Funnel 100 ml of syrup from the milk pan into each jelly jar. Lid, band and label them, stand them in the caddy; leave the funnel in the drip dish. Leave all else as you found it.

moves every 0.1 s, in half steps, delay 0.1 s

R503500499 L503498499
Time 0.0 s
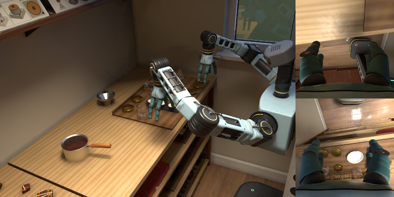C530 R572678609500600500440500420111t519434631i519566631m481566631r481434631e637658629 L504678523500600500560500580112t519566631i519434631m481434631r481566631e542658466

R503496499 L503496499
R503488499e498490499 L503488499e499488502
R503474499e498476499 L503474499e499476502
R503460499e500462500 L503460499e499460502
R503448499e498450499 L504446501e499450504
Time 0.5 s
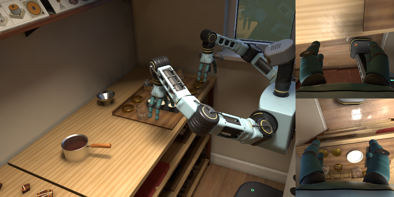C530 R572676609500600500440500420111t519434631i519566631m481566631r481434631e637656629 L504676523500600500560500580112t519566631i519434631m481434631r481566631e542656466

R503436499e498442496 L504436501e500442507
R503430499e496440495 L502430501e501438510
R504434501e498440496 L503432499e500440507
R503440502e498444499 L503440499e499442504
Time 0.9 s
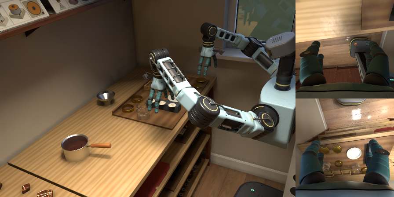C530 R572666609500600500440500420111t519434631i519566631m481566631r481434631e637648628 L504667523500600500560500580112t519566631i519434631m481434631r481566631e542648467

R503444502e500446500 L504442501e499444502
R502444501e497444501 L503442499e499444502
R503442499e498442499 L503440499e498442503
R503440499e498442499 L503440499e499440504
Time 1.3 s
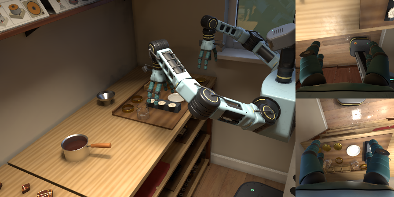C530 R572657609500600500440500420111t519434631i519566631m481566631r481434631e637639628 L504657523500600500560500580112t519566631i519434631m481434631r481566631e542639467

R503442499e498444499 L503442499e501442503
R503442499e498446499 L504442501e499442504
R503446499e497446501 L503444502e498446503
R503442499e497444501 L503442502e498442503
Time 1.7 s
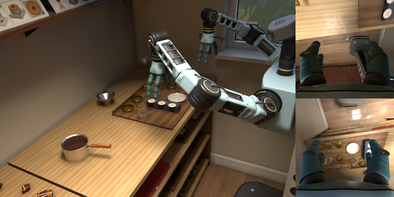C530 R572648609500600500440500420111t519434631i519566631m481566631r481434631e637630628 L504648523500600500560500580112t519566631i519434631m481434631r481566631e542630467

R504440501e500442500 L503440499e499440502
R504440501e500442500 L503440499e501440503
R504442501e500444500 L503442499e501442503
R503442499e498444499 L503442499e499444504
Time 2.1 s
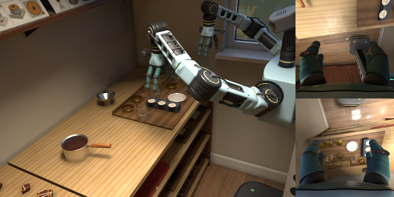C530 R572639609500600500440500420111t519434631i519566631m481566631r481434631e637621628 L504639523500600500560500580112t519566631i519434631m481434631r481566631e542620467

R503444499e498444499 L503444499e498444503
R503450499e499446502 L503448499e497446501
R503460499e501454506 L504460501e497454498
R504474501 L504472501e498468499
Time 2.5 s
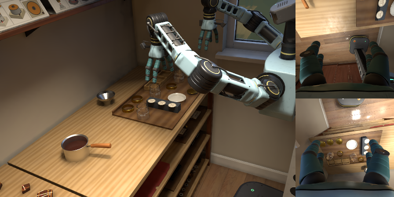C530 R572631609500600500440500420111t519434631i519566631m481566631r481434631e637612628 L504631523500600500560500580112t519566631i519434631m481434631r481566631e542612467

hold
hold
hold
L503498499
R503498499
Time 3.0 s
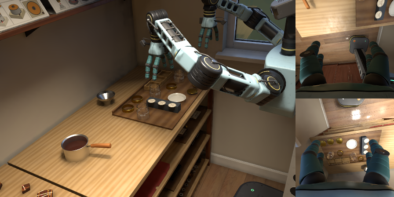C530 R572629609500600500440500420111t519434631i519566631m481566631r481434631e637608629 L504629524500600500560500580112t519566631i519434631m481434631r481566631e542608466

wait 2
B501501497
B503502490
B506504479
B509506467
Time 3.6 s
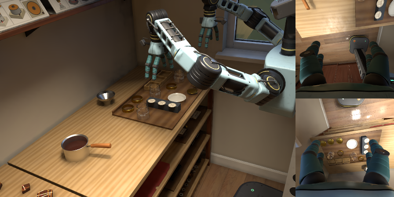C530 R572629610500600500439500421111t519434631i519566631m481566631r481434631e638608629 L503629525500600500561500579112t519566631i519434631m481434631r481566631e540608468

B512508457
B514510448
B517511440
B519512433
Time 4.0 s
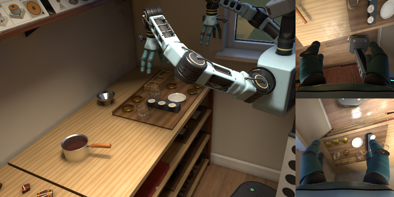C530 R578629619500600500430500429111t519434631i519566631m481566631r481434631e645608630 L499629543500600500570500572112t519566631i519434631m481434631r481566631e529608481

B521513427
B522514422
B523515419
B524515417
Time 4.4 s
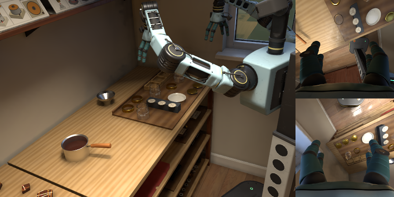C530 R590629633500600500417500445111t519434631i519566631m481566631r481434631e658608630 L497629575500600500583500555112t519566631i519434631m481434631r481566631e514608509

B524515417
B523514419
B522514422
B521513427
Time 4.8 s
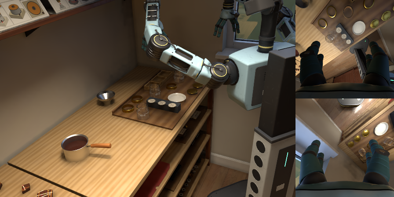C530 R607629646500600500406500466111t519434631i519566631m481566631r481434631e673608627 L503629612500600500594500534112t519566631i519434631m481434631r481566631e503608543

B519512433
B517511440
B515510448
B512508457
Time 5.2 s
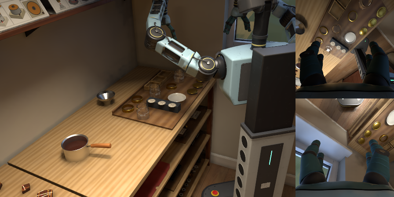C530 R623629653500600500401500486111t519434631i519566631m481566631r481434631e684608621 L515629640500600500599500514112t519566631i519434631m481434631r481566631e501608573

B509506467
B506504478
B503502489
hold
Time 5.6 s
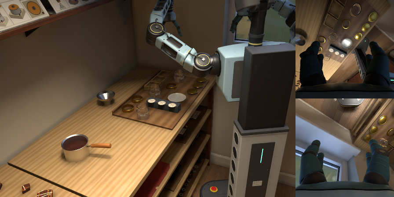C530 R632629656500600500400500496111t519434631i519566631m481566631r481434631e689608617 L523629654500600500600500504112t519566631i519434631m481434631r481566631e503608588

hold
hold
hold
hold
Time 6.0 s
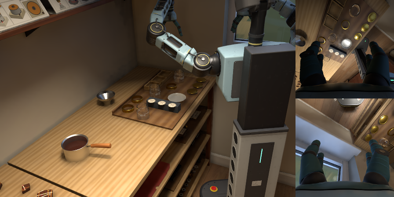C530 R633629655500600500400500496111t519434631i519566631m481566631r481434631e690608617 L523629654500600500600500504112t519566631i519434631m481434631r481566631e503608589

Lt500503499i500497499m500497499r500503499
Lt500511495i500489495m500489495r500511495
Lt500521488i500479488m500479488r500521488
Lt500523484i500476484m500476484r500524484
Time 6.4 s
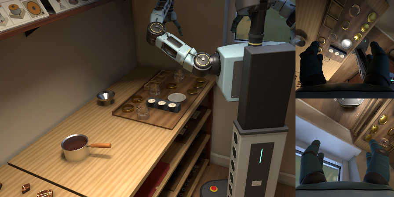C530 R633629656500600500400500496111t519434631i519566631m481566631r481434631e689608617 L523629655500600500600500504112t519570630i519431630m481431630r481569630e503608589

Lt500517487i500481486m500481486r500519486
hold
hold
hold
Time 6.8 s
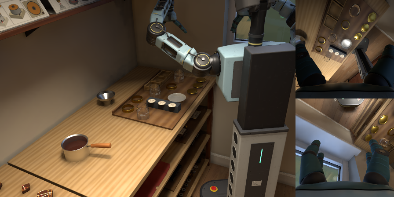C530 R633629655500600500400500496111t519434631i519566631m481566631r481434631e689608617 L523629654500600500600500504112t519593614i519407614m481407614r481593614e503608589

L480514491502494501500t500498502i500502502m500502502r500498502e490502486
L456530483502488501500t500487509i500514509m500514509r500486509e476510472
L426550474503482502500t500487508e460526456
L405564470502476504500t500489506
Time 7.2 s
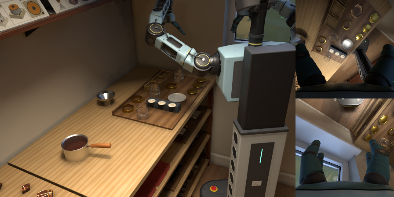C530 R633629656500600500400500496111t519434631i519566631m481566631r481434631e689608617 L520631653499600500600501507112t519587619i519412619m481412619r481588619e501608587

L392574466502472504500t500490506i500509505m500509505r500491505
L386580465502472504500t500496503i500509506m500509506r500491506
L386580465504470505500t500495503i500506504m500506504r500494504
L386582462504472505500t500498501
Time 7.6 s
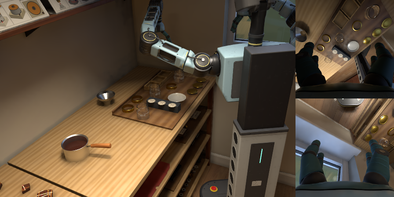C530 R632629655500600500400500496111t519434631i519566631m481566631r481434631e689608617 L503643649498600502598502521112t519576625i519424625m481424625r481576625e494616579

L386580462504470505500t500492504i500510504m500510504r500490504
L386580462505470503500t500499501i500504502m500504502r500496502
L385580464505470503500t500495502i500510504m500510504r500490504
L385580464505470503500t500502500i500497499m500497499r500503499
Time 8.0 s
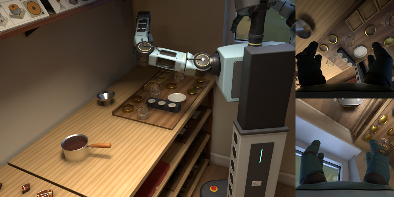C530 R633629655500600500400500496111t519434631i519566631m481566631r481434631e689608617 L484656643496600503593502537112t519572628i519430628m481430628r481570628e488625570

L385580464506472506500t500502499
L385580464506472506500
L385580464506470506500
L385578464507470504500
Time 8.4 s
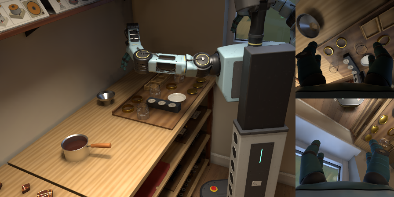C530 R632629655500600500400500496111t519434631i519566631m481566631r481434631e690608617 L466669638494600505586503551112t519573627i519428628m481428628r481572628e486633563

L385578464507470504500
L385578464507470504500
L385578464507470504500
L384578465507472504500
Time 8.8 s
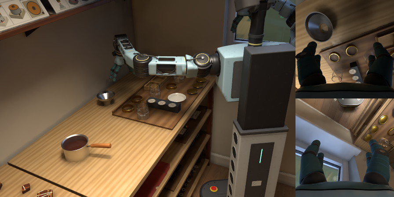C530 R632629655500600500400500496111t519434631i519566631m481566631r481434631e690608617 L448682633492599507576502564112t519573627i519428628m481428628r481572628e485636560

L384578465507472504500
L386576465507472504500
L402564470507474504500
L420548475506480506500
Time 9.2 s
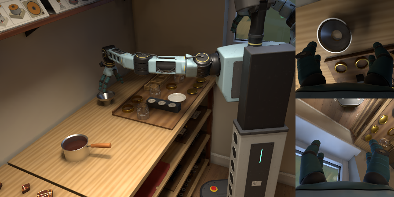C530 R632629655500600500400500496111t519434631i519566631m481566631r481434631e690608617 L430695627491599508566500575112t519573627i519428627m481428627r481572627e486636564

L450528485
L476512493504494505500
hold
hold
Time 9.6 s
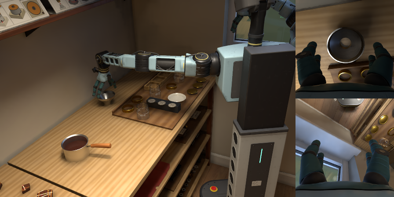C530 R632629656500600500400500496111t519434631i519566631m481566631r481434631e690608617 L421700625488599509560500580112t519573627i519428627m481428627r481572627e487637571

hold
hold
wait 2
L505494496
hold
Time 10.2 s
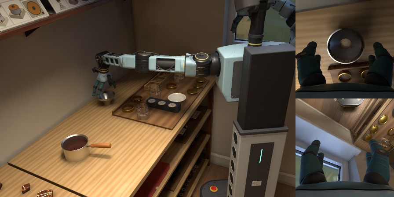C530 R632629655500600500400500496111t519434631i519566631m481566631r481434631e690608617 L421700625488599510560500580112t519573627i519428627m481428627r481572627e487637571

hold
L505496496
hold
hold
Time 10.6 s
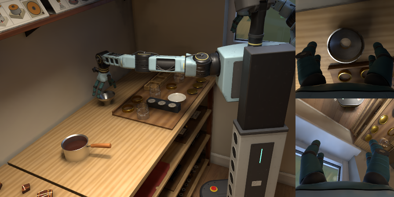C530 R633629655500600500400500496111t519434631i519566631m481566631r481434631e690608617 L421700625488599510560500580112t519573627i519428627m481428627r481572627e487637570

hold
L506516499
L504534501
L506548502499500502500
L506548502
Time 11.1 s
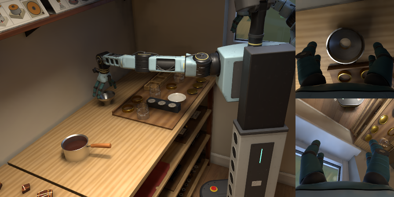C530 R633629655500600500400500496111t519434631i519566631m481566631r481434631e690608617 L422702625488599510560500580112t519573627i519428627m481428627r481572627e487638571

L506534499
hold
hold
hold
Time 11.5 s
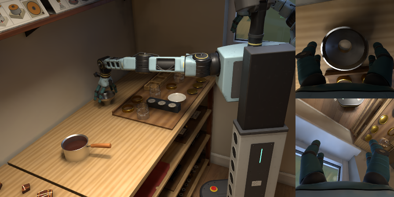C530 R632629656500600500400500496111t519434631i519566631m481566631r481434631e690608617 L422708626487599509560500580112t519573627i519428627m481428627r481572627e487639572

hold
Lt500489505i500512504m500512504r500488504
hold
Lt500490503
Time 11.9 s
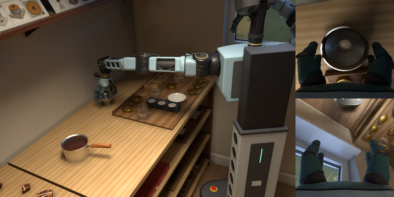C530 R633629655500600500400500496111t519434631i519566631m481566631r481434631e690608617 L422708625487599509560500580112t519568629i519432629m481432629r481567629e487640572

Lt500493501i500507501m500507501r500493501
Lt500497500i500505500m500505500r500495500
Lt500499500i500501500m500501500r500499500
Lt500495501i500507502m500508502r500493502
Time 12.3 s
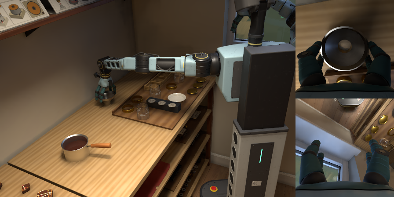C530 R632629655500600500400500496111t519434631i519566631m481566631r481434631e690608617 L422709625487599509560500580106t519561631i519440631m481439630r481560631e487640572

Lt500490503i500515504m500515504r500486504
Lt500487503i500519504m500520504r500481504
hold
Li500518503
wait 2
L504476498
L509456501
L530442513500502500500
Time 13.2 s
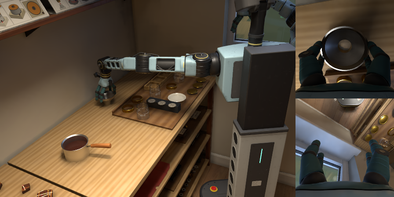C530 R632629655500600500400500496111t519434631i519566631m481566631r481434631e690608617 L422708625487599509560500580103t519560631i519441632m481441631r481558632e487639572

L557442523500506500500
L585452538500510500500
L606462550500514500500
L619472556500516500500
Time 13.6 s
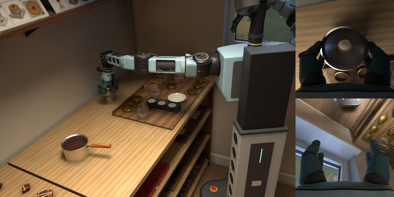C530 R633629655500600500400500496111t519434631i519566631m481566631r481434631e690608617 L428700629487599510562501578103t519560631i519441632m481441631r481558632e486637566

L626476560501516498500
L626478560499516497500
L627478561499516497500
L628480560499516497500e507486526
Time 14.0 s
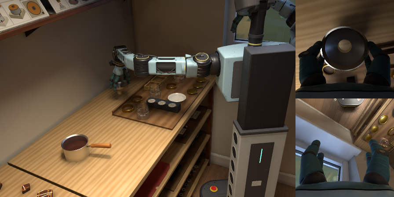C530 R632629656500600500400500496111t519434631i519566631m481566631r481434631e689608617 L446696638487599511568501573103t519560631i519441632m481441631r481558632e485637562

L630480561501516498500e507482533
L628482560501516498500e509478540
L628482560501518498500
L627480559499516497500
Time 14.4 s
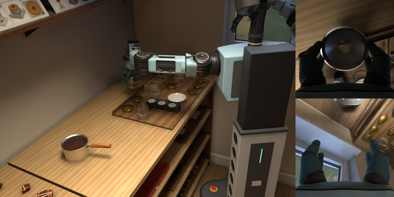C530 R632629655500600500400500496111t519434631i519566631m481566631r481434631e690608617 L466693648488599512574501567103t519560631i519441632m481441631r481558632e486635566

L627480559499516497500
L627480559498516499500
L628480560500516500500
L627480561500516500500
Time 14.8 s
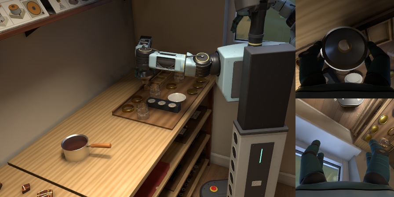C530 R632629655500600500400500496111t519434631i519566631m481566631r481434631e689608617 L485690658490599512580501560103t519560631i519441632m481441631r481558632e488632574

L626480560501516498500e538474576
L626480560501516498500e544474578
L626480560501516498500e551472578
L626480560501516498500e557476580
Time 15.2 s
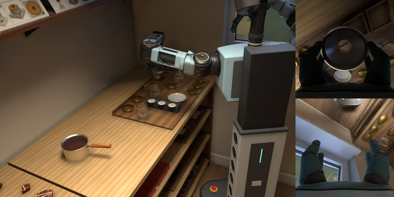C530 R633629656500600500400500496111t519434631i519566631m481566631r481434631e690608617 L505688668491599513585501553103t519560631i519441632m481441631r481558632e494628586

L626480560501516498500e563482578
L624478559501516498500e569484577
L621480557500516500500e575488575
L603482547502514501500e569490563
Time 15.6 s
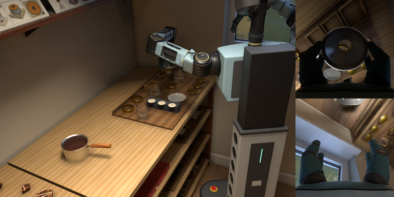C530 R633629656500600500400500496111t519434631i519566631m481566631r481434631e689608617 L524685678492599513589501546103t519560631i519441632m481441631r481558632e503624598

L582486536503512499500
L552492520
L528494509
Lr500484503
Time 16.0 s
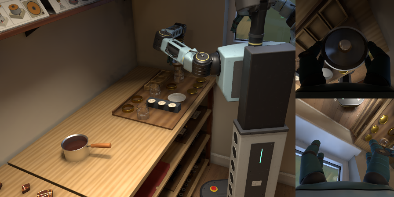C530 R633629656500600500400500496111t519434631i519566631m481566631r481434631e689608617 L538683685493599514592501540103t519560631i519441632m481441631r481558632e512623606

hold
hold
hold
hold
L499498497
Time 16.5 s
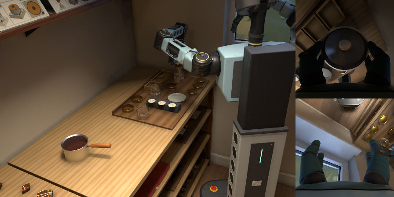C530 R633629656500600500400500496111t519434631i519566631m481566631r481434631e690608617 L539682686494599515592500539103t519560631i519441632m481441631r481559632e512623607

L498500496
hold
hold
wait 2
L502518497
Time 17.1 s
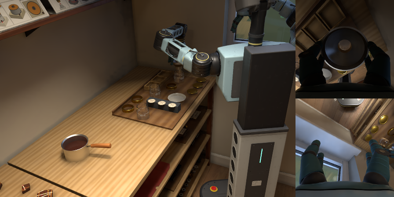C530 R633629655500600500400500496111t519434631i519566631m481566631r481434631e690608617 L539683686494599515592500539103t519560631i519441632m481441631r481559632e512623607

L502538497499500502500
L502550497
L502550497
L502540497
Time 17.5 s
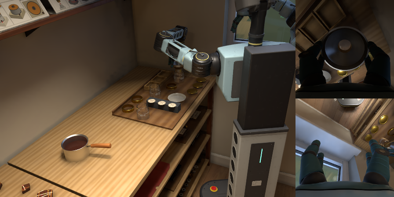C530 R633629655500600500400500496111t519434631i519566631m481566631r481434631e690608617 L539688685493599514592501539103t519560631i519441632m481441631r481559632e512625607

L502530497
L502518497
L502508497
hold
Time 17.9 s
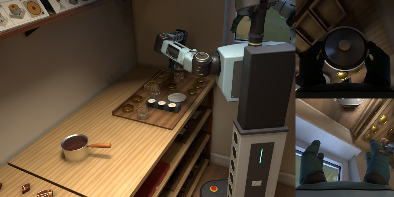C530 R633629655500600500400500496111t519434631i519566631m481566631r481434631e690608617 L539693685493599514592501539103t519560631i519441632m481441631r481559632e512627608

hold
hold
Lt500494502i500509502m500509502r500492502
Lt500499500i500499500m500499500r500499500
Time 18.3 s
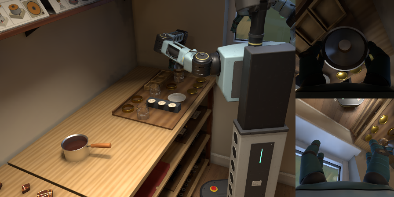C530 R633629655500600500400500496111t519434631i519566631m481566631r481434631e690608617 L539693685493599514592501539103t519560631i519441632m481441631r481559632e512628608

Lt500502500i500498500m500498500r500502500
Lt500504500i500496500m500496500r500504500
Lt500510497i500491497m500491497r500510497
Lt500509497i500491497m500490497r500510497
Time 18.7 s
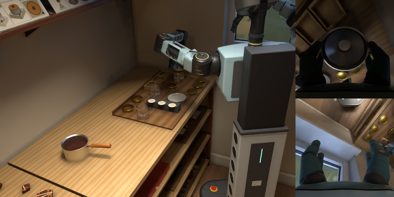C530 R633629655500600500400500496111t519434631i519566631m481566631r481434631e690608617 L539693685493599514592501539111t519564631i519437631m481436631r481562631e512628608

Lm500493497r500507497
Lt500502499m500497499
hold
Lm500501500
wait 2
L501478498
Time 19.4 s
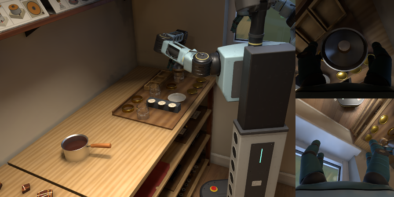C530 R633629655500600500400500496111t519434631i519566631m481566631r481434631e690608617 L539693685493599514592501539112t519571628i519429628m481429628r481571628e512628608

L501456498500502500500
L501430498499508502500e504470493
L501414496499516502500
L502418497498522503500
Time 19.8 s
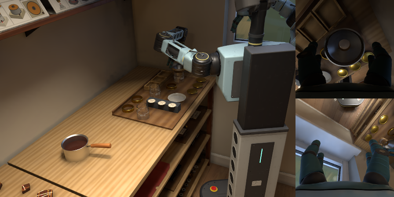C530 R633629656500600500400500496111t519434631i519566631m481566631r481434631e690608617 L539687685493599514593501537112t519571628i519429628m481429628r481571628e512626607

L502432497498522503500
L501456498498516503500
hold
hold
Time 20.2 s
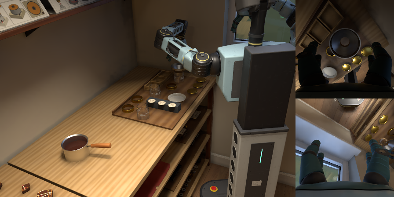C530 R633629655500600500400500496111t519434631i519566631m481566631r481434631e690608617 L539677685493599514596503527112t519571628i519429628m481429628r481571628e513621607

L501496498502502501500
hold
hold
L502498497500500500500
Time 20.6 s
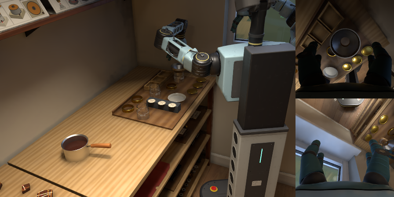C530 R633629655500600500400500496111t519434631i519566631m481566631r481434631e690608617 L539676685493599514597503526112t519571628i519429628m481429628r481571628e513621607

B499501501
B494505507
B485512518
B473520531
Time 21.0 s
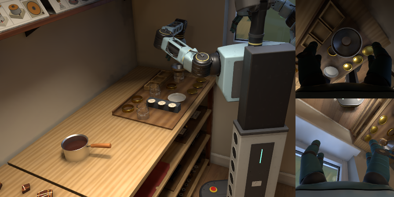C530 R631629655500600500400500495111t519434631i519566631m481566631r481434631e688608617 L537677683492599514596504527112t519571628i519429628m481429628r481571628e512621605

L491496489 B463528542
B455534551
B451537556
B449537557
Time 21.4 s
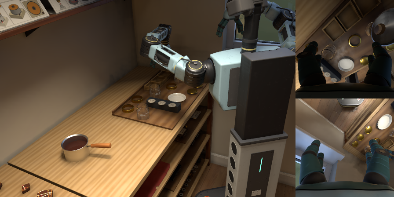C530 R604628638500600500402500482111t519434631i519566631m481566631r481434631e669608610 L507676654491599513592503539112t519571628i519429628m481429628r481571628e494621578

B451535555
B456532551
B464527542
B473520531
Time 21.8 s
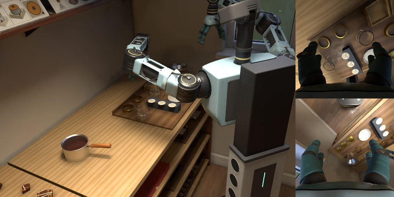C530 R575628615500600500406501467111t519434631i519566631m481566631r481434631e643608597 L477676616489599512585503553112t519571628i519429628m481429628r481571628e477621538

B485512518
B494506509
B495511511
B489522523
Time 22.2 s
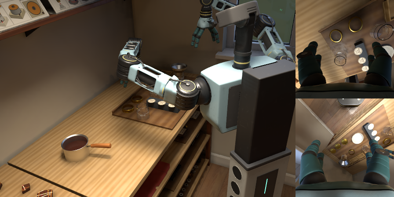C530 R567629607500600500407500463111t519434631i519566631m481566631r481434631e634608591 L469676603489599511582503557112t519571628i519429628m481429628r481571628e472621522

B482535536
B476545547
L491498484 B471552555
B469555558
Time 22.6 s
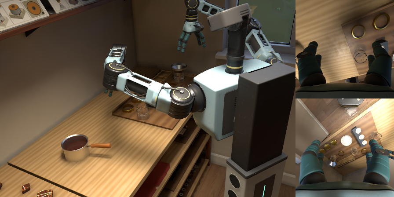C530 R543629590500600500412500452111t519434631i519566631m481566631r481434631e614608583 L445676575487599509575503566112t519571628i519429628m481429628r481571628e459621498

B470554558
B472551554
B476545548
B481535538
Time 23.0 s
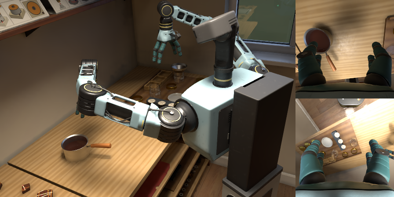C530 R511629561500600500421501439111t519434631i519566631m481566631r481434631e583608566 L418676531486599507563503578112t519571628i519429628m481429628r481571628e444621456

B487523525
B494511511
hold
hold
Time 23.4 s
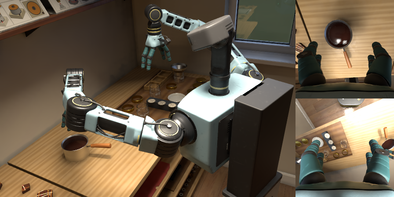C530 R501628548500600501425501434111t519434631i519566631m481566631r481434631e570608556 L410676512486599507558503581112t519571628i519429628m481429628r481571628e440621436

hold
hold
hold
hold
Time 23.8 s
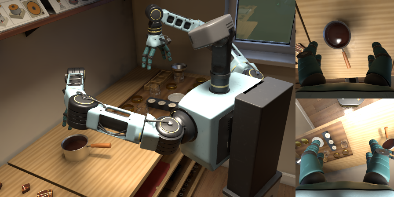C530 R501629549500600500425500434111t519434631i519566631m481566631r481434631e570608556 L410676513486599506558503581112t519571628i519429628m481429628r481571628e440621436

hold
hold
hold
hold
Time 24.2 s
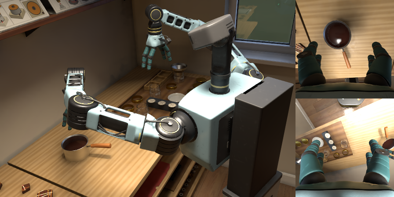C530 R502629550500600500425500434111t519434631i519566631m481566631r481434631e570608556 L410676513486599506558503581112t519571628i519429628m481429628r481571628e440621436

hold
L496508488509514497500t500508495i500492495m500492495r500508495
L488520478522528493500
L481536461539548492500m500493496
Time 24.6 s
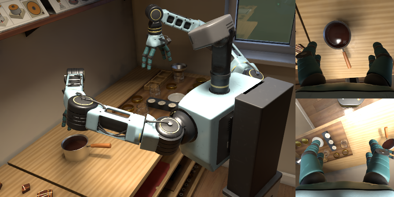C530 R502629550500600500425500434111t519434631i519566631m481566631r481434631e570608556 L410677513487599509561501579112t519575626i519426626m481426626r481574626e440621435

L472546448552562491500
L467554437563570496500i500499499
L464556435569572501500
L464558435575570507500
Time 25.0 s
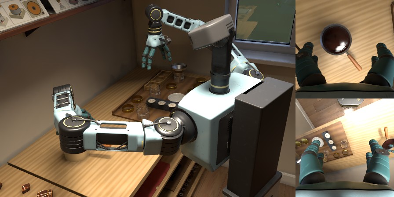C530 R501629549500600500425500434111t519434631i519566631m481566631r481434631e570608556 L406684506499593537583480553112t519579623i519421624m481421623r481579623e437629418

L463558437576566512500
L463560437579562519500
L461562436581556526500
L460562437584548532500
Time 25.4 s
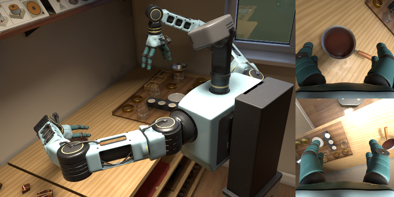C530 R501629549500600500425500434111t519434631i519566631m481566631r481434631e570608556 L401693497515571568596472508112t519579623i519421623m481421623r481579623e439640401

L461558440583542534500e513578499
L466548451574530533500e513588513
L475538459560520526500e512588522
L486526471539510517500
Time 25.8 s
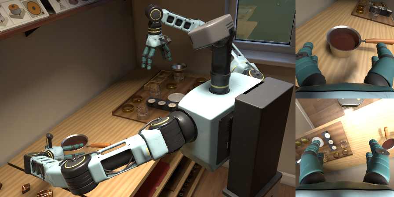C530 R501629549500600500425500434111t519434631i519566631m481566631r481434631e570608556 L396701490524541588597492478112t519579623i519421623m481421623r481579623e441650398

hold
hold
hold
L504500501
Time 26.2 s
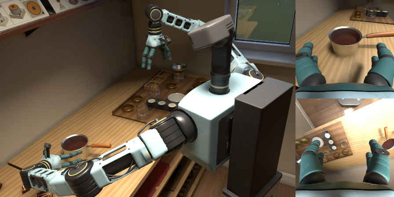C530 R501629549500600500425500434111t519434631i519566631m481566631r481434631e570608556 L394704487525531592597500474112t519579623i519421623m481421623r481579623e442658400

hold
hold
hold
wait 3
L509514516
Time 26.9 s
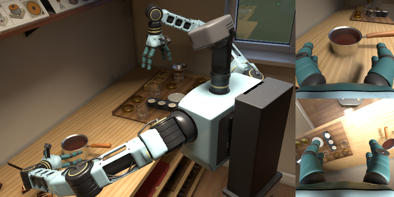C530 R501629549500600500425500434111t519434631i519566631m481566631r481434631e570608556 L394704487524531592597500474112t519579623i519421623m481421623r481579623e442658400

L513532531e503532528
L519548547e505548542
L519554554e511556548
L521548555e511552548
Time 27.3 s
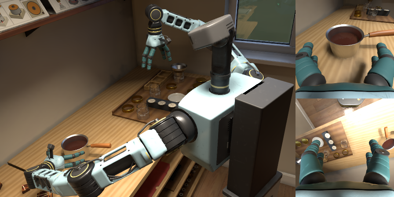C530 R501629549500600500425500434111t519434631i519566631m481566631r481434631e570608556 L396709492525531592597500474112t519579623i519421623m481421623r481579623e443662403

L521538555e510544546
L519524554e511536541
L517514550e509530537
L517506550e508526534
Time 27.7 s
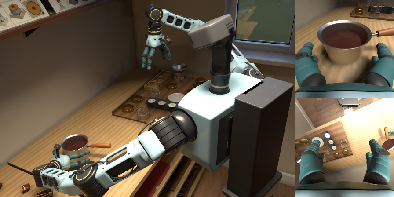C530 R501629549500600500425500434111t519434631i519566631m481566631r481434631e570608556 L398715500525531592597500474112t519579623i519421623m481421623r481579623e444669410

L516502544e506522531
L512500532
L508498517
hold
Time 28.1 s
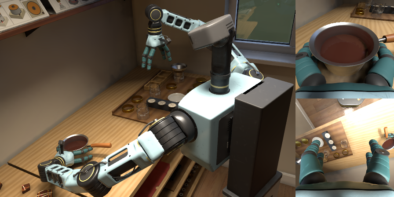C530 R501629549500600500425500434111t519434631i519566631m481566631r481434631e570608556 L400716507525531592597500474112t519579623i519421623m481421623r481579623e446672414

hold
hold
Lt500487508i500512508m500513508r500488508
hold
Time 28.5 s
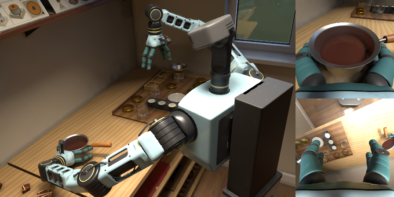C530 R501629549500600500425500434111t519434631i519566631m481566631r481434631e570608556 L400716507525531592597500474112t518579623i519422624m481421624r481578623e446673415

Lt500487506i500513506m500513506r500487506
Lt500486503i500511503m500513503r500486503
Lt500488501i500501500m500512501r500487501
Lt501503499i500498499m500507500r500488500
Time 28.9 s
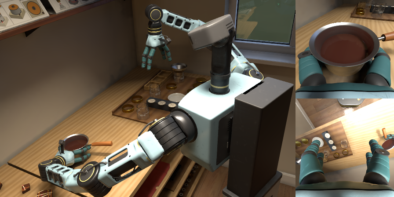C530 R501629549500600500425500434111t519434631i519566631m481566631r481434631e570608556 L400716507525531592597500474112t518565630i519433630m481436631r481562631e446673415

Lt501495502i500512504m500508503r500495502
Lt501487504i500527506m500520505r500485504
Lt500478504i500536506m500531505r500473505
Lt500477504m500532504r500469504
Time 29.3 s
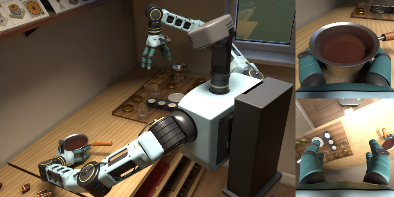C530 R501629549500600500425500434111t519434631i519566631m481566631r481434631e570608556 L400716507524531592597500474112t518564630i519435630m481438631r481561631e446673414

hold
Lt501479504i500533505m500532504
hold
hold
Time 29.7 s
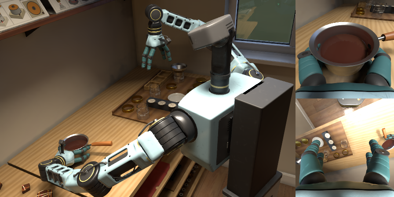C530 R501629549500600500425500434111t519434631i519566631m481566631r481434631e570608556 L400716507524531592597500474111t518563630i519435630m481438631r481560631e446673414

L504478501
L504456501
L509434504
L516422508
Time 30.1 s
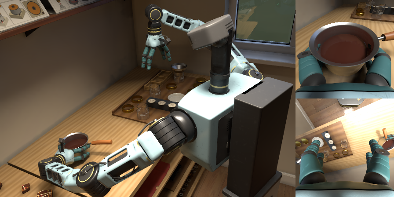C530 R501629550500600500425500434111t519434631i519566631m481566631r481434631e570608556 L400713508524532592597500474111t518563630i519435630m481438631r481560631e445672413

L532410521
L545402533
L558400543
L561404548
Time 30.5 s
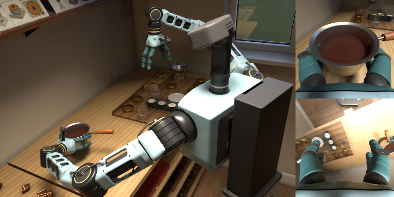C530 R501629549500600500425500434111t519434631i519566631m481566631r481434631e570608556 L404700511524532592597500475111t518563630i519435630m481438631r481560631e444668407

L556420542
L544438532
L528460519
L516478508
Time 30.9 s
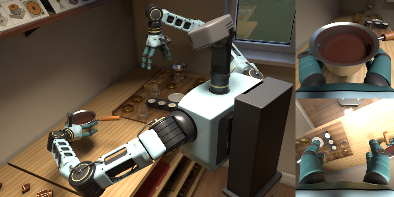C530 R501629550500600500425500434111t519434631i519566631m481566631r481434631e570608556 L412688518524532592597500475111t518563630i519435630m481438631r481560631e443664404

hold
hold
hold
hold
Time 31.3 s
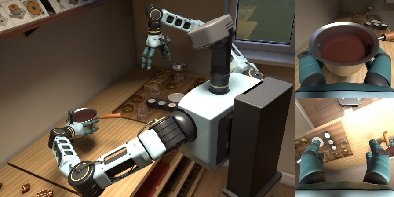C530 R501629549500600500425500434111t519434631i519566631m481566631r481434631e570608556 L413687519524531592597500474111t518563630i519435630m481438631r481560631e443663404

B501497498
B505488494
B510475488
B516462481
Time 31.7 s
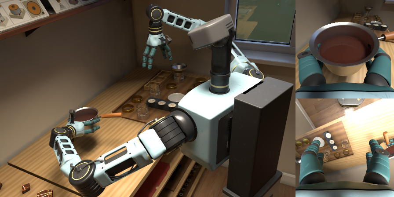C530 R503628552501600501424501435111t519434631i519566631m481566631r481434631e572608558 L415687522525531592596500473111t518563630i519435630m481438631r481560631e443663407

L509496511500500500500 B519451476
Lt501477504i500535505m500533504r500468503 B522444473
B523441471
B523442471
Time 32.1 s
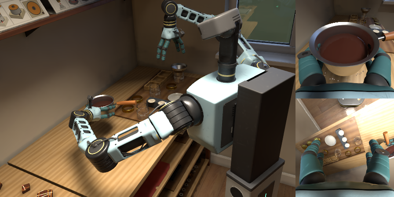C530 R522629578500600500420500440111t519434631i519566631m481566631r481434631e589608575 L432687554532531589594500466111t518562631i519435630m481438631r481560631e451663433

B521447474
B518455478
B514465482
B509477488
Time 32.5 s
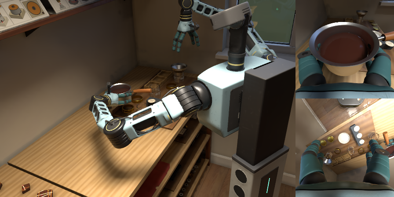C530 R543629600500600500416500446111t519434631i519566631m481566631r481434631e609608594 L451687583538531587592500460111t518562631i519435630m481438631r481560631e461663463

B504490495
B505492496
B511483491
B518470484
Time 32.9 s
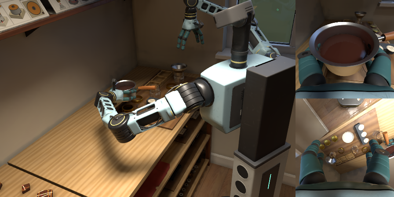C530 R547628604500600501415501448111t519434631i519566631m481566631r481434631e616608599 L455687590540530586591500458111t518562631i519435630m481438631r481560631e465663472

B525459478
B530451473
B532447471
B532446471
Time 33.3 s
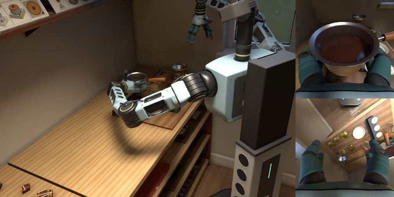C530 R566629628500600500411500454111t519434631i519566631m481566631r481434631e631608614 L473687619546531583588500452111t518562631i519435630m481438631r481560631e472663496

L498494489 B531449472
B528454475
B523463480
B516473486
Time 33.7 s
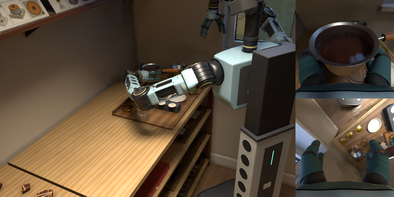C530 R587629649500600500408500461111t519434631i519566631m481566631r481434631e652608632 L494687648552531579584500445111t518562631i519435630m481438631r481560631e485663527

B508486492
hold
hold
hold
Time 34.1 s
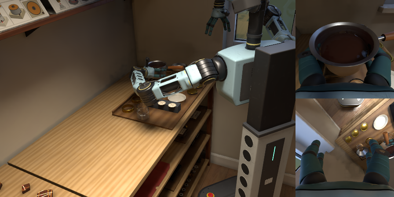C530 R594629654500600500407500463111t519434631i519566631m481566631r481434631e660608638 L500687655554531578582500443111t518562631i519435630m481438631r481560631e490663537

hold
hold
hold
hold
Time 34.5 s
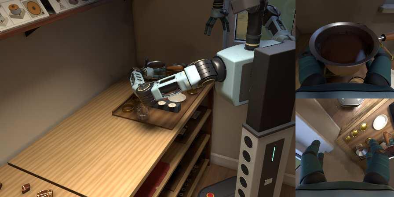C530 R593629655500600500407500463111t519434631i519566631m481566631r481434631e660608637 L500687655554531578582500443111t518562631i519435630m481438631r481560631e489663537

hold
hold
hold
hold
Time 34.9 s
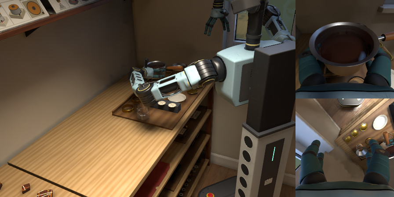C530 R593629654500600500407500463111t519434631i519566631m481566631r481434631e660608637 L500687655554531578583500444111t518562631i519435630m481438631r481560631e489663537

R494524506502492504500e504502501 L517486507498504503500
R482554512504482508500e513502502 L530476516493508507500
R470590523507468512500e516516508 L552462530489514512500
R463614533509460516500e516536516 L569454541484518516500
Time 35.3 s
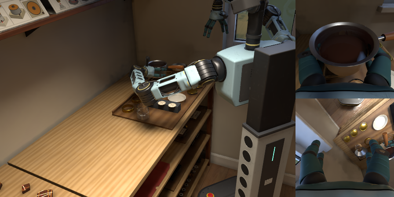C530 R591633655498600501409499458111t519434631i519566631m481566631r481434631e660608638 L502685656555534577581500442111t518562631i519435630m481438631r481560631e489663538

R457630539509454518500e512556522 L582444550481522518500
R453638541511452519500 L587442554477522520500
R452640540514452519500 L581444552477520520500
R450642539515452520500 L571456545477518520500
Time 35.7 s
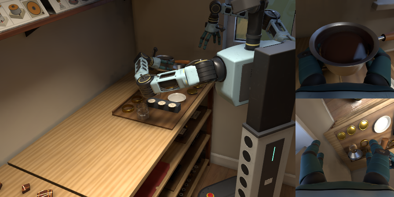C530 R583653662489599504422494437111t519434631i519566631m481566631r481434631e662614640 L514678664559547565574501432111t518562631i519435630m481438631r481560631e490659550

R451642537518452519500 L556472535479514520500
R451642537519452518500 L542488523481508518500
R450642539519452518500 L529502517483504518500
R451638537520454516500 L519508511484502516500
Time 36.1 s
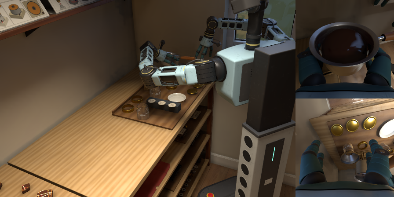C530 R575675668479597508441494419111t519434631i519566631m481566631r481434631e661626643 L522675670558560555569500427111t518562631i519435630m481438631r481560631e494653563

R459620533519460515500 L511508505
R467594524518468512500e484546502
R481560514e491528499
hold
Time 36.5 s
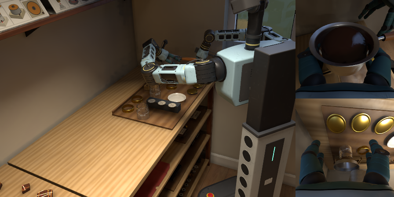C530 R568694674470595511460498408111t519434631i519566631m481566631r481434631e658637644 L524677671555567551568500427111t518562631i519435630m481438631r481560631e496651567

hold
hold
hold
hold
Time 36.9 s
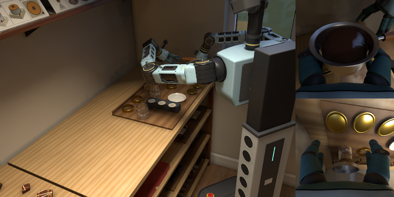C530 R567696674468594513462500407111t519434631i519566631m481566631r481434631e658639644 L524677671554567551568500427111t518562631i519435630m481438631r481560631e496651567

hold
hold
hold
R505496496 L502494494
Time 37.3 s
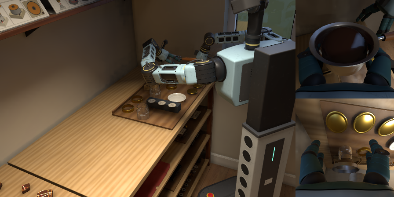C530 R567696674468594513462500407111t519434631i519566631m481566631r481434631e658639644 L524677671555567551568500427111t518562631i519435630m481438631r481560631e496651567

hold
hold
hold
hold
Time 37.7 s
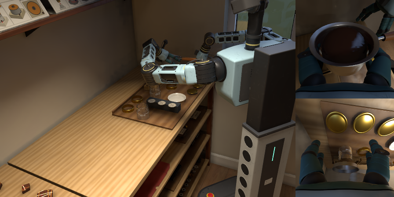C530 R567696674468594513462500407111t519434631i519566631m481566631r481434631e658638644 L524677671554567551568500427111t518562631i519435630m481438631r481560631e495651567

hold
hold
hold
hold
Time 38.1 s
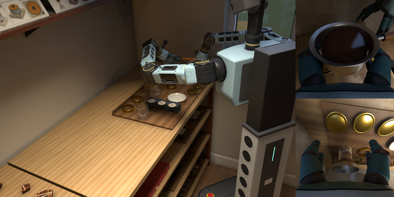C530 R567696674468594513462500407111t519434631i519566631m481566631r481434631e658638644 L524677671554567551568500427111t518562631i519435630m481438631r481560631e495651567

hold
hold
L504492498496500507500
L504488498489498512500
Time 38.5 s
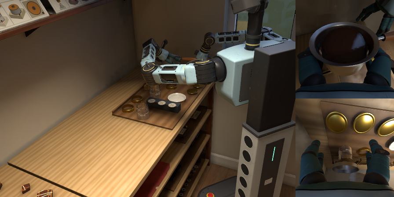C530 R567696674468594513462500407111t519434631i519566631m481566631r481434631e658638644 L524677671554567551568500427111t518562631i519435630m481438631r481560631e495651567

L506484499485498519500
L506484499482500519500
L506486499487500515500
L506488499491500511500
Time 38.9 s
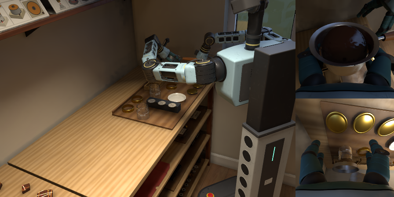C530 R567696674468594513462500407111t519434631i519566631m481566631r481434631e658638644 L524676671548575545568500427111t518562631i519435630m481438631r481560631e497648569

L504490498493500507500
L504490498
L504492498497500505500
L504492498498500503500
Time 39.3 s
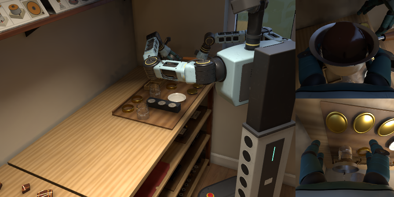C530 R567696674468594513462500407111t519434631i519566631m481566631r481434631e658638644 L524675671545579542568500427111t518562631i519435630m481438631r481560631e498645572

L504492498498500503500
L504494498498500503500
L504494498498500503500
L504494498498500503500
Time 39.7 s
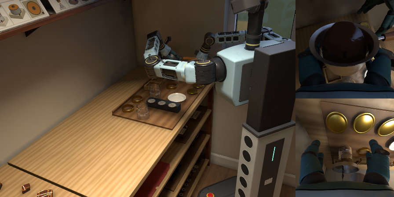C530 R567696674468594513462500407111t519434631i519566631m481566631r481434631e658638644 L525675671543581541568501427111t518562631i519435630m481438631r481560631e499645573

hold
L504494498496500502500
hold
L503492499498500503500
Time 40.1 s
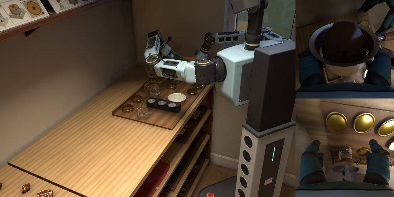C530 R567696674468594513462500407111t519434631i519566631m481566631r481434631e658638644 L525675671542582539568500427111t518562631i519435630m481438631r481560631e499644574

L503492499498500503500
L504492498498500503500
L504494498498500503500
L504494498498500503500
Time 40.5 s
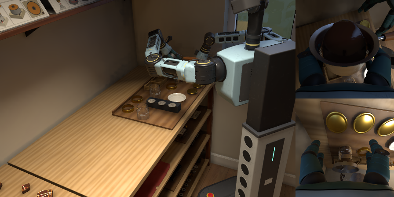C530 R567696674468594513462500407111t519434631i519566631m481566631r481434631e658638644 L525674672540583538568500427111t518562631i519435630m481438631r481560631e500643575

L504494498498500503500
L504494498498500503500
L502494497498500503500
L502494497
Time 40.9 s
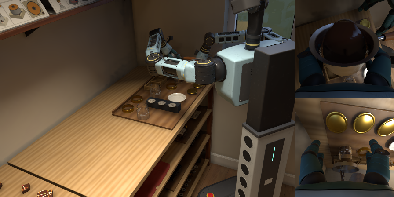C530 R567696674468594513462500407111t519434631i519566631m481566631r481434631e658638644 L525674672538585537568501427111t518562631i519435630m481438631r481560631e501642576

L502494497497500501500
hold
hold
hold
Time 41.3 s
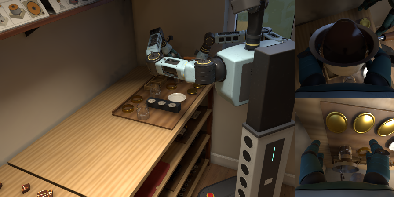C530 R567696674468594513462500407111t519434631i519566631m481566631r481434631e658638644 L525674672538586535568500427111t518562631i519435630m481438631r481560631e501642577

hold
hold
hold
hold
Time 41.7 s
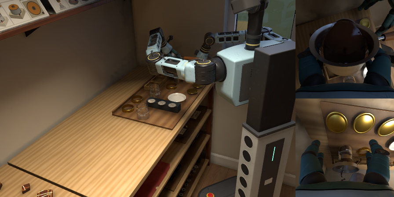C530 R567696674468594513462500407111t519434631i519566631m481566631r481434631e658638644 L525674672538586535568500427111t518562631i519435630m481438631r481560631e501642577

hold
hold
hold
hold
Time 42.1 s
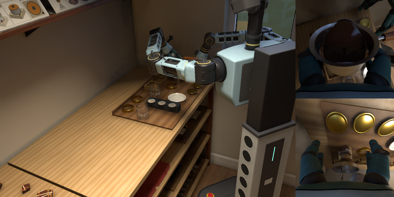C530 R567696674468594513462500407111t519434631i519566631m481566631r481434631e658638644 L525674672538586535568500427111t518562631i519435630m481438631r481560631e501642577

L501496496504500498500
L499498494507500493500
L497500493511500491500
L496502492513500487500
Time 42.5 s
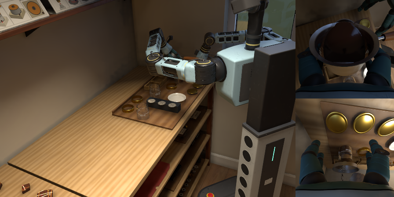C530 R567696674468594513462500407111t519434631i519566631m481566631r481434631e658638644 L525674672539584537568500427111t518562631i519435630m481438631r481560631e501642576

L496502492512500486500
L496502492511500488500
hold
hold
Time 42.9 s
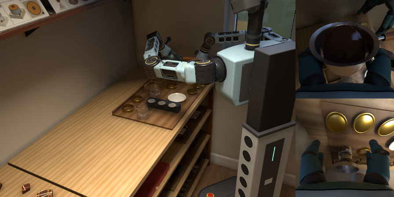C530 R567696674468594513462500407111t519434631i519566631m481566631r481434631e658638644 L525675671544579542568500427111t518562631i519435630m481438631r481560631e498645573

hold
L502496497501500498500
hold
hold
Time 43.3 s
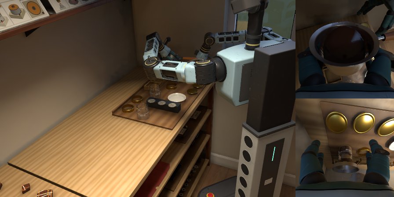C530 R567696674468594513462500407111t519434631i519566631m481566631r481434631e658638644 L524675671545578543568500427111t518562631i519435630m481438631r481560631e498646572

hold
hold
hold
hold
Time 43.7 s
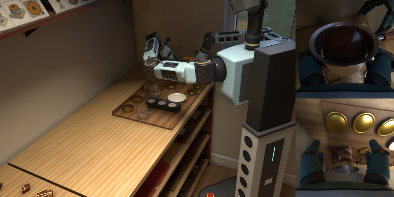C530 R567696674468594513462500407111t519434631i519566631m481566631r481434631e658638644 L524675671545578543568500427111t518562631i519435630m481438631r481560631e498646572

hold
hold
hold
hold
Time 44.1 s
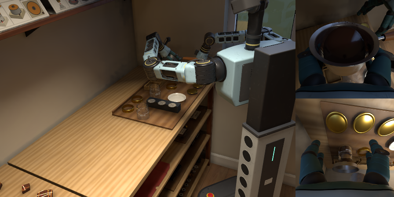C530 R567696674468594513462500407111t519434631i519566631m481566631r481434631e658638644 L524675671545578543568500427111t518562631i519435630m481438631r481560631e498646572

hold
hold
hold
hold
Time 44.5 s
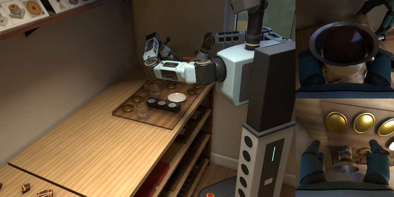C530 R567696674468594513462500407111t519434631i519566631m481566631r481434631e658638644 L524675671545578543568500427111t518562631i519435630m481438631r481560631e498646572

hold
hold
hold
hold
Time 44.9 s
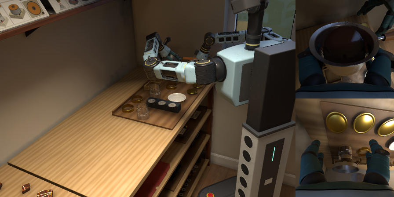C530 R567696674468594513462500407111t519434631i519566631m481566631r481434631e658638644 L524675671545578543568500427111t518562631i519435630m481438631r481560631e498646572

hold
hold
hold
hold
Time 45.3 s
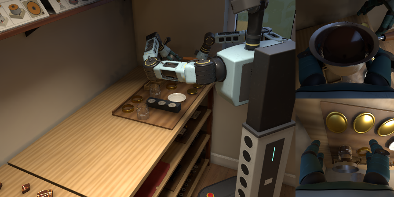C530 R567696674468594513462500407111t519434631i519566631m481566631r481434631e658638644 L524675671545578543568500427111t518562631i519435630m481438631r481560631e498646572

hold
hold
hold
hold
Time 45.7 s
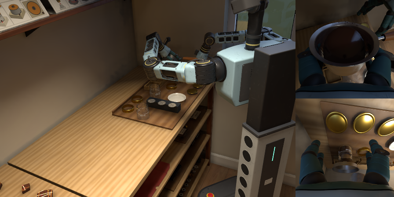C530 R567696674468594513462500407111t519434631i519566631m481566631r481434631e658638644 L524675671545578543568500427111t518562631i519435630m481438631r481560631e498646572

hold
hold
hold
hold
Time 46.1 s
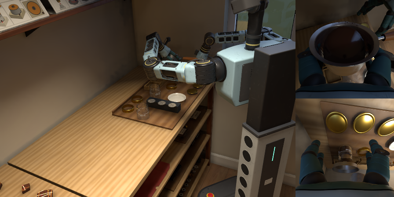C530 R567696674468594513462500407111t519434631i519566631m481566631r481434631e658638644 L524675671545578543568500427111t518562631i519435630m481438631r481560631e498646572

hold
hold
hold
hold
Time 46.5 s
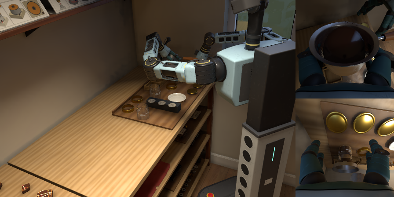C530 R567696674468594513462500407111t519434631i519566631m481566631r481434631e658638644 L524675671545578543568500427111t518562631i519435630m481438631r481560631e498646572

hold
hold
hold
hold
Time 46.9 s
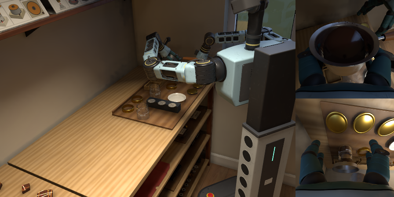C530 R567696674468594513462500407111t519434631i519566631m481566631r481434631e658638644 L524675671545578543568500427111t518562631i519435630m481438631r481560631e498646572

R500494500 L501494496501500498500
R494478516 L495482489507500493500e491496489
R485456536 L488470482513500487500
R477432559 L481464478519500479500
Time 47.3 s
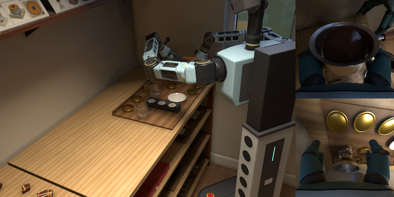C530 R567695675468594513462500407111t519434631i519566631m481566631r481434631e658638644 L524674671547577544568500427111t518562631i519435630m481438631r481560631e497646571

R470414574 L478466476522500474500
R470416574 L481476478526500472500
R476430561 L485486483526500472500
R486454539 L490492486525500473500
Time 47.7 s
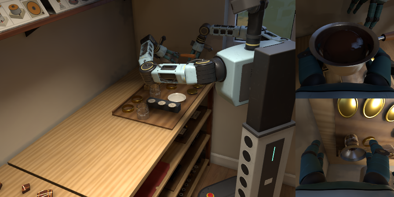C530 R562683687469594512463499407111t519434631i519566631m481566631r481434631e649635643 L521670668556564553568500427111t518562631i519435630m481438631r481560631e493648564

L492496490521500476500
L496496492516500484500
hold
hold
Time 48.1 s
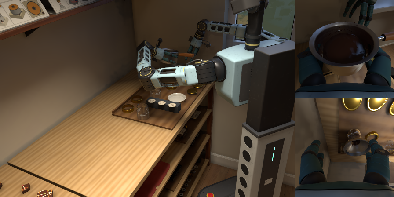C530 R561679690468594513462500407111t519434631i519566631m481566631r481434631e643633641 L520669667563551559568500427111t518562631i519435630m481438631r481560631e492653559

R504498498
hold
hold
hold
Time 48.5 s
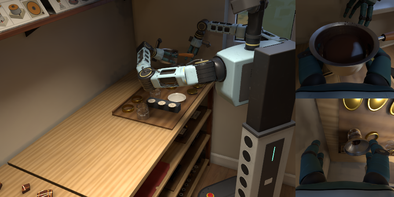C530 R561679690468594513462500407111t519434631i519566631m481566631r481434631e643633641 L519669667563550559568501427111t518562631i519435630m481438631r481560631e492654558

hold
R505498496 L507498497
hold
hold
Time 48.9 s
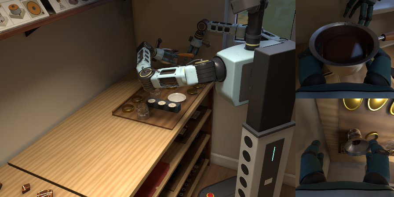C530 R561679690468594513462500407111t519434631i519566631m481566631r481434631e643633641 L520669667563550559568501427111t518562631i519435630m481438631r481560631e492654558

L504496498
hold
hold
B500501503
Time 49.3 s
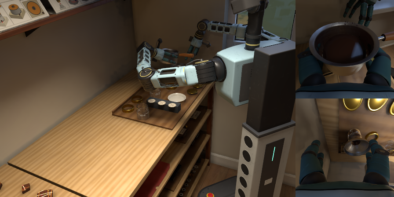C530 R561679690468594513462500407111t519434631i519566631m481566631r481434631e643633641 L520669667563550559568501427111t518562631i519435630m481438631r481560631e492654558

B499504513
B499509528
B498514543
R497498493 B497518556
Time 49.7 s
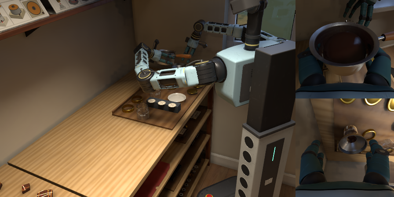C530 R551679686467594511467500405111t519434631i519566631m481566631r481434631e638633642 L512669661559550563572501431111t518562631i519435630m481438631r481560631e490654553

B496521565
L500496493501500498500 B495523571
B495524575
B495524575
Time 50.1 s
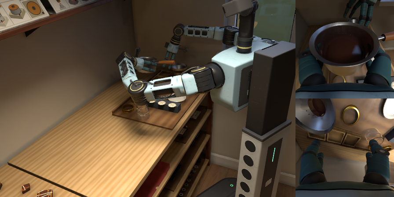C530 R516679666466594505486500401111t519434631i519566631m481566631r481434631e612633639 L482670633547550573584500446111t518562631i519435630m481438631r481560631e482654525

L504494498 B496523572
B496521565
B497518555
B497514543
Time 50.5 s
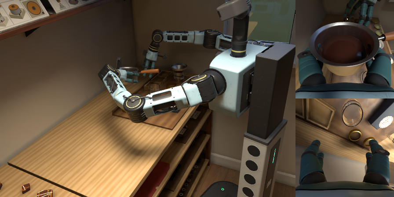C530 R484679638466594498506500400111t519434631i519566631m481566631r481434631e582633631 L457669598531550581593500464111t518562631i519435630m481438631r481560631e479654492

B498509529
B499504514
hold
hold
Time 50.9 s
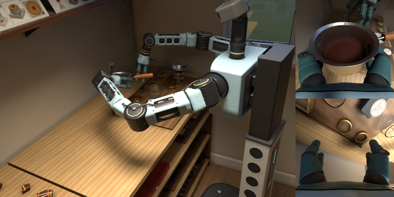C530 R474678626466594496514500401111t519434631i519566631m481566631r481434631e570633625 L451669585525550583596500471111t518562631i519435630m481438631r481560631e481654477

hold
hold
hold
hold
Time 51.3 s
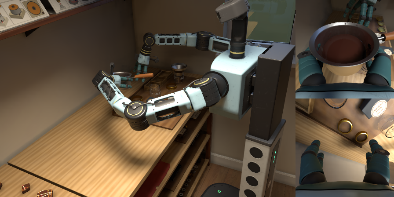C530 R475679627466594495513500401111t519434631i519566631m481566631r481434631e570633625 L451669586525550583596500471111t518562631i519435630m481438631r481560631e481654477

hold
hold
Rt500497499i500504499m500504499r500496499
Rt500488494i500513494m500513494r500487494
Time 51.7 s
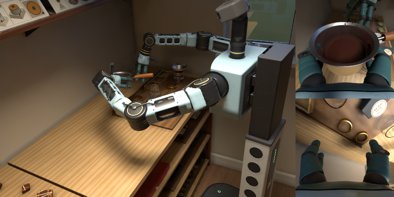C530 R475679627466594495513500401111t519434631i519566631m481566631r481434631e570633625 L451669586525550583596500471111t518562631i519435630m481438631r481560631e481654477

Rt500478487i500521487m500521487r500479487
Rt500476484i500523484m500523484r500477484
Rt500483487i500518486m500518486r500482486
hold
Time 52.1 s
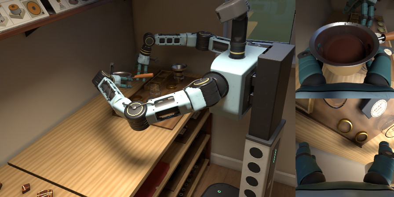C530 R475679627466594495513500401111t519410617i519587619m481587619r481413619e570633625 L451669586525550583596500471111t518562631i519435630m481438631r481560631e481654477

hold
hold
R527500518499500497500t500504503i500496503m500496503r500504503
R550502541502500494500t500514509i500487509m500487509r500513509
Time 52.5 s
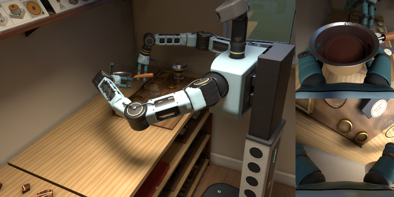C530 R475679627466594495513500401111t519405613i519593614m481593614r481407614e570633625 L451669586525550583596500471111t518562631i519435630m481438631r481560631e481654477

R581506569502500489500t500513509i500487509m500487509r500513509
R601508587503500485500t500513508i500488508m500488508r500512508
R612510599502500482500t500510507i500490506m500490506r500510506e570500550
R617510602501500481500t500505503i500492504m500492504r500508504e571498545
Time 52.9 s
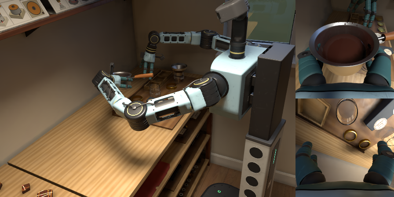C530 R486680637471596497513501401111t519421623i519579623m481580623r481420623e577633632 L451669586525550583596500471111t518562631i519435630m481438631r481560631e481654477

R618510604501500481500t500502501i500494503m500494503r500506503
R620510605501500481500t500506502i500489505m500489505r500511505
R620510605503500481500t500503501i500498501m500498501r500502501
R620510605503500481500t500505503i500494503m500494503r500506503
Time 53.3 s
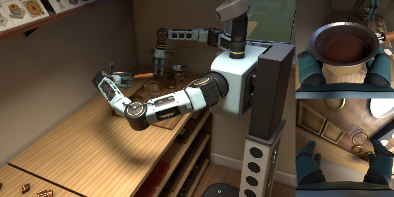C530 R504682653480598497513500401111t519428627i519570628m481570628r481430628e589633639 L451669586525550583596500471111t518562631i519435630m481438631r481560631e481654477

R620510605503498481500t500508504i500489504m500489504r500510504
R618510604502500479500t500507503i500490503m500490503e546498514
R619510602502500479500t500496498i500507497m500507497r500494497e537496513
R616510600503500481500e535496509
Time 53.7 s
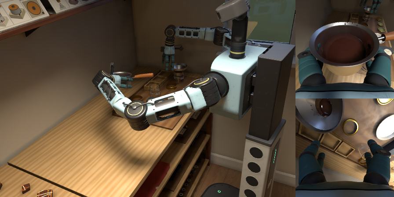C530 R522683670490599499514500401110t519435630i519561631m481561631r481438632e599634643 L451669586525550583596500471111t518562631i519435630m481438631r481560631e481654477

R602508588504500483500r500490496
R583506570502500487500t500497499
R553502543501500491500
R529500522
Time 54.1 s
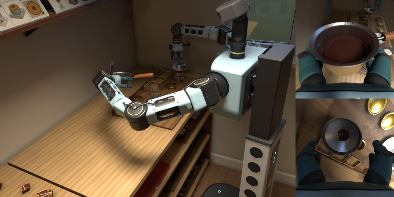C530 R537685684498600499514500401111t519427627i519573627m481573627r481427627e605634645 L451669586525550583596500471111t518562631i519435630m481438631r481560631e481654477

hold
hold
hold
hold
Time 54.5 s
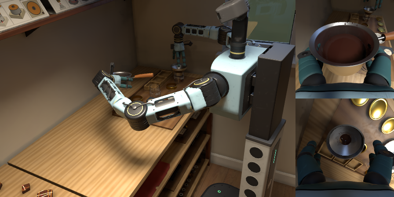C530 R540685686500600500514500401111t519427627i519573627m481573627r481427627e605634645 L451669586525550583596500471111t518562631i519435630m481438631r481560631e481654477

hold
hold
R501498496
hold
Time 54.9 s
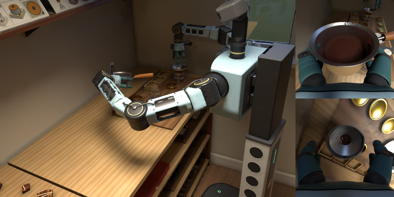C530 R540685686500600500514500401111t519427627i519573627m481573627r481427627e605634645 L451669586525550583596500471111t518562631i519435630m481438631r481560631e481654477

R501500496
hold
hold
R502498497
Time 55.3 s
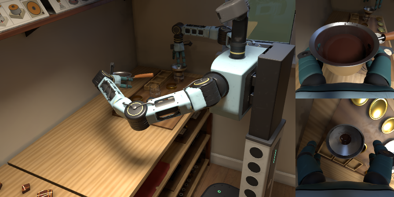C530 R539685685500600500514500401111t519427627i519573627m481573627r481427627e605634645 L451669586525550583596500471111t518562631i519435630m481438631r481560631e481654477

hold
R502500497
R504514498
R504532498
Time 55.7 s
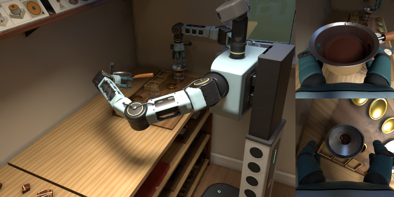C530 R539685685500600500514500401111t519427627i519573627m481573627r481427627e605634645 L451669586525550583596500471111t518562631i519435630m481438631r481560631e481654477

R504544498
R503546499
R504534498
hold
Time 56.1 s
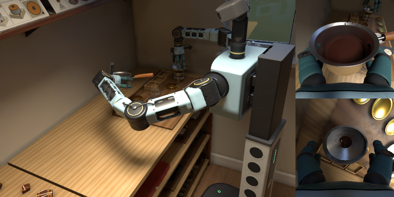C530 R539692685500600500514500401111t519427627i519573627m481573627r481427627e605636645 L451669586525550583596500471111t518562631i519435630m481438631r481560631e481654477

R502506497
hold
hold
Rt500506504i500494504m500494504r500506504
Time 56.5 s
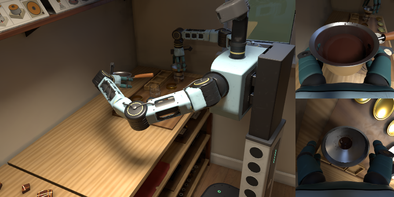C530 R539693685500600500514500401111t519427627i519573627m481573627r481427627e605637645 L451669586525550583596500471111t518562631i519435630m481438631r481560631e481654477

Rt500513504i500488504m500488504r500513504
Rt500513503i500487503m500487503r500513503
Rt500511501i500488501m500488501r500512501
Ri500495500m500499500r500505500
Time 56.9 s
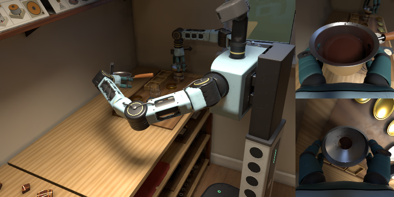C530 R539694685500600500514500401106t519439631i519562631m481563631r481439631e605637645 L451669586525550583596500471111t518562631i519435630m481438631r481560631e481654477

Rt500502501i500497501m500496501r500502501
Rt500507502i500490503m500488503r500509503
Rt500511502i500482504m500480504r500516503
Rt500513503i500480504m500479504r500518503
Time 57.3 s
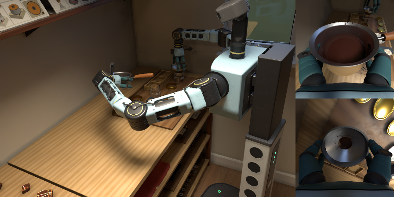C530 R539693685500600500514500401103t519440631i519560631m481561631r481441632e605637645 L451669586525550583596500471111t518562631i519435630m481438631r481560631e481654477

Rr500518503
hold
hold
R504478498
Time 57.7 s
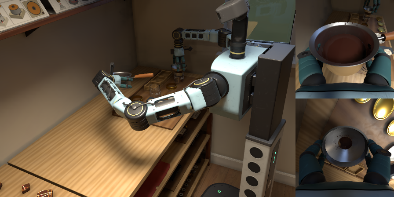C530 R539693685500600500514500401101t519441631i519559632m481560631r481442632e605637645 L451669586525550583596500471111t518562631i519435630m481438631r481560631e481654477

R502458497
R501440496
R494434487
R476442467e481470492
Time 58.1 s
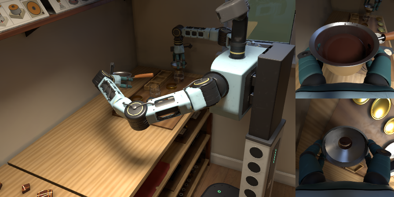C530 R539688685500600500514500401101t519441631i519559632m481560631r481442632e605636645 L451669586525550583596500471111t518562631i519435630m481438631r481560631e481654477

R456456444e467476492
R437474422
R427488408
R420496400
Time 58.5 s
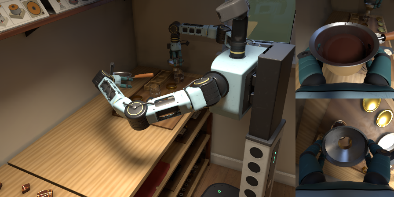C530 R532681677500600500514500401101t519441631i519559632m481560631r481442632e603632644 L451669586525550583596500471111t518562631i519435630m481438631r481560631e481654477

R419500398
R418502397
R418502397e432498469
R418502397e424496463
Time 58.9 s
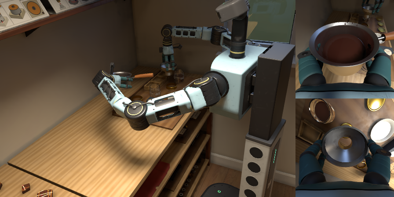C530 R519681661500600500514500401101t519441631i519559632m481560631r481442632e594632641 L451669586525550583596500471111t518562631i519435630m481438631r481560631e481654477

R418502397e425496457
R418502399
R423502403
R435502418
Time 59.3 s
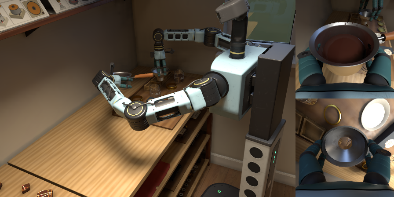C530 R505682645500600500514500401101t519441631i519559632m481560631r481442632e583631635 L451669586525550583596500471111t518562631i519435630m481438631r481560631e481654477

R451500436
R472500459
hold
hold
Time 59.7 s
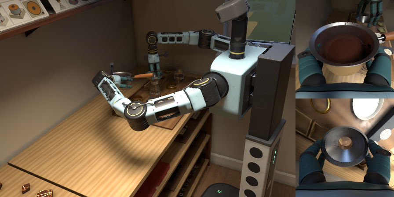C530 R497682636500600500514500401101t519441631i519559632m481560631r481442632e574632629 L451669585525550583596500471111t518562631i519435630m481438631r481560631e481654477

hold
hold
hold
hold
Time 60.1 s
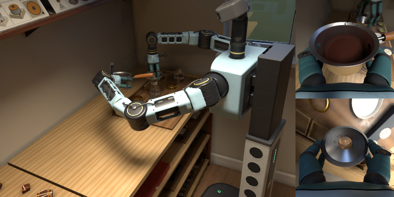C530 R497683635500600500514500401101t519441631i519559632m481560631r481442632e574632628 L451669586525550583596500471111t518562631i519435630m481438631r481560631e481654477

hold
R506498502
hold
hold
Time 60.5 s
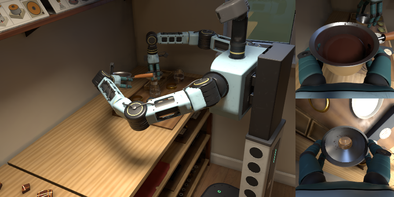C530 R497683635500600500514500401101t519441631i519559632m481560631r481442632e574632628 L451669586525550583596500471111t518562631i519435630m481438631r481560631e481654477

hold
hold
R504518498
R504538498t499513502i501482503m501481503r501518503
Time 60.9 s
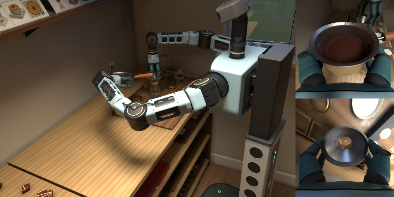C530 R497683636500600500514500401101t519441631i519559632m481560631r481442632e574632629 L451669586525550583596500471111t518562631i519435630m481438631r481560631e481654477

R504550498
R504550498
R504542498
R506530499
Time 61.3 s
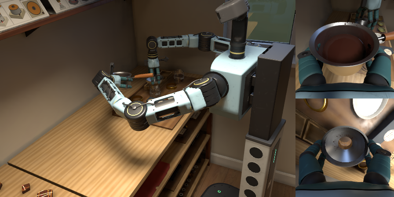C530 R497690635500600500514500401101t519441631i519559632m481560631r481442632e574635629 L451669586525550583596500471111t518562631i519435630m481438631r481560631e481654477

R506518499
hold
hold
hold
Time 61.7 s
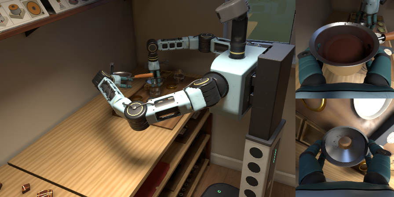C530 R497693635500600500514500401101t519441631i519559632m481560631r481442632e574637629 L451669586525550583596500471111t518562631i519435630m481438631r481560631e481654477

hold
Rt500506501i501491502m501491502r501509502
Rt500501500i500501500m500501500r500501500
Rt500498500i500502500m500502500r500498500
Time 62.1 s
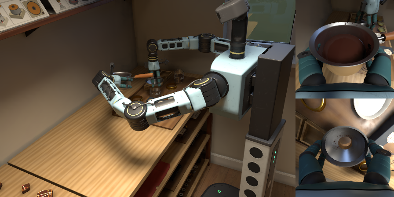C530 R497693635500600500514500401102t519441631i519559631m481560631r481441632e574637629 L451669586525550583596500471111t518562631i519435630m481438631r481560631e481654477

Rt500496500i500504500m500504500r500496500
Rt500489498i500510498m500509498r500489498
Rt500489497i500510497m500510497r500488497
Rt500494498i500506498m500506498r500493498
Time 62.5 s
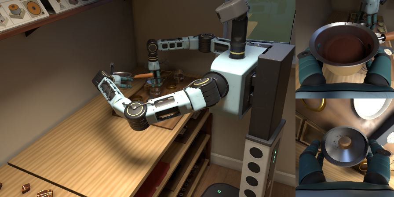C530 R497693635500600500514500401111t519432630i519567630m481567630r481433631e574637629 L451669586525550583596500471111t518562631i519435630m481438631r481560631e481654477

Rm500502499r500498498
Ri500501499r500500499
hold
hold
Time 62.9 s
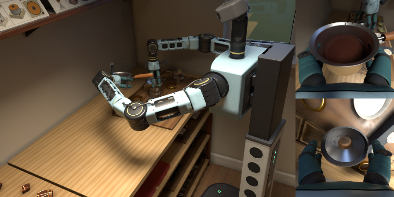C530 R497693635500600500514500401111t519429628i519571629m481571629r481429628e574637629 L451669586525550583596500471111t518562631i519435630m481438631r481560631e481654477

hold
R503476499e494486494 L522496510497500501500
R509458501499500502500e502478501 L542498523494500501500
R537460506498500511500e549480538 L569498544492500502500
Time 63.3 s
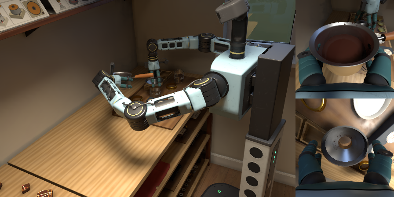C530 R497692635500600500514500401111t519429628i519571628m481571628r481429628e574637629 L452669586525550583596500471111t518562631i519435630m481438631r481560631e481654477

R573478510497500522500e603492572 L589498557489500505500
R601504515496500531500 L606498569487500506500
R617524516494500534500 L614498574487500506500
R621536514493500536500 L617500574485500504500
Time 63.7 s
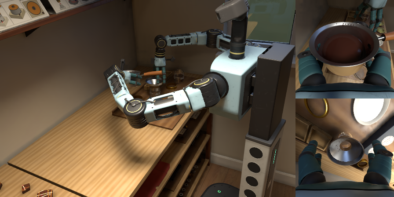C530 R506689637488599499514501401111t519429628i519571628m481571628r481429628e587634638 L465670595524556579596500471111t518562631i519435630m481438631r481560631e480653480

R616538513494500534500 L615502572485500504500
R598532508494500530500 L608502568485500504500e501480573
R576524505494500523500 L599502564485500504500e504476573
R548514501496500514500 L578508552482500505500e507476572
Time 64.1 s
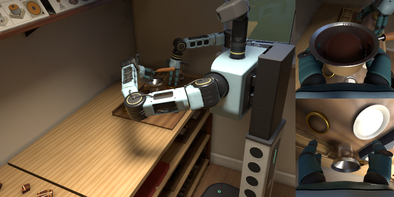C530 R523695639470595497514501401111t519429628i519571628m481571628r481429628e613639646 L482671607522563574596500471111t518562631i519435630m481438631r481560631e480651490

R524508500 L554514541479500505500e509474573
L532518531478500507500
L517520521478500507500
L509512511
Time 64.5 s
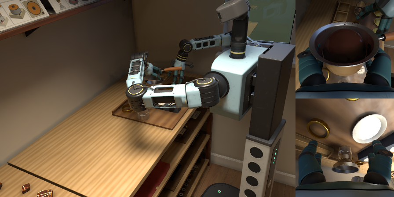C530 R527696640466594495514500401111t519429628i519571628m481571628r481429628e622640647 L491674614520572566596500471111t518562631i519435630m481438631r481560631e481647501

hold
hold
hold
hold
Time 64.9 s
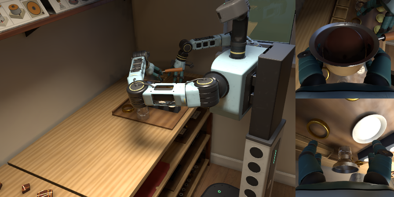C530 R527696640466594495514500401111t519429628i519571628m481571628r481429628e622640647 L492676616518576563596500471111t518562631i519435630m481438631r481560631e482646505

R501498498
hold
L499496494
R499498497 L497496493
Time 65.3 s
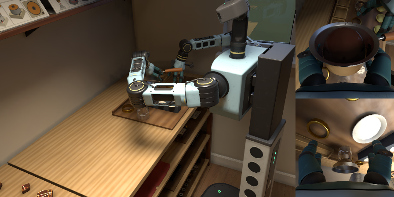C530 R527696640466594495514500401111t519429628i519571628m481571628r481429628e622640647 L492676616518576563596500471111t518562631i519435630m481438631r481560631e482646505

hold
hold
hold
hold
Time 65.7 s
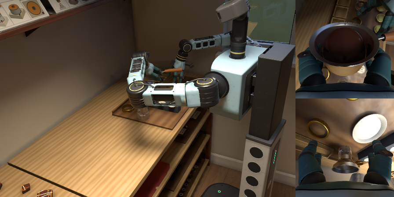C530 R527696640466594495514500401111t519429628i519571628m481571628r481429628e622640647 L491676615518576563596500471111t518562631i519435630m481438631r481560631e481646505

hold
hold
hold
hold
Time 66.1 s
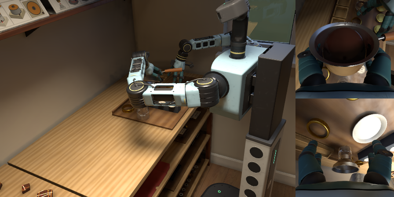C530 R527696640466594495514500401111t519429628i519571628m481571628r481429628e622640647 L491676615518576563596500471111t518562631i519435630m481438631r481560631e481646505

hold
L503494499491502503500
L505490503482502505500
L507486507474502507500
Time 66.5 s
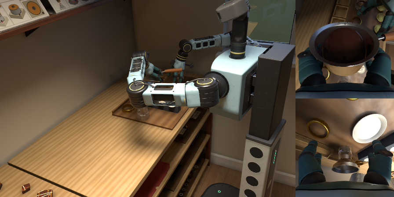C530 R527696640466594495514500401111t519429628i519571628m481571628r481429628e622640647 L491676615518577561596500471111t518562631i519435630m481438631r481560631e482645505

L506484509473500508500
L506486506478500507500
L503490502484500506500
L503492499489500505500
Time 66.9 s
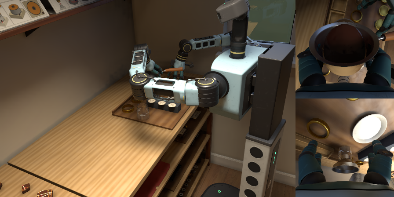C530 R527696640466594495514500401111t519429628i519571628m481571628r481429628e622640647 L492674617515585550596500470111t518562631i519435630m481438631r481560631e484641513

L503494499493500503500
L503492499493500503500
L502494501494500501500
L502494501494500501500
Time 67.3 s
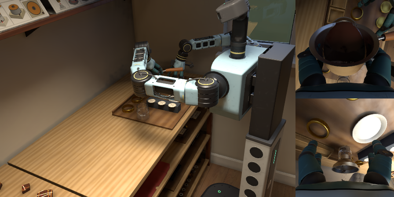C530 R527696640466594495514500401111t519429628i519571628m481571628r481429628e622640647 L492674617514588545595500470111t518562631i519435630m481438631r481560631e486639516

L503494499494500501500
L503494499494500501500
L501494498496500502500
L501494498496500502500
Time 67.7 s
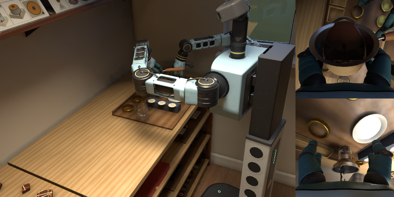C530 R527696640466594495514500401111t519429628i519571628m481571628r481429628e622640647 L492674618513590542595500470111t518562631i519435630m481438631r481560631e487637519

L501494498496500502500
L503494499494500501500
L503494499494500501500
L503494499493500503500
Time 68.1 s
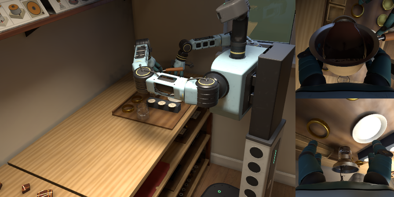C530 R527696640466594495514500401111t519429628i519571628m481571628r481429628e622640647 L492674618512591539595500470111t518562631i519435630m481438631r481560631e488637520

L503494499
L503494499493500503500
L501494498
L501494498494500501500
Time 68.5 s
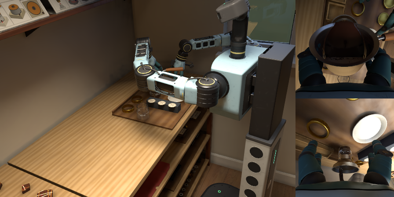C530 R527696640466594495514500401111t519429628i519571628m481571628r481429628e622640647 L492673619511593536595500470111t518562631i519435630m481438631r481560631e489635523

L501494498494498501500
L501496498493498503500
L501496498493500503500
L503496499
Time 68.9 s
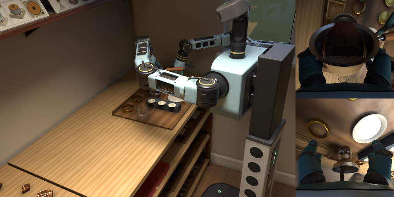C530 R527696640466594495514500401111t519429628i519571628m481571628r481429628e622640647 L492673619510594533596500471111t518562631i519435630m481438631r481560631e491634525

L501494498497500501500
hold
hold
hold
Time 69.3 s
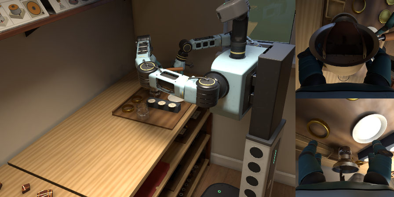C530 R527696640466594495514500401111t519429628i519571628m481571628r481429628e622640647 L492673619509595531596500470111t518562631i519435630m481438631r481560631e492634526

hold
hold
hold
L502498497500500500500
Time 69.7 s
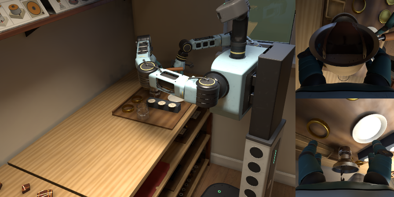C530 R527696640466594495514500401111t519429628i519571628m481571628r481429628e622640647 L492673619509595531596500471111t518562631i519435630m481438631r481560631e492634527

hold
hold
L501496496
L499496494506500499500
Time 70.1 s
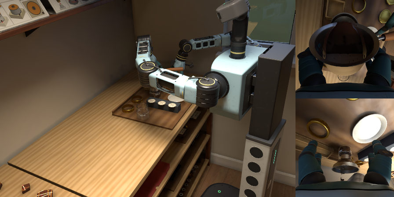C530 R527696640466594495514500401111t519429628i519571628m481571628r481429628e622640647 L493673619509595530596500471111t518562631i519435630m481438631r481560631e492634527

L498498492512500496500
L498500489518500495500
L497502486522500493500
L498502484522500493500
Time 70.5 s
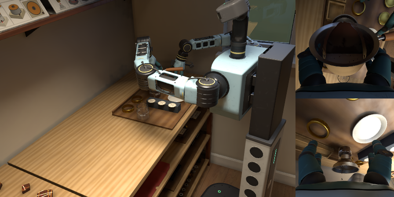C530 R527696640466594495514500401111t519429628i519571628m481571628r481429628e622640647 L492673619511593536596500471111t518562631i519435630m481438631r481560631e490635524

L498502484519500493500
hold
hold
hold
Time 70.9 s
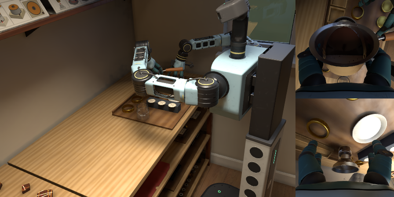C530 R527696640466594495514500401111t519429628i519571628m481571628r481429628e622640647 L492674617513589544596501471111t518562631i519435630m481438631r481560631e486638518

hold
hold
hold
hold
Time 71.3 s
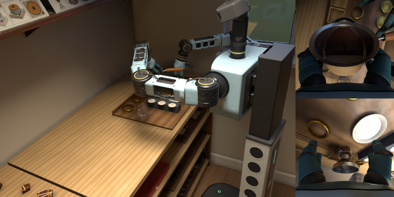C530 R527696640466594495514500401111t519429628i519571628m481571628r481429628e622640647 L492674617513588545596500471111t518562631i519435630m481438631r481560631e486639517

hold
hold
hold
hold
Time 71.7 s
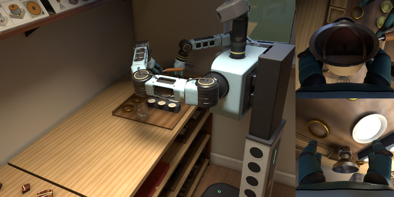C530 R527696640466594495514500401111t519429628i519571628m481571628r481429628e622640647 L492674617513589545596500471111t518562631i519435630m481438631r481560631e486639517

hold
hold
hold
hold
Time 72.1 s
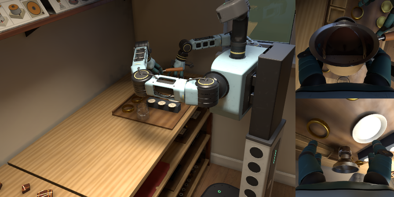C530 R527696640466594495514500401111t519429628i519571628m481571628r481429628e622640647 L492674617513589545596500471111t518562631i519435630m481438631r481560631e486639517

hold
hold
hold
hold
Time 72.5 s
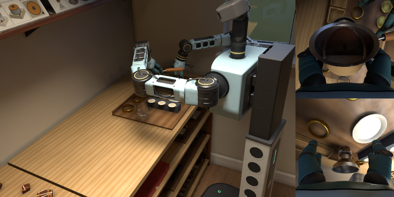C530 R527696640466594495514500401111t519429628i519571628m481571628r481429628e622640647 L492674617513589545596500471111t518562631i519435630m481438631r481560631e486639517

hold
hold
hold
hold
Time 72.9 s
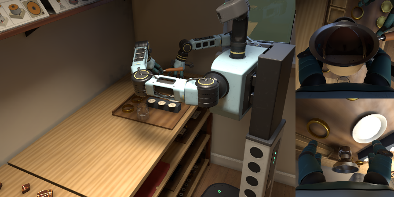C530 R527696640466594495514500401111t519429628i519571628m481571628r481429628e622640647 L492674617513589545596500471111t518562631i519435630m481438631r481560631e486639517

hold
hold
hold
hold
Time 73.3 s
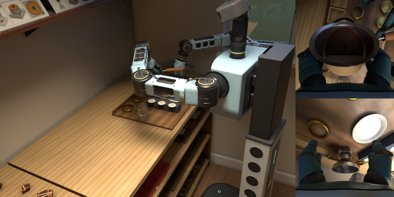C530 R527696640466594495514500401111t519429628i519571628m481571628r481429628e622640647 L492674617513589545596500471111t518562631i519435630m481438631r481560631e486639517

hold
hold
hold
hold
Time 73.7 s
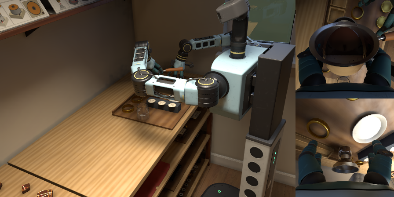C530 R527696640466594495514500401111t519429628i519571628m481571628r481429628e622640647 L492674617513589545596500471111t518562631i519435630m481438631r481560631e486639517

hold
hold
hold
R496496495 L499494494503500499500
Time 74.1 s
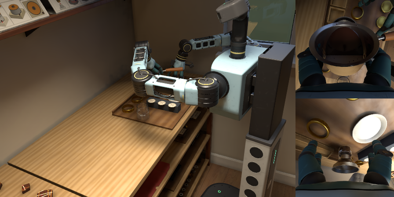C530 R527696640466594495514500401111t519429628i519571628m481571628r481429628e622640647 L492674617513589545596500471111t518562631i519435630m481438631r481560631e486639517

R478490493501500496500t500498499i500502499m500502499r500498499 L497484486509500497500
R453480490501500491500 L493470474516500494500
R422468486503500485500 L484460453522500493500e470504429
R397460481504500483500m500501499 L472454433522500493500
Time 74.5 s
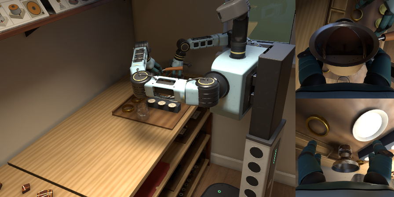C530 R523695639469595495514499401111t519427628i519573628m481572628r481428628e618640647 L492672616515586549596500471111t518562631i519435630m481438631r481560631e485639514

R382454479503500481500 L460456413516500494500
R380454477505500479500 L451460397
R396458479505500482500 L446464387
R420466483504500486500 L442468382
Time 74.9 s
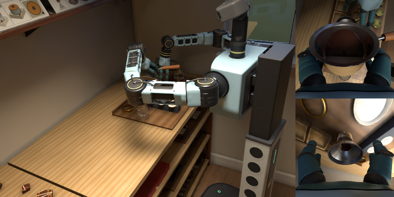C530 R505688637480598496514499401111t519427628i519573627m481573627r481427627e596637642 L485665603517581556596500471111t518562631i519435630m481438631r481560631e480640500

R450478488 L442468382
L442468382e499496405
L442468382e504490408
L442468382e509490412
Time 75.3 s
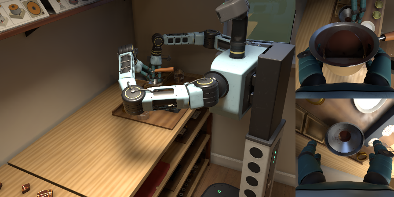C530 R497685635485599497514499401111t519427628i519573627m481573627r481427627e583634635 L476661585517581556596500471111t518562631i519435630m481438631r481560631e478640484

L442468382e512492417
R503498499 L442468382e515492421
L442468382
L441468383500500500500
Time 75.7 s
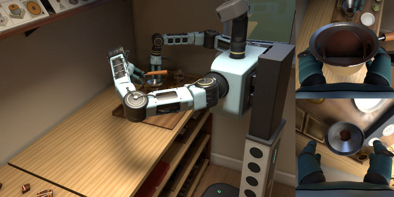C530 R497685635485599498514500401111t519427628i519573627m481573627r481427627e582634635 L466656566517581556596500471111t518562631i519435630m481438631r481560631e480639469

L445470388
L449472396
L457476413
L470480434
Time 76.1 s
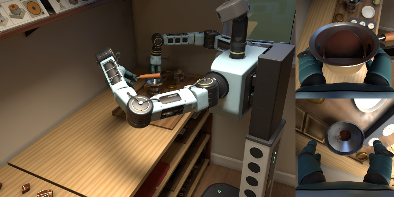C530 R497685635484599498514500401111t519427628i519573627m481573627r481427627e582634635 L457652549517581557596501471111t518562631i519435630m481438631r481560631e484638458

L482488459
hold
hold
hold
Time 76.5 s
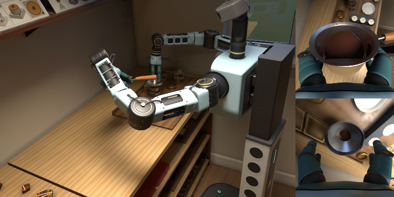C530 R497685635485599498514500401111t519427628i519573627m481573627r481427627e582634635 L454651543517581556596500471111t518562631i519435630m481438631r481560631e485637455

hold
hold
hold
R506498499 L504496501
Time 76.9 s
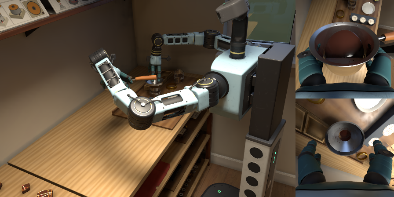C530 R497685635485599498514500401111t519427628i519573627m481573627r481427627e582634635 L454651542517581556596500471111t518562631i519435630m481438631r481560631e485637455

L505496503
R506498502
hold
L504496501
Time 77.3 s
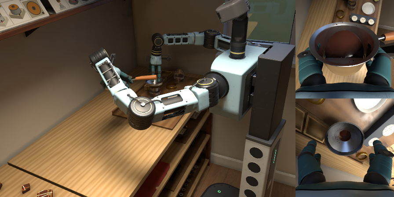C530 R497685635484599498514500401111t519427628i519573627m481573627r481427627e582634635 L454650543517581556596500471111t518562631i519435630m481438631r481560631e485637455

hold
hold
hold
hold
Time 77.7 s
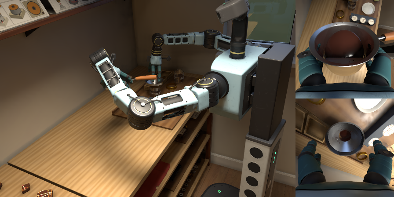C530 R497685635485599498514500401111t519427628i519573627m481573627r481427627e583634635 L454650543517581556596500471111t518562631i519435630m481438631r481560631e485637455

hold
hold
hold
hold
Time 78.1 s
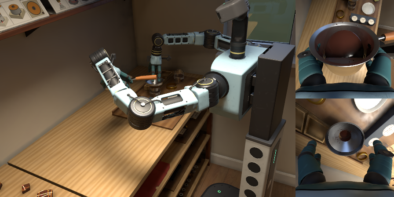C530 R497685635485599498514500401111t519427628i519573627m481573627r481427627e583634635 L454650543517581556596500471111t518562631i519435630m481438631r481560631e485637455

R503516499
R504534501
R504548501e498514499
R504550501e500518500
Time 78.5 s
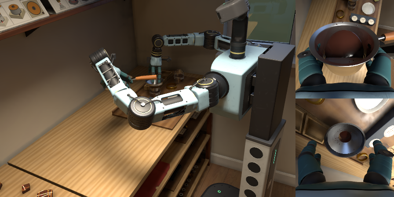C530 R497688635485599498514500401111t519427628i519573627m481573627r481427627e582635635 L454650543517581556596500471111t518562631i519435630m481438631r481560631e485637455

R506536499
hold
hold
hold
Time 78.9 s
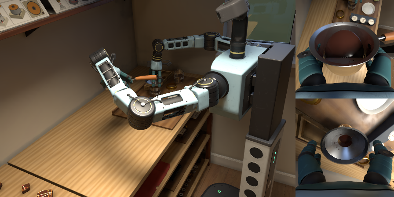C530 R497693635485599498514500401111t519427628i519573627m481573627r481427627e583637636 L454650543517581556596500471111t518562631i519435630m481438631r481560631e485637455

hold
Rt500508503i500493503m500495503r500506503
Rt500514504i500487504m500489504r500512504
Rm500489503r500512503
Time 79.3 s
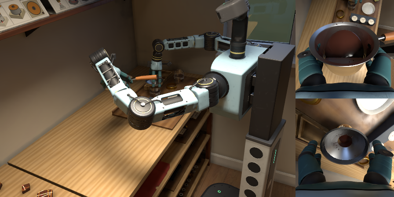C530 R497694635485599498514500401111t519431629i519570629m481571628r481430629e583638636 L454650543517581556596500471111t518562631i519435630m481438631r481560631e485637455

Ri500491502m500490502r500509502
Rt499500500i500494500m500493501r500506500
Rt500501500i500499500m500498501r500501500
Rt500506501i500493502m500492502r500507502
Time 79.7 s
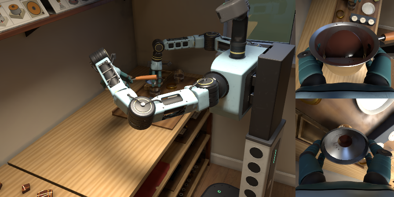C530 R497694635485599498514500401105t519438631i519560631m481561631r481440631e583638636 L454650543517581556596500471111t518562631i519435630m481438631r481560631e485637455

Rt500512502i500487503m500485503r500515503
Rt500514503i500482504m500480504r500520504
Ri500482503
Rr500518503
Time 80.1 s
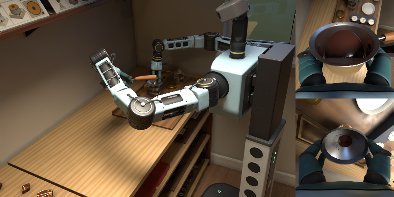C530 R497694635484599498514500401101t519441631i519559632m481560631r481442632e583638636 L454650543517581556596500471111t518562631i519435630m481438631r481560631e485637455

R503500499t499511502
hold
hold
hold
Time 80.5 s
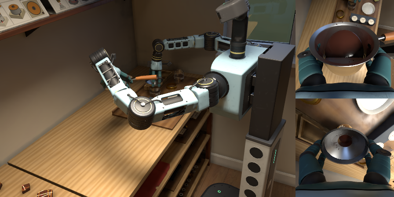C530 R497694635484599498514500401101t519441631i519559632m481560631r481441632e583638636 L454650543517581556596500471111t518562631i519435630m481438631r481560631e485637455

hold
hold
hold
hold
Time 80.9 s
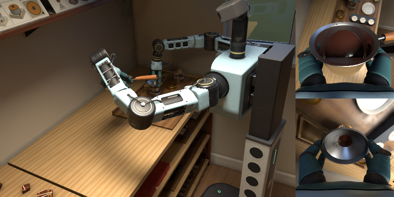C530 R497694635484599498514500401101t519441631i519559632m481560631r481441632e583638636 L454650543517581556596500471111t518562631i519435630m481438631r481560631e485637455

hold
hold
hold
hold
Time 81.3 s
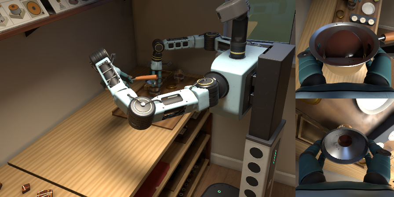C530 R497694635484599498514500401101t519441631i519559632m481560631r481441632e583638636 L454650543517581556596500471111t518562631i519435630m481438631r481560631e485637455

hold
hold
R503478499
R503458499
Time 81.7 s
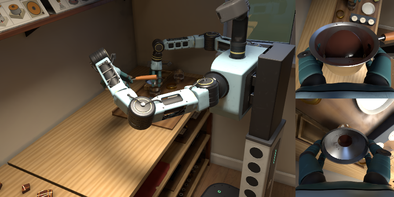C530 R497694635484599498514500401101t519441631i519559632m481560631r481441632e583638636 L454650543517581556596500471111t518562631i519435630m481438631r481560631e485637455

R502436494
R500430483
R490442454
R478458422
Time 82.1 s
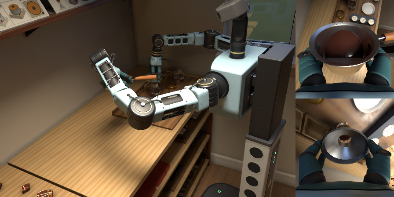C530 R497685634484599498514500401101t519441631i519559632m481560631r481442632e583635635 L454650543517581556596500471111t518562631i519435630m481438631r481560631e485637455

R468478394e456484465
R464492377e450490459
R462498371e446490452
R461502368
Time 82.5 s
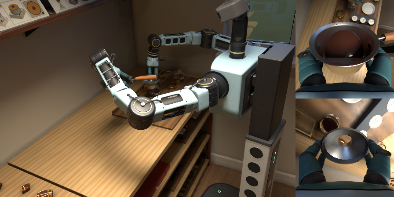C530 R491681618485599498514500401101t519441631i519559632m481560631r481442632e577632631 L454650543517581556596500471111t518562631i519435630m481438631r481560631e485637455

R462502366
R462504366
R463504369t500512503m500482503
R465502373
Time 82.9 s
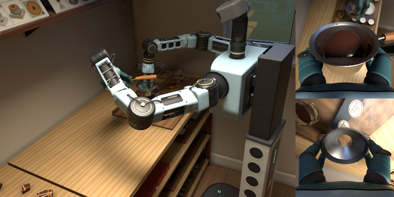C530 R485682597485599498514500401101t519441631i519559632m481560631r481442632e568631622 L454650543517581556596500471111t518562631i519435630m481438631r481560631e485637455

R470502391e454496426
R479500413e465494438 Le497496501
R488500446e479496459
Re488500478
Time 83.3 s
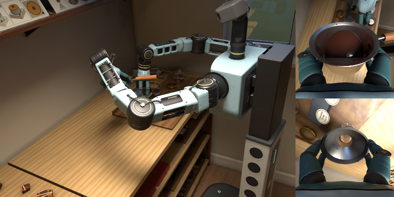C530 R480683580485599498514500401101t519441632i519559632m481560631r481442632e560631611 L454651543517581556596500471111t518562631i519435630m481438631r481560631e485637455

hold
hold
hold
hold
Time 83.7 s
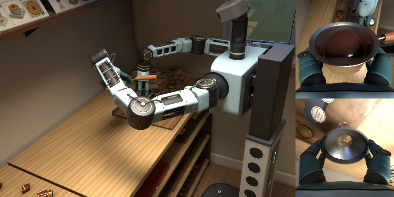C530 R479683578485599498514500401101t519441632i519559632m481560631r481442632e559631608 L454650543517581556596500471111t518562631i519435630m481438631r481560631e485637455

hold
hold
hold
hold
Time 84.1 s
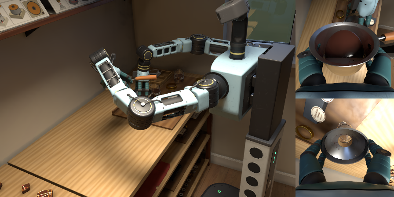C530 R479683578485599498514500401101t519441632i519559632m481560631r481442632e559631608 L454650543517581556596500471111t518562631i519435630m481438631r481560631e485637455

hold
hold
hold
hold
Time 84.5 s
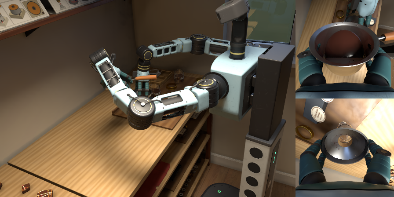C530 R479683578485599498514500401101t519441632i519559632m481560631r481442632e559631608 L454650543517581556596500471111t518562631i519435630m481438631r481560631e485637455

R503518499
R503536499
R503550499
R504550501
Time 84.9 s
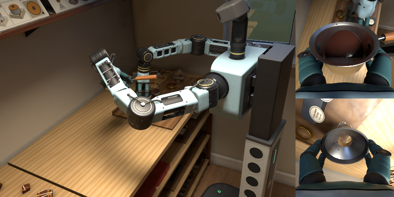C530 R479686578485599498514500401101t519441632i519559632m481560631r481442632e559632608 L454650543517581556596500471111t518562631i519435630m481438631r481560631e485637455

R504540501
R504530501
hold
hold
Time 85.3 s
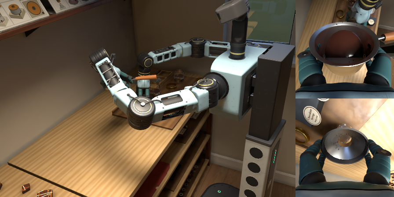C530 R479693578485599498514500401101t519441632i519559632m481560631r481442632e559636609 L454650543517581556596500471111t518562631i519435630m481438631r481560631e485637455

R503502499
hold
hold
hold
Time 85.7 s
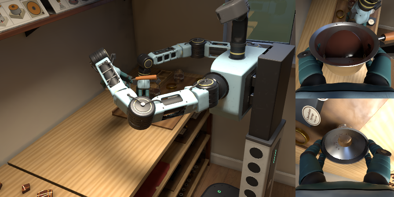C530 R479693578485599498514500401101t519441632i519559632m481560631r481442632e559636609 L454650543517581556596500471111t518562631i519435630m481438631r481560631e485637455

R504498501
hold
Rt500506501i500491502m500491502r500509502
Rt500499500i500499500m500499500r500499500
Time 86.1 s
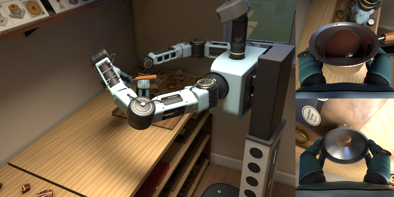C530 R479693578485599498514500401101t519441632i519559632m481560631r481442632e559636609 L454650543517581556596500471111t518562631i519435630m481438631r481560631e485637455

Rt500498500i500502500m500502500r500498500
Rt500496500i500504500m500504500r500496500
Rt500491497i500511497m500510497r500490497
Rt499490497i500511497m500509497r500490497
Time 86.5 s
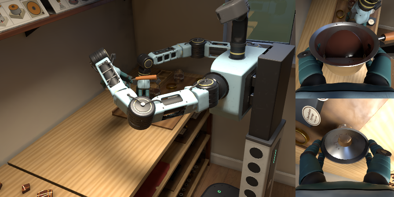C530 R479693578485599498514500401109t519437631i519562631m481564631r481438631e559636609 L454650543517581556596500471111t518562631i519435630m481438631r481560631e485637455

Rt499494498i500507498m500506498
Ri500503499r500497499
hold
hold
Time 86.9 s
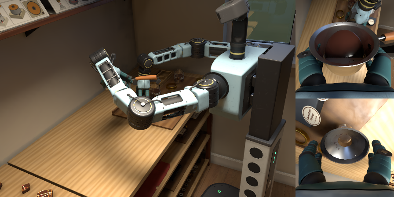C530 R479693578485599498514500401111t518429629i519571629m481571628r481429629e559636609 L454650543517581556596500471111t518562631i519435630m481438631r481560631e485637455

R509472501499500502500 L511508509501506498500
R522454503499500504500 L517520521503514499500
R558462510499500512500 L528540538504524498500
R599494518498500518500 L536554551504530498500
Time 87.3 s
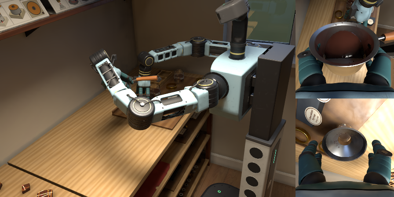C530 R480689578483599498514500401111t518429629i519571629m481571628r481429629e559635610 L455653545519581556594500467111t518562631i519435630m481438631r481560631e485637456

R631526520497500522500e601504626 L543566562505536496500
R644542522494500523500e612510616 L545570566504538498500
R631544516495500518500 L542566559502534501500e484522549
R606538511496498514500 L539558550498528503500
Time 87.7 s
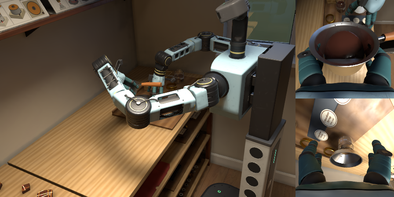C530 R498692582471596497514501401111t518429629i519571629m481571628r481429629e573634628 L461663554531579553586499449111t518562631i519435630m481438631r481560631e483640461

R570522504497498508500 L531546540493520507500
L528540533489512509500
L524530528485506512500
L519522522485502512500
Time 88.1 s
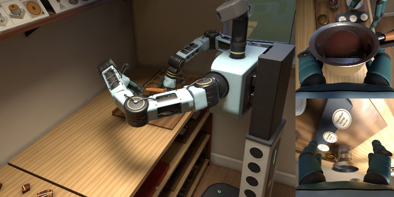C530 R508696583466594495514500401111t518429629i519571629m481571628r481429629e583635636 L466671561534582546580500440111t518562631i519435630m481438631r481560631e481643468

L514514514
R504500501
hold
hold
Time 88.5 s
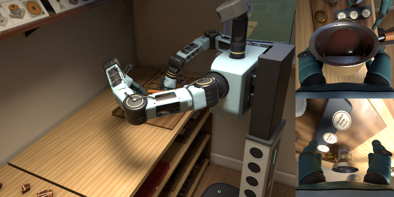C530 R509696583466594495515500401111t518429629i519571629m481571628r481429629e584635636 L468674563530586541580500440111t518562631i519435630m481438631r481560631e480643471

L503496499
hold
hold
hold
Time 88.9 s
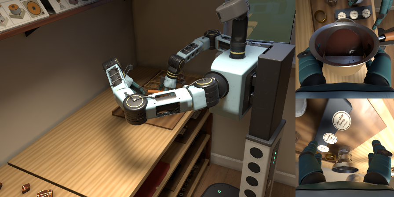C530 R509696583466594495515500401111t518429629i519571629m481571628r481429629e584635636 L468674563530586541580500440111t518562631i519435630m481438631r481560631e480643471

hold
hold
L502496501492500504500
L502494501486500510500
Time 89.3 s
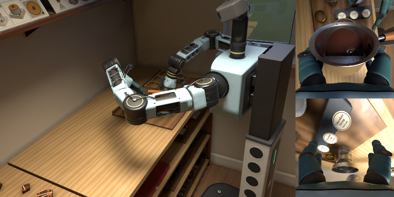C530 R509696583466594495515500401111t518429629i519571629m481571628r481429629e584635636 L468674563530586541580500440111t518562631i519435630m481438631r481560631e480643471

L504492505481500514500
L509490508480500515500
L511490509480500515500
L511490509480500515500
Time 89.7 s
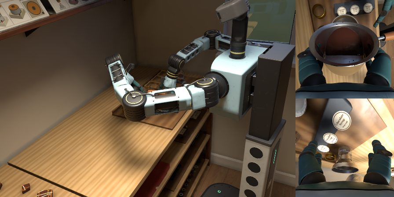C530 R509696583466594495515500401111t518429629i519571629m481571628r481429629e584635636 L468673564524592532580500440111t518562631i519435630m481438631r481560631e479641475

L508492506482500512500
L508492506486502510500
L505494503490500508500
L505494503490500508500
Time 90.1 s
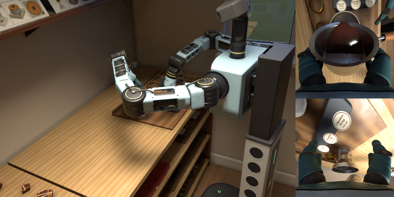C530 R509696583466594495515500401111t518429629i519571629m481571628r481429629e584635636 L468673565518596523580500440111t518562631i519435630m481438631r481560631e478639480

L505496503491500506500
L507496504491500506500
L508496503491500506500
L506494502493500507500
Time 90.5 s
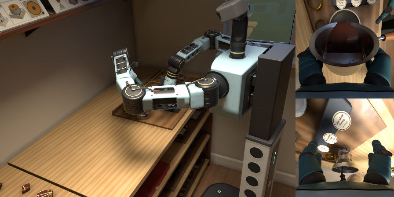C530 R509696583466594495515500401111t518429629i519571629m481571628r481429629e584635636 L469673565514597518580500440111t518562631i519435630m481438631r481560631e478638482

L506494502493500507500
L505496503493500507500
L507496504491500506500
L507496504491500506500
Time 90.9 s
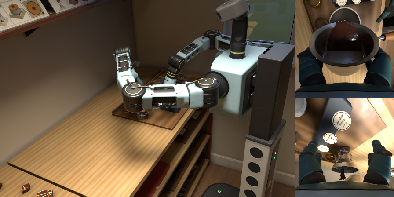C530 R509696583466594495515500401111t518429629i519571629m481571628r481429629e584635636 L469673565511598514580500440111t518562631i519435630m481438631r481560631e478637484

L507496504491500506500
L507498504491500506500
L508498503491500506500
L507498504491500506500
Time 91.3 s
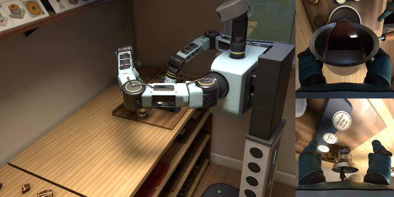C530 R509696583466594495515500401111t518429629i519571629m481571628r481429629e584635636 L469672566507599509580500440111t518562631i519435630m481438631r481560631e478636487

L507498504491500506500
L507498504490500508500
L507498504490500508500
L508498506490500508500
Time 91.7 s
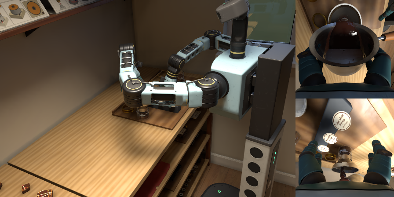C530 R509696583466594495515500401111t518429629i519571629m481571628r481429629e584635636 L470673567504600504580500440111t518562631i519435630m481438631r481560631e478635490

L508498506489500509500
L508498506489500509500
L508498506489502509500
L508498506489500509500
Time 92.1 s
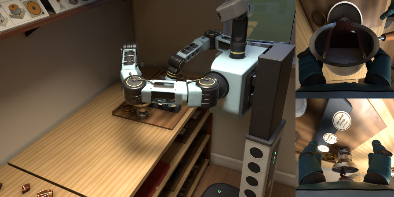C530 R509696583466594495515500401111t518429629i519571629m481571628r481429629e584635636 L471673568499600498580500440111t518562631i519435630m481438631r481560631e479634494

hold
L505498503495500504500
hold
hold
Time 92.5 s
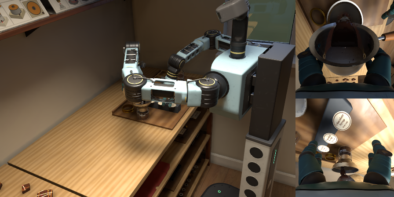C530 R509696583466594495515500401111t518429629i519571629m481571628r481429629e584635636 L471673568495600494580500440111t518562631i519435630m481438631r481560631e479633497

hold
hold
hold
hold
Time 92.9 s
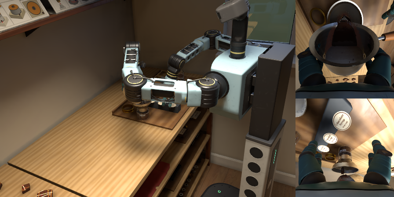C530 R509696583466594495515500401111t518429629i519571629m481571628r481429629e584635636 L471673568495600494580500439111t518562631i519435630m481438631r481560631e479633497

hold
hold
L501496496505500496500
L498494492510500492500
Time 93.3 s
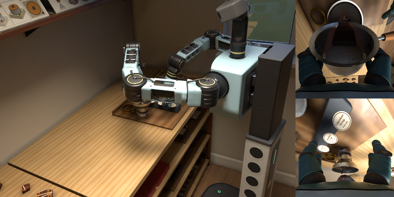C530 R509696583466594495515500401111t518429629i519571629m481571628r481429629e584635636 L471673568495600494580500439111t518562631i519435630m481438631r481560631e479633497

L496494488516500487500
L493494486521500483500e495508458
L493496486521500483500
L493496488520500485500
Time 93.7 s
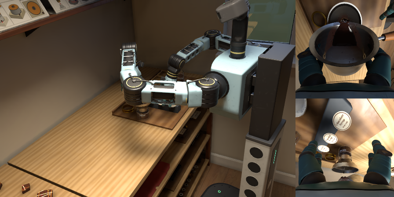C530 R509696583466594495515500401111t518429629i519571629m481571628r481429629e584635636 L470673567502600502580500439111t518562631i519435630m481438631r481560631e479634493

L496496492514500490500
hold
hold
hold
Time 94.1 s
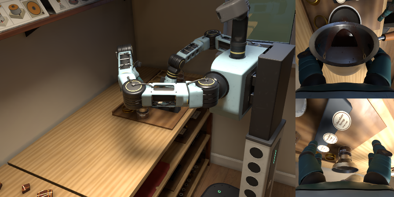C530 R509696583466594495515500401111t518429629i519571629m481571628r481429629e584635636 L469672566507599510579500439111t518562631i519435630m481438631r481560631e478636487

hold
hold
hold
L504500498
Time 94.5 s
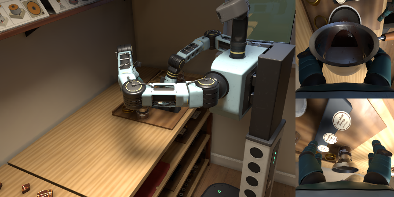C530 R509696583466594495515500401111t518429629i519571629m481571628r481429629e584635636 L469672566507599510579500439111t518562631i519435630m481438631r481560631e478636487

hold
hold
hold
hold
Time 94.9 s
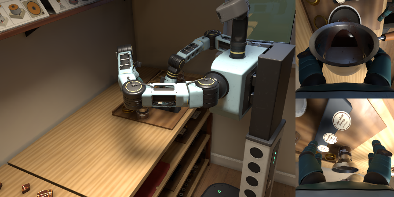C530 R509696583466594495515500401111t518429629i519571629m481571628r481429629e584635636 L469673566507599510579500439111t518562631i519435630m481438631r481560631e478636487

hold
hold
hold
hold
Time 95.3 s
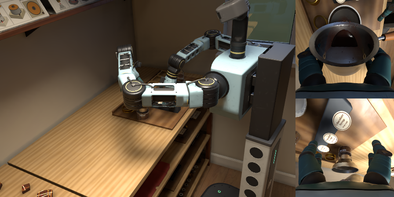C530 R509696583466594495515500401111t518429629i519571629m481571628r481429629e584635636 L469673566507599510579500439111t518562631i519435630m481438631r481560631e478636487

hold
hold
hold
hold
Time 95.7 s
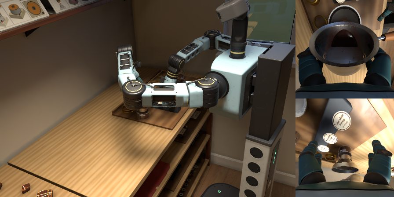C530 R509696583466594495515500401111t518429629i519571629m481571628r481429629e584635636 L469673566507599510579500439111t518562631i519435630m481438631r481560631e478636487

hold
hold
hold
hold
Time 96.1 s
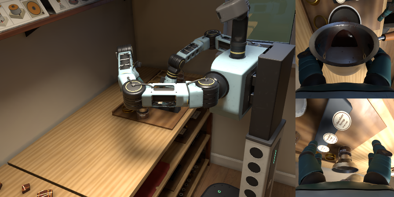C530 R509696583466594495515500401111t518429629i519571629m481571628r481429629e584635636 L469673566507599510579500439111t518562631i519435630m481438631r481560631e478636487

hold
hold
hold
hold
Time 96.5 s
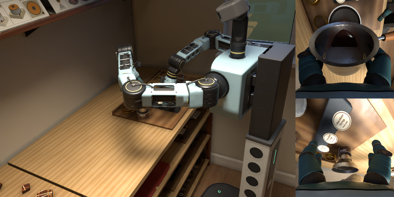C530 R509696583466594495515500401111t518429629i519571629m481571628r481429629e584635636 L469673566507599510579500439111t518562631i519435630m481438631r481560631e478636487

hold
hold
hold
hold
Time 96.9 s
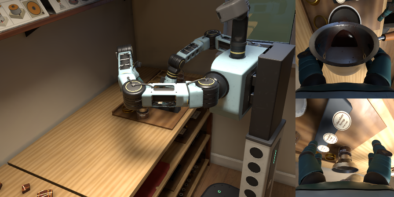C530 R509696583466594495515500401111t518429629i519571629m481571628r481429629e584635636 L469673566507599510579500439111t518562631i519435630m481438631r481560631e478636487

hold
hold
hold
Lt500477504i501535505m501533503r501468503
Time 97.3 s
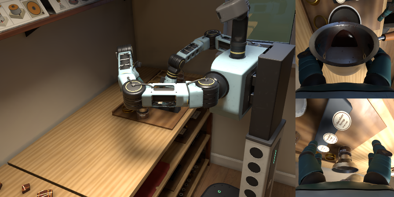C530 R509696583466594495515500401111t518429629i519571629m481571628r481429629e584635636 L469673566507599510579500439111t518562631i519435630m481438631r481560631e478636487

hold
hold
hold
hold
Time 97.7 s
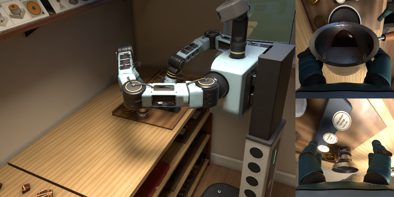C530 R509696583466594495515500401111t518429629i519571629m481571628r481429629e584635636 L469673566507599510579500439111t518562631i519435630m481438631r481560631e478636487

hold
hold
hold
hold
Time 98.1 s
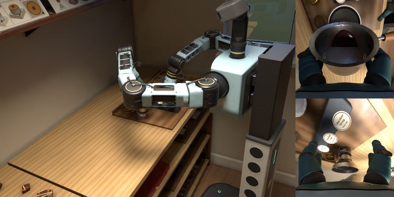C530 R509696583466594495515500401111t518429629i519571629m481571628r481429629e584635636 L469673566507599510579500439111t518562631i519435630m481438631r481560631e478636487

hold
R512480511 L497482491506500494500
R520458523 L490468483515500488500
R532430538 L484458477524500482500
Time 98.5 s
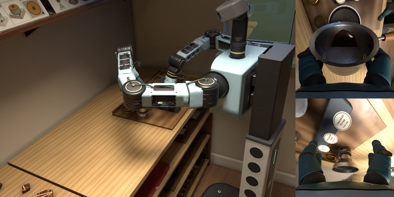C530 R509695584466594495515500401111t518429629i519571629m481571628r481429629e584635636 L469672565509599511580500439111t518562631i519435630m481438631r481560631e478636487

R541414547 L485460476529500478500
R539416546500500500500 L487470479530500477500
R535430538 L490478483530500477500
R522454524 L492488487529498478500
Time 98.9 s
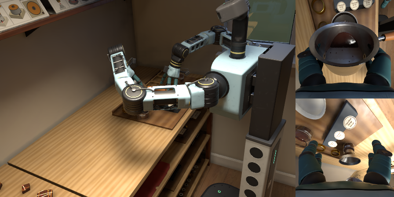C530 R515683590466594495514500401111t518429629i519571629m481571628r481429629e592631640 L467666562520595526579500439111t518562631i519435630m481438631r481560631e478637479

L493492488525498481500
L496494492519500486500
L499496494510500492500
hold
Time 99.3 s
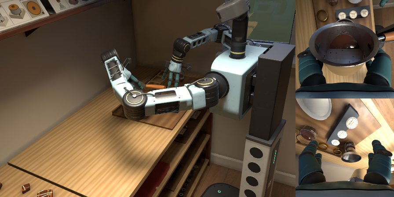C530 R516679593466594495514500401111t518429629i519571629m481571628r481429629e596629642 L466665561528588538580500440111t518562631i519435630m481438631r481560631e479640474

hold
hold
hold
hold
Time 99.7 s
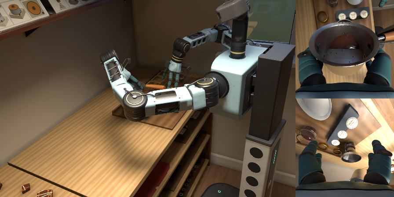C530 R516679593466594495514500401111t518429629i519571629m481571628r481429629e596629642 L466665561529588539580500440111t518562631i519435630m481438631r481560631e479640473

hold
hold
B500501500
B499506500
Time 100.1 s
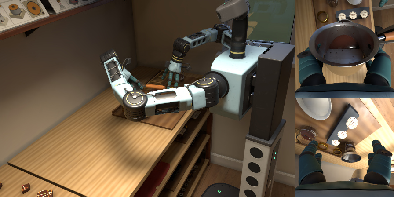C530 R516679593466594495514500401111t518429629i519571629m481571628r481429629e596629642 L466665561529588539580500440111t518562631i519435630m481438631r481560631e479640473

L503496499 B497516500
B495528500
B493539500
B492548500
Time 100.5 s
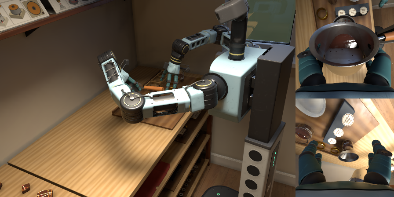C530 R513679586466594495514500401111t518429629i519571629m481571628r481429629e593629636 L462665555529588538580500440111t518562631i519435630m481438631r481560631e476640467

B491555500
B490560500
B489563500
B488564500
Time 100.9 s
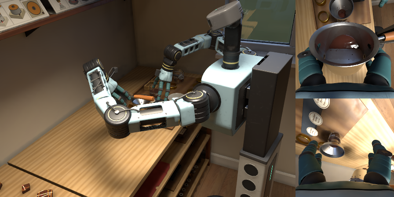C530 R501679565466594495514500401111t518429629i519571629m481571628r481429629e582629616 L450665533529588538580500440111t518562631i519435630m481438631r481560631e466640448

B488563500
B489560500
B491555500
B492548500
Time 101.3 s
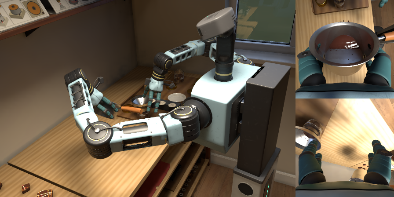C530 R489679541466594495514500401111t518429629i519571629m481571628r481429629e570629593 L438665509529588539580500440111t518562631i519435630m481438631r481560631e453640424

B493539500
B495529500
B497518500
hold
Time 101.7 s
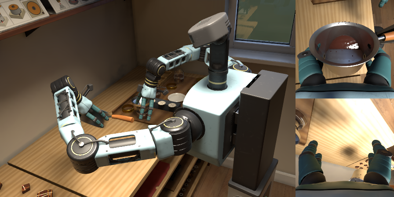C530 R481679527466594495514500401111t518429629i519571629m481571628r481429629e562629578 L430665495529587539580500440111t518562631i519435630m481438631r481560631e445640409

hold
B500500500
hold
hold
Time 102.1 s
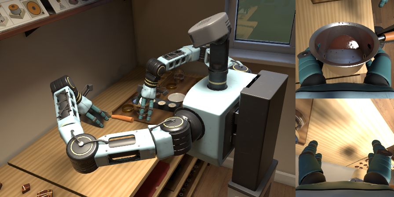C530 R481679528466594495514500401111t518429629i519571629m481571628r481429629e561629576 L431665496529588538580500440111t518562631i519435630m481438631r481560631e444640407

hold
hold
hold
hold
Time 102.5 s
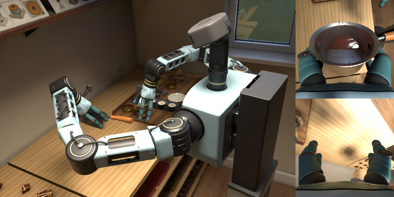C530 R481679527466594495514500401111t518429629i519571629m481571628r481429629e560629576 L430665495529588539580500440111t518562631i519435630m481438631r481560631e444640407

hold
hold
R503502521501500496500t500498498i500502498m500502498r500498498
R499504548501500491500
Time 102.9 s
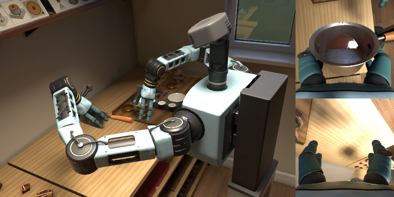C530 R481679527466594495514500401111t518429629i519571628m481571628r481429629e561629576 L430665495529588539580500440111t518562631i519435630m481438631r481560631e444640407

R498508583503500485500t500498499
R496512606503500481500i500501500m500501500
R496514620503500478500r500499500
R496514628504500476500
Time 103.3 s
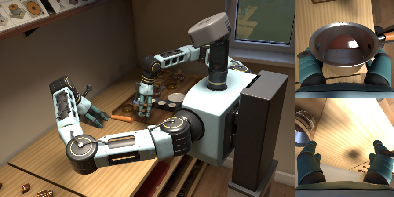C530 R480680539474596496515500401111t518427627i519573627m481573627r481428627e562630576 L430665495529588539580500440111t518562631i519435630m481438631r481560631e444640407

R496514632505502475500
R496514632505502475500
R494516631505502475500e467496488
R496514625504500476500
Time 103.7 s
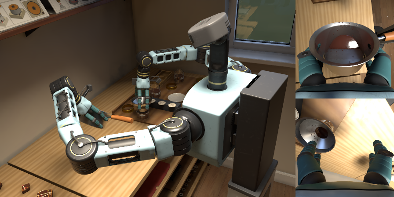C530 R479683560488599497514499401111t518427627i519573627m481574627r481427627e562631576 L430665495529588539580500440111t518562631i519435630m481438631r481560631e444640407

R496512606505500479500
R498508583506500484500
R501506552
hold
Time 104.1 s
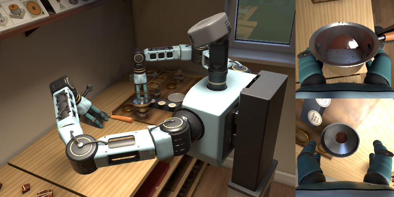C530 R478685576499600498514499401111t518427627i519573627m481573627r481427627e557631574 L430665495529588538580500440111t518562631i519435630m481438631r481560631e444640407

hold
hold
hold
hold
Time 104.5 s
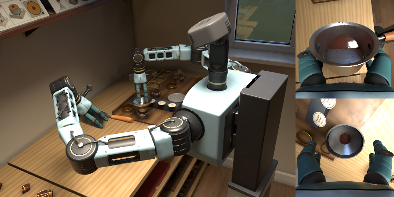C530 R479685578500600500514500401111t518427627i519573627m481574627r481427627e556631574 L430665495529588539580500440111t518562631i519435630m481438631r481560631e444640407

hold
hold
R501498498
hold
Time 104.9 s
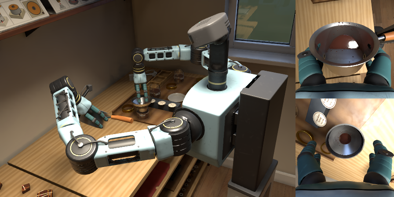C530 R478685578500600500514500401111t518427627i519573627m481573627r481427627e556631574 L430665495529588538580500440111t518562631i519435630m481438631r481560631e444640407

hold
hold
R503516499
R503532499
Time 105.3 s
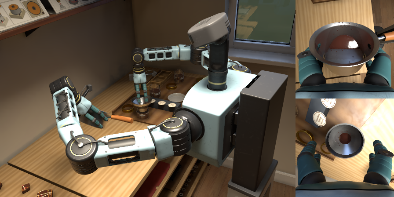C530 R478685578500600500514500401111t518427627i519573627m481574627r481427627e555631574 L430665495529588538580500440111t518562631i519435630m481438631r481560631e444640407

R506546499
R506546499
R506534499
R503518499500500500500
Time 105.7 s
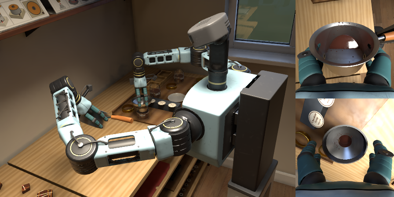C530 R478692578500600500514500401111t518427627i519573627m481574627r481427627e555634574 L430665495529588538580500440111t518562631i519435630m481438631r481560631e444640407

hold
R503502499
hold
hold
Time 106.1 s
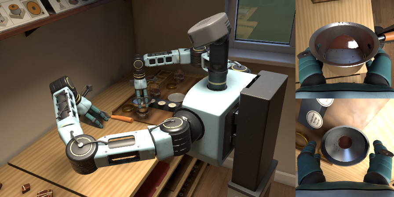C530 R478694578500600500514500401111t518427627i519573627m481574627r481427627e555635574 L430665495529588538580500440111t518562631i519435630m481438631r481560631e444640407

hold
hold
hold
Rt500507504i500492504m500492504r500506504
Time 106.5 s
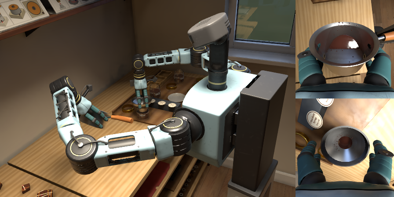C530 R479694578500600500514500401111t518427627i519573627m481574627r481427627e555635574 L430665495529588538580500440111t518562631i519435630m481438631r481560631e444640407

Rt500514504i500486504m500485504r500512504
Rt500514503i500486503m500486503r500513503
Ri500492501m500492501r500512501
Rt500499500i500495500m500500501r500506500
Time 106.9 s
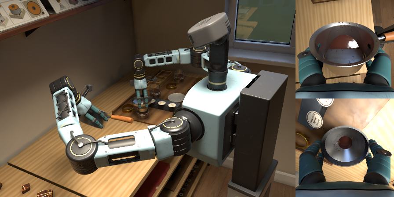C530 R479694578500600500514500401105t518439631i519561631m481562631r481438631e555635574 L430665495529588538580500440111t518562631i519435630m481438631r481560631e444640407

Rt500502501i500498501m500497501r500501501
Rt500507502i500491503m500488503r500506503
Rt500513502i500484503m500481503r500514503
Rt500515502i500480503m500479503r500519503
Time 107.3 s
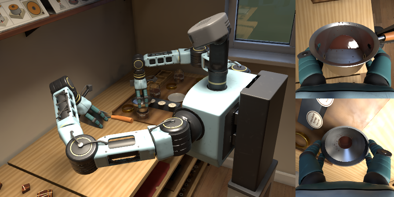C530 R479694578500600500514500401104t519440631i519560631m481561631r481440632e555635574 L430665495529588538580500440111t518562631i519435630m481438631r481560631e444640407

hold
hold
hold
hold
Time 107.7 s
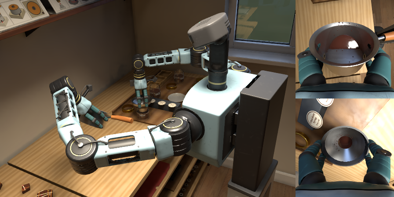C530 R478694578500600500514500401101t519441631i519559631m481560631r481442632e555635574 L430665495529588538580500440111t518562631i519435630m481438631r481560631e444640407

hold
R503480499
R503458499
R506440502
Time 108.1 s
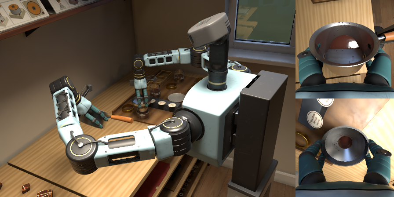C530 R478693578500600500514500401101t519441631i519559631m481560631r481442632e555635574 L430665495529588538580500440111t518562631i519435630m481438631r481560631e444640407

R514434507
R537448525e525478510
R561470546e548484518
R585494564
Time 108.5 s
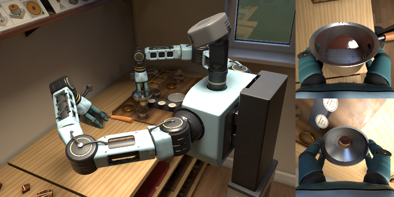C530 R481684580500600500514500401101t519441631i519559631m481560631r481442632e557631575 L430665495529588539580500440111t518562631i519435630m481438631r481560631e444640407

R597512575
R603522579
R605526580
R603526579
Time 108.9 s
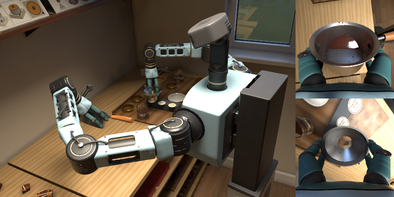C530 R495685592499600500514500401101t519441631i519559631m481560631r481442632e570632579 L430665495529588539580500440111t518562631i519435630m481438631r481560631e444640407

R603526579
R603526579e573506503
R603526579
R603526579
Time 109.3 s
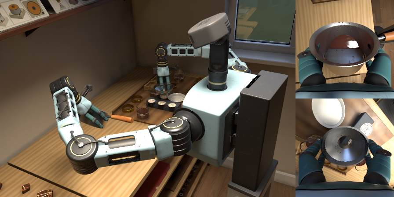C530 R511690605499600500514500401101t519441631i519559631m481560631r481442632e583634581 L430665495529588538580500440111t518562631i519435630m481438631r481560631e444640407

R598524576
R585520564
R566514549
R543508529
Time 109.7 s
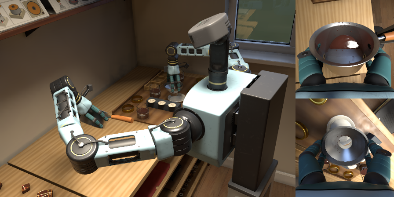C530 R526694617499600499514500401101t519441631i519559631m481560631r481442632e593636580 L430665495529588538580500440111t518562631i519435630m481438631r481560631e444640407

hold
R509500504
hold
hold
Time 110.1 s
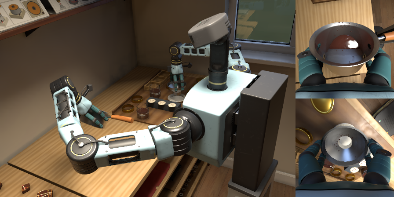C530 R530695620500600500514500401101t519441631i519559631m481560631r481442632e596636580 L430665495529588538580500440111t518562631i519435630m481438631r481560631e444640407

hold
hold
hold
R501498496
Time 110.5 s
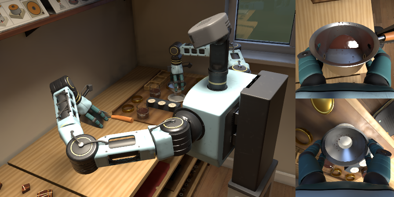C530 R530695620500600500514500401101t519441631i519559631m481560631r481442632e596636580 L430665495529588538580500440111t518562631i519435630m481438631r481560631e444640407

hold
hold
hold
R499516497
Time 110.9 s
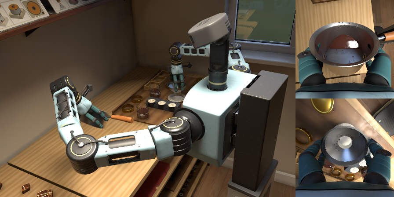C530 R530695619500600500514500401101t519441631i519559631m481560631r481442632e596636580 L430665495529588538580500440111t518562631i519435630m481438631r481560631e444640407

R498534499
R498542499
R498542499
R501532498
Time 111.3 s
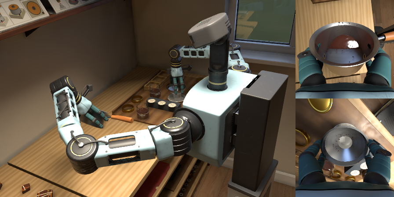C530 R529700619500600500514500401101t519441631i519559631m481560631r481442632e595637580 L430665495529588538580500440111t518562631i519435630m481438631r481560631e444640407

R502524497
R502514497
hold
Rt499514503i501481503m501481503r501517503
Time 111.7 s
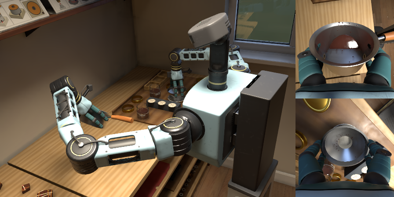C530 R529704619500600500514500401101t519441631i519559631m481560631r481442632e595639580 L430665495529588538580500440111t518562631i519435630m481438631r481560631e444640407

hold
Ri501481503m501481503r501517503
Ri501481503m501481503r501517503
Ri501481503m501481503r501517503
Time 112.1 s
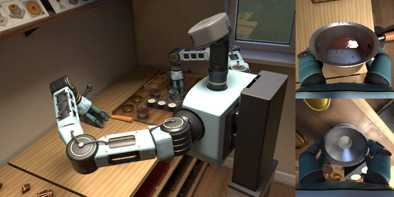C530 R529704619500600500514500401101t519441631i519559631m481560631r481441632e595639580 L430665495529588538580500440111t518562631i519435630m481438631r481560631e444640407

Ri501481503m501481503r501517503
Ri501481503m501481503r501517503
Ri501481503m501481503r501517503
Ri501481503m501481503r501517503
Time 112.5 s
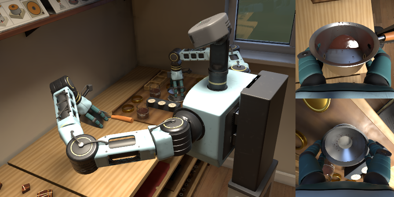C530 R529704619500600500514500401101t519441631i519559631m481560631r481441632e595639580 L430665495529588538580500440111t518562631i519435630m481438631r481560631e444640407

R501500498t499510502i501487502m501487502r501512502
Rt500503501i500496501m500496501r500503501
Rt500499500i500501500m500501500r500499500
Rt500497500i500503500m500503500r500496500
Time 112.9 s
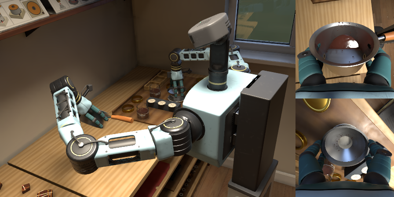C530 R529704619500600500514500401103t519440631i519560631m481561631r481441632e595639580 L430665495529588538580500440111t518562631i519435630m481438631r481560631e444640407

Rt500495500i500505500m500505500r500495500
Rt500489497i500511497m500511497r500488496
Rt500491497i500509497m500508497r500492497
Rt500495498i500505498
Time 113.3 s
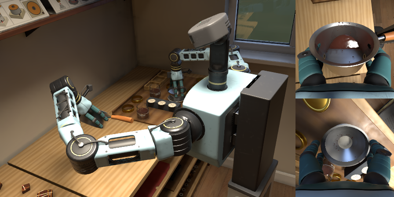C530 R529704619500600500514500401111t519431629i519568630m481569630r481432630e595639580 L430665495529588538580500440111t518562631i519435630m481438631r481560631e444640407

Rm500501499r500498499
hold
hold
hold
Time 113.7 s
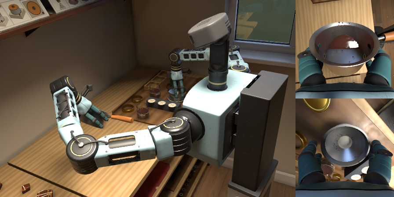C530 R529704619500600500514500401111t519429628i519571629m481571628r481429628e595639580 L430665495529588538580500440111t518562631i519435630m481438631r481560631e444640407

hold
Lt502477504i499535505m499533503r499469503
hold
hold
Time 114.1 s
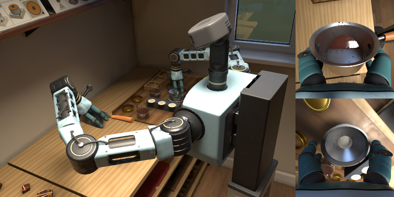C530 R529704619500600500514500401111t519429628i519571629m481571628r481429628e595639580 L430665495529588538580500440111t518562631i519435630m481438631r481560631e444640407

hold
hold
hold
hold
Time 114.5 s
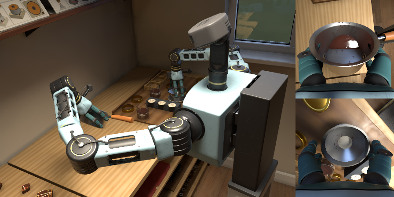C530 R529704619500600500514500401111t519429628i519571629m481571628r481429628e595639580 L430665495529588538580500440111t518562631i519435630m481438631r481560631e444640407

hold
hold
hold
hold
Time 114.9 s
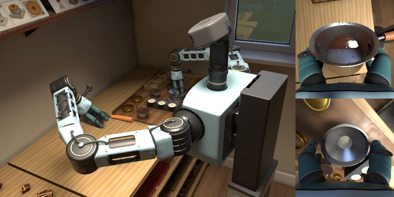C530 R529704619500600500514500401111t519429628i519571629m481571628r481429628e595639580 L430665495529588538580500440111t518562631i519435630m481438631r481560631e444640407

hold
hold
hold
hold
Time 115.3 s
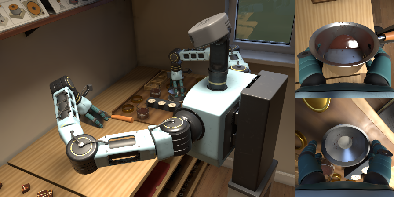C530 R529704619500600500514500401111t519429628i519571629m481571628r481429628e595639580 L430665495529588538580500440111t518562631i519435630m481438631r481560631e444640407

hold
hold
hold
hold
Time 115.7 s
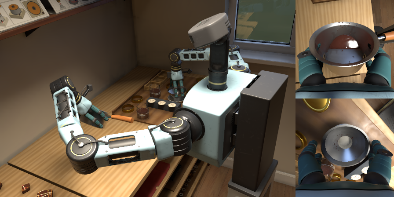C530 R529704619500600500514500401111t519429628i519571629m481571628r481429628e595639580 L430665495529588538580500440111t518562631i519435630m481438631r481560631e444640407

hold
hold
hold
hold
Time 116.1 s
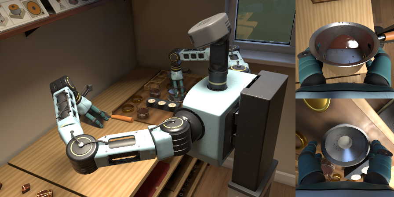C530 R529704619500600500514500401111t519429628i519571629m481571628r481429628e595639580 L430665495529588538580500440111t518562631i519435630m481438631r481560631e444640407

hold
hold
hold
hold
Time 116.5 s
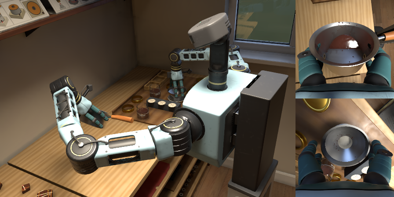C530 R529704619500600500514500401111t519429628i519571629m481571628r481429628e595639580 L430665495529588538580500440111t518562631i519435630m481438631r481560631e444640407

R501480498 L492510502508496498500
R501462498 L481526504517492497500
R501450498 L466544508527486492500
R502450497 L454558510534482489500
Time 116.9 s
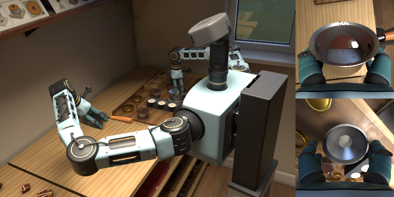C530 R529701620500600500514500401111t519429628i519571629m481571628r481429628e595638580 L429667496529585543581502441111t518562631i519435630m481438631r481560631e444641406

R502464497 L448566513539480488500
L447572515539478488500
L446572516539476488500
R501496498 L446574516539474485500
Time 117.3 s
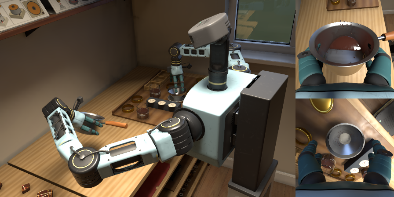C530 R529696619500600500514500401111t519429628i519571629m481571628r481429628e595637580 L421677499529573562587507451111t518562631i519435630m481438631r481560631e446648401

L444576515539474485500
L444576515538474482500t500477504r500468503
L443578517538472482500
L444578518537472481500e514558526
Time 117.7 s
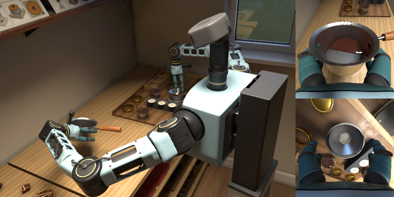C530 R529695619500600500514500401111t519429628i519571629m481571628r481429628e595637580 L412689503526556579593508464111t518562631i519435630m481438631r481560631e448656400

L446580516534472482500e514560536
L450582517532472481500e515560546
L461584512526478483500
L473582508518484488500
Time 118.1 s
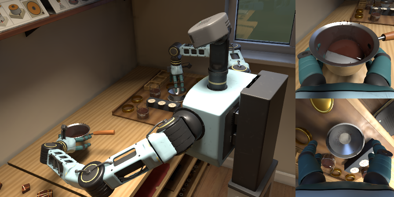C530 R529695619500600500514500401111t519429628i519571629m481571628r481429628e595637580 L403701506519538591598503479111t518562631i519435630m481438631r481560631e450665405

L485574504
L495562504505494496500
L500548500503496499500
L503534499
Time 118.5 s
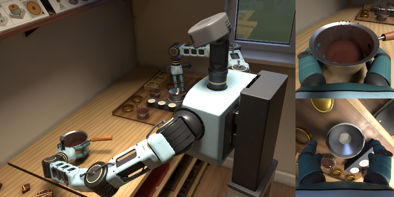C530 R529695619500600500514500401111t519429628i519571629m481571628r481429628e595637580 L400712507515531594599500484111t518562631i519435630m481438631r481560631e452672413

L503520499
hold
hold
hold
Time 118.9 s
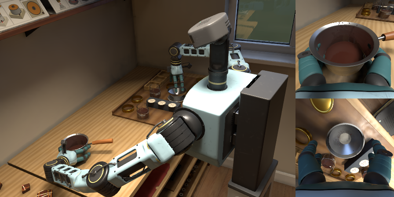C530 R529695619500600500514500401111t519429628i519571629m481571628r481429628e595637580 L400716507515531594599500485111t518562631i519435630m481438631r481560631e453674415

hold
hold
L502498497
hold
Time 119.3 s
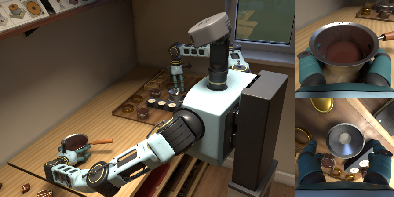C530 R529695619500600500514500401111t519429628i519571629m481571628r481429628e595637580 L400716507514531594599501485111t518562631i519435630m481438631r481560631e453674415

hold
Lt501481503i500530505m500528503r500473503
Lt500492502i500512503m500511502r500489502
Lt500501500i500499500m500499500r500501500
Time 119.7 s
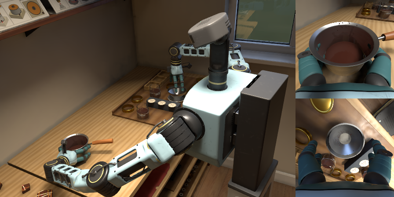C530 R529695619500600500514500401111t519429628i519571629m481571628r481429628e595637580 L400716507514531594599501485112t518562630i519435630m481438631r481560631e453674415

Lt500503500i500498500m500497500r500503500
Lt500505500i500496499m500496500r500504500
Lt500513494i500488493m500487494r500514494
Lt501514492i500487491r500514493
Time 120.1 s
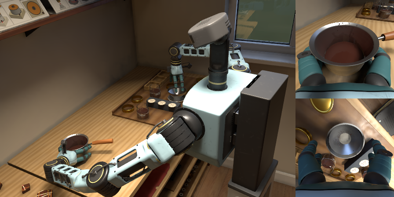C530 R529695619500600500514500401111t519429628i519571629m481571628r481429628e595637580 L400716507514531594599500485112t518568630i519430629m481434630r481564631e453674415

Lt501509495i500493496
Lt501502498i500499499r500505497
Lt500499501i500502502
Lt500498501
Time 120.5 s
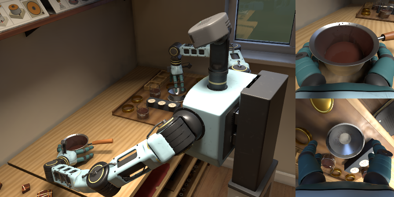C530 R529695619500600500514500401111t519429628i519571629m481571628r481429628e595637580 L400716507514531594599500485112t519578624i519421623m481423625r481577625e453674415

hold
hold
hold
hold
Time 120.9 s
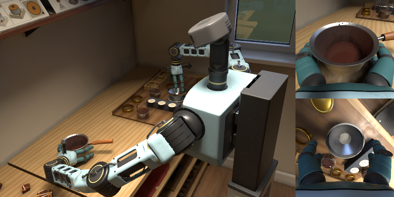C530 R529695619500600500514500401111t519429628i519571629m481571628r481429628e595637580 L400716507514531594599500485112t519577625i519423625m481423625r481577624e453674415

L501498498
L499498497
hold
hold
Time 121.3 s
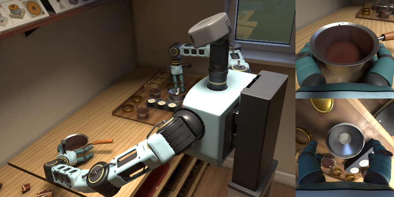C530 R529695619500600500514500401111t519429628i519571629m481571628r481429628e595637580 L400716507515531594599500485112t519577625i519423625m481423625r481577624e453674415

hold
hold
hold
hold
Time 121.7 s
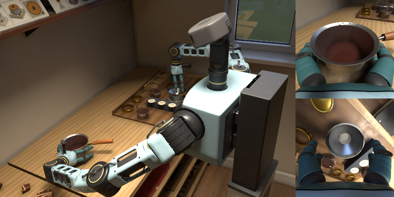C530 R529695619500600500514500401111t519429628i519571629m481571628r481429628e595637580 L400716507515531594599500485112t519577625i519423625m481423625r481577624e453674415

hold
hold
R513480506500496500500t500505503i500496502m500497502r500503502 L498496477
R527462518500492500500t500513503i500488503m500489503r500512503 L495494453
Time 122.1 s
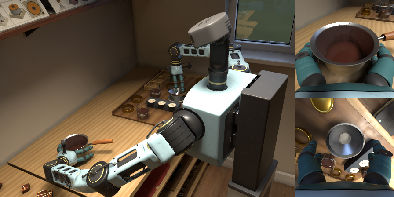C530 R529695619500600500514500401111t519429628i519571629m481571628r481429628e595637580 L400716507515531594599500485112t519577625i519423625m481423625r481577624e453674415

R555458540500486500500t500514502i500488502 L490490428
R581468559500480500500t500513500i500488501m500489501r500511501 L491486417
R601490572500476500500t500511500i500488500m500487501r500512500e526496493 L495468425
R606514576500476500500t500512500i500488500m500488500r500511500e523500494 L506448444
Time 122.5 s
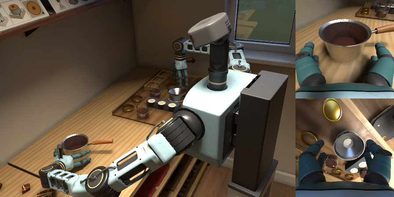C530 R538690626500600500522500402095t519445631i519557631m481559631r481442631e598636579 L399714497514531594599500485112t519577625i519423625m481423625r481577624e453673409

R596548569503476499500t500505500i500489500m500488500r500511500 L519422479
R580574556503478499500t500505500i500495500m500496500r500504500 L533402512
R559582542503482499500i500496500m500495500r500504500 L543390536
R538576526503486499500i500497500 L545388547
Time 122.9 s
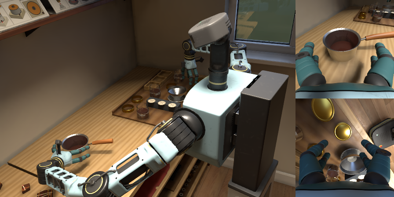C530 R552697637500600499534499406076t519454631i519546631m481548631r481452631e602637578 L401703494514532594599501485112t519577625i519423625m481423625r481577624e454669398

R520552513t500506500i500491500m500490500r500509500 L540402544
R509528504t500502500i500498500m500498500r500502500 L533422534
Rt500499500i500501500r500501500 L521452519
L511474509
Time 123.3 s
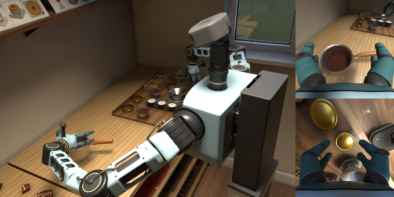C530 R555705639500600500539500408067t519458631i519541631m481542631r481457631e601639579 L407688501514532594599500485112t519577625i519423625m481423625r481577624e453664394

hold
hold
hold
hold
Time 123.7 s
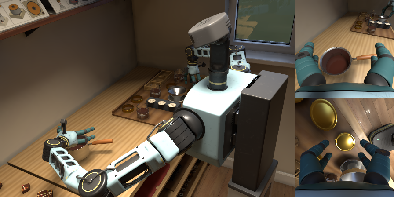C530 R555706639500600500539500408071t519456631i519544631m481544631r481457631e601640579 L408686502514531594599500485112t519577625i519423625m481423625r481577624e452663394

R501518498
R502538497
R502554497498498499500
R502556497
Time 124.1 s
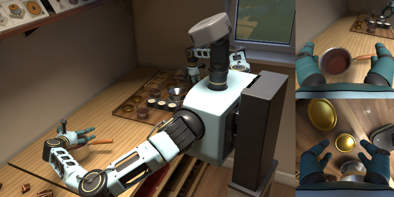C530 R555709639500600500539500408072t519456631i519544631m481544631r481457631e601640579 L408686502514531594599500485112t519577625i519423625m481423625r481577624e452663394

R501540498
R499522497
hold
hold
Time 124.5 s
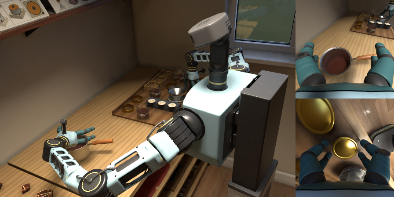C530 R555715639500600499540499408072t519456631i519544631m481544631r481457631e599642579 L408686502514531594599500485112t519577625i519423625m481423625r481577624e452663394

hold
hold
Rt500511500i500489500m500489500r500510500
Rt500503500i500495500m500495500r500504500
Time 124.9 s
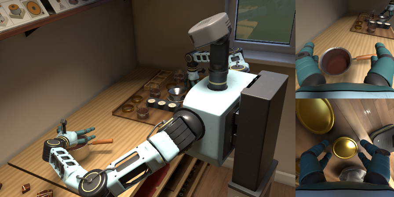C530 R555716639500600500540499408071t519456631i519544631m481544631r481457631e599643579 L408686502514531594599500485112t519577625i519423625m481423625r481577624e452663394

Rt500503500r500503500
Rt500505500i500495500m500495500r500505500
Rt500505500
Rt500505500
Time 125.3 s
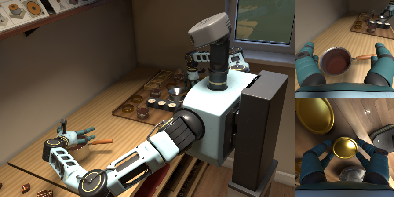C530 R555716639500600500540499408056t519464631i519537631m481536631r481463631e599642579 L408686502514531594599500485112t519577625i519423625m481423625r481577624e452663394

Rt500502499r500503499
Ri500497499m500496499r500503499
hold
hold
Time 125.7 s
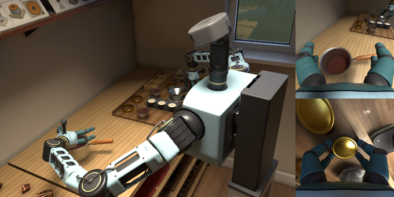C530 R555716639500600500540499408054t519465631i519535631m481535631r481465631e599642579 L408686502514531594599500485112t519577625i519423625m481423625r481577624e452663394

R501476498m500497500
R501450496
R494416491
R482396483
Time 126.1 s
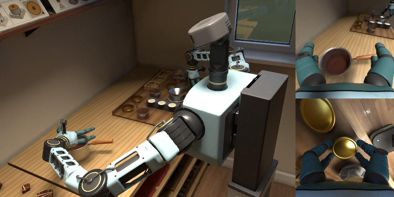C530 R555712639500600500540500408054t519465631i519535631m481535631r481464631e600642579 L408686502514531594599500485112t519577625i519423625m481423625r481577624e452663394

R460396466e503468499 Le501502503
R435410447
R412434426
R398458415
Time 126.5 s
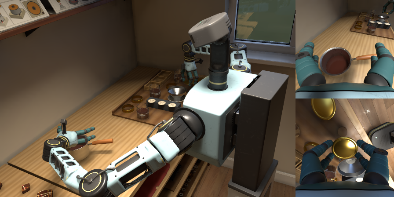C530 R549696634500600500540500408054t519465631i519535631m481535631r481464631e602637578 L408686502514531594599500485112t519577625i519423625m481423625r481577624e452663394

R388476408
R385488406
R383496405
R385498406e431492509
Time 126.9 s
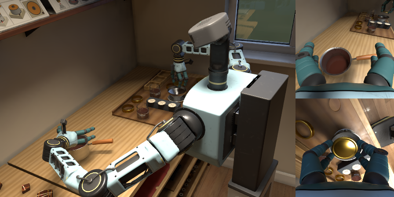C530 R531692620501600500539500408054t519465631i519535631m481535631r481464631e597636579 L408686502514531594599500485112t519577625i519423625m481423625r481577624e452663394

R385500406e429490505
R385498406
R385498406
R387498407
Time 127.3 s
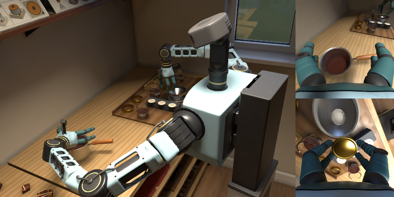C530 R513692606501600500539500408054t519465631i519535631m481535631r481464631e587635581 L408686502514531594599500485112t519577625i519423625m481423625r481577624e452663394

R387500407
R387500407
R387500407e393494476
R392498410
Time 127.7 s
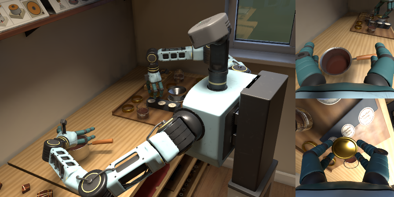C530 R495692592501600500540499408054t519465631i519535631m481535631r481464631e572635579 L408686502514531594599500485112t519577625i519423625m481423625r481577624e452663394

R407498423
R428498439
R456498461
hold
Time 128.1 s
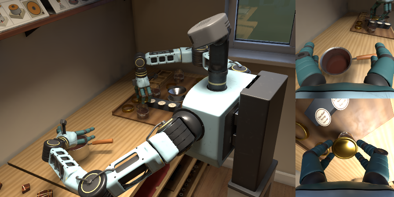C530 R480692580501600500540499408054t519465631i519535631m481535631r481464631e558634575 L408686501514531594599500485112t519577625i519423625m481423625r481577624e452663394

hold
hold
R503500499
hold
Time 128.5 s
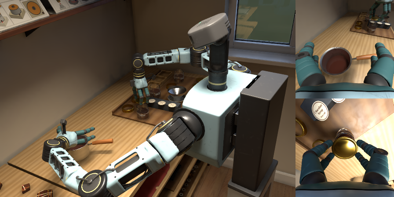C530 R478692578501600500540500408054t519465631i519535631m481535631r481464631e555634574 L408686502514531594599500485112t519577625i519423625m481423625r481577624e452663394

hold
hold
hold
R503500502
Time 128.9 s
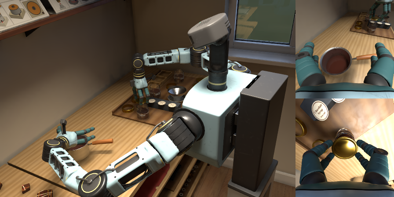C530 R478692578500600500540500408054t519465631i519535631m481535631r481464631e555634574 L408686502514531594599500485112t519577625i519423625m481423625r481577624e452663394

hold
hold
R504498501
hold
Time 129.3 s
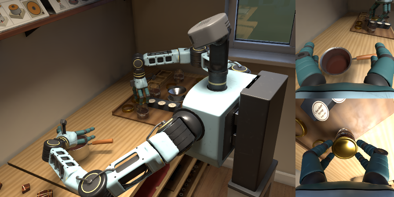C530 R478693579500600500540500408054t519465631i519535631m481535631r481464631e555634574 L408686502514531594599500485112t519577625i519423625m481423625r481577624e452663394

hold
hold
R503516499
R502530497
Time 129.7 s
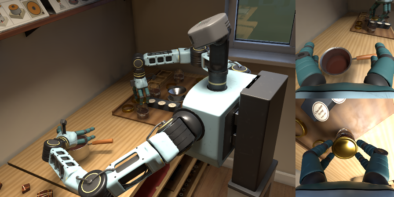C530 R479692579500600500540500408054t519465631i519535631m481535631r481464631e555634574 L408686502514531594599500485112t519577625i519423625m481423625r481577624e452663394

R502540497
R502540497
R504532498
R503524499
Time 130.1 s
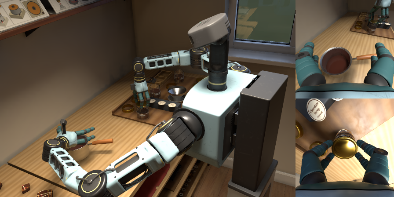C530 R479698578501600500540500408054t519465631i519535631m481535631r481464631e555637574 L408686502514531594599500485112t519577625i519423625m481423625r481577624e452663394

R503514499
hold
R503502499
hold
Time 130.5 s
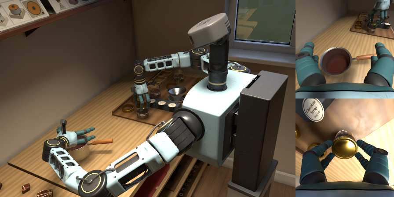C530 R479701578500600500540500408054t519465631i519535631m481535631r481464631e555638574 L408686502514531594599500485112t519577625i519423625m481423625r481577624e452663394

hold
Rt500501500i500498500r500502500
Ri500499500m500499500r500501500
Rt500499500i500501500m500501500r500499500
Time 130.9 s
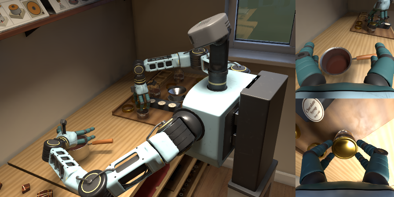C530 R479701578500600500540500408054t519465631i519535631m481535631r481464631e555638574 L408686502514531594599500485112t519577625i519423625m481423625r481577624e452663394

Rt500497500i500503500m500503500r500497500
Rt500494500i500505500m500505500r500495500
Rt500492500i500508500m500508500r500492500
Rr500494500
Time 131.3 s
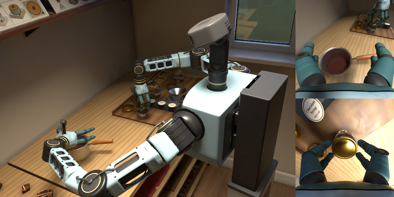C530 R479701578500600500540500408062t519460631i519539631m481539631r481461631e555638574 L408686502514531594599500485112t519577625i519423625m481423625r481577624e452663394

Rt500497500i500504500m500504500
hold
hold
hold
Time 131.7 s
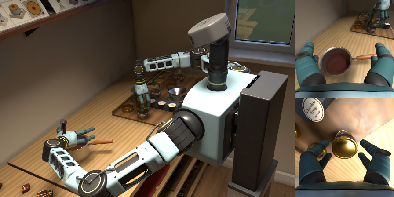C530 R479701578500600500540500408071t519456631i519544631m481544631r481456631e555638574 L408686502514531594599500485112t519577625i519423625m481423625r481577624e452663394

hold
R503474499
R504450493
R514432468e509468504
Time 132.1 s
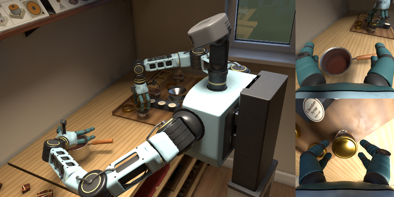C530 R479699578500600500540500408071t519456631i519544631m481544631r481456631e555638574 L408686502514531594599500485112t519577625i519423625m481423625r481577624e452663394

R527432439e522462507
R538440407e529470510
R548452390e528474509
R551460378
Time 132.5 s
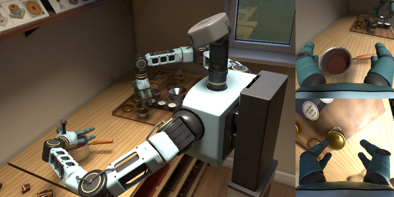C530 R482689569500600500540500408071t519456631i519544631m481544631r481456631e558633575 L408686502515531594599500485112t519577625i519423625m481423625r481577624e453663394

R551464378
R545470393 L503498499
R537476416
R524486446
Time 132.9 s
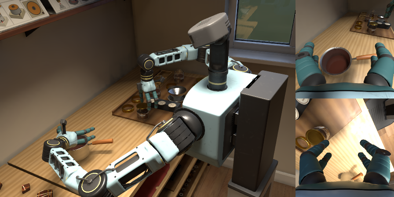C530 R489684551500600501540501408071t519456631i519544631m481544631r481456631e562630576 L408686501515531594599500485112t519577625i519423625m481423625r481577624e452663394

R515494471
hold
hold
hold
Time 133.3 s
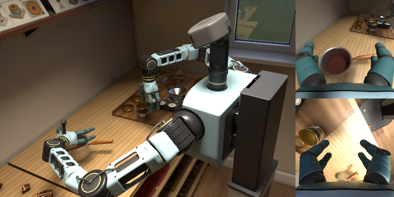C530 R491683546500600500540500408071t519456631i519544631m481544631r481456631e562629576 L408686502514531594599500485112t519577625i519423625m481423625r481577624e452663394

hold
B501497496
B502489485
B504478470
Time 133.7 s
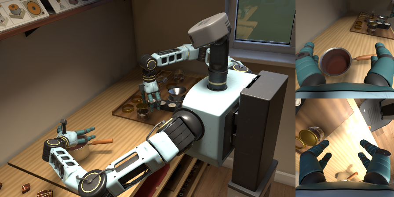C530 R492682547501600500539500408071t519456631i519544631m481544631r481456631e562629576 L408686503515531594599500484112t519577625i519423625m481423625r481577624e452663395

B506466454
B507457441
B508450432
B508447428
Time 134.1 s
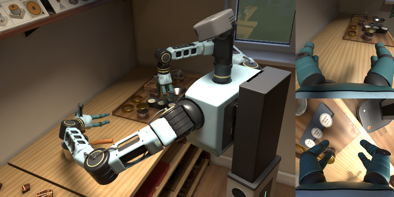C530 R514683570501600500525499403071t519456631i519544631m481544631r481456631e584629587 L425686538528531591595500470112t519577625i519423625m481423625r481577624e452663420

B508447428
B508450432
B507456440
B506465452
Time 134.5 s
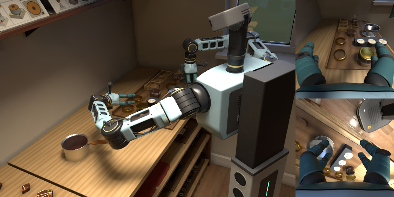C530 R550683595500600499505499400071t519456631i519544631m481544631r481456631e622629598 L456686583546531583587500451112t519577625i519423625m481423625r481577624e459663462

B504475466
B502487483
B504494490
B510493483
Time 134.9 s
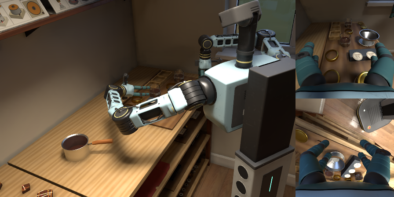C530 R567683604500600499497499400071t519456631i519544631m481544631r481456631e643629601 L472686599553532579583501444112t519577625i519423625m481423625r481577624e466663482

B519485467
B526476451
B533469439
B537465432
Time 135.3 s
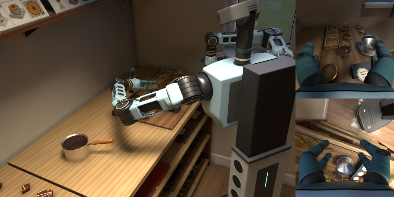C530 R581683616501600500486500401071t519456631i519544631m481544631r481456631e654629605 L486686622562531573576500435112t519577625i519423625m481423625r481577624e468663503

B539464429
B537464429
B535467433
B531471442
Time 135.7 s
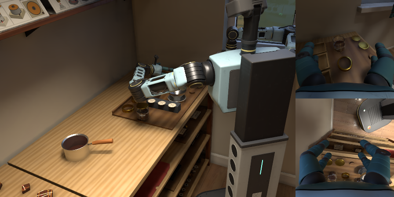C530 R614683637500600499466499406071t519456631i519544631m481544631r481456631e683629610 L523686661575531558561500421112t519577625i519423625m481423625r481577624e480663547

B524478455
B516485470
B508493486
hold
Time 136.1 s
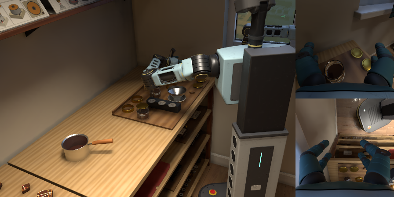C530 R636683645500600499455499411071t519456631i519544631m481544631r481456631e703629610 L548686680581532549552500414112t519577625i519423625m481423625r481577624e493663575

hold
hold
hold
hold
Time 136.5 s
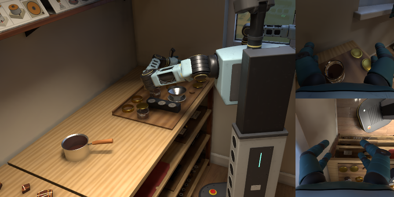C530 R635682644500600500455500411071t519456631i519544631m481544631r481456631e703629610 L547686680581531549552500414112t519577625i519423625m481423625r481577624e494663577

hold
hold
hold
hold
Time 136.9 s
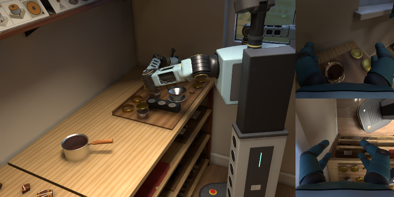C530 R635683644500600500455500411071t519456631i519544631m481544631r481456631e703629610 L547686680581531549552500414112t519577625i519423625m481423625r481577624e494663577

hold
L517498497487498508500t500496503i500507504m500506504r500496503
L534496496473494518500t500488507i500514507m500513507r500488507
L555494494456490530500t500488506i500514506m500513506r500488506
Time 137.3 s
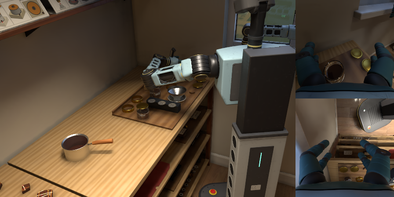C530 R635683644500600499455500411071t519456631i519544631m481544631r481456631e703629610 L548686680581534549552499415112t519575626i519426626m481425626r481575626e494663577

L570492492444486540500t500487503i500512503m500513503r500488504
L578492492438480545500t500489501i500511501m500510501r500489502
L579494493436474549500t500488500i500512500m500513500r500487501
L574504494438470552500t500488500i500512500m500512500r500488500
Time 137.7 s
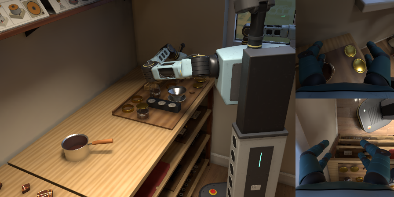C530 R635683644500600500455500411071t519456631i519544631m481544631r481456631e703629610 L559687679568562539559485421100t519558631i519442631m481441631r481560631e495655583

L568516495439466555500t500489500i500512500m500512500r500489500
L560534497444464559500t500495500i500505500m500505500r500490500
L554550498445462560500t500496500i500505500m500505500r500496500
L550566497450462560500i500503500m500504500r500496500
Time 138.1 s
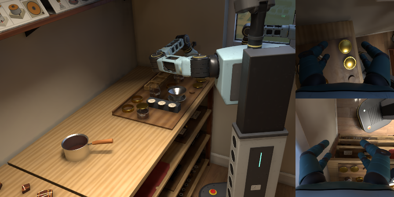C530 R635683644500600500455500411071t519456631i519544631m481544631r481456631e703629610 L569691678540588524577482438078t519547631i519453631m481452631r481547631e505649598

L543576497453462560500t500497500i500505500m500505500r500497500
L534570496463468552500t500492500i500512500m500512500r500489500
L525556495472474542500t500498500i500503500m500503500r500498500
L516536494485484526500t500502500i500498500m500498500r500501500
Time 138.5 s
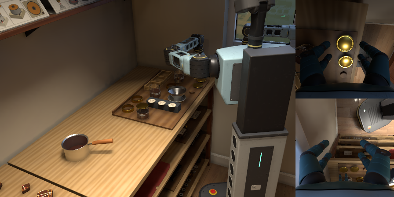C530 R635683644500600500455500411071t519456631i519544631m481544631r481456631e703629610 L574702678509600505590494458064t519541631i519460631m481460631r481541632e524646611

hold
hold
hold
hold
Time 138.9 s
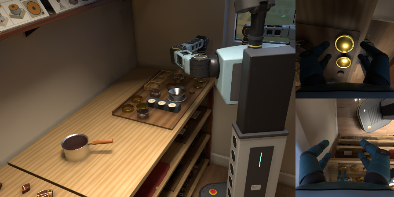C530 R635683644500600500455500411071t519456631i519544631m481544631r481456631e703629610 L575705678500600500593500463071t519544631i519457631m481457631r481543632e533646614

hold
L499520497
L499540497
L498556496e514518504
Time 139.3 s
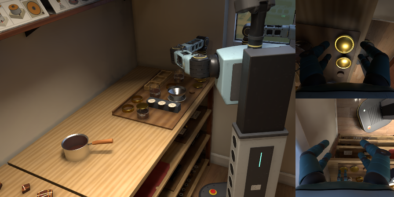C530 R635683644500600500455500411071t519456631i519544631m481544631r481456631e703629610 L576707678500600500593500463071t519544631i519457631m481456631r481544632e533647614

L498558496
L497542498
L499522497
L499508497
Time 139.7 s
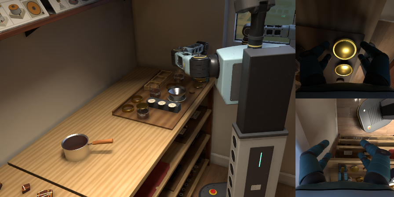C530 R635683644500600500455500411071t519456631i519544631m481544631r481456631e703629610 L575715678500600500593500463071t519544631i519457631m481456631r481544632e534650613

hold
hold
hold
Lt500489500i500510500m500510500r500489500
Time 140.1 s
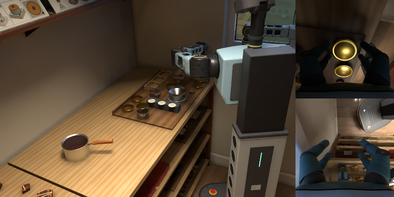C530 R635683644500600500455500411071t519456631i519544631m481544631r481456631e703629610 L575716678500600500593500463071t519544631i519457631m481456631r481544632e534650613

Lt500497500i500505500m500505500r500496500
Lt500497500
Lt500495500i500505500m500505500r500496500
Lt500495500
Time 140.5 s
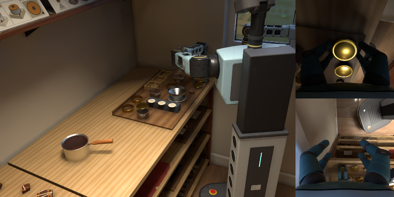C530 R635683644500600500455500411071t519456631i519544631m481544631r481456631e703629610 L575716678500600500593500463061t519539631i519462631m481462631r481539632e534650613

Lt500495500
Lt500499499r500497499
Lt500498499i500504499m500504499r500496499
hold
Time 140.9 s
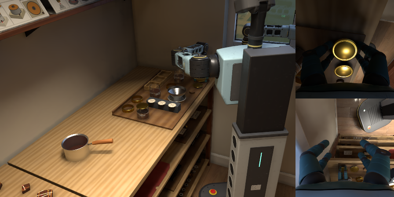C530 R635683644500600500455500411071t519456631i519544631m481544631r481456631e703629610 L575716678500600500593500463054t519535631i519465631m481464631r481536631e534650613

hold
L499476497i500503500
L498452499
L493422500
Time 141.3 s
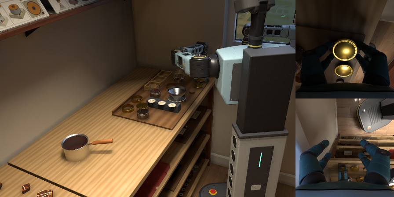C530 R635683644500600499455500411071t519456631i519544631m481544631r481456631e703629610 L575714678500600500593500463054t519535631i519465631m481465631r481536631e534650613

L480404501499500502500
L457400507
L428406514
L400430520
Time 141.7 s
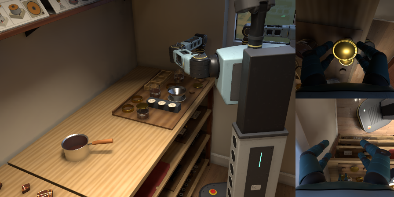C530 R635683644500600499455500411071t519456631i519544631m481544631r481456631e703629610 L572700678500600500593500463054t519535631i519465631m481465631r481536631e531645613

L381452523
L370474526e469484489
L370486526500500500500e475486490
L389494522
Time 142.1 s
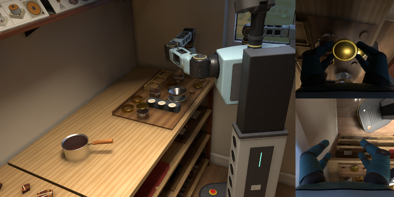C530 R635683644500600500455500411071t519456631i519544631m481544631r481456631e703629610 L553693682500600500593500463054t519535631i519465631m481465631r481536631e525641612

L412496516
L447496508
hold
L491498499
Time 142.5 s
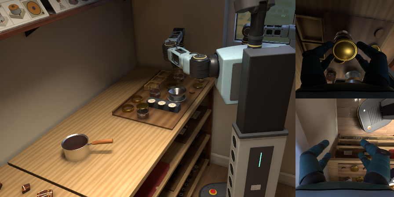C530 R635683644500600500455500411071t519456631i519544631m481544631r481456631e703629610 L540692685500600500593499463054t519535631i519465631m481465631r481536631e523639610

hold
hold
hold
hold
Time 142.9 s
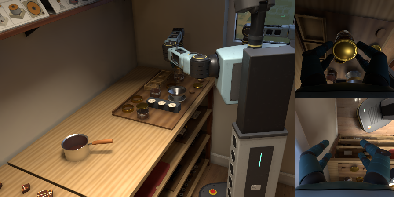C530 R635683644500600500455500411071t519456631i519544631m481544631r481456631e703629610 L539692685500600500593500463054t519535631i519465631m481465631r481536631e522639610

hold
hold
hold
L501514496
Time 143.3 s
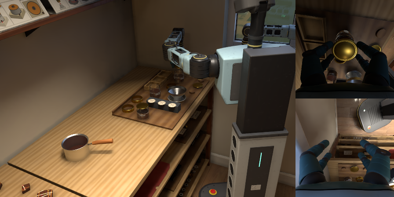C530 R635683644500600500455500411071t519456631i519544631m481544631r481456631e703629610 L539693685500600500593500463054t519535631i519465631m481465631r481536631e522639610

L501530496
L501540496
L501540496503500499500
L501534496
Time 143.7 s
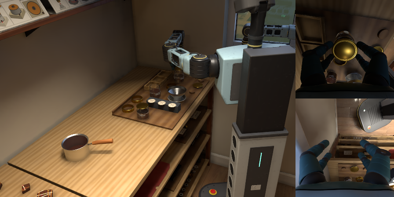C530 R635683644500600500455500411071t519456631i519544631m481544631r481456631e703629610 L539697685500600500593500463054t519535631i519465631m481465631r481536631e522641610

L501524496
L501514496
hold
hold
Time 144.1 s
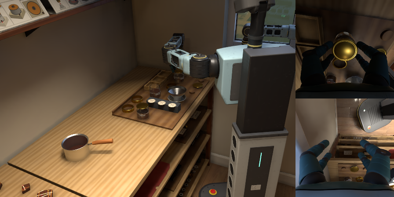C530 R635683644500600500455500411071t519456631i519544631m481544631r481456631e703629610 L539701685500600501593500463054t519535631i519465631m481465631r481536631e522643610

hold
Lt500499500i500502500m500503500r500498500
Li500501500m500501500r500499500
Lt500501500i500499500m500499500r500501500
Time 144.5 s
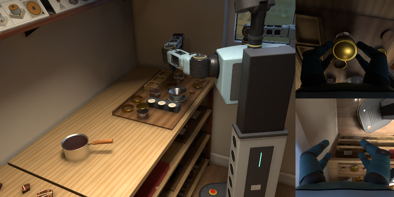C530 R635683644500600500455500411071t519456631i519544631m481544631r481456631e703629610 L539701685500600501593500463054t519535631i519465631m481464631r481536631e522643610

Lt500503500i500497500m500497500r500503500
Lt500506500i500495500m500495500r500505500
Lt500508500i500491500m500492500r500508500
Li500493500m500494500r500506500
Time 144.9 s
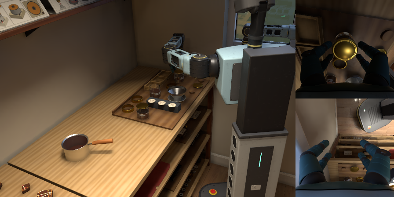C530 R635683644500600500455500411071t519456631i519544631m481544631r481456631e703629610 L540701685500600501593500463062t519539631i519462631m481461631r481539631e522643610

hold
hold
hold
hold
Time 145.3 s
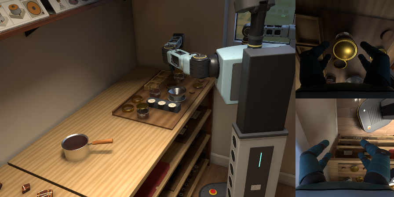C530 R635683644500600500455500411071t519456631i519544631m481544631r481456631e703629610 L539701685500600501593500463072t519544631i519456631m481456631r481544631e522643610

hold
L501476496
L504454493
L525442473
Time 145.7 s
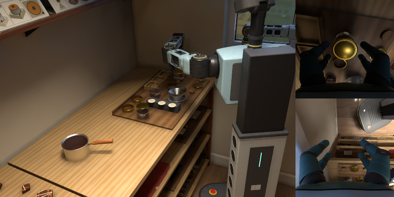C530 R635683644500600499455500411071t519456631i519544631m481544631r481456631e703629610 L539700685500600501593500463072t519544631i519456631m481456631r481544631e521643610

L549446449498500499500
L572462425e462488482
L586480411e465496481
L594500404e471500483
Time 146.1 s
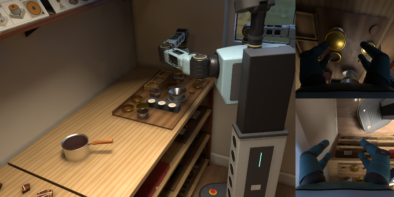C530 R635683644500600499455500411071t519456631i519544631m481544631r481456631e703629610 L547692678500600501593500463072t519544631i519456631m481456631r481544631e517641607

L594516404
L586540411496500499500
L576562423
L556572441
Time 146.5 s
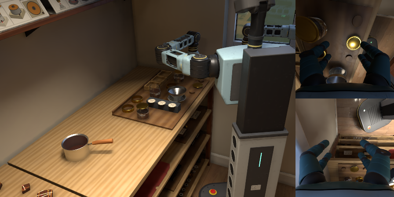C530 R635683644500600499455500411071t519456631i519544631m481544631r481456631e703629610 L561695664500600501593501463072t519544631i519456631m481456631r481544631e512641605

L536568461
L520546477
L508526488
hold
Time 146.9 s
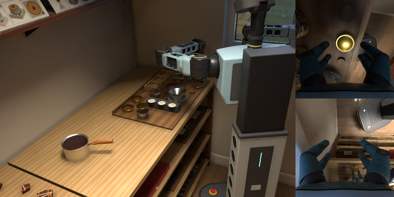C530 R635683644500600499455500411071t519456631i519544631m481544631r481456631e703629610 L567705658500600500593500463072t519544631i519456631m481456631r481544631e513646604

hold
hold
hold
L501520498
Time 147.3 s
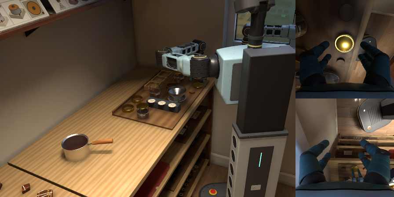C530 R635683644500600500455500411071t519456631i519544631m481544631r481456631e703629610 L567706658500600500593500463072t519544631i519456631m481456631r481544631e513646604

L501540498
L499556497
L498556499502500501500
L498540499
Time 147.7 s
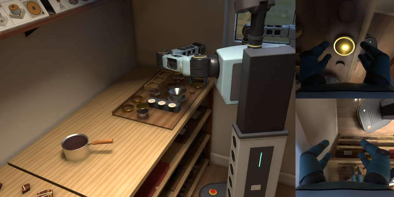C530 R635683644500600500455500411071t519456631i519544631m481544631r481456631e703629610 L567712658500600499593500463072t519544631i519456631m481456631r481544631e513649604

hold
L501508498
hold
hold
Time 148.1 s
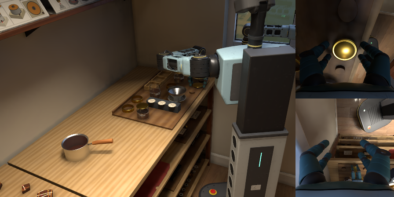C530 R635683644500600500455500411071t519456631i519544631m481544631r481456631e703629610 L567715658500600500593500463072t519544631i519456631m481456631r481544631e514651604

hold
Lt500493500i500505500m500506500r500494500
Lt500498500i500502500m500503500r500498500
Lt500496500i500505500m500506500r500495500
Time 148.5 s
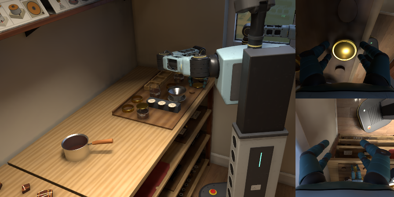C530 R635683644500600500455500411071t519456631i519544631m481544631r481456631e703629610 L567716658500600500593500463067t519541631i519458631m481458631r481542631e514651604

Lt500495500i500505500m500505500r500495500
Lm500505500
Lt500495500i500505500m500505500r500495500
Lt500496500i500505500m500504500r500495500
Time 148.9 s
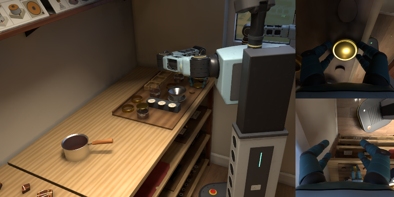C530 R635683644500600500455500411071t519456631i519544631m481544631r481456631e703629610 L567716658500600500593500463058t519536631i519462631m481463631r481537631e514651604

Lt500498500m500504500
Lt500498500m500505500
hold
hold
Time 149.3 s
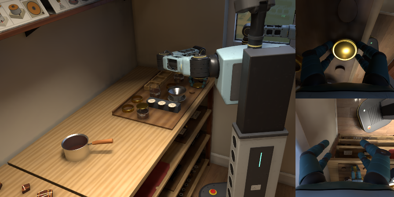C530 R635683644500600500455500411071t519456631i519544631m481544631r481456631e703629610 L567716658500600500593500463054t519535631i519465631m481464631r481536631e514651604

L499476497
L498450496e494476501
L491418496e488462499
L480400491
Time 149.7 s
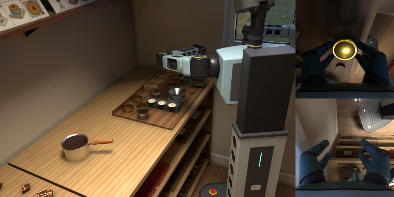C530 R635683644500600499455500411071t519456631i519544631m481544631r481456631e703629610 L567712658500600500593500463054t519535631i519465631m481464631r481536631e513650604

L452398482
L422410472
L395434463
L376456458
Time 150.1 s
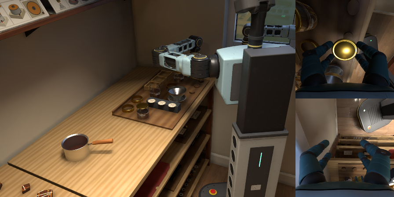C530 R635683644500600499455499411071t519456631i519544631m481544631r481456631e703629610 L559697656500600501593500463054t519535631i519465631m481464631r481536631e507643601

L364476455
L361488452
L361496452
L361498452e443486406
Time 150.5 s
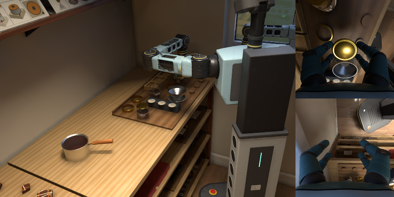C530 R635683644500600499455500411071t519456631i519544631m481544631r481456631e703629610 L538693649500600501593500463054t519535631i519465631m481464631r481536631e495641588

L361498452
L362498451
L364500452
L368500452
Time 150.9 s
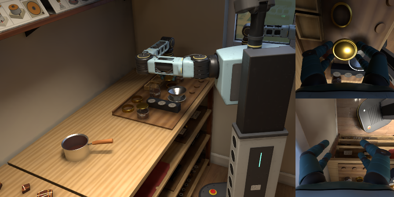C530 R635683644500600499455500411071t519456631i519544631m481544631r481456631e703629610 L517693642500600500593500463054t519535631i519465631m481464631r481536631e487640573

L387498460
L411498467
L447498479
L475498488
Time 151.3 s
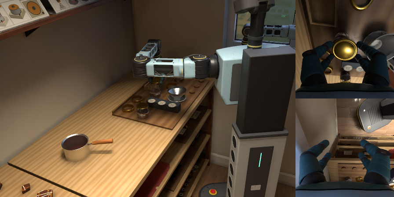C530 R635683644500600500455500411071t519456631i519544631m481544631r481456631e703629610 L499693636500600500593500463054t519535631i519465631m481464631r481536631e483639561

L492498494
hold
hold
hold
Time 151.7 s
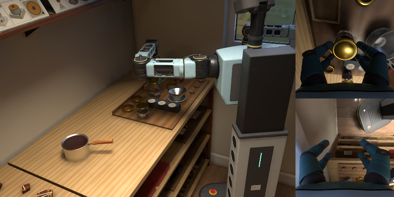C530 R635683644500600499455500411071t519456631i519544631m481544631r481456631e703629610 L497693635500600500593500463054t519535631i519465631m481464631r481536631e483639560

L503514499
L503530499
L503540499
L503538499
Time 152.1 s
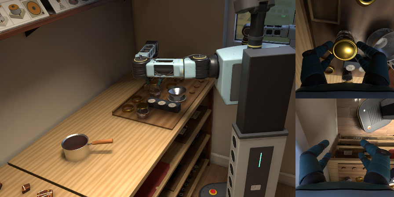C530 R635683644500600500455500411071t519456631i519544631m481544631r481456631e703629610 L497695635500600500593500463054t519535631i519465631m481464631r481536631e483639560

L503530499
L503522499
L501514498
hold
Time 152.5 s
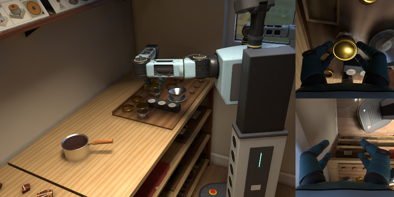C530 R635683644500600500455500411071t519456631i519544631m481544631r481456631e703629610 L497700635500600500593500463054t519535631i519465631m481464631r481536631e483640560

hold
hold
hold
Lt500499500i500501500m500502500r500499500
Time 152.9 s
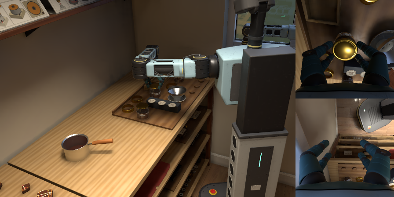C530 R635683644500600500455500411071t519456631i519544631m481544631r481456631e703629610 L497701636500600500593500463054t519535631i519465631m481464631r481536631e483640560

Lt500499500i500499500m500499500r500501500
Lt500502500i500498500m500498500r500502500
Lt500505500i500496500m500496500r500504500
Lt500509500i500492500m500492500r500508500
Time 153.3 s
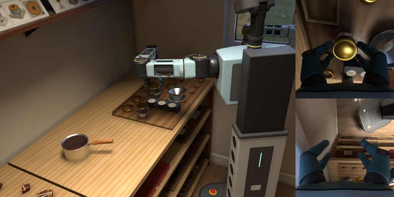C530 R635683644500600500455500411071t519456631i519544631m481544631r481456631e703629610 L497701635500600500593500463057t519536631i519463631m481463631r481537631e483640560

Lm500493500
hold
Lr500502500
hold
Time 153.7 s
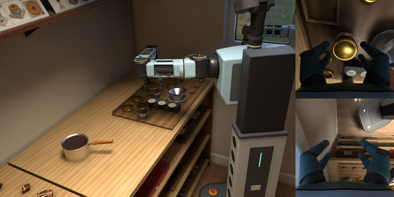C530 R635683644500600500455500411071t519456631i519544631m481544631r481456631e703629610 L497701635500600500593500463071t519544631i519457631m481456631r481544631e483640560

hold
L504474498t500503500i500497500m500497500r500503500
L498454496502494501500
L476442489502472501500
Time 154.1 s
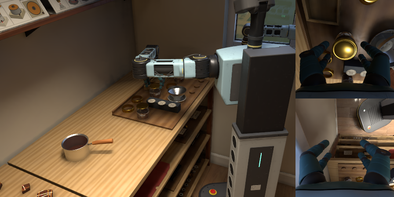C530 R635683644500600499455500411071t519456631i519544631m481544631r481456631e703629610 L497700635500600500593500463075t519546631i519455631m481455631r481545631e483640560

L450446478500444500500
L422464469500416500500
L402482463500394500500
L397504460500384500500
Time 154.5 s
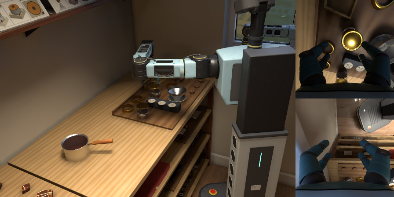C530 R635683644500600500455500411071t519456631i519544631m481544631r481456631e703629610 L489692633500600500600500492077t519547631i519454631m481453631r481547631e483639557

L403524461500380500500
L419548467500384500500
L436564474500392500500
L455568482500412500500
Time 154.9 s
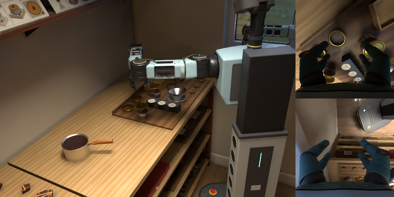C530 R635683644500600500455500411071t519456631i519544631m481544631r481456631e703629610 L474697627500600500585499553077t519547631i519454631m481453631r481547631e482638551

L473558487500436500500
L486536493501462503500
hold
hold
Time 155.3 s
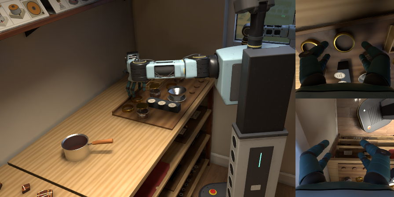C530 R635683644500600500455500411071t519456631i519544631m481544631r481456631e703629610 L469705625500600500561500579077t519547631i519454631m481453631r481547631e482639550

hold
hold
hold
hold
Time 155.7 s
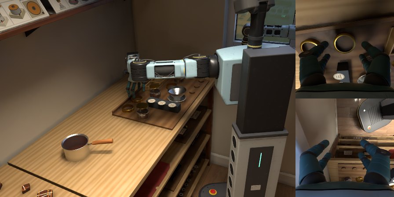C530 R635683644500600500455500411071t519456631i519544631m481544631r481456631e703629610 L469706625500600500560500580077t519547631i519454631m481453631r481547631e482639550

hold
L503498499
hold
hold
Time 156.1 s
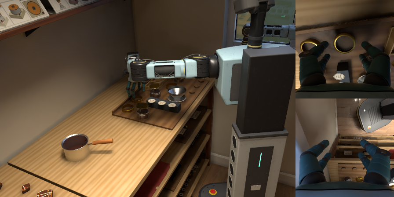C530 R635683644500600500455500411071t519456631i519544631m481544631r481456631e703629610 L469706625500600500560500580077t519547631i519454631m481453631r481547631e482639550

L503520499
L503540499501500498500
L501556498
L501558498
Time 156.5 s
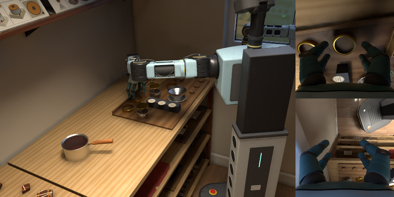C530 R635683644500600500455500411071t519456631i519544631m481544631r481456631e703629610 L469709626500600500560500580077t519547631i519454631m481453631r481547631e482639551

L501542498
hold
L502508497
hold
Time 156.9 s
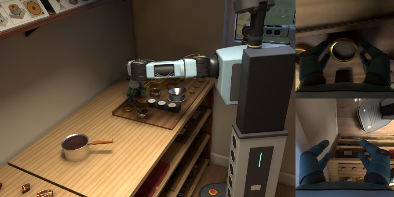C530 R635683644500600500455500411071t519456631i519544631m481544631r481456631e703629610 L469716626501600500560499580077t519547631i519454631m481453631r481547631e482640553

hold
L501498498
Lt500494500i500505500m500505500r500495500
Lt500488500i500511500m500511500r500489500
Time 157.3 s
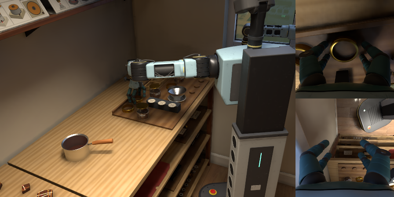C530 R635683644500600500455500411071t519456631i519544631m481544631r481456631e703629610 L469716625500600501560499580077t519547631i519454631m481453631r481547631e482640552

Lt500488500m500511500r500489500
Lt500489500i500511500m500511500r500489500
Lt500499500i500501500m500501500r500500499
Lt500496499i500508499m500508499r500494499
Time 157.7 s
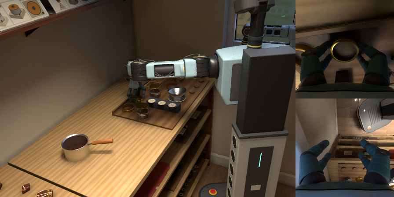C530 R635683644500600500455500411071t519456631i519544631m481544631r481456631e703629610 L469716625500600501560499580059t519536631i519461632m481461631r481538632e482640552

Lt500491499i500515498m500515498r500487498
Lt500488498i500518497m500518497r500483498
hold
hold
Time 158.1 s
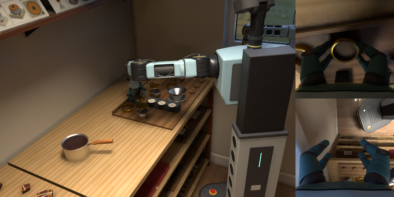C530 R635683644500600500455500411071t519456631i519544631m481544631r481456631e703629610 L469716626500600501560499580057t519536631i519463631m481462631r481537631e482640552

L503472499
L506444499500498500500
L513408502503496499500
L525386505504494498500
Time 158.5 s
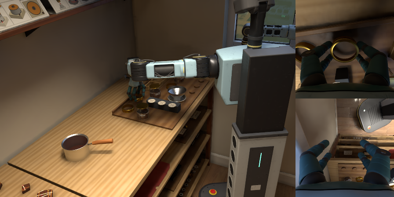C530 R635683644500600499455500411071t519456631i519544631m481544631r481456631e703629610 L469712626500600501560499580057t519536631i519463631m481462631r481537631e482640552

L552380513507492497500
L579388522508490496500
L607416531509490497500
L624444535511490495500
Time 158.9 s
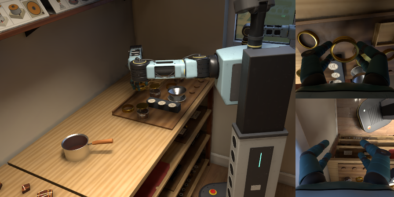C530 R635683644500600499455500411071t519456631i519544631m481544631r481456631e703629610 L477694628501600505556495583057t519536631i519463631m481462631r481537631e482638549

L617472533509490497500
L599486525508492496500
L565494517
hold
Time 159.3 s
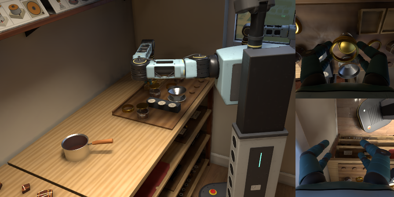C530 R635683644500600499455500411071t519456631i519544631m481544631r481456631e703629610 L494689634502600510552491585057t519536631i519463631m481462631r481537631e482638552

hold
hold
L504498498
hold
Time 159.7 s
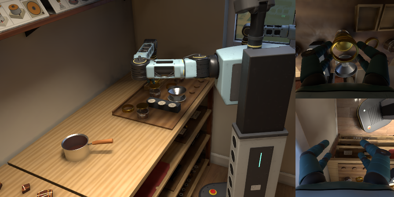C530 R635683644500600500455500411071t519456631i519544631m481544631r481456631e703629610 L497689634503599510551489585057t519536631i519463631m481462631r481537631e482638553

L502502497501498498500t499487498i500520497m500521497r500481497
L501514496502494497500t499479495i500531492m500532492r500470492
L498528496504490493500t499478495i500533491m500534491r500468491
L496540495506488492500
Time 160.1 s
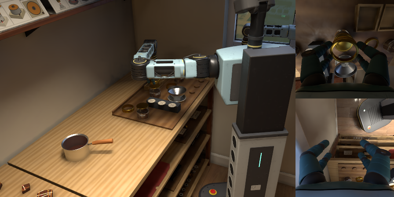C530 R635683644500600500455500411071t519456631i519544631m481544631r481456631e703629610 L497690634504599511550488586056t519535630i519463631m481463631r481536631e482638553

L494544494507488490500i500534491
L497534493504490493500
L499520494
L503508499501498498500
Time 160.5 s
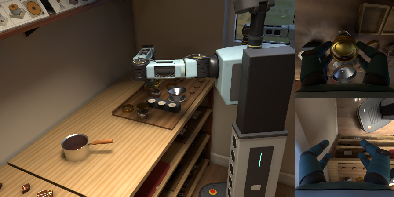C530 R635683644500600500455500411071t519456631i519544631m481544631r481456631e703629610 L496697634508599514544484588056t519535630i519463631m481463631r481536631e482638550

L505502503
L507500504
L506500506
L506500506
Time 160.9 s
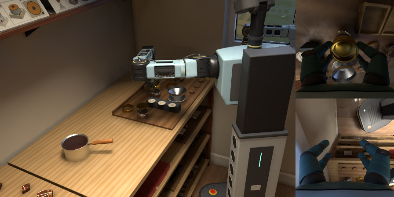C530 R635683644500600500455500411071t519456631i519544631m481544631r481456631e703629610 L496698634508599514543483589056t519535630i519463631m481463631r481536631e482638550

L506500506
L505500503496500502500
L503502502491500506500
L503504502487500508500
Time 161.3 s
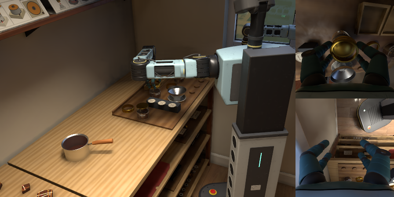C530 R635683644500600500455500411071t519456631i519544631m481544631r481456631e703629610 L497698635508599513544485589056t519535630i519463631m481463631r481536631e482638552

L504506501486500510500
L503506499483500510500
L504508498483500510500
hold
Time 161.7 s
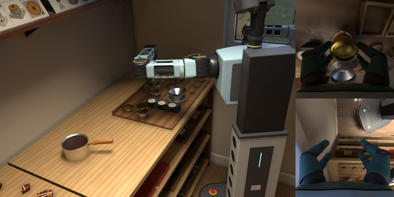C530 R635683644500600500455500411071t519456631i519544631m481544631r481456631e703629610 L497699636503600505544494590056t519535630i519463631m481463631r481536631e483640556

hold
L502500497496500502500
hold
hold
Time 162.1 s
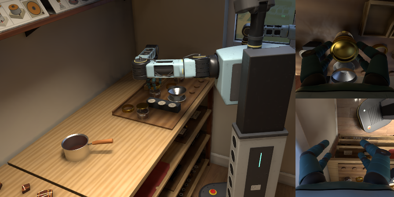C530 R635683644500600500455500411071t519456631i519544631m481544631r481456631e703629610 L497700635501600501544499590056t519535630i519463631m481463631r481536631e483641559

hold
Lt500477494i500536489m500537489r500466490
L501508498t500476494i500538488m500538488r500465489
L501516498500506500500m500539488r500464489
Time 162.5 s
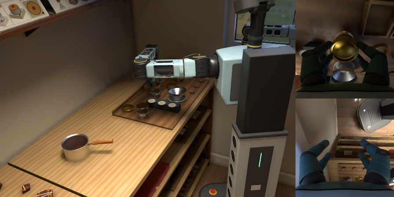C530 R635683644500600500455500411071t519456631i519544631m481544631r481456631e703629610 L497700635501600500544499590055t519535630i519463631m481463631r481536631e483641560

L501520498502544501500
L504518498502586501500
L504516498502620501500
L501512498500638500500
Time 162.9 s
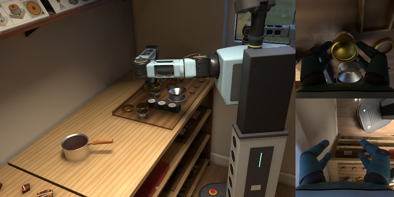C530 R635683644500600500455500411071t519456631i519544631m481544631r481456631e703629610 L497701635500600501565499576055t519535630i519463631m481463631r481535631e483641560

L501510498500644500500
L501508498500646500500
L501508498502646501500
L501508498502646501500
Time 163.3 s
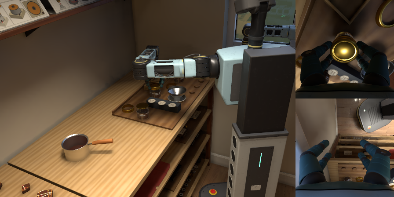C530 R635683644500600500455500411071t519456631i519544631m481544631r481456631e703629610 L497701635500600500600500510055t519534630i519463631m481463631r481535631e483641560

L501508498502646501500
L500508500500646500500
L500508500500648500500
L500508500500648500500
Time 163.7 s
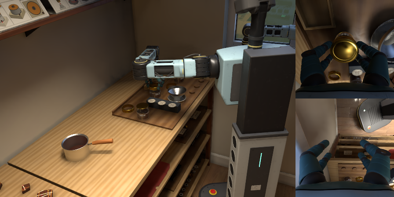C530 R635683644500600500455500411071t519456631i519544631m481544631r481456631e703629610 L497702635500600501577500437055t519535630i519463631m481463631r481536631e483641560

L500506500502648501500
L500508500502646501500
L500508500502646501500
L502508501502646501500
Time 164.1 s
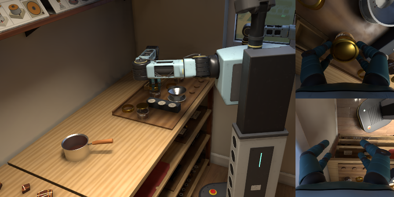C530 R635683644500600500455500411071t519456631i519544631m481544631r481456631e703629610 L497702635500600501509500400055t520535630i519463631m481463631r481536631e483642560

L502506501502646501500
L502508501502646501500
L502508501500646500500
L503508499500648500500
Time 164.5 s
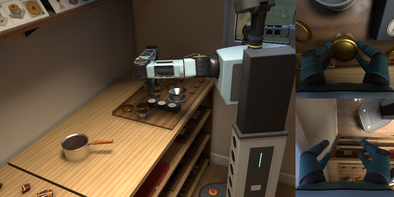C530 R635683644500600500455500411071t519456631i519544631m481544631r481456631e703629610 L497702635500600500436500423055t520535630i519464631m481463631r481536631e483642560

L503508499501648498500
L503506499503648499500
L503506499503646499500
L503506499502646501500
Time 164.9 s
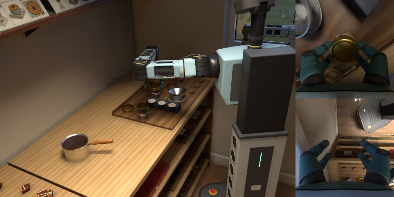C530 R635683644500600500455500411071t519456631i519544631m481544631r481456631e703629610 L497702635500600500400500491055t520535630i519463631m481463631r481536631e483642560

L503508499502646501500
L503508499500646500500
L503506499500646500500
L503506499500646500500
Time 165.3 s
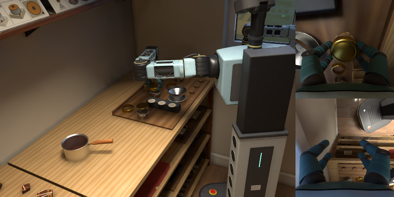C530 R635683644500600500455500411071t519456631i519544631m481544631r481456631e703629610 L497702635500600501423500564055t520535630i519463631m481463631r481536631e483642560

L504508498502648501500
L504508498502640501500
L504506498502604501500
hold
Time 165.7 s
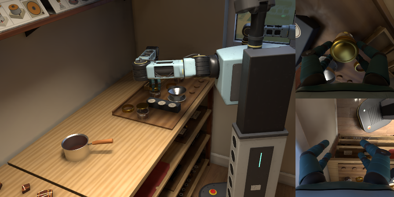C530 R635683644500600500455500411071t519456631i519544631m481544631r481456631e703629610 L497703635500600501489499599055t520535630i519463631m481463631r481536631e483643560

hold
L501506498501510498500
hold
hold
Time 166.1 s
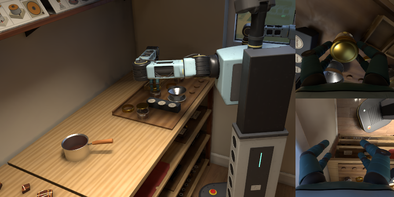C530 R635683644500600500455500411071t519456631i519544631m481544631r481456631e703629610 L497703635500600501506499600055t520534630i519463631m481463631r481536631e483643560

hold
R482504498513500502500t500495500i500506500m500506500r500494500 L501486498
R465508495527502506500t500488500i500512500m500512500r500488500 L504466501500500500500
R438514492546502514500 L526450508500494500500
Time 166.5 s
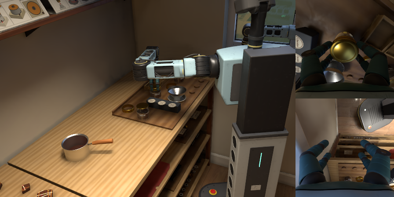C530 R634683644500600502455502411077t519453631i519546631m481546631r481454631e703629610 L497702635501600500507500600055t520535630i519463631m481463631r481536631e483643560

R420516487558504522500t500494500 L552440516500486500500
R405520487564506531500 L583448527500478500500
R394524486563506542500 L605458537500472500500
R384528487558508553500 L618468543500468500500
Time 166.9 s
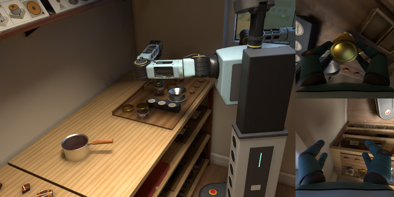C530 R621686644490594532451523416094t519445631i519555631m481555631r481445631e702630611 L505694638501600501499500600055t520535630i519463631m481463631r481536631e484643563

R376528487552506562500 L621474545500468500500e534520586
R372530486546506572500 L622476544500466500500
R366530485540502577500 L622476544500468500500
R363532485532498582500 L621476543500468500500
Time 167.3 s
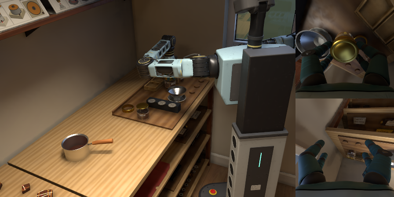C530 R601690644465575557439528426094t519445631i519555631m481555631r481444631e697637614 L524690646500600500481500598055t520535630i519463631m481463631r481536631e489647576

R360532486527492581500e452626497 L617476540501468498500
R359532487522486578500e447630486 L599480532501472498500
R362532487520480574500e442628475 L577484525501480498500
R376530491518480560500e441612473 L548490515500488500500
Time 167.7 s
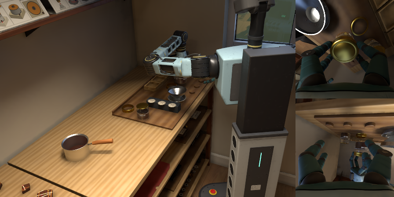C530 R578695643438545564433511427094t519445631i519555631m481555631r481444631e689656614 L541687652500600500465500594055t520535630i519463631m481463631r481536631e497649590

R392526500515480546500
R409518514510486531500
R421512529507490519500
R428506539
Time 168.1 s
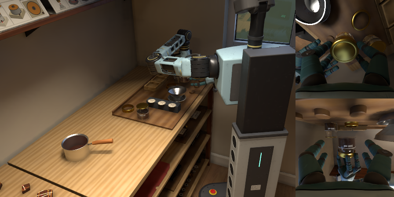C530 R561698644423524560439501421094t519445631i519555631m481555631r481444631e679671611 L545687654500600500462500592055t520535630i519463631m481463631r481536631e501649594

R432504544 L502496497
R438500545
R446498541
R466498530
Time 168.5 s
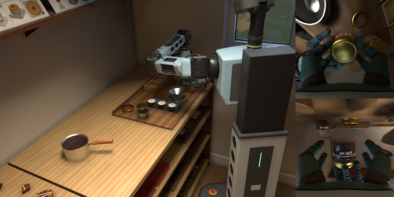C530 R549698650422521559440500420094t519445631i519555631m481555631r481444631e669673611 L545687654500600500462500592055t520535630i519463631m481463631r481536631e501649594

hold
hold
R500498500
hold
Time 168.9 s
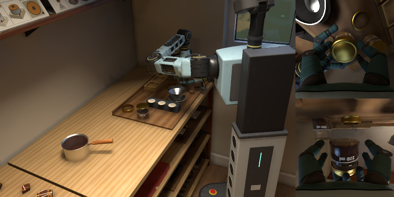C530 R546698653422521559440500420094t519445631i519555631m481555631r481444631e664672611 L545687654500600500462500592055t520535630i519463631m481463631r481536631e501649594

hold
Rt500507500i500494500m500495500r500506500
Rt500513500i500487500m500489500r500512500
Rt500512500m500489500r500512500
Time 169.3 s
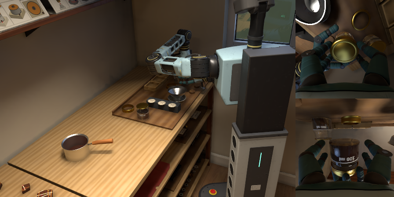C530 R546698653422521559440500420088t519449631i519553631m481553631r481447631e663672611 L545687654500600500462500592055t520535630i519463631m481463631r481536631e501649594

Rt500512500i500488500m500489500r500512500
Rt500512500i500488500m500489500r500512500
Rt499500500i500488500m500489500r500512500
Rt500498500i500501500m500489500r500507500
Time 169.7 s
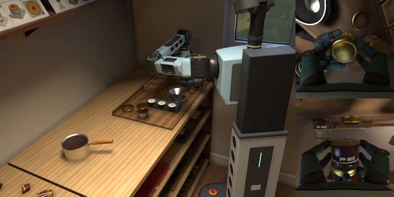C530 R546698653422521559440500420065t519460631i519541631m481541631r481461631e663672611 L545687654500600500462500592055t520535630i519463631m481463631r481536631e501649594

Rt500510499i500486499m500488499r500513499
Rt500522497i500472495m500475495r500528494
Rt500530494i500460489m500463489r500540488
Rt500528494i500460489m500462489
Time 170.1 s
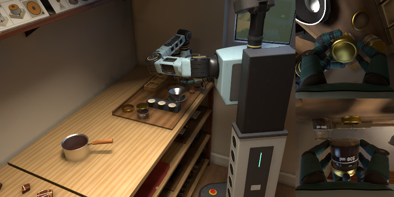C530 R546698653422521559440500420063t519461631i519540631m481538632r481462631e663672611 L545687654500600500462500592055t520535630i519463631m481463631r481536631e501649594

hold
Ri500460488
hold
L503496499501508498500
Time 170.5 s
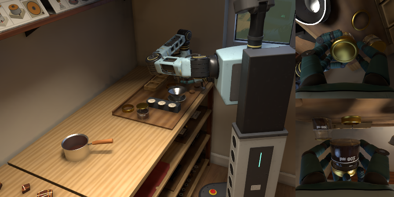C530 R546698653422522559440500420062t519462631i519540631m481538632r481463631e663672611 L545687654500600500462500592055t520535630i519463631m481463631r481536631e501649594

L503496499501518498500
L503496499501526498500
L501496498502530501500
L502496497502530501500
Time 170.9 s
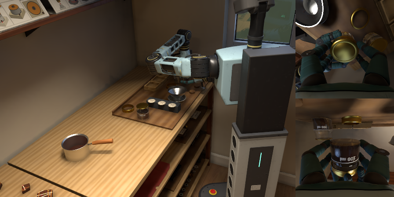C530 R546698654422522559439500421062t519462631i519540631m481538632r481463631e663672611 L545687654501600500470500595055t520534630i519463631m481463631r481536631e501649594

L502496497502530501500
L504496498500532500500
L503496499500532500500
L503496499500530500500
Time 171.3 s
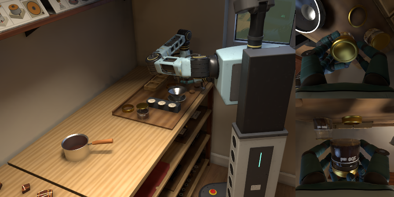C530 R546698654423521560438500421061t519462630i519540631m481539632r481463631e663672611 L545687654500600500484500599055t520534630i519463631m481464631r481536631e501649594

L501496498502524501500
R502498497500500500500 L502496497500496500500
L502496497500492500500
hold
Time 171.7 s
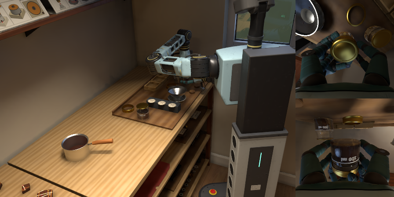C530 R546698654425522562436500423062t519462630i519540631m481539632r481464631e662673610 L545687654501600500488500599055t521534630i519463631m481464631r481535631e501649594

hold
hold
Rt500518497i500470494m500471494r500527494
Rt500505499i500491499m500491499r500508499
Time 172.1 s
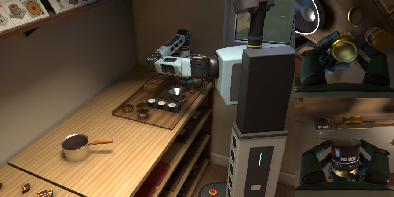C530 R546698654425522562437500423062t519462630i519541631m481539632r481464631e662673610 L545687654501600500486500599055t520534630i519463631m481464631r481535631e501649594

Rt500499500i500501500m500501500r500499500
Rt500497500i500503500m500503500r500497500
Rt500495500i500505500m500505500r500494500
Rt500488500i500512500m500512499r500487500
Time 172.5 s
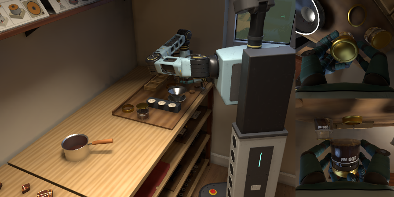C530 R546698654424522561437500422067t519459630i519543631m481542632r481460631e662673610 L545687654501600500486500599055t520534630i519463631m481464631r481535631e501649594

Ri500508500m500509499
Rt500495501i500503500m500505500r500493500
Rm500501500r500498500
hold
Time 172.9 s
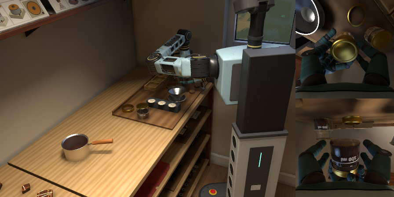C530 R546698654424522561437500422085t519449631i519551631m481551631r481449631e663673610 L545687654501600500487500599055t520534630i519463631m481464631r481535631e501649594

hold
Lt498476494i501538488m501537488r501464488
hold
hold
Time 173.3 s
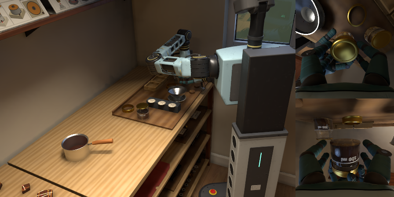C530 R546698654424522561438500422084t519450631i519550631m481551631r481449631e663673610 L545687654501600500487500599055t520535630i519463631m481464631r481535631e501649594

R525498481
R549498463
R577498443
R589498432 L504500498
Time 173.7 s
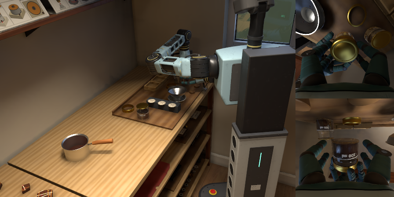C530 R550698651424522561437500422084t519450631i519550631m481551631r481449631e666673610 L545687654501600500487500599055t520535630i519463631m481464631r481535631e501649594

R588500434 L501516498
R575500442 L500536500
R551498460 L498556499
L500568500
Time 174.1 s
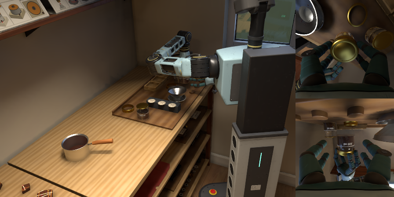C530 R563698641424522561437500422084t519450631i519550631m481551631r481449631e679675608 L545690654501600500487500599055t520535630i519463631m481464631r481535631e501650593

L500562500
R505500496 L501550498
L501534498
L501524498
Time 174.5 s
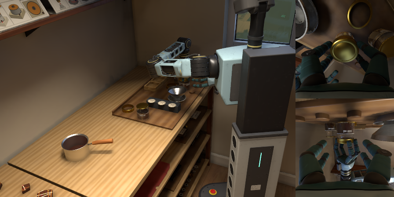C530 R565698640424522561438500422084t519450631i519550631m481551631r481449631e683676607 L545700654501600500487500599055t520535630i519463631m481464631r481535631e501653592

L501512498
Li501538488m501537488r501464488
Li501538488m501537488r501464488
Li501538488m501537488r501464489
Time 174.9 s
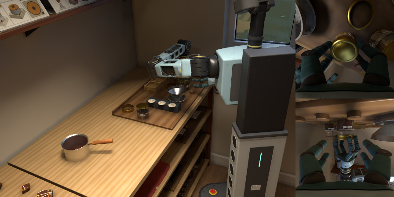C530 R565698639424522561438500422084t519450631i519550631m481551631r481449631e683676607 L545702654501600500487500599055t520535630i519463631m481464631r481535631e501655592

Li501538488m501537488r501464489
Li501538488m501537488r501464488
L501500498t499481496i501529493m501529493r501472493
Lt500494499i500510499m500510499r500490499
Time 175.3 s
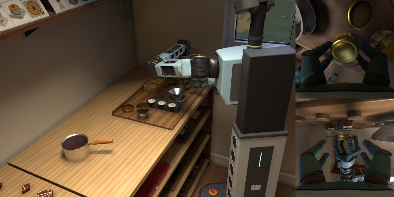C530 R565699639424522561438500422084t519450631i519550631m481551631r481449631e683676607 L545702654501600500487500599055t520535630i519463631m481463631r481535631e501655592

Lt500501500i500499500m500499500r500501500
Lt500503500i500497500m500497500r500503500
Lt500505500i500496500m500496500r500505500
Lt499512500i500489500m500490500r500511500
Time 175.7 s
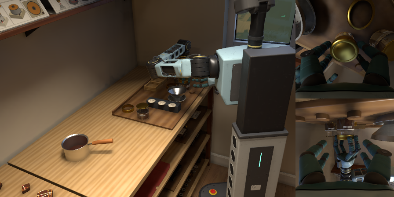C530 R565698639424522561438500422084t519450631i519550631m481551631r481449631e683676607 L545702654501600500487500599061t520537630i519460631m481460631r481538631e501655592

Lt499510501m500489500r500511500
L502498497i500495500m500495500r500506500
Lt499501501
Li500501500
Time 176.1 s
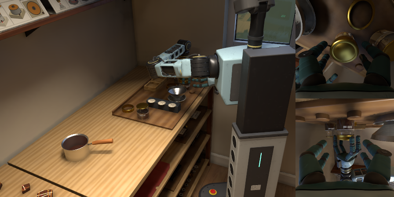C530 R565698639424522561438500422084t519450631i519550631m481551631r481449631e683676607 L545703654501600500487500599080t519548631i519452631m481452631r481547631e501655592

Lm500501500
hold
hold
L501472498
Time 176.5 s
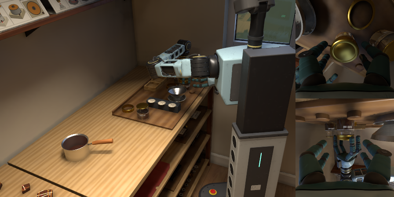C530 R565698639424522561438500422084t519450631i519550631m481551631r481449631e683676607 L545703654501600500487500599079t519547632i519452631m481452631r481547631e501655592

L500448500500492500500
L491438503500460500500
L481448507500422500500
L470468509499390502500
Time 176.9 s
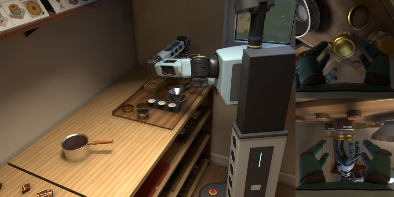C530 R565698639424522561438500422084t519450631i519550631m481551631r481449631e683676607 L544696655501600500477500597079t519547632i519452631m481452631r481547631e501653592

L465482513499374502500e497492498
L462492513499366502500
L462496513500364500500
L462498513500364500500
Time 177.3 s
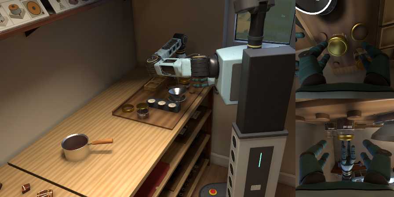C530 R565698639424522561438500422084t519450631i519550631m481551631r481449631e683676607 L538693657500600500421500562079t519547632i519452631m481452631r481547631e500652592

L462498513500364500500
L463502512499364502500
L466506511499362502500
L471514512500362500500
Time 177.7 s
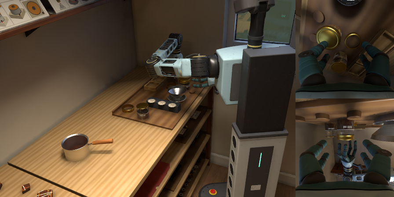C530 R565698639424522561438500422084t519450631i519550631m481551631r481449631e683676607 L532693659500600500400500493079t519547632i519452631m481452631r481547631e499652591

L474522509500362500500e499508497
L477530509500364500500
L479536505499364502500
L482540505502364501500
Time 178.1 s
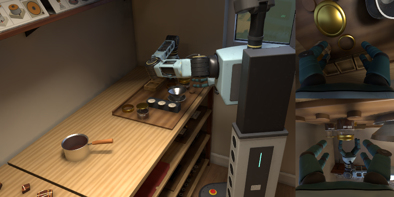C530 R565699639424522561438500422084t519450631i519550631m481551631r481449631e683676607 L528697661500600500432500427079t519547632i519452631m481452631r481547631e499654591

L485542504502368501500
L489540502502384501500
L492532502500406500500
L496520499500440500500
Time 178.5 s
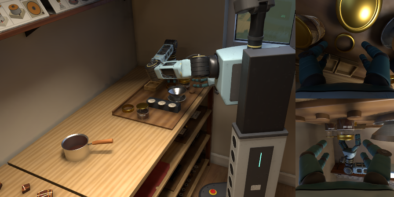C530 R565698639424522561438500422084t519450631i519550631m481551631r481449631e683676607 L525704662500600500494500400079t519547632i519452631m481452631r481547631e500657590

L498510499500468500500
hold
hold
hold
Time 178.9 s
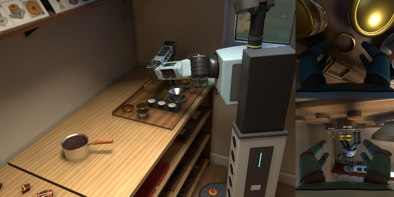C530 R565698639424522561438500422084t519450631i519550631m481551631r481449631e683676607 L524706662500600500514500401079t519547632i519452631m481452631r481547631e500658590

hold
L501520498
L501542498
L501558498
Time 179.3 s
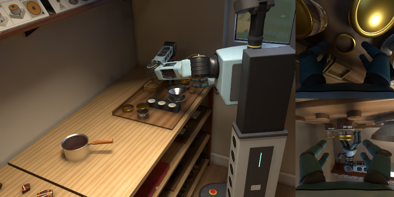C530 R565698639424522561438500422084t519450631i519550631m481551631r481449631e683676607 L524707662500600500514500401079t519547632i519452631m481452631r481547631e500659590

L502560497
L501542498
L502524497
hold
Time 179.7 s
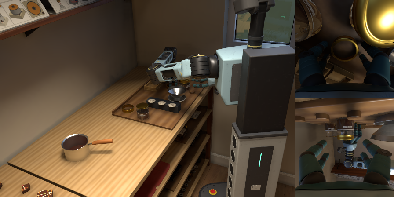C530 R565699640424522561438500422084t519450631i519550631m481551631r481449631e683676607 L524716662500600500514500401079t519547632i519452631m481452631r481547631e501662589

hold
hold
hold
Lt500490500i500511500m500512500r500488500
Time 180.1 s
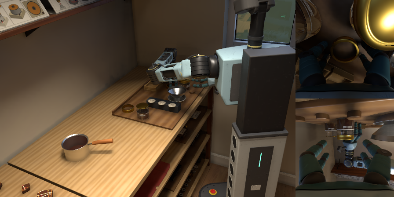C530 R565698639424522561438500422084t519450631i519550631m481551631r481449631e683676607 L524716662500600500514500401079t519547632i519452631m481452631r481547631e501662589

hold
Lt500490500i500511500m500511500r500488500
Lt500494500m500506500r500494500
Lt500498499i500505499m500506499r500494499
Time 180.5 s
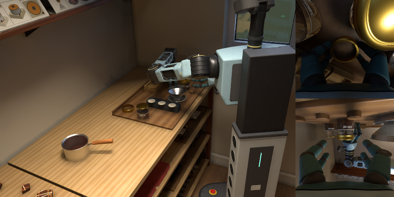C530 R565698639424522561438500422084t519450631i519550631m481551631r481449631e683676607 L524716662500600500514500401060t519538632i519462631m481462631r481538631e501662589

Lt500494499i500512499m500513499r500488499
Lt500491498i500516497m500517497r500483497
Li500515498
hold
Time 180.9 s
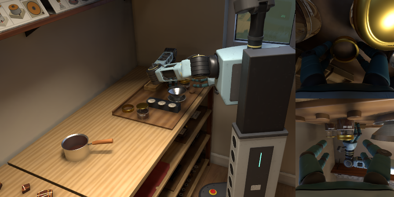C530 R565698639424522561438500422084t519450631i519550631m481551631r481449631e683676607 L524716662500600500514500401057t519537631i519463631m481463631r481537631e501662589

Lr500484498
hold
hold
L501472498
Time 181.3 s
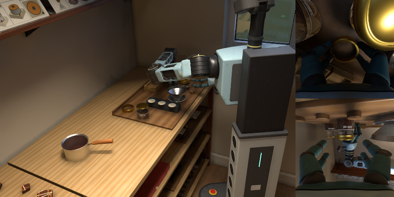C530 R565698639424522561438500422084t519450631i519550631m481551631r481449631e683676607 L524716662500600500514500401057t519537631i519463631m481463631r481537631e501662589

L501444498e494476506
Re499492504 L501406498
L503382499500494500500
L508374506500470500500
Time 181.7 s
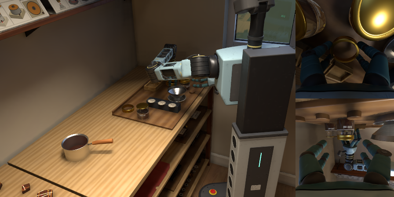C530 R565698640424522561438500422084t519450631i519550631m481551631r481449631e683676607 L524708662500600500514500401057t519537631i519463631m481463631r481537631e500659589

L513384516503440499500
L523416527504406498500
L529450536504380498500
L532476538505364496500
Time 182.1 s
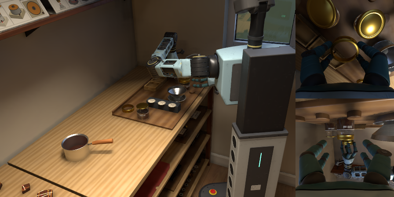C530 R565698639424522561437500422084t519450631i519550631m481551631r481449631e682675608 L526691665500600502546501411057t519537631i519463631m481463631r481537631e501654593

L533490541505356496500
L533496541506354494500
L533498541506352494500e541504532
L533498541507352493500
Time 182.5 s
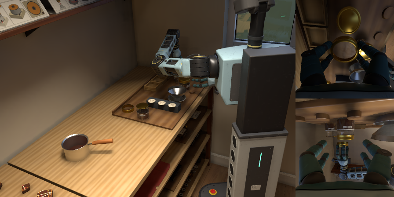C530 R565698640424522561437500422084t519450631i519550631m481551631r481449631e682675608 L531689672501600504595501468057t519537631i519463631m481463631r481537631e508655599

L533498541507352493500
L533498541507354490500
L534498539507358490500
L530500534507376490500
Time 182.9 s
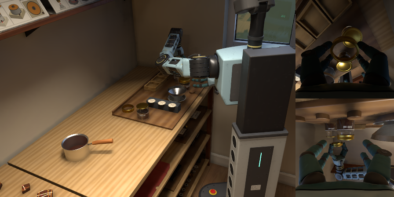C530 R565698639424522561437500422084t519450631i519550631m481551631r481449631e682675608 L536689679500600508589496546057t519537631i519463631m481463631r481537631e514656603

L523500527506400492500
L516500516504436493500
L510498507502466497500
L504498501
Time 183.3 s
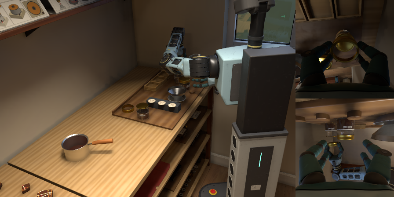C530 R565698640424522561437500422084t519450631i519550631m481551631r481449631e682675608 L539689684500599510554491584057t519537631i519463631m481463631r481537631e520656607

hold
hold
hold
L502514497503500502500t500485498i500524495m500525495r500475494
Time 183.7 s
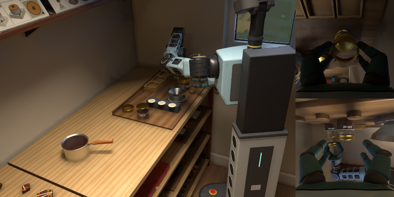C530 R565698639424522561438500422084t519450631i519550631m481551631r481449631e682675608 L539689684500599510551491585057t519537631i519463631m481463631r481537631e521656607

L503530495507500504500t500480496i500531492m500532491r500468491
L504542493508494506500r500467491
L504544493509488504500i500532491m500533491e500540486
L503534495e507534490
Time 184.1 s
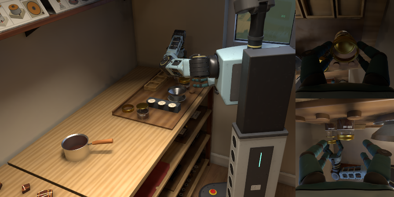C530 R565698639424522561438500422084t519450631i519550631m481551631r481449631e682675608 L540694684498599513550490586056t519535630i519464631m481464631r481536631e520659606

L502522497504492501500e511526495
L502510501503490499500e521522502
L501504506501486498500e530520506
L500502507
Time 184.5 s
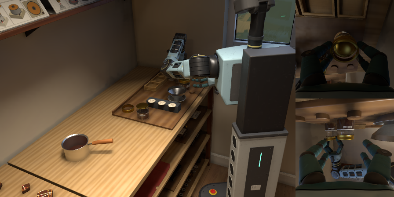C530 R565698639424522561438500422084t519450631i519550631m481551631r481449631e682675608 L540697684497599516545487588056t519536630i519464631m481464631r481536631e521664604

L499502509
L498504506496496499500
L499504504491498499500
L501504503487500498500
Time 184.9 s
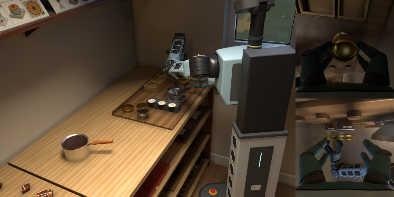C530 R565698639424522561438500422084t519450631i519550631m481551631r481449631e682675608 L539698685497599514541488590056t519536630i519464631m481464631r481536631e524665605

L502504501485500497500
L503506499482500498500
L502506497481500497500
L502506497
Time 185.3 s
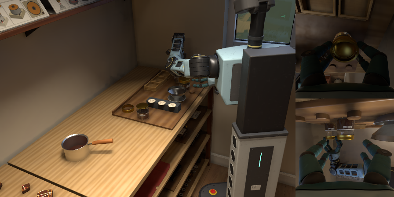C530 R565698640424522561437500422084t519450631i519550631m481551631r481449631e682675608 L539699686499600505541496591056t519536630i519464631m481464631r481536631e528662608

hold
hold
hold
hold
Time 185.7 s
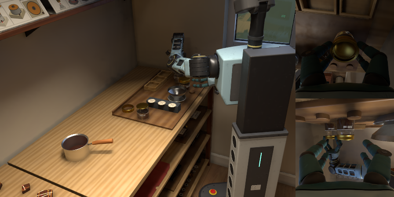C530 R565698639424522561437500422084t519450631i519550631m481551631r481449631e682675608 L539700685500600501541500591056t519536630i519464631m481464631r481536631e530659610

hold
hold
L501498496
hold
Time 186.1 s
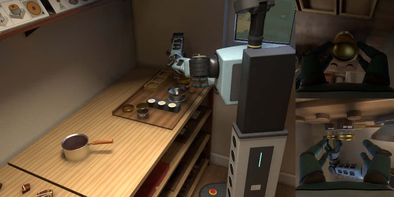C530 R565698639424522561438500422084t519450631i519550631m481551631r481449631e682675608 L539700685500600501541500591056t519536630i519464631m481464631r481536631e530659610

hold
hold
Lt499481497i501532492m501532491r501468491
Li501532492m501532491r501468491
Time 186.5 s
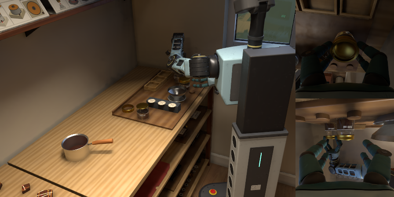C530 R565698639424522561438500422084t519450631i519550631m481551631r481449631e682675608 L539700685500600501541500591056t519536630i519464631m481464631r481536631e530659610

Li501532492m501532491r501468491
Li501532492m501532491r501468491
L502504497t499479496i501535490m501536489r501464489
L502514497t499478495i501536489m501537488r501463488
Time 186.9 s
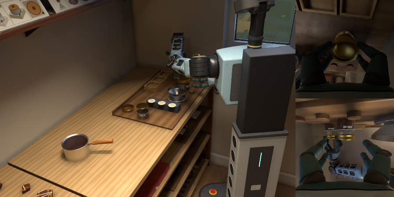C530 R565698639424522561438500422084t519450631i519550631m481551631r481449631e682675608 L539700685500600501541500591056t519536631i519464631m481464631r481536631e530659610

L502520497500524500500i501536489m501537488r501463488
L499520497500564500500i501536489m501537488r501463488
L499520497500604500500i501536489m501537488r501463488
L499516497499630502500i501536489m501536488r501463488
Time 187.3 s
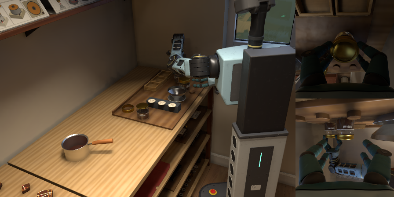C530 R565698639424521561438500422084t519450631i519550631m481551631r481449631e682675608 L539701685500600501556500583056t519536630i519464631m481464631r481536631e530660610

L499512497499642502500i501535489m501536488r501463488
L498510499500646500500
L499510497500646500500
L499510497500646500500
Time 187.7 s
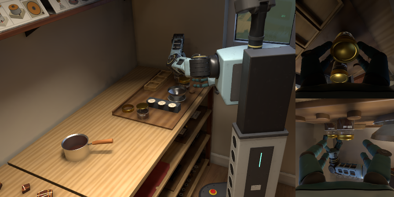C530 R565698639424521561438500422084t519450631i519550631m481551631r481449631e682675608 L540702685500600501597500523056t519536630i519464631m481464631r481536631e529658610

L499510497500646500500
L498508499500648500500
L499508497500648500500
L499508497499648502500
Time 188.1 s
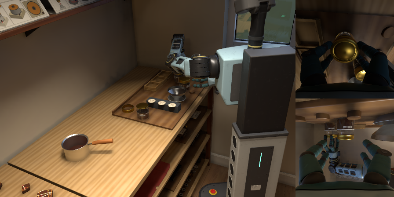C530 R565698639424521561438500422084t519450631i519550631m481551631r481449631e682675608 L540702685500600501585500447056t519536630i519464631m481464631r481536631e528657610

L499508497499646502500
L499508497500646500500
L499508497500646500500
L497508498500646500500
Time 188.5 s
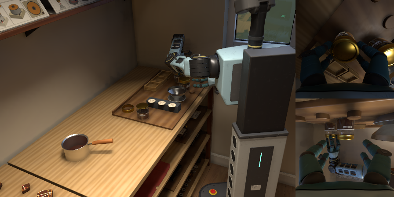C530 R565698639424521561438500422084t519450631i519550631m481551631r481449631e682675608 L540702685500600500523500403056t519536630i519464631m481464631r481536631e527656610

L499508497500646500500
L498508499500646500500
L499508497500648500500
L499508497500648500500
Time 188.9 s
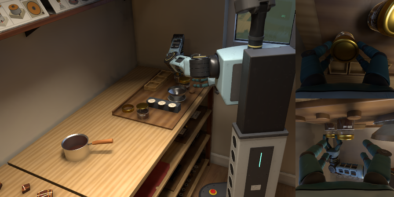C530 R565698639424521561438500422084t519450631i519550631m481551631r481449631e682675608 L539702685500600500447500415056t519536630i519464631m481464631r481536631e527655610

L499508497500648500500
L499508497500646500500
L498508499499646502500
L499508497501646503500
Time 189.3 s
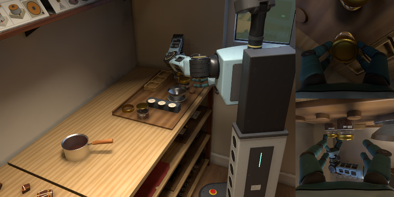C530 R565698639424521561438500422084t519450631i519550631m481551631r481449631e682675608 L539702685500600500403500478056t519536630i519464631m481464631r481536631e526655610

L499508497500646500500
L499510497500646500500
L499508497500646500500
L499508497501648503500
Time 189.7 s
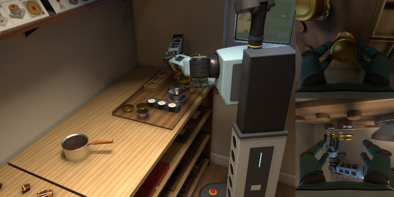C530 R565698639424521561438500422084t519450631i519550631m481551631r481449631e682675608 L539702685500600500415500553055t519536630i519464631m481464631r481536631e525654610

L499508497501648503500
L499508497499648502500
L499508497500624500500
L499508497500582500500
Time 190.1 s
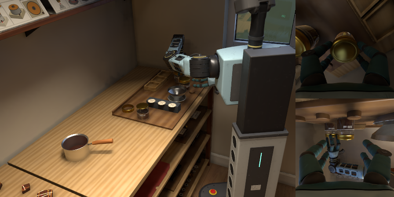C530 R565698639424521561438500422084t519450631i519550631m481551631r481449631e682675608 L539703685500600500478500597055t519536630i519464631m481464631r481536631e525653610

hold
hold
hold
hold
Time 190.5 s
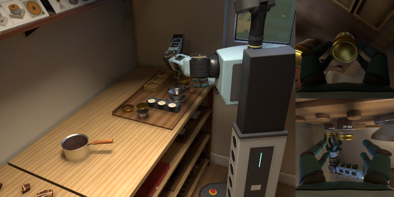C530 R565698639424521561438500422084t519450631i519550631m481551631r481449631e682675608 L540703685500600500503500600055t519536630i519464631m481464631r481536631e525653610

hold
R526500501 L498486499
R552500501 L499464497500498500500
R572498500 L499438497500492500500
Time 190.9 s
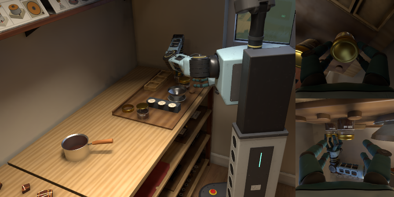C530 R567699640424522561437500422084t519450631i519550631m481551631r481449631e683675608 L539702685500600500503500600056t519536630i519464631m481464631r481536631e525653610

R573498499 L503416495502486501500
R554496495 L503414495502480501500
R531498497 L502426497500478500500
L501452498500482500500
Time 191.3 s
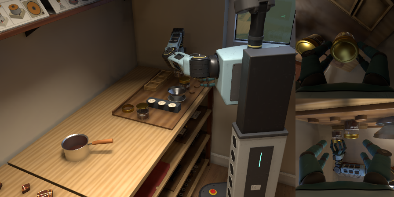C530 R577698640424522561438500422084t519450631i519550631m481551631r481449631e693673605 L539691685500600501496499600056t519536630i519464631m481464631r481536631e524649610

L499474497
hold
hold
hold
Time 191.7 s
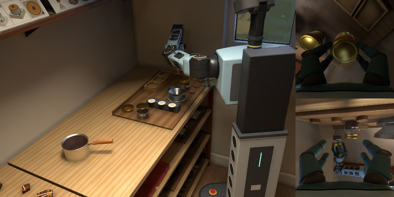C530 R578698640424522561438500422084t519450631i519550631m481551631r481449631e695673604 L539687685500600500489500599056t519536630i519464631m481464631r481536631e524646611

hold
B500500501
B498498509
B496496525
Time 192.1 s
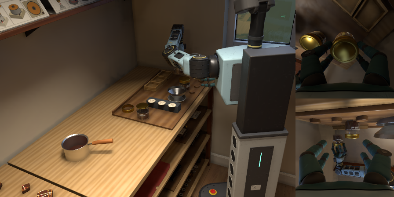C530 R577698640424522561438500422084t519450631i519550631m481551631r481449631e695673604 L539687685500600500489500599056t519536630i519464631m481464631r481536631e524646611

B493493542
B491490555
B489488564
B489488568
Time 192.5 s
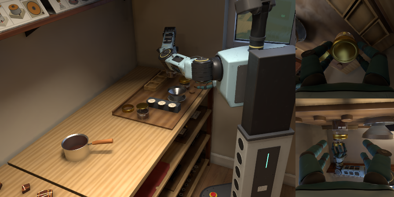C530 R567698632416522550448500414084t519450631i519550631m481551631r481449631e689673611 L523687671500600500476500597056t519536630i519464631m481464631r481536631e519646598

B489488566
B490490558
B492492546
B495495530
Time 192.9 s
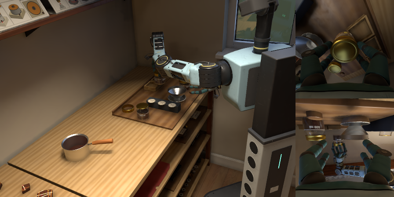C530 R555698618409522535465500406084t519450631i519550631m481551631r481449631e678673620 L504687649500600500459500591056t519536630i519464631m481464631r481536631e513646576

hold
hold
hold
hold
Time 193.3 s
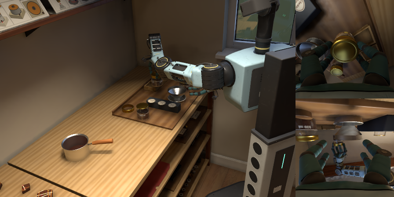C530 R553698615407522531468500405084t519450631i519550631m481551631r481449631e675673622 L501687645500600500456500590056t519536630i519464631m481464631r481536631e513646570

R502498497
hold
hold
R499496502t500498500i500502500m500501500r500499500 L506494499500498500500
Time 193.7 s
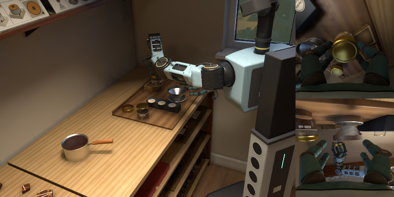C530 R553698615407522531468500405084t519450631i519550631m481551631r481449631e675673622 L501687644500600500456500590056t519536630i519464631m481464631r481536631e513646570

R491486513500506500500t500494500i500505500m500505500r500495500 L516484501500486500500
R481472528498514499500t500495500i500505500 L532470507500468500500
R465454551499524497500 L552450513500446500500
R450438570499530497500 L570436518500428500500
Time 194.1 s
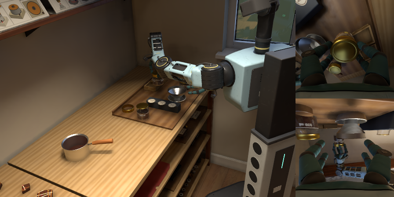C530 R551696618409522535464500407093t519445631i519554631m481554631r481446631e673673623 L503684645500600500448500585056t519536630i519464631m481464631r481536631e513646570

R441426584500536500500 L579426522500416500500
R439424587502536501500e415470508 L582426521500414500500
R440434578502532501500e418472503 L570434518498426499500
R442448569503526502500e426474499 L554450512498444499500
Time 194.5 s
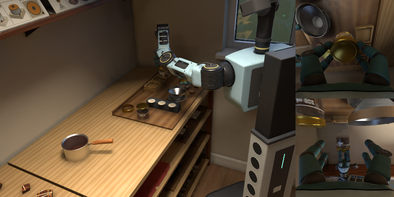C530 R542686631417522550448500414094t519445631i519555631m481555631r481445631e662669624 L515674649499600500417499555056t519536630i519464631m481464631r481536631e518642575

R443466560e434480494 L534468506500466500500
R442478555501510503500e442484493
R439488551e442486490
R439492548e443486488
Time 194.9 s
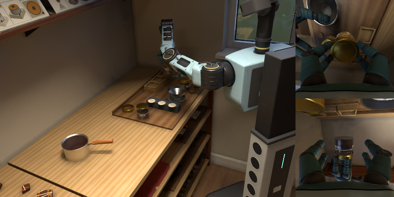C530 R532680641421521558441500420094t519445631i519555631m481555631r481445631e652665624 L520669651500600500407500538056t519536630i519464631m481464631r481536631e522639578

R444496544e447486486
R451496537
R468498527
R484498513
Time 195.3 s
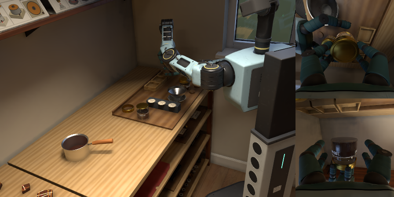C530 R523680648422521559440500420094t519445631i519555631m481555631r481445631e643663622 L520669651500600500407500538056t519536630i519464631m481464631r481536631e523639578

hold
hold
hold
Rt500505500i500494500m500495500r500507500
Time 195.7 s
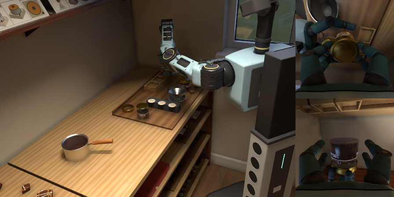C530 R521680650422521558440500420094t519445631i519555631m481555631r481445631e641662621 L520669651500600500407500538056t519536630i519464631m481464631r481536631e523639578

Rt500511500i500488500m500489500r500513500
Rt500511500i500488500m500489500r500513500
Rt500511500i500489500m500489500r500512500
Rt500511500i500489500m500489500r500512500
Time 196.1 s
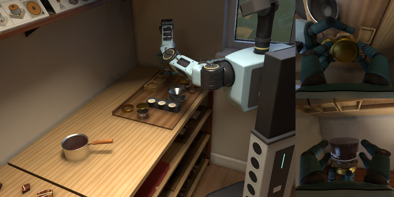C530 R521680650422521558440500420073t519455631i519545631m481546631r481456631e641662621 L520669651500600500407500538056t519536630i519464631m481464631r481536631e523639578

Rt500511500i500488500m500489500r500512500
Rt500498500i500501500m500494500r500499500
Rt500508499i500485499m500487499r500514499
Rt500519497i500470494m500472495r500530494
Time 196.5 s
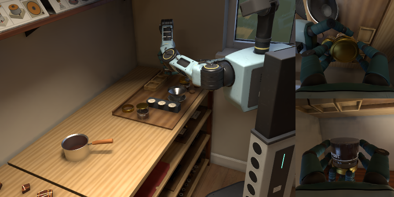C530 R521680650422521558440500420065t519459632i519541631m481540632r481459631e641662621 L520669651500600500407500538056t519536630i519464631m481464631r481536631e523639578

Rt500528493i500460488m500462489r500542487
Rt500527494m500462489r500541488
Rr500540488
hold
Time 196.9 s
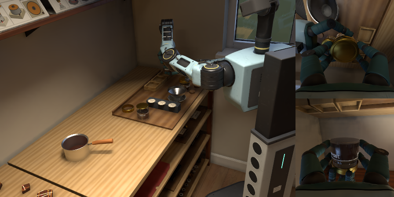C530 R521680650422521558440500420061t519462631i519539631m481539631r481462631e641662621 L520669651500600500407500538056t519536630i519464631m481464631r481536631e523639578

hold
L504496498500508500500
L504496498500518500500
L504496498500526500500
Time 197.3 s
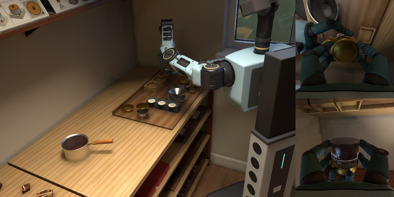C530 R521680650422521558440500420061t519462631i519539631m481539631r481462631e641662621 L520669651500600500408500539056t519536630i519464631m481464631r481536631e523639578

L504496498500530500500
L504496498501532498500
L504496498503532499500
L502496497502534501500
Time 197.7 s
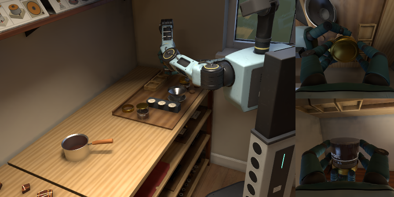C530 R521680650422521560439500421060t519462631i519539631m481539631r481462631e641663621 L520669651500600500415500552055t519536630i519464631m481464631r481536631e523638578

L502498497502534501500
L502496497500530500500
R504498498500500500500 L502496497500498500500
Rt500524495m500460488
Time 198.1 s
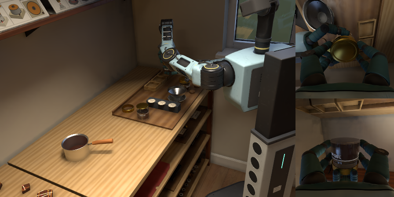C530 R521680650424521561437500422060t519463630i519540632m481540632r481463631e640663621 L520669651500600500422500563055t520535630i519464631m481464631r481536631e522638578

hold
hold
L504498498
Rt500519497i500466492m500467492r500531493
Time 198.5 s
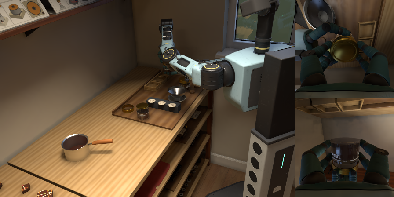C530 R521680650424521562437500422060t519463630i519540632m481540632r481463631e640663620 L520669651500600500418500558056t519535630i519464631m481464631r481536631e523638578

Rt500507500i500487499m500487499r500512499
Rt500499500i500501500m500501500r500499500
Rt500497500i500503500m500503500r500497500
Rt500496500i500504500m500505500r500496500
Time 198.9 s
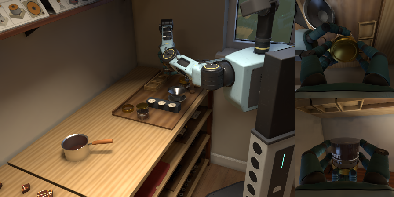C530 R522680650424521561437500422064t519461630i519542632m481541632r481461631e640663621 L520669651500600500419500558056t519536630i519464631m481464631r481536631e523638578

Rt500488500i500511500m500512500r500488500
Rm500509499
Rt500493500i500505499m500504499r500493500
Rt500499500i500500499r500498500
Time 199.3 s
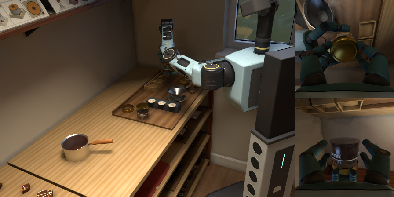C530 R522680650423521561438500422085t519450631i519551632m481551631r481451631e640663621 L520669651500600500419500559056t519536630i519464631m481464631r481536631e523638578

hold
hold
hold
R525498481
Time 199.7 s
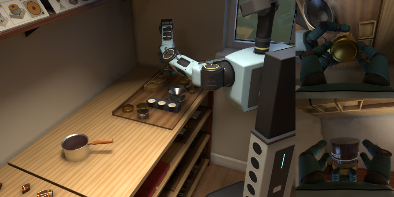C530 R522680650423521561438500422084t519450631i519550631m481550631r481450631e640663621 L520669651500600500419500559056t519536630i519464631m481464631r481536631e523638578

R549498463
R577498443
R590498435 L505500496
R590498435 L505518496
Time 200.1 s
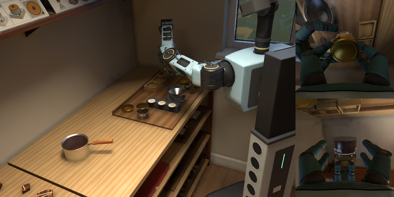C530 R529680644423521560438500421083t519450631i519550631m481550631r481450631e645664622 L520669651500600500419500559056t519536630i519464631m481464631r481536631e523638578

R577498443 L502540497
R553500461e539506507 L502564497
L501580496
L502588497
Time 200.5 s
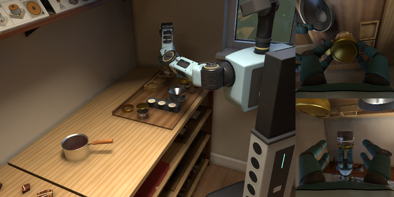C530 R540680636423521560438500421083t519450631i519550631m481550631r481450631e655667624 L520676651500600500419500559056t519536630i519464631m481464631r481536631e522642577

L502592497
L502592497
L503590495
L503578495
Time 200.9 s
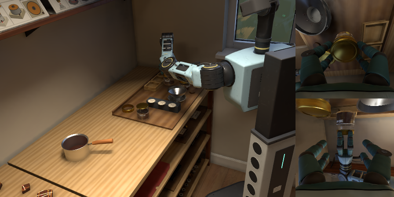C530 R541680636423521561438500422083t519450631i519550631m481550631r481450631e656667624 L520691651500600500419500559056t519536630i519464631m481464631r481536631e521649575

L503562495
L502544497
L502528497
L502516497
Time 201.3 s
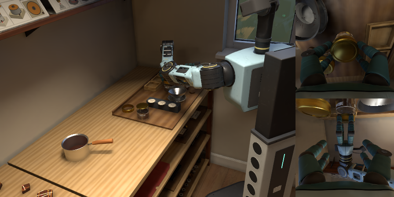C530 R541680636423521561438500422083t519450631i519550631m481550631r481450631e656667624 L520701650500600500419500559056t519536630i519464631m481464631r481536631e521655574

hold
hold
hold
L503498499t499483497i501528493m501528493r501472493
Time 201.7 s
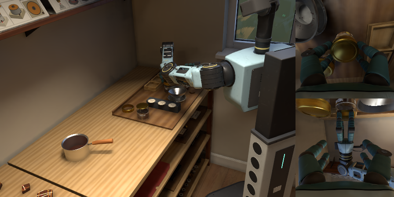C530 R541680636423521561438500422083t519450631i519550631m481550631r481450631e656667624 L520703650500600500419500559056t519536630i519464631m481464631r481536631e521656574

Lt500494499i500510499m500510499r500490499
Lt500501500i500499500m500499500r500501500
Lt500503500i500497500m500497500r500503500
Lt500505500i500496500m500496500r500505500
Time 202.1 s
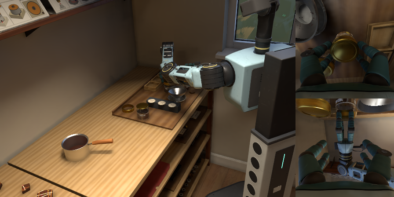C530 R541680636423521561438500422083t519450631i519550631m481550631r481450631e656667624 L520703650500600500419500559059t519537630i519462631m481462631r481537631e521656574

Lt499511500i500490500m500490500r500511500
Li500489500m500490500
Lt499505500i500494500m500494500r500506500
Li500499500
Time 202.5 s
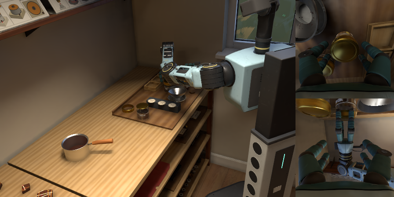C530 R541680636423521561438500422083t519450631i519550631m481550631r481450631e656667624 L520703651500600500419500559079t519548631i519453631m481453631r481547631e521656574

hold
hold
hold
L501472496500498500500
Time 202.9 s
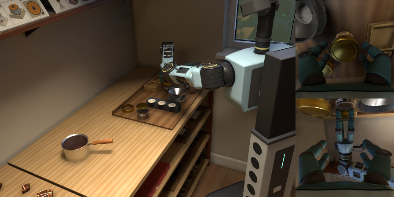C530 R541680636423521561438500422083t519450631i519550631m481550631r481450631e656667624 L520703651500600500419500559079t518548630i519453631m481453631r481547631e521656574

L494446491500492500500
L467438470500470500500
L436450445500444500500
L407470420500420500500
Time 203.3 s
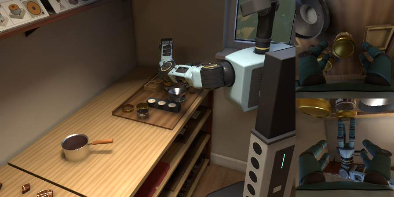C530 R541680636423521561438500422083t519450631i519550631m481550631r481450631e656667624 L518696649500600500415500552079t518548630i519453631m481453631r481547631e519654573

L389486406500408500500e426516424
L383494402498400499500e430512417
L381498401498398499500
L381498401498396499500
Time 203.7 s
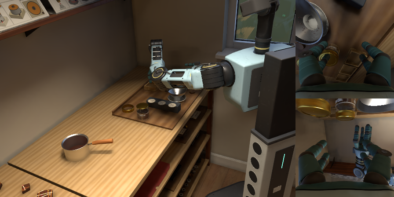C530 R540680636423521561438500422083t519450631i519550631m481550631r481450631e656667624 L501693635500600501400500506079t518548630i519453631m481453631r481547631e508656562

L381498401498398499500
L381498401498398499500
L381498401497398501500
L381502401499396502500
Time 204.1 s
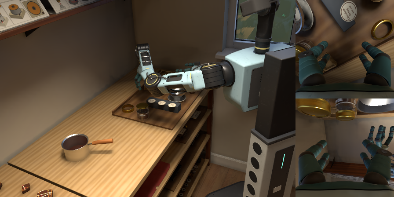C530 R541680636423521561438500422083t519450631i519550631m481550631r481450631e656667624 L482693620501600501412501452079t518548630i519453631m481453631r481547631e500657549

L384508403499396502500
L393530411499394502500
L407552420500396500500
R503498499 L431566442500410500500
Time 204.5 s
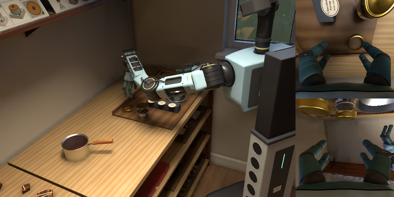C530 R541680636423521561438500422083t519450631i519550631m481550631r481450631e656667624 L464696605500600501452501412079t518548630i519453631m481453631r481547631e496657538

L458564462499432502500
L480546479499460502500
L495524489499480502500
L501508496
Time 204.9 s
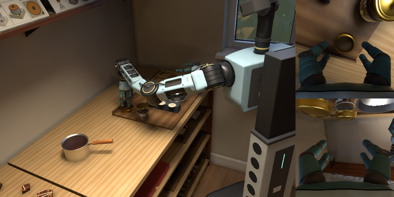C530 R540680636423521561438500422083t519450631i519550631m481550631r481450631e656667625 L456705599500600500486500401079t518548630i519453631m481453631r481547631e495660534

hold
hold
hold
L503518499
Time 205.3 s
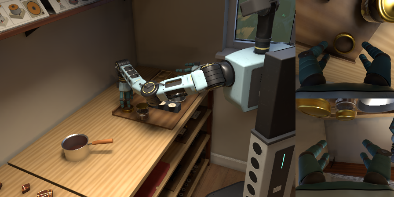C530 R541680636423521561438500422083t519450631i519550631m481550631r481450631e656667624 L456706599500600500488500401079t518548630i519453631m481453631r481547631e495660533

L502540501
L502556501
L502556501
L502540501
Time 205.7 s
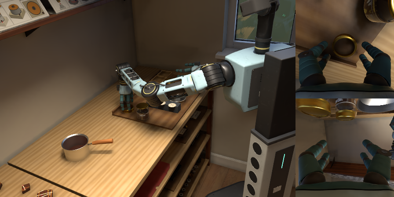C530 R541680636423521561438500422083t519450631i519550631m481550631r481450631e656667624 L456712599500600500488500401079t518548630i519453631m481453631r481547631e496662534

L503522499
hold
hold
hold
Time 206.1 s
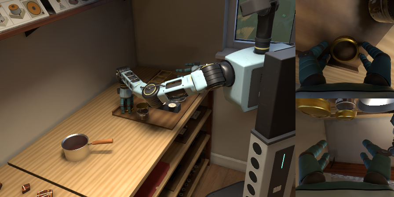C530 R541680636423521561438500422083t519450631i519550631m481550631r481450631e656666624 L456716599500600500488500401079t518548630i519453631m481453631r481547631e497663534

Lt500492500i500506500m500507500r500494500
Lt500486500i500512500m500513500r500487500
Lt500487500i500512500
Lt500493500i500512500m500512500r500488500
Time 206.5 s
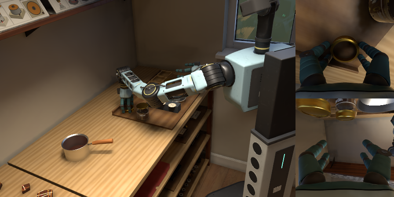C530 R541680636423521561438500422083t519450631i519550631m481550631r481450631e656667624 L456716599500600500488500401062t518538631i519460631m481460631r481540631e497663534

Lt500498500i500503500m500503500r500498500
Lt500493499i500509499m500510499r500492499
Lt500488499i500515498m500516498r500485498
Li500517498m500518498r500484498
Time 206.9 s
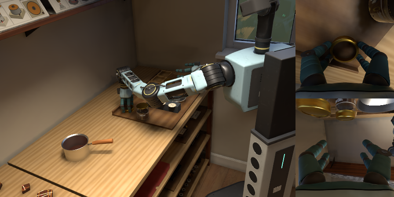C530 R541680636423521561438500422083t519450631i519550631m481550631r481450631e656667624 L456716599500600500488500401059t518537631i519462631m481462631r481537631e497663534

hold
hold
L504474498500498500500
L505448496500488500500
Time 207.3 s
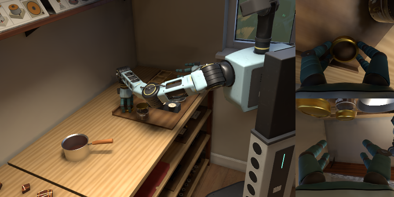C530 R541680636423521561438500422083t519450631i519550631m481550631r481450631e656667624 L456716599500600500488500401058t519536631i519462631m481462631r481536631e497663534

L509424494502458501500
L514414490502424501500
L516412487503392502500e490482483
L518416483503372502500e491484482
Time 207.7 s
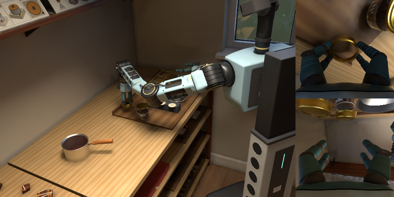C530 R541680636423521561438500422083t519450631i519550631m481550631r481450631e656667624 L457705599499600501513501401058t519536631i519462631m481462631r481536631e496661533

L522426478504362501500
L527436475506360499500
L532450471506358499500e492488461
L537462467506358499500e491486456
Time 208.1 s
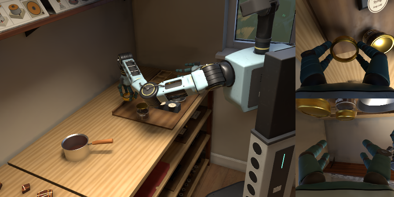C530 R541680636423521561438500422083t519450631i519550631m481550631r481450631e656667625 L460694596497600502576504435058t519536631i519462631m481462631r481536631e494659528

L539472464507358497500e490476443
L544480460508358498500e492478440
L546488456509358497500e495478436
L549494456509358497500e497478436
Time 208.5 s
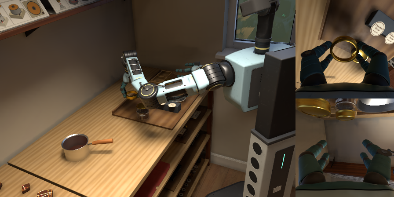C530 R541680636423521561438500422083t519450631i519550631m481550631r481450631e656667625 L466690590495600504600505506058t519536631i519462631m481462631r481536631e493656520

L550496454511358495500
L550498454511358495500
L550498454512358493500
L548498457512364493500e506370434
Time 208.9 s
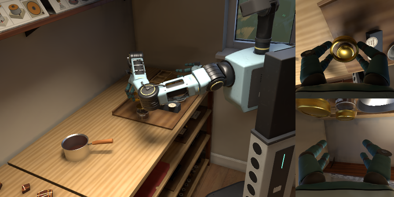C530 R540680636423521561438500422083t519450631i519550631m481550631r481450631e656667625 L473689584492600505567501574058t519536631i519462631m481462631r481536631e492652509

L541498465509390494500e509358451
L529498471506422494500e521328473
L523498480504448493500e545286516
L516498487505462496500e575254565
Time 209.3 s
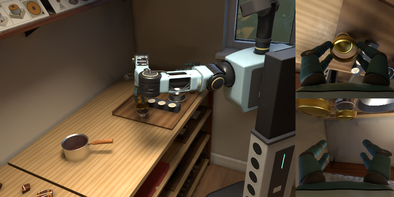C530 R541680636423521561438500422083t519450631i519550631m481550631r481450631e656667625 L478689578491599506516496599058t519536631i519462631m481462631r481536631e493631500

L512496496504474498500e572302575
Le552382559
hold
L498498499502498501500
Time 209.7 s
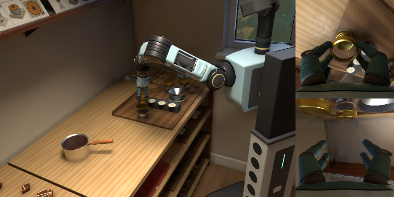C530 R541680636423521561438500422083t519450631i519550631m481550631r481450631e656667625 L481689577492600505502495600058t519536631i519462631m481462631r481536631e503600508

hold
hold
hold
hold
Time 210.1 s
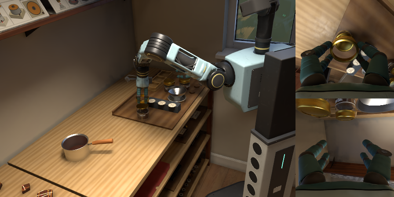C530 R540680636423521561438500422083t519450631i519550631m481550631r481450631e656667624 L480689577492599506502494600058t519536631i519462631m481462631r481536631e504598510

hold
L499512494507498497500t500482497i500526495m500527494r500476495
L497528493512496493500t500478495i500533492m500534491r500469492
L497540491516494491500t500477495i500533491r500468492
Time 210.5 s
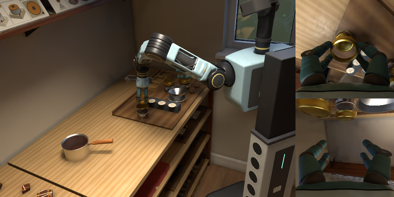C530 R541680636423521561438500422083t519450631i519550631m481550631r481450631e656667624 L480690577492599507502493600057t519536631i519462631m481463631r481536631e504598509

L497544491516494491500i501533491
L497534493513496494500
L501522496
L500510500
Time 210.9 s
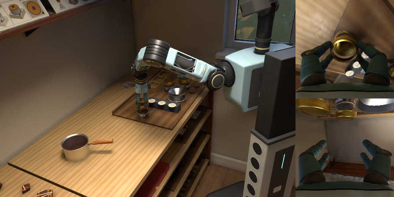C530 R540680636423521561438500422083t519450631i519550631m481550631r481450631e656667625 L479697576497599515498485599057t519535631i519463631m481463631r481536631e502602506

L502502504
L501500506
L500498507
L500498507
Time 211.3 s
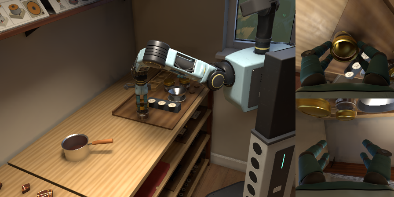C530 R541680636423521561438500422083t519450631i519550631m481550631r481450631e656667625 L479698577497599516498484599057t519535631i519463631m481463631r481536631e501603506

L500500507i501534491m501534490r501469491
L501502506496500499500
L502502504489500498500
L502504501485500497500
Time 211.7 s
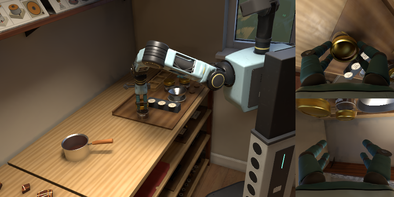C530 R541680636423521561438500422083t519450631i519550631m481550631r481450631e656667624 L479698578497599515498485599057t519535631i519463631m481463631r481536631e501604507

L502506501483500496500
L503508499481500497500
L503508499482500495500i501534491m501534491r501469492
Lt499478495i501534491m501534491r501469492
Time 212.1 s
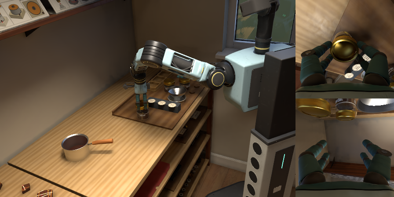C530 R541680636423521561438500422083t519450631i519550631m481550631r481450631e656667624 L478699578499600505498495600057t519535631i519463631m481463631r481536631e499605511

L503502499494500498500i501534491m501534491r501469492
L504498498497500501500i501534491m501534491r501469492
L504498498i501534491m501534491r501469492
Li501534491m501534491r501469492
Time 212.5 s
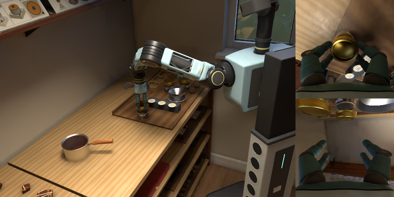C530 R540680636423521561438500422083t519450631i519550631m481550631r481450631e656667624 L479700578500600501498499600057t519535630i519463631m481463631r481536631e499606514

Li502534491m502534490r502469491
L501500498t499477494i502536489m502536489r502466490
L501508498t499475494i502538488m502538488r502465489
L501516498500506500500i502538488m502538488r502464489
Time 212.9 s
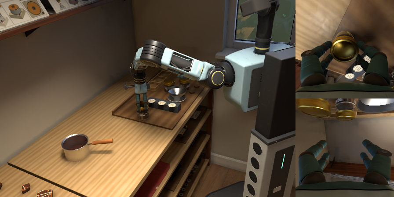C530 R541680636423521561438500422083t519450631i519550631m481550631r481450631e656667625 L479700578500600500498500600056t519535630i519463631m481463631r481535631e499606515

L503518499500544500500i502538488m502539488r502464489
L503516499500586500500i502538488m502539488r502464489
L503514499500620500500i502538488m502539488r502464489
L501512498502638501500i502538488m502538488r502464489
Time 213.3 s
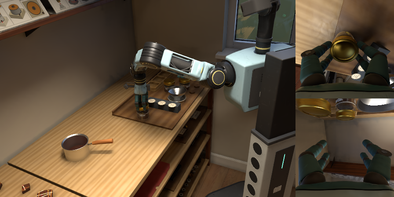C530 R541680636423521561438500422083t519450631i519550631m481550631r481450631e656667624 L479701578500600500523500597056t519535630i519463631m481463631r481535631e497608515

L501508498502644501500
L501508498502646501500
L501508498500646500500
L501508498500646500500
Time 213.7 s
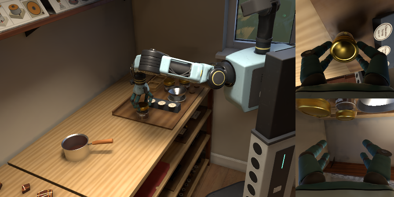C530 R541680636423521561438500422083t519450631i519550631m481550631r481450631e656667624 L479701578499600500584500554056t519535630i519463631m481463631r481535631e495614511

L501508498500646500500
L501508498500646500500
L501506498500648500500
L503506499500648500500
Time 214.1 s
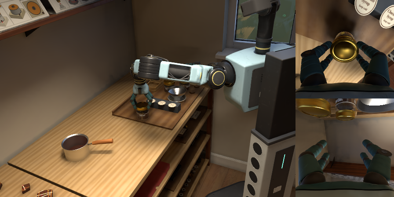C530 R541680636423521561438500422083t519450631i519550631m481550631r481450631e656667624 L479702578500600500598500479056t519535630i519463631m481463631r481535631e494619508

L503506499500648500500
L503508499500646500500
L503506499500646500500
L503506499500646500500
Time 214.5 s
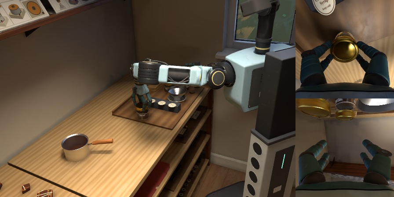C530 R541680636423521561438500422083t519450631i519550631m481550631r481450631e656667624 L479702578500600500554500416056t519535630i519463631m481463631r481536631e493623507

L504506498500646500500
L504506498500646500500
L504506498500646500500
L504506498500648500500
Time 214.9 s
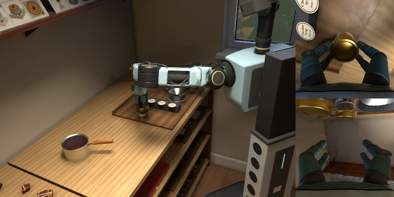C530 R541680636423521561438500422083t519450631i519550631m481550631r481450631e656667624 L478702578500600500479500402056t519535630i519463631m481463631r481536631e493626506

L504508498500648500500
L504506498502648501500
L504506498502646501500
L504506498500646500500
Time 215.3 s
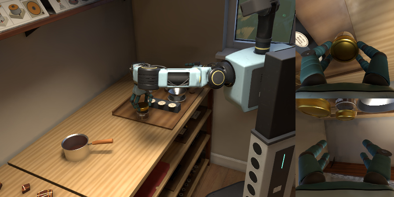C530 R541680636423521561438500422083t519450631i519550631m481550631r481450631e656667625 L478702578500600501416500446056t519535630i519463631m481463631r481535631e492628505

L505508496499646502500
L505508496499646502500
L505506496500648500500
L505506496500648500500
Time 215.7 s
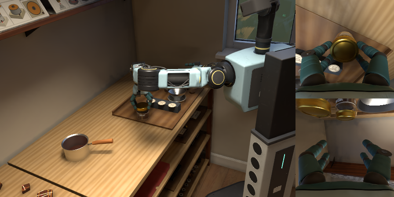C530 R541680636423521561438500422083t519450631i519550631m481550631r481450631e656667624 L478702579500600500402500521056t519535630i519463631m481463631r481536631e492629505

L503506495500646500500
L503508495502640501500
L502508497502602501500
L502506497502560501500
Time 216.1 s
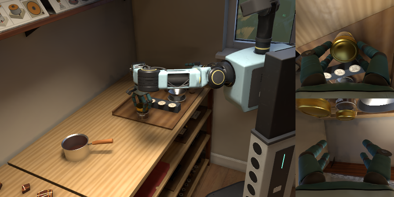C530 R541680636423521561438500422083t519450631i519550631m481550631r481450631e656667624 L479702578500600500444500583056t519535630i519463631m481463631r481536631e492630505

hold
L502506497500510500500
hold
hold
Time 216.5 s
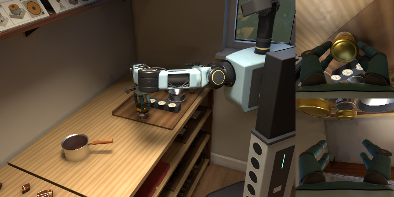C530 R541680636423521561438500422083t519450631i519550631m481550631r481450631e656667624 L479702578500600500460500591056t519535630i519463631m481463631r481536631e492630505

hold
L501482498
L499464502500498500500
L491444518502490501500
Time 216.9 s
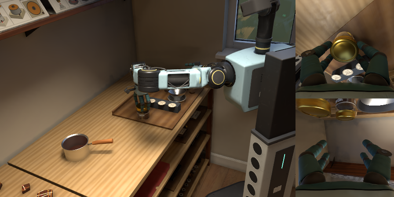C530 R541680636423521561438500422083t519450631i519550631m481550631r481450631e656667624 L479702578500600500460500592056t519535630i519463631m481463631r481535631e492630505

L487430537502478501500
L479428560500466500500
L474432579500456500500
L475446577500458500500
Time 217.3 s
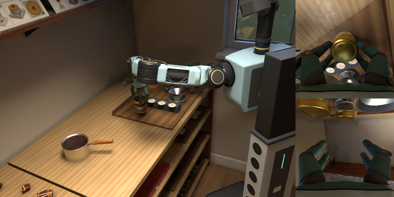C530 R541680636423521561438500422083t519450631i519550631m481550631r481450631e656667625 L476692584500600500449500586056t519535630i519463631m481463631r481535631e493623509

L483460565502466501500
L489474541
L497484519502490501500
hold
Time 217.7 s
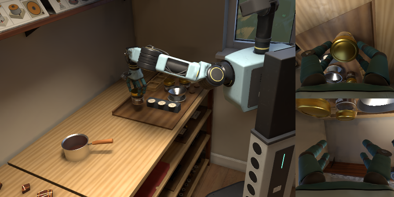C530 R540680636423521561438500422083t519450631i519550631m481550631r481450631e656667625 L472687594501600500435500576056t519535630i519463631m481463631r481535631e495614522

hold
hold
hold
B500501499
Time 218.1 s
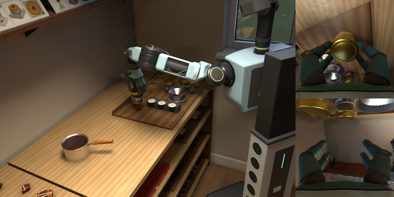C530 R540680636423521561438500422083t519450631i519550631m481550631r481450631e656667625 L472686595500600500434500575056t519535630i519463631m481463631r481535631e495614523

B500502497
B499504495
B499505493
B499507490
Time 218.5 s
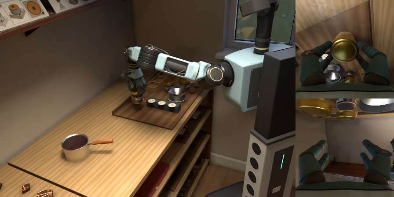C530 R541680636424521561437500422083t519450631i519550631m481550631r481450631e656667624 L472686596500600500435500576056t519535630i519463631m481463631r481535631e494614523

B499508489
B499509488
B499510487
B499511485
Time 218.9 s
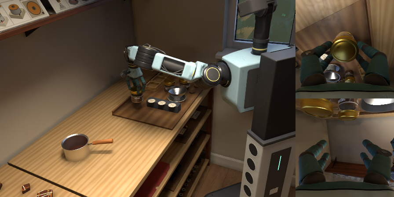C530 R541680637426521564435500424083t519450631i519550631m481550631r481450631e656667621 L471686599500600500437500578056t519535630i519463631m481463631r481535631e491614526

B499511485
B499510486
B499510486
B499510487
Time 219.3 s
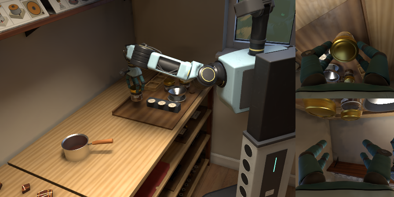C530 R542680638429521567431500427083t519450631i519550631m481550631r481450631e656667617 L470686603500600500441500581056t519535630i519463631m481463631r481535631e487614529

B499509488
B499507490
B499506491
B499505493
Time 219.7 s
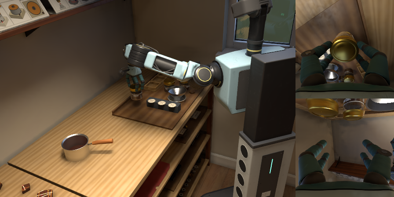C530 R543680639431521569429500429083t519450631i519550631m481550631r481450631e657667614 L470686606500600500444500583056t519535630i519463631m481463631r481535631e484614532

B499504495
hold
B500501498
B500503496
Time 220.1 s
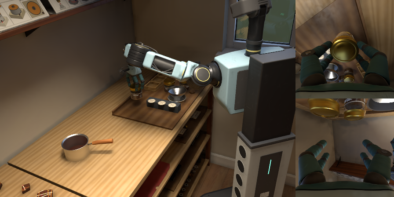C530 R543680639432521570428500430083t519450631i519550631m481550631r481450631e656667613 L470686607500600500445500583056t519535630i519463631m481463631r481535631e483614533

B500506492
B499508489
B499508488
B499507490
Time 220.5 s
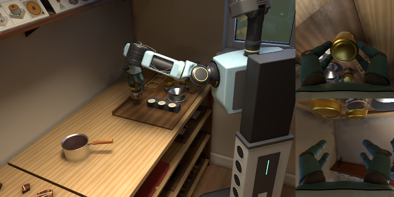C530 R544680640434521572427500432083t519450631i519550631m481550631r481450631e656667611 L470686610500600500447500585056t519535630i519463631m481463631r481535631e481614535

B499505494
hold
hold
hold
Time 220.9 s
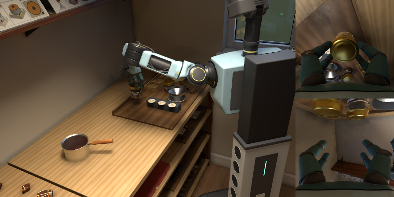C530 R544680640435521573425500433083t519450631i519550631m481550631r481450631e656667609 L470686611500600500448500585056t519535630i519463631m481463631r481535631e480614537

hold
hold
Rt500496500i500504500m500504500r500496500 L521486512500494500500
R499498497500498500500t500494500i500506500m500506500r500495500 L542474528500486500500
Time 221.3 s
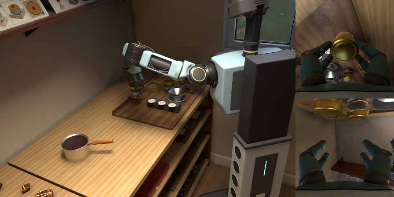C530 R544680640435521573425500433084t519450631i519550631m481550631r481450631e656667609 L470686611500600500448500585056t519535630i519463631m481463631r481535631e480614537

R491498492498492499500 L568460550500478500500
R476498486497482498500t500498500r500497500 L587450568500472500500
R453498476498470496500 L598444576500468500500
R433498467498458496500 L603444579500468500500
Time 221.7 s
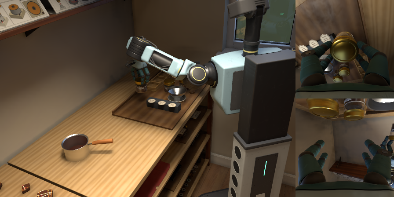C530 R542680639431522569429500430094t519444631i519555631m481555631r481445631e656666610 L479681619500600500438500579056t519535630i519463631m481463631r481535631e483610543

R420496461498450499500 L605442580500466500500e554478577
R417496459500448500500 L602444578501468498500e551492575
R417496469502454504500 L588452566501472498500e540504566
R421498478502462504500 L569462551501478498500
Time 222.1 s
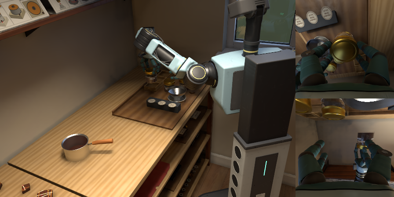C530 R529680633417523550449500414095t519445631i519556631m481556631r481444631e652663611 L495672632500600499425500566056t519535630i519463631m481463631r481535631e491605555

R422498494502474504500 L545476530
R423498506502482504500 L524486514
R424498516
R428498521
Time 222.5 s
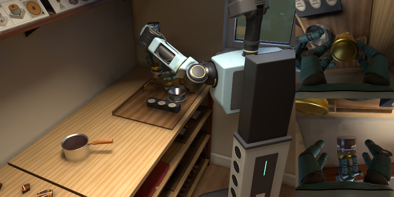C530 R516680633410521538461500408095t519444631i519556631m481556631r481444631e643661610 L502669637500600500420500560056t519535630i519463631m481463631r481535631e496605561

R434498523
R442496521
R461496515
hold
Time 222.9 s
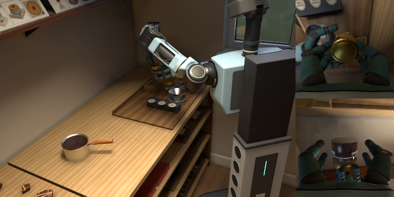C530 R505680636409520536463500407095t519444631i519556631m481556631r481444631e632659607 L502669638500600500420500560056t519535630i519463631m481463631r481535631e496605561

hold
hold
hold
hold
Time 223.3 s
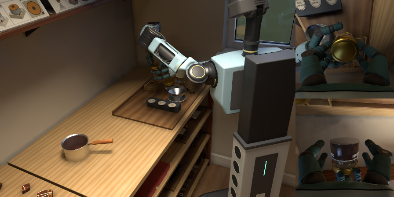C530 R503680637409520537463500407095t519444631i519556631m481556631r481444631e629659606 L502669638500600500420500560056t519535630i519463631m481463631r481535631e496605561

Rt500513500i500488500m500488500r500512500
hold
Rt500512500i500488500m500488500r500512500
Rt500512500i500489500m500488500r500511500
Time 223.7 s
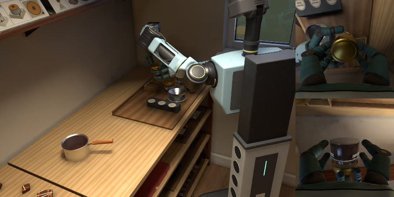C530 R503680637409520537463500407074t519456631i519546631m481546631r481454631e629659606 L502669638501600500420500560056t519535630i519463631m481463631r481535631e496605561

Rt500513500i500488500m500488500r500512500
Rt500501500i500488500m500488500r500512500
R502498497t500504500i500492500m500493500r500506500
Rt500515498i500478497m500478497r500521497
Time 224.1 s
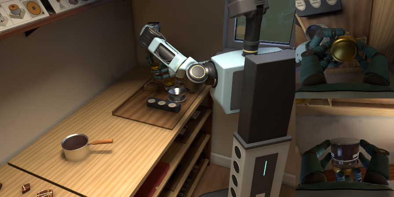C530 R503680637409520537463500407064t519460631i519540631m481540631r481460631e629659606 L502669638500600500420501560056t519535630i519463631m481463631r481535631e496605561

Rt500526495i500465491m500465491r500536491
Rt500528493i500460488m500461488r500540488
hold
hold
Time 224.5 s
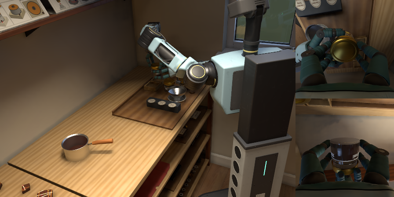C530 R503680637409520537462500407061t519462631i519540631m481539631r481461631e629659605 L502669638500600500420501560056t519535630i519463631m481463631r481535631e496605561

Rm500461488 L502496497502508501500
L502496497502518501500
L502496497502526501500
L501496498502530501500
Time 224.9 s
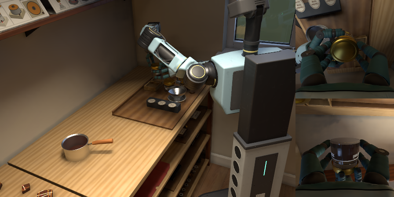C530 R503680637409520537462500407061t519462630i519540631m481539631r481462631e629659605 L502669637500600500423500564056t519535630i519463631m481463631r481535631e496605561

L503496499500532500500
L503496499500532500500
L504496498500534500500
L504496498502534501500
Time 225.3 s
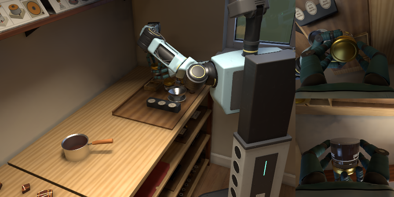C530 R503680637410521538461500408061t519463630i519540631m481539631r481462631e628659605 L502669638500600500434500575056t519535630i519463631m481463631r481535631e495606561

R505498496500496500500 L502496497502528501500
L502496497502524501500
L501496498500520500500
R504498498500500500500 L504496498500498500500
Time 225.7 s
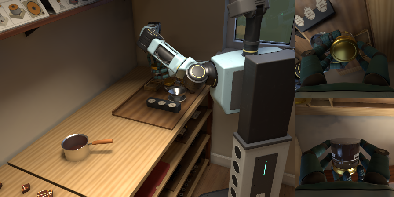C530 R503680637411521539460500408061t519464630i519541631m481540632r481463631e628659605 L502669637500600500444500583056t520535630i519463631m481463631r481535631e495607561

Rt499524495i500458488r500536490
hold
Ri500459488 L502496497
hold
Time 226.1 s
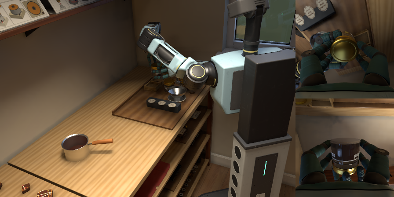C530 R503680637411521541458500409061t518463630i519541631m481540632r481463631e628659605 L502669638500600500441500581056t520535630i519463631m481463631r481535631e495606561

Rt500518498i500470494m500470494r500526495 L501496498500504500500
Rt500505500i500491500m500491500r500508500
Rt500499500i500501500m500501500r500499500
Rt500497500i500503500m500503500r500497500
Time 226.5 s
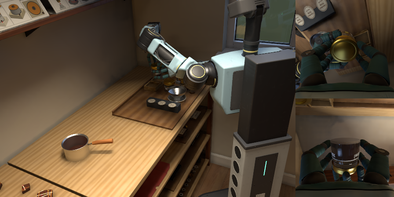C530 R503680637411521540459500409063t519463630i519542632m481541632r481462631e628659605 L502669638500600500441500581056t520535630i519463631m481463631r481535631e495607561

Rt500494500i500505500m500505500r500494500
Rt500486500i500512499m500512499r500488499
Rt500489501i500508500m500509500r500490500
Rt500494500i500503499m500504499r500494500
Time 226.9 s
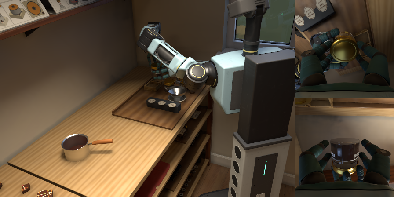C530 R503680637411521539460500408081t519452630i519549631m481549632r481453631e628659605 L502669638500600500442500582056t520535630i519463631m481463631r481535631e495607561

Rt500500501i500499500
hold
hold
hold
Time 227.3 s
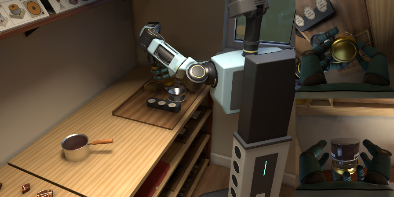C530 R503680637410521539460500408084t519450631i519550631m481550631r481450631e628659605 L502669638500600500442500582056t520535630i519463631m481463631r481535631e495607561

hold
hold
hold
R502496497
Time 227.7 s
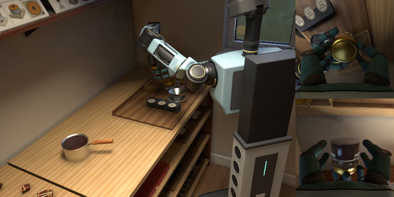C530 R503680637410521539460500408084t519450631i519550631m481550631r481450631e628659605 L502669638500600500442500582056t520535630i519463631m481463631r481535631e495607561

hold
hold
hold
R531498487
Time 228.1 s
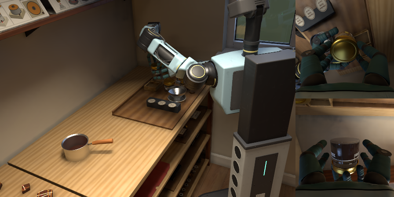C530 R503680637410521539460500408084t519450631i519550631m481550631r481450631e628659605 L502669638500600500442500582056t520535630i519463631m481463631r481535631e495607561

R559498477
R590498466
R604498459 L505500496
R603498458 L505518496i501538488m501538488r501464488
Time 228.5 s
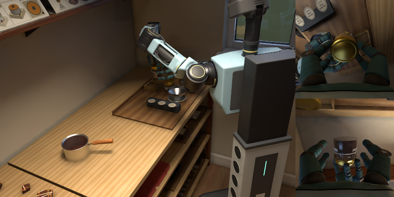C530 R512680634411521539460500409084t519450631i519550631m481550631r481450631e635660608 L502669638500600500442500582056t520535630i519463631m481463631r481535631e495607561

R588498463 L502542497
R559500472 L501566498500498500500
L501582498
R514500493 L501588498
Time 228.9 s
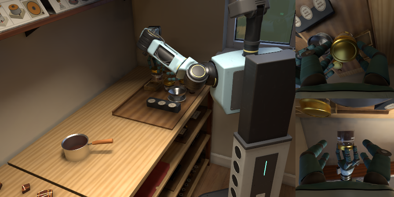C530 R524680629411521539460500408084t519450631i519550631m481550631r481450631e649663610 L502676638500600500442500582056t520535630i519463631m481463631r481535631e494608562

L502590497
L502592497
L502590497
L502578497
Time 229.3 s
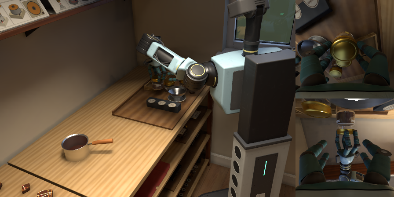C530 R525680628410521539460500408084t519450631i519550631m481550631r481450631e651663611 L502691638500600500442500581056t520535630i519463631m481463631r481535631e493613564

L502560497
L502542497
L502528497
L504516498i501538488m501538488r501464488
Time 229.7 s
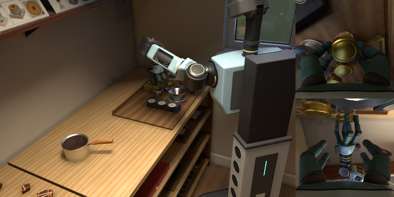C530 R525680628410521539460500408084t519450631i519550631m481550631r481450631e651663611 L502701638500600500442500581056t520535630i519463631m481463631r481535631e493618566

L504506498i501538488m501538488r501464488
Li501538488m501538488r501464488
Li501538488m501538488r501464488
Li501538488m501538488r501464488
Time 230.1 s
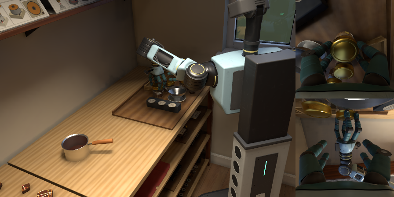C530 R525680628410521539460500408084t519450631i519550631m481550631r481450631e651663611 L502702638500600500442500581056t520535630i519463631m481463631r481535631e493619566

Li501538488m501538488r501464488
Lt499481496i501529493m501529493r501472493
Lt500494499i500510499m500510499r500490499
Lt500501500i500499500m500499500r500501500
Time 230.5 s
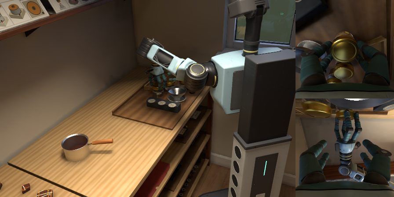C530 R525680628410521539460500408084t519450631i519550631m481550631r481450631e651663611 L502702638500600500442500581056t520535630i519463631m481463631r481535631e493619566

L501498498t500503500i500497500m500497500r500503500
Lt500505500i500496500m500495500r500505500
Lt499511500i500490500m500489500r500511500
Li500490500r500510500
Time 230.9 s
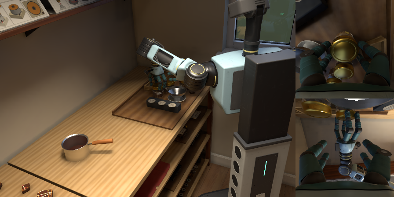C530 R525680628410521539460500408084t519450631i519550631m481550631r481450631e651663611 L502702638500600500442500581065t520540630i519459631m481459631r481540631e493619566

Lt499505501i500495500m500495500r500506500
hold
Li500501500m500501500
hold
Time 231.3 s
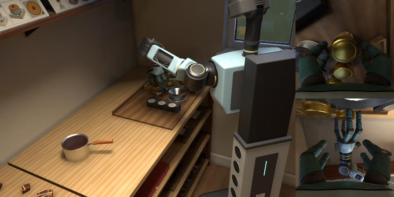C530 R525680628410521539460500408084t519450631i519550631m481550631r481450631e651663611 L502702638500600500442500581079t519547631i519452631m481452631r481547631e493619566

Li500501500
hold
hold
L502472497
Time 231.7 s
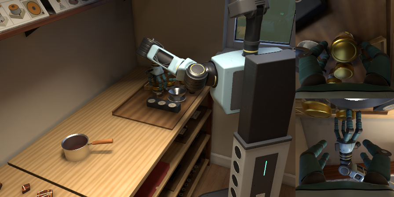C530 R525680628410521539460500408084t519450631i519550631m481550631r481450631e651663611 L502702638500600500442500581079t519547631i519452631m481452631r481547631e493619566

L498444496
L474418492
L448408487
L435418483
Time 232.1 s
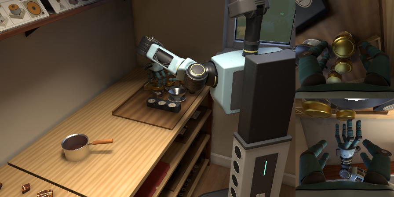C530 R525680628410521539460500408084t519450631i519550631m481550631r481450631e651663611 L500694637500600500442500581078t519547631i519453631m481452631r481547631e492617564

L436436484
L456460487
hold
L493490496
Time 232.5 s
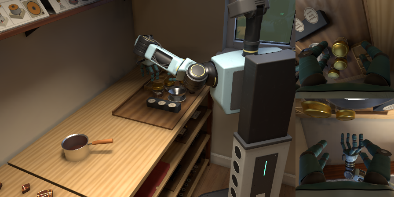C530 R525680628410521539460500408084t519450631i519550631m481550631r481450631e651663611 L490685635501600500442500581078t519547631i519453631m481452631r481547631e490614560

hold
hold
hold
hold
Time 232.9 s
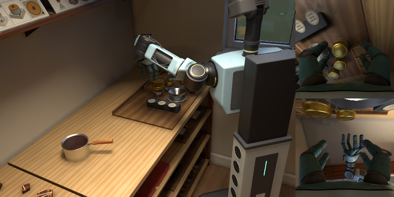C530 R525680628410521539460500408084t519450631i519550631m481550631r481450631e651663611 L490684635500600500442500581078t519547631i519453631m481452631r481547631e489614559

B499501505
B498504514
B497507525
B496510535
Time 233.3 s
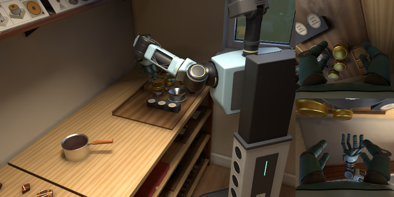C530 R522680626409521537462500407084t519450631i519550631m481550631r481450631e649663611 L486684631500600500440500580078t519547631i519453631m481452631r481547631e488614557

B494512544
B492514552
B491516560
B490518568
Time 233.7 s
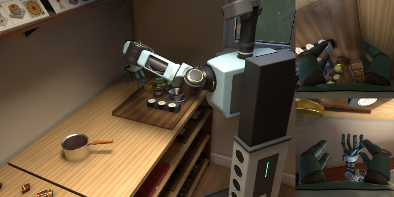C530 R503680610405521524475500403084t519450631i519550631m481550631r481450631e633663612 L467684611500600500430500571078t519547631i519453631m481452631r481547631e480614539

B490520574
B489521578
B488521581
B487522583
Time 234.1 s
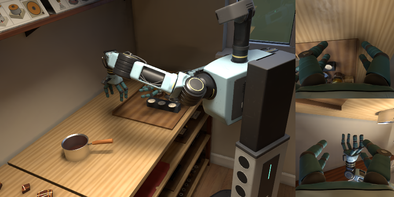C530 R478680579402521503497500400084t519450631i519550631m481550631r481450631e606663610 L443684572500600500416500554078t519547631i519453631m481452631r481547631e472614506

B487522584
B488522583
B488521581
B489521577
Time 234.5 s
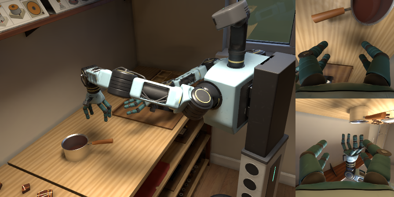C530 R460680540404521479521500402084t519450631i519550631m481550631r481450631e576663601 L427684524500600500405500532078t519547631i519453631m481452631r481547631e471614467

B490519572
B491518567
B491516560
B492514552
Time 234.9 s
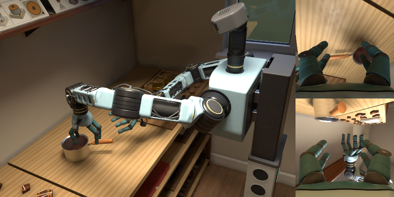C530 R452680503411521460541500409084t519450631i519550631m481550631r481450631e552663587 L423684482500600500401500512078t519547631i519453631m481452631r481547631e478614434

B494512543
B496509534
B497506524
B498503513
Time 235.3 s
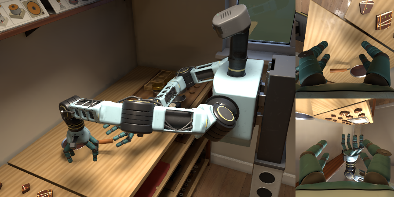C530 R451680482416521450551500414084t519450631i519550631m481550631r481450631e539663575 L425684457500600501400500500078t519547631i519453631m481452631r481547631e485614414

hold
hold
hold
hold
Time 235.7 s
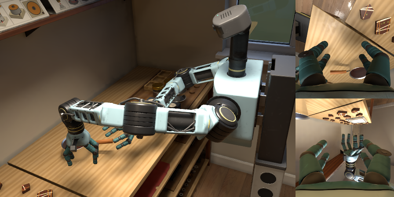C530 R451680480417521449552500415084t519450631i519550631m481550631r481450631e537663573 L425684455500600500400500499078t519547631i519453631m481452631r481547631e487614411

hold
hold
hold
R509502523502502489500t500504500i500496500m500495500r500505500
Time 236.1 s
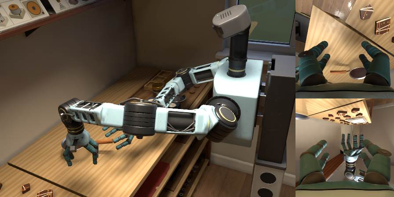C530 R451680480417521449552500415084t519450631i519550631m481550631r481450631e537663573 L425684454500600500400500498078t519547631i519453631m481452631r481547631e487614411

R516506547505506475500t500511500i500489500m500487500r500512500
R527512581510512456500t500511500i500489500m500487500r500512500
R536516608515518442500t500511500i500489500m500488500r500512500
R543520630519524433500t500511500i500489500m500488500r500512500
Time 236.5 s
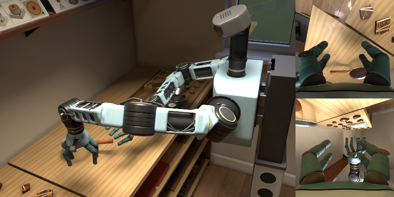C530 R453682488419534453549495413064t519460632i519541631m481539631r481460631e537657578 L425684454500600500400500499078t519547631i519453631m481452631r481547631e487614411

R546524639520530427500t500512500i500488500m500488500r500512500
R548524643524534425500t500512500i500488500m500488500r500512500
R548524643526536426500t500512500i500488500m500488500r500512500
R548524643529540428500t500506500i500494500m500495500r500505500
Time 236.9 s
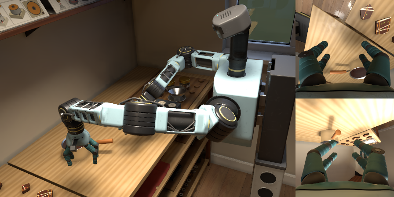C530 R459686509431566470531490406036t519475632i519528631m481526631r481473631e541640587 L425684455500600500400500499078t519547631i519453631m481452631r481547631e487614411

R548524643530542431500t500504500i500494500m500495500r500505500e512450508
R548526643533544433500t500503499i500496499m500497499r500503499e502458497
R548526643536546435500t500507498i500491498m500492498r500509498e495468489
R547526642540548440500t500501500i500498500m500499500r500502500e488476482
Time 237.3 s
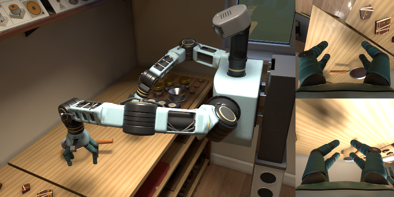C530 R467691532456590496507499400023t519481631i519521631m481520631r481480631e544631590 L425684455500600500400500499078t519547631i519453631m481452631r481547631e487614411

R547526642543550442500e482482476
R546528644547550447500
R546528644551550450500
R546530644555550455500t500499500
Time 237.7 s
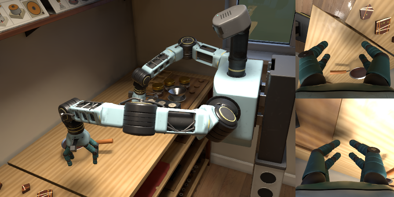C530 R474696555487596524484522404021t519482631i519519631m481519631r481481631e542628587 L425684455500600500400500499078t519547631i519453631m481452631r481547631e487614411

R546532644558548457500
R545532641560546461500
R542528634559542465500e464534457
R536524611552532472500
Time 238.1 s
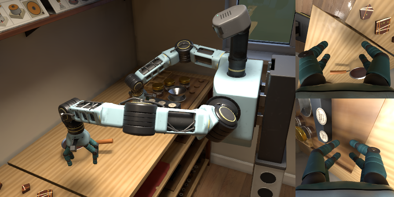C530 R481701578518585550470553421022t519481631i519519631m481519631r481481631e538630583 L425684455500600500400500499078t519547631i519453631m481452631r481547631e487614411

R528516584542524480500
R519510551527514489500
hold
hold
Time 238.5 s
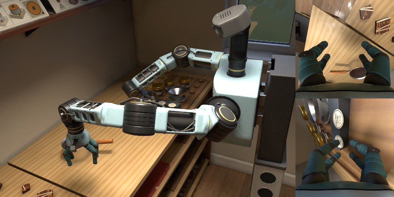C530 R486704591534570563468572438022t519481631i519519631m481519631r481481631e535635578 L425684455500600500400500499078t519547631i519453631m481452631r481547631e487614411

hold
hold
hold
hold
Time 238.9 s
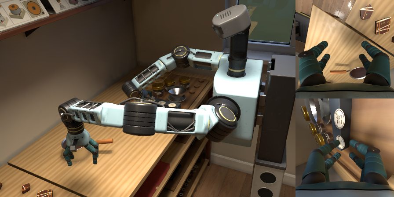C530 R486704592534569564468573439022t519481631i519519631m481519631r481481631e534635578 L425684454500600500400500499078t519547631i519453631m481452631r481547631e487614411

hold
R502500501
hold
hold
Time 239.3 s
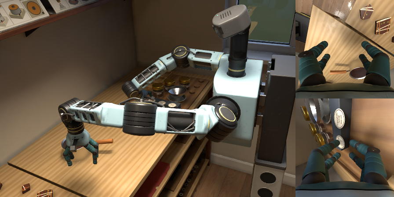C530 R486704592534569564468573440022t519481631i519519631m481519631r481481631e534635578 L425684455500600500400500499078t519547631i519453631m481452631r481547631e487614411

R503500499
hold
hold
R508504510
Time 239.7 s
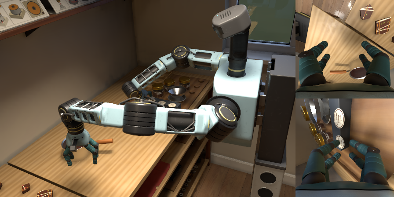C530 R486704592534569564468573439022t519481631i519519631m481519631r481481631e534636578 L425684455500600500400500499078t519547631i519453631m481452631r481547631e487614411

R515508520
R519512529503500499500
R523514534
R522514532
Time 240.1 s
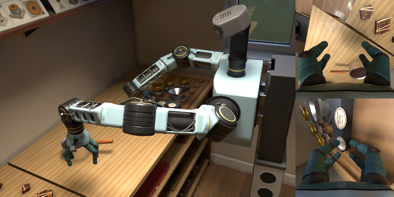C530 R487705595534568565468573440022t519481631i519519631m481519631r481481631e535636579 L425684455500600500400500499078t519547631i519453631m481452631r481547631e487614411

R522514529
R515510520
hold
hold
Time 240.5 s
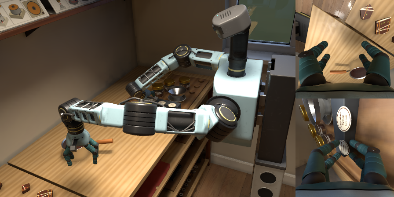C530 R490707599535568565468574440022t519481631i519519631m481519631r481481631e537636582 L425684455500600500400500499078t519547631i519453631m481452631r481547631e487614411

hold
hold
Rt500506500i500495500m500496500r500505500
hold
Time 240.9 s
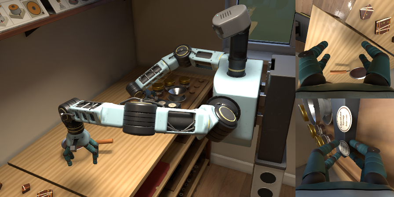C530 R490708599535568565468574440021t519481631i519519631m481519631r481481631e538636583 L425684455500600500400500499078t519547631i519453631m481452631r481547631e487614411

Rt500506500i500495500m500496500
Rt500506500i500495500m500496500r500505500
Rt500506500i500495500m500496500r500505500
Rt500506500i500495500m500496500r500505500
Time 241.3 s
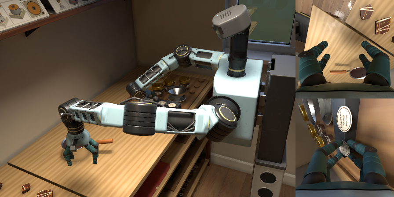C530 R490708599535568565468574440007t519489631i519513631m481514631r481487631e538636583 L425684455500600500400500499078t519547631i519453631m481452631r481547631e487614411

Rt500506500i500494500m500496500r500505500
Ri500494500m500496500r500505500
Rt500500499i500499499m500496500r500505500
Ri500500499m500495500
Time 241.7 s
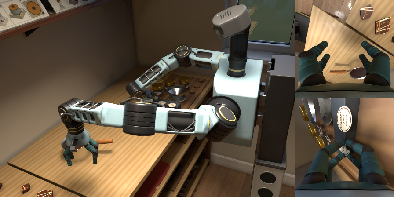C530 R490708599535568565468574440000t519494632i519509632m481510631r481493631e537636583 L425684454500600500400500499078t519547631i519453631m481452631r481547631e487614411

Rt500502499i500497499m500499500r500501500
Rt500508498i500489496m500494497r500507497
Rt500512495i500482492m500486493r500514492
Rt500514493i500478489m500481490r500519489
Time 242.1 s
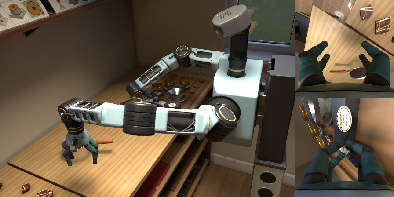C530 R490708599535568565468574440000t519495631i519508631m481508631r481494631e537636583 L425684454500600500400500499078t519547631i519453631m481452631r481547631e487614411

hold
R502498501
hold
R502496501r500517491
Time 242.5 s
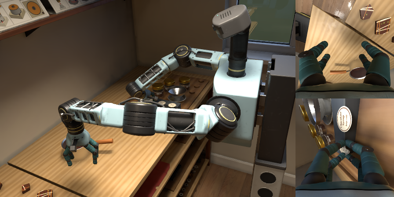C530 R490707599535567565468574441000t519496631i519508631m481507631r481496630e537636583 L425684454500600500400500499078t519547631i519453631m481452631r481547631e487614411

R502494501
R502490501
R502488501
R503486499
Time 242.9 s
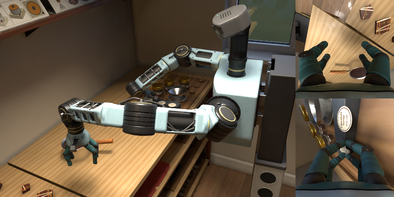C530 R490707599535568565468574440000t519496631i519508631m481507631r481496630e538636583 L425684455500600500400500499078t519547631i519453631m481452631r481547631e487614411

R503484499
R504486501
hold
hold
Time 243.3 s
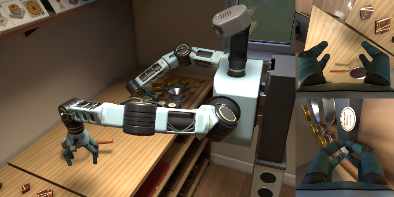C530 R490705599534568565468574440000t519496631i519507631m481507630r481496630e538635583 L425684454500600500400500499078t519547631i519453631m481452631r481547631e487614411

hold
R503498499
hold
hold
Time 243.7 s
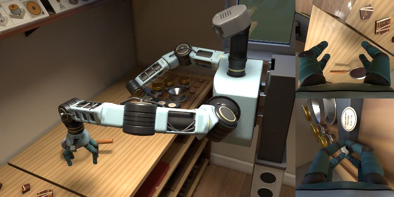C530 R490704599535568565468574440000t519496631i519507631m481507630r481496630e538635583 L425684455500600500400500499078t519547631i519453631m481452631r481547631e487614411

hold
R503476502
R504450505497500501500i500479488m500483491r500516491e510468507
R510424521493498503500e525452524
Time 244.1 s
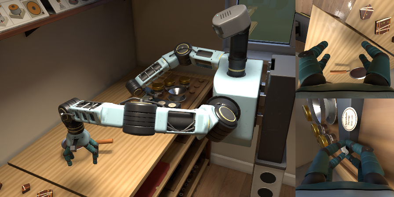C530 R490703599535568565468574440000t519496631i519507631m481507630r481496630e538634584 L425684455500600500400500499078t519547631i519453631m481452631r481547631e487614411

R517412543489496505500e544442539
R530426578483494508500e564454560
R538450608480492508500e580466568
R544474628479492510500e587482568
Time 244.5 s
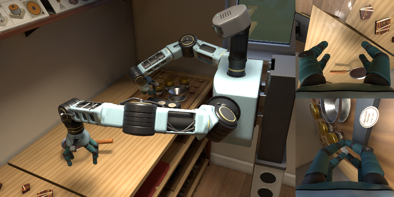C530 R492691607531573561467569435000t519496631i519507631m481507630r481496630e544626589 L425684454500600500400500499078t519547631i519453631m481452631r481547631e487614411

R547488638479492510500e586494562
R547494638482490509500e580502554
R546496632482490509500e574506545
R541498612486492507500
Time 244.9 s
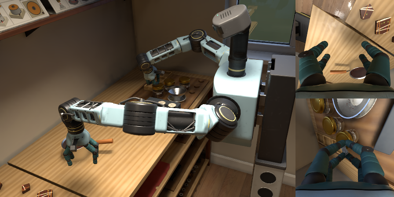C530 R499689628525581554468559426000t519496631i519507631m481507630r481496630e558624600 L425684455500600500400500499078t519547631i519453631m481452631r481547631e487614411

R533496587488494507500
R522498553
R511498527498498503500
hold
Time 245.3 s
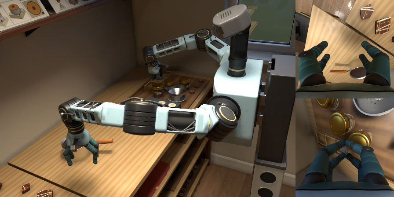C530 R503689641520585549468553421000t519496631i519507631m481507630r481496630e566625604 L425684455500600500400500499078t519547631i519453631m481452631r481547631e487614411

R502498501
hold
hold
hold
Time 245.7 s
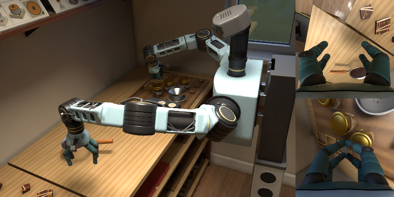C530 R503689642520585549468553421000t519496631i519507631m481507630r481496630e567625605 L425684455500600500400500499078t519547631i519453631m481452631r481547631e487614411

hold
R502498497
Ri500478488m500484492r500515492
hold
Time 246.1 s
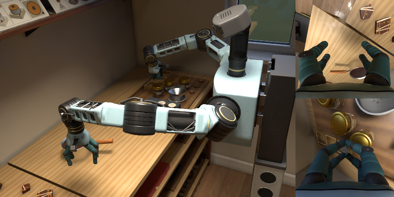C530 R504689642520585549468553421000t519496631i519507631m481507630r481496630e567625605 L425684455500600500400500499078t519547631i519453631m481452631r481547631e487614411

hold
R500514493493500503500
R496530488487500506500
R497536483472500510500
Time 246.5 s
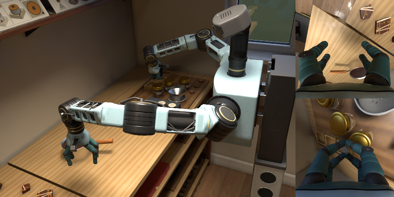C530 R503690641519586548468551420000t519496631i519507631m481507630r481496630e567625605 L425684455500600500400500499078t519547631i519453631m481452631r481547631e487614411

R497532483457500517500
R497526486447500522500
R498520492442500526500
R501518496443500524500
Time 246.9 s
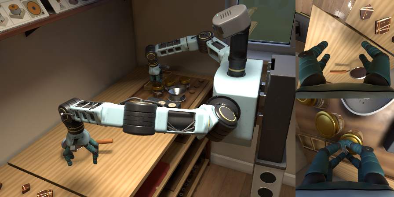C530 R502695638512595528464530412000t519496631i519507631m481507630r481496630e569628606 L425684455500600500400500499078t519547631i519453631m481452631r481547631e487614411

R501516498446500524500
R503514502452500521500
R503512502461500519500
R503510502473500511500
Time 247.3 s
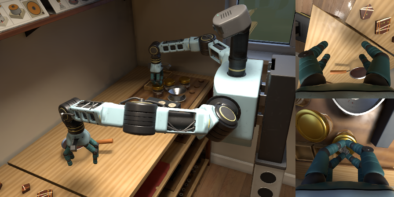C530 R502698637500600499463499407000t519496630i519507631m481507631r481496630e572632608 L425684455500600500400500499078t519547631i519453631m481452631r481547631e487614411

R502510501486500507500i500477486
hold
hold
hold
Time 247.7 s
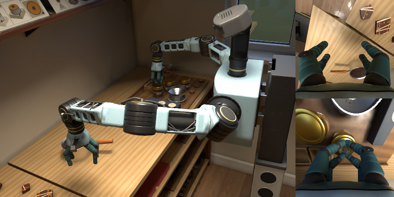C530 R502698637496599490463490408000t519496630i519507631m481507631r481496630e572634608 L425684455500600500400500499078t519547631i519453631m481452631r481547631e487614411

Rt500497500i500497497m500503499r500499500
Rt500498500i500503500r500499500
Ri500503499m500503499r500501500
Ri500503500m500503500r500500501
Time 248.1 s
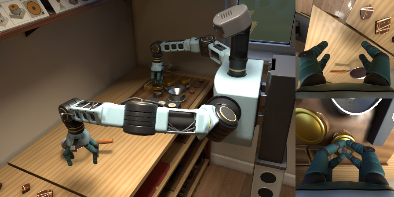C530 R502698637496599490463489408000t519495630i519511631m481510630r481496630e572634608 L425684455500600500400500499078t519547631i519453631m481452631r481547631e487614411

Ri500503499m500503499r500501501
Ri500503499m500503499
R502504497i500503499m500503499
Ri500504500m500504500r500497502
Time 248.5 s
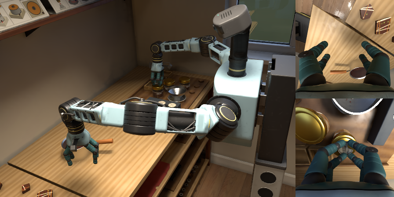C530 R502699638495599490463489408004t519494630i519515631m481515630r481498629e572635608 L425684455500600500400500499078t519547631i519453631m481452631r481547631e487614411

Ri500507501m500507501r500497501
Ri500507501m500508502r500494502
Ri500507501m500508501r500493502
Ri500507501m500508501
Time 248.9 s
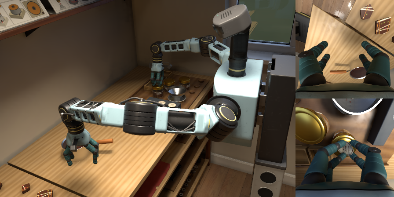C530 R502699638495599490463489408010t518495630i519521631m481521631r481496630e572635608 L425684455500600500400500499078t519547631i519453631m481452631r481547631e487614411

Ri500507501r500495502
Ri500506500m500507501r500497502
hold
hold
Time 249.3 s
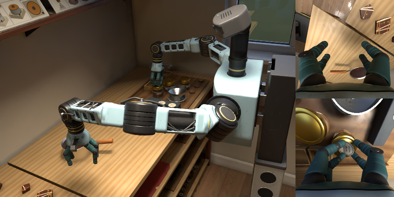C530 R502699637495599490463489408017t518495630i519529632m481526632r481495630e572635608 L425684455500600500400500499078t519547631i519453631m481452631r481547631e487614411

Ri500506500m500504499r500502500
R503494499i500506500m500504499
R503488499i500506500m500504499r500503499e492488497
Rm500505499e492488497
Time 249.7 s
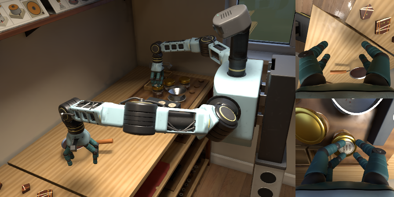C530 R502698638495599490463489408023t519495630i519534632m481531631r481496630e572635608 L425684455500600500400500499078t519547631i519453631m481452631r481547631e487614411

Rm500505499r500499499
Ri500501499m500504500r500497500
hold
hold
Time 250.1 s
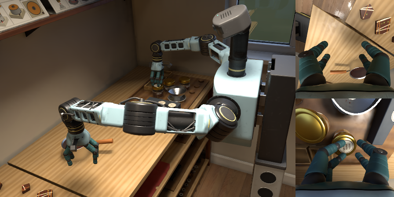C530 R502697638496599490463489408025t519494630i519536631m481536631r481496630e572633608 L425684455500600500400500499078t519547631i519453631m481452631r481547631e487614411

R478492486499500509500t500488501i500481500m500481500r500488501
R458486472499500516500
R455490463502502523500
R468498462504502522500t500497500
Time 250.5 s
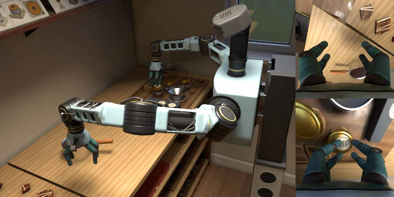C530 R498696635491599490463487408021t519484631i519522632m481522631r481486631e572633608 L425684455500600500400500499078t519547631i519453631m481452631r481547631e487614411

R485508473505502518500
R496512485
R505510503i500499500
R509506516
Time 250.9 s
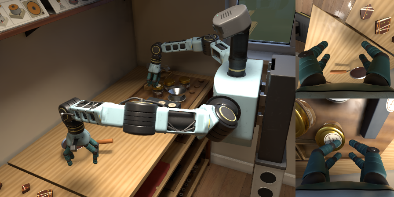C530 R495697632482598492464486408018t519483631i519518631m481518631r481483631e576633609 L425684455500600500400500499078t519547631i519453631m481452631r481547631e487614411

R514504526
R517502533
R519500537t500497501
R517500536t500496501
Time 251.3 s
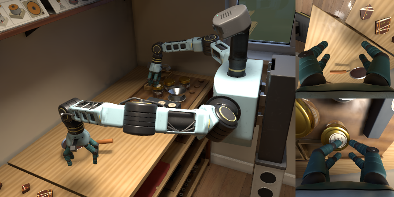C530 R496697635482598492464486408015t519485630i519517631m481518631r481483631e576634609 L425684455500600500400500498078t519547631i519453631m481452631r481547631e487614411

R514500526
hold
Rt500496501
Rt500496502
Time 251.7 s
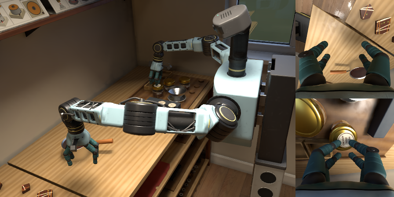C530 R498697639482598492464486408017t519484630i519517631m481518631r481483631e576634609 L425684455500600500400500499078t519547631i519453631m481452631r481547631e487614411

Rt500498501
Rt500498501
R503496499t500496501i500502500m500501500r500498500
R503474499t500495501
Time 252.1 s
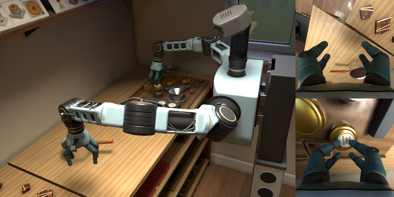C530 R498697639482598492464486408018t519483631i519517631m481518631r481483631e576634609 L425684455500600500400500499078t519547631i519453631m481452631r481547631e487614411

R503450492504500498500
R503440459514502490500t500499500m500501500e510466499
R502448422528504480500t500502499e507460497
R504468390539506474500e499458494
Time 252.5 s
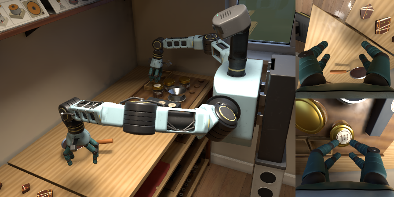C530 R498691637485599496463490408024t519479632i519519631m481519631r481481631e577632609 L425684455500600500400500499078t519547631i519453631m481452631r481547631e487614411

R503484374546508468500e475464488
R503494367548510467500e451462479
R504498365549510466500
R505500364551510467500
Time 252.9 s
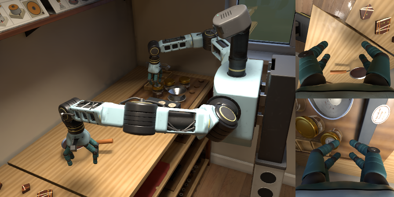C530 R499688619501598520460519410022t519481631i519519631m481519631r481481631e576626608 L425684455500600500400500498078t519547631i519453631m481452631r481547631e487614411

R505502364551510467500
R505514366554510466500
R505528374554508466500e365500414
R503554391554508466500e366522402
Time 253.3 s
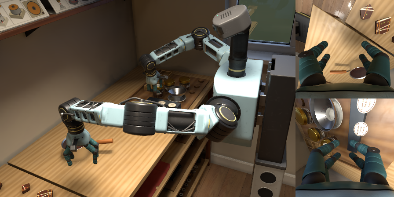C530 R500689598519587546461550423022t519481631i519519631m481519631r481481631e561621601 L425684455500600500400500499078t519547631i519453631m481452631r481547631e487614411

R503574413550508469500e374544396
R504580437543506476500
R503572459531504482500
R504548476519502489500
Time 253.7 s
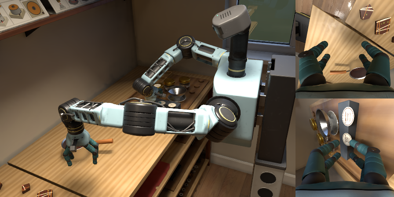C530 R500699585535567566469574441022t519481631i519519631m481519631r481481631e541626586 L425684454500600500400500499078t519547631i519453631m481452631r481547631e487614411

hold
hold
R503502499
hold
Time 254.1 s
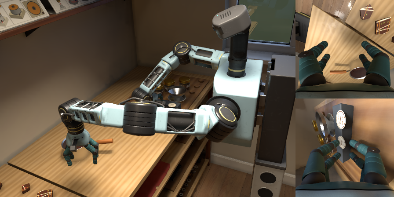C530 R500704583538561569471579446022t519481631i519519631m481519631r481481631e536631580 L425684455500600500400500499078t519547631i519453631m481452631r481547631e487614411

hold
hold
hold
R502500504
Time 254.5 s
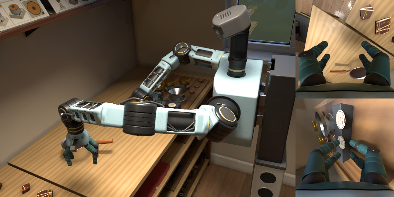C530 R500704583537561569471579446022t519481631i519519631m481519631r481481631e536631580 L425684454500600500400500499078t519547631i519453631m481452631r481547631e487614411

hold
hold
R503500502
hold
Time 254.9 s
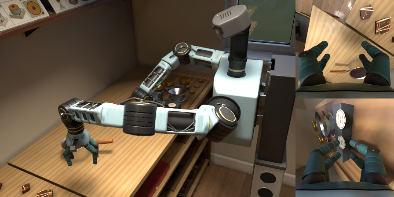C530 R500704584537561569471579446022t519481631i519519631m481519631r481481631e536631580 L425684455500600500400500499078t519547631i519453631m481452631r481547631e487614411

hold
R508504510
R513510521
R518514531
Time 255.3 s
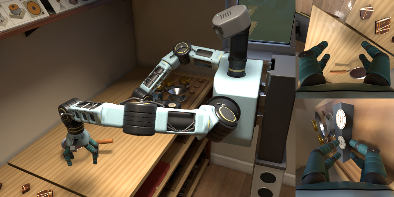C530 R500704584537561569471579446022t519481631i519519631m481519631r481481631e536631581 L425684454500600500400500499078t519547631i519453631m481452631r481547631e487614411

R520516535
R520516535
R518514531
R514510522
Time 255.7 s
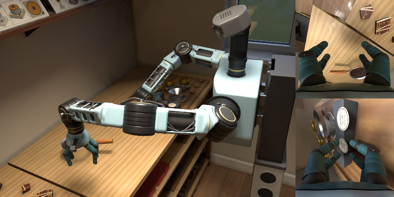C530 R503707590537561569471579446022t519481631i519519631m481519631r481481631e538632584 L425684455500600500400500499078t519547631i519453631m481452631r481547631e487614411

hold
hold
hold
hold
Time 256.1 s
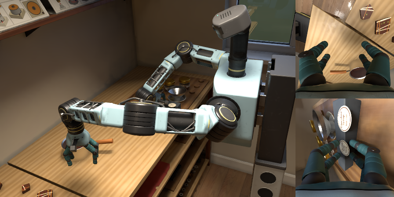C530 R504708592537562569471579446022t519481631i519519631m481519631r481481631e540632585 L425684455500600500400500499078t519547631i519453631m481452631r481547631e487614411

Rt500505500i500495500m500495500r500505500
hold
Rt500505500i500495500m500495500
Rt500505500i500495500m500495500r500505500
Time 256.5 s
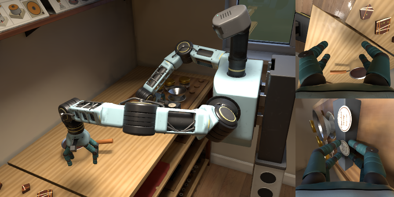C530 R504708592537562569471579446014t519485631i519515631m481515631r481485631e540632585 L425684455500600500400500499078t519547631i519453631m481452631r481547631e487614411

Rt500505500i500495500m500495500r500505500
Rt500505500i500495500m500495500r500505500
Rt500505500i500494500m500495500r500505500
Rt500505500i500494500m500495500r500505500
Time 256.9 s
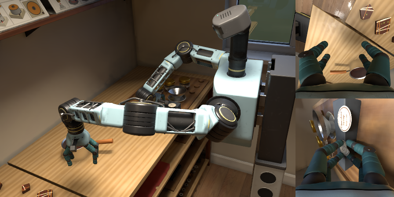C530 R504708592537562569471579446003t519491631i519510631m481510631r481490631e540632585 L425684455500600500400500499078t519547631i519453631m481452631r481547631e487614411

Rt500504500i500499500m500497500r500505500
Rt500503498i500494497m500495497r500504498
Rt500507496i500486493m500488494r500510494
Rt500511494i500480489m500481490r500516491
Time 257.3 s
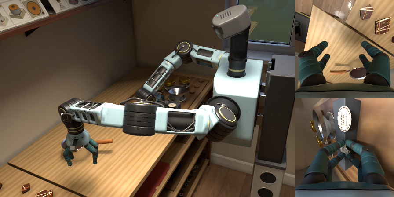C530 R504708591537561569471579446000t519494631i519508632m481508631r481494631e540632585 L425684454500600500400500499078t519547631i519453631m481452631r481547631e487614411

Ri500480489m500482490r500516491
Rt500510495
Ri500482490
Rm500484491
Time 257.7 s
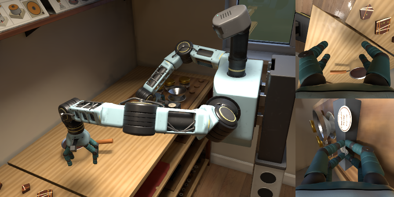C530 R504708591537561569471579446000t519495630i519506631m481506630r481495630e540632585 L425684455500600500400500499078t519547631i519453631m481452631r481547631e487614411

hold
R502498501
R502496501
R502494501
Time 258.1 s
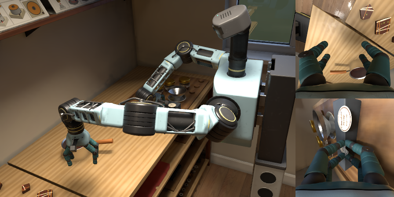C530 R504708592537561569471579446000t519495630i519506631m481506630r481495630e540632585 L425684455500600500400500499078t519547631i519453631m481452631r481547631e487614411

R502492501
R502490501
R503488499
R504486501
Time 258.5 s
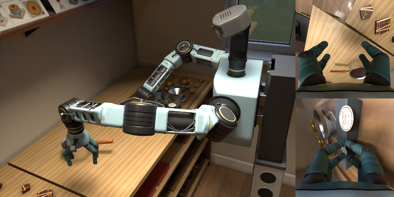C530 R504706592537562569471579446000t519495630i519506630m481506630r481495630e540632585 L425684455500600500400500499078t519547631i519453631m481452631r481547631e487614411

R504486501
hold
R502494501
hold
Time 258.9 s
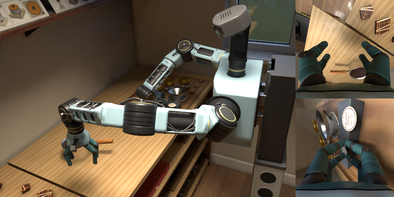C530 R504705592537562569471579446000t519495630i519506630m481506630r481495630e541631586 L425684455500600500400500499078t519547631i519453631m481452631r481547631e487614411

hold
hold
R503476499
R504452505499498502500e509466504
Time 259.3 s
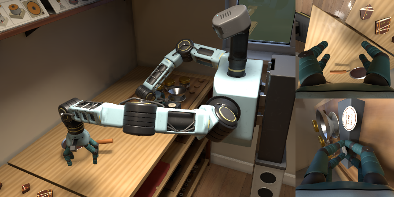C530 R504705592537562569471579446000t519495630i519506630m481506630r481495630e540631586 L425684455500600500400500499078t519547631i519453631m481452631r481547631e487614411

R508424520495498504500e530452523
R515412542489496505500e550440536
R525424574486496507500
R533448604483494508500
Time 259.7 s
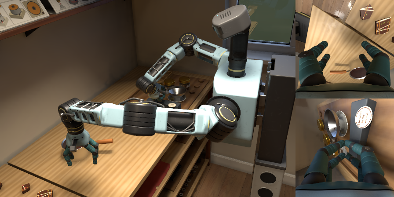C530 R505694595535564568470576443000t519495630i519506630m481506630r481495630e545624589 L425684454500600500400500499078t519547631i519453631m481452631r481547631e487614411

R539472625483494508500
R541488636483494508500
R542494639483494508500
R542496639483494508500
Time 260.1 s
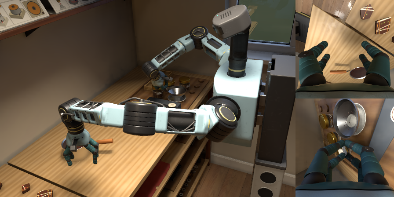C530 R510689614530572562469569434000t519495630i519506630m481506630r481495630e560620600 L425684455500600500400500499078t519547631i519453631m481452631r481547631e487614411

R543496637483494508500e594532544
R543498637484494509500e588542537
R544498638484494509500e578538528
R542498634486494510500e562532520
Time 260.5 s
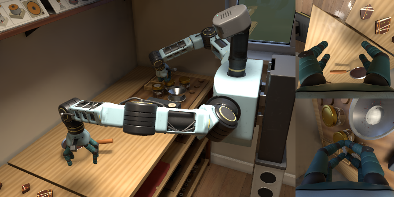C530 R516689635525580555469560427000t519495630i519506630m481506630r481495630e575624607 L425684455500600500400500499078t519547631i519453631m481452631r481547631e487614411

R537498614487494508500e546532514
R527498588491494506500e530524508
R519498554495496504500
R510498528
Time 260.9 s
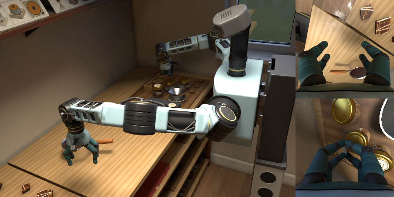C530 R521689653520585549469553421000t519495630i519506630m481506630r481495630e584629610 L425684455500600500400500499078t519547631i519453631m481452631r481547631e487614411

hold
hold
hold
hold
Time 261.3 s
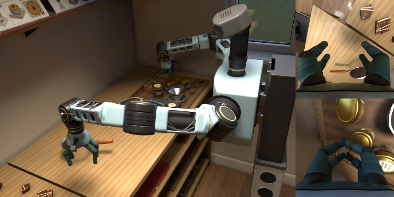C530 R522689655519585549469553421000t519495630i519506630m481506630r481495630e585629610 L425684455500600500400500499078t519547631i519453631m481452631r481547631e487614411

hold
hold
R501498496
hold
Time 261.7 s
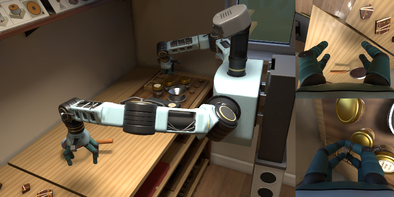C530 R522689655519585549469553421000t519495630i519506630m481506630r481495630e585629610 L425684455500600500400500499078t519547631i519453631m481452631r481547631e487614411

R501498496
hold
hold
R503516492493500503500
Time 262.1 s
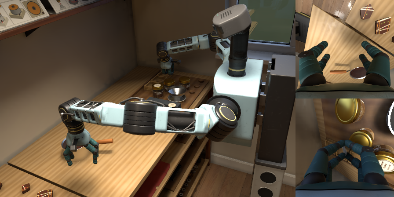C530 R522689655519585549469553421000t519495630i519506630m481506630r481495630e585629610 L425684455500600500400500499078t519547631i519453631m481452631r481547631e487614411

R502530487487502506500
R501536484472502513500
R500532483457502517500
R499526487447500522500
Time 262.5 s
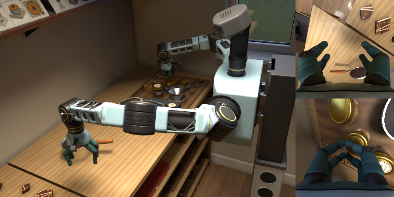C530 R521693653517589542466545417000t519495630i519506630m481506630r481495630e585630610 L425684455500600500400500499078t519547631i519453631m481452631r481547631e487614411

R499522490441500523500
R499518494443500524500
R501514498446500524500
R502512501454500522500
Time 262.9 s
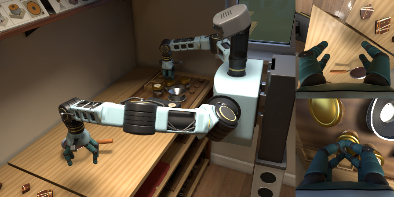C530 R521697651506599512463513408000t519495630i519506630m481506630r481495630e586633611 L425684455500600500400500499078t519547631i519453631m481452631r481547631e487614411

R502512501461500519500
hold
R502510501486500507500
hold
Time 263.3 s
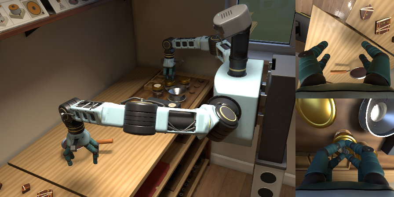C530 R521698651496600492462491408000t519495630i519507631m481506630r481495630e585635611 L425684454500600500400500499078t519547631i519453631m481452631r481547631e487614411

hold
hold
hold
Rt500497501i500503500m500503500r500501500
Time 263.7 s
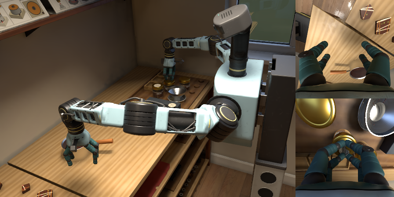C530 R521698651495599490463489408000t519495630i519507631m481507630r481495630e584635611 L425684454500600500400500499078t519547631i519453631m481452631r481547631e487614411

Rt500496502r500499500
Rt500495502i500503499m500503499r500499500
Rt500496502i500503499m500503499
Rt500498501i500503499m500503499r500499501
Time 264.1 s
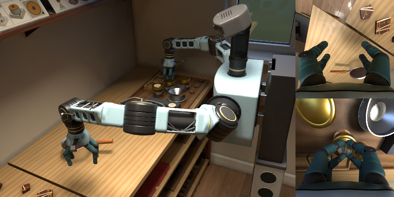C530 R521698651495599490463489408002t519493631i519512631m481511630r481495629e584635611 L425684455500600500400500499078t519547631i519453631m481452631r481547631e487614411

Ri500503499r500500501
Rt500499501i500505500m500503499r500501501
hold
Rt500501500i500507501m500506501r500499500
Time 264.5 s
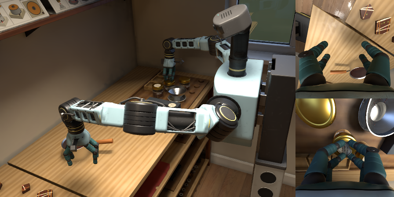C530 R521699651495599490463489408006t518494630i519516630m481514629r481496630e584635611 L425684455500600500400500499078t519547631i519453631m481452631r481547631e487614411

Ri500507501m500508502
Rt500499500i500507501m500508502r500498500
Ri500506501m500508502
Rt500496501i500506500m500507501
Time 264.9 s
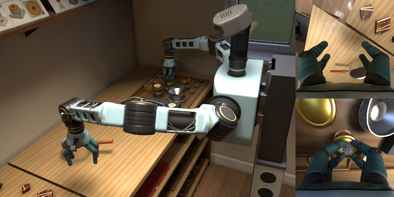C530 R521699651495599490463489408011t518495629i519523631m481520631r481495629e584635611 L425684455500600500400500499078t519547631i519453631m481452631r481547631e487614411

Rt501495502i500506500
hold
Rt500499501i500506500m500504499r500501500
R503500499501500498500t500499501i500506500m500504499r500501500
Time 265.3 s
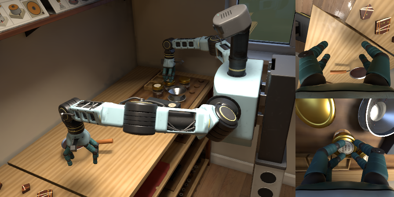C530 R520699651495599490463489408019t519494630i519529631m481526632r481494629e584635611 L425684455500600500400500498078t519547631i519453631m481452631r481547631e487614411

R503498499t499499502i500506500m500504500
R503496499m500505500
Rt499497502m500505500
Rt499496501m500505499
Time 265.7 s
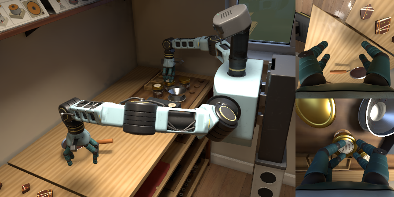C530 R521698651496599490463489408024t518494631i519535631m481530631r481495629e584635611 L425684455500600500400500499078t519547631i519453631m481452631r481547631e487614411

R501498498t500492500i500493500m500498500r500494501
R485490487500500507500t501487500i500482500m500484500r500488502
R461480472500500514500t501487499
R455480463501500520500
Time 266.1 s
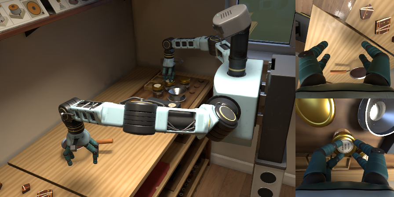C530 R519698650494599490463489408025t518484631i519526632m481525631r481488631e584635611 L425684455500600500400500499078t519547631i519453631m481452631r481547631e487614411

R465490459503502524500t500499500m500495500
R481502468504502519500t500503501
R493510478
R502510497i500499500
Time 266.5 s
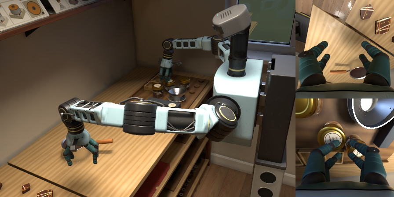C530 R514697645484598492463487408020t519482631i519518631m481517631r481484631e589635611 L425684455500600500400500499078t519547631i519453631m481452631r481547631e487614411

R508508513
R512504525
R515502532
R517502536
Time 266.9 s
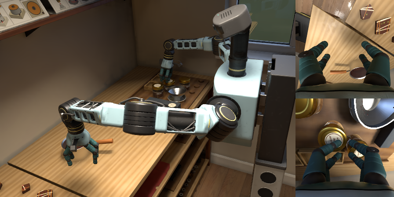C530 R514697647482598492464486408015t519485631i519517631m481517631r481483631e590636611 L425684455500600500400500498078t519547631i519453631m481452631r481547631e487614411

R517500536t500497501
R515500527t500496501
R510500517
Rt500496501
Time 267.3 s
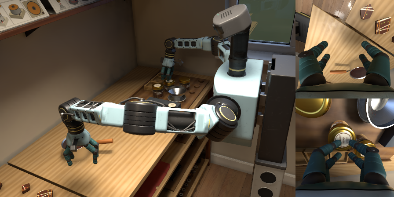C530 R516697652482598492464486408016t519484631i519517631m481517631r481483631e588636611 L425684455500600500400500499078t519547631i519453631m481452631r481547631e487614411

Rt500496501
hold
hold
R501474498t500494501i500502500m500502500r500498500
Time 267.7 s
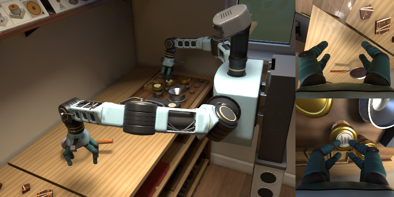C530 R517697652482598492464486408017t519483631i519517631m481517631r481483631e588636611 L425684455500600500400500499078t519547631i519453631m481452631r481547631e487614411

R501448491504500498500
R498438456513502492500t500497500
R499448412524504482500t500502500
R496468377533506476500e530478498
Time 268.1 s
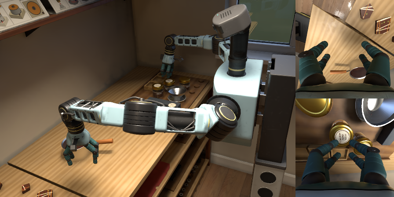C530 R516691649484599495463490408024t519478632i519519631m481519631r481482632e590635611 L425684455500600500400500499078t519547631i519453631m481452631r481547631e487614411

R497484358539508474500
R495494350541508472500
R494498347542508470500
R496500345542508470500
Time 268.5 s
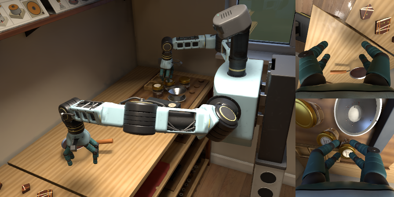C530 R516688629498599517459515410022t519481632i519519631m481519631r481481632e594632611 L425684455500600500400500498078t519547631i519453631m481452631r481547631e487614411

R496500345543508471500
R497502344543508471500e379474476
R495504342543508471500e361468462
R496512345544506470500e339458438
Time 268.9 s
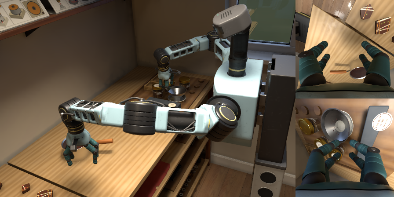C530 R515688605514591539460541418022t519481632i519519631m481519631r481481632e582629610 L425684455500600500400500499078t519547631i519453631m481452631r481547631e487614411

R495524352546506471500e328454411
R498548371546508471500e329480395
R499572393545508472500e342508384
R501582423537506477500e374530396
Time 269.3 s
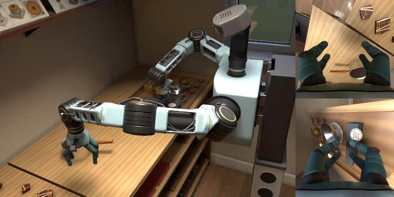C530 R514692584529575559466566433022t519481632i519519631m481519631r481481632e557623599 L425684455500600500400500499078t519547631i519453631m481452631r481547631e487614411

R502576451528504483500e410534415
R503552473e450528449
hold
hold
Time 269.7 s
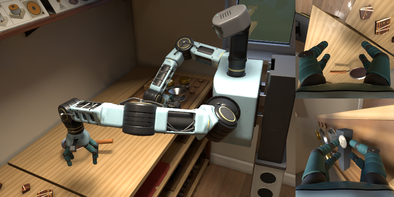C530 R514703576538562569471579445022t519481632i519519631m481519631r481481632e540627584 L425684454500600500400500499078t519547631i519453631m481452631r481547631e487614411

R503504499
hold
hold
R502500501502500501500
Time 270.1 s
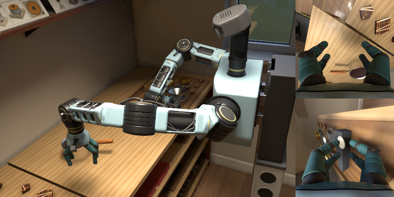C530 R514704575538562569471579445022t519481632i519519631m481519631r481481632e539628583 L425684455500600500400500499078t519547631i519453631m481452631r481547631e487614411

hold
R504502508
R510506517
R515512527
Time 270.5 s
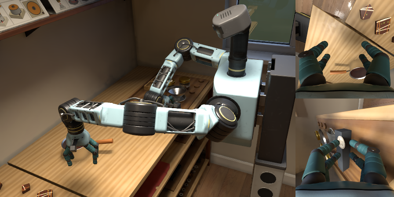C530 R514704576537561570471579446022t519481632i519519631m481519631r481481632e539628583 L425684454500600500400500499078t519547631i519453631m481452631r481547631e487614411

R518514534
R519516537
R520516535
R517512528
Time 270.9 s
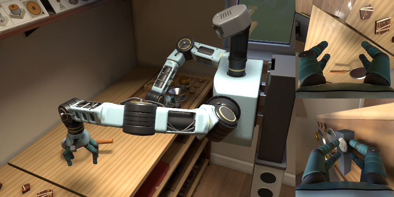C530 R517706581537561569471579446022t519481632i519519631m481519631r481481632e541628586 L425684455500600500400500499078t519547631i519453631m481452631r481547631e487614411

hold
R506502509500498500500
hold
hold
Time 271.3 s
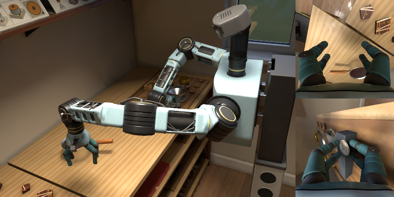C530 R518708584537561570471579446022t519481632i519519631m481519631r481481632e543629588 L425684455500600500400500499078t519547631i519453631m481452631r481547631e487614411

hold
hold
hold
R503500502
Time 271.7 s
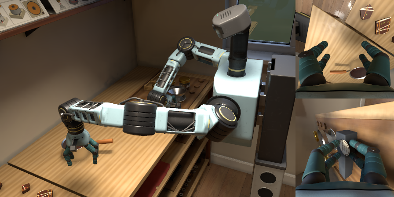C530 R518708584537561570471579446022t519481632i519519631m481519631r481481632e543629588 L425684455500600500400500499078t519547631i519453631m481452631r481547631e487614411

hold
hold
hold
Rt500507500i500494500m500495500r500506500
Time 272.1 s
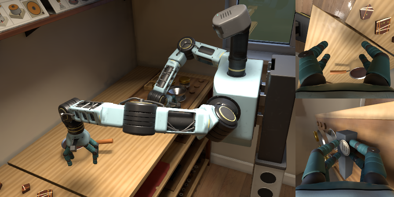C530 R518708584537561570471579446022t519481632i519519631m481519631r481481632e543629588 L425684455500600500400500499078t519547631i519453631m481452631r481547631e487614411

hold
R502500501t500507500i500494500m500495500r500506500
Rt500507500i500494500m500495500r500506500
Rt500507500i500494500m500495500r500506500
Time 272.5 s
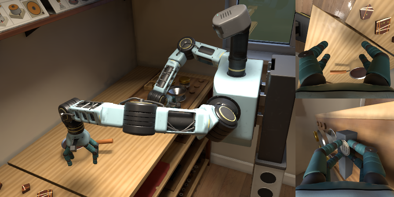C530 R518708584537561570471579446008t519488632i519513631m481514631r481487632e543629588 L425684455500600500400500499078t519547631i519453631m481452631r481547631e487614411

Rt500507500i500494500m500495500r500506500
Ri500497500m500495500r500506500
Rt500501499i500499499m500495500
Rt500505497i500494497m500496498r500504498
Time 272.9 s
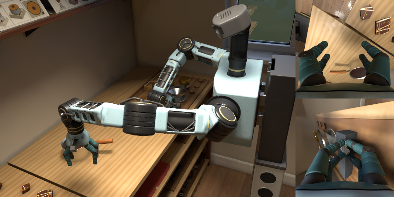C530 R518708584537561570471579446000t519494633i519510632m481510632r481493632e543629588 L425684454500600500400500499078t519547631i519453631m481452631r481547631e487614411

Rt500510495i500486494m500489495r500511494
Rt500514493i500480490m500482490r500517490
Rt500514493i500478489m500480489r500518489
Rr500517491
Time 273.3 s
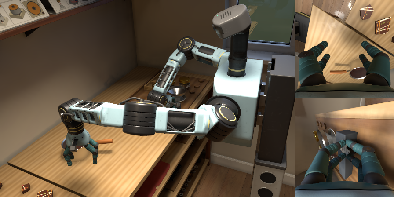C530 R518708584537561570471579446000t519496631i519509631m481508631r481496630e543629588 L425684454500600500400500499078t519547631i519453631m481452631r481547631e487614411

Rt500512494r500516491
R503498502i500479489
R503496502
R503494502
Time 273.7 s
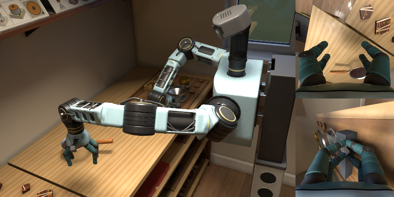C530 R518708584537561570471579446000t519497630i519508631m481508631r481496630e543629588 L425684454500600500400500499078t519547631i519453631m481452631r481547631e487614411

hold
R503490499
R503488499
R503484499
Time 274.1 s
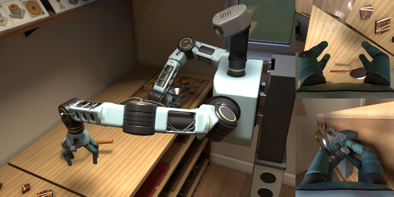C530 R518707584537561570471579446000t519497630i519509632m481508631r481496630e543628589 L425684455500600500400500499078t519547631i519453631m481452631r481547631e487614411

R503482499
hold
Rt500510495i500478488
hold
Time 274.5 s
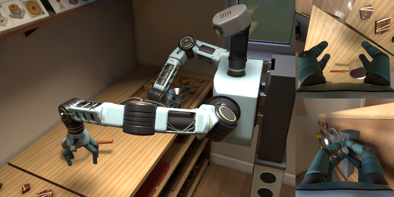C530 R518705584537561570471579446000t519498630i519509632m481507630r481496630e544627589 L425684454500600500400500499078t519547631i519453631m481452631r481547631e487614411

hold
R502476501
R504450505499500502500
R511422519497502505500e539452524
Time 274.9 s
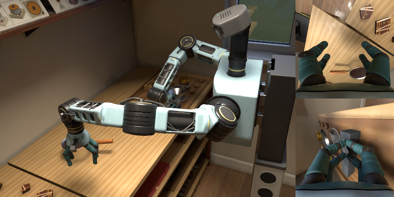C530 R518703584537561570471579446000t519497630i519508632m481507630r481496630e544627589 L425684455500600500400500499078t519547631i519453631m481452631r481547631e487614411

R520412542493504507500e564444538
R535426577490506508500e590452556
R544450607487508508500e612470566
R552474627484508509500e624488566
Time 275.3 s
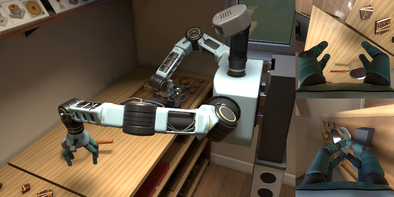C530 R521691591536566567467575443000t519497630i519508631m481507630r481496630e553619595 L425684454500600500400500499078t519547631i519453631m481452631r481547631e487614411

R557488634484508509500
R558494636486508510500
R558498636487508508500e627542547
R558498636487508508500e626562539
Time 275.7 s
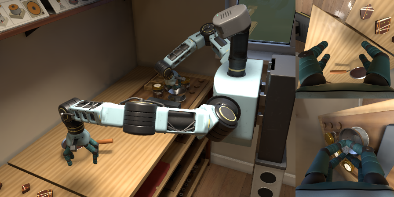C530 R529689612535573559461568438000t519497630i519508631m481507630r481496630e573618605 L425684455500600500400500499078t519547631i519453631m481452631r481547631e487614411

R559500638487508508500e616568528
R561498639487508508500t500509496i500478487m500481489r500515492e603562516
R561498639489508509500
R562498638490508508500
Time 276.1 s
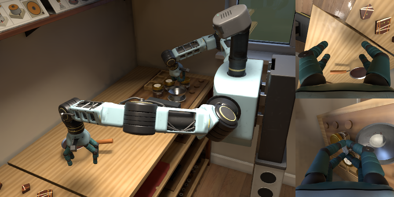C530 R538689633533580550455560434000t519497631i519508631m481507630r481496630e592627610 L425684455500600500400500499078t519547631i519453631m481452631r481547631e487614411

R558498633490508508500
R550498613491506506500
R539498589492504504500
R525498556
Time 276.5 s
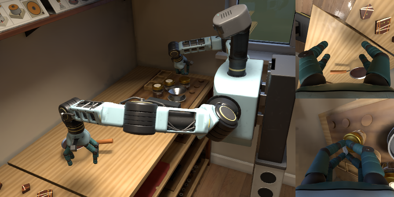C530 R546689653532584543450554432000t519497631i519508631m481507630r481496630e602632610 L425684455500600500400500499078t519547631i519453631m481452631r481547631e487614411

hold
hold
hold
hold
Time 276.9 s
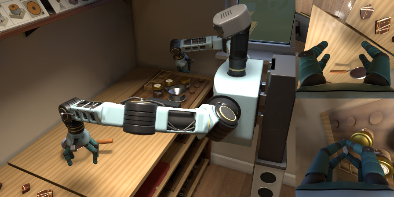C530 R548689658532585542449553432000t519497631i519508631m481507630r481496630e603633610 L425684455500600500400500499078t519547631i519453631m481452631r481547631e487614411

hold
hold
hold
hold
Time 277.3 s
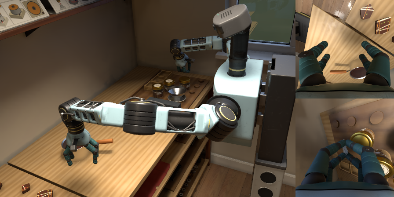C530 R548689658532585542449553432000t519497631i519508631m481507630r481496630e603633610 L425684455500600500400500499078t519547631i519453631m481452631r481547631e487614411

R501498496
hold
hold
hold
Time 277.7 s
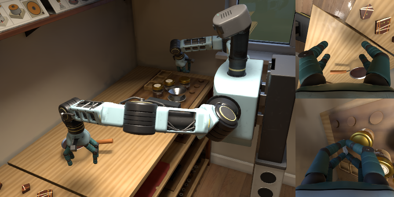C530 R548689658532585542449553432000t519497631i519508631m481507630r481496630e603633610 L425684455500600500400500499078t519547631i519453631m481452631r481547631e487614411

hold
R499514494495502504500
R497530491489502509500
R493536488476502518500
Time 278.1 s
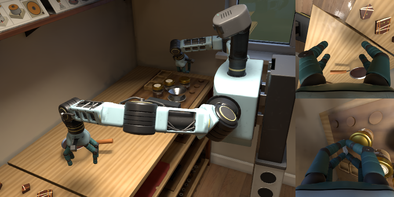C530 R548690658531586541448552432000t519497631i519508631m481507630r481496630e603633610 L425684455500600500400500499078t519547631i519453631m481452631r481547631e487614411

R494534487464500529500
R495526489454500536500
R497520491450500541500
R499516494452500540500
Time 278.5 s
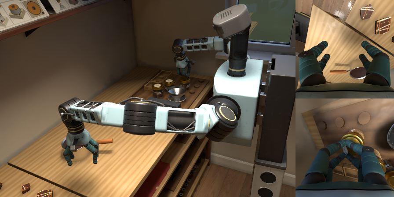C530 R546695656518595524442530424000t519497631i519508631m481507630r481496630e605635610 L425684455500600500400500499078t519547631i519453631m481452631r481547631e487614411

R499514497455500538500
R502514501460500531500
R502510501468500527500
R502510501478500519500
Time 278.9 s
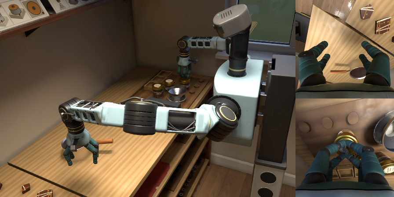C530 R546698655500600500439499421000t519497631i519508631m481507630r481496630e607636610 L425684455500600500400500499078t519547631i519453631m481452631r481547631e487614411

hold
hold
Rm500480489r500514493
hold
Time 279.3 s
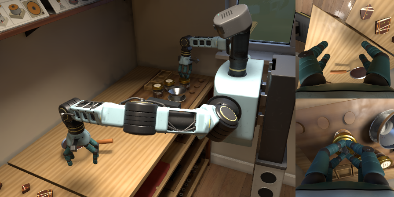C530 R546698655493599492440490421000t519497631i519508631m481507630r481496630e607636610 L425684455500600500400500499078t519547631i519453631m481452631r481547631e487614411

hold
Rt500497500i500503500m500503500r500497502
Rr500496502
Ri500503499m500503499
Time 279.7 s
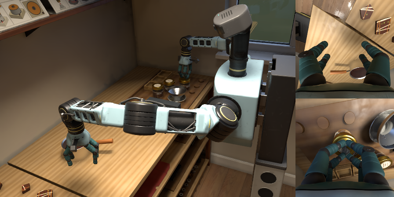C530 R545698655493599492440490421000t519496630i519511632m481509631r481496630e607636610 L425684455500600500400500499078t519547631i519453631m481452631r481547631e487614411

Ri500503499m500503499r500496502
R503504499i500503499m500503499
Ri500503499m500503499
Rt500499500i500504500m500503499
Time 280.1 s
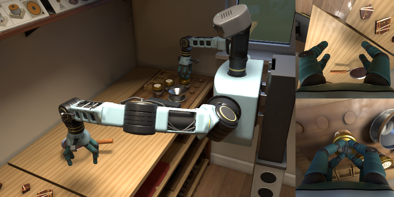C530 R545699655493599492440489421004t519494630i519515631m481513630r481495631e607636610 L425684455500600500400500499078t519547631i519453631m481452631r481547631e487614411

hold
hold
Ri500506501m500507502r500499500
Ri500506501m500508502r500498501
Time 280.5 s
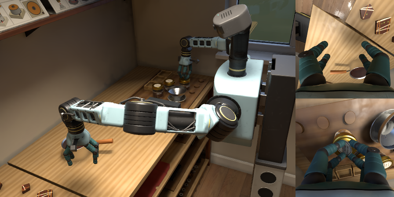C530 R545699655493599492440489421007t519494630i519518631m481515629r481495631e608636610 L425684455500600500400500499078t519547631i519453631m481452631r481547631e487614411

Ri500506501m500508502
Ri500506501m500508502r500496502
Ri500505500r500495502
Ri500505500m500506501r500494503
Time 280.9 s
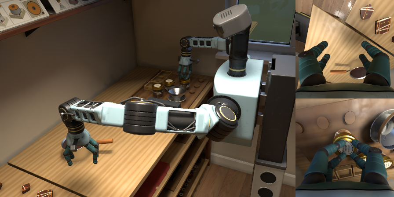C530 R545699655493599492440489421014t519494630i519525632m481523632r481496631e608636610 L425684455500600500400500499078t519547631i519453631m481452631r481547631e487614411

hold
hold
R503502499i500505500m500503499r500499500
R503494499i500505500m500503499
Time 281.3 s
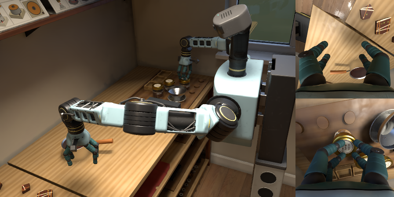C530 R545698655493599492440489421019t519493630i519529632m481527632r481495631e608636610 L425684455500600500400500498078t519547631i519453631m481452631r481547631e487614411

R503488499i500505499m500503499r500498500
Ri500505499m500504499r500497501
Ri500504499m500505500r500499500
Ri500503500m500506500
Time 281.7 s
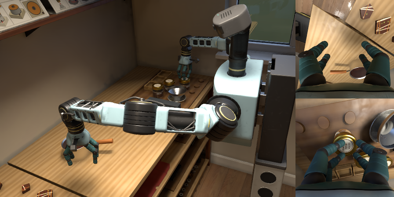C530 R546697655493599492440490421025t519493630i519535631m481531631r481493631e608636610 L425684455500600500400500499078t519547631i519453631m481452631r481547631e487614411

Rm500506500r500501499
Rt500495501i500494501m500497501r500495500
R481494492501500506500t500490501i500481500m500482500r500489500
R455486482503500514500m500482500
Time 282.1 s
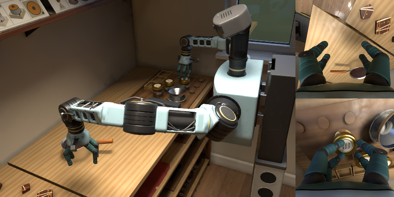C530 R546697655493599492440490421026t519491631i519533632m481533632r481491631e608636610 L425684455500600500400500499078t519547631i519453631m481452631r481547631e487614411

R444488472505500521500t500494500
R452496468509500523500
R472506474509500518500r500499500
R488512482
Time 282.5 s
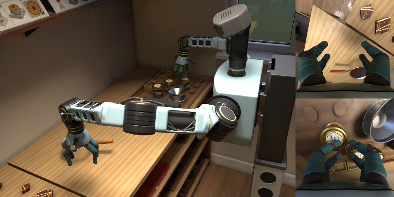C530 R538696651484599495441487421019t519483631i519518631m481518631r481483631e608636610 L425684455500600500400500499078t519547631i519453631m481452631r481547631e487614411

R502510497i500499500
R512506511
R520504521
R523502527
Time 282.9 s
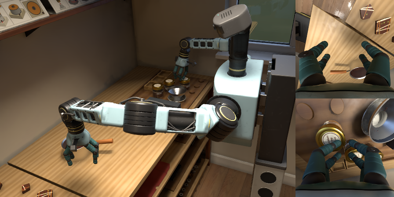C530 R537697651480598497441486420016t519485631i519517631m481517631r481483631e611638609 L425684455500600500400500498078t519547631i519453631m481452631r481547631e487614411

R526500529
R526500529t500497501
R520500523t500496501
R514500514
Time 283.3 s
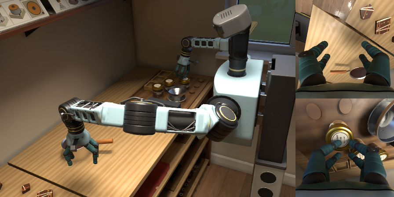C530 R541697656480598497441486420016t519485630i519517631m481517631r481483631e611638609 L425684455500600500400500499078t519547631i519453631m481452631r481547631e487614411

Rt500496501
Rt500496501
hold
hold
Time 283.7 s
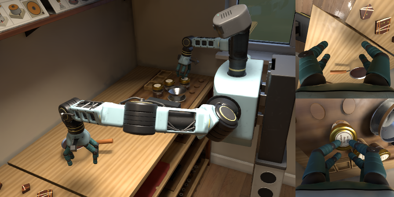C530 R542697657480598497441486420017t519483631i519517631m481517631r481483631e611638609 L425684455500600500400500499078t519547631i519453631m481452631r481547631e487614411

R503482499t500487501i500509500m500509500r500491500
R504466498501500498500t500472500i500520500m500521500r500479500
R508460491509500497500t500465498i500528500m500529500r500472500
R515466481517502492500t500481499r500478500
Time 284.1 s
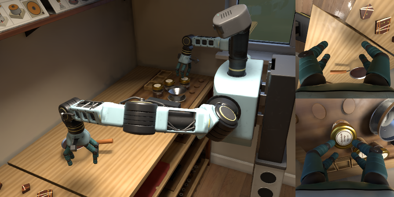C530 R542695657481598498441486420049t519464632i519529632m481529632r481471631e611638609 L425684455500600500400500499078t519547631i519453631m481452631r481547631e487614411

R520484477521502490500t500495499m500513499
R517500478520502492500
R513506485t500502501
R506506492508500496500
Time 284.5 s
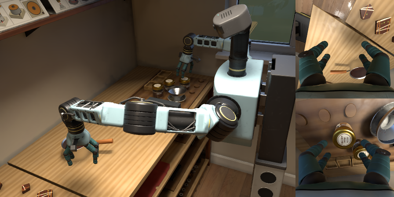C530 R545692655485599508440497420077t519452630i519546631m481547631r481454631e616639607 L425684455500600500400500499078t519547631i519453631m481452631r481547631e487614411

Ri500501500
hold
R502498497500500500500
hold
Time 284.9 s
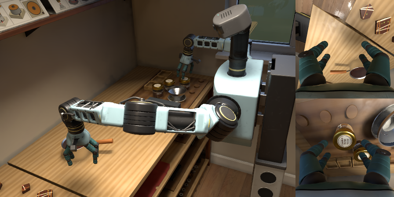C530 R545693654487599510440500420077t519453631i519547631m481547631r481454631e617640607 L425684455500600500400500499078t519547631i519453631m481452631r481547631e487614411

hold
R503518499
R503538499
R503554499
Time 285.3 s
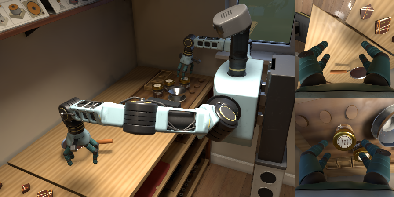C530 R545694654486599510440500420077t519453631i519547631m481547631r481453631e617640607 L425684455500600500400500499078t519547631i519453631m481452631r481547631e487614411

R503554499502500501500
R503540499
hold
hold
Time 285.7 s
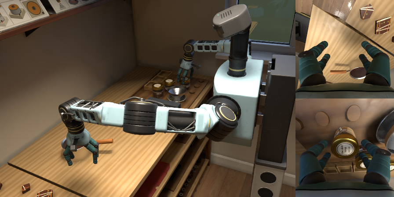C530 R545702654486598510440500420077t519453631i519547631m481547631r481453631e617640607 L425684455500600500400500499078t519547631i519453631m481452631r481547631e487614411

hold
hold
Rt500505500i500495500m500494500r500505500
Rt500511500i500489500m500488500r500511500
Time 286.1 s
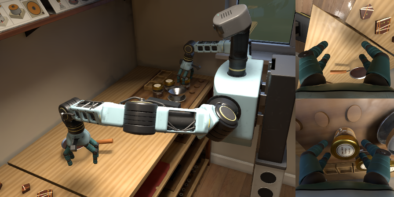C530 R545703654486598511440500420077t519453631i519547631m481547631r481454631e617640607 L425684455500600500400500499078t519547631i519453631m481452631r481547631e487614411

Rt500511500i500489500m500488500r500511500
Rt500511500i500489500m500488500r500511500
Rt500501500i500497500m500496500r500503500
Rt500506499i500488499m500488499r500511499
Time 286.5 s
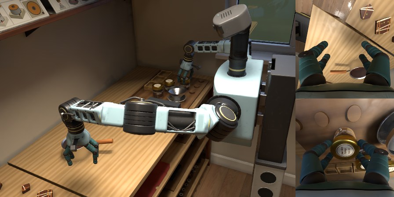C530 R545703654486598511440500420059t519463632i519539632m481538631r481462631e617640607 L425684455500600500400500499078t519547631i519453631m481452631r481547631e487614411

Rt500512498i500480497m500479497r500519497
Rt500513498i500478496m500477496r500522496
Rr500521496
hold
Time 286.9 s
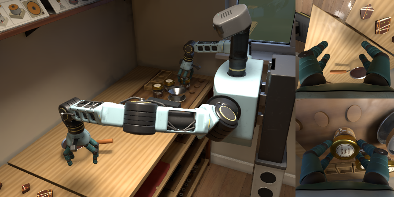C530 R545703654486598511440500420057t519463631i519537631m481537631r481463631e617640607 L425684455500600500400500499078t519547631i519453631m481452631r481547631e487614411

hold
R500476500
R497454505
R483434525
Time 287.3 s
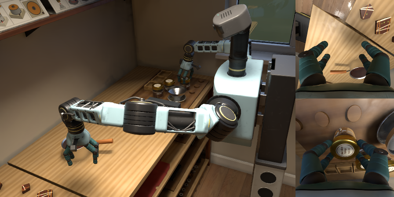C530 R545702655486598511440500420057t519463631i519537631m481537631r481463631e617640607 L425684455500600500400500499078t519547631i519453631m481452631r481547631e487614411

R470426548
R455430571
R447440582e393454520
R450452577
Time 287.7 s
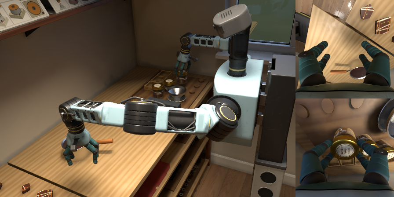C530 R541691662486599510440500420057t519463631i519537631m481537631r481463631e611637609 L425684455500600500400500499078t519547631i519453631m481452631r481547631e487614411

R460460563
R476472539
hold
hold
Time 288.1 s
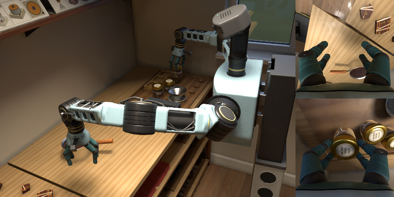C530 R534686672486599510440499420057t519463631i519537631m481537631r481463631e596632611 L425684455500600500400500499078t519547631i519453631m481452631r481547631e487614411

hold
hold
hold
hold
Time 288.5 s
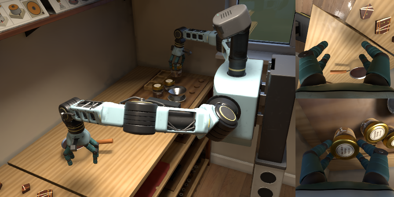C530 R534686673486598511440500420057t519463631i519537631m481537631r481463631e595631611 L425684455500600500400500499078t519547631i519453631m481452631r481547631e487614411

B500499500
B500498501
B500496501
B500495501
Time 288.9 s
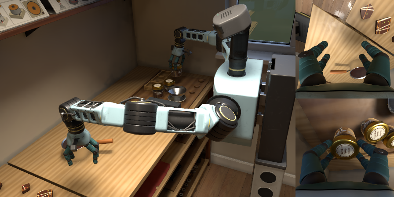C530 R534686673486598511440500420057t519463631i519537631m481537631r481463631e595631611 L425684455500600500400500498078t519547631i519453631m481452631r481547631e487614411

B501493502
B501492502
B501491502
B501491503
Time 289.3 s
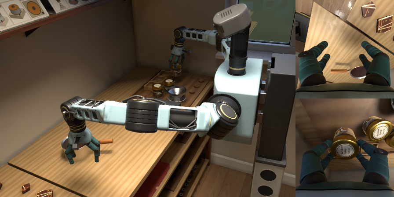C530 R534686676486598511440500420057t519463631i519537631m481537631r481463631e595631614 L426684457500600500400500498078t519547631i519453631m481452631r481547631e488614413

B501490503
B500489503
B500489503
B501490503
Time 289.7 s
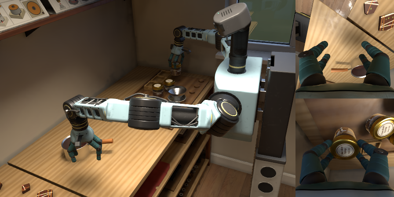C530 R534686679486598510441500419057t519463631i519537631m481537631r481463631e595631618 L428684460500600500400500497078t519547631i519453631m481452631r481547631e490614417

B501490503
B501490503
B501491503
B501493502
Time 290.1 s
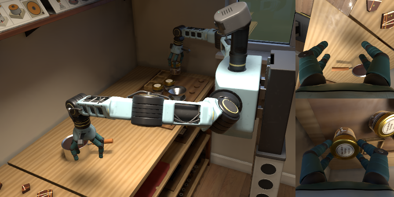C530 R533686683486598510442500419057t519463631i519537631m481537631r481463631e595631622 L429684463500600500400500496078t519547631i519453631m481452631r481547631e492614420

B500494501
B500495501
B500496501
hold
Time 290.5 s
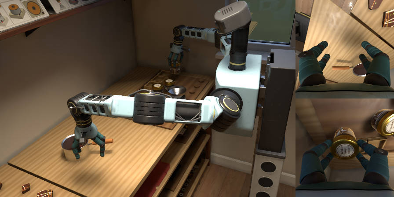C530 R533686685486598510442500418057t519463631i519537631m481537631r481463631e596631625 L431684464500600500400500496078t519547631i519453631m481452631r481547631e493614422

B500499500
B500498501
B500497501
B500496501
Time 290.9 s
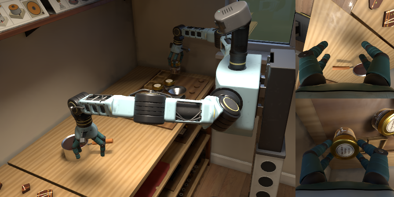C530 R533686685486598510442500418057t519463631i519537631m481537631r481463631e596631625 L431684464500600500400500495078t519547631i519453631m481452631r481547631e494614423

B501495501
B501493502
B501491503
B500490503
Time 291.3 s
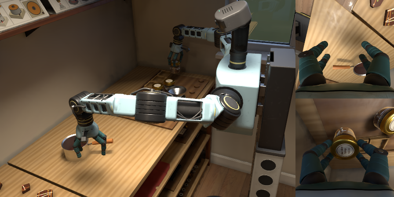C530 R533686688486598510443500418057t519463631i519537631m481537631r481463631e596631628 L431684466500600500400500495078t519547631i519453631m481452631r481547631e495614424

B501490503
B501490503
B501490503
B500489503
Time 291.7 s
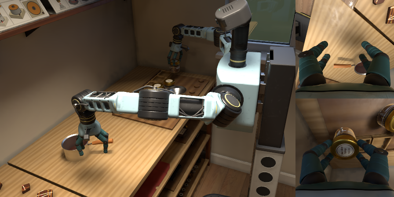C530 R532686691485598510443500418057t519463631i519537631m481537631r481463631e596631632 L433684469500600500400500494078t519547631i519453631m481452631r481547631e496614427

B501490503
B501490503
B501491502
B500492502
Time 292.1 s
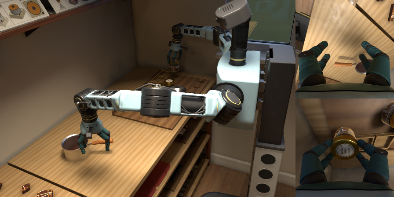C530 R532686695485598510444500417057t519463631i519537631m481537631r481463631e596631636 L435684472500600500400500493078t519547631i519453631m481452631r481547631e498614431

B500494502
B500495502
B501496501
hold
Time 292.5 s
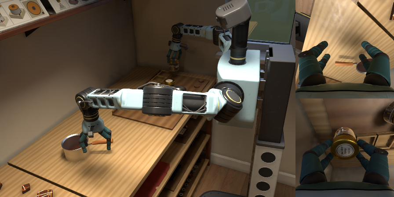C530 R532686697485598510445500417057t519463631i519537631m481537631r481463631e596631638 L436684473500600500400500493078t519547631i519453631m481452631r481547631e500614433

hold
B500499500
B500497501
B500495501
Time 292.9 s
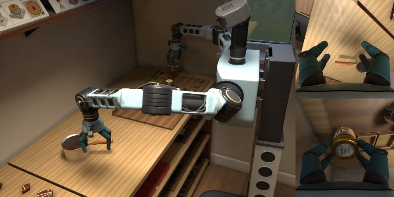C530 R532686697485598510445500417057t519463631i519537631m481537631r481463631e596631639 L435684474500600500400500493078t519547631i519453631m481452631r481547631e500614434

B500494502
B500493502
Ri501479496m501478495r501520496 B501492502
B501491502
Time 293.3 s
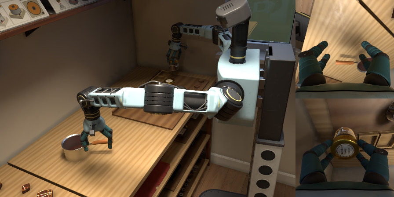C530 R531686700485598510445500416057t519463631i519537631m481537631r481463631e596631641 L437684476500600500400500492078t519547631i519453631m481452631r481547631e501614435

Ri501479496m501479495r501520496 B501490503
Ri501480496m501479495r501521496 B500489503
Ri501480496m501479496r501521496 B501489503
Ri501480496m501479496r501521496 B501489503
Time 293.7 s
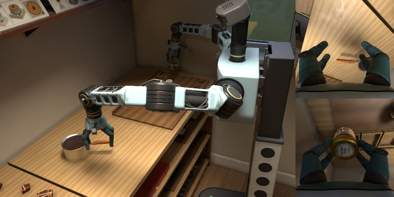C530 R531686703485598510446500416057t519463631i519537631m481536631r481463631e596631645 L438684478500600500400500491078t519547631i519453631m481452631r481547631e502614439

Ri501480496m501479496r501521496 B501490503
Ri501480496m501479496r501521496 B500490503
Ri501480496m501479496r501521496 B501491503
Ri501480496m501479496r501521496 B501492502
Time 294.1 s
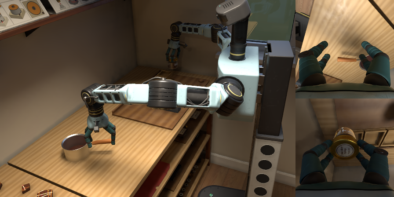C530 R530686707485598509446500416057t519463631i519537631m481536631r481463631e596631650 L439684481500600500400500491078t519547631i519453631m481452631r481547631e504614442

Ri501480496m501479496r501521496 B500494502
Ri501480496m501479496r501521496 B500495501
Ri501480496m501479496r501521496 B500496501
Ri501480496m501479496r501521496
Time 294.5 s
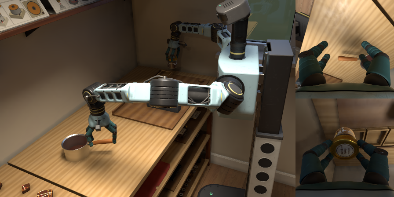C530 R530686709485598509447500415057t519463631i519537631m481536631r481463631e596631652 L440684483500600500400500490078t519547631i519453631m481452631r481547631e505614444

Ri501480496m501479496r501521496
Ri501480496m501479496r501521496
Ri501480496m501479496r501521496
Ri502480496m501479496r501521496
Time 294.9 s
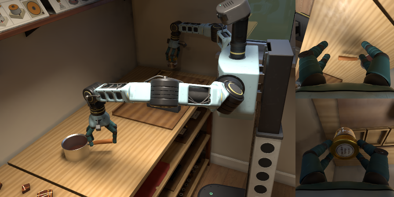C530 R530686709485598509447500415057t519463631i519537631m481536631r481463631e596631653 L440684483500600500400500490078t519547631i519453631m481452631r481547631e506614445

Rt499512498i502480496m501479496r502521496
Ri502480496m502479496r502521496
Ri502480496m502479496r502521496
Ri502480496m502479496r502521496
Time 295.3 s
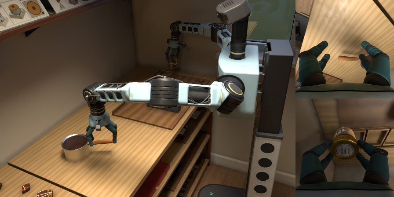C530 R530686709485598509447500415057t518463631i519537631m481537631r481463631e596631653 L440684483500600500400500490078t519547631i519453631m481452631r481547631e506614445

Ri502480496m502479496r502521496
Ri502480496m502479496r502521496
Ri502480496m502479496r502521496
Ri502480497m502479496r502521496
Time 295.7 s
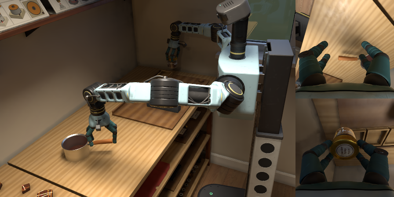C530 R530686709485598509447500415057t518463631i519537631m481537631r481463631e596631653 L440684483500600500400500490078t519547631i519453631m481452631r481547631e506614445

Ri502480497m502479496r502521496
Ri502480496m502479496r502521496
Ri502480496m502479496r502521496
Ri502480496m502479496r502521496
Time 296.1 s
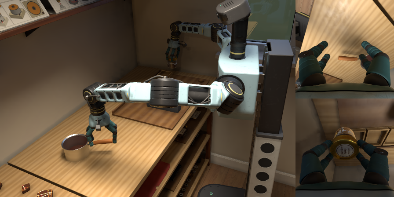C530 R530686709485598509447500415057t518463631i519537631m481537631r481463631e596631653 L440684483500600500400500490078t519547631i519453631m481452631r481547631e506614445

R501496496i502480497m501479496r502521496
R487500491500502500500i502480497m501479496r502521496
R468506486500506500500i502480497m501479496r502521496
R447512479500510500500i502480496m501479496r502521496
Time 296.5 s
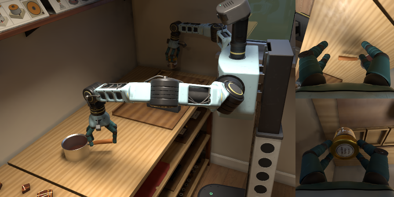C530 R529687709485598509447500415057t518463631i519537631m481537631r481463631e596631653 L440684483500600500400500490078t519547631i519453631m481452631r481547631e506614445

R433516474502512501500i502480496m501479496r501521496
R433514474502512501500i501480497m501479496r501521496
R445512478i501480497m501479496r501521496
R465506484500506500500i501480497m501479496r501521496
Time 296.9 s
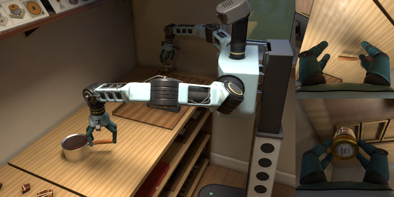C530 R519689706486598510441500419057t518463631i519537631m481537631r481463631e588631652 L440684483500600500400500490078t519547631i519453631m481452631r481547631e506614445

Ri501480497m501479496r501521496
Ri501480497m501479496r501521496
Ri501480497m501479496r501521496
Ri501480497m501479496r501521496
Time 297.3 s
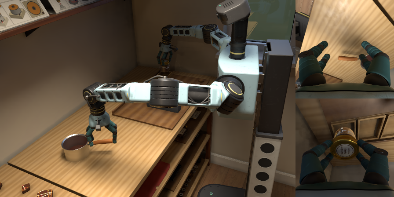C530 R516690705486598511440500420057t518463631i519537631m481537631r481463631e584631651 L440684483500600500400500490078t519547631i519453631m481452631r481547631e506614445

Ri501480497m501479496r501521496
Ri501480497m501479496r501521496
Ri501480497m501479496r501521496
Ri501480497m501479496r501521496
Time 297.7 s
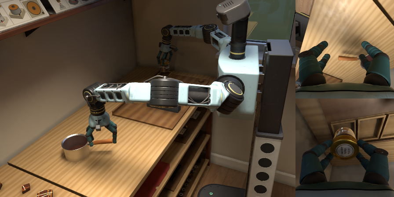C530 R516690705486598511440500420057t518463631i519537631m481537631r481463631e584631651 L440684483500600500400500490078t519547631i519453631m481452631r481547631e506614445

R503494495i501480497m501479496r501521496
Ri501480497m501479496r501521496
Ri501480497m501479496r501521496
Ri501480497m501479496r501521496
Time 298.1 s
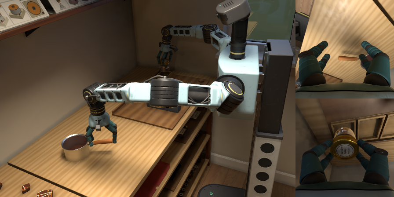C530 R516690704486598511440500420057t518463631i519537631m481537631r481463631e584631651 L440684483500600500400500490078t519547631i519453631m481452631r481547631e506614445

Ri501480497m501479496r501521496
Ri501480497m501479496r501521496
Ri501480497m501479496r501521496
R501506498i501480497m501479496r501521496
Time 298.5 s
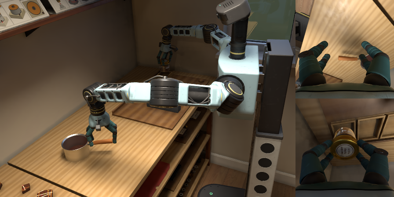C530 R516690704486598511440500420057t518463631i519537631m481537631r481463631e584631651 L440684483500600500400500490078t519547631i519453631m481452631r481547631e506614445

R501526498i501480497m501479496r501521496
R501542498502500501500i501480497m501479496r501521496
R502548497i501480497m501479496r501521496
R501540498501500503500i501480497m501479496r501521496
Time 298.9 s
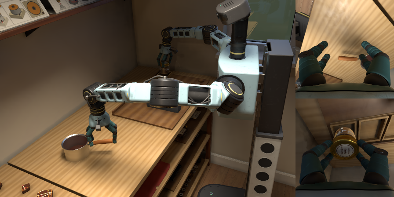C530 R516695705486598511440500420057t518463631i519537631m481537631r481463631e584632651 L440684483500600500400500490078t519547631i519453631m481452631r481547631e506614445

R502532497i501480497m501479496r501521496
R502522497i501480497m501479496r501521496
Ri501480497m501479496r501521496
Ri501480497m501479496r501521496
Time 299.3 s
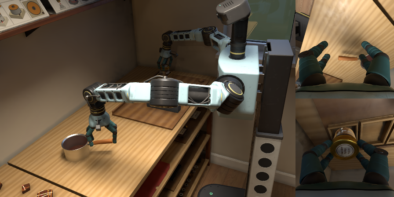C530 R516700705485598511440500420057t518463631i519537631m481537631r481463631e584635651 L440684483500600500400500490078t519547631i519453631m481452631r481547631e506614445

Ri501480497m501479496r501521496
Ri501480497m501479496r501521496
Ri501480497m501479496r501521496
Ri501480497m501479496r501521496
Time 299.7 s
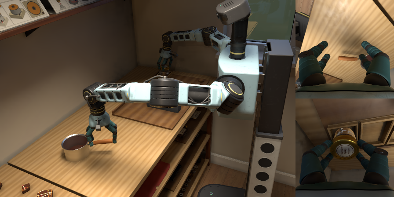C530 R516701705485598511440500420057t518463631i519537631m481537631r481463631e584635651 L440684483500600500400500490078t519547631i519453631m481452631r481547631e506614445

R502498497t500507500i501489499m501488499r501512499
Rt500501500i500499500m500499500r500501500
Rt500498500i500502500m500502500r500498500
Rt500496500i500504500m500504500r500496500
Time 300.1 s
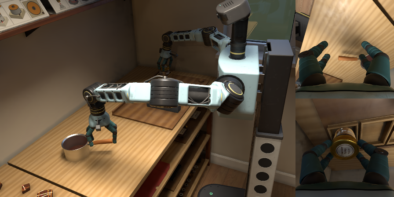C530 R516701705485598511440500420060t519462631i519538631m481538631r481462631e584635651 L440684483500600500400500490078t519547631i519453631m481452631r481547631e506614445

Rt500493500i500507500m500507500r500493500
Rt500493500i500507500m500507500r500493500
Rt500496500i500504500m500504500r500496500
Rt500499500
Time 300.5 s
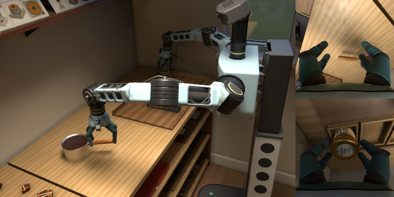C530 R516701704485598511440500420073t519455631i519545631m481544631r481456631e584635651 L440684483500600500400500490078t519547631i519453631m481452631r481547631e506614445

hold
hold
R501470496
R502444487501496498500
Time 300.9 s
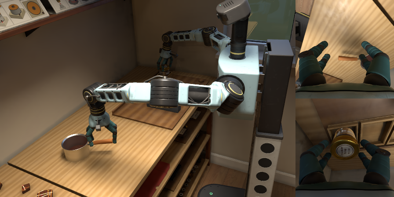C530 R516701704485598511440500420074t519455631i519545631m481545631r481455631e584635651 L440684483500600500400500490078t519547631i519453631m481452631r481547631e506614445

R505438450500480493500e527472503
R510450410501464488500e546474507
R511474372498448484500e553484507
R514490353497440483500e552492506
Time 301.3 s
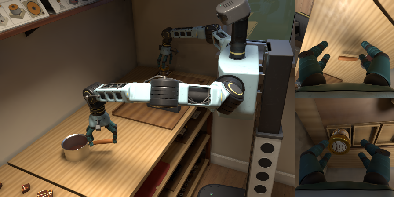C530 R516693697488599510449502414074t519455631i519545631m481545631r481455631e588632652 L440684483500600500400500490078t519547631i519453631m481452631r481547631e506614445

R515500344495436482500e541498503
R515502341494434484500e529502503
R515504341494434484500e516500501
R514504346493436486500e507498500
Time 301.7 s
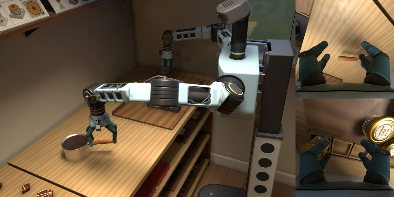C530 R518692673493600506481504402074t519455631i519545631m481545631r481455631e596631653 L440684483500600500400500490078t519547631i519453631m481452631r481547631e506614445

R514504367492446487500
R513504395492456490500
R509502433493472493500
R506500463
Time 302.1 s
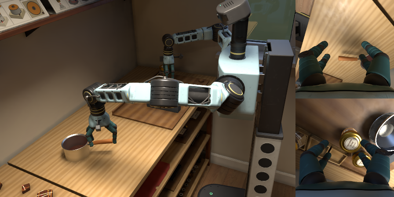C530 R520693653499600502510502401074t519455631i519545631m481545631r481455631e598631653 L440684483500600500400500490078t519547631i519453631m481452631r481547631e506614445

hold
hold
hold
hold
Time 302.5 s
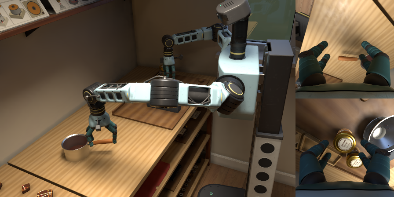C530 R521693650500600500514500401074t519455631i519545631m481545631r481455631e597631653 L440684483500600500400500490078t519547631i519453631m481452631r481547631e506614445

hold
hold
R500500500
hold
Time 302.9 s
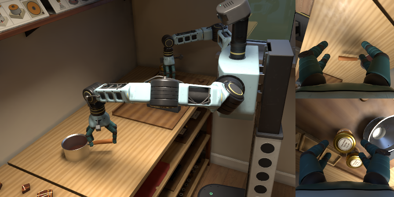C530 R521693650500600500514500401074t519455631i519545631m481545631r481455631e597631653 L440684483500600500400500490078t519547631i519453631m481452631r481547631e506614445

hold
hold
hold
R503520499
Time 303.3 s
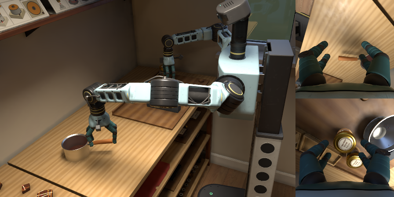C530 R520693650500600500514500401074t519455631i519545631m481545631r481455631e597631653 L440684483500600500400500490078t519547631i519453631m481452631r481547631e506614445

R503538499
R503552499
R500552500
R503538499
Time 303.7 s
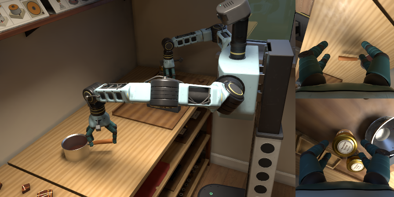C530 R520699650501600500514500401074t519455631i519545631m481545631r481455631e596632653 L440684483500600500400500490078t519547631i519453631m481452631r481547631e506614445

hold
R503508499
hold
hold
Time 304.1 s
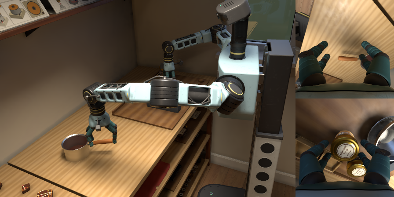C530 R520703651500600500514500401074t519455631i519545631m481545631r481455631e596633653 L440684483500600500400500490078t519547631i519453631m481452631r481547631e506614445

hold
Rt500512500i500489500m500488500r500511500
hold
Rt500512500i500489500m500488500r500511500
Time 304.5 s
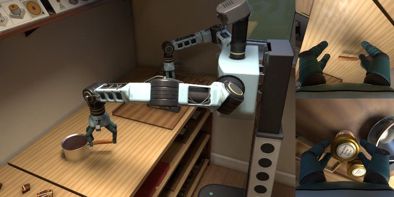C530 R520703651500600500514500401063t519461631i519541632m481540631r481460632e596633653 L440684483500600500400500490078t519547631i519453631m481452631r481547631e506614445

Rt500502500i500498500m500497500r500502500
Rt500507499i500489499m500488499r500510499
Rt500513498i500480497m500479497r500519497
Rt500515498i500477496m500476496r500521496
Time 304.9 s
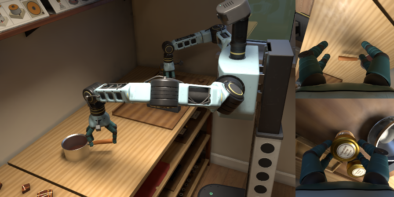C530 R520703651500600500514500401059t519463631i519538632m481538631r481463632e596633653 L440684483500600500400500490078t519547631i519453631m481452631r481547631e506614445

hold
Rt500514498
hold
hold
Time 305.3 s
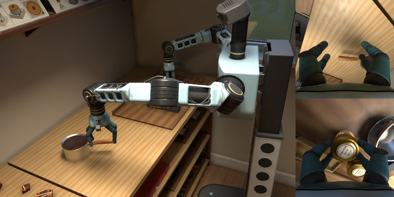C530 R520703651500600500514500401057t519464631i519537631m481538631r481463631e596633653 L440684483500600500400500490078t519547631i519453631m481452631r481547631e506614445

R501474503500498500500
R496454509500494500500
R483442539499482502500
R468444570500468500500
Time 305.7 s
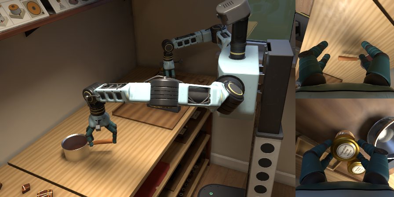C530 R520699652500600500516500401057t519464631i519537631m481538632r481463631e596633653 L440684483500600500400500490078t519547631i519453631m481452631r481547631e506614445

R455456600500456500500e443480491
R446466616502448501500e425478486
R445476622502446501500
R447478619503446502500
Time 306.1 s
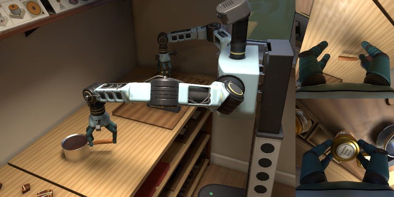C530 R513693667501600499538499407057t519464631i519537631m481537632r481463631e589630652 L440684483500600500400500490078t519547631i519453631m481452631r481547631e506614445

R455482602503454502500
R465484578503464502500
R479490549503476502500
hold
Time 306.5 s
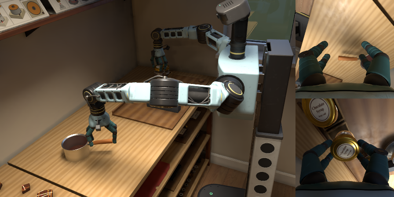C530 R506691682500600499559499419057t519464631i519537631m481537632r481463631e575630648 L440684483500600500400500490078t519547631i519453631m481452631r481547631e506614445

hold
hold
hold
hold
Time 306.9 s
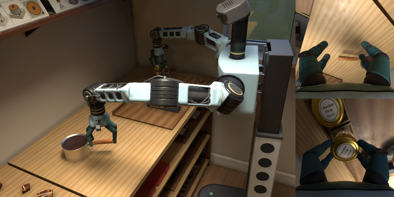C530 R505690685500600500562500421057t519464631i519537631m481537632r481463631e572630647 L440684483500600500400500490078t519547631i519453631m481452631r481547631e506614445

R501518498
R502538497503502499500
R502548497
R502546497
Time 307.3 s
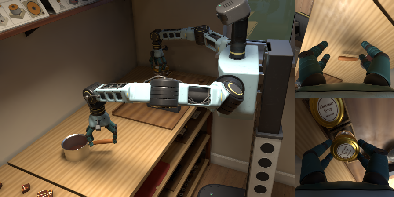C530 R505694685500600500562500421057t519464631i519537631m481537632r481463631e572631647 L440684483500600500400500490078t519547631i519453631m481452631r481547631e506614445

R502536497
R502526497
R502516497
hold
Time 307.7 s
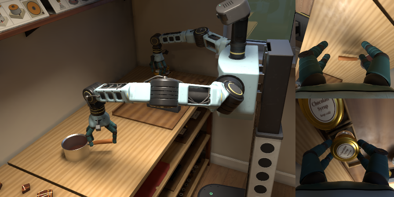C530 R505700685500600501561501421057t519464631i519537631m481537632r481463631e571634647 L440684483500600500400500490078t519547631i519453631m481452631r481547631e506614445

hold
hold
Rt499510498i501484497m501483497r501515497
Rt500503500i500494500m500494500r500505500
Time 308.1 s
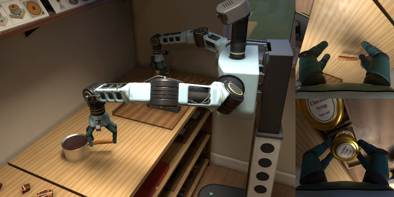C530 R505701685500600501561501421057t519464631i519537631m481537632r481463631e571635647 L440684483500600500400500490078t519547631i519453631m481452631r481547631e506614445

Rt500499500i500501500m500501500r500499500
Rt500497500i500503500m500503500r500497500
Rt500496500i500505500m500505500r500496500
Rt500492500i500508500m500508500r500493500
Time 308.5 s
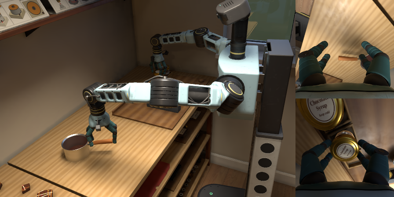C530 R505701685500600501561501421062t519461631i519540631m481540632r481461631e571635647 L440684483500600500400500490078t519547631i519453631m481452631r481547631e506614445

Ri500505500m500505500
Rt499497500r500497500
hold
hold
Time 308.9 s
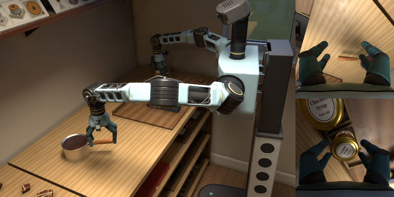C530 R505701685500600501561501421074t519454631i519545632m481545632r481455632e571635647 L440684483500600500400500490078t519547631i519453631m481452631r481547631e506614445

R501474498
R501452491
R500442461e517466504
R497450426
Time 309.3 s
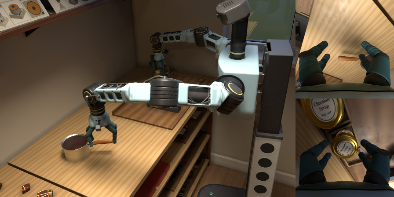C530 R504697684500600501561501421074t518455631i519545632m481545632r481455632e571634647 L440684483500600500400500490078t519547631i519453631m481452631r481547631e506614445

R498468392
R497486372498498499500
R496496362
R495502360
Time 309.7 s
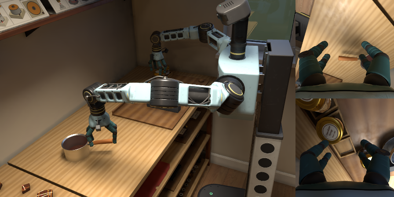C530 R503692668500600502561501421074t518455631i519545632m481545632r481455632e577629649 L440684483500600500401500490078t519547631i519453631m481452631r481547631e506614445

R495502360e498492499
R496504362496500499500e493488496
R497504382
R498504407
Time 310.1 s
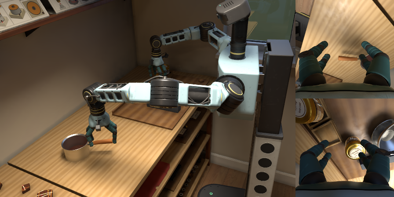C530 R502693647500600501562501421074t518455631i519545632m481545632r481455632e579627649 L440684483500600500400500490078t519547631i519453631m481452631r481547631e506614445

R500502440
hold
hold
hold
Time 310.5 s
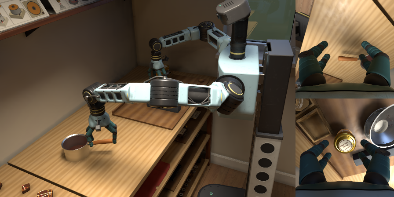C530 R502693638500600500562500421074t518455631i519545632m481545632r481455632e577627648 L440684483500600500400500490078t519547631i519453631m481452631r481547631e506614445

hold
hold
R501518498
R500538500
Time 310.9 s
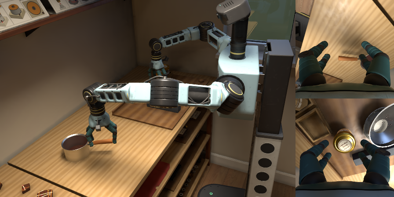C530 R502693637500600500562500421074t518455631i519545632m481545632r481455632e577627648 L440684483500600500400500490078t519547631i519453631m481452631r481547631e506614445

R500552500
R500554500
R500538500
R501522498
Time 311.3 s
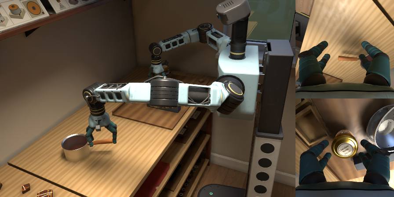C530 R502701637501600500562499421074t518455631i519545632m481545632r481455632e576629648 L440684483500600500400500490078t519547631i519453631m481452631r481547631e506614445

hold
hold
hold
hold
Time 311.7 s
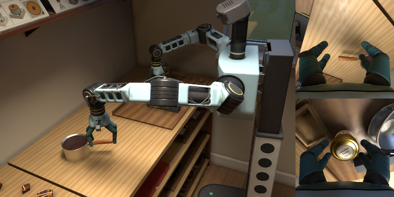C530 R502703637500600500562500421074t518455631i519545632m481545632r481455632e576630648 L440684483500600500400500490078t519547631i519453631m481452631r481547631e506614445

Rt500512500i500489500m500490500r500511500
hold
Rt500512500i500489500m500489500r500511500
Rt500501499i500499499m500500499r500500499
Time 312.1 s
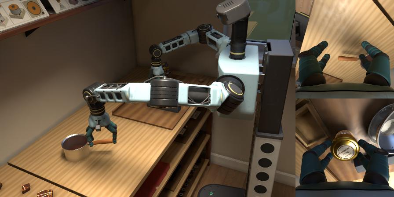C530 R502703637500600500562500421060t518462631i519539632m481539632r481462632e576630648 L440684483500600500400500490078t519547631i519453631m481452631r481547631e506614445

Rt500506499i500491499m500492499r500508499
Rt500512498i500481497m500482497r500517497
Rt500515498i500476496m500477496r500522496
hold
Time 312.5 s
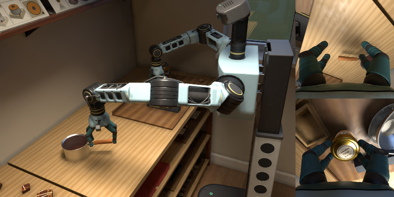C530 R502703637500600500562500421058t518463631i519538631m481538631r481464631e576630648 L440684483500600500400500490078t519547631i519453631m481452631r481547631e506614445

hold
hold
Ri500478496
hold
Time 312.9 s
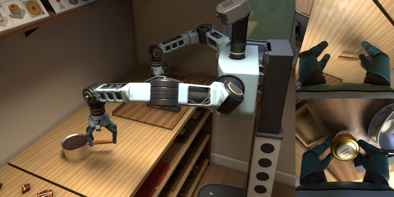C530 R502703637500600500562500421058t519463631i519538631m481537631r481464631e576630648 L440684483500600500400500490078t519547631i519453631m481452631r481547631e506614445

R503496499
hold
hold
hold
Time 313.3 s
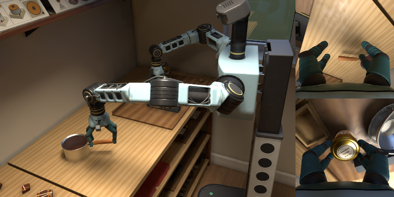C530 R502703637500600500562500421058t519463631i519538631m481537631r481464631e576630648 L440684483500600500400500490078t519547631i519453631m481452631r481547631e506614445

R503474499
R502452501e499480497
R498432513
R493424529
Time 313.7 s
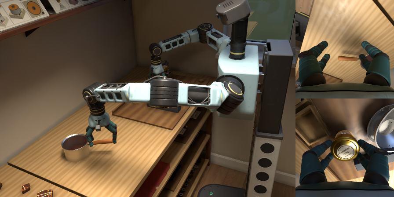C530 R502699638500600500562500421058t519463631i519538631m481537631r481464631e576629648 L440684483500600500400500490078t519547631i519453631m481452631r481547631e506614445

R484438559
R475460587
R471482608
R469492614
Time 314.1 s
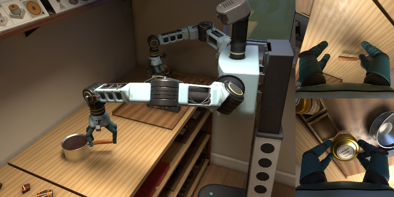C530 R499690647500600499562499421058t519463631i519538631m481537631r481464631e576626648 L440684483500600500400500490078t519547631i519453631m481452631r481547631e506614445

R475496599
R480498576
R490498547
R494498523
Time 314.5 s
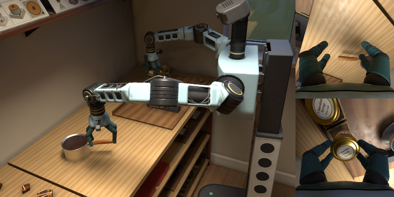C530 R494690662501600499562499421058t519463631i519538631m481537631r481464631e569628645 L440684483500600500400500490078t519547631i519453631m481452631r481547631e506614445

hold
hold
R503496499502500501500
hold
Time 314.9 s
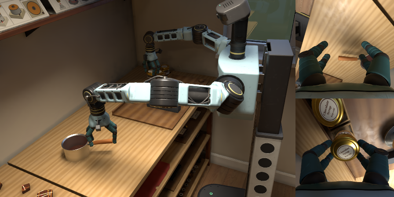C530 R494690664500600499562499421058t519463631i519538631m481537631r481464631e568629644 L440684483500600500400500490078t519547631i519453631m481452631r481547631e506614445

hold
hold
R501520498e489502495
R501540498
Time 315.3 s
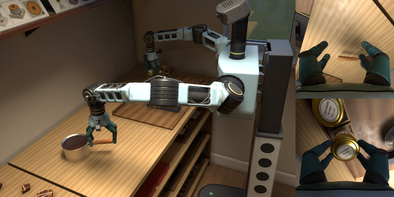C530 R494690664500600500562500421058t519463631i519538631m481537631r481464631e568629645 L440684483500600500400500490078t519547631i519453631m481452631r481547631e506614445

R501550498
R501546498
R501538498
R503528499
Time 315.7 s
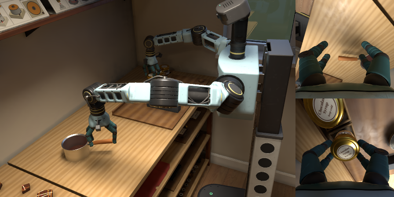C530 R493698664500600500562500421058t519463631i519538631m481537631r481464631e567631644 L440684483500600500400500490078t519547631i519453631m481452631r481547631e506614445

hold
R504506498
hold
hold
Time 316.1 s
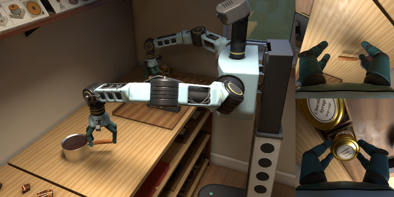C530 R493701664500600500562500421058t519463631i519538631m481537631r481464631e567632644 L440684483500600500400500490078t519547631i519453631m481452631r481547631e506614445

hold
hold
hold
R502498497
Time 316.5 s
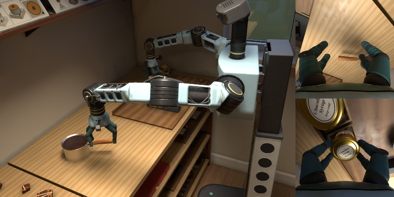C530 R494701664500600500562500421058t519463631i519538631m481537631r481464631e567632644 L440684483500600500400500490078t519547631i519453631m481452631r481547631e506614445

hold
hold
hold
hold
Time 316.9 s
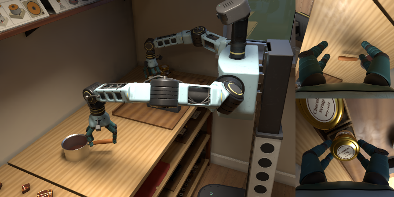C530 R494701664500600500562500421058t519463631i519538631m481537631r481464631e567632644 L440684483500600500400500490078t519547631i519453631m481452631r481547631e506614445

hold
hold
R503500499t500510499i501484498m501485498r501515498
Rt500503500i500495500m500496500r500504500
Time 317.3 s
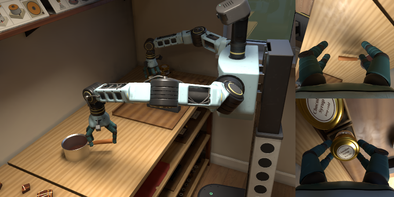C530 R494701664500600500562500421058t519463631i519538631m481537631r481464631e567632644 L440684483500600500400500490078t519547631i519453631m481452631r481547631e506614445

Rt500499500i500501500m500501500r500499500
Rt500497500i500503500m500503500r500497500
Rt500495500i500505500m500505500r500494500
Rt500492500i500508500m500508500r500492500
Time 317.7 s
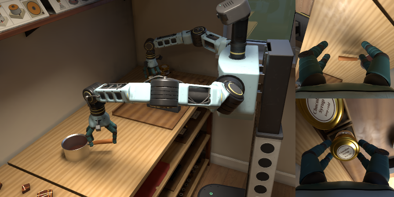C530 R494701664500600500562500421063t519461631i519540631m481540631r481461631e567632644 L440684483500600500400500490078t519547631i519453631m481452631r481547631e506614445

Rt500494500i500505500m500505500r500494500
Rt500497500i500502500
Rr500499500
hold
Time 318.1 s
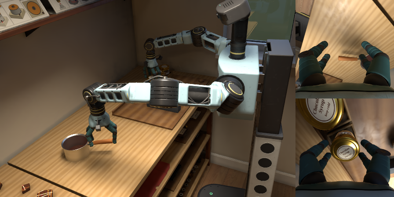C530 R494701664500600500562500421075t519454631i519545631m481545631r481455631e567632644 L440684483500600500400500490078t519547631i519453631m481452631r481547631e506614445

hold
R504470498t500501500
R508440496
R532412488
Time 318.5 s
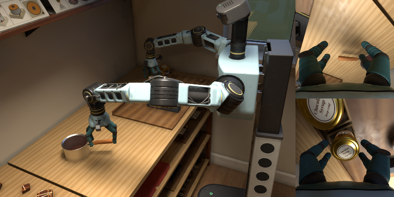C530 R494699664500600500562500421074t519455631i519545631m481545631r481455631e567632644 L440684483500600500400500490078t519547631i519453631m481452631r481547631e506614445

R561400478e568456524
R589398471
R604402467
R599418468
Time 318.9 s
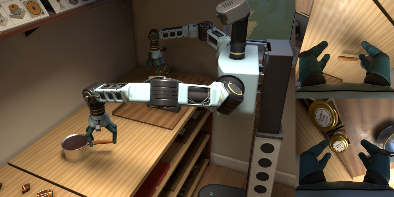C530 R502684661499600501562501421074t519455631i519545631m481545631r481455631e577626648 L440684483500600500400500490078t519547631i519453631m481452631r481547631e506614445

R581436473
R553458482
hold
hold
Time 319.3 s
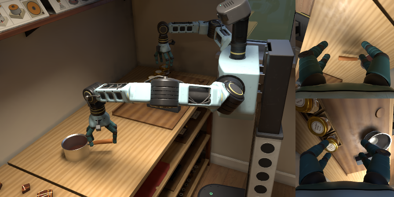C530 R514674658499600501562501421074t519455631i519545631m481545631r481455631e591625651 L440684483500600500401500490078t519547631i519453631m481452631r481547631e506614445

hold
hold
hold
hold
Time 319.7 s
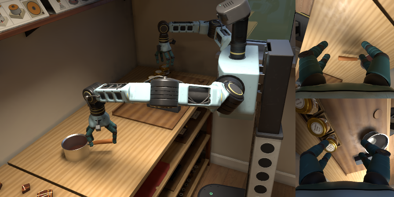C530 R515674657500600500562500421074t519455631i519545631m481545631r481455631e591625651 L440684483500600500400500490078t519547631i519453631m481452631r481547631e506614445

hold
hold
hold
hold
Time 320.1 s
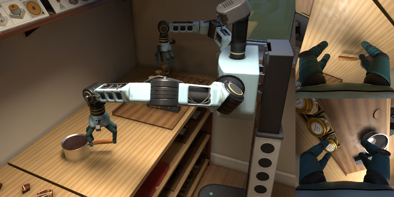C530 R515674657500600500562500421074t519455631i519545631m481545631r481455631e591625651 L440684483500600500400500490078t519547631i519453631m481452631r481547631e506614445

hold
hold
hold
hold
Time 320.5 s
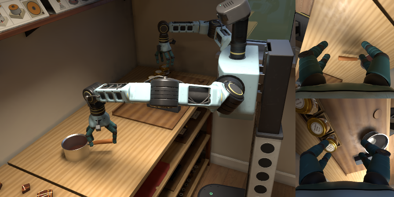C530 R515674657500600500562500421074t519455631i519545631m481545631r481455631e591625651 L440684483500600500400500490078t519547631i519453631m481452631r481547631e506614445

hold
hold
hold
hold
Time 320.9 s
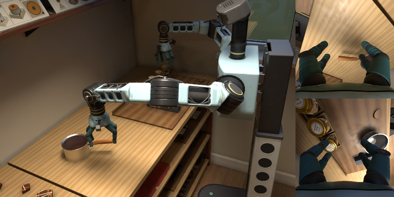C530 R515674657500600500562500421074t519455631i519545631m481545631r481455631e591625651 L440684483500600500400500490078t519547631i519453631m481452631r481547631e506614445

done
